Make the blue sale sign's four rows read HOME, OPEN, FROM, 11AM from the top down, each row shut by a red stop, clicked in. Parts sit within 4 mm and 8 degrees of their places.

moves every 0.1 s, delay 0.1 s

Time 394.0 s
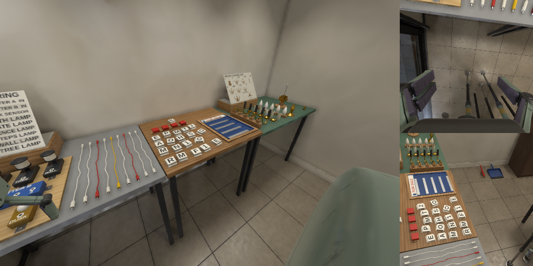C530 R402579278500600500577500563120e412552195

hold
B501499500
B502496500
B504492499
B506488498
B508485498
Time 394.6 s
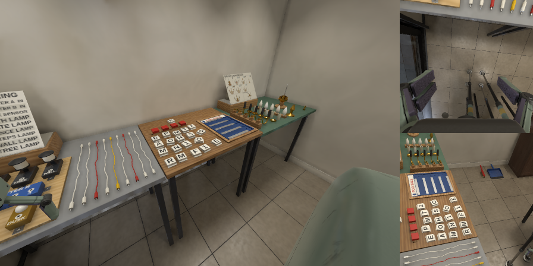C530 R402579278500600500577500563120e412552195

B509481498
B511477497
B513473497
B515471496
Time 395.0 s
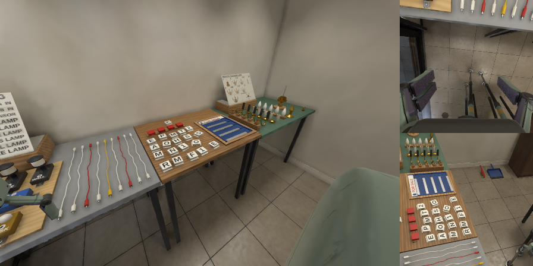C530 R402579278500600500577500563120e412552195

B516468496
B517466496
B519462496
B520461495
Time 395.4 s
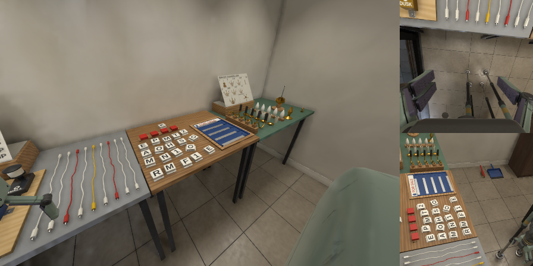C530 R402578278500600500577500563120e413552197

B521458495
B522457494
B522456494
B522455494
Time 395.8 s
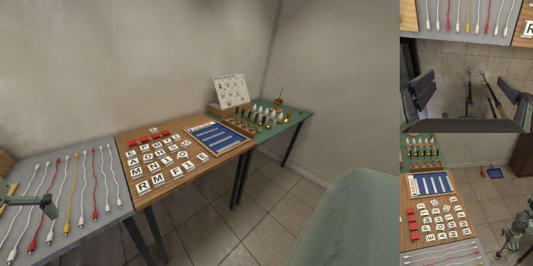C530 R402578278500600500577500563120e413552198

B523454495
B523455495
B523455495
B522456494
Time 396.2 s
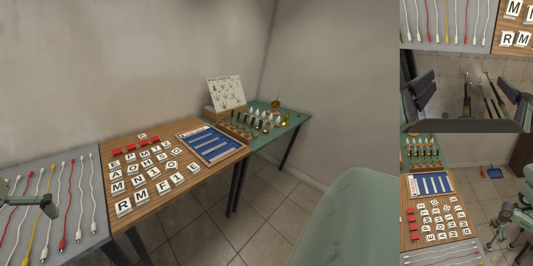C530 R402578278500600500577500563120e412552195

B521457494
B521457495
B521459495
B520460495
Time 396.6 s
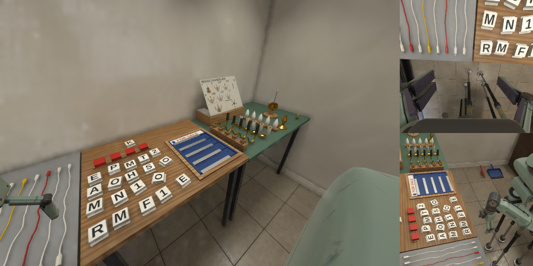C530 R402578278500600500577500563120e412552195

B518464495
B517466496
B516468496
B515470497
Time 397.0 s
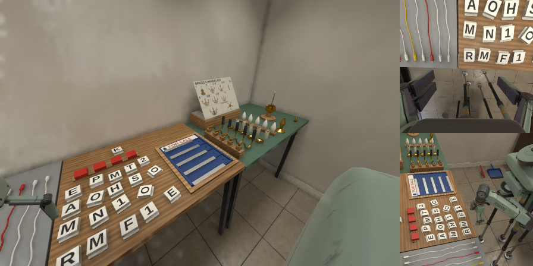C530 R402578278500600500577500563120e412552195

B513475497
B511478497
B509481498
B507485498
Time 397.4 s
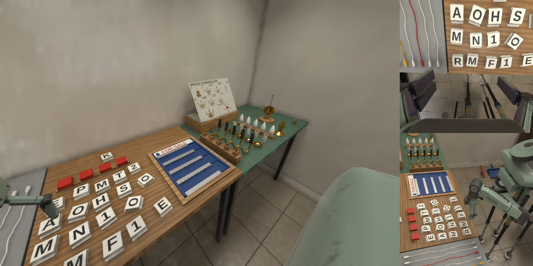C530 R402579278500600500577500563120e413552196

B506489499
B504493499
hold
hold
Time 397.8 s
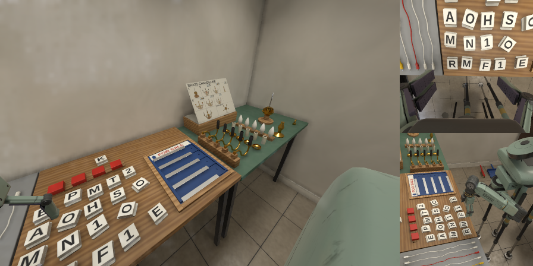C530 R402579278500600500577500563120e412552195

hold
hold
hold
R500500502500497500460
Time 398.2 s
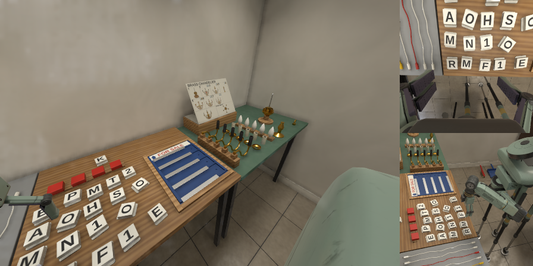C530 R402579278500600500577500563120e412552195

R499500505500494500460
R498500510500490500460
R497500513500486500460
R497500515500482500460
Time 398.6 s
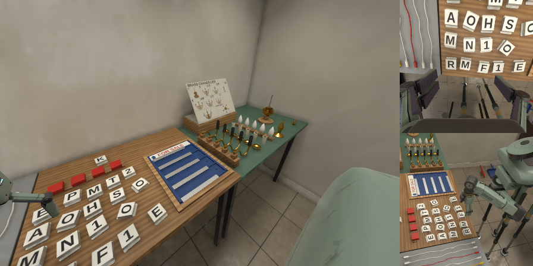C530 R402579281500600500570500572103e412549198

R497500517500480500461e497491513
R497502518500480500500e496493514
R496505518500481500500e494499514
R496508517500481501500e494500513
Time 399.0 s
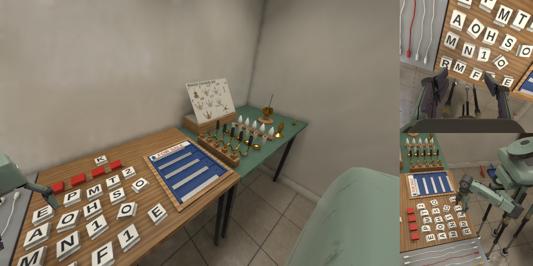C530 R401579287500600500549500587071e411547202

R496510517501480501500e496497512
R497513517501480500500e498495510
R497516517500480500500e498495511
R496517518500480500500e495500513
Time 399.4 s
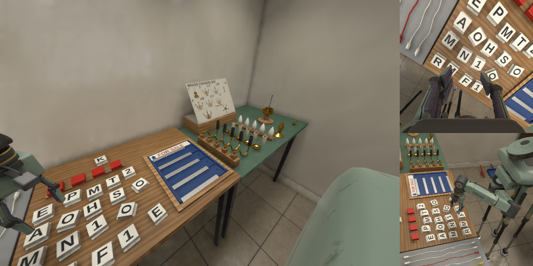C530 R399584295500600500519500598060e409545209

R496518518501480500500e489511514
R497520517501481500500e490512512
R497521517500481501500e494505513
R497520518500480501500
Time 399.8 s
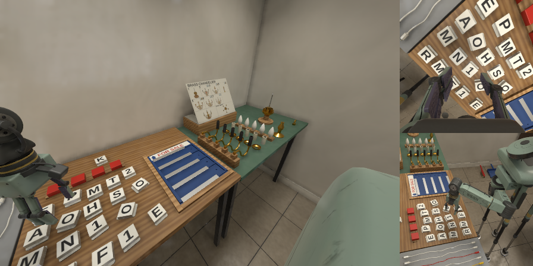C530 R398591302501600500493500600060e406548214

R496519517500481500500e492509514
R496519517501481500500e489516515
R497520518501480500500e491513515
R497518517500480500500
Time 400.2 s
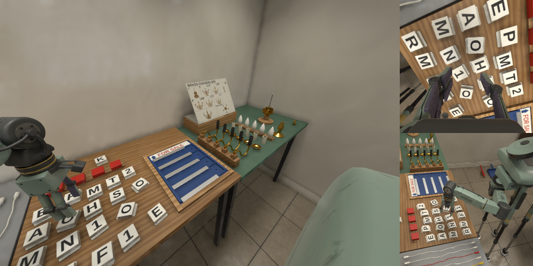C530 R396601310500600500461500592060e401552222

R497515517500481501500
R497513515500484501500
R498511512501487500500
R498508507501491500500
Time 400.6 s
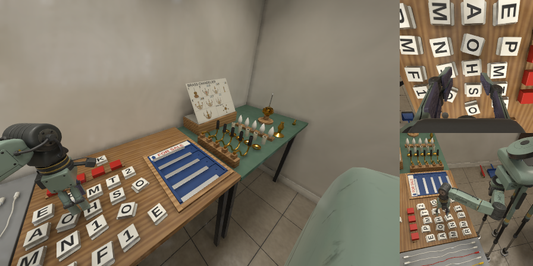C530 R395607317500600499438501579060e400553228

R499504504501495500500
R500502502500498500500
hold
hold
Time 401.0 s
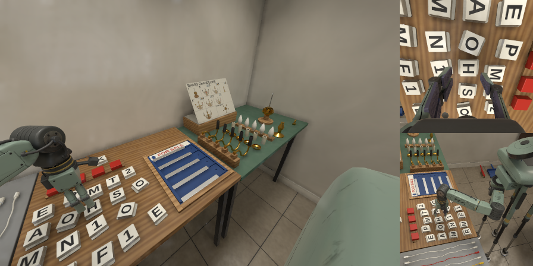C530 R394609319500600500433500574060e400554229

hold
R499500502
R499502503
R499509504
R498516504
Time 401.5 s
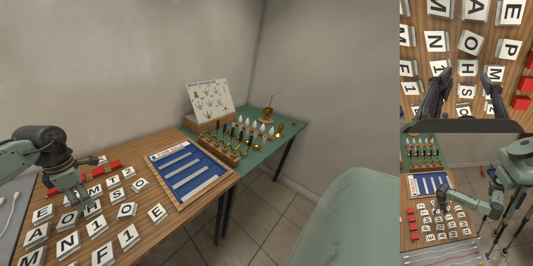C530 R394610320500600500433500574060e399554230

R499523502e497508501
R500526500e497509499
R500524500e497509499
R500518500
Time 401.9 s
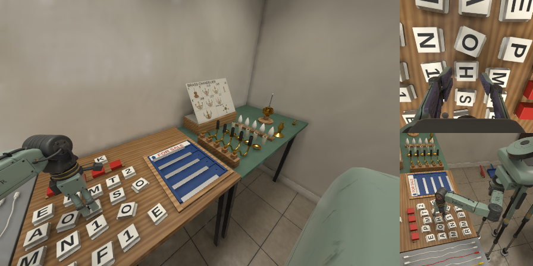C530 R394620320500600500433501574060e398558230

R500508500
R500502500
hold
hold
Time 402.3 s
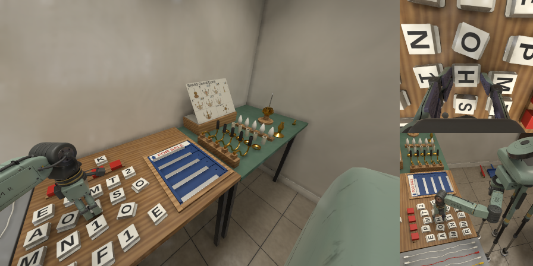C530 R394623320500600500433500574060e398560230

R500500500500500500460
R500500500500500500460
R500500500500500500460
R500500500500500500460
R500500500500500500460
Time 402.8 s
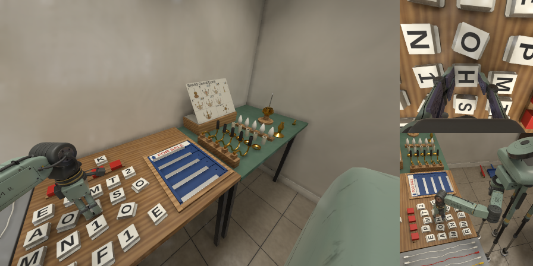C530 R394623320500600500433500574049e398560230

R500500500500500500490
R500500500500500500490
R500500500500500500490
R500497500
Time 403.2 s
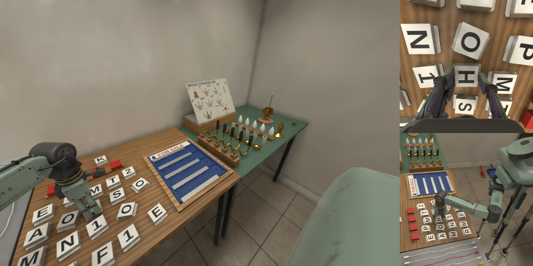C530 R394623320500600500433500574048e398560230

R500491500
R502483502500502500500
R507477506500507500500
R514477514500514500500
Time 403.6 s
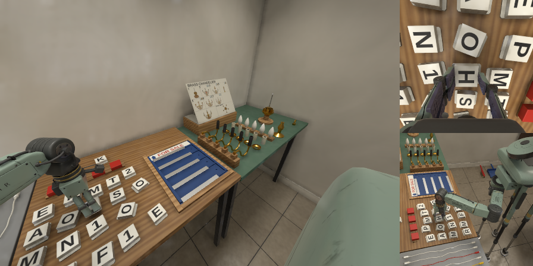C530 R395617322500600500437500577048e398557231

R521481523500522500500e501493524
R528488530499529500500e501496532
R531495532499532500500e501500536
R533499534499535500500
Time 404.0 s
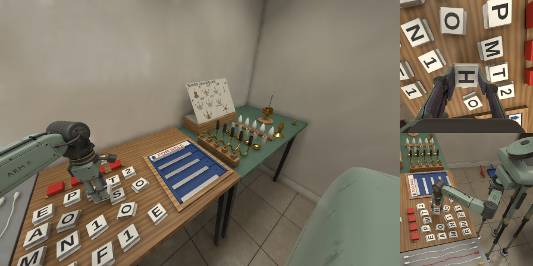C530 R404611331500600499465501594048e399555240

R533500534500535500500
R533500535500535500500
R533500535500535500500e507505541
R533500534499534500500e510504541
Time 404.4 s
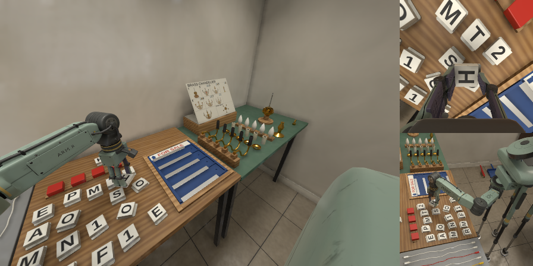C530 R418611346499600498517502599048e400558257

R533500534499534500500e513503541
R532501535500534500500e515504540
R533500535500535501500
R533500534500534501500
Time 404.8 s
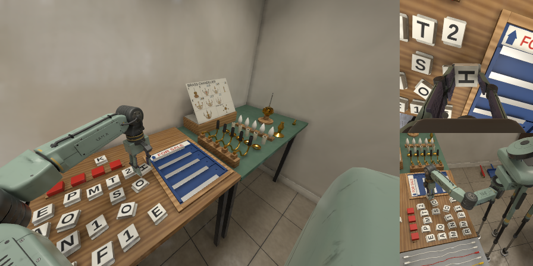C530 R432611361498600497562504578048e405560275

R534499535500535500500
R533500535500535500500e524503536
R533500535501535501500e526501534
R533500535501535501500e528502534
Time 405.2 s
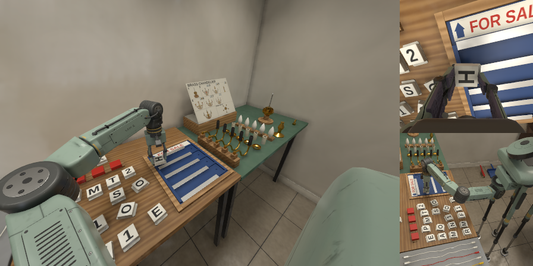C530 R447611375496600497593504537048e414562292

R532500534501534501500e529504532
R533500535501535501500e532504531
R533500535501535501500e535504530
R533500535501535501500e537503528
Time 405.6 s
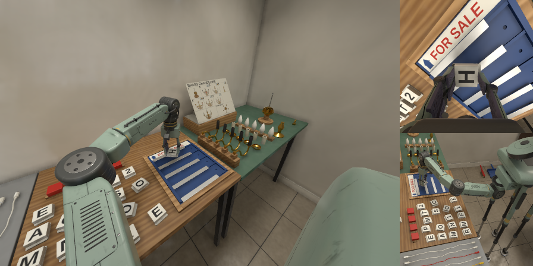C530 R461611390495600500599505486048e428564306

R532500534501534501500e538504525
R532501533502533501500e539504524
R529503531502530500500e538504520
R523504525501525500500
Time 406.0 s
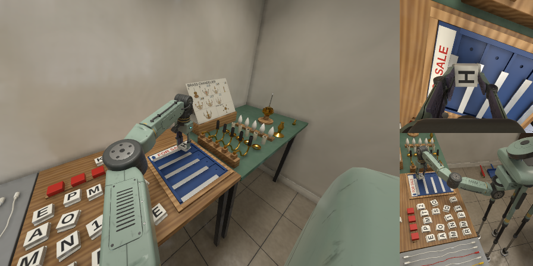C530 R476611406495600504577506437048e449566320

R516506519501519501500
R510506512501512501500
R504505506501506500500
R502503503
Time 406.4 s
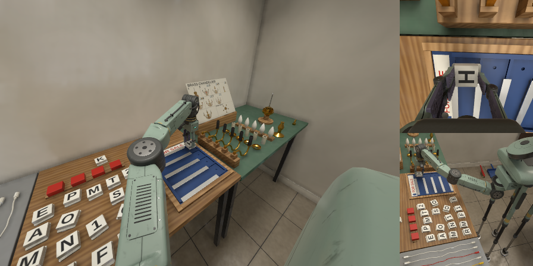C530 R481613411495600505563507423048e457567323

hold
hold
hold
R500505501
R501511502
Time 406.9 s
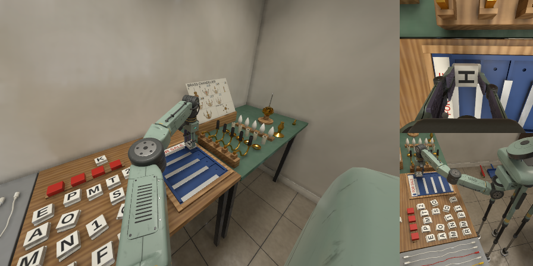C530 R481614412496600505563507422048e457568323

R502514501
R501512500
R500508499
R501505499499501499500
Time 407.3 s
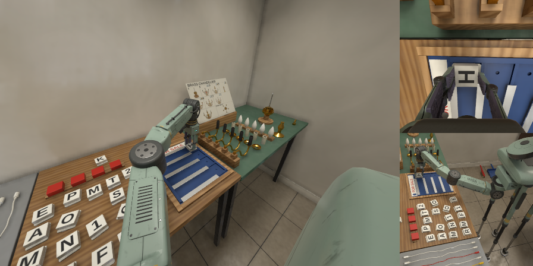C530 R482619412496600505563507422048e457571324

R500504500497501497500
R499504501495500496500
R497502499
R494501496
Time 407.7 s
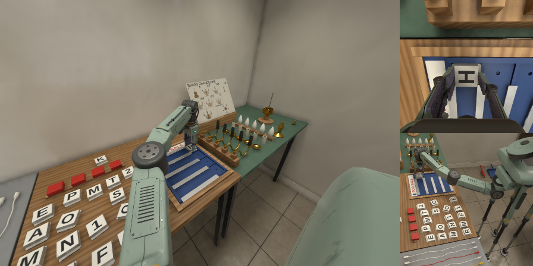C530 R482621412499600501562501422048e460572325

R482501487500500500500e470497490
R472501479
R472500478
R479500483
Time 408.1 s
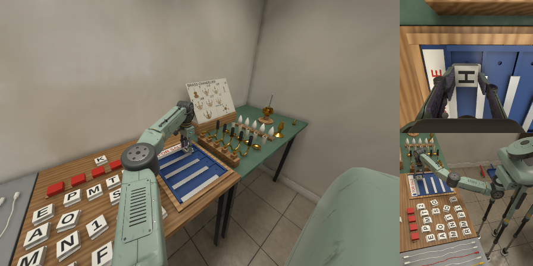C530 R475621407500600501562501422048e449571321

R489500491
hold
hold
hold
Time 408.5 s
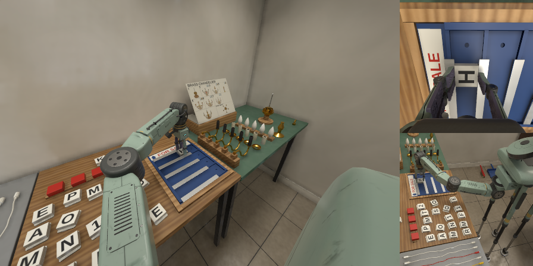C530 R469621403500600500562500422048e441572317

R500500500500500500512
hold
hold
hold
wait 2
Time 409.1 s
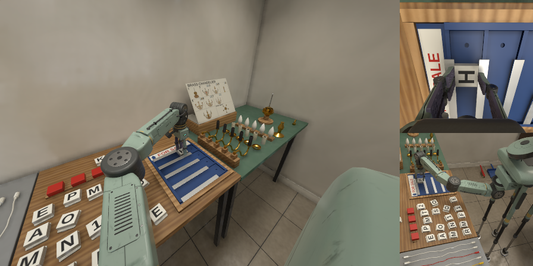C530 R470621403500600500562500422053e442572317

hold
hold
R500498500
R500494500
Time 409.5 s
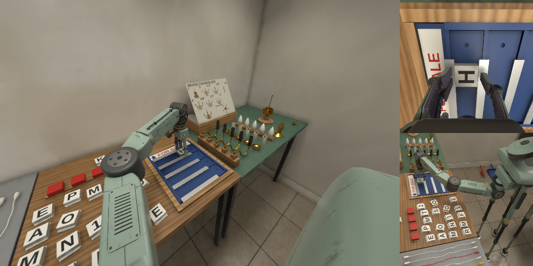C530 R470621403500600500562500422060e442572317

R499488497500499500500
R495483491500496500500
R489483480500492500500e478488484
R484486468500489500500e466489475
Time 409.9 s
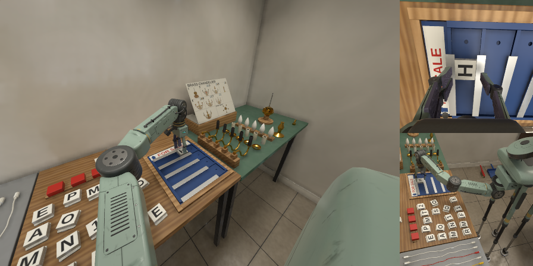C530 R467615398500600500567501426060e437568314

R479491458500485500500e458493468
R477497454499483499500e458496464
R475499451499482499500e458497459
R475500450499482499500e462498457
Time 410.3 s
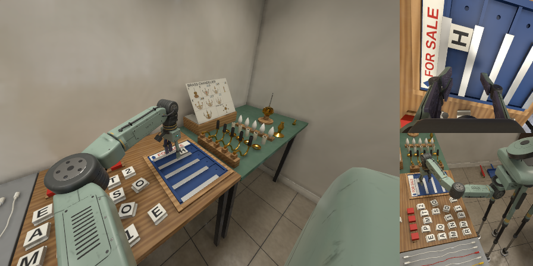C530 R459612382500600501581501441060e424566303

R475500450499482499500e466498456
R475500450499481500500e470498455
R475500451499481500500e474497454
R475501451499482499500e477499453
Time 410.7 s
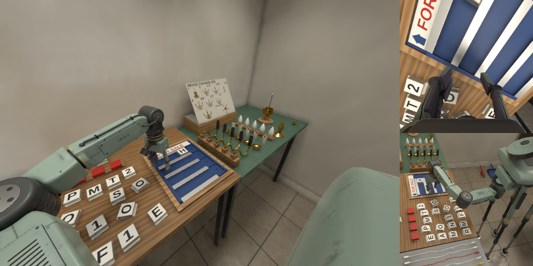C530 R449612361499600501594501465060e408565284

R474501449498482499500e479499449
R475500449498482499500e482501448
R475500450499481500500e486500447
R475502450499481500500e489500444
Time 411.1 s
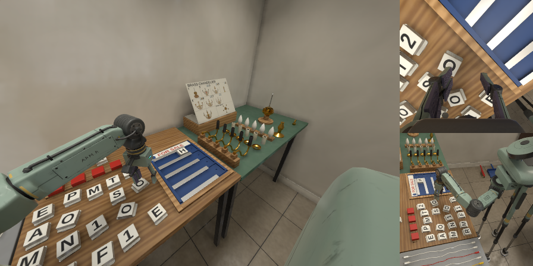C530 R438612340500600501600500491060e399565262

R477503454499483499500e493501447
R480505461499486499500
R486505472499490500500
R491504482499493500500
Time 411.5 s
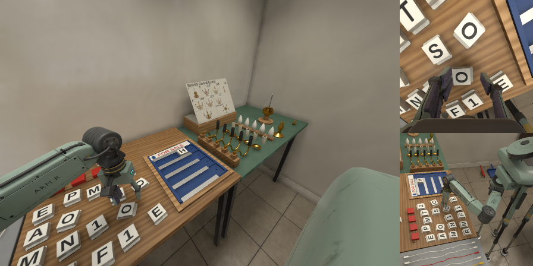C530 R429614322500600501599500514060e396565240

R495502491
R498501497
hold
hold
R499509499
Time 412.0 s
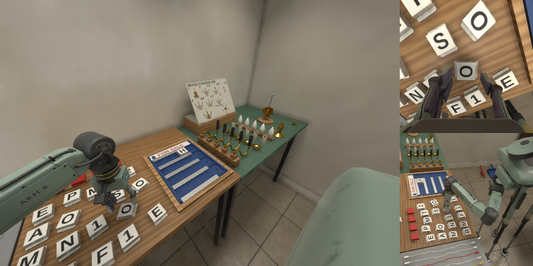C530 R427615319500600500598500518060e396566235

R499518499
R499521499
R500517499
R500510500e500501499
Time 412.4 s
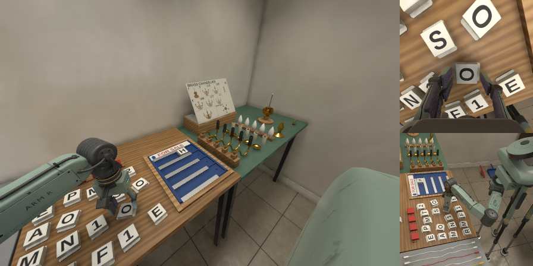C530 R427620318500600500598500518060e395570234

R500503500e501496500
Re500499499
hold
hold
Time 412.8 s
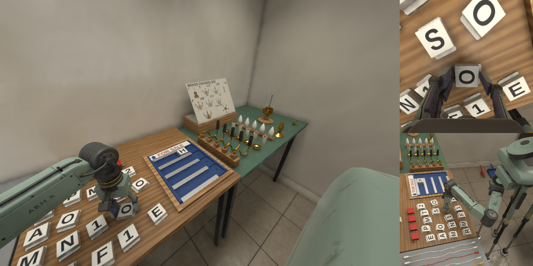C530 R427623318500600500598500518060e395570234

R500500500500500500460
R500500500500500500460
R500500500500500500460
R500500500500500500460
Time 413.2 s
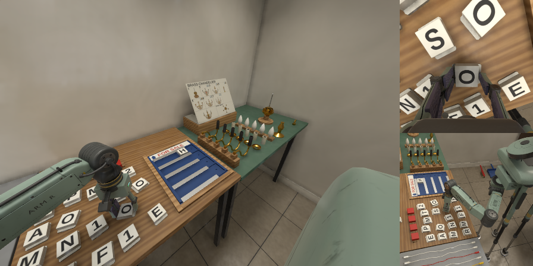C530 R427623318500600500598500518049e395570234

R500500500500500500490
R500500500500500500490
R500499500500500500490
R500494500
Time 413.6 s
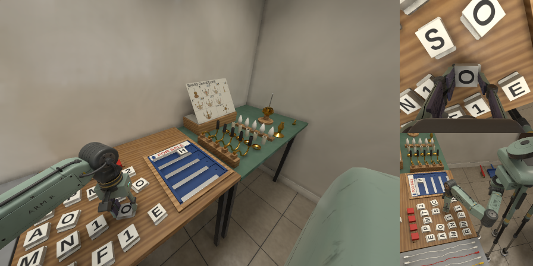C530 R427623318500600500598500518048e395570234

R501487501
R504481506500502500500
R508477514500504500500
R515479525499508501500
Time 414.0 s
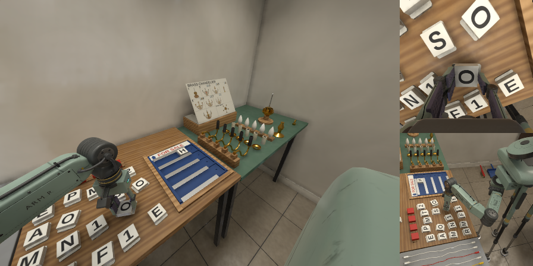C530 R428617320500600500599500516048e395567238

R520484535499512501500e505486544
R525491542500514501500e508489550
R527497546501515501500e510495552
R527500547501515501500e513499552
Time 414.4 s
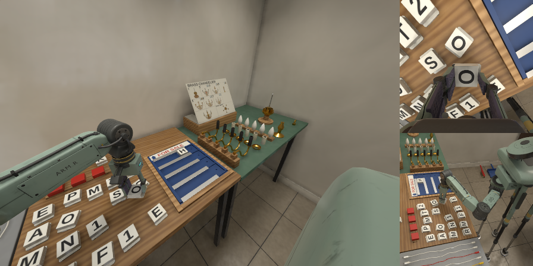C530 R437611335499600499600501499048e399563259

R527500547501515501500e516500551
R527501546501515501500e519499548
R528501547501516501500
R527500547502516501500
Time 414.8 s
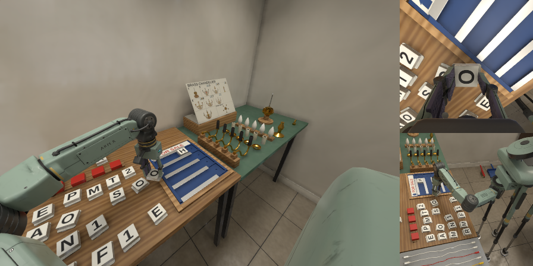C530 R449611355498600499597502476048e407562280

R527500548502516501500
R527500547502515501500e531501543
R527501547502515501500e534500541
R527500547502515501500e537500539
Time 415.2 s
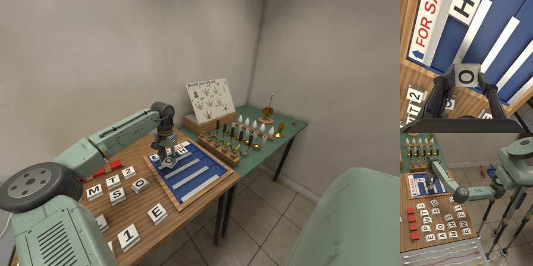C530 R460611375497600501589503455048e420563299

R527500548502516501500e540504538
R526501547502516502500e543503535
R526501546502515502500e547503533
R525502543502514501500e547504528
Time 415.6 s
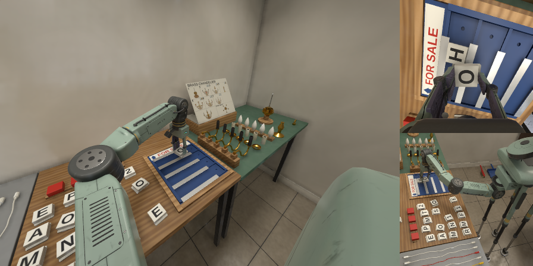C530 R471611393496600503578505437048e434564311

R522504539502513501500e547505525
R516506530502510501500e537505517
R511507521501507501500
R505507512
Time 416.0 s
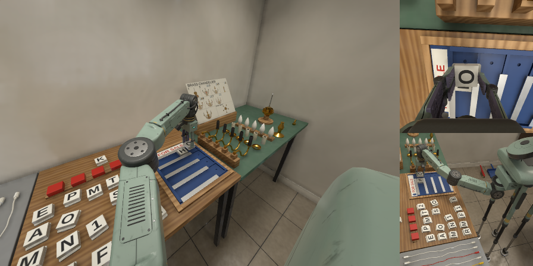C530 R481612410496600505564506424048e457567323

R502506506501501500500
hold
hold
hold
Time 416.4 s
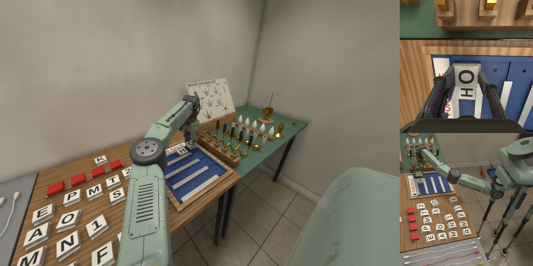C530 R482614412496600506563507422048e458568324

hold
R499506500
R499511500
R500514500
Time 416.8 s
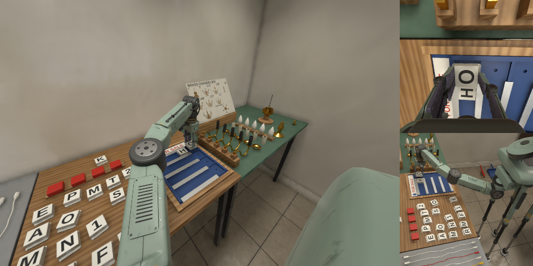C530 R482616412495600505563507422048e457569324

R501512500500501500500
R501508499
R501504499499500499500
R500503500496500497500
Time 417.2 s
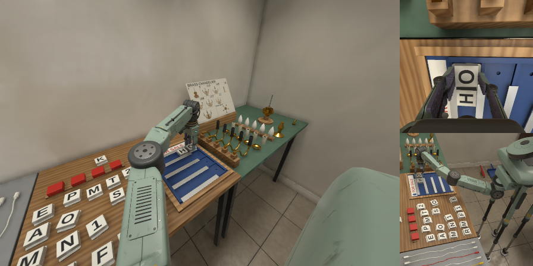C530 R482620412496600505562506422048e456571324

R499504501495500496500
R497503499497500497500
R493502496
R482501487
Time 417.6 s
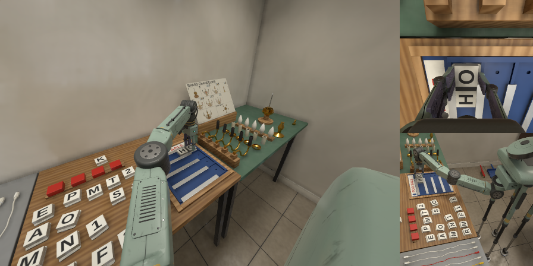C530 R481621412500600500562500422048e460572325

R472501479e456497484
R471501478e458496482
R479501483
R489501491
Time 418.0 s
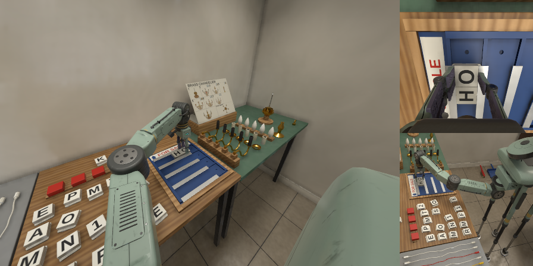C530 R471621404500600501562500422048e445571319

hold
hold
hold
R500500500500500500512
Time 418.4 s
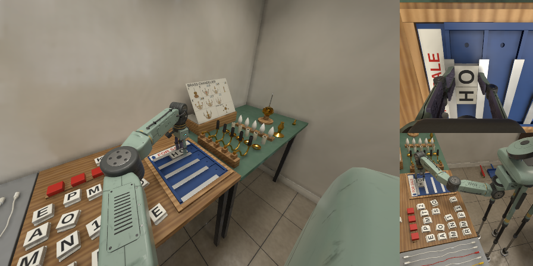C530 R469621403500600500562500422048e441571317

hold
hold
hold
R500498500
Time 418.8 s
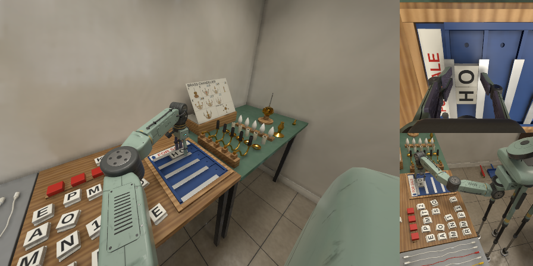C530 R469621403500600500562500422060e441571317

R500494500
R497488498
R491483494
R481483487
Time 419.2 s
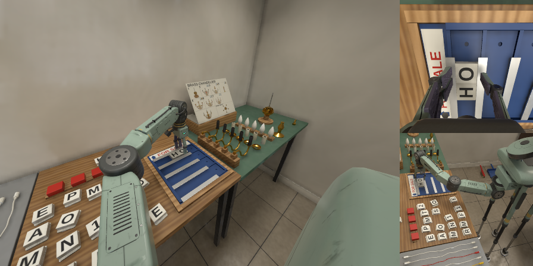C530 R469617402500600500562500422060e441570317

R471485478e471491480
R462491472500499500500e464491474
R457496469
R456499467
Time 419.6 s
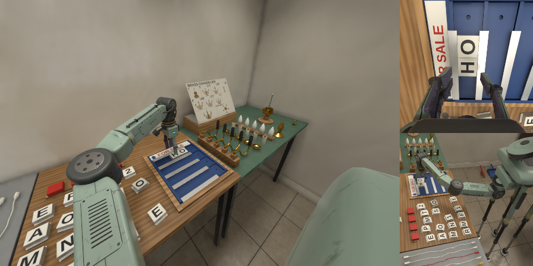C530 R453612391500600501563501422060e426566305

R455500466
R456500467e469500464
R455501467e472498463
R456500467499499500500e476499466
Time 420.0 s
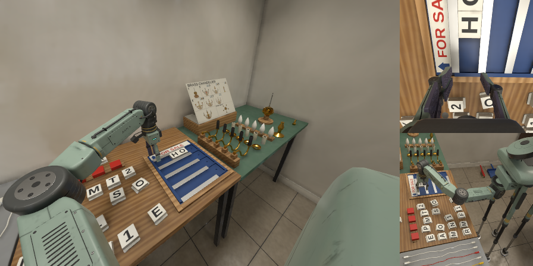C530 R434612376500600501563501422060e412567290

R454500466e477502464
R455500466e480502464
R454501466e482502464
R456500467e485502465
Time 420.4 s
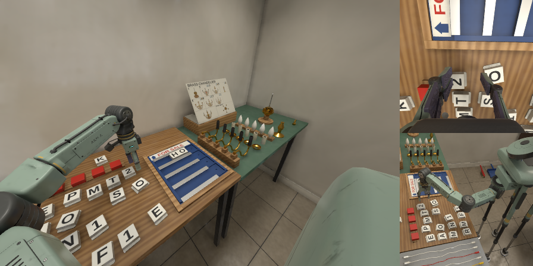C530 R417612364500600501564501423060e404567277

R456500467e487502466
R455501467e489503467
R455502467499499500500e491503468
R459503469e493503472
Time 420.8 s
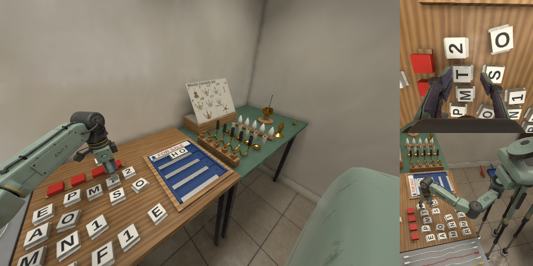C530 R396613348500600500564500423060e397569259

R465504474e495503476
R474504481
R485504488
R492503494
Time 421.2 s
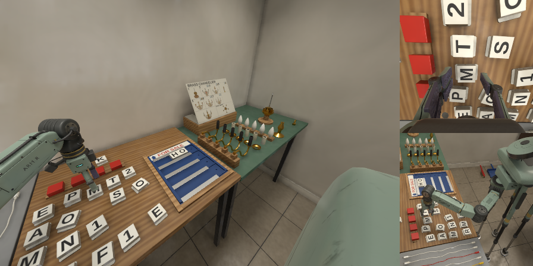C530 R384614339500600500564500423060e396571251

R497501498
hold
hold
R500509500
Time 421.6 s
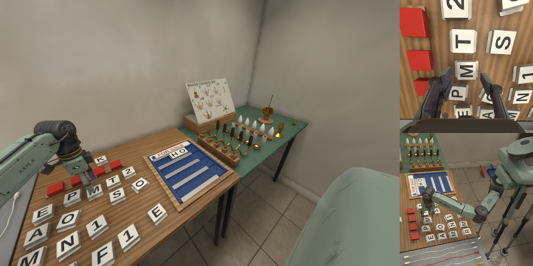C530 R383615338500600500564500423060e396571251

R500518499
R500521499
R500517500
R500510500
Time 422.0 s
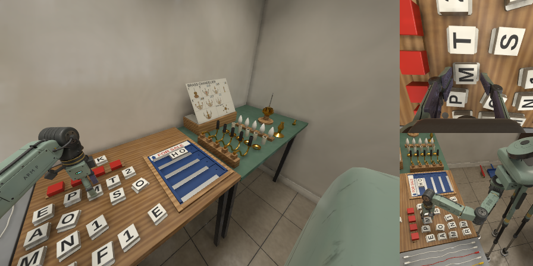C530 R383622338500600500564500423060e395575250

R500503500
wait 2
R500500500500500500460
R500500500500500500460
R500500500500500500460e501495499
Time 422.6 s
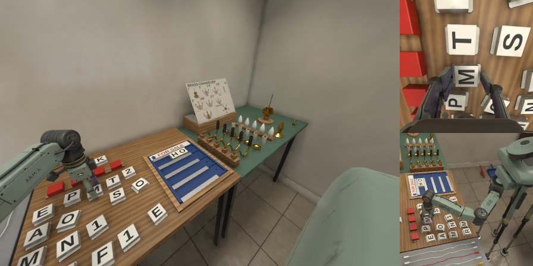C530 R383623338500600500564500423060e395576250

R500500500500500500460e500497500
R500499500500500500460e500499499
R500500501500500500490
R500501500500500500490
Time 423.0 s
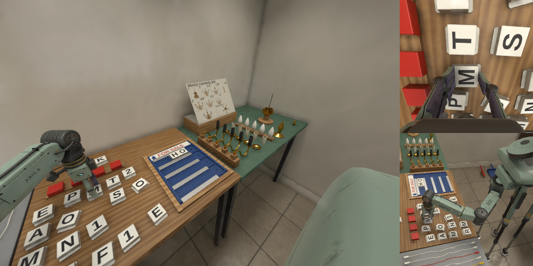C530 R383623338500600500564500423048e395575250

R500499500500500500490
R500496500
R500491500
R503484502
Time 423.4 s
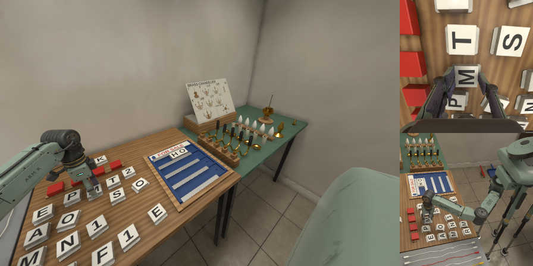C530 R383622338500600500564500423048e395574250

R509478506
R518477514
R529481522501500501500e505488519
R537488528e507489525
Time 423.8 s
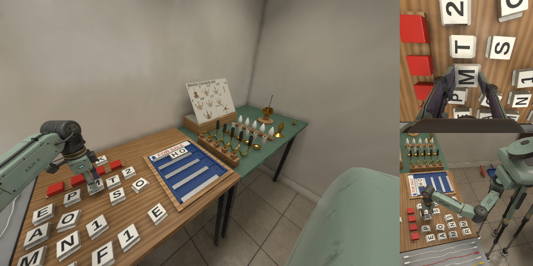C530 R389613342500600500564500423048e397569255

R542494532e508494528
R544499533501501500500e509497532
R545500534e511497533
R545500534501500501500e513499534
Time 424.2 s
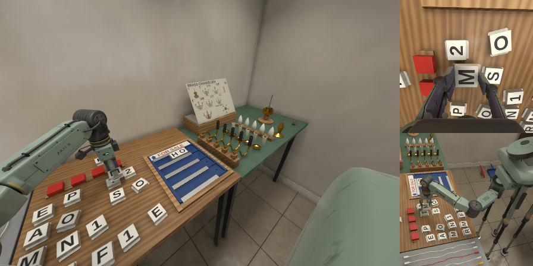C530 R404611354499600501564501423048e399568265

R545500534e516498537
R544500533e518496535
R545500534501501500500e520498535
R544500533e522499535
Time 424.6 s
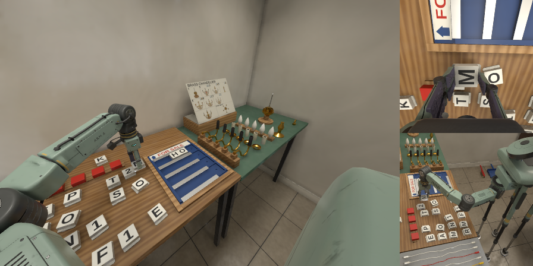C530 R423611368498600501564502423048e406566281

R545500534502501501500e525499536
R544500533e527498534
R544499533e530498533
R545500533501500500500e534499535
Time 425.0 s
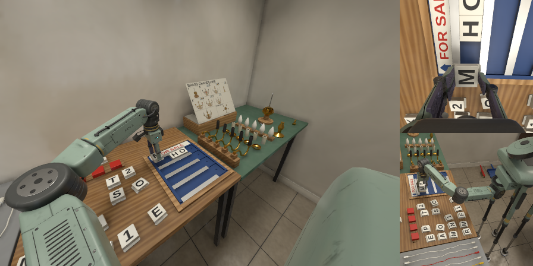C530 R445611384497600503563504422048e421565300

R544500533502500501500e536500533
R544500533e540502533
R544500533e545501532
R541502531e546501528
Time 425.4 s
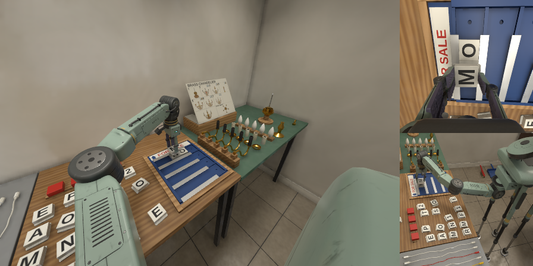C530 R462611397496600504563505422048e433565311

R538502529502501501500e544500522
R530504523
R523506518
R513507512
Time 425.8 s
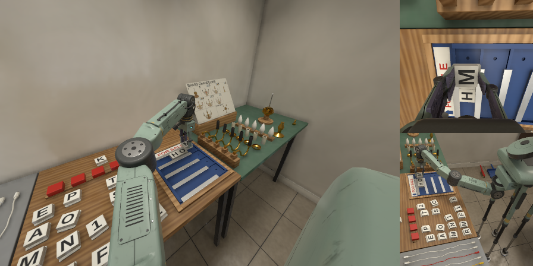C530 R478612409496600505562506422048e453566321

R507505506
R502503502
hold
hold
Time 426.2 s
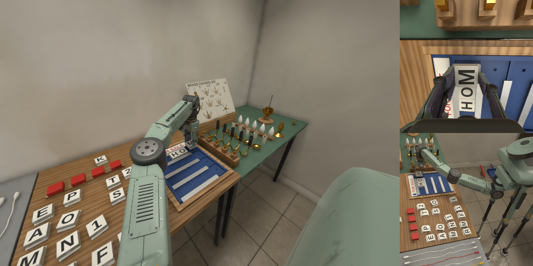C530 R482614412496600505562507422048e458568324

R500500500
hold
R500503500
R500509500
R500513500
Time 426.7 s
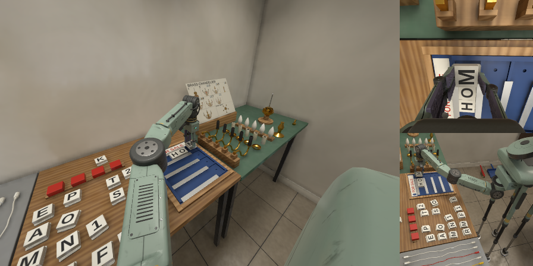C530 R482616412496600505562507422048e458569324

R500513500
R500510499
R501506498499500499500
R501504499498500498500
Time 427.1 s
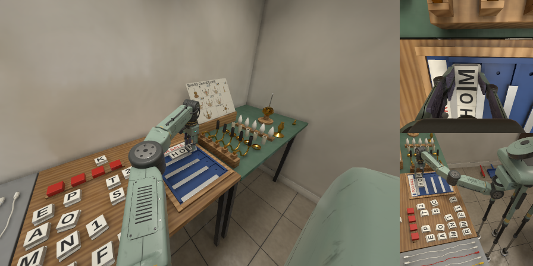C530 R482620412496600505562507422048e457571324

R500503501496500497500
R498503501496500497500
R496502499498500498500
R488501492
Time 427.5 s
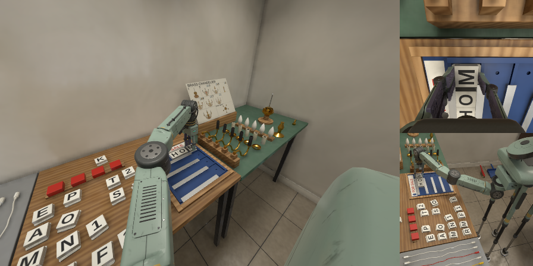C530 R481621412500600500562500422048e460572325

R476501482e460498487
R471501477e454497482
R475501480e464498484
R484501487
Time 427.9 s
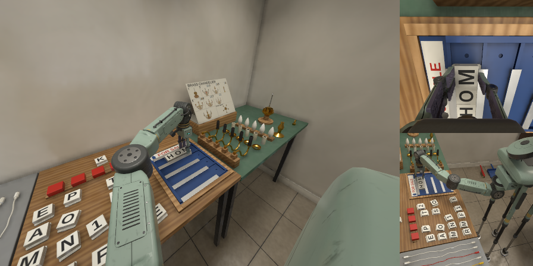C530 R472621404500600501562500422048e444571319

hold
hold
hold
R500501500500500500512
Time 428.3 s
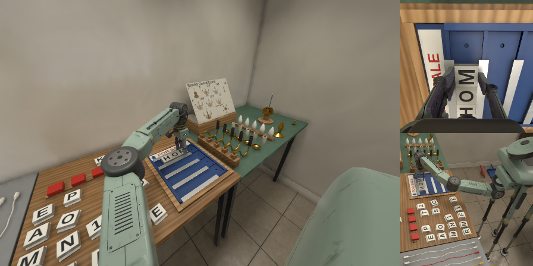C530 R470621403500600500562500422048e442571318

hold
hold
hold
hold
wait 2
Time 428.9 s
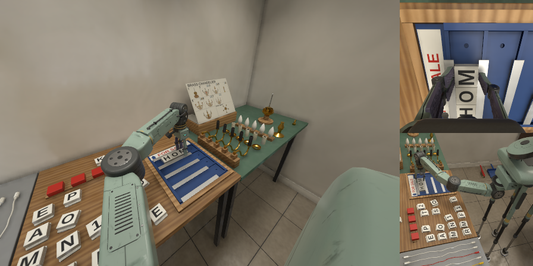C530 R470621403500600500562500422056e442571317

hold
R500498500
R500495500
R500491499
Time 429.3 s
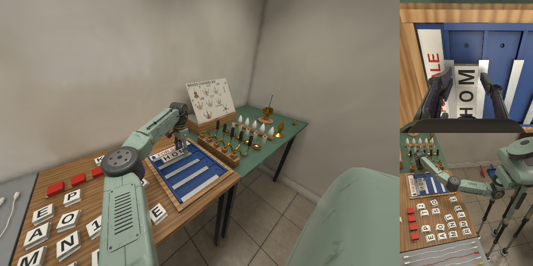C530 R470621403500600500562500422060e442571317

R499486494
R497482486500499500500
R495483473
R494487462500498500500e466490475
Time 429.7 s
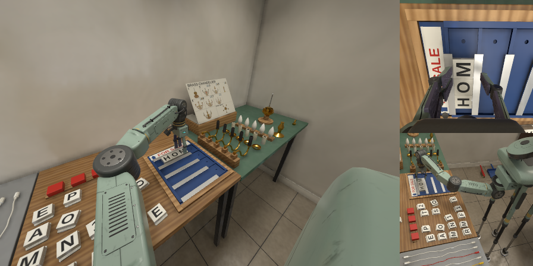C530 R469614396500600500563500422060e436568313

R493494454e462492470
R493498450499498500500
R492500448499497500500
R492501449
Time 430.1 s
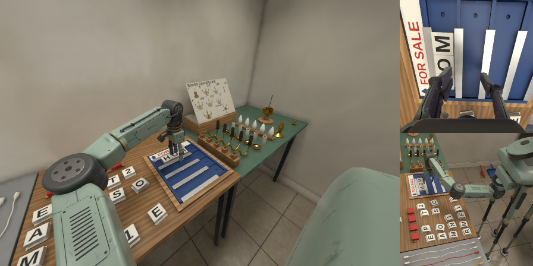C530 R466612376499600501566501425060e420566299

R492501449499498499500e471499464
R492500448498498499500e474497463
R492500448498498499500e476498462
R492500449499498500500
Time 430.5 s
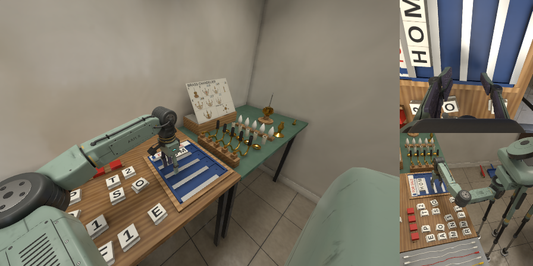C530 R462612357500600501568501426060e410565287

R492500450499498500500
R492500449499498500500
R492502449498497499500e484503458
R493503451e486503458
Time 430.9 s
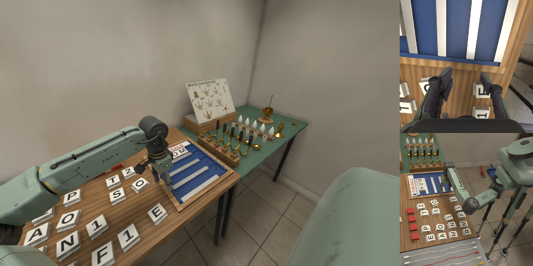C530 R459612332499600501571501429060e400566265

R494504457499498499500
R495505464
R496504477499499500500
R498503486
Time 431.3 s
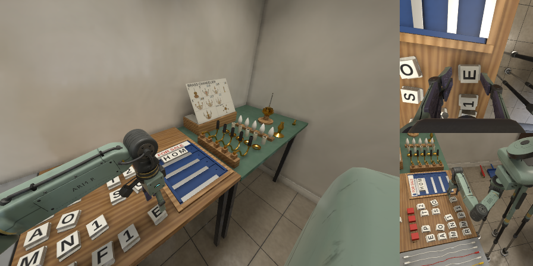C530 R456614317500600501572501431060e396569251

hold
R500501498
hold
hold
R499509500
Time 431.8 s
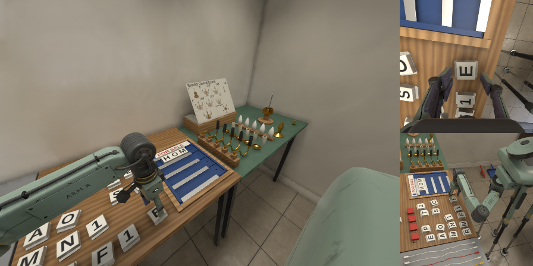C530 R456615316500600500572500431060e396569250

R499518500
R500521500
R500517500
R500510500e500502499
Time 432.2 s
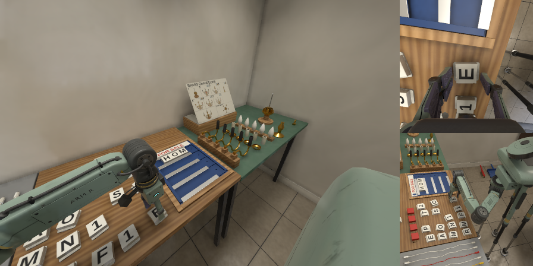C530 R456621316500600500572500431060e395574250

hold
hold
hold
R500500500500500500460
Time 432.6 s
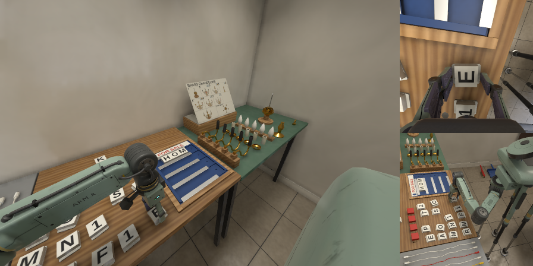C530 R456623316500600500572500431060e395573250

R500500500500500500460
R500500500500500500460
R500500500500500500460
R500500500500500500460
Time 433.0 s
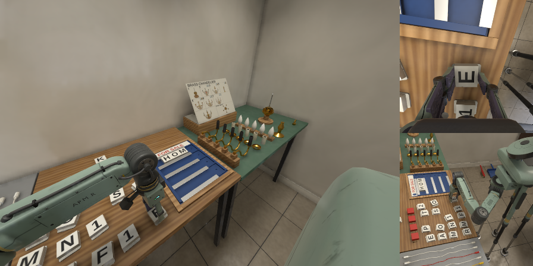C530 R456623316500600500572500431048e395573250

R500500500500500500490
R500500500500500500490
R500500500500500500490
R500497500
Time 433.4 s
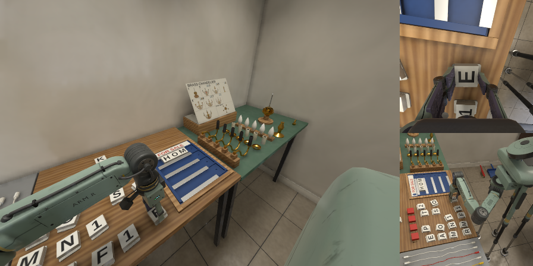C530 R456623316500600500572500431048e395573250

R500491500
R501484504
R503478511
R506477522500501500500
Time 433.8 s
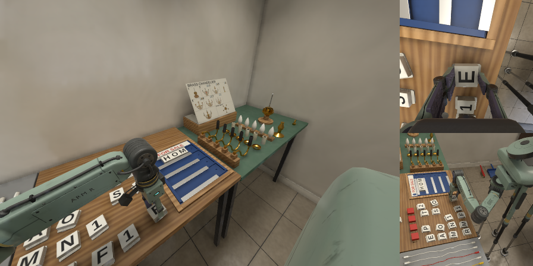C530 R456616318500600500572500431048e396570252

R509481535e510484534
R512488545501502501500e514486543
R514495551e517491547
R515500554502502501500e519495547
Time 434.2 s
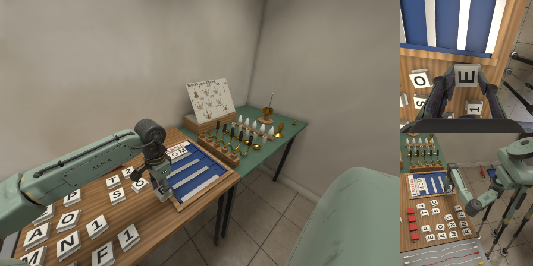C530 R460611333499600500571501429048e400565264

R514501554502502501500e521496544
R514500555502503501500
R514500554
R515501554502502501500
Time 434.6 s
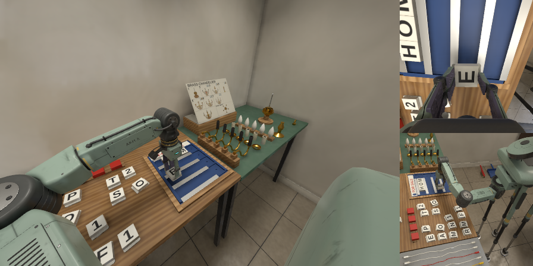C530 R467611355498600501568502427048e409564284

R515501555502502501500e531499538
R514501554502502501500e533498535
R514500555503502501500e536501535
R514501555503502501500e540504536
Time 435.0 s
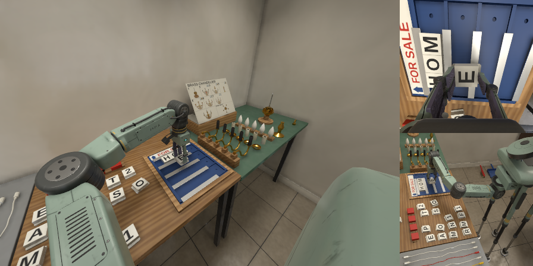C530 R473611379498600502566503425048e423563301

R514501555502502502500e545503533
R513502552502502502500e548503531
R512503547503502501500e546503526
R510505539
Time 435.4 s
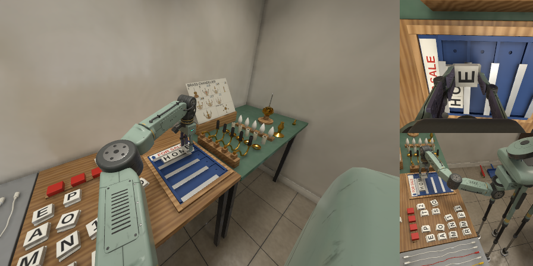C530 R479611401496600503564505423048e442565316

R507507529502501501500
R504508519
R501506511
R500504504
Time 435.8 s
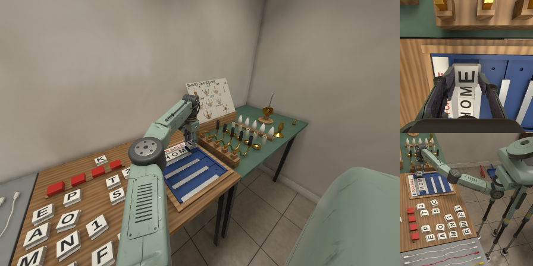C530 R482614412496600505563506422048e458567323

hold
hold
hold
R499506500
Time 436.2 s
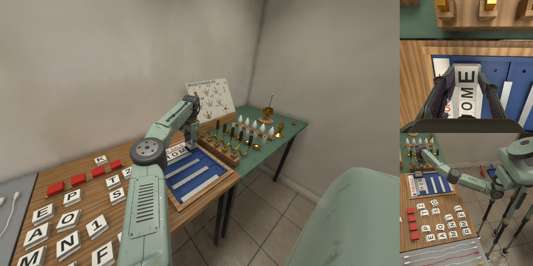C530 R482614412496600505563507422048e458568324

R499511500500501500500
R499514500
R500512500
R501508499
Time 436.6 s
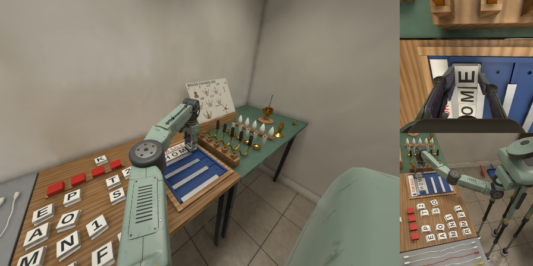C530 R482619412496600505562507422048e457570324

R501504498499500499500
R500504500496500497500
R499505501494500496500
R497503499
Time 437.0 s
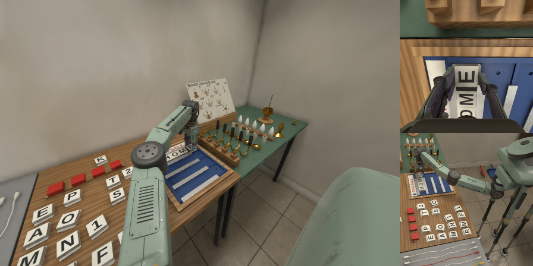C530 R482621412500600500562500422048e460572325

R494502496
R486501490
R480501485e467497487
R478501483
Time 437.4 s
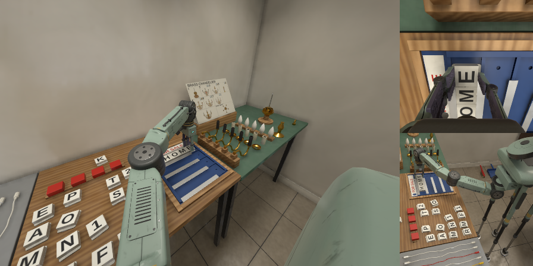C530 R478621409500600500562500422048e456572324

R481501485
R489501492
R496501497
R500501500500500500500
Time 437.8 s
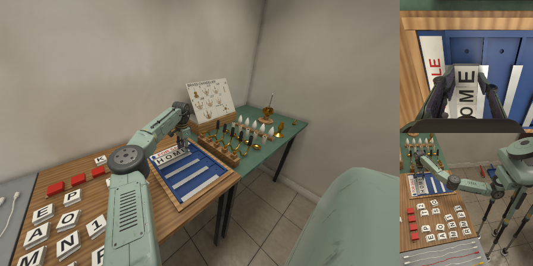C530 R472621405500600500562500422048e445571319

hold
R500501500500500500512
hold
hold
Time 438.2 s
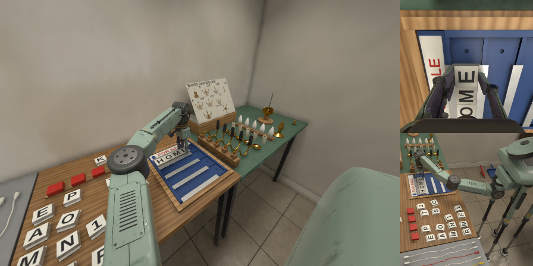C530 R472621404500600500562500422053e445571319

hold
R500498500
R500495500
R499490500
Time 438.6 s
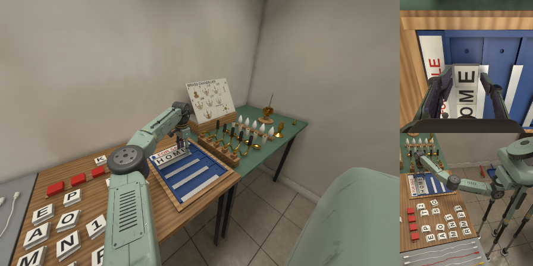C530 R472621404500600500562500422060e445571319

R493485498
R486481495
R473483490
R462487487e476491485
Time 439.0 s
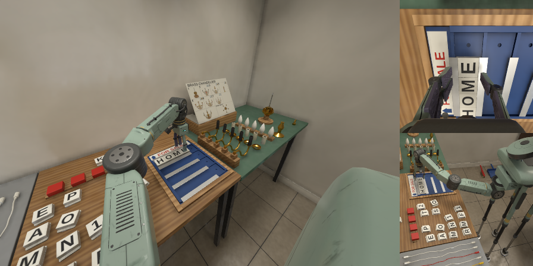C530 R466613402500600500562500422060e441568317

R454494485e471494481
R451498483e470497479
R451500483e472500479
R450500483e474501479
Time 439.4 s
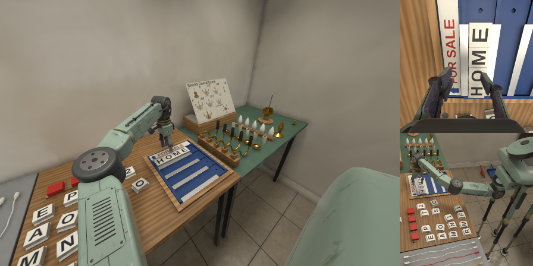C530 R445612395500600500562500422060e429566308

R451499483e477501480
R449500482499499500500e479500480
R450500482e482501482
R449500482e483501482
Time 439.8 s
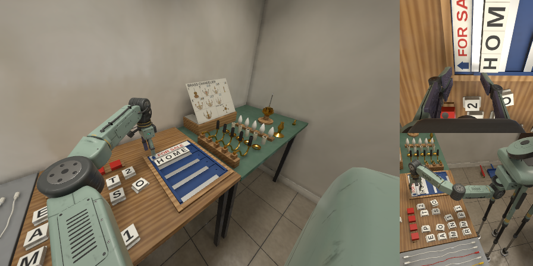C530 R427612389500600500563500422060e421567301

R449500483e486500483
R449500483
R450500483
R451500483
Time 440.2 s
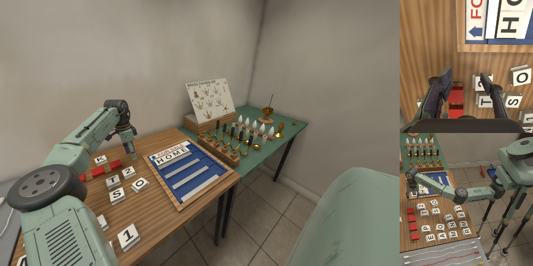C530 R402611381500600500563500422060e414567293

R458501485
R466501488e496498493
R478500493
R487499496500499501500
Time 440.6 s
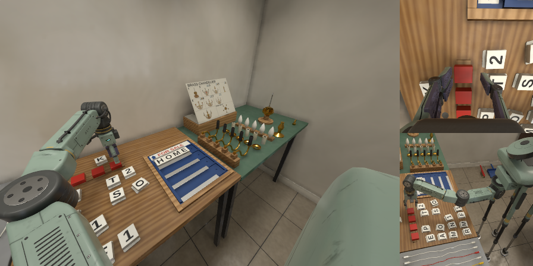C530 R388612376500600500563499422060e412568291

R494500498
hold
hold
hold
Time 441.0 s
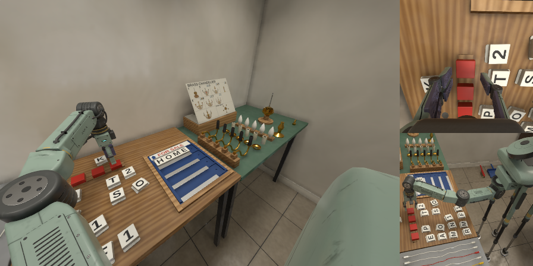C530 R386612375500600500563500423060e412567290

R501510502500501500500
R501519503
R500523502500501500500
R500518501
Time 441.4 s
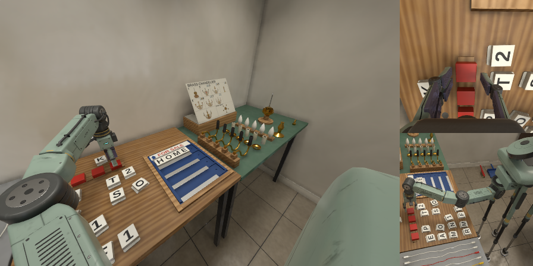C530 R386617376500600499563500422060e412569290

R500510500
R500504500
hold
hold
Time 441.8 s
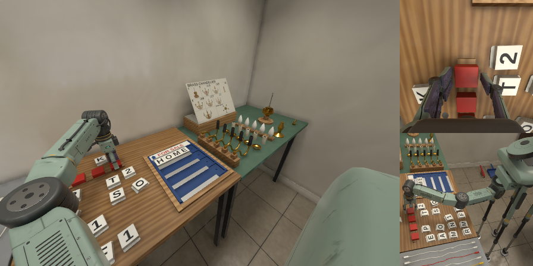C530 R386621376500600500562500422060e411572290

R500500500500500500460
R500500500500500500460
R500500500500500500460
R500500500500500500460
R500500500500500500460
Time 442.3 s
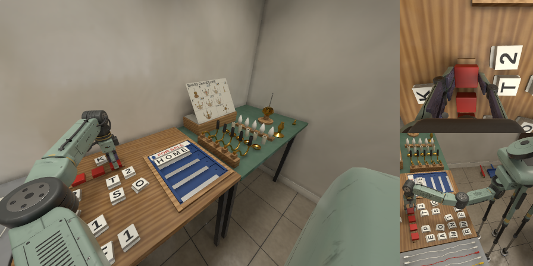C530 R386621376500600500562500422049e411572290

R500500500500500500490
R500500500500500500490
R500500500500500500490
R500499500
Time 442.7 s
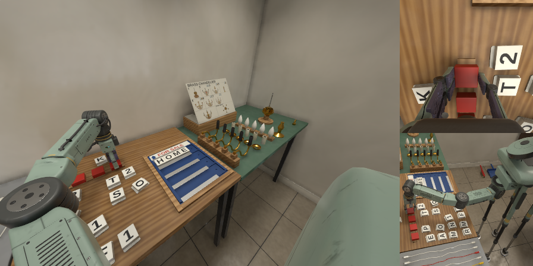C530 R386621376500600500562500422048e411572290

R500494500
R501488500
R507482503
R515479506
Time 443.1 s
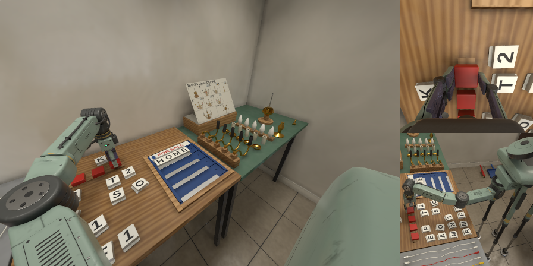C530 R387617376500600500562500422048e411571290

R528481511e508488507
R540485515e510489509
R549491519e512493512
R552498520e513498515
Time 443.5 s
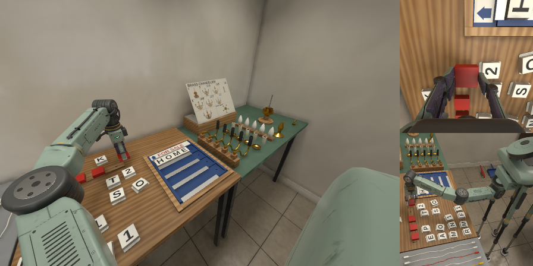C530 R400610381499600500562500422048e414566293

R554500521e515500516
R555500521e518499519
R554500521e520500519
R554500521e523499521
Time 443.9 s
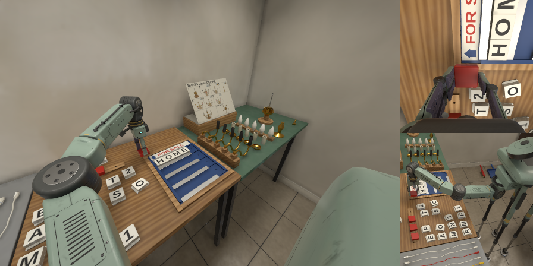C530 R423610390500600500562500422048e421566300

R553500520
R554500521
R554500521
R554500521e535500522
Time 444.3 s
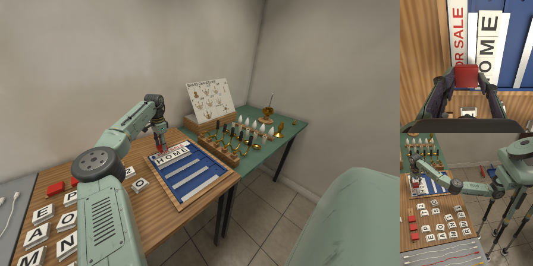C530 R446610399500600499562500422048e432566310

R553500521501500500500e538499522
R552500521e542499521
R549502519e542500518
R544503516
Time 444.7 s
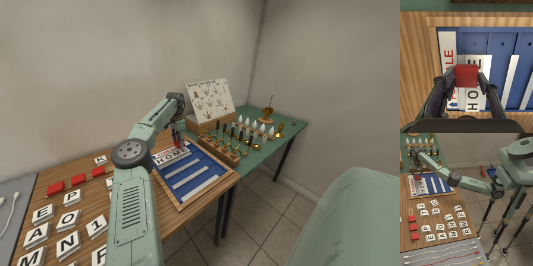C530 R471610408500600500562500422048e454566322

R532505512
R523506509
R512506506
R506504503
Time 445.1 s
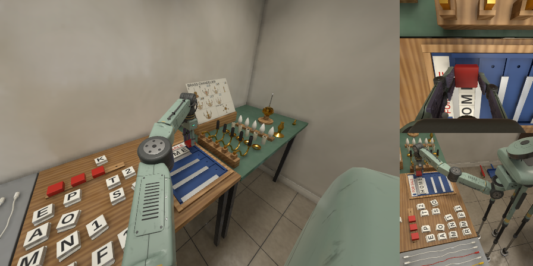C530 R482612412500600500562500422048e463567325

R502502501
hold
hold
hold
R499508499
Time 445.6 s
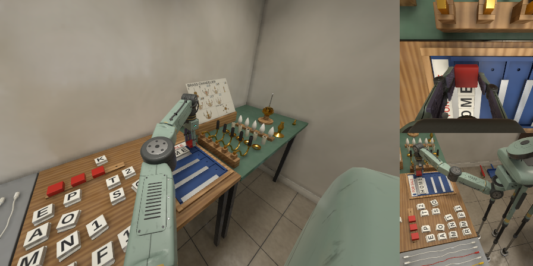C530 R482613413500600500562500422048e465568325

R499515499
R499516500
R500511500
R500509500
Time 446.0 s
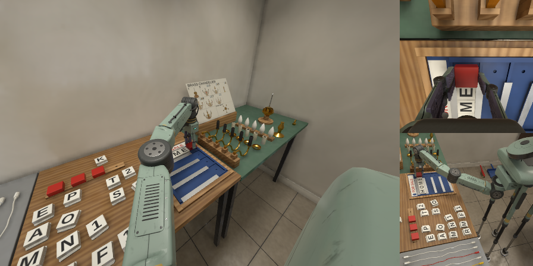C530 R482618413500600500562500422048e462571325

R500508500
R500510500
R500513500
R500515500
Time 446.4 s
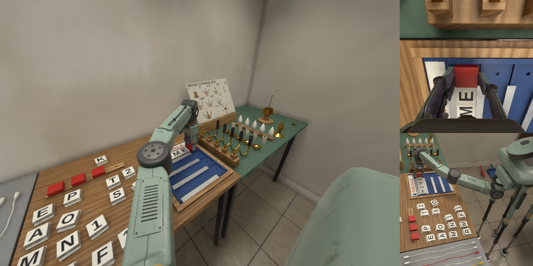C530 R482621413500600501562501422048e461573326

R500515500
R500510500
R500504500
R500501500
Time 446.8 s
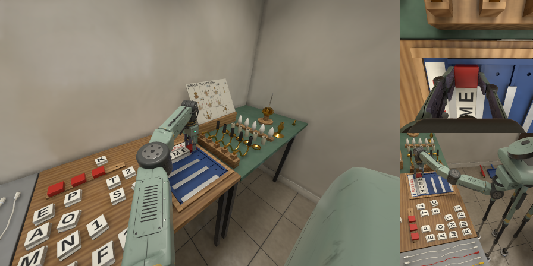C530 R482621413500600501562501422048e461573326

R500498500
R500497500
hold
hold
R500500500500500500500
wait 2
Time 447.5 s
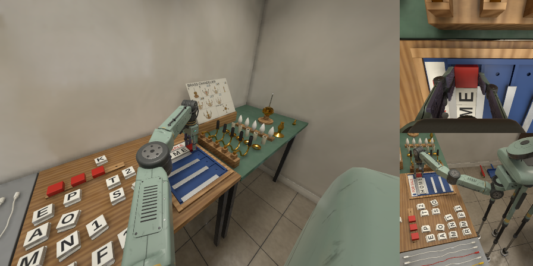C530 R482621413500600501562501422048e461572325

hold
R500500500500500500512
hold
hold
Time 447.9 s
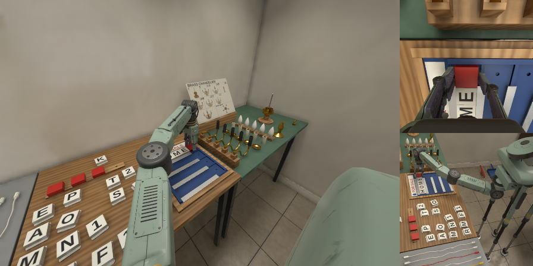C530 R482621413500600501563501422053e461572325

hold
R500498499
R500493499
R498488498499499500500
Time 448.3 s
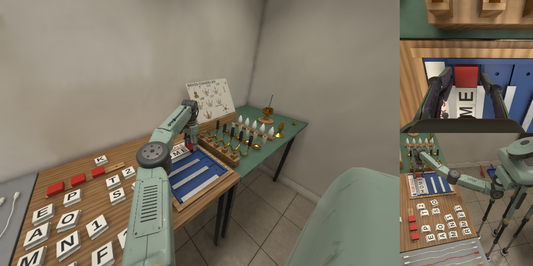C530 R482620412500600501563501422060e461572325

R495484493499495500500
R489484486500489500500
R480487477500482500500
R474491469500476499500e449495479
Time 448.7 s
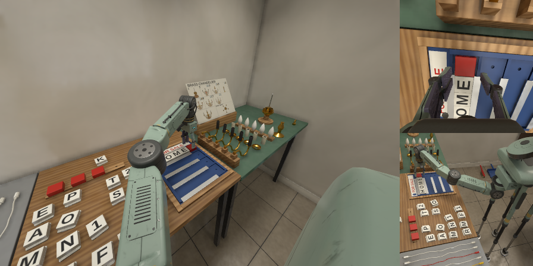C530 R477613407499600500574501432060e452569322

R470496464500471499500e446495473
R468499462499469500500
R468500461499469499500
R469501462499469499500
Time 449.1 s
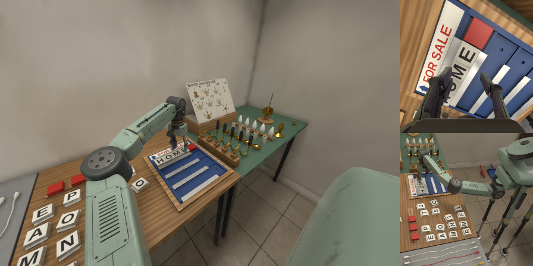C530 R466612393499600501594501465060e435568312

R468501461499469499500e462497466
R468500461499469499500
R467500460499468500500
R468501462499469500500
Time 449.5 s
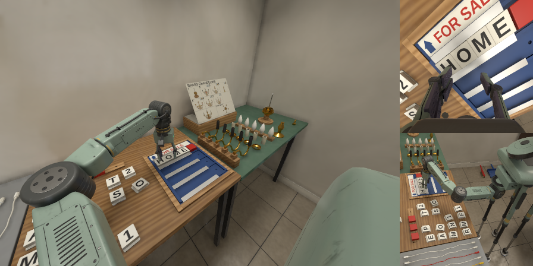C530 R451612375499600501599500515060e414567294

R468501461499468499500e474497461
R468500461499468499500e476496458
R467501461499469499500e479497458
R470503463499471499500e482499460
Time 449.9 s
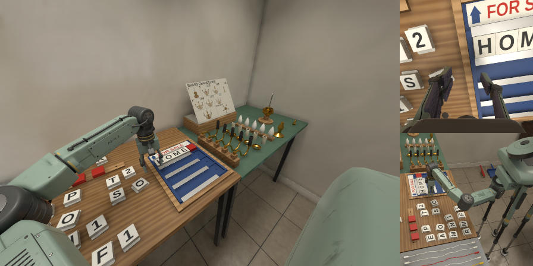C530 R437612358500600501581500558060e403566275

R475505469499475500500e487499466
R480505476499480500500
R487504485499488500500
R492503492499493500500
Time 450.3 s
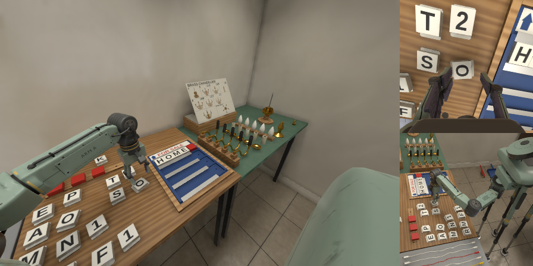C530 R429614348500600500561500579060e399566263

hold
hold
R500500500500500500500
hold
R500503500
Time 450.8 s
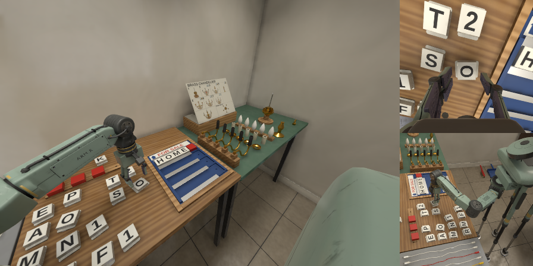C530 R428614347500600500559500581060e399567263

R501512500
R501519500
R500519500
R500514500
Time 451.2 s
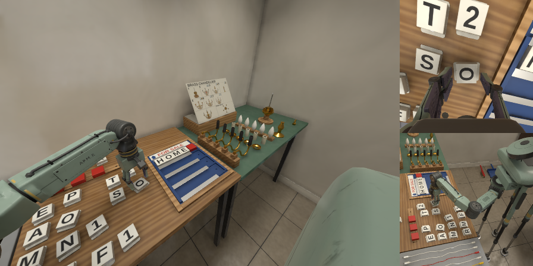C530 R428621347500600500559500581060e398570263

R500508500
hold
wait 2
R500499500500500500460
R500499500500500500460
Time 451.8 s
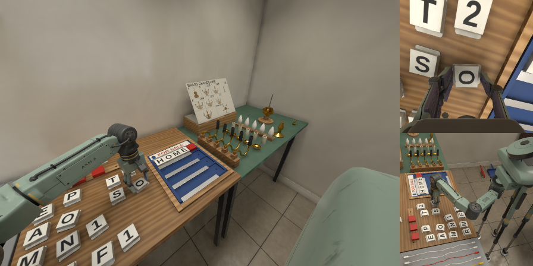C530 R428623347500600500559500581060e398571263

R500500500500500500460
R500500500500500500460e500497499
R500500500500500500460e500496498
R500500500500500500490
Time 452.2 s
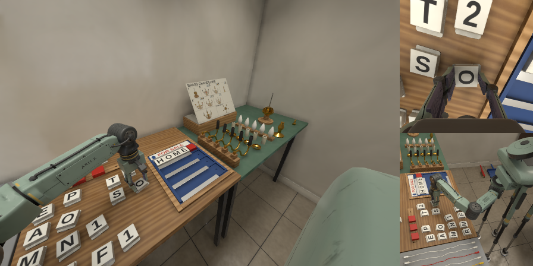C530 R428623347500600500559500581048e398571263

R500500500500500500490
R500500500500500500490
R500498500
R500493500
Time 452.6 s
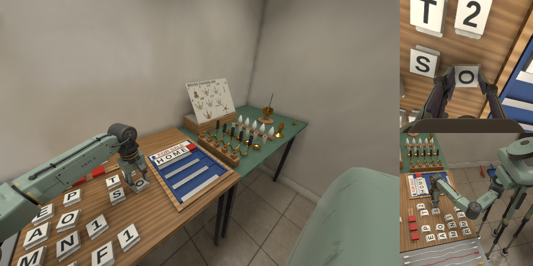C530 R428622347500600500559500581048e398570262

R502486502500502500500
R507479506500506500500
R515477511499512500500
R525480519499520501500
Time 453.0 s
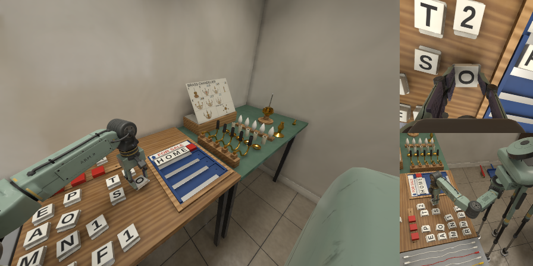C530 R429617348500600500562500578048e399568264

R533486526500527501500e516492537
R538494530500530501500e519495540
R541498532500532501500e522498542
R542500532500533501500e524500541
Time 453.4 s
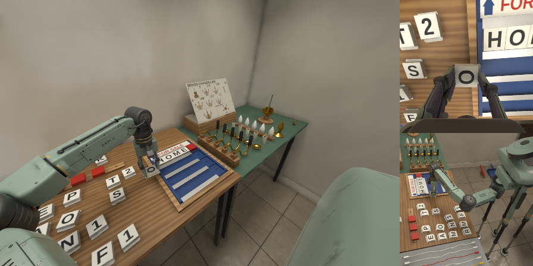C530 R445611360499600499589502546048e408565283

R542500533500534501500
R541500532500534501500
R542501533501534501500
R541500533502533502500e533500534
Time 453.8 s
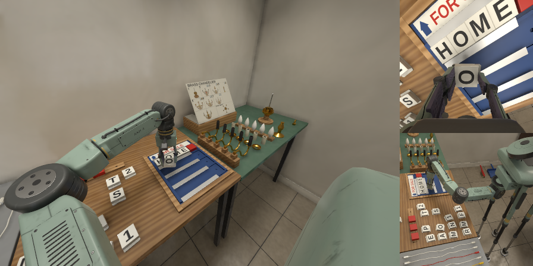C530 R460611372497600499600503504048e417566296

R541500533501534502500e536498532
R542500533501534501500e537499529
R539501531502531501500e536502526
R536502528502529501500e534503522
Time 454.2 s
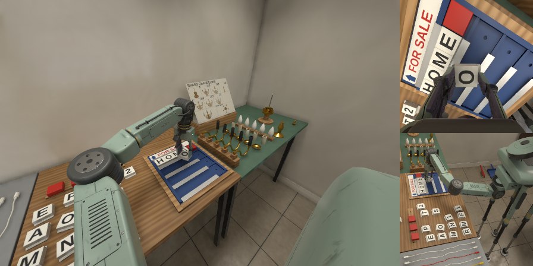C530 R480611388495600502586505450048e437566313

R530504524501525500500e530503518
R523506519501519500500
R515507513501512500500
R508506507501507500500
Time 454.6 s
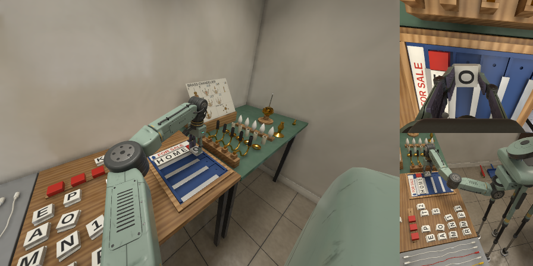C530 R492613397495600504565506425048e447568320

R503504503501503500500
hold
hold
hold
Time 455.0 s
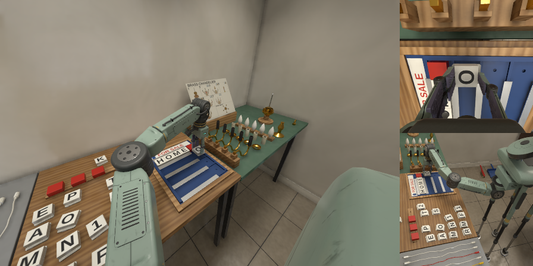C530 R494614398496600505562507422048e448569320

R499505500
R499510500
R500513500
R500512500
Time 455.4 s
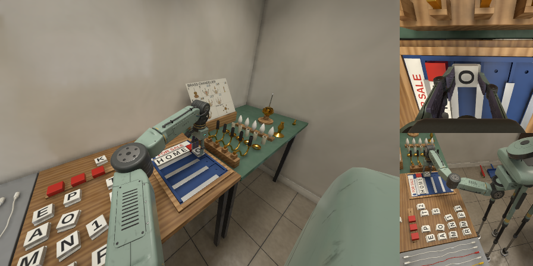C530 R493617398496600505562507422048e447570320

R500508499
R501505499499500499500
R500503500497500497500
R499504501495500496500
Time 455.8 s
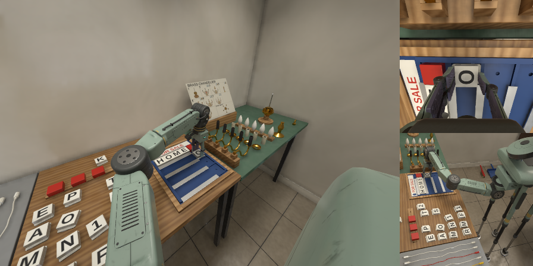C530 R493620398498600503562504422048e447573320

R497503499496500497500
R493502496
R482501486e477497488
R472501478
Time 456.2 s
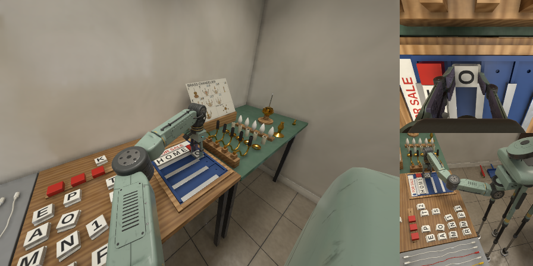C530 R490621395500600500562500422048e444573319

R473501478
R480500484
R489500491
hold
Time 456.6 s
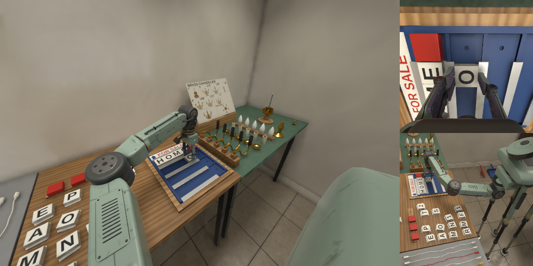C530 R481620389500600500562500422048e434573313

hold
hold
R500500500500500500512
hold
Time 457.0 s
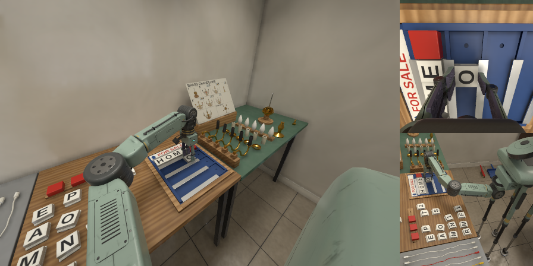C530 R481621388500600500562500422050e434573313

hold
hold
R500498500
R500494500
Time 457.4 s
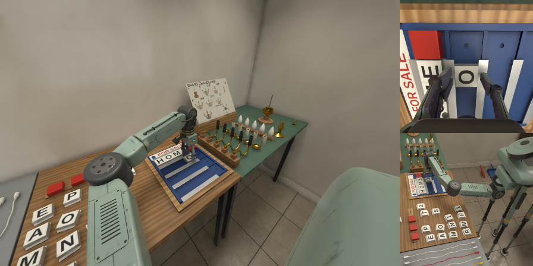C530 R481620388500600500562500422060e434573313

R497488499
R491484496
R479483490e486489488
R468486484500501500500e476490479
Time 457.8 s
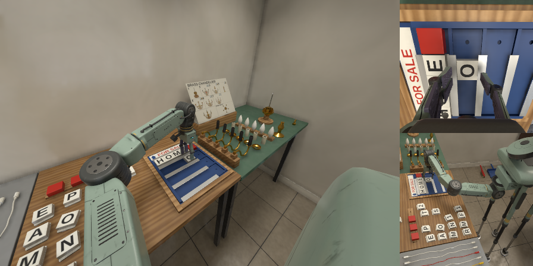C530 R479615387500600500562500422060e433571312

R458491480
R453496477500501500500
R451499476
R451500476499501500500e471501467
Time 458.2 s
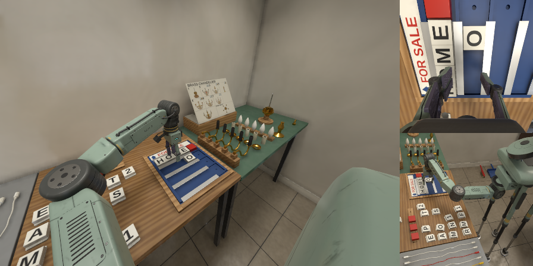C530 R460612378500600501561501421060e421569302

R451500476e474500467
R450500476e476493463
R452501476500501500500e480488464
R450500476e481492463
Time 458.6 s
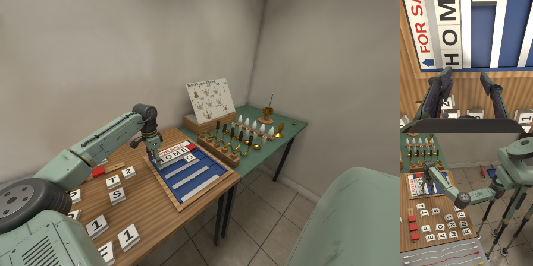C530 R440612368500600500561500421060e409569287

R450499475499501500500e483499466
R451500476e486503470
R451501477e488503470
R450500476500501501500e489503471
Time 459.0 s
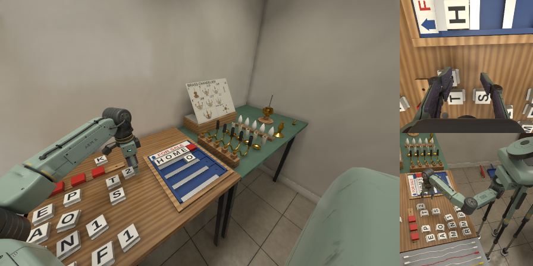C530 R415612356500600500560500420060e400568269

R452499476e491502473
R451500475e492502474
R451501476500501500500e494501477
R451500477e495502480
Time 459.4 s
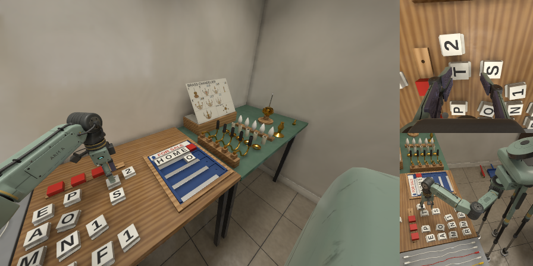C530 R397612347500600500559500419060e398569260

R451501477e496503483
R451502476e497501484
R455503477499501501500e498501487
R463504482e499502490
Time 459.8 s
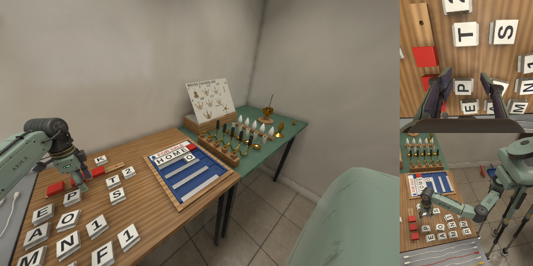C530 R374613336500600500557500418060e396570251

R473505487
R483504492
R491501496
R497500498
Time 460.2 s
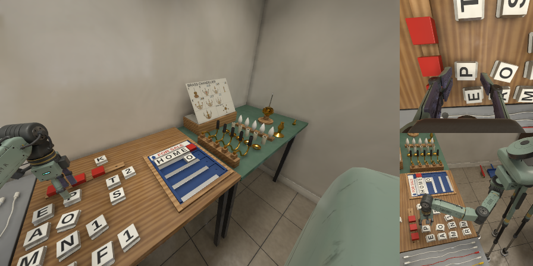C530 R365614332500600500557500418060e395571249

hold
hold
hold
R500509501
R501519501
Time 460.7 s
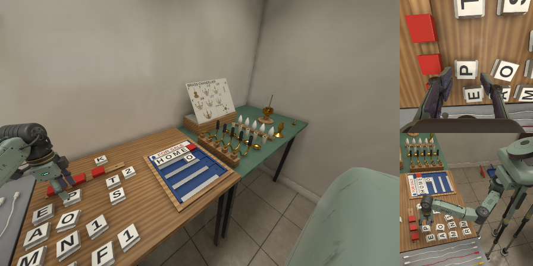C530 R365614332500600500557500418060e395572249

R501522501
R500517500
R500510499
hold
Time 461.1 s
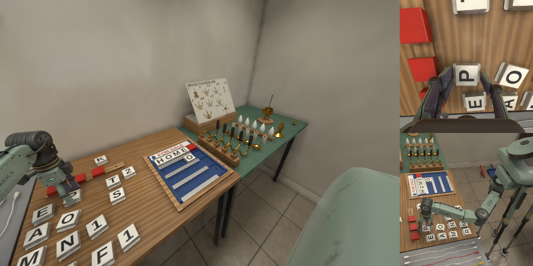C530 R365622332500600500557500418060e395576248

R500500500
hold
hold
hold
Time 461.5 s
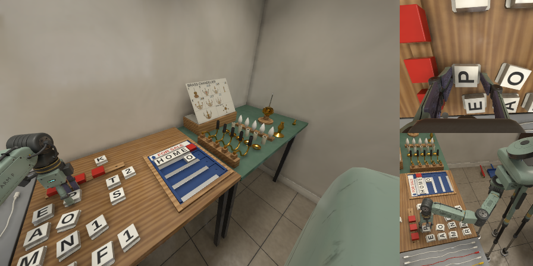C530 R365623332500600500557500418060e394576248

R500500500501500500460
R500500500501500500460
R500500500500500500460
R500500500500500500460e500496501
R500500500500500500490
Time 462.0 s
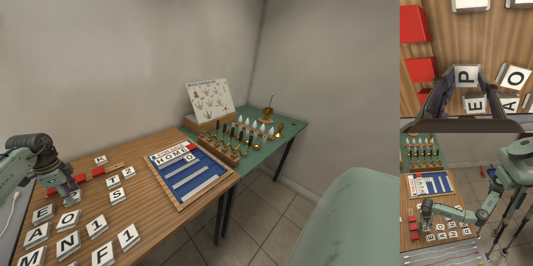C530 R365623332500600500557501418049e394576247

R500500500500500500490
R500500500500500499490
hold
R500497500
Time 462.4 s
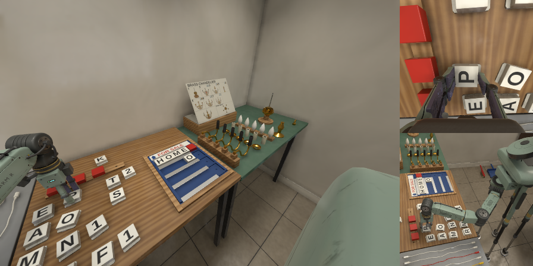C530 R365623332500600500557500418048e395575247

R500492500
R503484502
R509477505
R520476510500500501500
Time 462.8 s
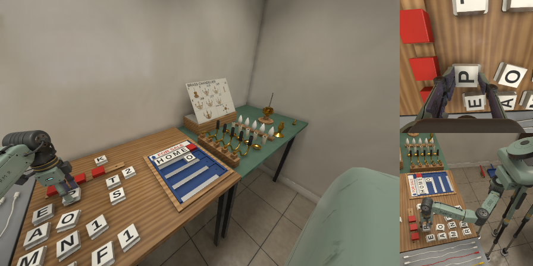C530 R366619332501600501557500418048e395574248

R532480516e503487509
R541488521e503491513
R546494524500499500500e503495516
R548499525e504497517
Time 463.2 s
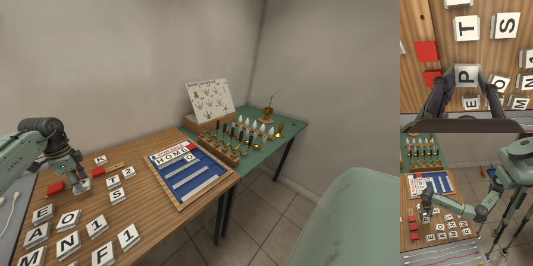C530 R381611340499600501557501418048e396569254

R547500525501499500500e504499519
R548500525e505499521
R548500525e506498522
R549500525501500500500e508497526
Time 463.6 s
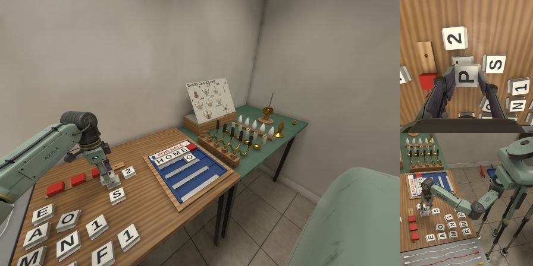C530 R401611351499600501559502419048e399568263

R547500525501499500500e509498526
R548500525501499500500e511497528
R548500525e513496530
R548500525e515497531
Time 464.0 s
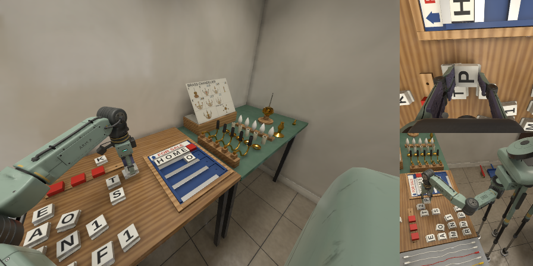C530 R419611360498600502559503420048e402567272

R549500526501499500500e517498532
R549499525e520496533
R548499525501499501500
R548500525
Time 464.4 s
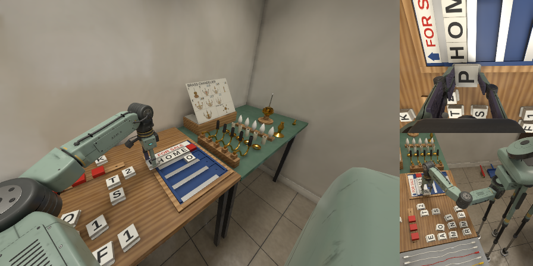C530 R440611371498600503560504420048e409565286

R548500525e527498533
R548500524501500500500e528497530
R549499525502499500500e531497530
R548500525e533499529
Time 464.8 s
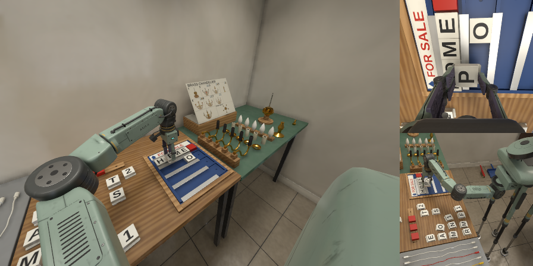C530 R461610381497600503561504421048e421564301

R547500525e536500529
R545501524501499501500e537500526
R542502521e535500521
R535504517
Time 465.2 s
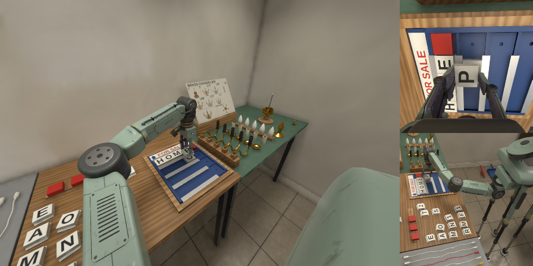C530 R481611392496600504562506422048e437564313

R525506513502500500500
R516506509
R508505505
R503504502
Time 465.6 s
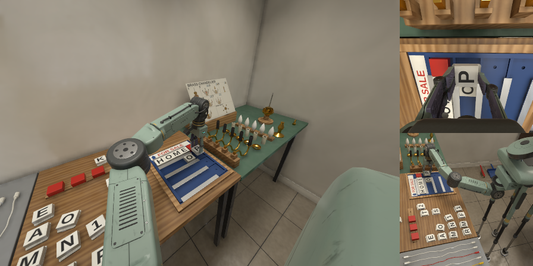C530 R493613398496600506562507422048e448566319

R500502500
hold
hold
hold
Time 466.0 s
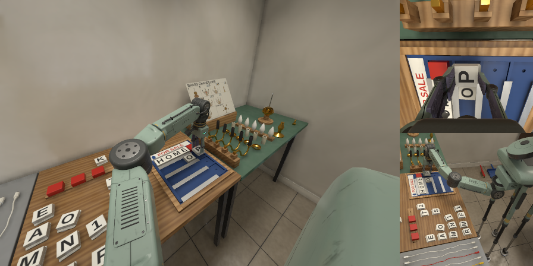C530 R494614398496600506562507422048e448566319

R500505500
R499511500
R499514500
R500512500
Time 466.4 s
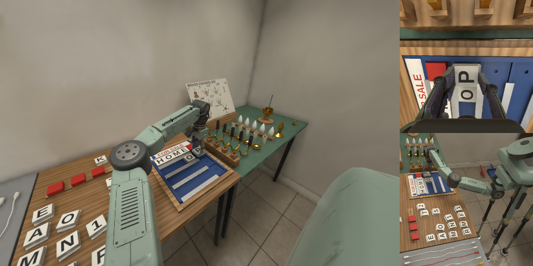C530 R493617398496600506562507422048e447568319

R501509499499500499500
R501505498498500499500
R500503499497500497500
R499503501495500496500
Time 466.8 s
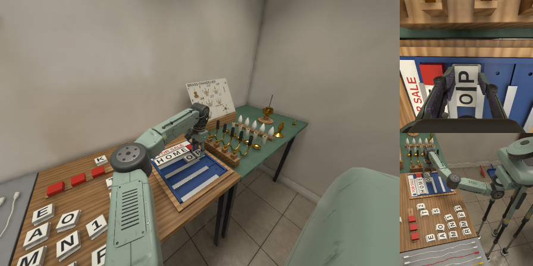C530 R493620398497600504562505422048e447570320

R497503499
R494501496e494496496
R483501487
R472500478
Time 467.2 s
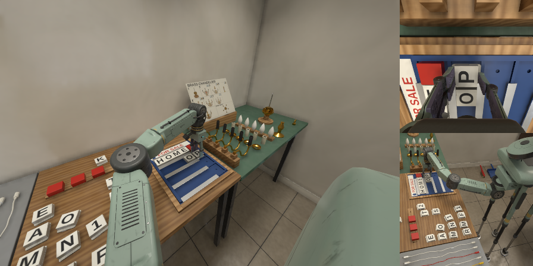C530 R490621396500600500562501422048e444570318

R472500478
R479500484
R490500492
hold
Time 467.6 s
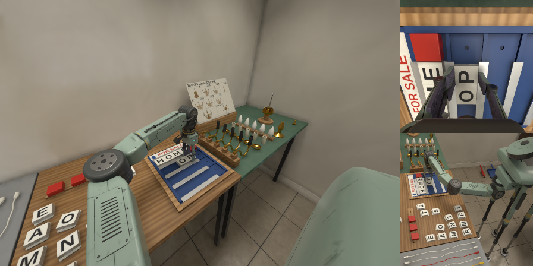C530 R481621389500600500562500422048e434570312

hold
R500500500
R500500500500500500512
hold
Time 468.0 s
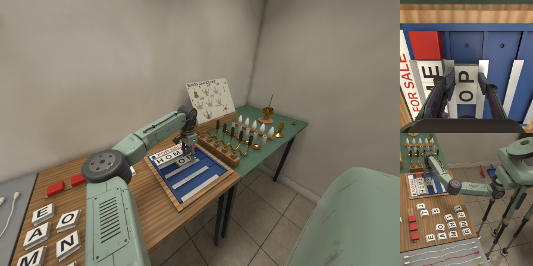C530 R481621389500600500562500422048e434570312

hold
hold
R500499500
R500496500
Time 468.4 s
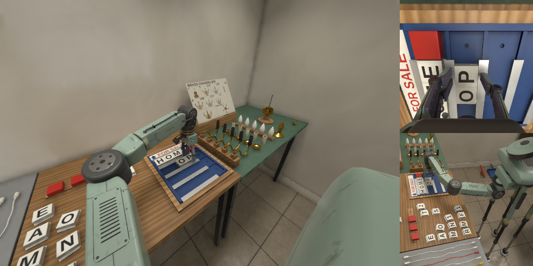C530 R481620389500600500562500422060e434570312

R499491499
R493486496e496490495
R485483492
R473484485
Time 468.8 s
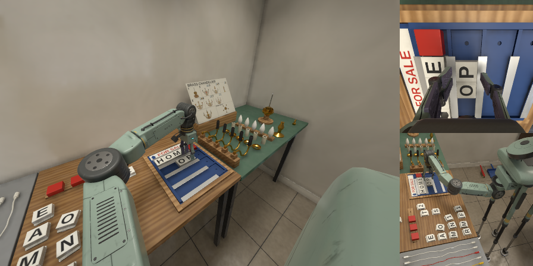C530 R478615387500600500562500422060e432567310

R463488479500499500500
R454493474e466496468
R451498472e466498465
R449500471e467500463
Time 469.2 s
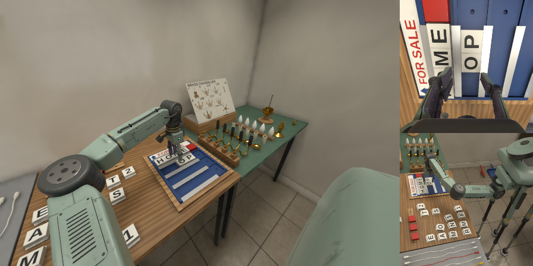C530 R460612377500600501563501422060e418566298

R449500472499499500500e471501463
R450500472e474503463
R450500472e477504463
R450500472e479504462
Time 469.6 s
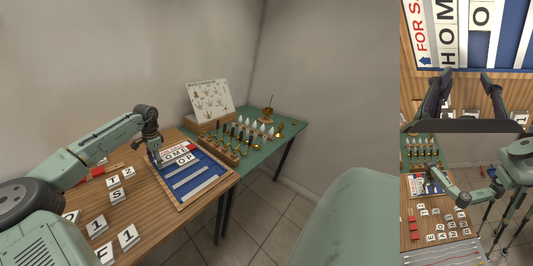C530 R441612366500600501564500423060e409567285

R450501472499499500500e482503463
R449501471e484502462
R450500472e487503465
R450500472e489503466
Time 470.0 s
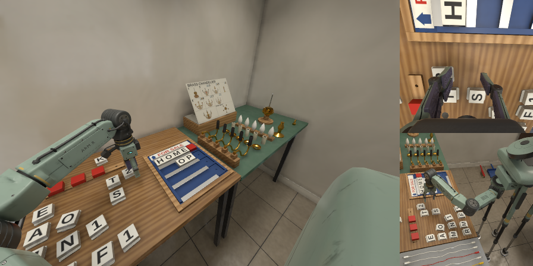C530 R417612352500600500564500423060e399568265

R450500472500499500500e491503468
R450500472e493502470
R451500472e495502472
R450500472e496502474
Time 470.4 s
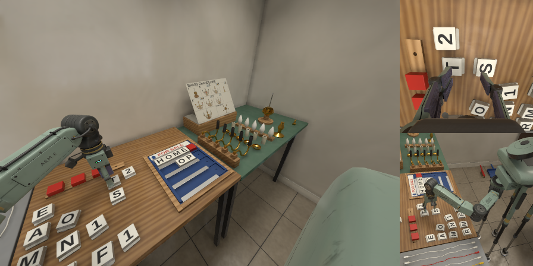C530 R395612340501600500565500424060e396569252

R450500472500499501500e497501476
R449500471
R451500472
R449501471499499500500e499502486
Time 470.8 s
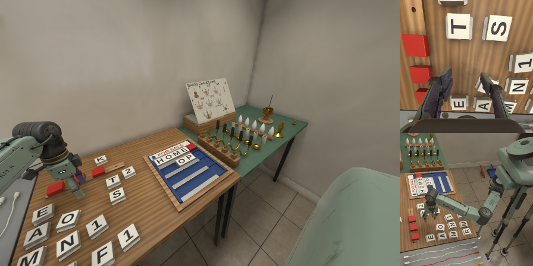C530 R376612329500600501565500424060e395570244

R451503472e500499489
R458504476
R467504482
R477504488
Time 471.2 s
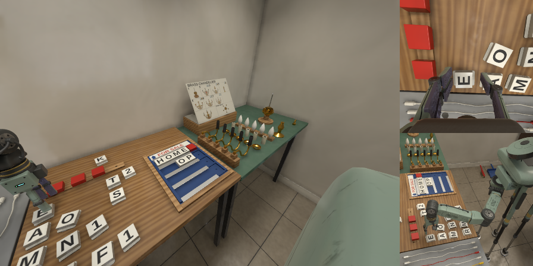C530 R357613318501600500566499425060e395571239

R487503493
R494502497500499501500
hold
hold
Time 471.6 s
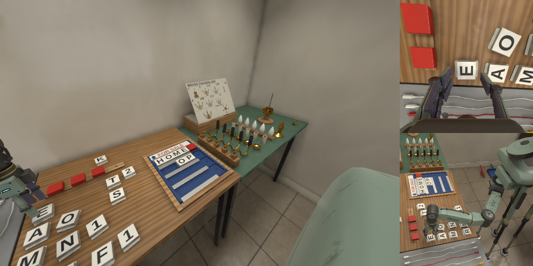C530 R352614316500600500567500425060e394572239

hold
R501509500
R501518500
R500521500e499507497
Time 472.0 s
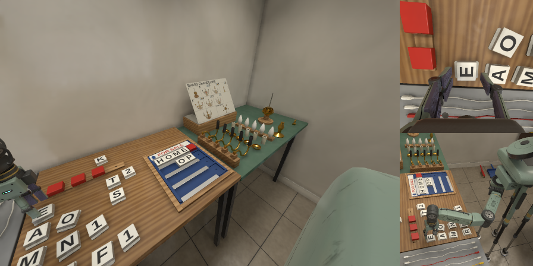C530 R352617316500600500567500426060e394573238

R500517500
R500509500
hold
hold
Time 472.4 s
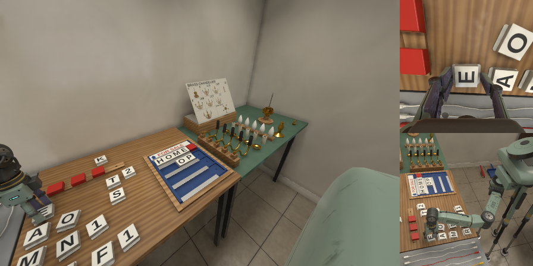C530 R352623316500600500567500425060e394576237

hold
R500500500500500500460
R500500500500500500460
R500500500500500500460
R500500500500500500460
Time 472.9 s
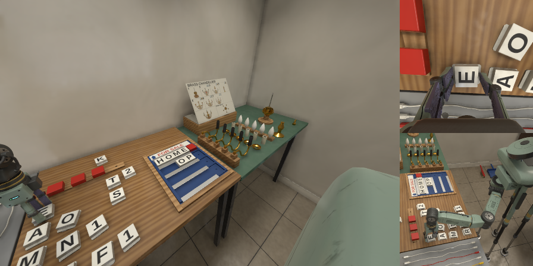C530 R352623316500600500567500425050e394576237

R500500500500500500490
R500500500500500500490
R500500500500500500490
hold
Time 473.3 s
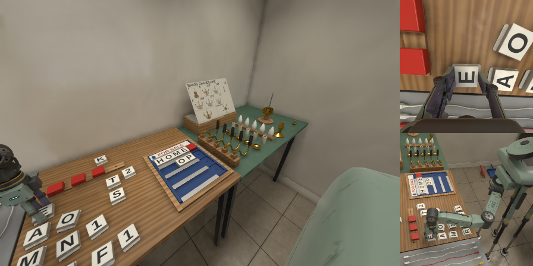C530 R352623316500600500567500425048e394576237

R500497500
R500491500
R504483502
R510477506
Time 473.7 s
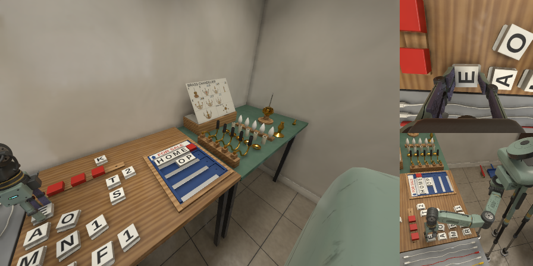C530 R352620316500600500567500426048e394574238

R520476512
R532480519e502489506
R541488524500501500500e502492506
R547494528501501500500e501495510
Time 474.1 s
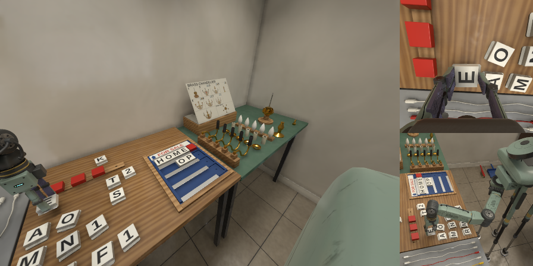C530 R360612320500600500567500426048e395571239

R548499528501501500500e501498512
R551500529e501499517
R550501529e502499520
R549501529501500500500e502500523
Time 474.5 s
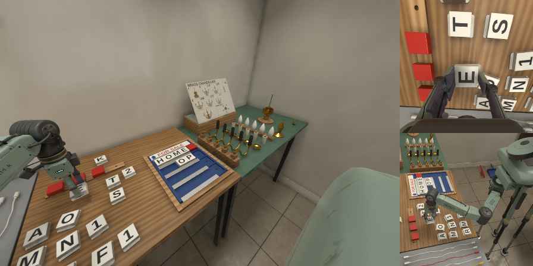C530 R381610332499600501566502425048e395569245

R549500529e503500524
R550499529501501500500e505497528
R549500529e507496530
R549500529e508497531
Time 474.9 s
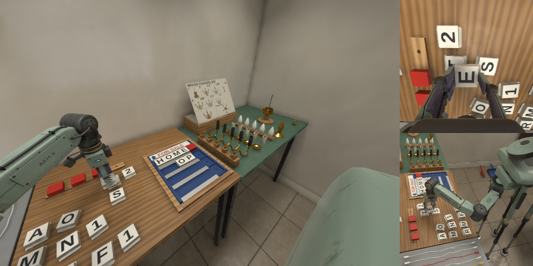C530 R405610346498600502565503424048e398568259

R549500528501501500500e510497534
R549500528e512497534
R550500529e515496536
R550500530501501500500e518496539
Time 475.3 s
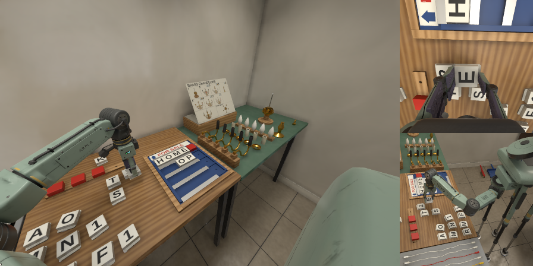C530 R425611358498600502564503424048e403566274

R550500529501501501500e520497538
R549500528e522497537
R550500529e525497537
R549499529501501500500e528497537
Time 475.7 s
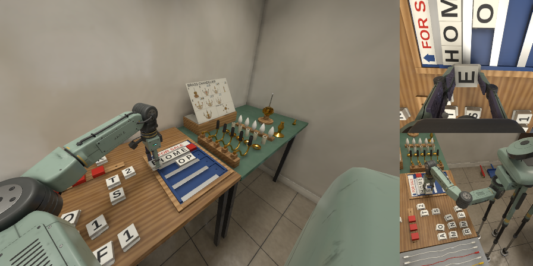C530 R444611369497600503564504423048e410565287

R549500529e530498535
R549500529502500501500e532498533
R550500529e536499534
R549500529501501500500e539500532
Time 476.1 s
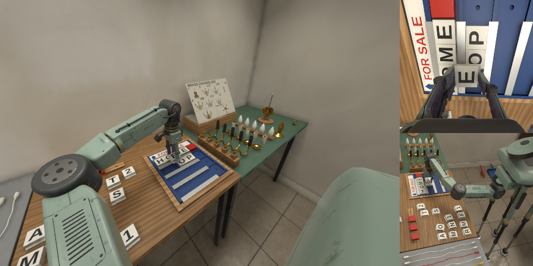C530 R468611383496600504563506423048e427564306

R547501528501501500500e540501529
R542502525e537500523
R535504520
R526506515
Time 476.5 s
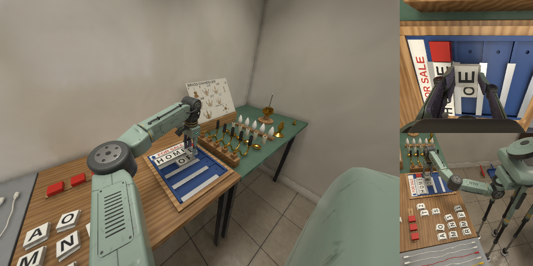C530 R487611394496600504563506422048e444565317

R516507510501501500500
R507505505
R503503502501500500500
hold
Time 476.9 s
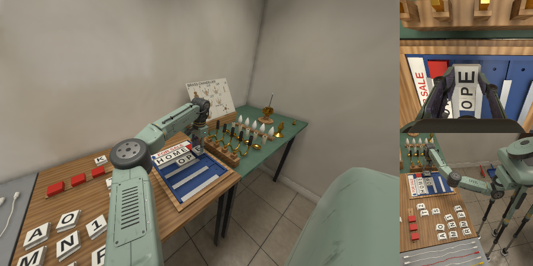C530 R494614398496600505562507422048e448566320

hold
hold
R499505500
R499511500
R499514500
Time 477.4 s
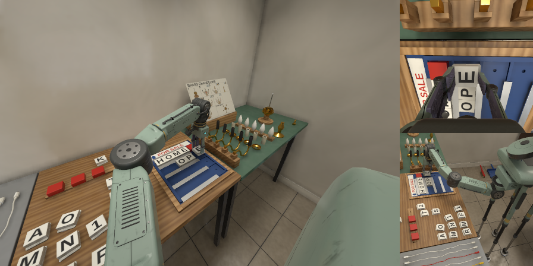C530 R494615398496600505562507422048e448567320

R500512500
R501508499
R501505498499500499500
R500503499496500497500
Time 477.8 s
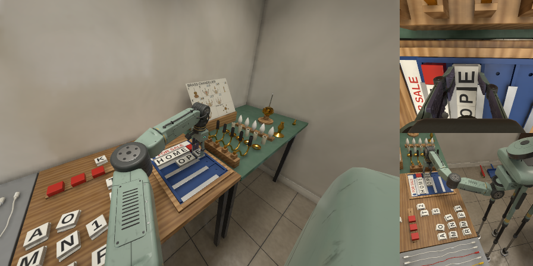C530 R494620398496600505562507422048e447569320

R499504501495500495500
R497503500496500497500
R493501496
R483501486e477495487
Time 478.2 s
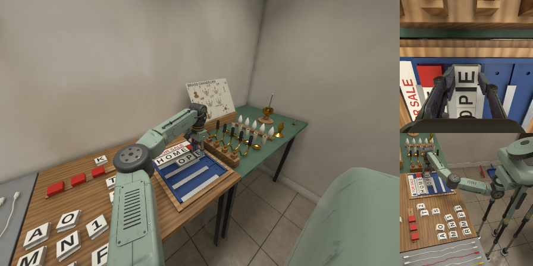C530 R493621398500600500563500422048e448571321

R472500478
R472500479
R480500485
R490500491
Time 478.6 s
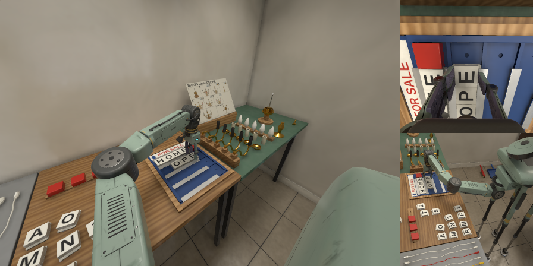C530 R484621391500600500563500422048e437570314

hold
hold
hold
R500500500500500500512
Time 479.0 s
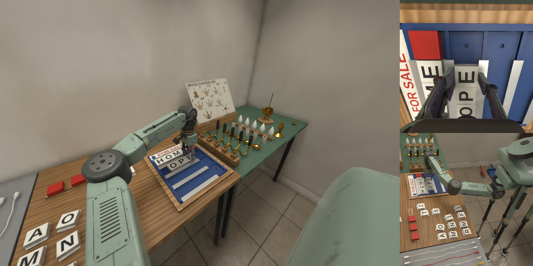C530 R481621389500600500563500422048e434570313

hold
hold
hold
R500498500
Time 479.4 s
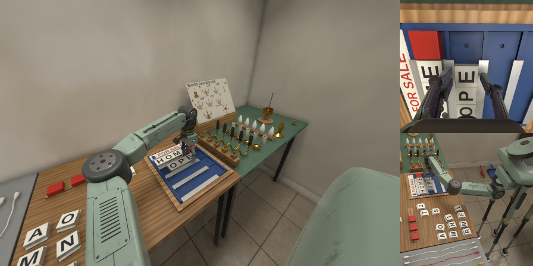C530 R481621389500600500563500422060e434570313

R500494500
R497488497
R493483492
R485483484e483488484
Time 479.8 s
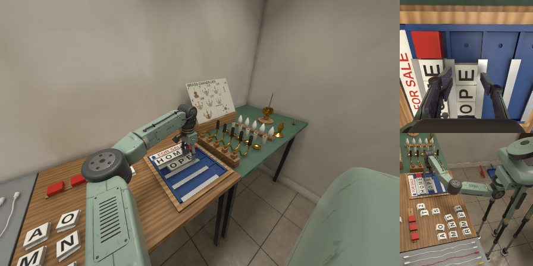C530 R481618388500600500563500422060e434569312

R476485474
R469491466500499500500
R464496461
R462499460e464500460
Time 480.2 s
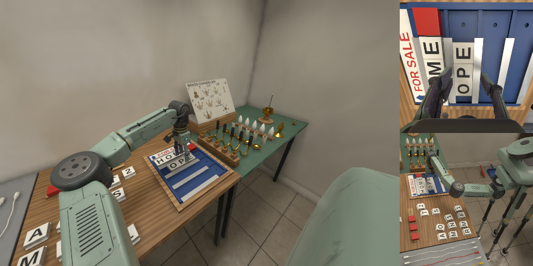C530 R472612378500600500563501422060e423566303

R463500460499499500500e467499458
R463500459e470501457
R462501458499499500500e473503456
R462501459499499500500e475505453
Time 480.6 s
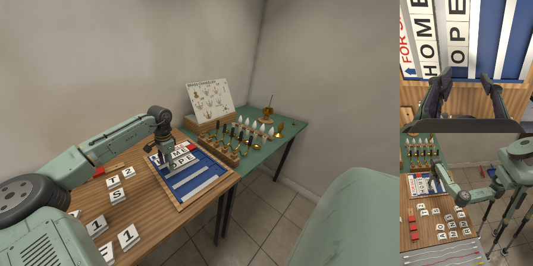C530 R456612361500600501564501423060e408566285

R463500459e479504453
R463500459499499500500e482502451
R463500459e487491447
R462500458499499500500e490490444
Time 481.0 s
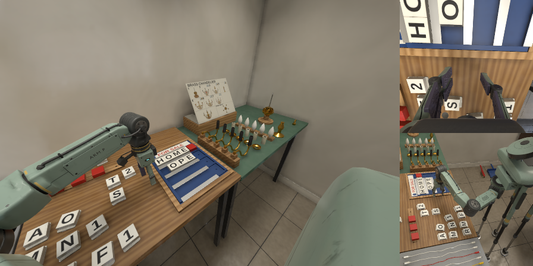C530 R440612343500600501565501424060e399568264

R462500458499499500500e493497447
R462500459e495505449
R462501459499499500500e498507451
R463500460499499500500e501505452
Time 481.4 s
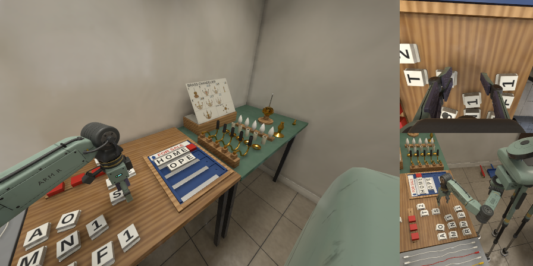C530 R424612326500600501566501425060e396566241

R463500460499499500500e507492450
R464501460499499500500e510491452
R462502458e511498454
R466503462500499500500
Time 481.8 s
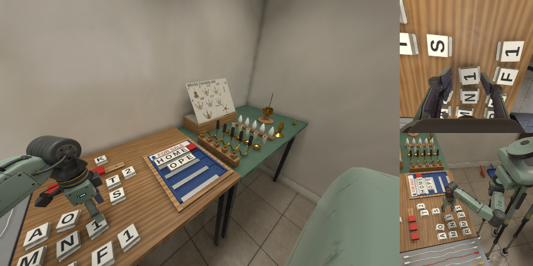C530 R408612308500600500567500426060e398565220

R472504470
R479504477
R487503485
R493502492
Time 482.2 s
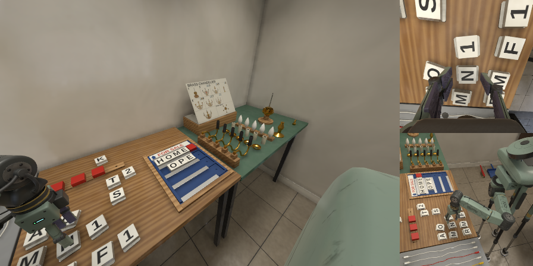C530 R396614295500600501567500426060e401569206

hold
hold
hold
R500510500e500502499
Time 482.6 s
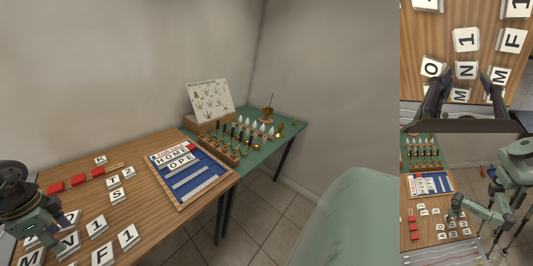C530 R394614293500600500567500426060e402570204

R500519500e500506497
R500521500
R500517500
R500510500
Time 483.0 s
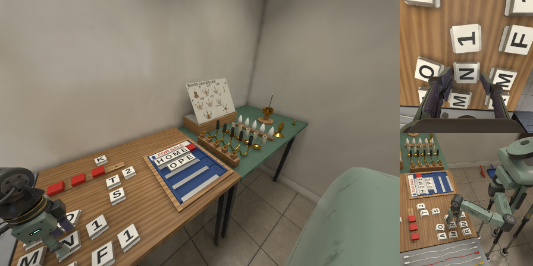C530 R394621293500600500567500426060e402573203

hold
hold
hold
R500500500500500500460
R500500500500500500460
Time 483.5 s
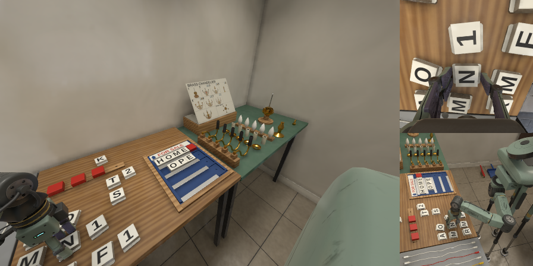C530 R394623293500600500567500426060e402574203

R500500500500500500460
R500500500500500500460
R500500500500500500490
R500500500500500500490
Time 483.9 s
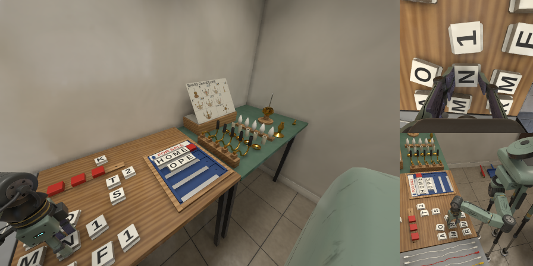C530 R394623293500600500567500426048e402574203

R500500500500500500490
hold
R500497500
R500491500
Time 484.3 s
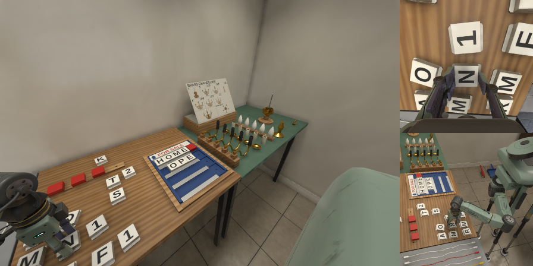C530 R394623293500600500567500426048e402574203

R503484503
R508477508
R515476516e497482516
R524481525e494483526
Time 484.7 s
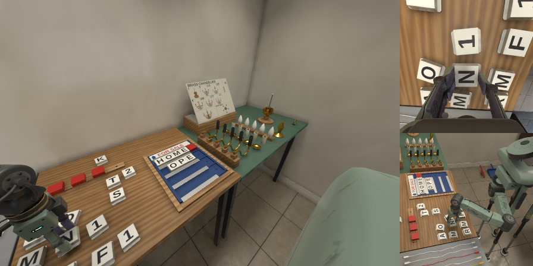C530 R395616294500600500568500426048e401571205

R531488533500501501500e492486533
R536495539e491489539
R537500540501501500500e493490541
R538500540e495491544
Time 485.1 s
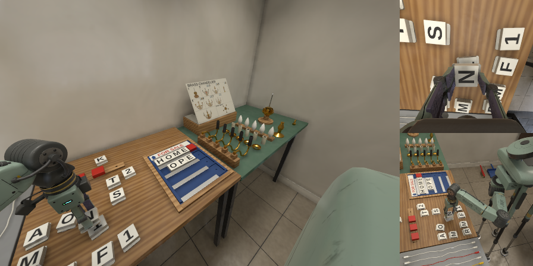C530 R408611307499600500567501426048e398564219

R537500540e497492545
R538500540501501500500e499493547
R537500540502501501500e502493547
R538500540e505494549
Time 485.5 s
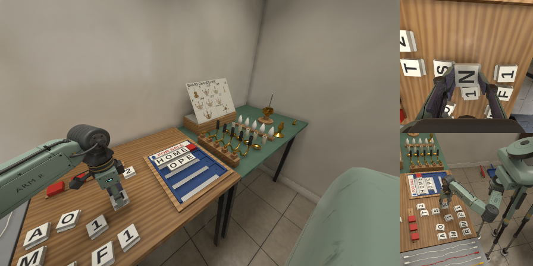C530 R426611326499600501566501425048e397559244

R537500540e508494549
R537500540501501500500e511494548
R537500540e514495548
R538500540502501501500e518495548
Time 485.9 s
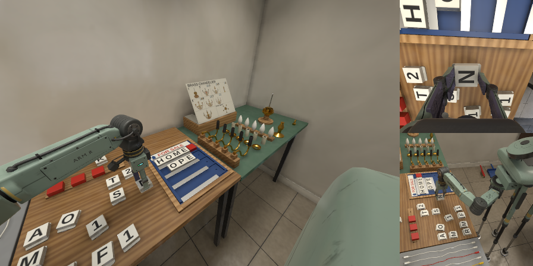C530 R442611344498600502565503424048e402557265

R537500540e520497546
R538500540501501500500e523499546
R538500540501501500500e526500545
R538500540e529500544
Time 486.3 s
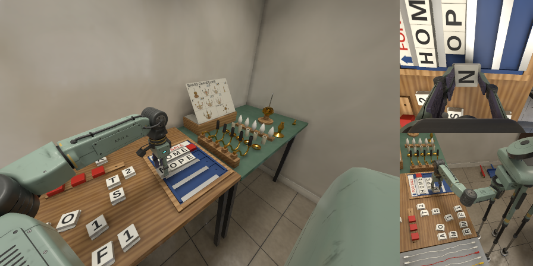C530 R456611358497600502565504424048e409556281

R538499541502501501500e531501541
R537500541e534502540
R537500541502501500500e537503538
R537500540e539504535
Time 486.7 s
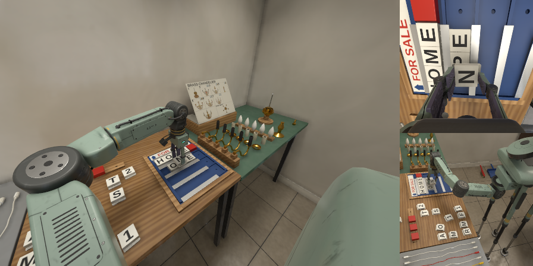C530 R472611376496600503564505423048e423557299

R535501537502501501500e539506532
R532503534e539507529
R525505528e532507521
R519506522e526506515
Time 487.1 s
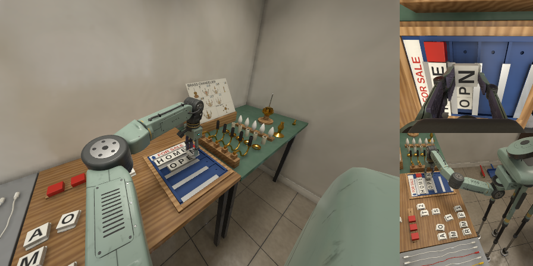C530 R489612393495600504563506422048e444560316

R511506514
R505505507501501500500
R501504503
hold
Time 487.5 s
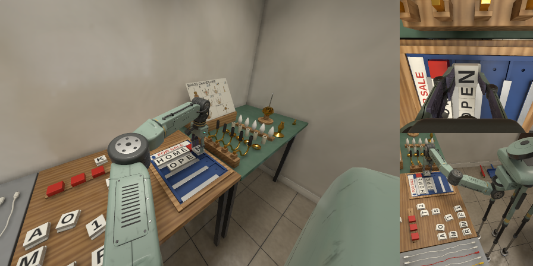C530 R493614398495600505562507422048e449561318

hold
hold
R500505499
R499510499
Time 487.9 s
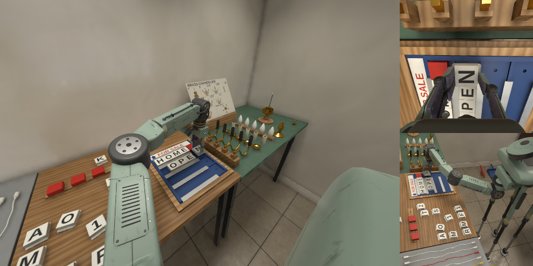C530 R493614398495600506562507422048e449561318

R499513499
R499511500
R501508499499500499500
R501505498
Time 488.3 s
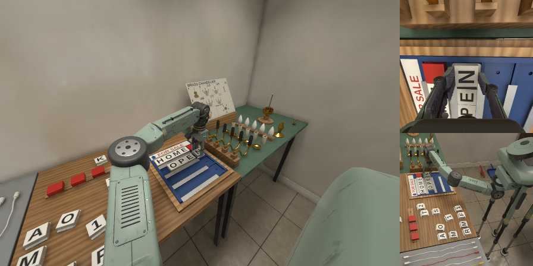C530 R493620398496600505562506422048e447564319

R500504499497500497500
R499504500495500496500
R497503500496500497500
R494501497
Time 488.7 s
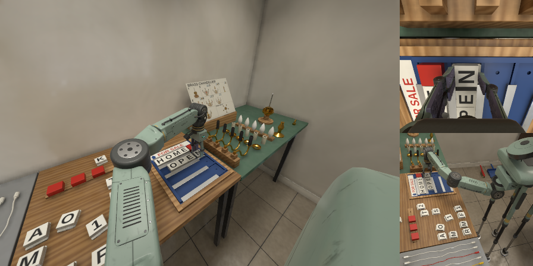C530 R493621398500600500562500422048e448566319

R486501490e484494491
R480500484e476495487
R479500483e475498486
R482500486e480498488
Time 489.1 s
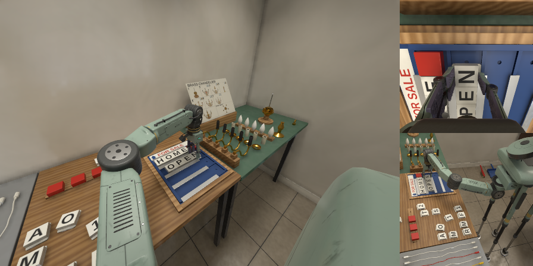C530 R487621393500600500562500422048e442565316

R490500492
R497500497
hold
hold
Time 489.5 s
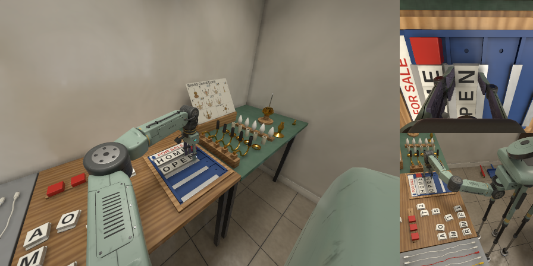C530 R483621390500600500562500422048e436564313

R500500500500500500512
hold
hold
hold
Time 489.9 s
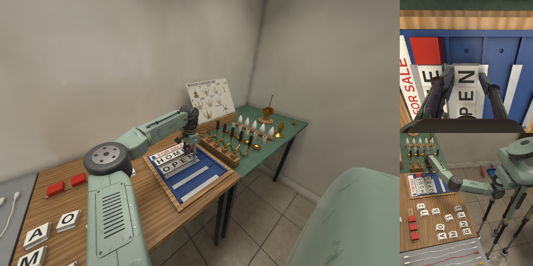C530 R483621390500600500562500422058e436564313

hold
hold
R500497500
R500493500
R496487499
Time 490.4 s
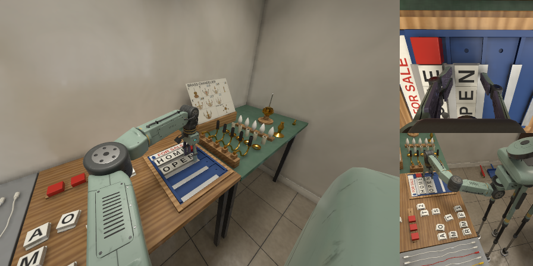C530 R483620390500600500562500422060e437564313

R490483498
R478482495
R466485492e482491484
R456491490e477493480
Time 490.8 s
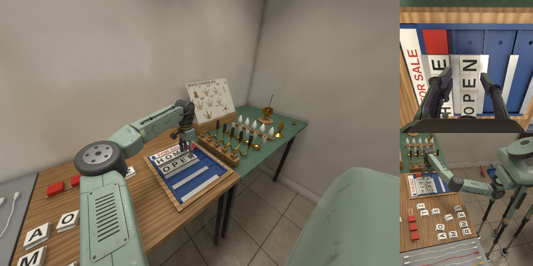C530 R477613389500600500562500422060e434562311

R450496489e474498477
R448499488e474501477
R448500487e476501477
R448501487e478501477
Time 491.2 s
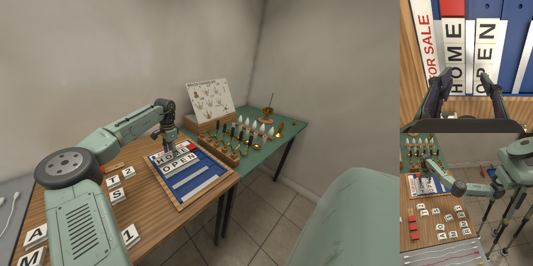C530 R453611383500600500562500422060e421560299

R448501488500501500500e481502480
R448500488e483502481
R448500488e485501482
R447500488
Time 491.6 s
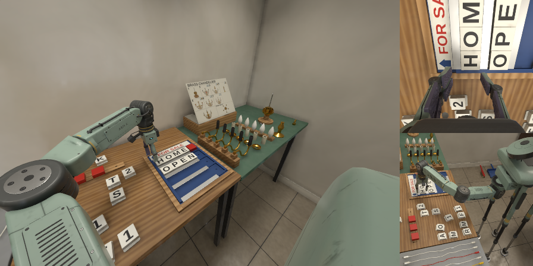C530 R433611378501600500562500421060e415561292

R448500488
R447500488
R447500488e492501487
R447500487e493501489
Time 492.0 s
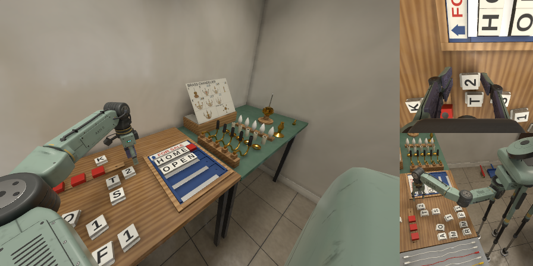C530 R410611373501600500562500421060e409563284

R449499488e495501492
R448500488500501501500e496503495
R448500488e498503499
R452501489e500503502
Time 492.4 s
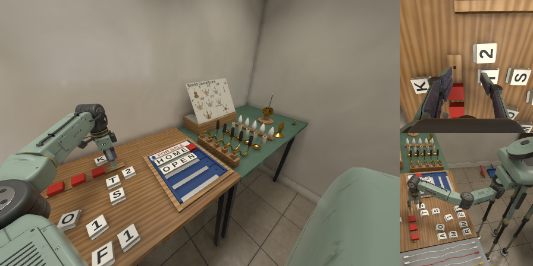C530 R388611368501600500561500421060e407564281

R459500490e501503504
R472500494e502501505
R482500496
R491500498
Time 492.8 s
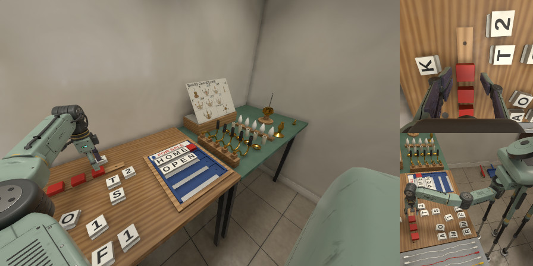C530 R372612364501600500561500421060e407565282

R496500499
hold
hold
R501510500500499500500
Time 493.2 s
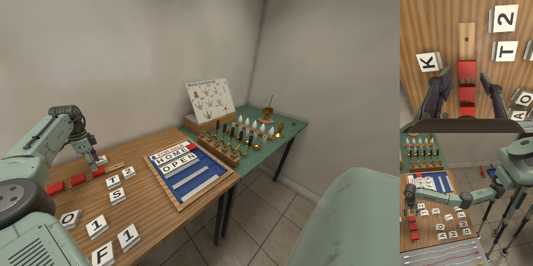C530 R371612364500600500561500421060e408565283

R502520500500498500500
R501523500
R500518500
R501511499
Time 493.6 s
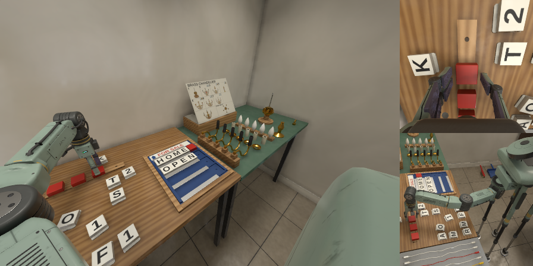C530 R371620364500600500562500422060e406569281

hold
hold
hold
R500500501500500500460
R499500501500500500460
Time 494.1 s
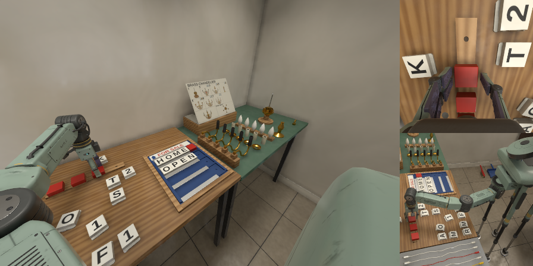C530 R371621364500600500562500422060e405570281

R500500500500500500460
R500500500500500500460
R500500500500500500460
R500500500500500500490
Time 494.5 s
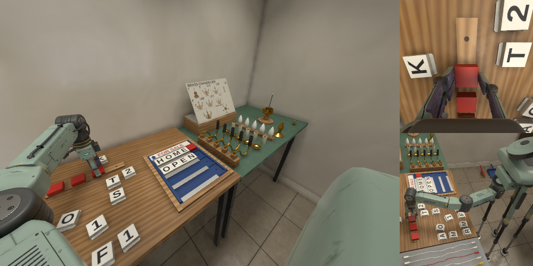C530 R371621364500600500562500422048e405570281

R500500500500500500490
R500500500500500500490
R500497500
R500492500
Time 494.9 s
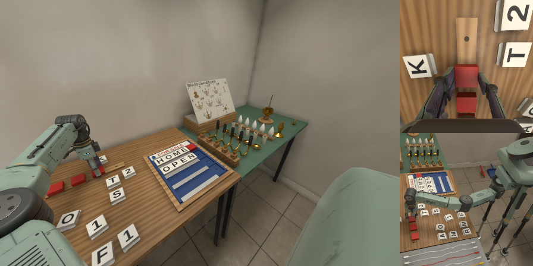C530 R371621364500600500562500422048e405570281

R504485501
R511479503
R523478506e504484500
R536482510
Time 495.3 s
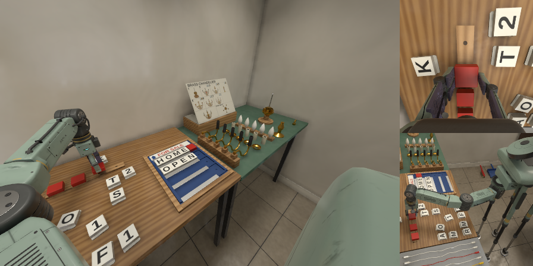C530 R376613365500600500562500422048e407565281

R546488513
R552495515
R554499516e505497508
R555501516e507496511
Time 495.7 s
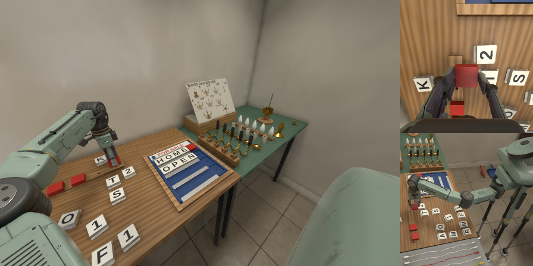C530 R397610371499600500562501422048e408563283

R555500515e509495514
R556500516e511497515
R555500516e513497519
R555500515e514498519
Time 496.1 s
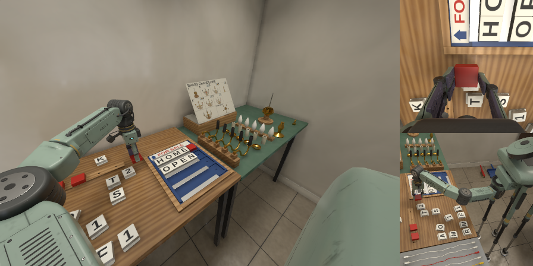C530 R421610378500600500562500422048e413561289

R556500515e516498521
R555500516e518499521
R556500516e521499524
R554500515e523499524
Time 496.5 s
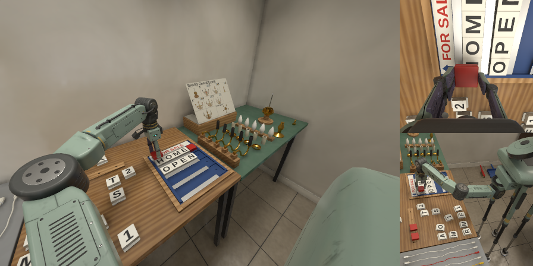C530 R442610384500600500562500422048e418560296

R554500515e526498525
R555500516
R555500516
R556500516
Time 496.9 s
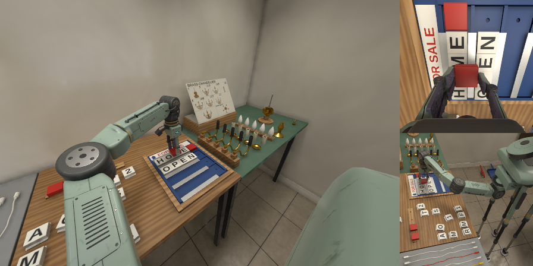C530 R465610390500600500562500422048e429560306

R551501515e534500522
R548502514e534499519
R538504511
R528506507
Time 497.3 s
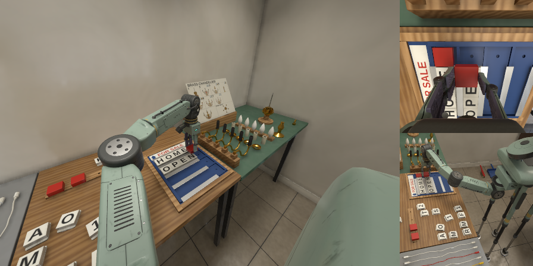C530 R488611397500600500562500422048e447561318

R519507505
R510505503
R504503501
hold
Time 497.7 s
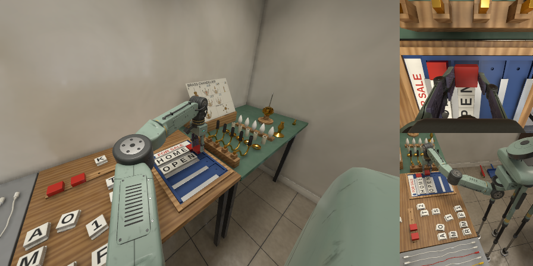C530 R494613398500600500562500422048e451562320

hold
hold
R499507500
R499514500
R499516500
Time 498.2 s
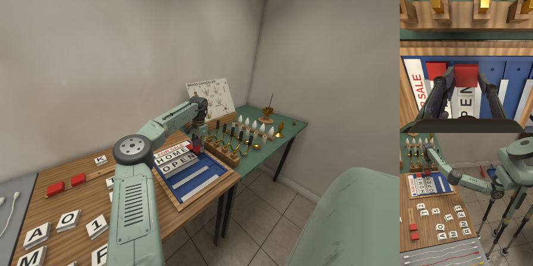C530 R494615398500600500562500422048e450564320

R500512500
R500509500
R500509500e499501500
R500510500
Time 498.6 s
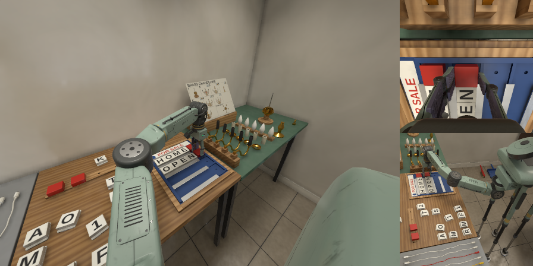C530 R493620398500600500562500422048e449566320

R500512500
R500515500
R500515500
R500510500
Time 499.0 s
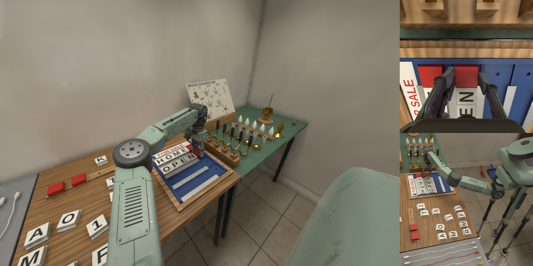C530 R493621399500600501562501422048e449566320

R500504500
R500500500
R500498500
R500497500
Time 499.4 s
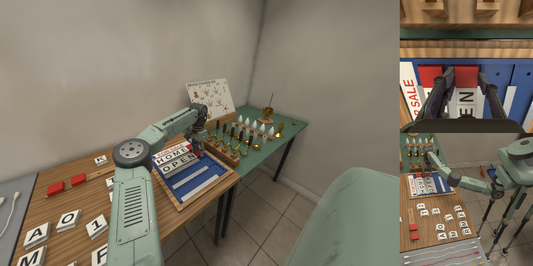C530 R494620398500600501562500422048e449566320

hold
hold
R500500500500500500500
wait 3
R500500500500500500512
hold
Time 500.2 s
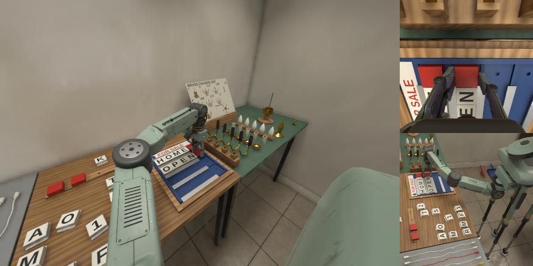C530 R494621398500600501562501422048e449566320

hold
hold
R500500499
hold
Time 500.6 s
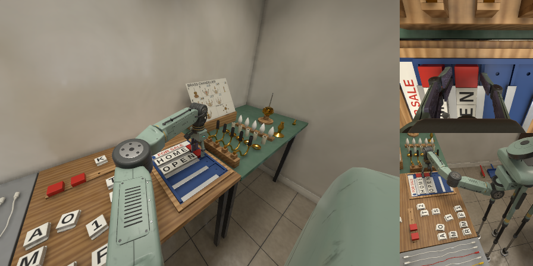C530 R494621399500600501562501422060e449566320

R500498500
R500493500
R499488498499500500500
R495485492
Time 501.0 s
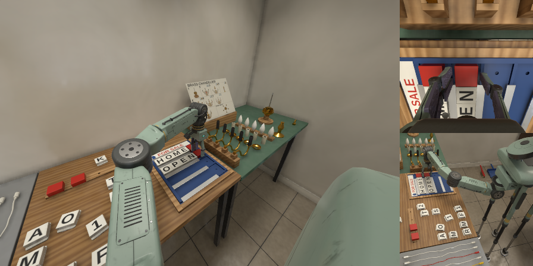C530 R493619398500600501562500422060e449566320

R490484484
R482487472e469488480
R476490462e459488472
R472495456499501500500e455492467
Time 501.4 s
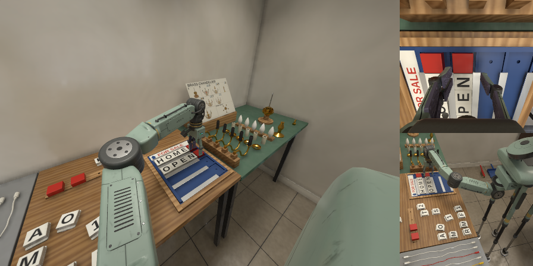C530 R488613389500600500562500422060e437560312

R471499453499501500500e456494464
R471501452e458496461
R471500452e462498460
R470500452499501500500e465499458
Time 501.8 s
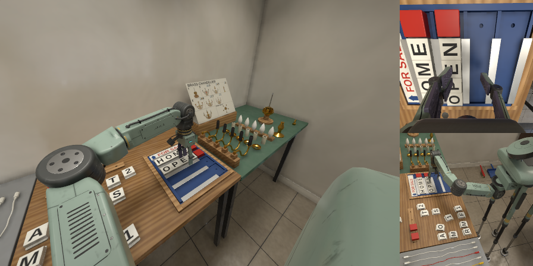C530 R476612370500600501562501421060e419558296

R470500451e467500455
R471500452e471500454
R470500451e473501451
R470501452498501499500e476502449
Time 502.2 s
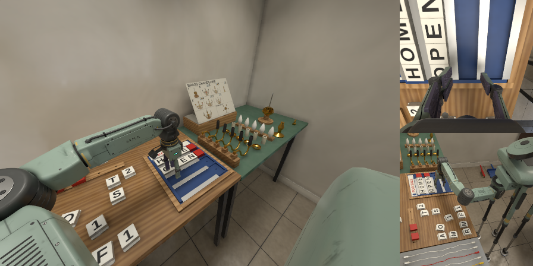C530 R465612351499600501561501421060e409558281

R470501452e479504447
R471500453499501500500e483506447
R471500452e487506445
R470500452499501500500e489509441
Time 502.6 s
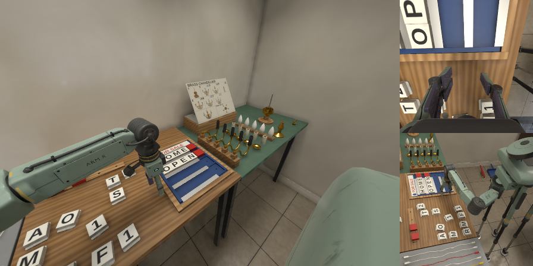C530 R451612329500600501560501420060e398560251

R470500452e493512441
R470500452e497514440
R471501453499501500500e502514441
R470502451e509508436
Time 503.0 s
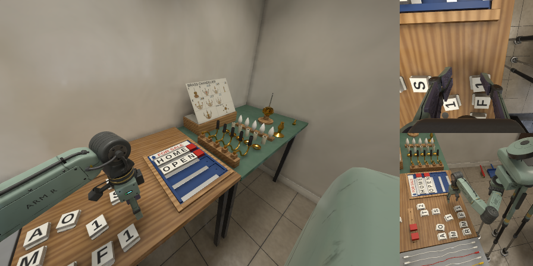C530 R440612311500600501559501420060e396565232

R472503454e516498437
R476504461e517499448
R482504470e514504462
R488504481499501500500
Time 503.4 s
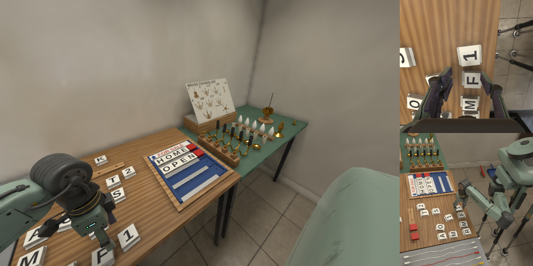C530 R428613292500600501559501419060e401567207

R493503489
R497501496
hold
hold
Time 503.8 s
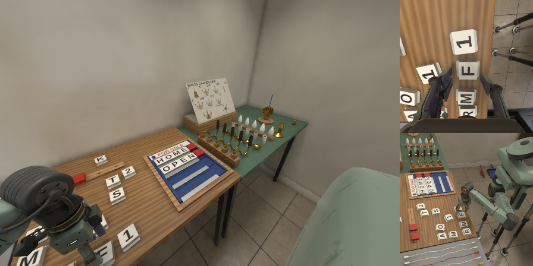C530 R425614286500600500558500419060e404569200

R501500499
R501502498
R502510498
R502518498
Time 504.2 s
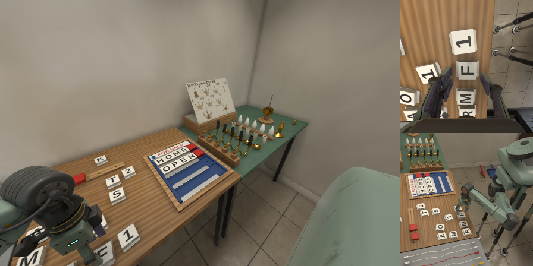C530 R425615286500600500558500419060e404570199

R501519499
R500517500
R500510500
hold
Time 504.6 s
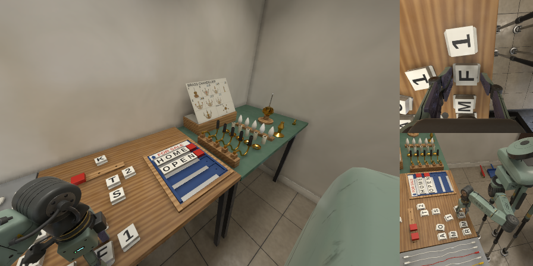C530 R425622286500600500558500419060e404573199

hold
R500500500500501500460
R500500500500501500460
R500500500500500500460
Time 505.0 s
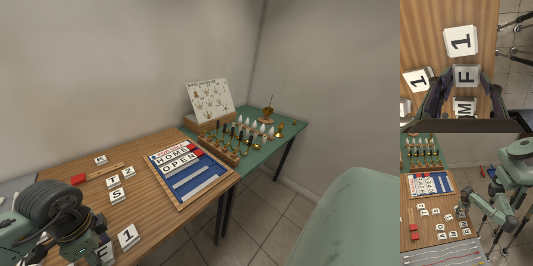C530 R425622286500600500557500418054e404574199

R500500500500500500460
R500500500500500500490
R500500500500500500490
R500499500500500500490
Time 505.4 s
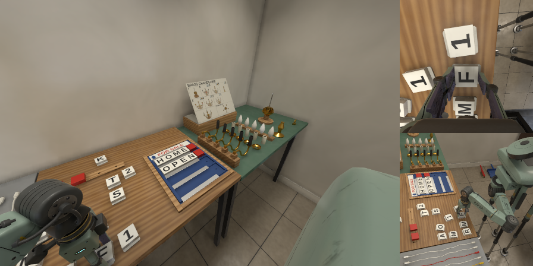C530 R425622286500600500558500418048e404574199

R500494500
R501488501
R505480506e499483508
R510476513
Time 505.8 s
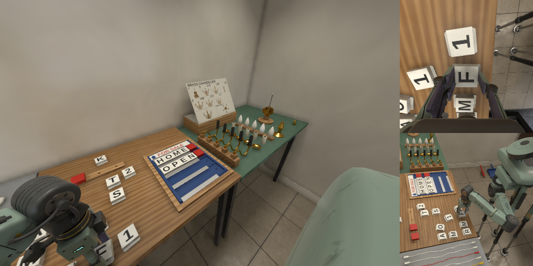C530 R426619286500600500558500418048e404573199

R519478524500499500500
R526484533501499500500
R532491540e490477554
R535497543501499500500e493477559
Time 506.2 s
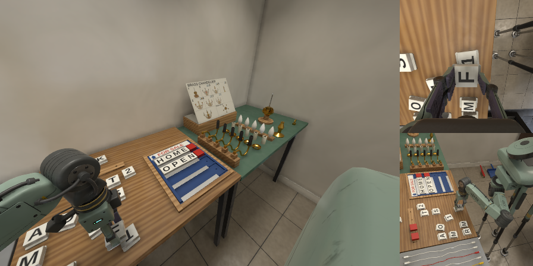C530 R436610299499600500558500419048e399561218

R536501544e496482561
R536501545502499501500e501483561
R536500545e504488562
R536500546502499500500e504503565
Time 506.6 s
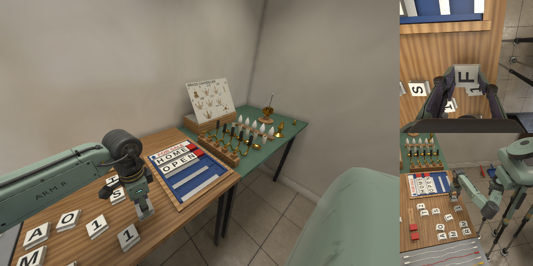C530 R450610316498600501559502419048e399555238

R536501545e508507564
R536501545502499500500
R536500545
R536500546502499501500e525494554
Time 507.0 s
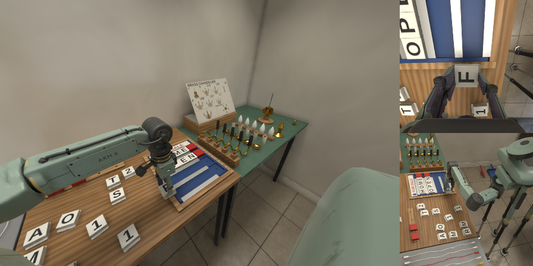C530 R467610337498600502560503420048e406554271

R535501545
R535500545e528511552
R536501545502499500500e530516550
R535501544e534508544
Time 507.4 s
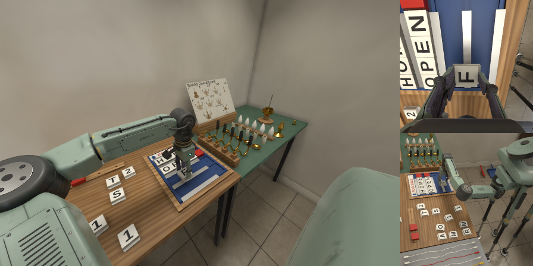C530 R481610354497600503561504421048e415555289

R535500545502499501500e538502540
R534501544e540502537
R531503540e537504531
R527504536e535505526
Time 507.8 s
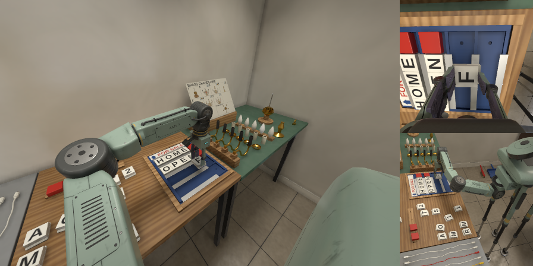C530 R496610372496600504562505422048e431557306

R521506529502499501500
R514508520
R508507511
R503505505
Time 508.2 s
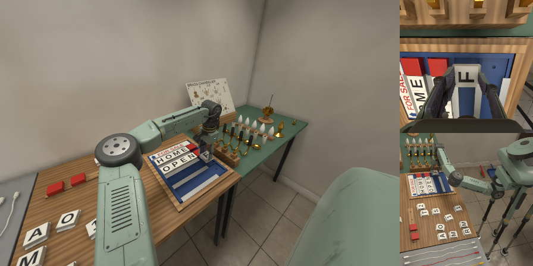C530 R505613384495600505562507422048e445560316

R500503502
hold
hold
hold
R500505499
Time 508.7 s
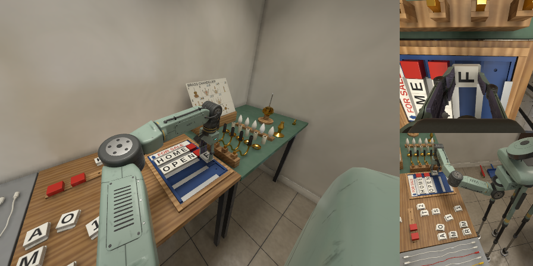C530 R505614384495600505562507422048e445560316

R500511499
R500513500
R500512500
R501508499500500499500
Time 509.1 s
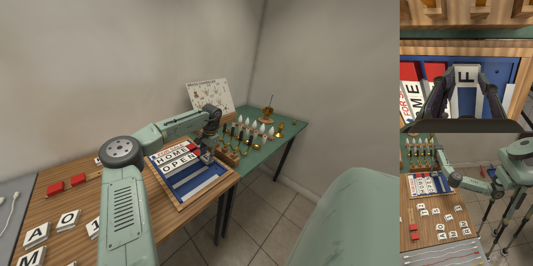C530 R505618384495600505563507422048e444563317

R501505499499500498500
R500503500496500497500
R499504501495500496500e501504502
R497503500
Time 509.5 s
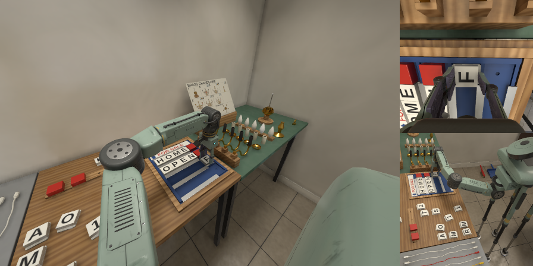C530 R505620384499600501563502422048e444565317

R493502496
R482501486
R472501478
R472501479e472497481
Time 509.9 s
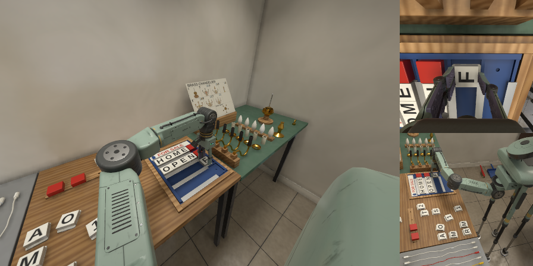C530 R500621380500600500563500422048e436565313

R480501484499500500500e481495485
R489501491e490498492
hold
hold
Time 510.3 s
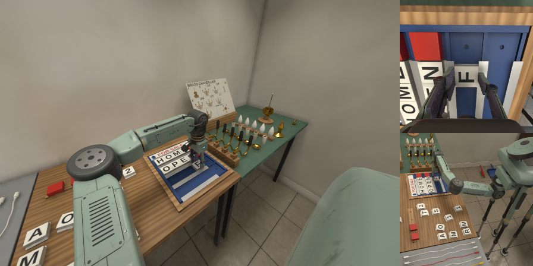C530 R493620374500600500563500422048e431564309

hold
R500501500500500500512
hold
hold
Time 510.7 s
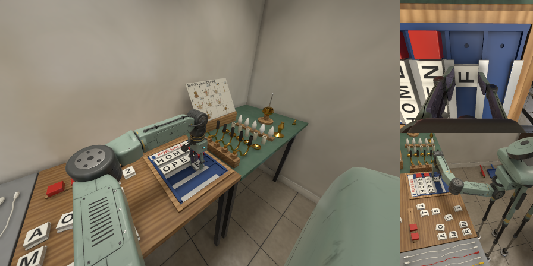C530 R493621374500600500563500422049e431564309

hold
hold
hold
R500497500
R500493500
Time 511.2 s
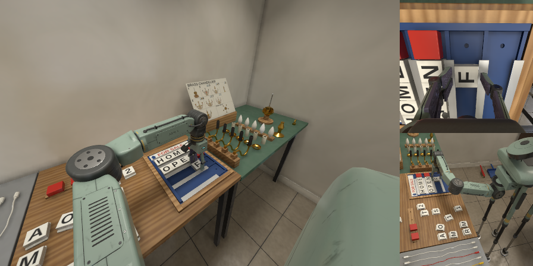C530 R493621374500600500563500422060e431564309

R497488498
R493484493
R485483484
R477486473e476490475
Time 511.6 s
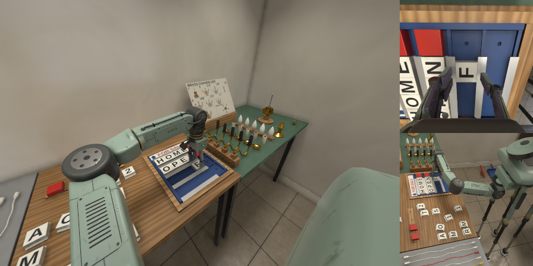C530 R491615372500600500563500422060e428561305

R470491466e469492467
R467496462e467496463
R465499460e467499459
R465500460e469502457
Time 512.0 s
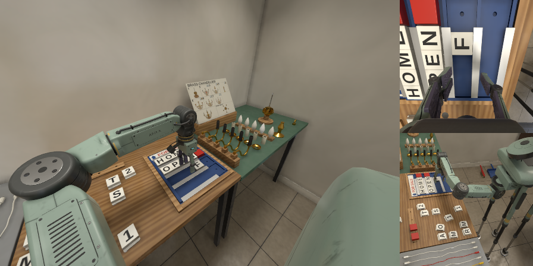C530 R478612357500600501563501422060e414559289

R464501459e471503454
R463501458e474504452
R464500458e477504450
R464500459e480506449
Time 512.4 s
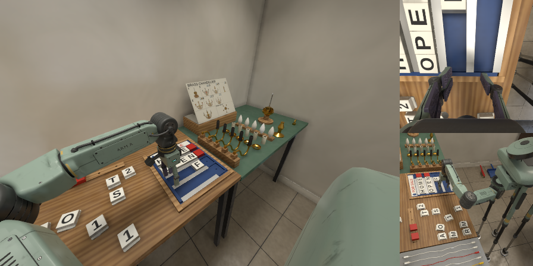C530 R464612342500600501563501422060e405560274

R464500459e483508448
R463501459e486510446
R463500458e490510444
R465500460e494511445
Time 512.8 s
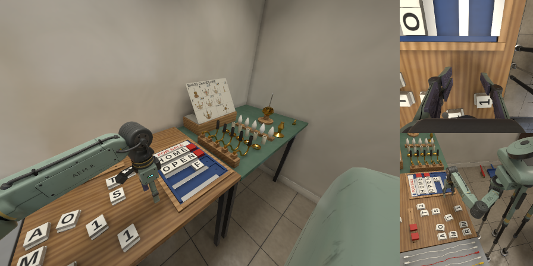C530 R447612323500600501563500422060e396564245

R464500460e498510444
R464500459e506496439
R464500460e510495441
R464500459e512503443
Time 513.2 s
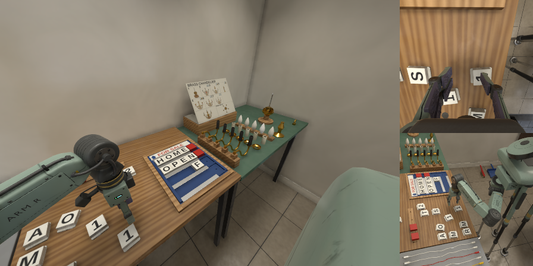C530 R434612308500600501563500422060e397566226

R464501460e516502446
R463501459e522495447
R465499459e522501453
R464499459e524501456
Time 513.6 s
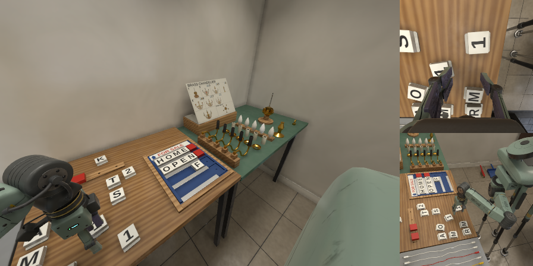C530 R418612290500600500563500422060e404566202

R464501460e526496461
R464502459e526499463
R468503463e520507472
R472504469e515510479
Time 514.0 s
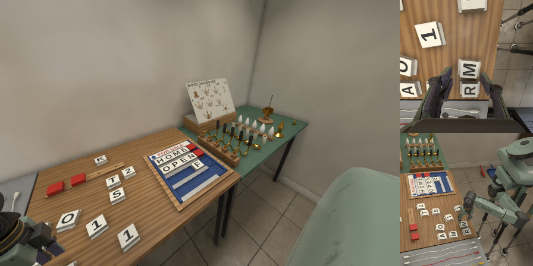C530 R401612271500600500563500422060e416568181

R479504477e511505486
R488504486e509497491
R494502493e506493496
R498501498
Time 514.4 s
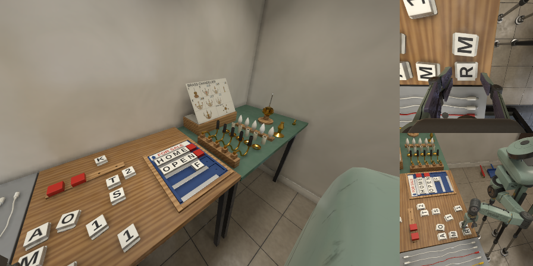C530 R393614262500600500563500422060e420568177

R499500500
hold
hold
R500509501
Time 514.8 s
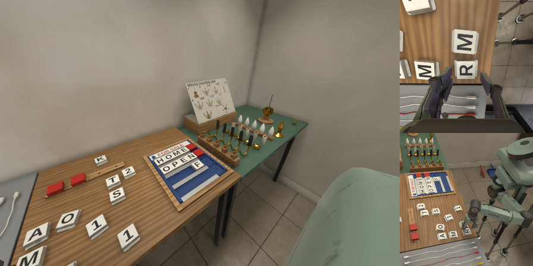C530 R393614262500600500563500422060e420567177

R501518501
R501521501
R500517500
R500510500
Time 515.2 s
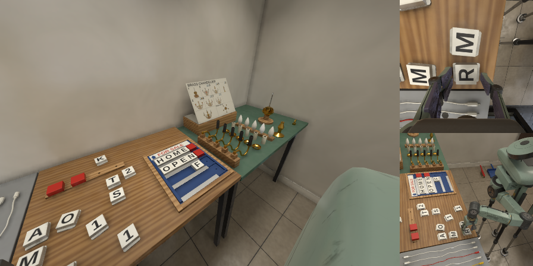C530 R393621262500600500563500422060e420572176

hold
hold
hold
R500500500500500500460
R500500500500500500460
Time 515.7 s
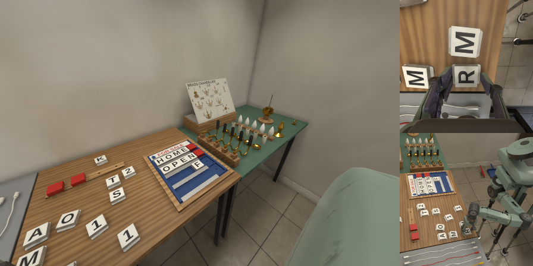C530 R393622262500600500563500422060e420572176

R500500500500500500460
R500500500500500500460
R500500500500500500460
R500500500500500500490
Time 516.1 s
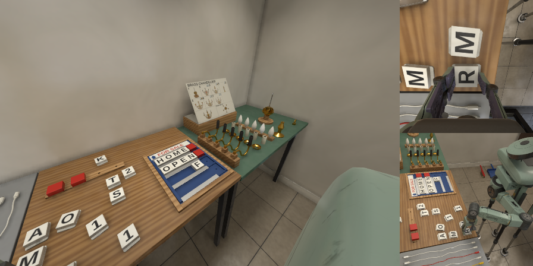C530 R393622262500600500563500422048e420572176

R500500500500500500490
R500500500500500500490
R500497500e501495500
R500491500
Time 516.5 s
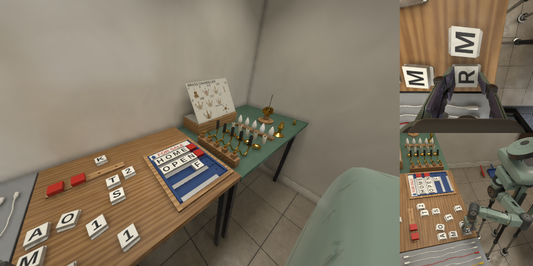C530 R393622262500600500563500422048e420572176

R503483503
R507477508
R515477517e493483512
R525481528e488481519
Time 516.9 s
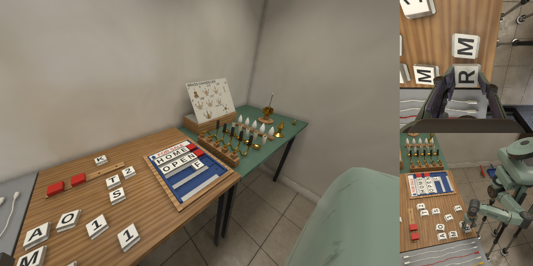C530 R395615264500600500563500422048e419569178

R532488536501500501500e485483524
R536495540e482485530
R539499543e480485536
R539501543e480485540
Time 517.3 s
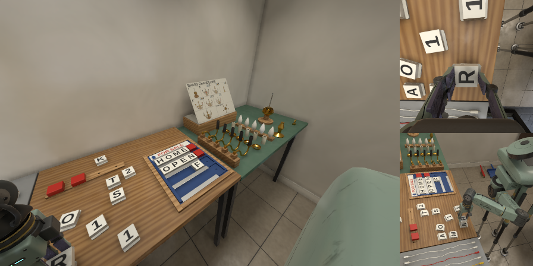C530 R411610282498600500563501422048e411559192

R540501543e481485544
R539500543501500500500e483484548
R538500542e482494552
R538500543502500500500e482503557
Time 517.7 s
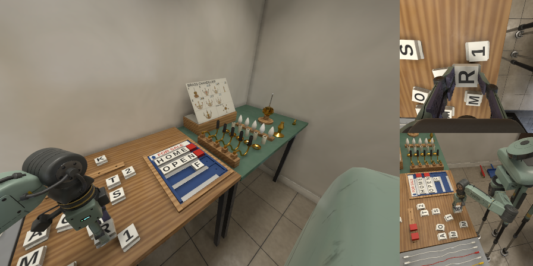C530 R426611298498600500563501422048e405553208

R539500543e486503560
R538500542e490506563
R539500543501500500500e496502564
R539501543
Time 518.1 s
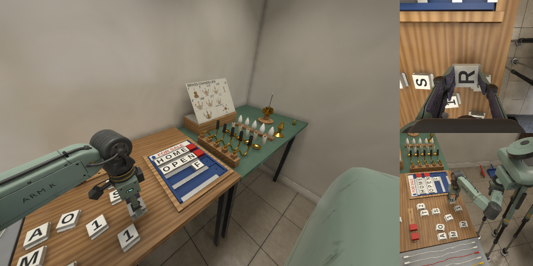C530 R443611316498600501563502422048e399554234

R538500543502500501500e507501562
R538499542e509509561
R539500543e515505560
R538500542e521497554
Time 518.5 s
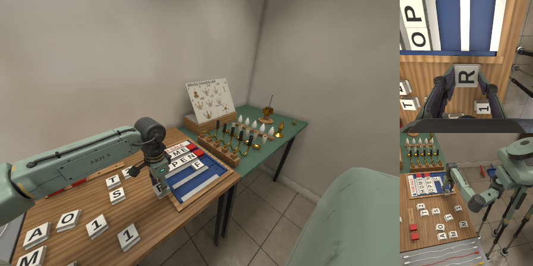C530 R460610335497600502563504422048e402555262

R538500542e525495551
R538500542502500500500e528497548
R538500543e531498546
R538500543502501501500e534499544
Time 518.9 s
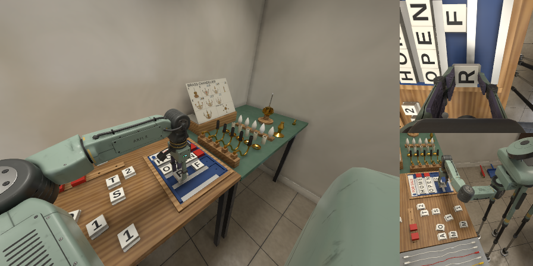C530 R478611355497600503563504422048e416554290

R538500543e537501542
R538500543e539502539
R536500541e539504535
R533502538502500500500e537505530
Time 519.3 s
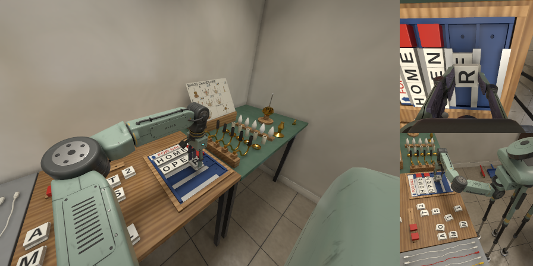C530 R493611371496600503562505422048e429554303

R526505530e530506522
R518506522
R512506515
R506505509
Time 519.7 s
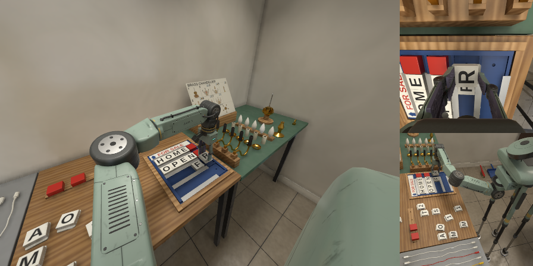C530 R504613382496600504562506422048e443557314

R501503504
hold
hold
hold
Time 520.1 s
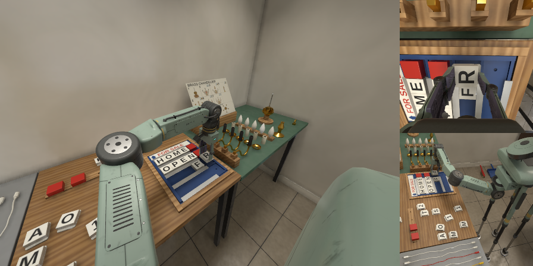C530 R504614384496600505562507422048e445558315

R500506500
R500512499
R500514499
R500511500
R501508499
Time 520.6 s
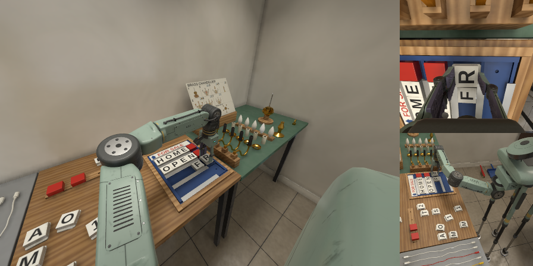C530 R504618384496600505562506422048e444561316

R502505499499500499500
R501504500497500497500
R499504501495500496500e501504502
R497503499
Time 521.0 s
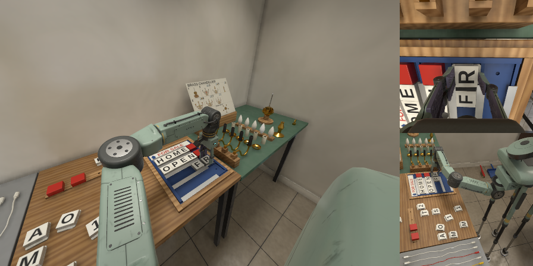C530 R505620384499600502562502422048e444563317

R493502496
R482502486
R472501479
R472501479e471496480
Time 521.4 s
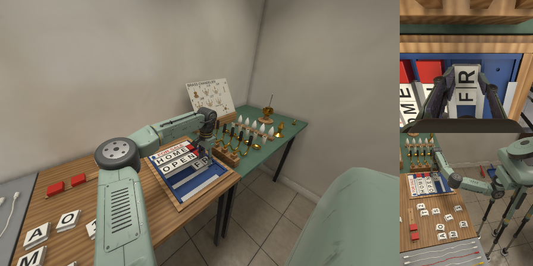C530 R501621381500600500562500422048e440562315

R479501483e480497485
R489501491e490498492
R496501497
hold
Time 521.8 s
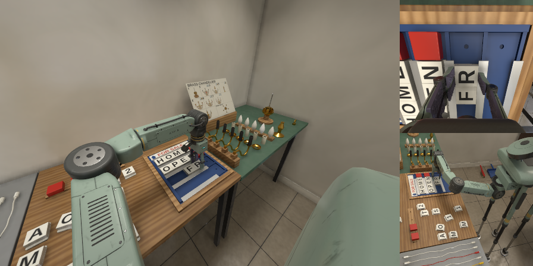C530 R493621374500600500562500422048e431561308

hold
R499501500500500500512
hold
hold
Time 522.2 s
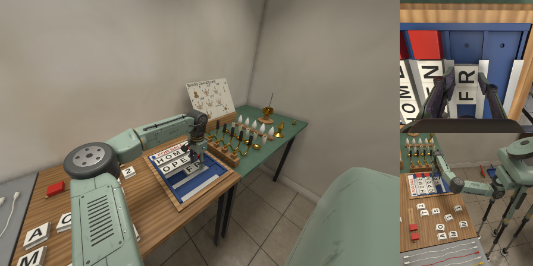C530 R492621374500600500563500422049e431561308

hold
hold
hold
R501497500
R501493500
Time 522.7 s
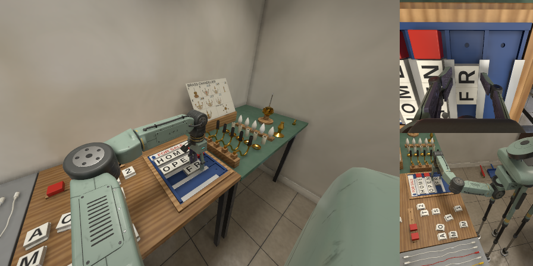C530 R492621374500600500562500422060e431561308

R497488498500498500500
R490484495500493500500
R480483489500486500500e487487484
R469486482500478500500e479485475
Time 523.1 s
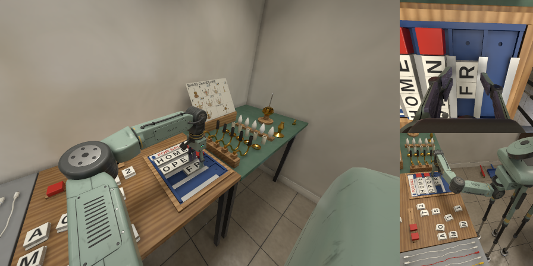C530 R490615373500600500568500427060e428558304

R460490477500471500500e473487468
R455496474499467500500e468499465
R452500473499466500500e467507463
R452501473500466500500e470504461
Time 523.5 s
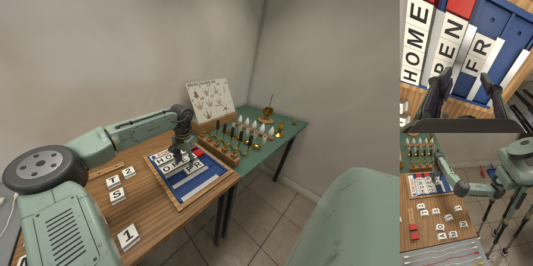C530 R475612364500600500590500456060e419555294

R452500473500466500500e475496458
R452500472499465500500e479493456
R453500473499465500500e482496457
R453500474499466500500e481508460
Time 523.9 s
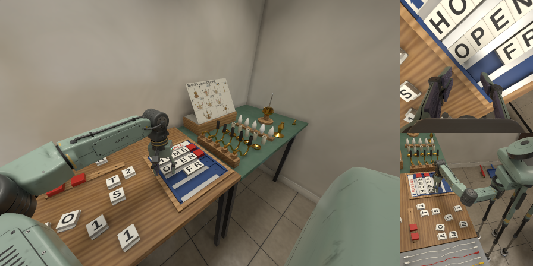C530 R454612353500600501600500506060e407554275

R451500472499465500500e483510460
R452500473499466500500e488503459
R453500473500466500500e493496459
R454500473500467500500e496494460
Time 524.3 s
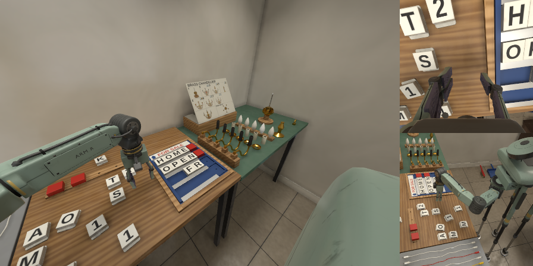C530 R431612339500600500580500560060e400556252

R452501473499466501500
R452500473499466501500
R452500473500466500500
R452500472500465500500e503495468
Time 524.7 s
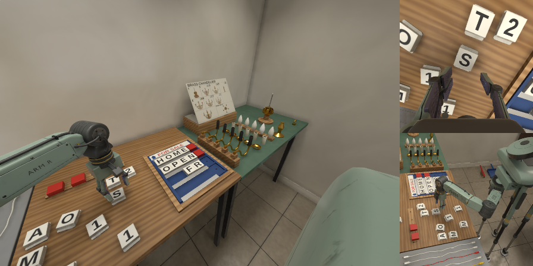C530 R411612328500600500541500591060e399555236

R452500473500465500500e505492472
R452501473500466501500e501504475
R456503475500469501500e497515480
R464505479500474500500
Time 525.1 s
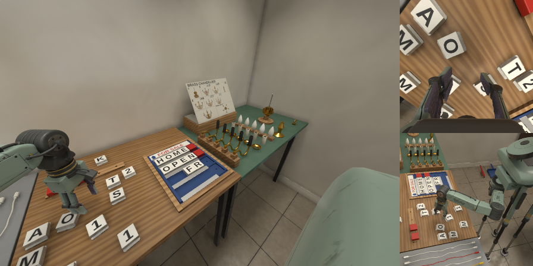C530 R392612318500600500496500600060e399555227

R474504485499481500500
R483503490499488501500
R491503495500493501500
hold
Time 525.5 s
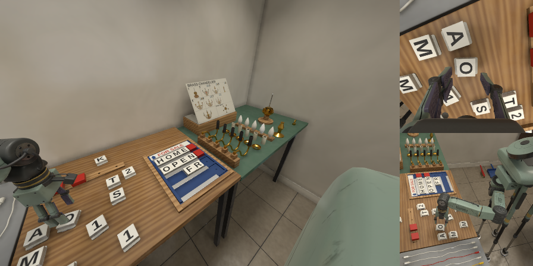C530 R381614311500600500467500594060e399558222

R499500500
hold
hold
R500509500
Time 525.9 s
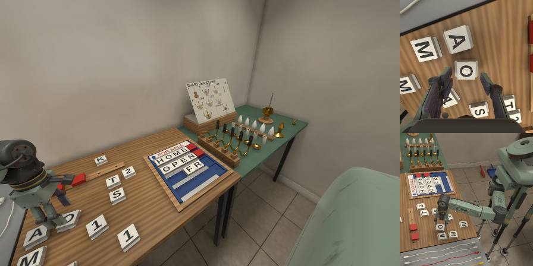C530 R380614310500600500464500593060e399559222

R500519500
R500521500
R500517500e499505500
R500510500
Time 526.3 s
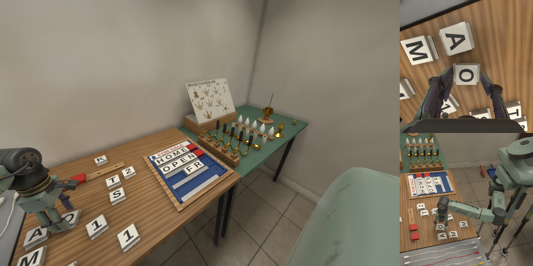C530 R380622310500600500464500593060e398562222

hold
hold
hold
R500500500500500500460
R500500500500500500460
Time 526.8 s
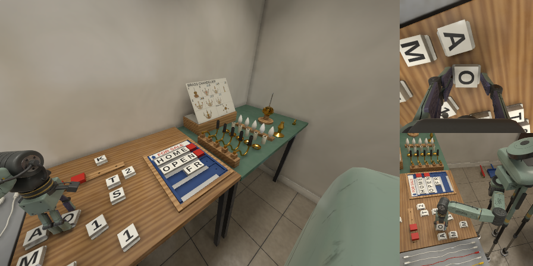C530 R379622310500600500464500593060e398562222

R500500500500500500460
R500500500500500500460
R500500500500500500460
R500500500500500500490
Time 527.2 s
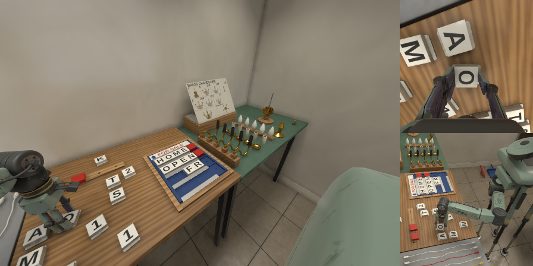C530 R379622310500600500464500593048e398562222

R500500500500500500490
R500500500500500500490
R500496500
R500491500
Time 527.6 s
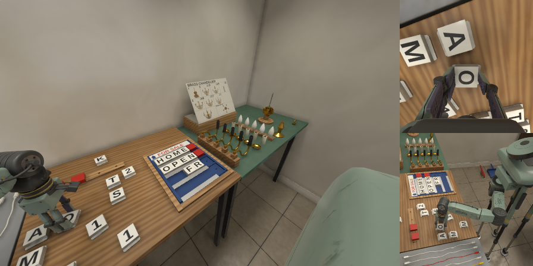C530 R380622310500600500464500593048e398562222

R504484502500503500500
R510478506500506500500
R519477512499512500500
R530480518499520500500e500490516
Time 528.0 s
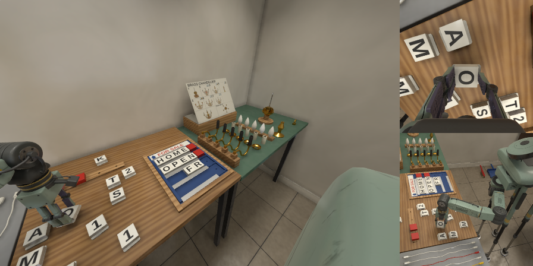C530 R382615312499600500470500595048e399559222

R540487524499526499500e499492521
R545495526499529499500e498497525
R546500527499530500500e497502528
R547500528499531500500e498502532
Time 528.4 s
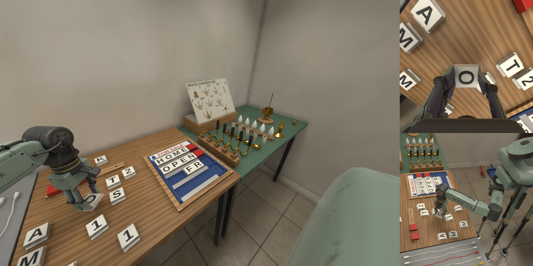C530 R402611323499600498514502599048e398557234

R548500529499531500500e499502535
R547500528500530500500e501502536
R547500527500530499500e503502538
R547500527499530500500e505502540
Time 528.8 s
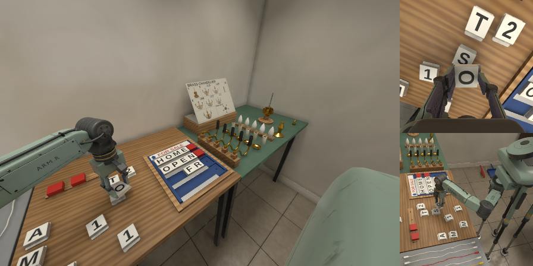C530 R422611335498600498556503583048e399557250

R548500528499531500500e507503543
R547500529500531500500e510503543
R546500528500530500500e512503542
R546500527500530500500e515503542
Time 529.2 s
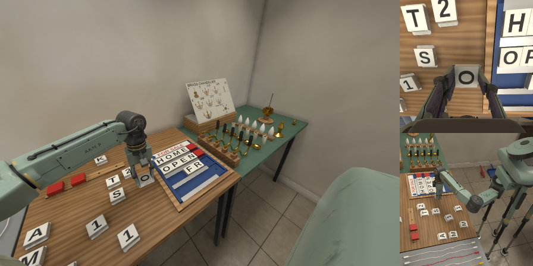C530 R440610346497600497584504554048e402558264

R547500528500530500500e518503543
R547500528501530500500e521503542
R548500528501531501500e524504542
R547500527501530501500e526505540
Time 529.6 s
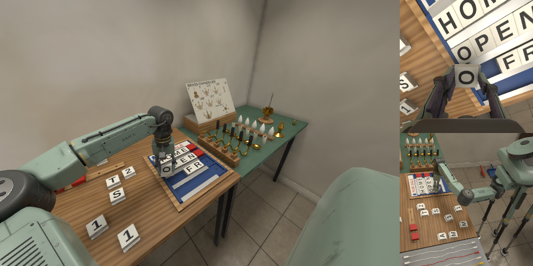C530 R460611358496600499599505511048e410559283

R547500528500530500500e529504539
R547500529501531500500e532502537
R546500528501530501500e533503534
R547500528501531501500e536504533
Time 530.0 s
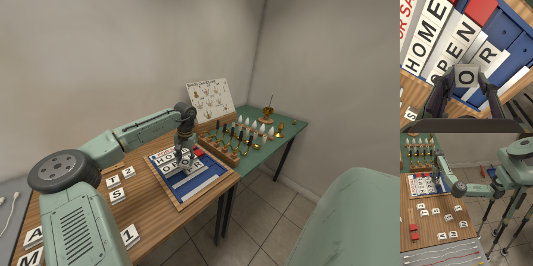C530 R483611371494600501592506461048e426561304

R546501527501530500500e536505530
R540503524501526500500e532505523
R533504520502522500500
R524506515501516500500
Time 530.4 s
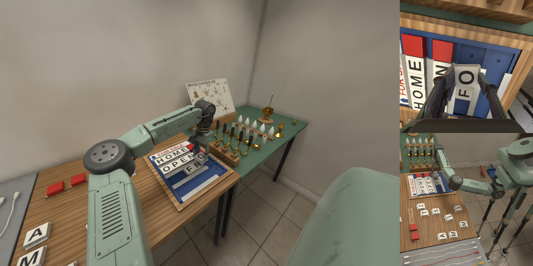C530 R499611381495600504572506431048e438562313

R515506509501509500500
R508505505501505500500
R503503502
hold
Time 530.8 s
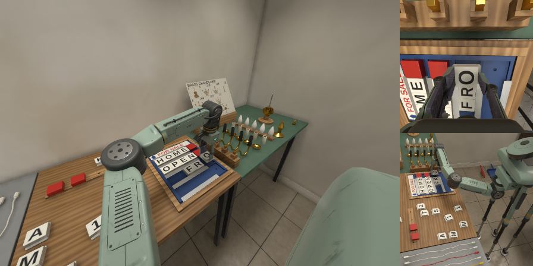C530 R505614384495600505562507422048e444565317

hold
hold
R500506500
R500512500
R500514500
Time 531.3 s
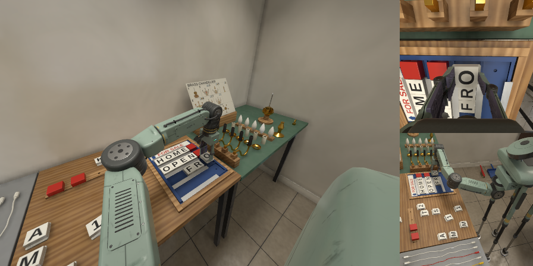C530 R505615384495600505562507422048e444565318

R500511500
R501508499500500499500
R501505499499500498500
R500503500496500497500e501502501
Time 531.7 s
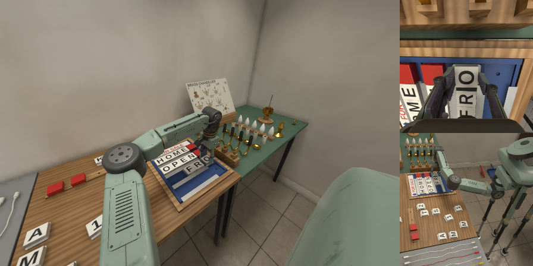C530 R505620384497600505562506422048e443569318

R499503501495500496500
R497503499
R493502496
R482501487
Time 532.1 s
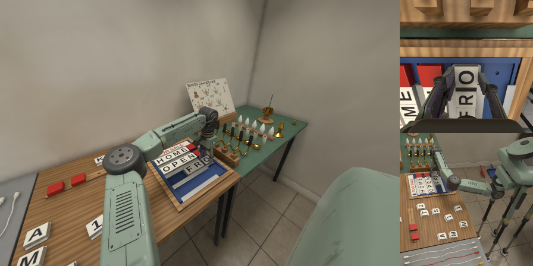C530 R504621384500600500562500422048e443570318

R472501478e470499482
R472501478e471498481
R479501484499500500500e479499485
R489501491
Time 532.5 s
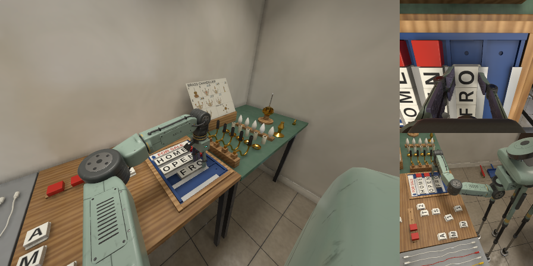C530 R495620376500600501562500422048e433569312

hold
hold
hold
R499501500500500500512
hold
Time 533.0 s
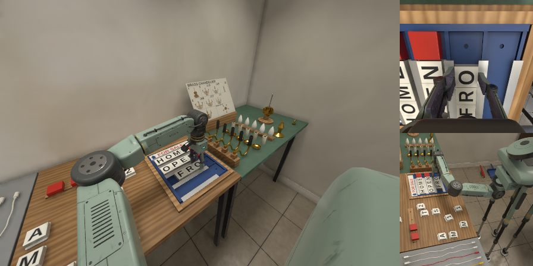C530 R493620374500600500562500422048e430569310

hold
hold
hold
hold
R500497500
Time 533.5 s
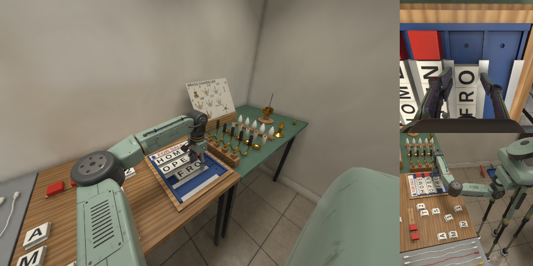C530 R493621374500600500562500422060e430569310

R500493500
R498488497
R493484492
R485483483
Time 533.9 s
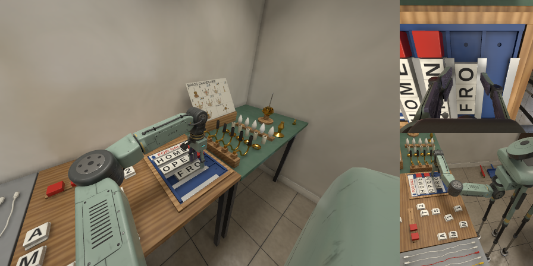C530 R491616373500600500562500422060e429567308

R476486473500501500500e475492476
R469491465e468495468
R465496459e464499461
R464500457499501500500e465503458
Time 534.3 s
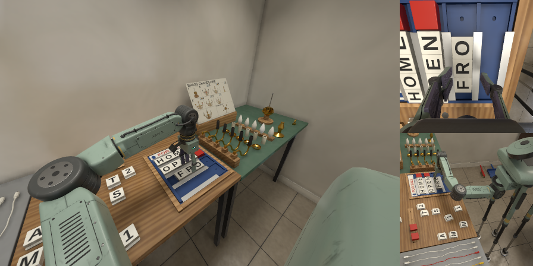C530 R481612361500600501562501421060e420565300

R464500457e468503456
R463500457499501500500e471503453
R462500456499502500500
R464500457e478498447
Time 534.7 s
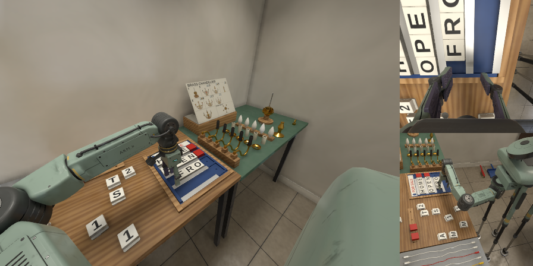C530 R465612343500600501561501420060e406566280

R463501456e482489440
R463500456499501501500e485495440
R462500456e488507441
R463500458499501500500e494500439
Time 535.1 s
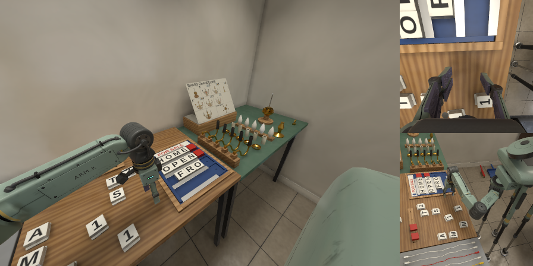C530 R448612322500600501559501419060e396567249

R464500458e500494437
R464500457499501500500e503501438
R462501456499502500500e509500436
R462500456e515496437
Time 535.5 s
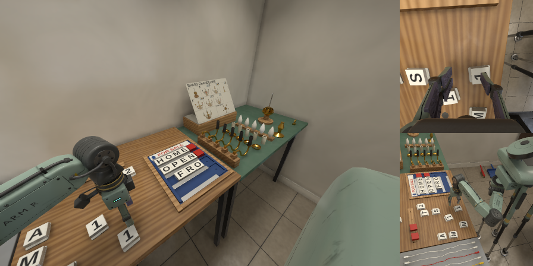C530 R432612303500600501558500418060e397566221

R464499457499501500500e517501443
R464500457e521501445
R463502458499501500500e525497447
R466503461e523502457
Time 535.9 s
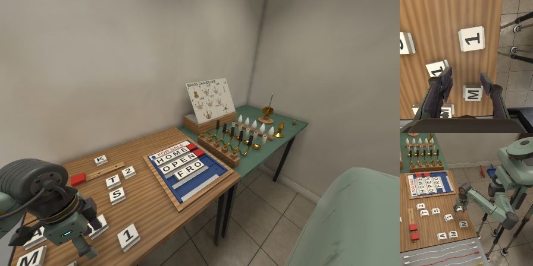C530 R416612285501600500556500417060e406566196

R471504467500501501500e518511467
R479505476e514508477
R487504485e510500487
R493502492e506495495
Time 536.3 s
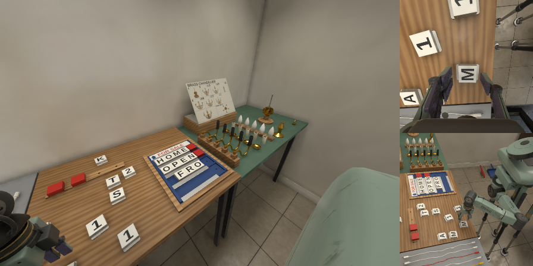C530 R407614274500600501556501417060e413569185

R497501497499500500500e503494497
Re501496500
hold
hold
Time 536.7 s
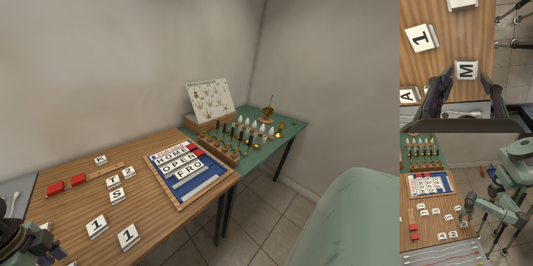C530 R406614273500600500555500417060e414567185

R501509500
R501518500
R500521500
R500517500
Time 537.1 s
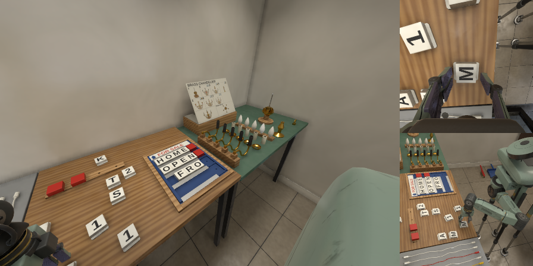C530 R406619273500600500556500417060e414570184

R500510500
hold
R500500500
hold
R500500500500500500460
R500500500500500500460
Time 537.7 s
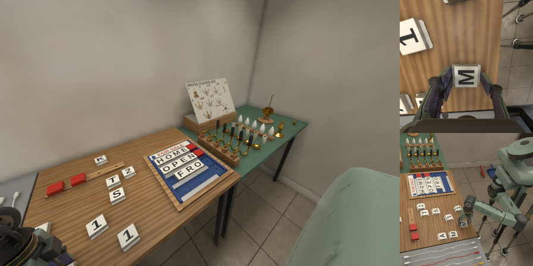C530 R406622273500600500556500417060e413572184

R500500500500500500460
R500500500500500500460
R500500500500500500490
R500500500500500500490
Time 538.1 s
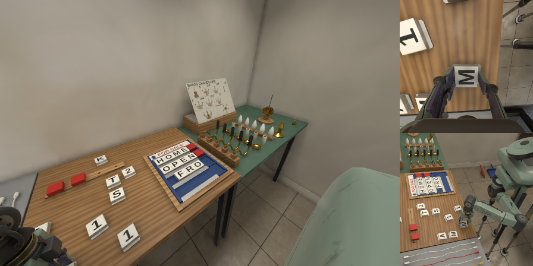C530 R406622273500600500556500417048e413572184

R500499500500500500490
R500494500
R501487501
R505480506e498486506
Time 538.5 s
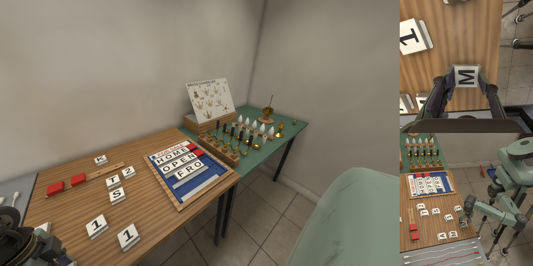C530 R406621273500600500556500417048e413572184

R511477512e495481512
R520479522500499500500e490480521
R528484531e485482530
R533491538501499500500e483482538
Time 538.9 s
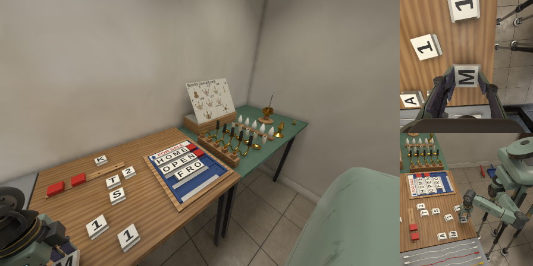C530 R413612281500600500556500417048e409563193

R535497540e484481543
R537500541501499500500
R538501542501499500500
R538500543502499500500
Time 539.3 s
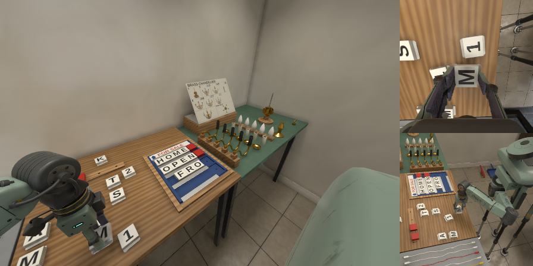C530 R428611297499600500557501418048e402555214

R537500543e489498561
R537500542501499500500e492500562
R538501543501499500500e497497562
R538500543502499501500e500505564
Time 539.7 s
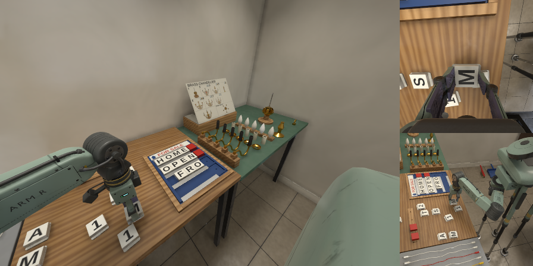C530 R442610313499600501558502419048e399554233

R536500541e504506560
R537500542501499500500e511499559
R537500542501499500500e517493555
R537500542e519503556
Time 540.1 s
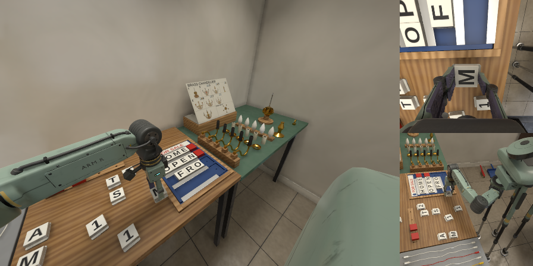C530 R460611333498600502560503420048e404553266

R537500542502499500500e520512555
R537500542
R536500541502499501500
R537500542
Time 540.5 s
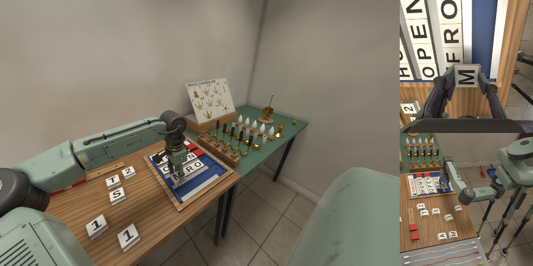C530 R474611349497600503560504420048e411556284

R536500542e535498540
R537500543502499500500e538498538
R536500541e539500535
R534501538502499500500e538503531
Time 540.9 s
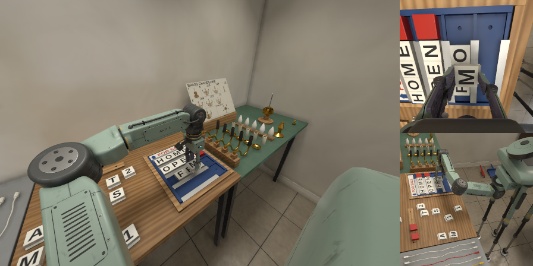C530 R492611369496600504561505421048e431556306

R529503534e535505526
R522506527e528507520
R514507519501500501500e519505512
R507506510
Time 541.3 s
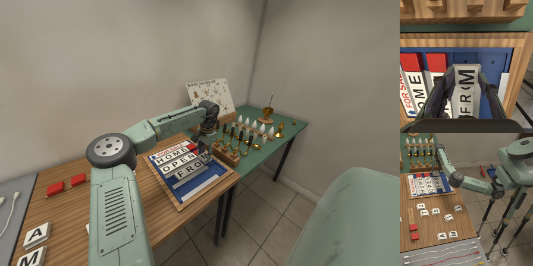C530 R503612381496600504562506422048e442558314

R503503504501499500500
hold
R499501501
hold
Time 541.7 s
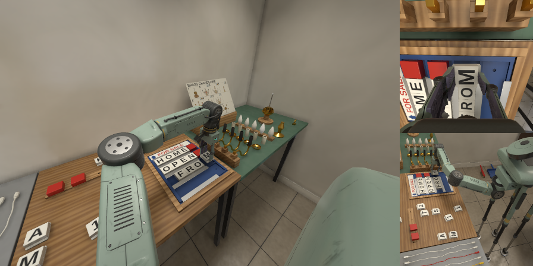C530 R505614384495600505563507422048e445559316

R500500500
hold
hold
R500505500
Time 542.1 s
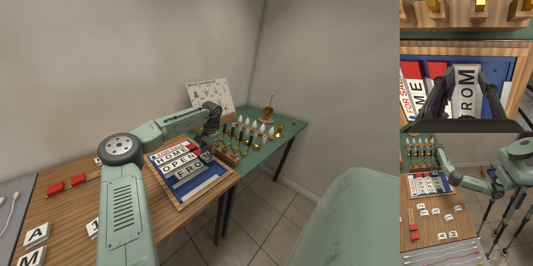C530 R505614384496600505563507422048e445559316

R500511500
R500514500
R500512500
R500508499
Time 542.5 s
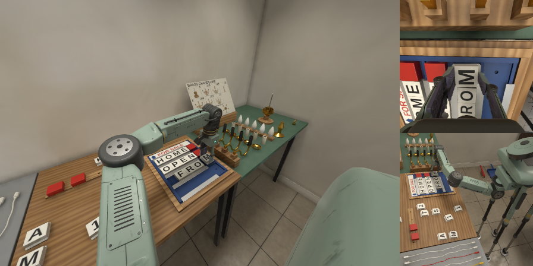C530 R505618384496600505563507422048e445561316

R501505498499501499500
R500504499496501497500
R499504501495500496500
R497503499496500497500
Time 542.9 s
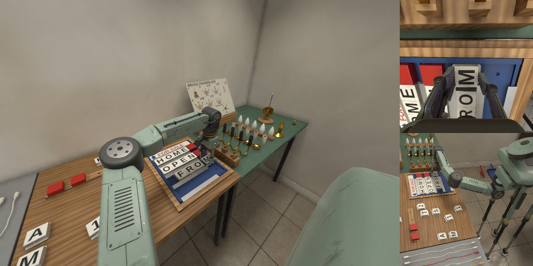C530 R505620384497600503562504422048e444563317

R494502496
R487501490e486495491
R480501485
R479500483
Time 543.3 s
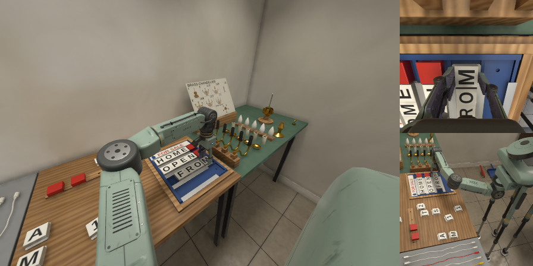C530 R501621381500600500562500422048e439563314

R481500485
R489500492
R496500497
hold
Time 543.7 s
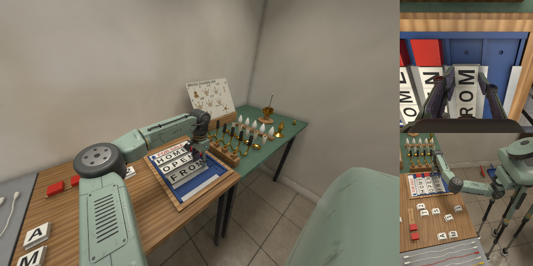C530 R495621376500600500562500422048e433563310

hold
R500500500500500500512
hold
hold
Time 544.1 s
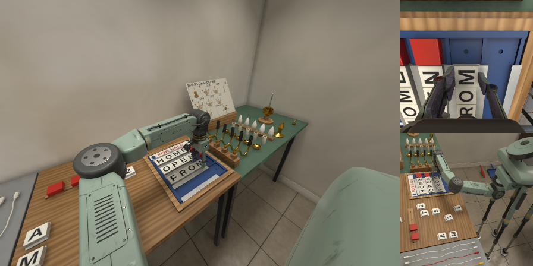C530 R495621376500600500562500422051e433563310

hold
hold
hold
R500498500
R500493500
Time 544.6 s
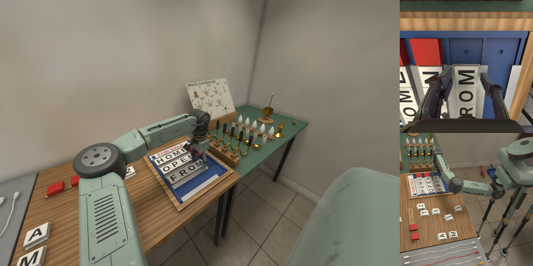C530 R495621376500600500562500422060e433563310

R496487500
R489482499e495490493
R478482496e488489487
R466485493e481492482
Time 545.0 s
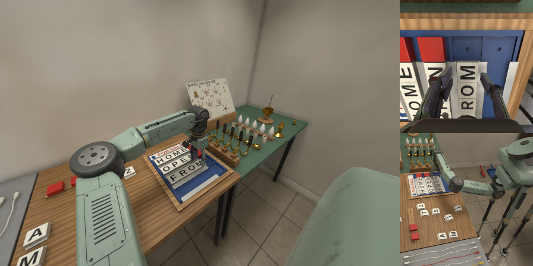C530 R493616376500600500562500422060e432561309

R455491492e475496477
R449496492e473500475
R446499491e473502473
R446500491e475503473
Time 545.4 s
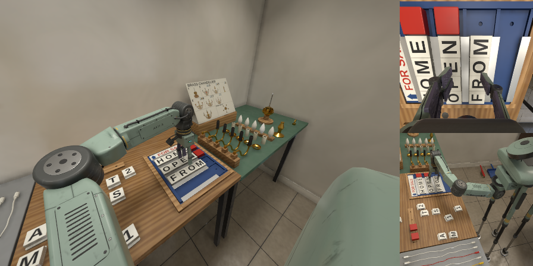C530 R472611372500600500562500422060e420559297

R445500491e477503473
R446500491e479503473
R447500490e482503475
R447500491e484503476
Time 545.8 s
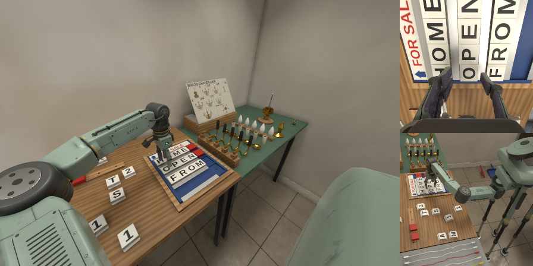C530 R449611368500600500562500422060e411561286

R445500491e486503478
R445500491e487503477
R446500490e489504480
R445500490e490505481
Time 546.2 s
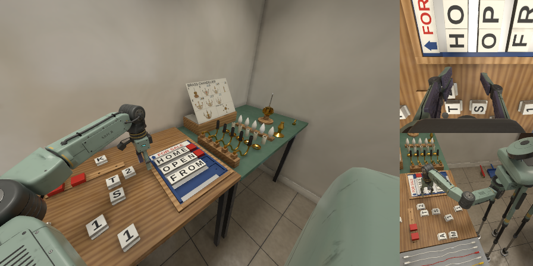C530 R429611365501600500562500422060e406562278

R445500491e493502485
R446500491
R447500491
R447500491
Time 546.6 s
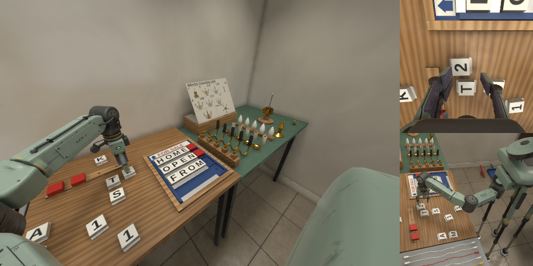C530 R403611360501600500562499422060e402564271

R446500491e498502495
R445500490e500499498
R445500490
R445500491
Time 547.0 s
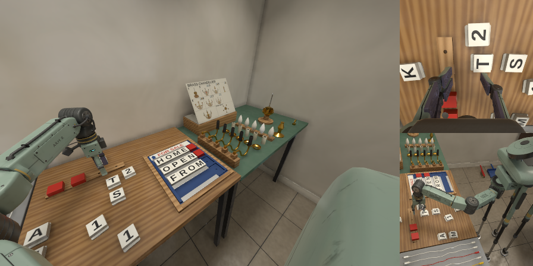C530 R383611357501600500562499422060e402565270

R451501493
R459501493
R470500495
R480499497
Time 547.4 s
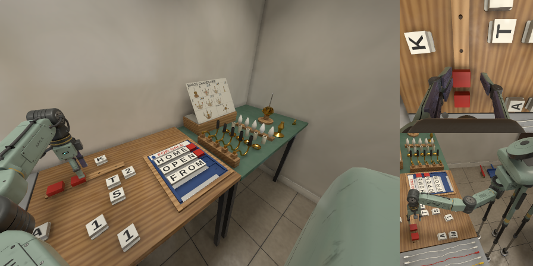C530 R360611353501600500562499422060e404567277

R490500500
hold
hold
hold
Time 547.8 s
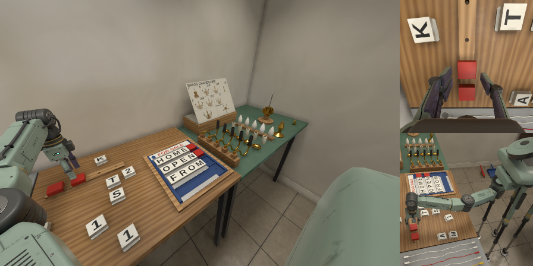C530 R356611352500600500562499422060e405567279

hold
R501510500
R502519499e494507491
R501523499e495507490
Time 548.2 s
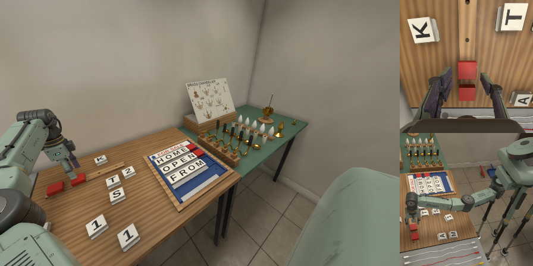C530 R356612353500600500562500422060e404568278

R500518500
R500511500
R500504500
hold
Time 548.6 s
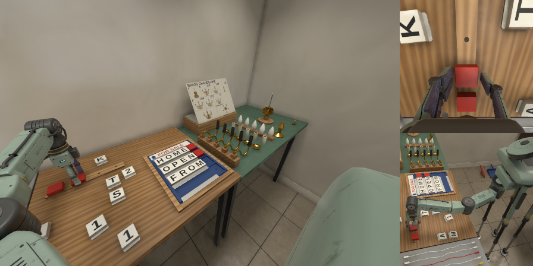C530 R357620352500600500562500422060e403570276

hold
R500500500500500500460
R500500500500500500460
R500500500500500500460
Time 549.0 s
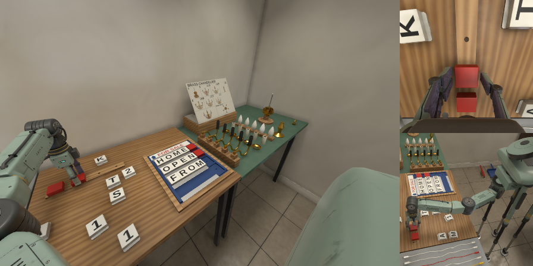C530 R357620352500600500562500422057e403571275

R500500500500500500460
R500500500500500500460
R500500500500500500490
R500499500500500500490
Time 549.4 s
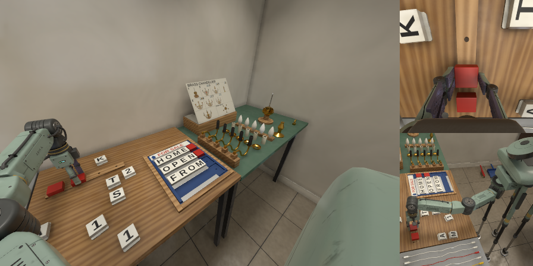C530 R357620352500600500562500422048e403571275

R500494500500500500490
R501488500
R508481502
R516478504
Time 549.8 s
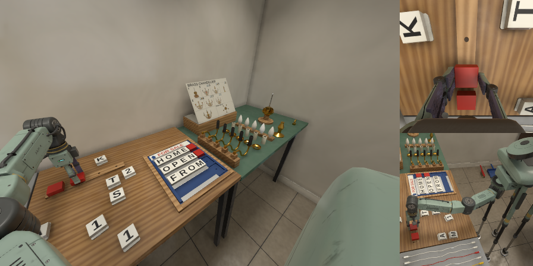C530 R357618352500600500562500422048e403570276

R530480506
R542485509e498490489
R551492511e498492491
R555497512e499496495
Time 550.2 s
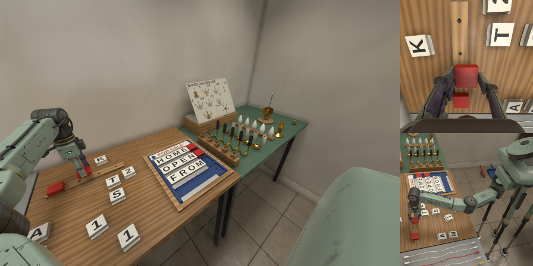C530 R369610355499600500562501422048e403565272

R555500512e501496498
R557500513
R557500513
R556501513e505498511
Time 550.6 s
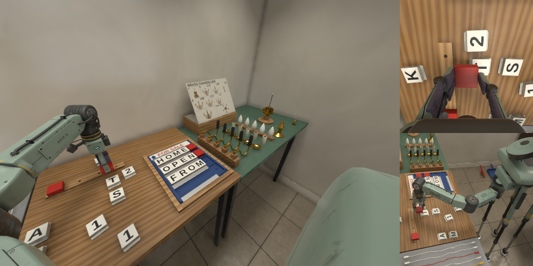C530 R395609361499600500562501422048e403563272

R556501512e506497511
R557500512e508496515
R556500512e509497517
R556500513e511498519
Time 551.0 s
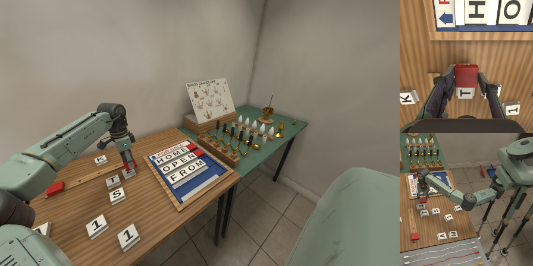C530 R419609366499600500562500422048e406561278

R557500513e513497521
R556500513e515497523
R555500512e517497524
R556500512e519498525
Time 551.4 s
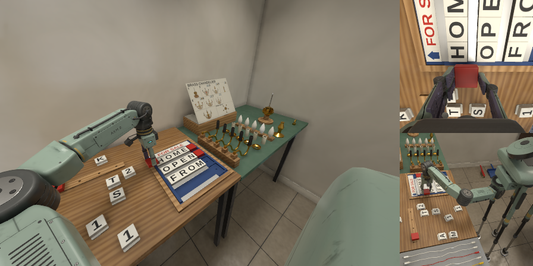C530 R440610370500600500562500422048e411561286

R556500512e521498526
R556500512e524498527
R556500512e526499527
R557500513e530498528
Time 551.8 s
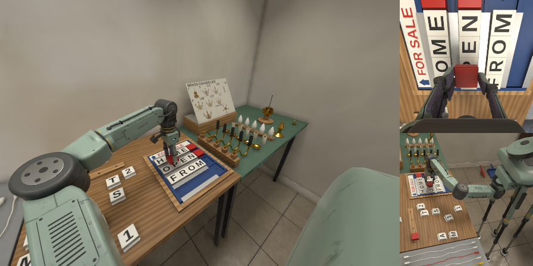C530 R464609375500600499562500422048e420559297

R555500513e531498526
R554500512e532500525
R550501511e531501522
R544504509e529502519
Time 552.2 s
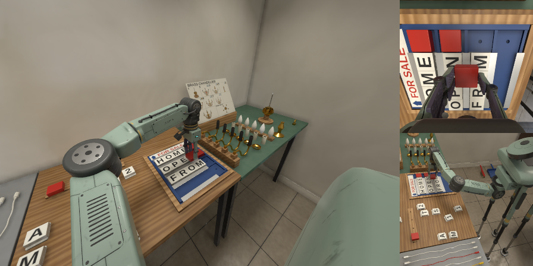C530 R491610381500600499562500422048e438559312

R535506507e523503514
R525506506
R513505504
R506505501
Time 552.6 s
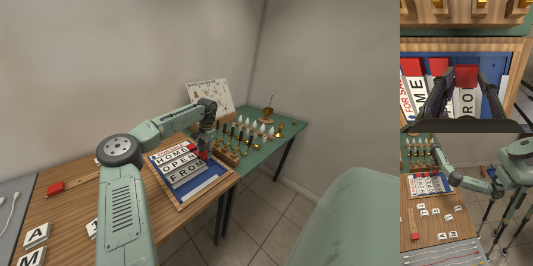C530 R503612384500600500562500422048e445560316

hold
hold
hold
hold
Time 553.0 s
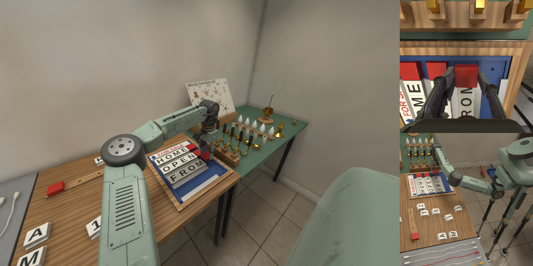C530 R505613384500600500562500422048e446561317

R500507500
R500514501
R500516501
R500512500
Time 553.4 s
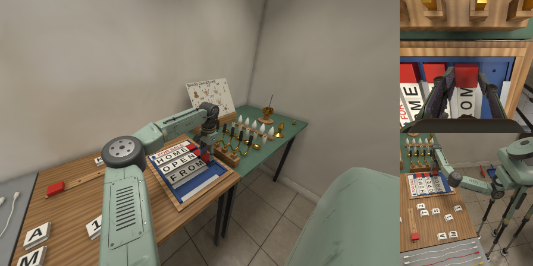C530 R505617384500600499562500422048e445562317

R500509500
R500508500
R500510500
R500512500e498502499
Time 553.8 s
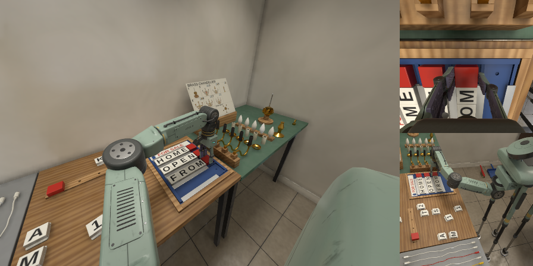C530 R505620385500600500562500422048e445565318

R500515500
R500515500
R500510500500500500500
R500504500
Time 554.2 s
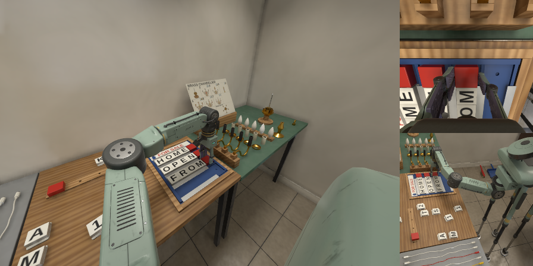C530 R505621385500600500562500422048e445564318

R500500500
R500498500
R500497500
hold
hold
R500500500
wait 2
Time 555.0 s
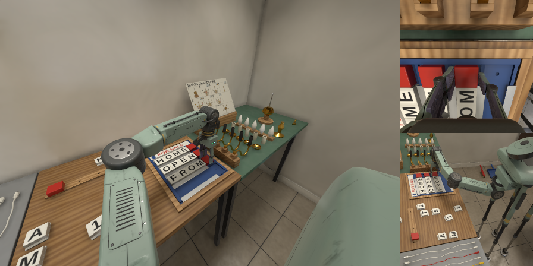C530 R505620384500600500562500422048e444564317

hold
R500500500500500500512
hold
hold
hold
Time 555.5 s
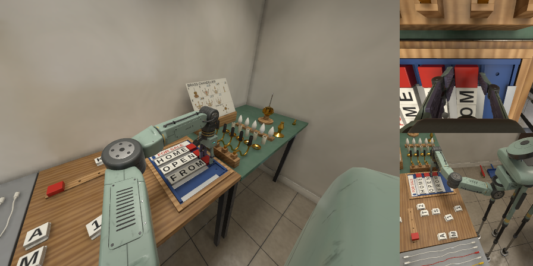C530 R505620384500600500562500422056e444564317

hold
hold
R500498500
R500493500
R498488498
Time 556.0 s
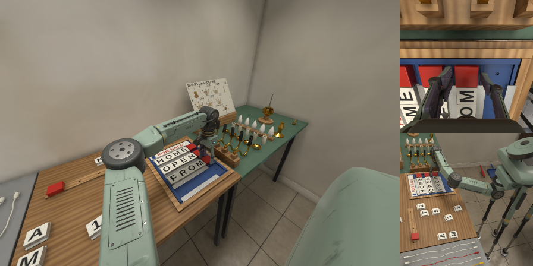C530 R505619384500600500562500422060e445564317

R494485492500499500500
R487485484
R479487473e472490480
R473491464500499500500e465489473
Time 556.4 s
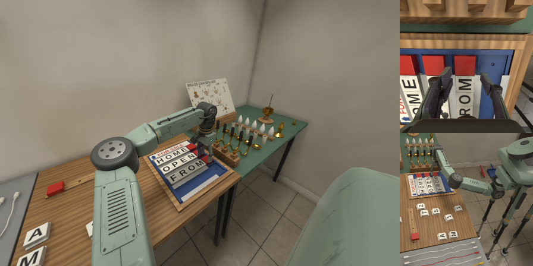C530 R500613378500600501563501422060e438560312

R468495458e460492467
R465498455499499500500e459496464
R464500454e460498460
R464501454499499500500e463499458
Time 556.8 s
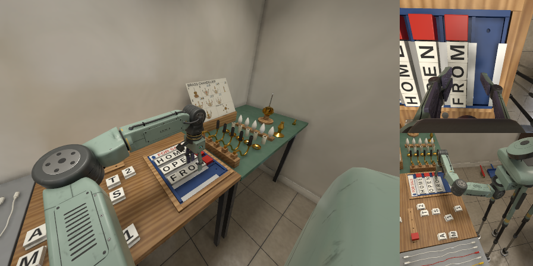C530 R488612362500600501564501423060e425558301

R465501454499498500500e466500456
R465500455e469501454
R466500455498499500500e472503452
R465500454498499500500e474505448
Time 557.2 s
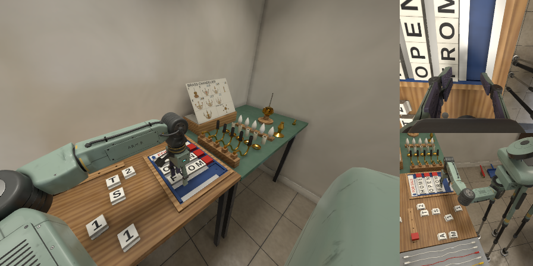C530 R473612343500600502566501425060e409558282

R465500454e477506445
R464500454499499500500e480508442
R465500455499499500500e484510441
R464501454499499500500e488512438
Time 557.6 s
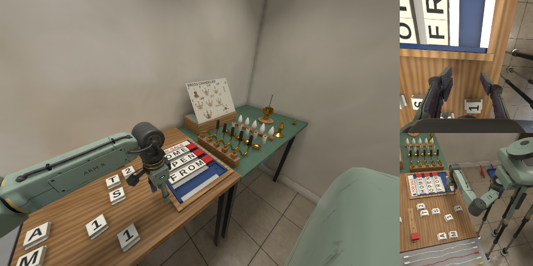C530 R458611323500600501567501426060e399560258

R465502455499499500500e493514438
R467503458499498500500e497515440
R472504463e501515449
R479505473e503511462
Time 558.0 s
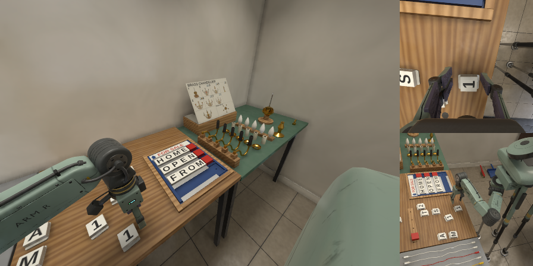C530 R444612305500600501568501427060e396566231

R486504482e504503473
R492503490e504496484
R497501496e503494494
hold
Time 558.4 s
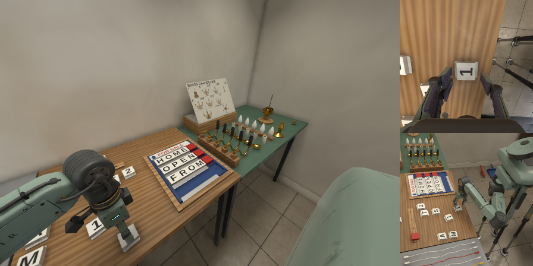C530 R438614298500600501568500427060e397569219

hold
hold
R499510500
R499519501
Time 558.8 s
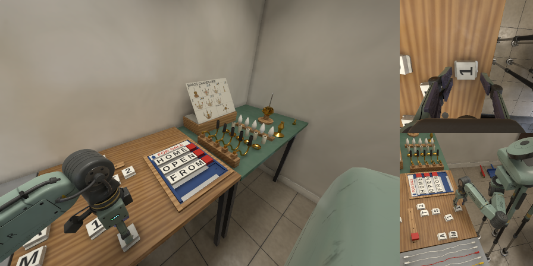C530 R438615298500600500568500427060e397569218

R499520501
R500517500
R500510499
R500503500
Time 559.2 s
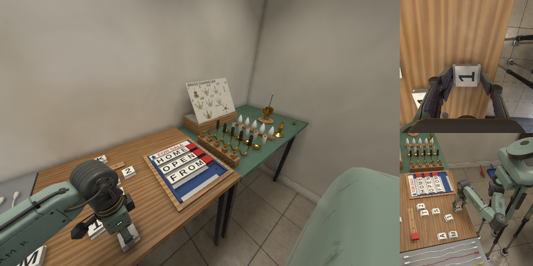C530 R438622298500600500568500427060e397572218

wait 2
R500500500500500500460
R500500500500500500460
R500500500500500500460
R500500500500500500460
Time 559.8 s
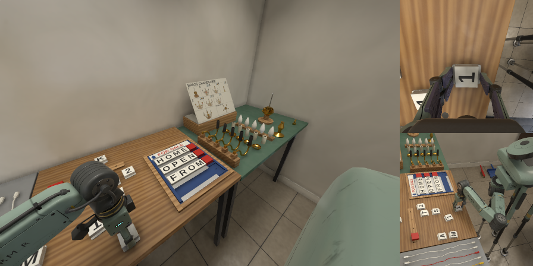C530 R438622298500600500568500427051e397573218

R500500500500500500460
R500500500500500500490
R500499500500500500490
R500494500500500500490
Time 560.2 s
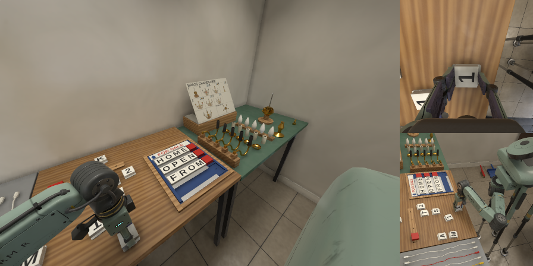C530 R438622298500600500568500427048e397573218

R501487501
R505480505e500486508
R511477510e500480517
R520479519e499478532
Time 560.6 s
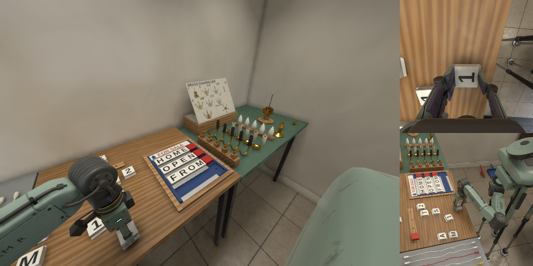C530 R439617299500600501568500427048e397570219

R529484527500501500500e499479544
R535491533501501501500e501480553
R538497535501501501500e504483556
R540500536501501500500e508485558
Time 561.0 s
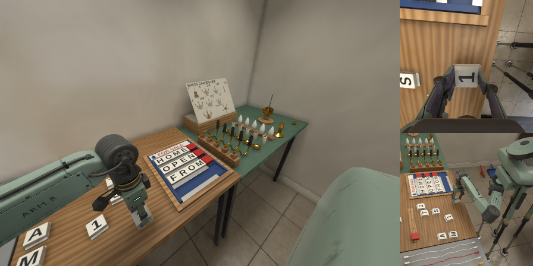C530 R452610311498600501568501426048e398558243

R539501536502501500500e513486556
R538500536502501500500e516488553
R539500537502501500500e519492555
R539500537502501500500e519507557
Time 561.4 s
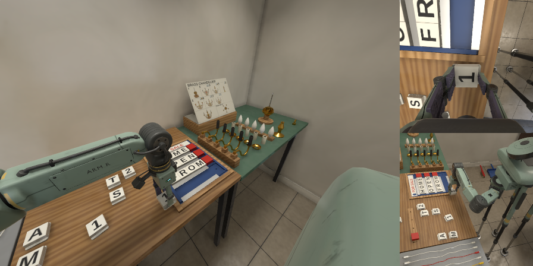C530 R469610326498600501566502425048e405553268

R539500536502501500500e522510555
R539501536501502500500e527504551
R539501537e531497546
R538500536502501501500e533497541
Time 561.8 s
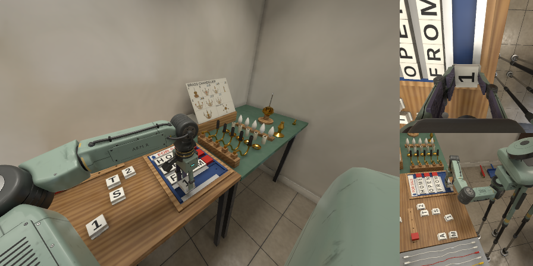C530 R486611342497600502565503424048e416555290

R538500536e535498538
R539500537502501500500e537499536
R538501536502501500500e537501533
R534502533502501500500e535502528
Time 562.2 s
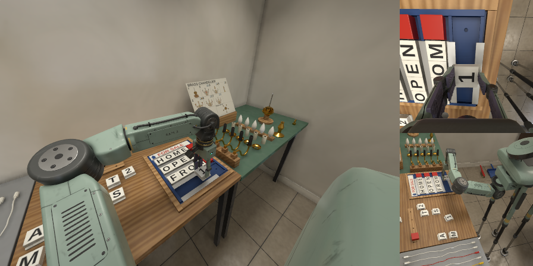C530 R503610357496600503564505423048e432554306

R530504529502501500500
R523505522
R516507516501501500500
R508506509
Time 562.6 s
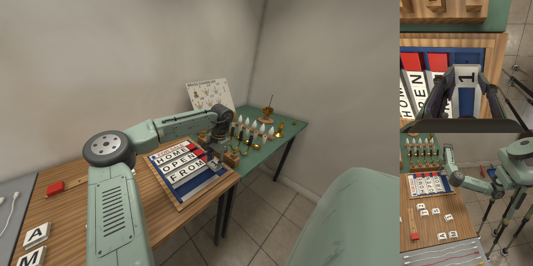C530 R514612367496600505563506423048e442556313

R503505504
hold
hold
hold
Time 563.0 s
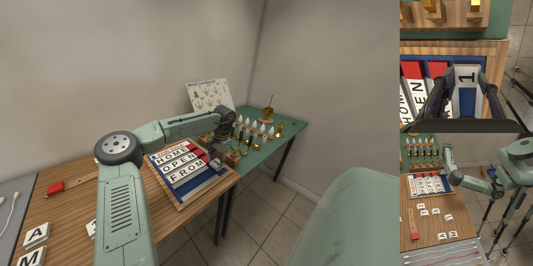C530 R516614370496600505562507422048e445557315

R500506500
R500512500
R500514500e500503501
R500512500
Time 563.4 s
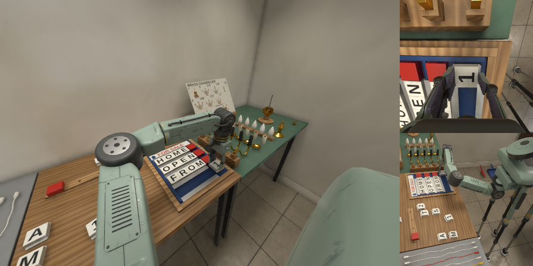C530 R516617370496600505562507422048e444559315

R501508499
R502505498499500499500
R500504499497500497500
R498504501495500496500
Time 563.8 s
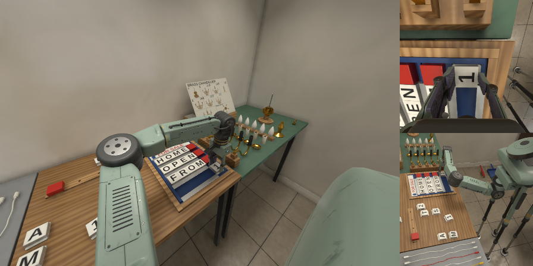C530 R517620370497600504562505422048e444560316

R496503500496500497500
R493502496
R482501486
R472501479e471496481
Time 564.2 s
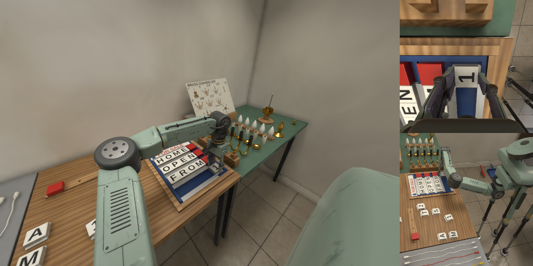C530 R514620368500600500562500422048e442562316

R473501479
R479501483
R489501491
hold
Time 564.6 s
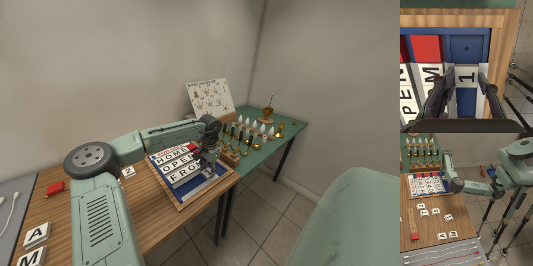C530 R504620361500600501563500422048e431561308

hold
hold
R499501500500500500512
hold
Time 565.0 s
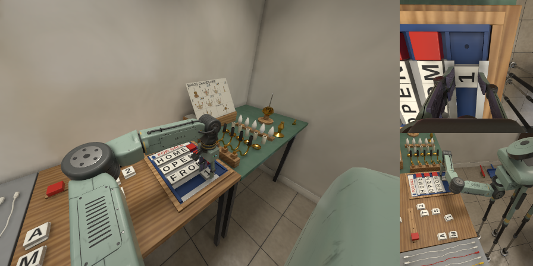C530 R504620360500600500563500422048e431561308

hold
hold
hold
hold
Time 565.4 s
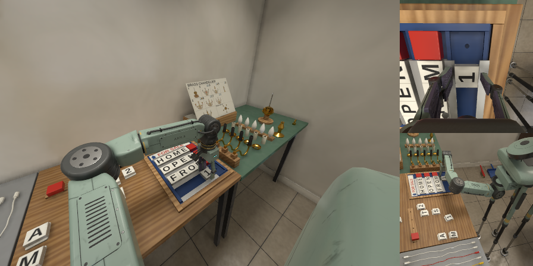C530 R504621360500600500563500422060e431561308

R500497500
R500493500
R497488498
R491484494
R480483488500499500500e485489483
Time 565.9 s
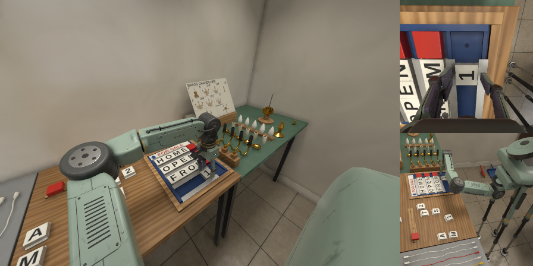C530 R503617360500600500563500422060e429559306

R467486482500498500500e475490473
R458490477500498500500e468495466
R453496473499498500500e465501461
R450500471499497500500e465503456
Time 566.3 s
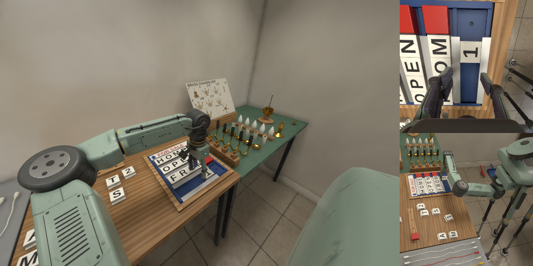C530 R488612352500600501564501423060e416557292

R450501471e468505454
R449500471499498500500e471505451
R450500471499497500500e475506450
R449500471499497501500e478507449
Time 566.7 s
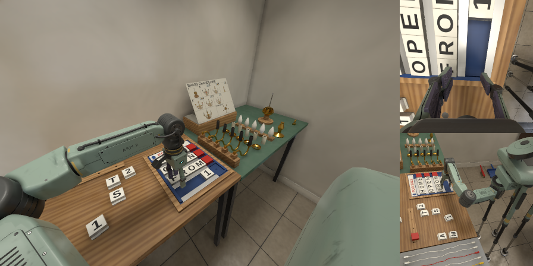C530 R470612341500600501567500425060e406558276

R450500472500498501500e482509450
R451500472500498500500e486509450
R450501472499497500500e489510450
R449500471e493510451
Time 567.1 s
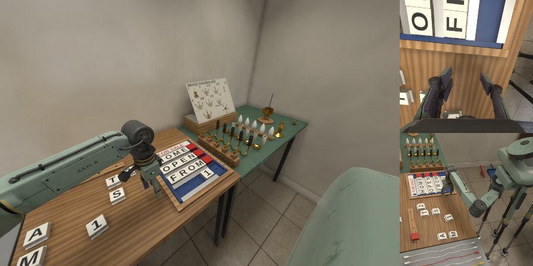C530 R448612329500600501569500428060e398562254

R451500472499498501500e496510453
R450501472500497501500e499510454
R450502472e502507455
R454503473499498500500e507493459
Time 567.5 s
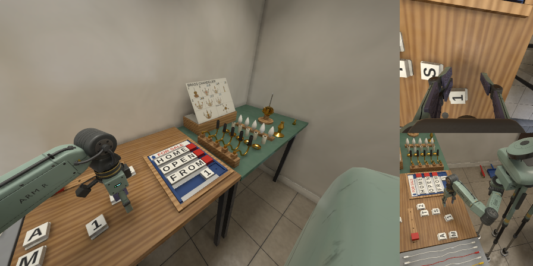C530 R427612316500600501572500431060e396567233

R462504478499498500500e508490467
R471504483
R482504490500499501500
R491503495
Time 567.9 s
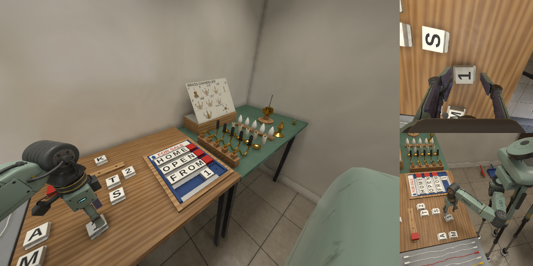C530 R409614306501600500574500433060e398567217

R497501499
hold
hold
hold
R500509500
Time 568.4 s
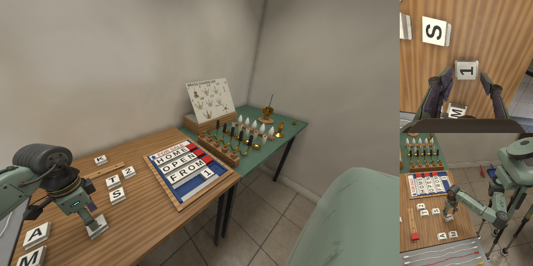C530 R408614305500600500574500433060e398567216

R501518500
R501521500
R500517500e499507499
R500510500e500502499
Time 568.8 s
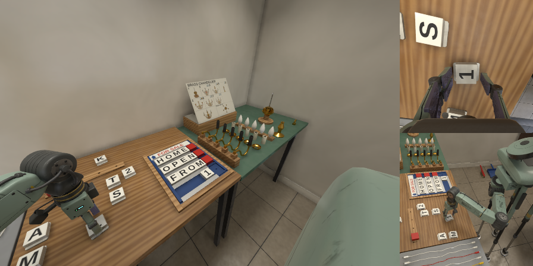C530 R408620305500600500574500433060e398570216

hold
hold
hold
R500500500500500500460
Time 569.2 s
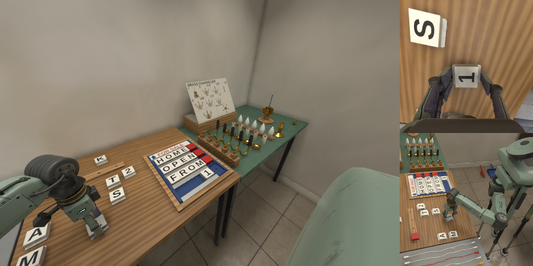C530 R408622305500600500574500433060e398571216

R500500500500500500460
R500500500500500500460
R500500500500500500460
R500500500500500500490
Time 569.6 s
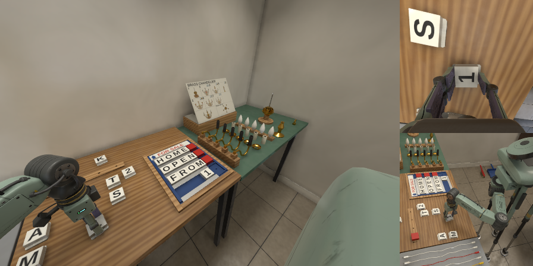C530 R408622305500600500574500433048e398571216

R500500500500500500490
R500500500500500500490
hold
R500497500
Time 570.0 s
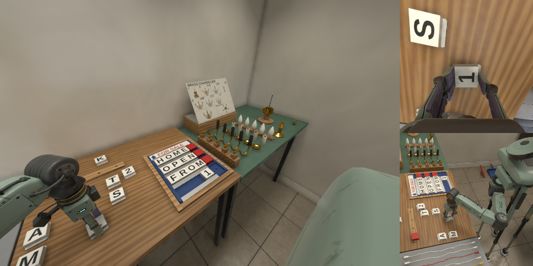C530 R408622305500600500574500433048e398571216

R500491500
R503484502
R510477506500501500500
R520477512e499485516
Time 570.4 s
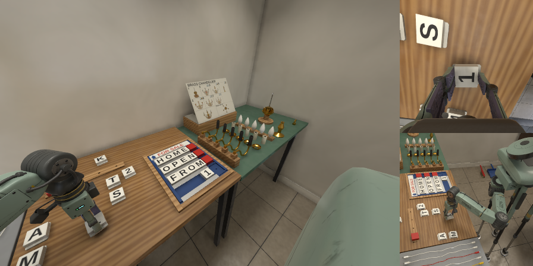C530 R410616306500600500574501433048e398568218

R531481519500501500500e499481525
R540488524500502500500e498484533
R546495527501502501500e498489539
R548499529501502500500e499490542
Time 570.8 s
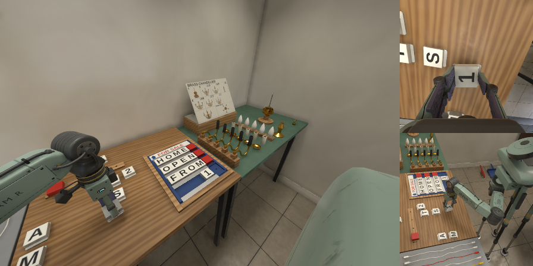C530 R423611314499600500572501431048e397562227

R549500529501502500500e502489545
R549501529501502500500e505489547
R550501530501502500500e508490549
R548500529501502500500e511491550
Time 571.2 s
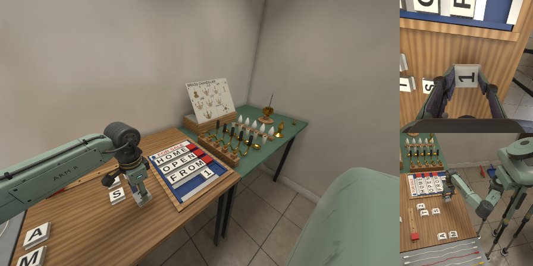C530 R444611327498600501570502429048e398557246

R549499530501502500500e515491551
R549499530502502500500e518494551
R549500529502502500500e518508553
R549500529501502500500e522510555
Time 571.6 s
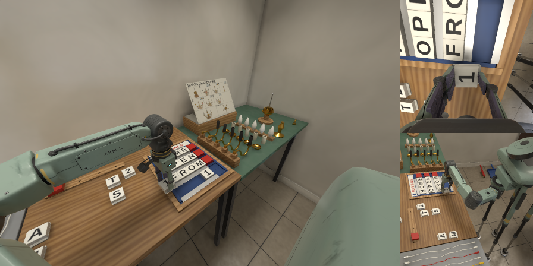C530 R465610340497600503568504427048e405553268

R547501529501502501500e527502549
R549500529501502501500e532497547
R549500529502502500500e535497543
R549500529502502500500e537497540
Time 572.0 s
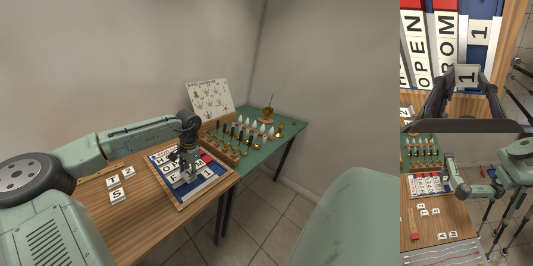C530 R488611353496600503566505425048e420555295

R549500530502503500500e540498538
R547500529e540500534
R541502525501502500500e536502527
R534504520
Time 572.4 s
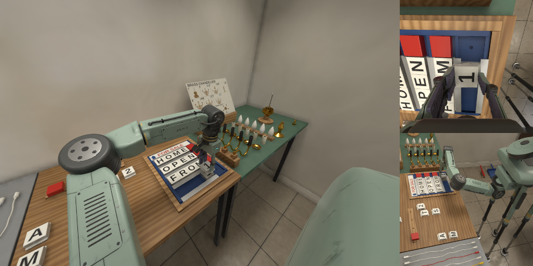C530 R508611365496600504563506423048e437555310

R525506516501501500500
R515506511
R507505505
R502503502501500500500
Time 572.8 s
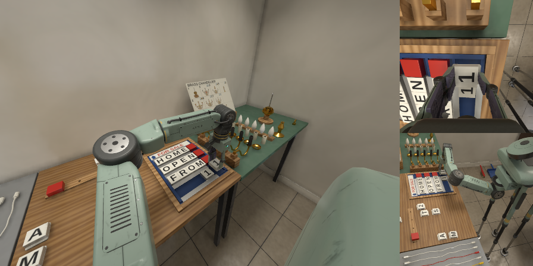C530 R516614370495600505563507422048e445557315

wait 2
R500500500
hold
R500503500
R500508500
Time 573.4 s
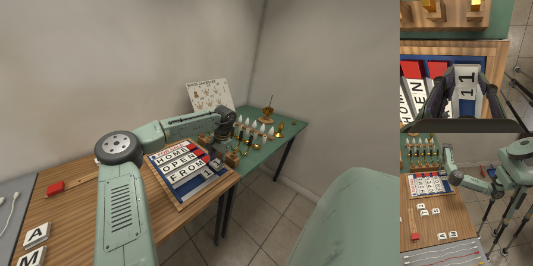C530 R516614370495600505563507422048e445557315

R500512500
R500513500
R501510499e499502500
R501506498499500499500e500500500
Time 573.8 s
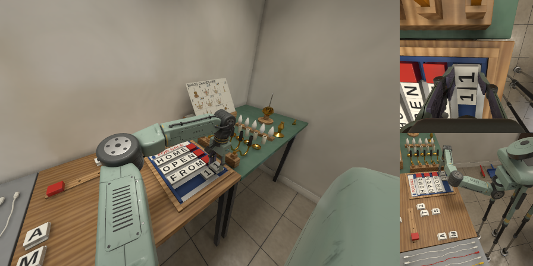C530 R516619370495600505563507422048e444559316

R501503499498500498500
R499504501496500496500
R498504500496500496500
R496502498
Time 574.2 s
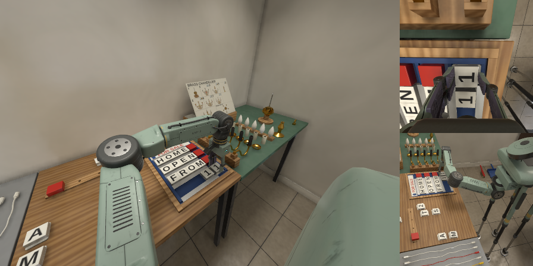C530 R516620370500600501563501422048e444561316

R488501491
R476501482
R471501478e470497480
R476501481e476496482
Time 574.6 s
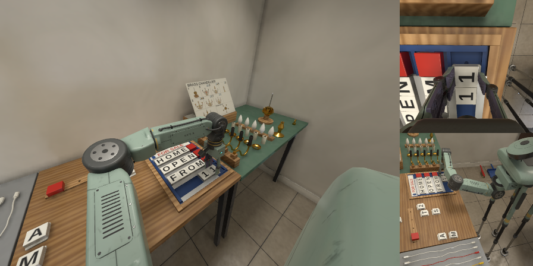C530 R510620365500600501563500422048e438562313

R484501487
hold
hold
hold
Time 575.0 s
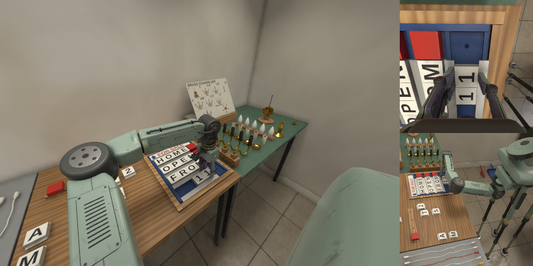C530 R504620360500600500563500422048e431560307

R500501500500500500512
hold
hold
hold
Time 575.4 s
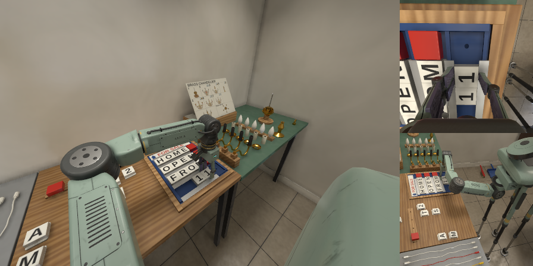C530 R504621360500600500563500422060e431561307

hold
hold
R500497500
R500493500
R496488498
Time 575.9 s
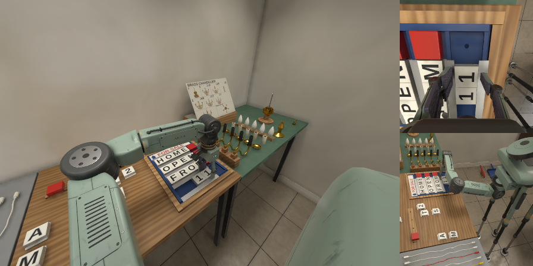C530 R504620360500600500563500422060e431560307

R490483496
R480483491e486491485
R468486486e477492476
R458491482500501500500e470497469
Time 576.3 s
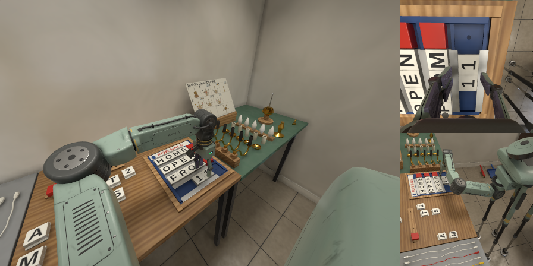C530 R498614357500600500563500422060e427558304

R451496479e466501463
R450499478e468503461
R449500478e470505459
R449500477e473506458
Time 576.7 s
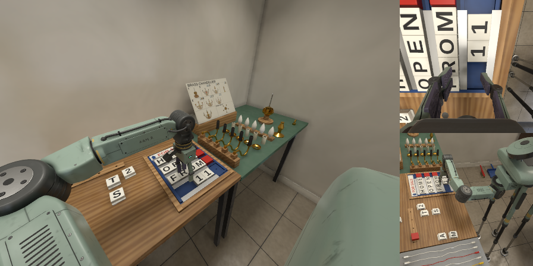C530 R475612347500600501562501422060e410558284

R450500478e476507458
R450500478e479507457
R449501478e482507456
R450500478e485508457
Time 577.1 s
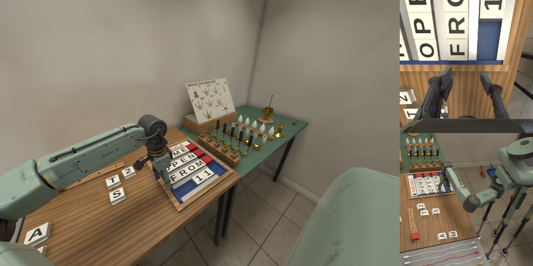C530 R456612339500600501562500422060e403561269

R449500478499501501500e487509457
R449500478e490508458
R450501478e493508460
R449500477e495508461
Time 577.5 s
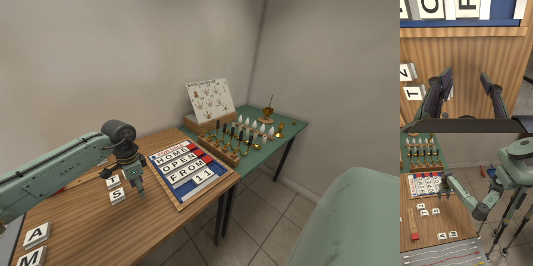C530 R434612330500600500561500421060e397564251

R449500478e497507464
R449500478e500503467
R450500478e504491466
R449500478e505490468
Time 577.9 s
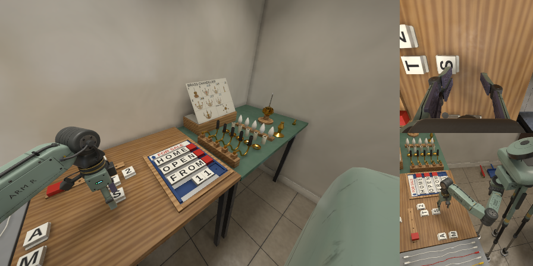C530 R412612320500600500561500421060e395567235

R450499478e504497473
R449500478e502505479
R450500478500501500500e502506482
R451501478e502505485
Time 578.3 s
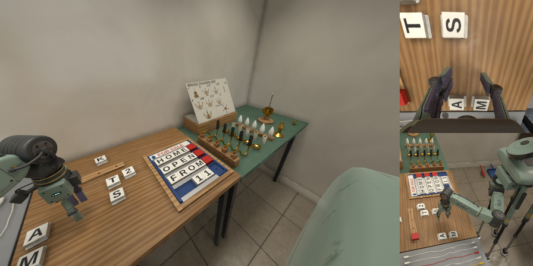C530 R391612311501600500561500421060e397566223

R450502478e502504488
R454503480e501504492
R462504483e500504496
R472505488e500502498
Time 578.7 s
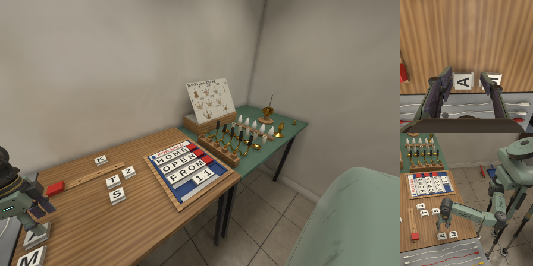C530 R369613301501600500561500420060e398569217

R482504492e500502499
R491502496
R497501499
hold
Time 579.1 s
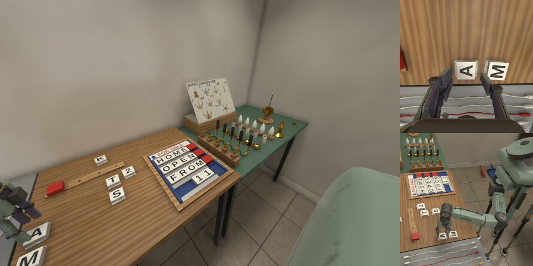C530 R364614299501600500561500421060e398570217

hold
hold
R500509501
R501518501
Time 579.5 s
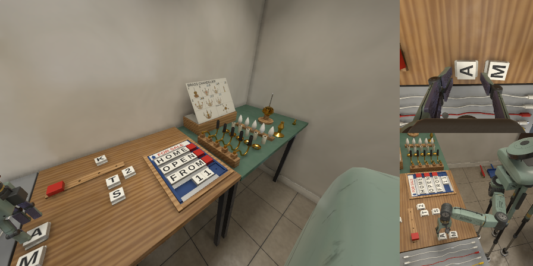C530 R364615299500600500561500421060e397570217

R501521500
R500517500
R500510500
hold
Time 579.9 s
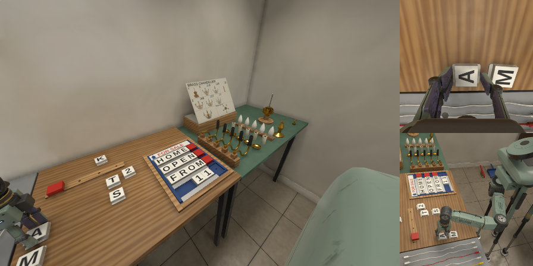C530 R364622299500600500561500421060e397574216

hold
hold
R500500500500500500460
R500500500500500500460
R500500500500500500460
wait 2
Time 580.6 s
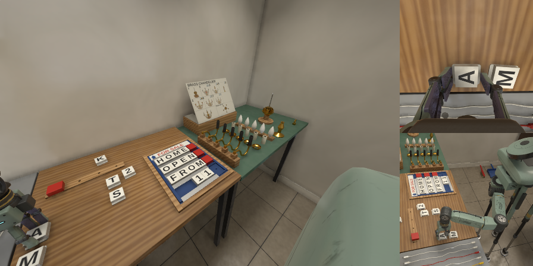C530 R364622299500600500561500421056e397575216

R500500500500500500460
R500500500500500500460
R500500500500500500490
R500500500500500500490
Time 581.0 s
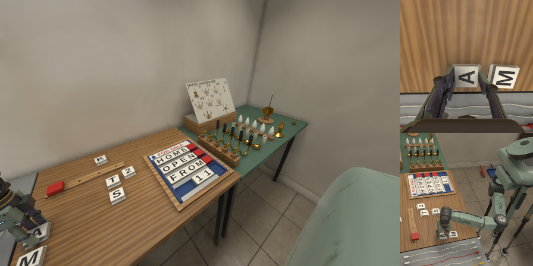C530 R364622299500600500561500421048e397575216

R500500500500500500490
R500497500
R500491500
R504483502e501488502
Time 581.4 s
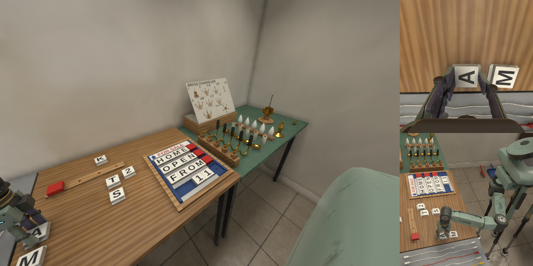C530 R364622299500600500561500421048e397574216

R510477505e502484502
R520477510
R531481515
R541488519500500500500e500491507
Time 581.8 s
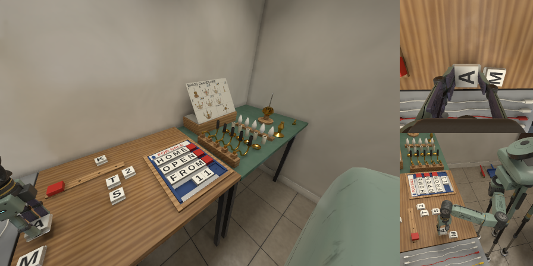C530 R372612303500600500561500421048e398568218

R546495521e499493510
R549499522501500500500e498496513
R550500524e498496516
R550500524e498494519
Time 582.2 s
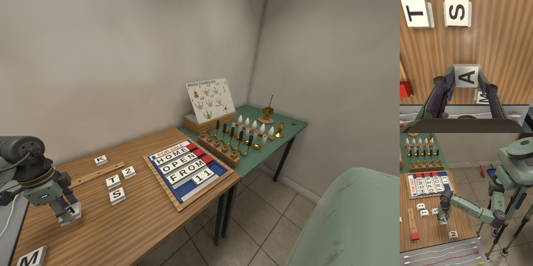C530 R390611311499600501561502421048e397566221

R550500523e498494523
R549500523501499500500e499492525
R549500523
R550500523
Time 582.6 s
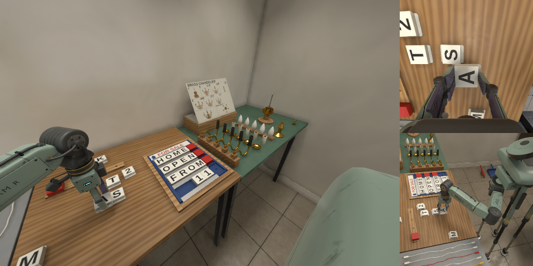C530 R411611321498600502562502421048e397563230

R549500523e502492534
R548500523501500500500e504490535
R550500523e506490538
R549500523501500500500e508491540
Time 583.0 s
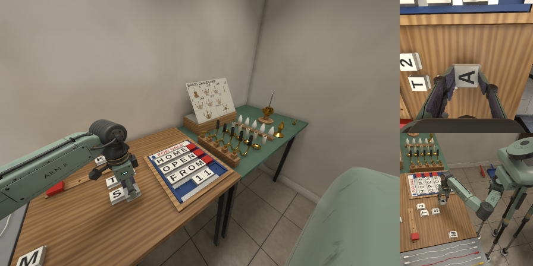C530 R433611331498600502562503421048e398560245

R549500523501500500500e510492541
R550500523e513492543
R549500523501500500500e516492543
R549500523e519493543
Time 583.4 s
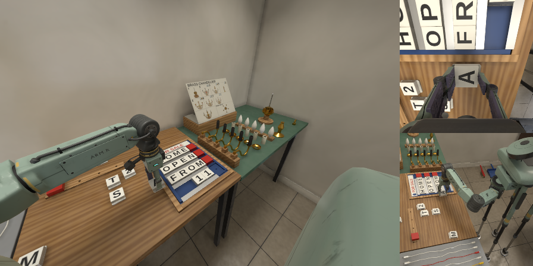C530 R454611341497600503562504421048e402556263

R549500523501500500500e522493543
R549500523e522504545
R550499524e524512548
R550500523501500500500
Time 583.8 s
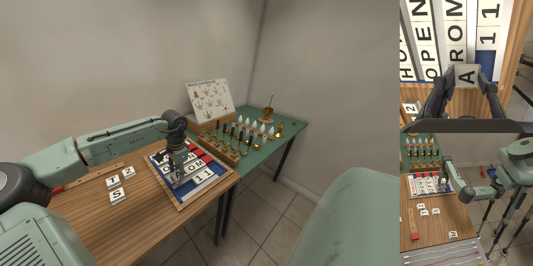C530 R475611350497600503562505422048e411554283

R550500523
R549500523
R549500523501499500500e538495533
R547501522502499500500
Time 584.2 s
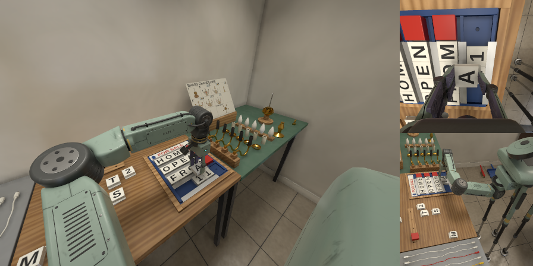C530 R499611362496600504562505422048e430556304

R542502520
R534504517
R525506512501500500500
R516506507
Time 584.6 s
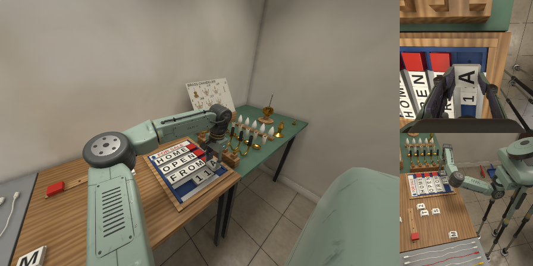C530 R513612368496600505563506422048e441556313

R508505504
R502503502e502498500
hold
R500500500
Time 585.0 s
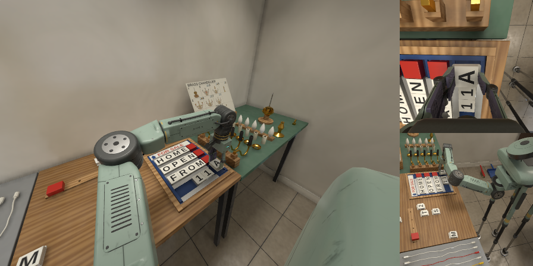C530 R516614370496600505563507422048e445557315

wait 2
R500505500
R500511500
R500514500
R500512500
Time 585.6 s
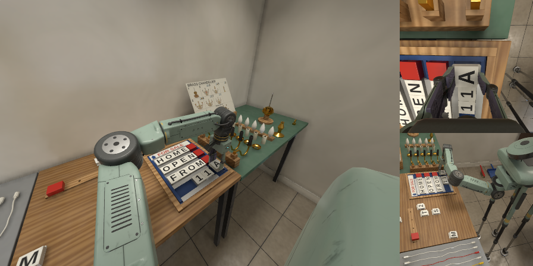C530 R516617370496600505563507422048e444559315

R501508499
R501505498499500499500
R500504500496500497500
R499504501495500496500
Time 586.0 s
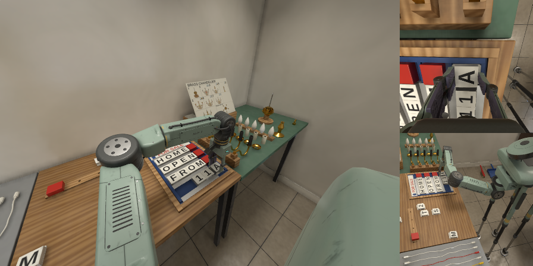C530 R516620369496600505562506422048e444560316

R497503499497500497500
R493502496
R482501487e481496488
R472501479e472494481
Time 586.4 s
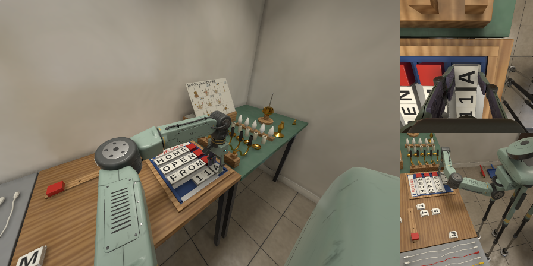C530 R514620368500600500563500422048e440562314

R472501478
R479501483
R489501491499500501500
hold
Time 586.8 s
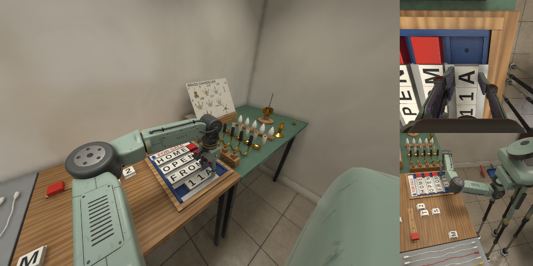C530 R504620361501600501563500422048e430561308

hold
hold
R500501500500500500512
hold
hold
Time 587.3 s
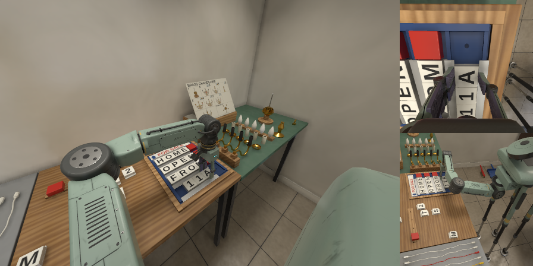C530 R504621360500600500563500422048e430561308

hold
hold
hold
R500497500
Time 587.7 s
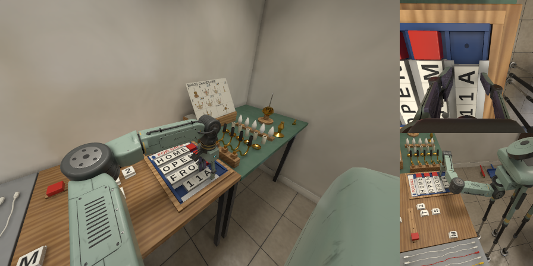C530 R504621360500600500563500422060e430561308

R500493500
R497488498
R491484494
R481483489500501500500e486490484
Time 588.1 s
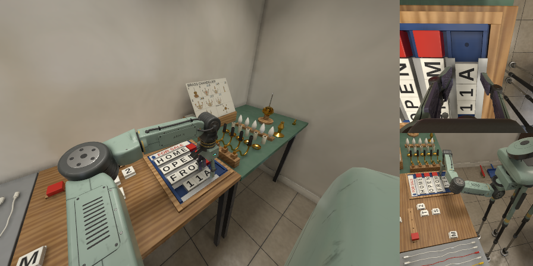C530 R502616359500600500563500422060e429559306

R470486482e477490475
R462491477
R456496473499501500500
R454499472e467503460
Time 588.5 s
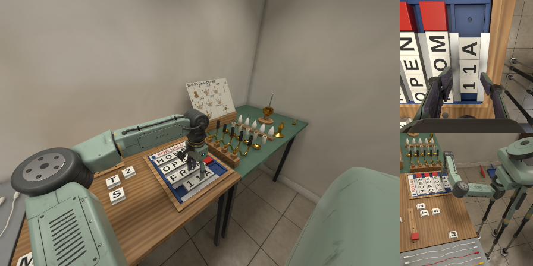C530 R487612350500600500562500421060e417558293

R454500472e469503457
R453500472500501501500e471505454
R454500472e475507454
R454500472499501500500e477508452
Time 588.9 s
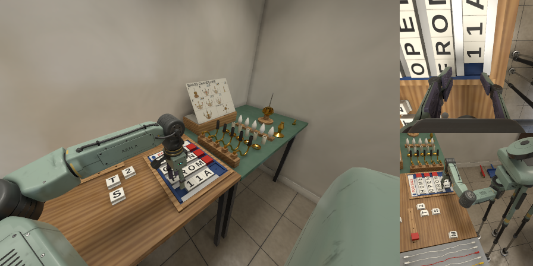C530 R467612338500600501560501420060e404560273

R454500472499501500500e480510452
R454501472e484510452
R454501472499501500500e488510452
R454500472e491510452
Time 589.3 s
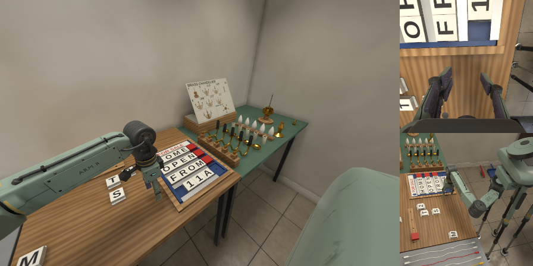C530 R450612327500600501560500420060e398563257

R454500473499501501500e494510454
R454500473e499499451
R454500472500501500500e504493450
R454499472500501500500e505498453
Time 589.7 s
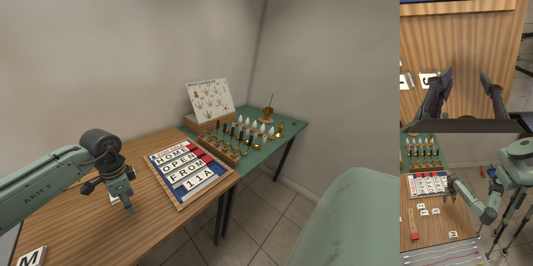C530 R430612316500600500558500419060e396566236

R455500472e505507460
R453501472499501501500e508499461
R454500472e512489464
R454499472500501501500e511496468
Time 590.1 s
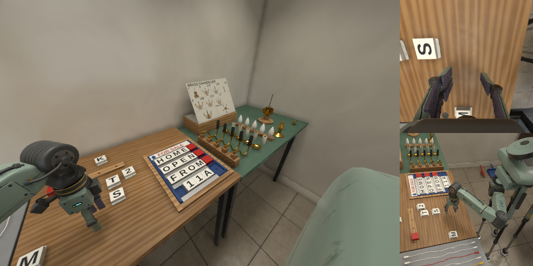C530 R408612302500600500557500418060e400565213

R454500472e509505472
R453501472500501500500e507509477
R454502472e507507480
R459503475499501501500e506506483
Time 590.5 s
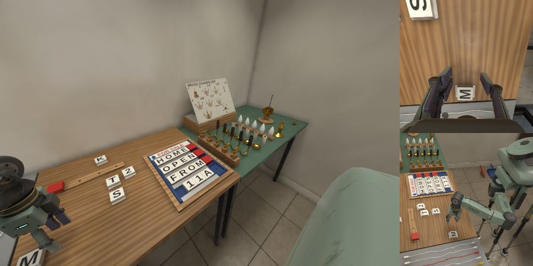C530 R389612290501600501556500417060e403568202

R464504478e504507488
R474504484e503504492
R484504491
R492502495
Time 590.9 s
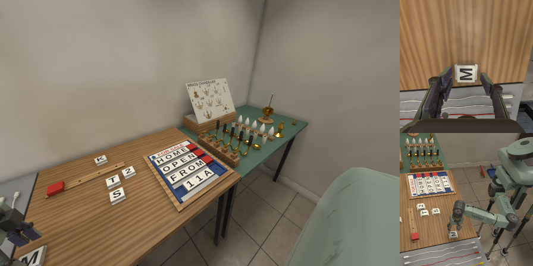C530 R377614283500600500555500417060e404570199

R497501498
hold
hold
hold
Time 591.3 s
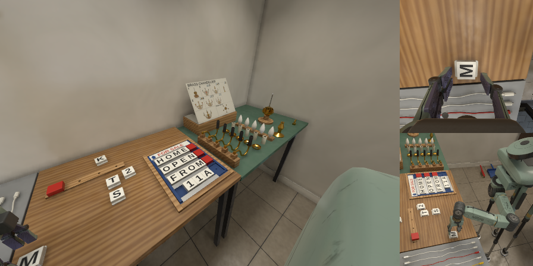C530 R376614282500600500555500417060e404570198

hold
R500509501
R500518501
R500522500
R500518500
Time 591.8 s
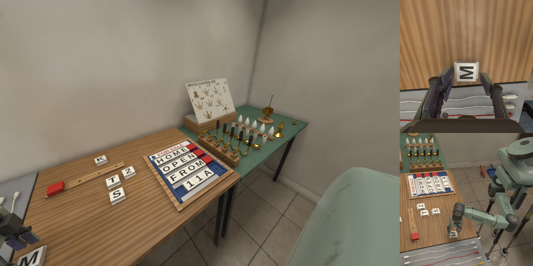C530 R376618283500600500555500417060e404572198

R500510500
hold
hold
hold
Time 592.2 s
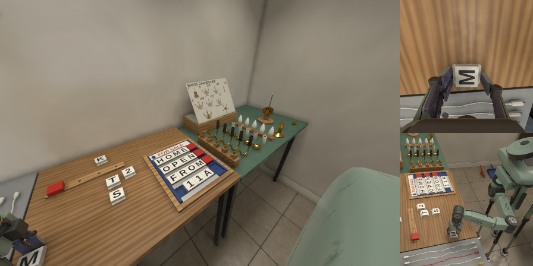C530 R376623283500600500555500417060e404575198

R501500500500501500460
R501500500500501500460
R500500500500500500460
R499500500500500500460
R500500500500500500490
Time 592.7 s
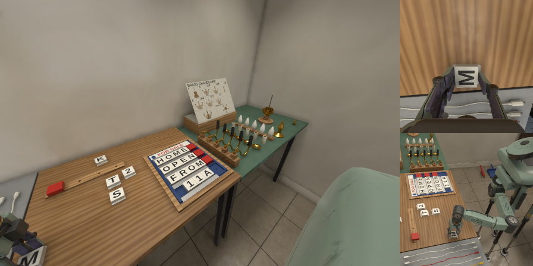C530 R376623283500600500555500416049e404575198

R500500500500500500490
R500500500500500500490
hold
R500497500e501495499
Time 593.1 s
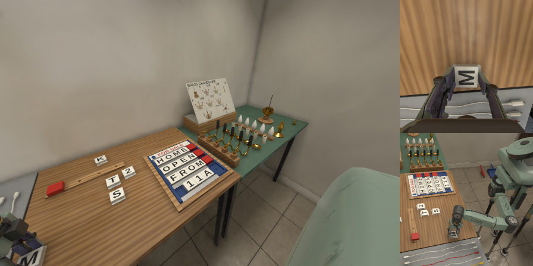C530 R376623283500600500555500416048e404575198

R500491500
R504483502
R510477506
R520476513
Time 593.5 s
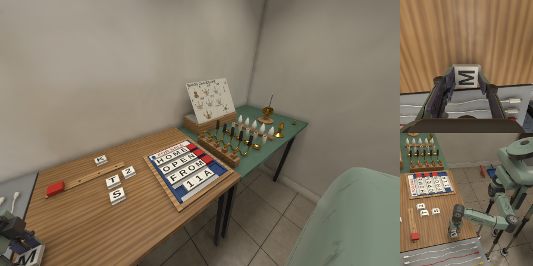C530 R377618283500600500555500416048e404572199

R531481520501499500500e498485510
R540488525e497485513
R547494529501499500500e494490519
R549499530e492494523
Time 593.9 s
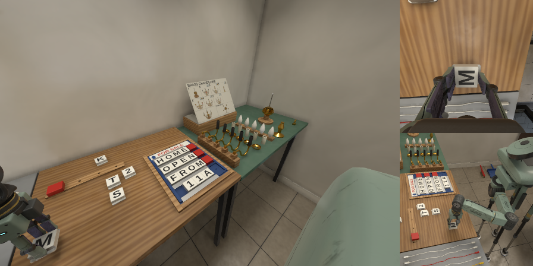C530 R391610292499600501556501417048e402566205

R549501531501499500500e492492527
R549500531e492491531
R550500531501499499500e493489535
R549500530501499499500e495488538
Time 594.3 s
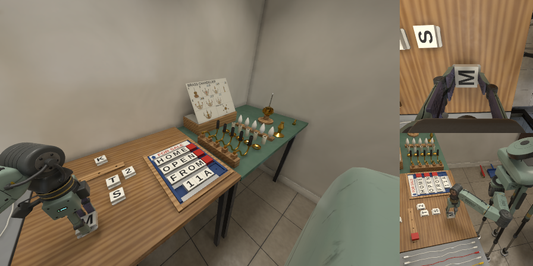C530 R412610305498600501557502418048e399562218

R549500531501499500500e496488541
R548500530501499500500e498488544
R548500530501499500500e500488545
R549500531e504487550
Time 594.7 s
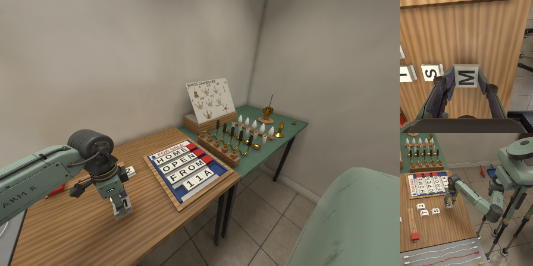C530 R433611318498600502558503419048e398556237

R548500531501499500500e506491551
R548500530e505505555
R548500530e509507556
R550500531501499500500e516499556
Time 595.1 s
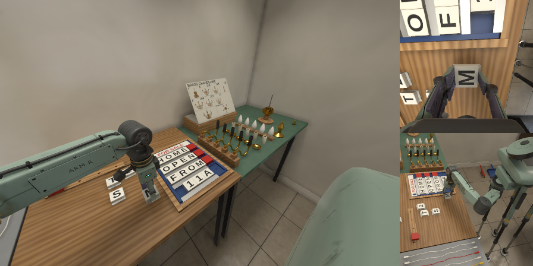C530 R451611329497600502559504419048e400554255

R548500530
R548499530502499500500e521507553
R549500531e526509554
R549501531501499500500e531503550
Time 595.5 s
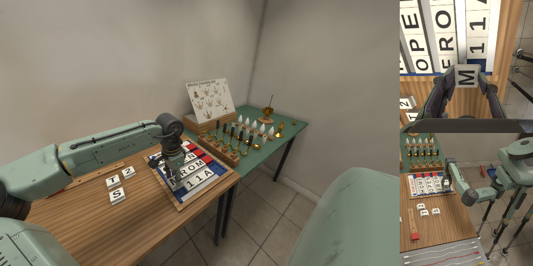C530 R475610344497600504560505420048e412556284

R550500531e536497546
R549499531502499500500e539496542
R549499531e541497539
R546501529502499500500e540499534
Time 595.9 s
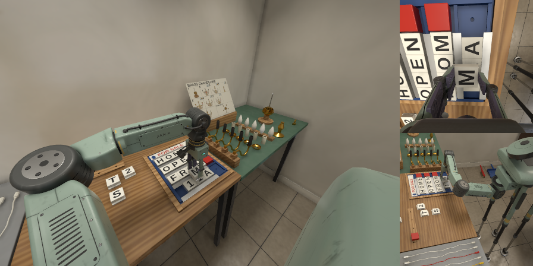C530 R494611355496600504561505421048e424555299

R541502526e538501529
R533504522e532502522
R525506517501500500500
R516506511
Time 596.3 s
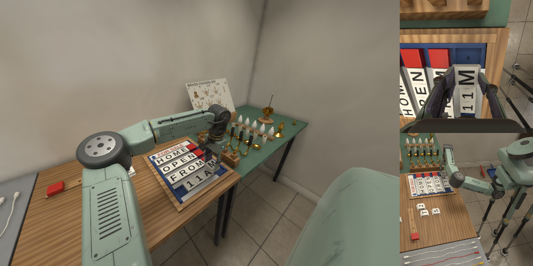C530 R513612367496600504562506422048e443556314

R507505506
R502503502
hold
R500500500
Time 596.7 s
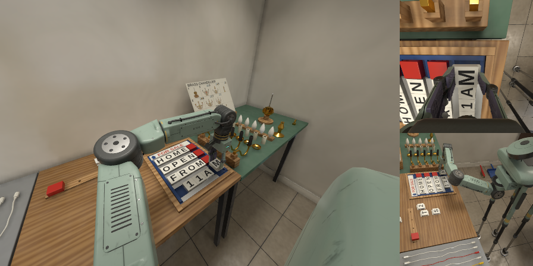C530 R516614370496600505562507422048e445557315

hold
hold
R500505500
R500511501
R500514501
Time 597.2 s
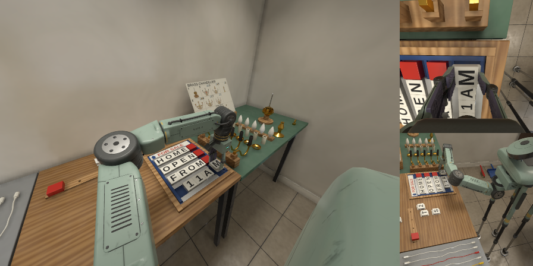C530 R516616370496600505562507422048e444558315

R500512500
R501508498
R502505498499499499500
R500504500497499497500
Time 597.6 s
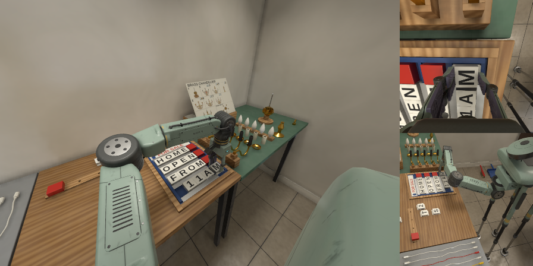C530 R517620369496600505562506422048e444560316

R499504501495500496500
R497503499
R494502496499500499500e494498496
R486501490
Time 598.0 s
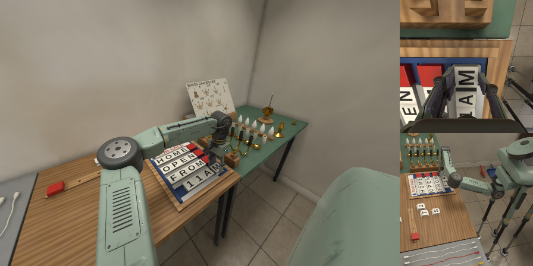C530 R515620369500600500563500422048e443562316

R480501484
R478500483
R481500485
R489500491
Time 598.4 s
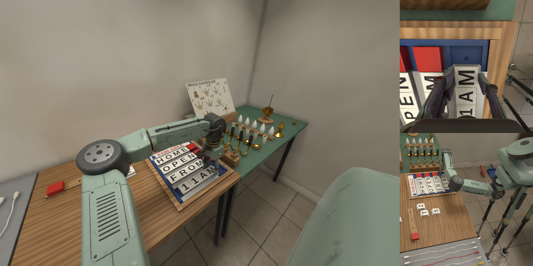C530 R507620363500600501563500422048e434561310

hold
hold
hold
R500500500500500500512
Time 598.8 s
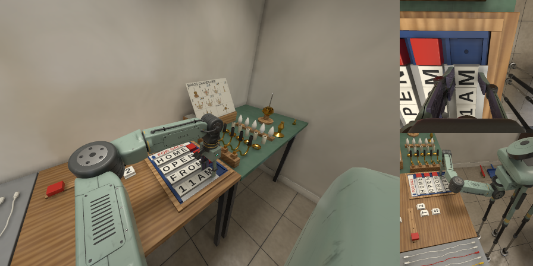C530 R506620362500600500563500422048e433561309

hold
hold
hold
R500498500
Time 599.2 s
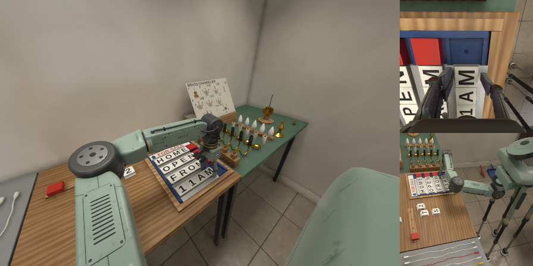C530 R506620362500600500563500422060e433561309

R500493500e501492498
R496488500e499491496
R489483499e495491493
R478482497
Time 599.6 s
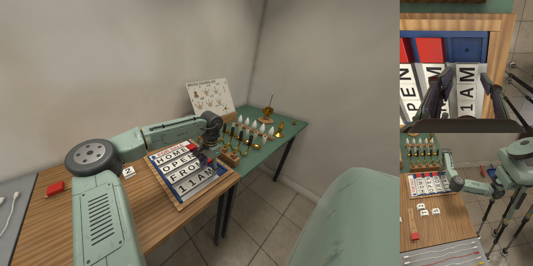C530 R504616362500600500563500422060e432558308

R465485495
R454491494
R447496494e470501471
R445499493e470502468
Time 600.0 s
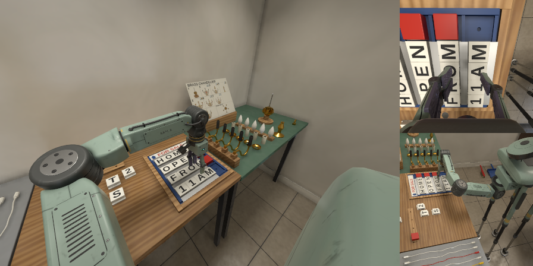C530 R486611359500600500563500422060e421558297

R446500492e473503468
R444500492e475504468
R444500493e478505469
R445500493e481504470
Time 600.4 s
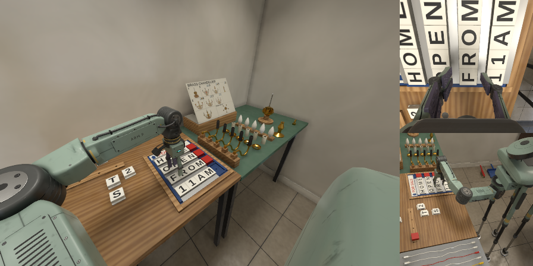C530 R463611356500600500563500422060e410560283

R446500493
R445500492
R445500492
R444500493e489503475
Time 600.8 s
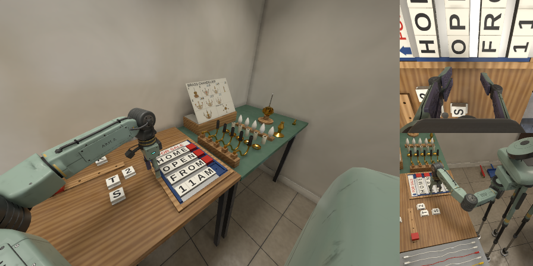C530 R439611353501600500563500422060e402563271

R446500493e492501478
R445500493e493502480
R446500493e494504483
R446500493e495503485
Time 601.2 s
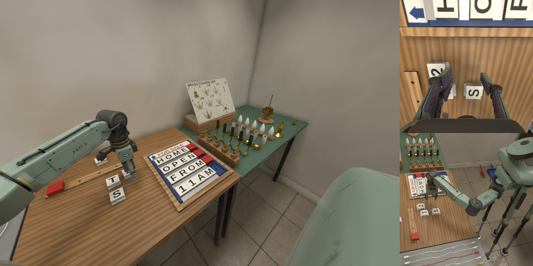C530 R419611350501600500563500422060e400564264

R444500492e496503487
R444500492e497503490
R446500493e498503494
R446500493e499502498
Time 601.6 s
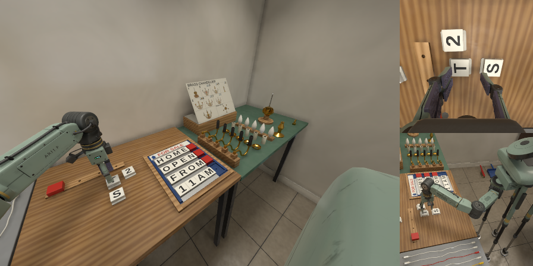C530 R395611347501600500563500422060e398565259

R445500493e500501500
R444500493
R446500494
R445500493
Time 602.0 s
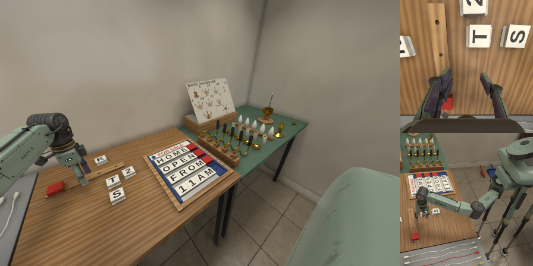C530 R368611344501600500563499422060e398567260

R446500493
R451500494
R459500496
R469500498
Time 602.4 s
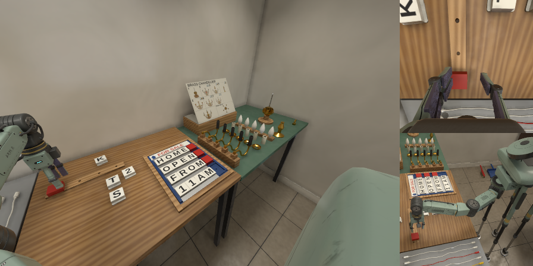C530 R349611341501600500563499422060e400568268

R480500499
R490500500
R496499501
hold
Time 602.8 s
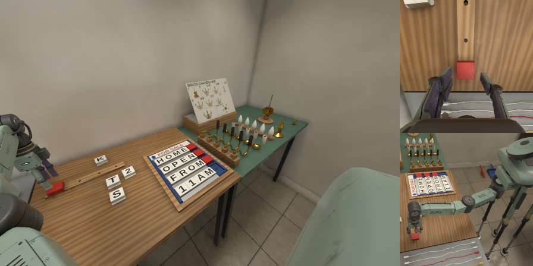C530 R342611340501600500563500422060e404568277

R500500501
hold
R500506500
R500516501
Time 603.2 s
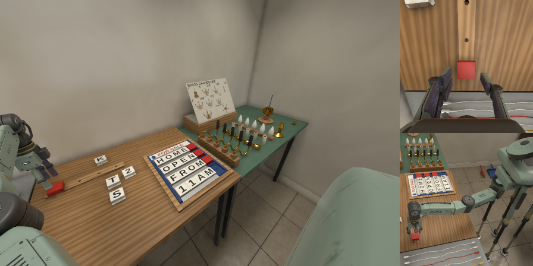C530 R342611340500600500563500422060e404568277

R500522501e495508492
R500522501
R500514500
R500507500
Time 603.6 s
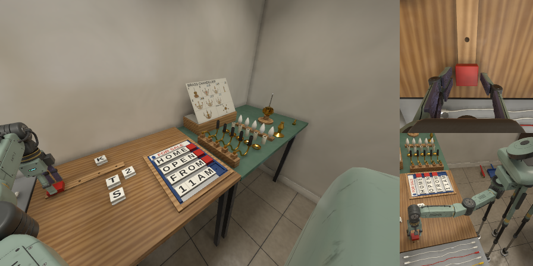C530 R342620340500600500563500422060e402571275

R500501500
hold
hold
R500500500500501500460
R500500500500501500460
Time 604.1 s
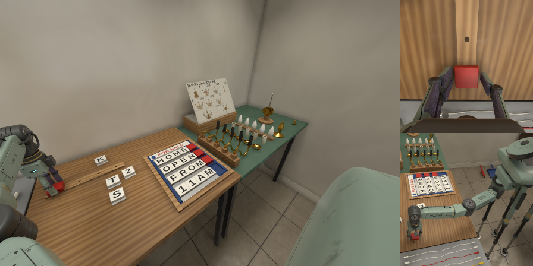C530 R342621340500600500562500422060e402572274

R500500500500500500460
R500500500500499500460
R500500500500500500460
R500500500500500500490
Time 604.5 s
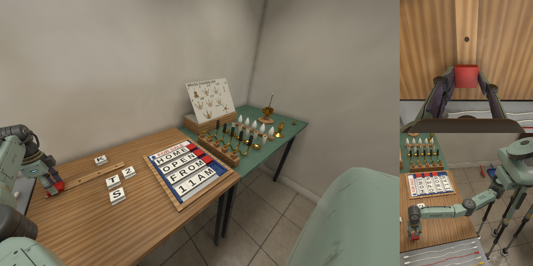C530 R342621340500600500562500422048e402572274

R500500500500500500490
R500500500500500500490
R500497500
R500492500
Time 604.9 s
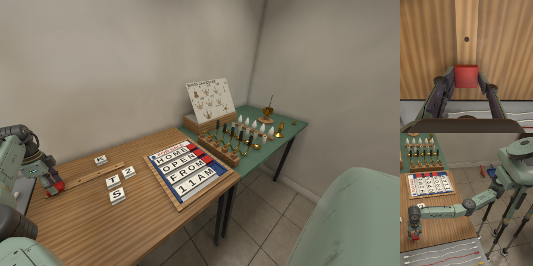C530 R342621340500600500562500422048e402572274

R504485501
R512479502
R523479504
R536482506e494489476
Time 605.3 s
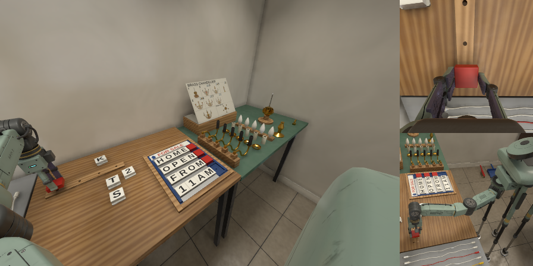C530 R345614341500600500562500422048e402570273

R547489507e493491475
R554495508e494496478
R556499509e496499485
R558501510e498498489
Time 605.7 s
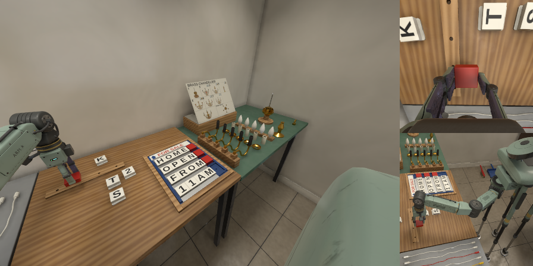C530 R365610344499600500562501422048e399566263

R557500510
R557500510
R558501510
R558501510e503496508
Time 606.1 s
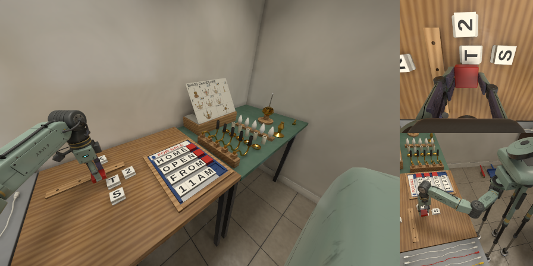C530 R390610348499600500562501422048e398565260

R558500511e504495510
R556500511e505496514
R558501510e506496517
R557501510e507497519
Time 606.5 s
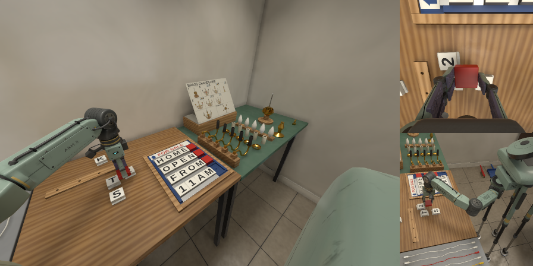C530 R417610353499600500562501422048e401563266

R557499510e509496523
R557500510e510496523
R556500510e512496525
R556500510e515495528
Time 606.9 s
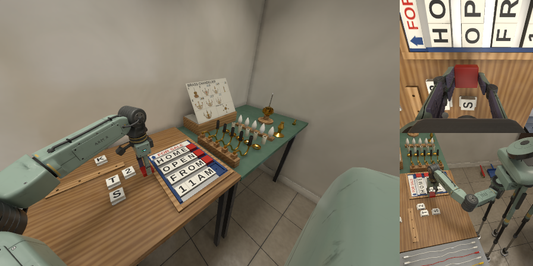C530 R439610357499600500562501422048e404562273

R557500510e517496530
R556500509e519496530
R557500509e522495531
R556500510e524496531
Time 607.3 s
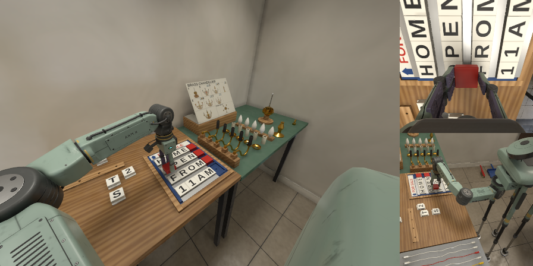C530 R466610361499600500562500422048e413559289

R557500510e527497532
R557500510e530497532
R557500510e532497531
R556500510e535497530
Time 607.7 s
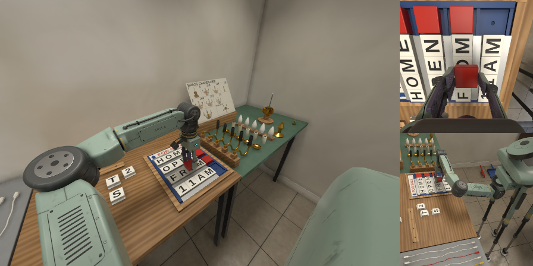C530 R487610365500600500562500422048e423558299

R554501509e536498528
R548502508e533500523
R540504507e528502519
R529506505e520503513
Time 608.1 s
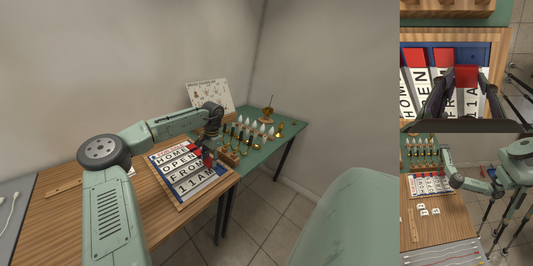C530 R511611369499600500562500422048e441557313

R519506503
R509505502
R503504501
hold
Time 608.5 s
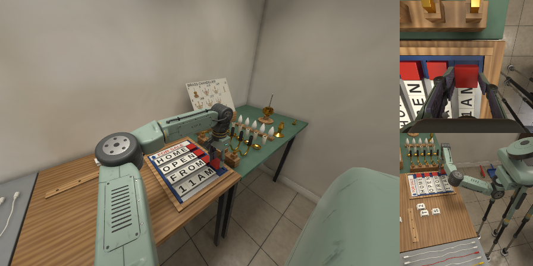C530 R516613370500600500562500422048e444559316

hold
hold
R500506500
R500512500
R500514500
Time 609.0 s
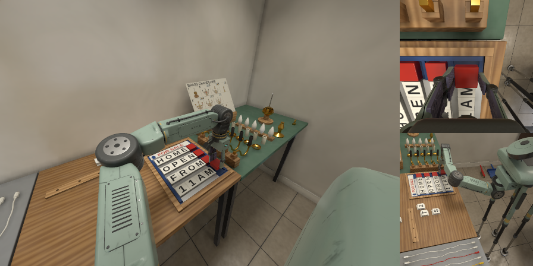C530 R516615370500600500562500422048e444559316

R500512500
R500510500
R500508500
R500510500
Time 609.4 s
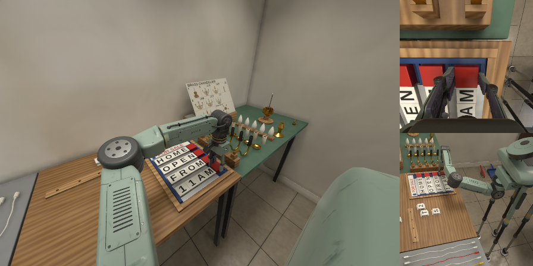C530 R516620370500600500562500422048e444563316

R500512500e501501501
R500515500e500503501
hold
R500510500
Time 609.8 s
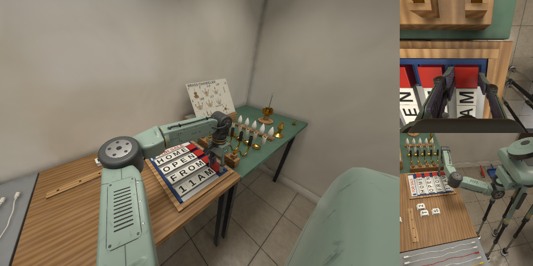C530 R517621371500600501562501422048e444562317

R500504500
R500500500
R500498500
R500497500
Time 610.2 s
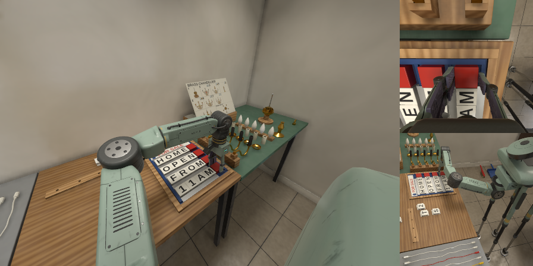C530 R516621370500600501562501422048e444562316

hold
hold
R500500500500500500500
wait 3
R500500500500500500512
hold
hold
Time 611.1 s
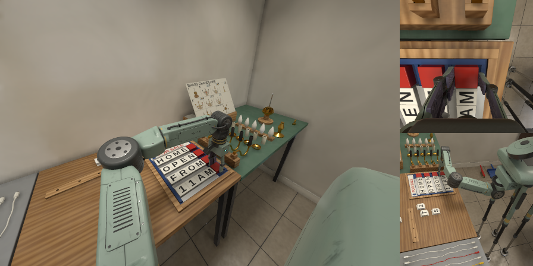C530 R516621370500600501562501422048e444562316

hold
hold
hold
R500497500
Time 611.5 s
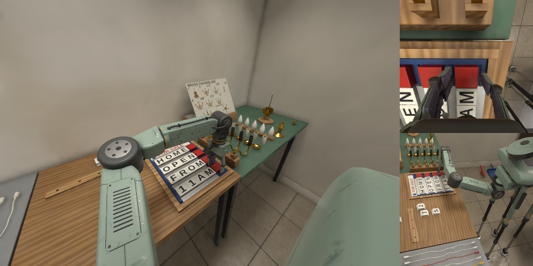C530 R516621370500600501562501422060e444562316

R500489499499500500500
R500482499
R500477500
R500480500
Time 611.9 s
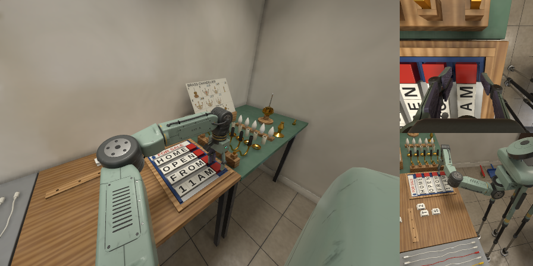C530 R516614370500600500562500422060e444560316

R500489500
hold
hold
R500500500
R500494500500500500540
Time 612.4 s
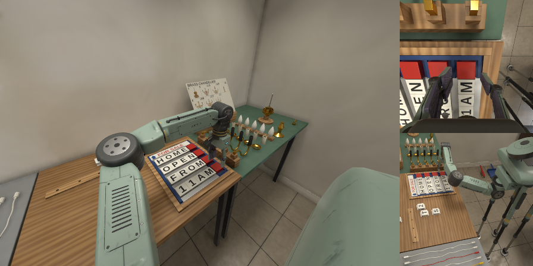C530 R516611370500600500562500422060e445559316

R500481500500500500540e503488497
R500467500500500500540e506481496
R500456500500500500540e509479496
R501454500500500500540e510480496
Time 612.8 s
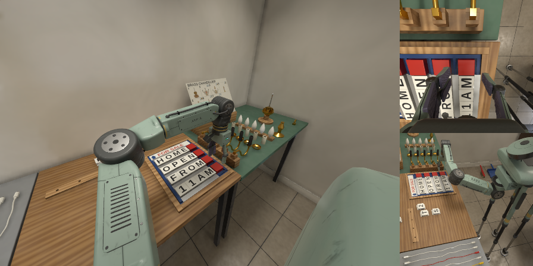C530 R516604370500600500562500422070e446554315

R500461500500500500540e509483496
R500472500500500500533
R500486500
hold
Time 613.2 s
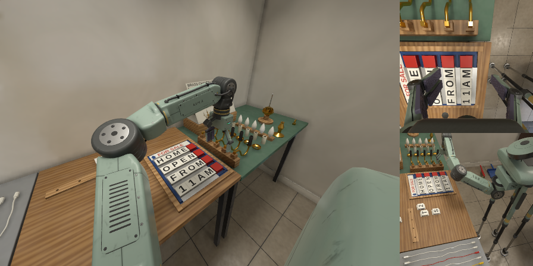C530 R517586370500600500562500422109e450547313

hold
hold
hold
hold
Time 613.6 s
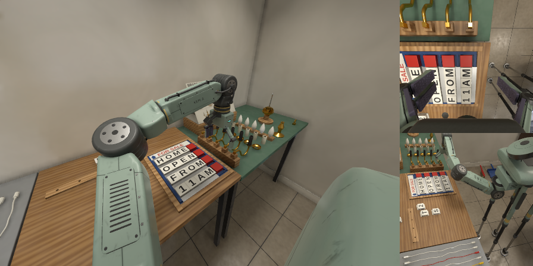C530 R517586370500600500562500422120e450547313

hold
hold
hold
hold
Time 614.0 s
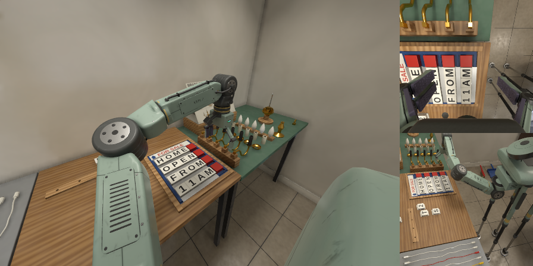C530 R517586370500600500562500422120e450547313

hold
hold
hold
hold
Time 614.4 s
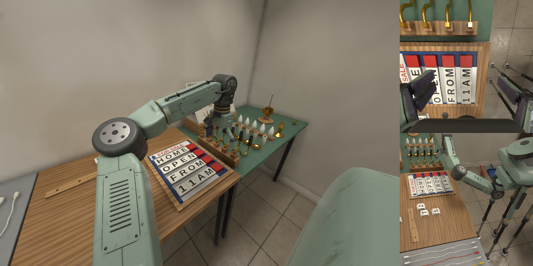C530 R517586370500600500562500422120e450547313

done
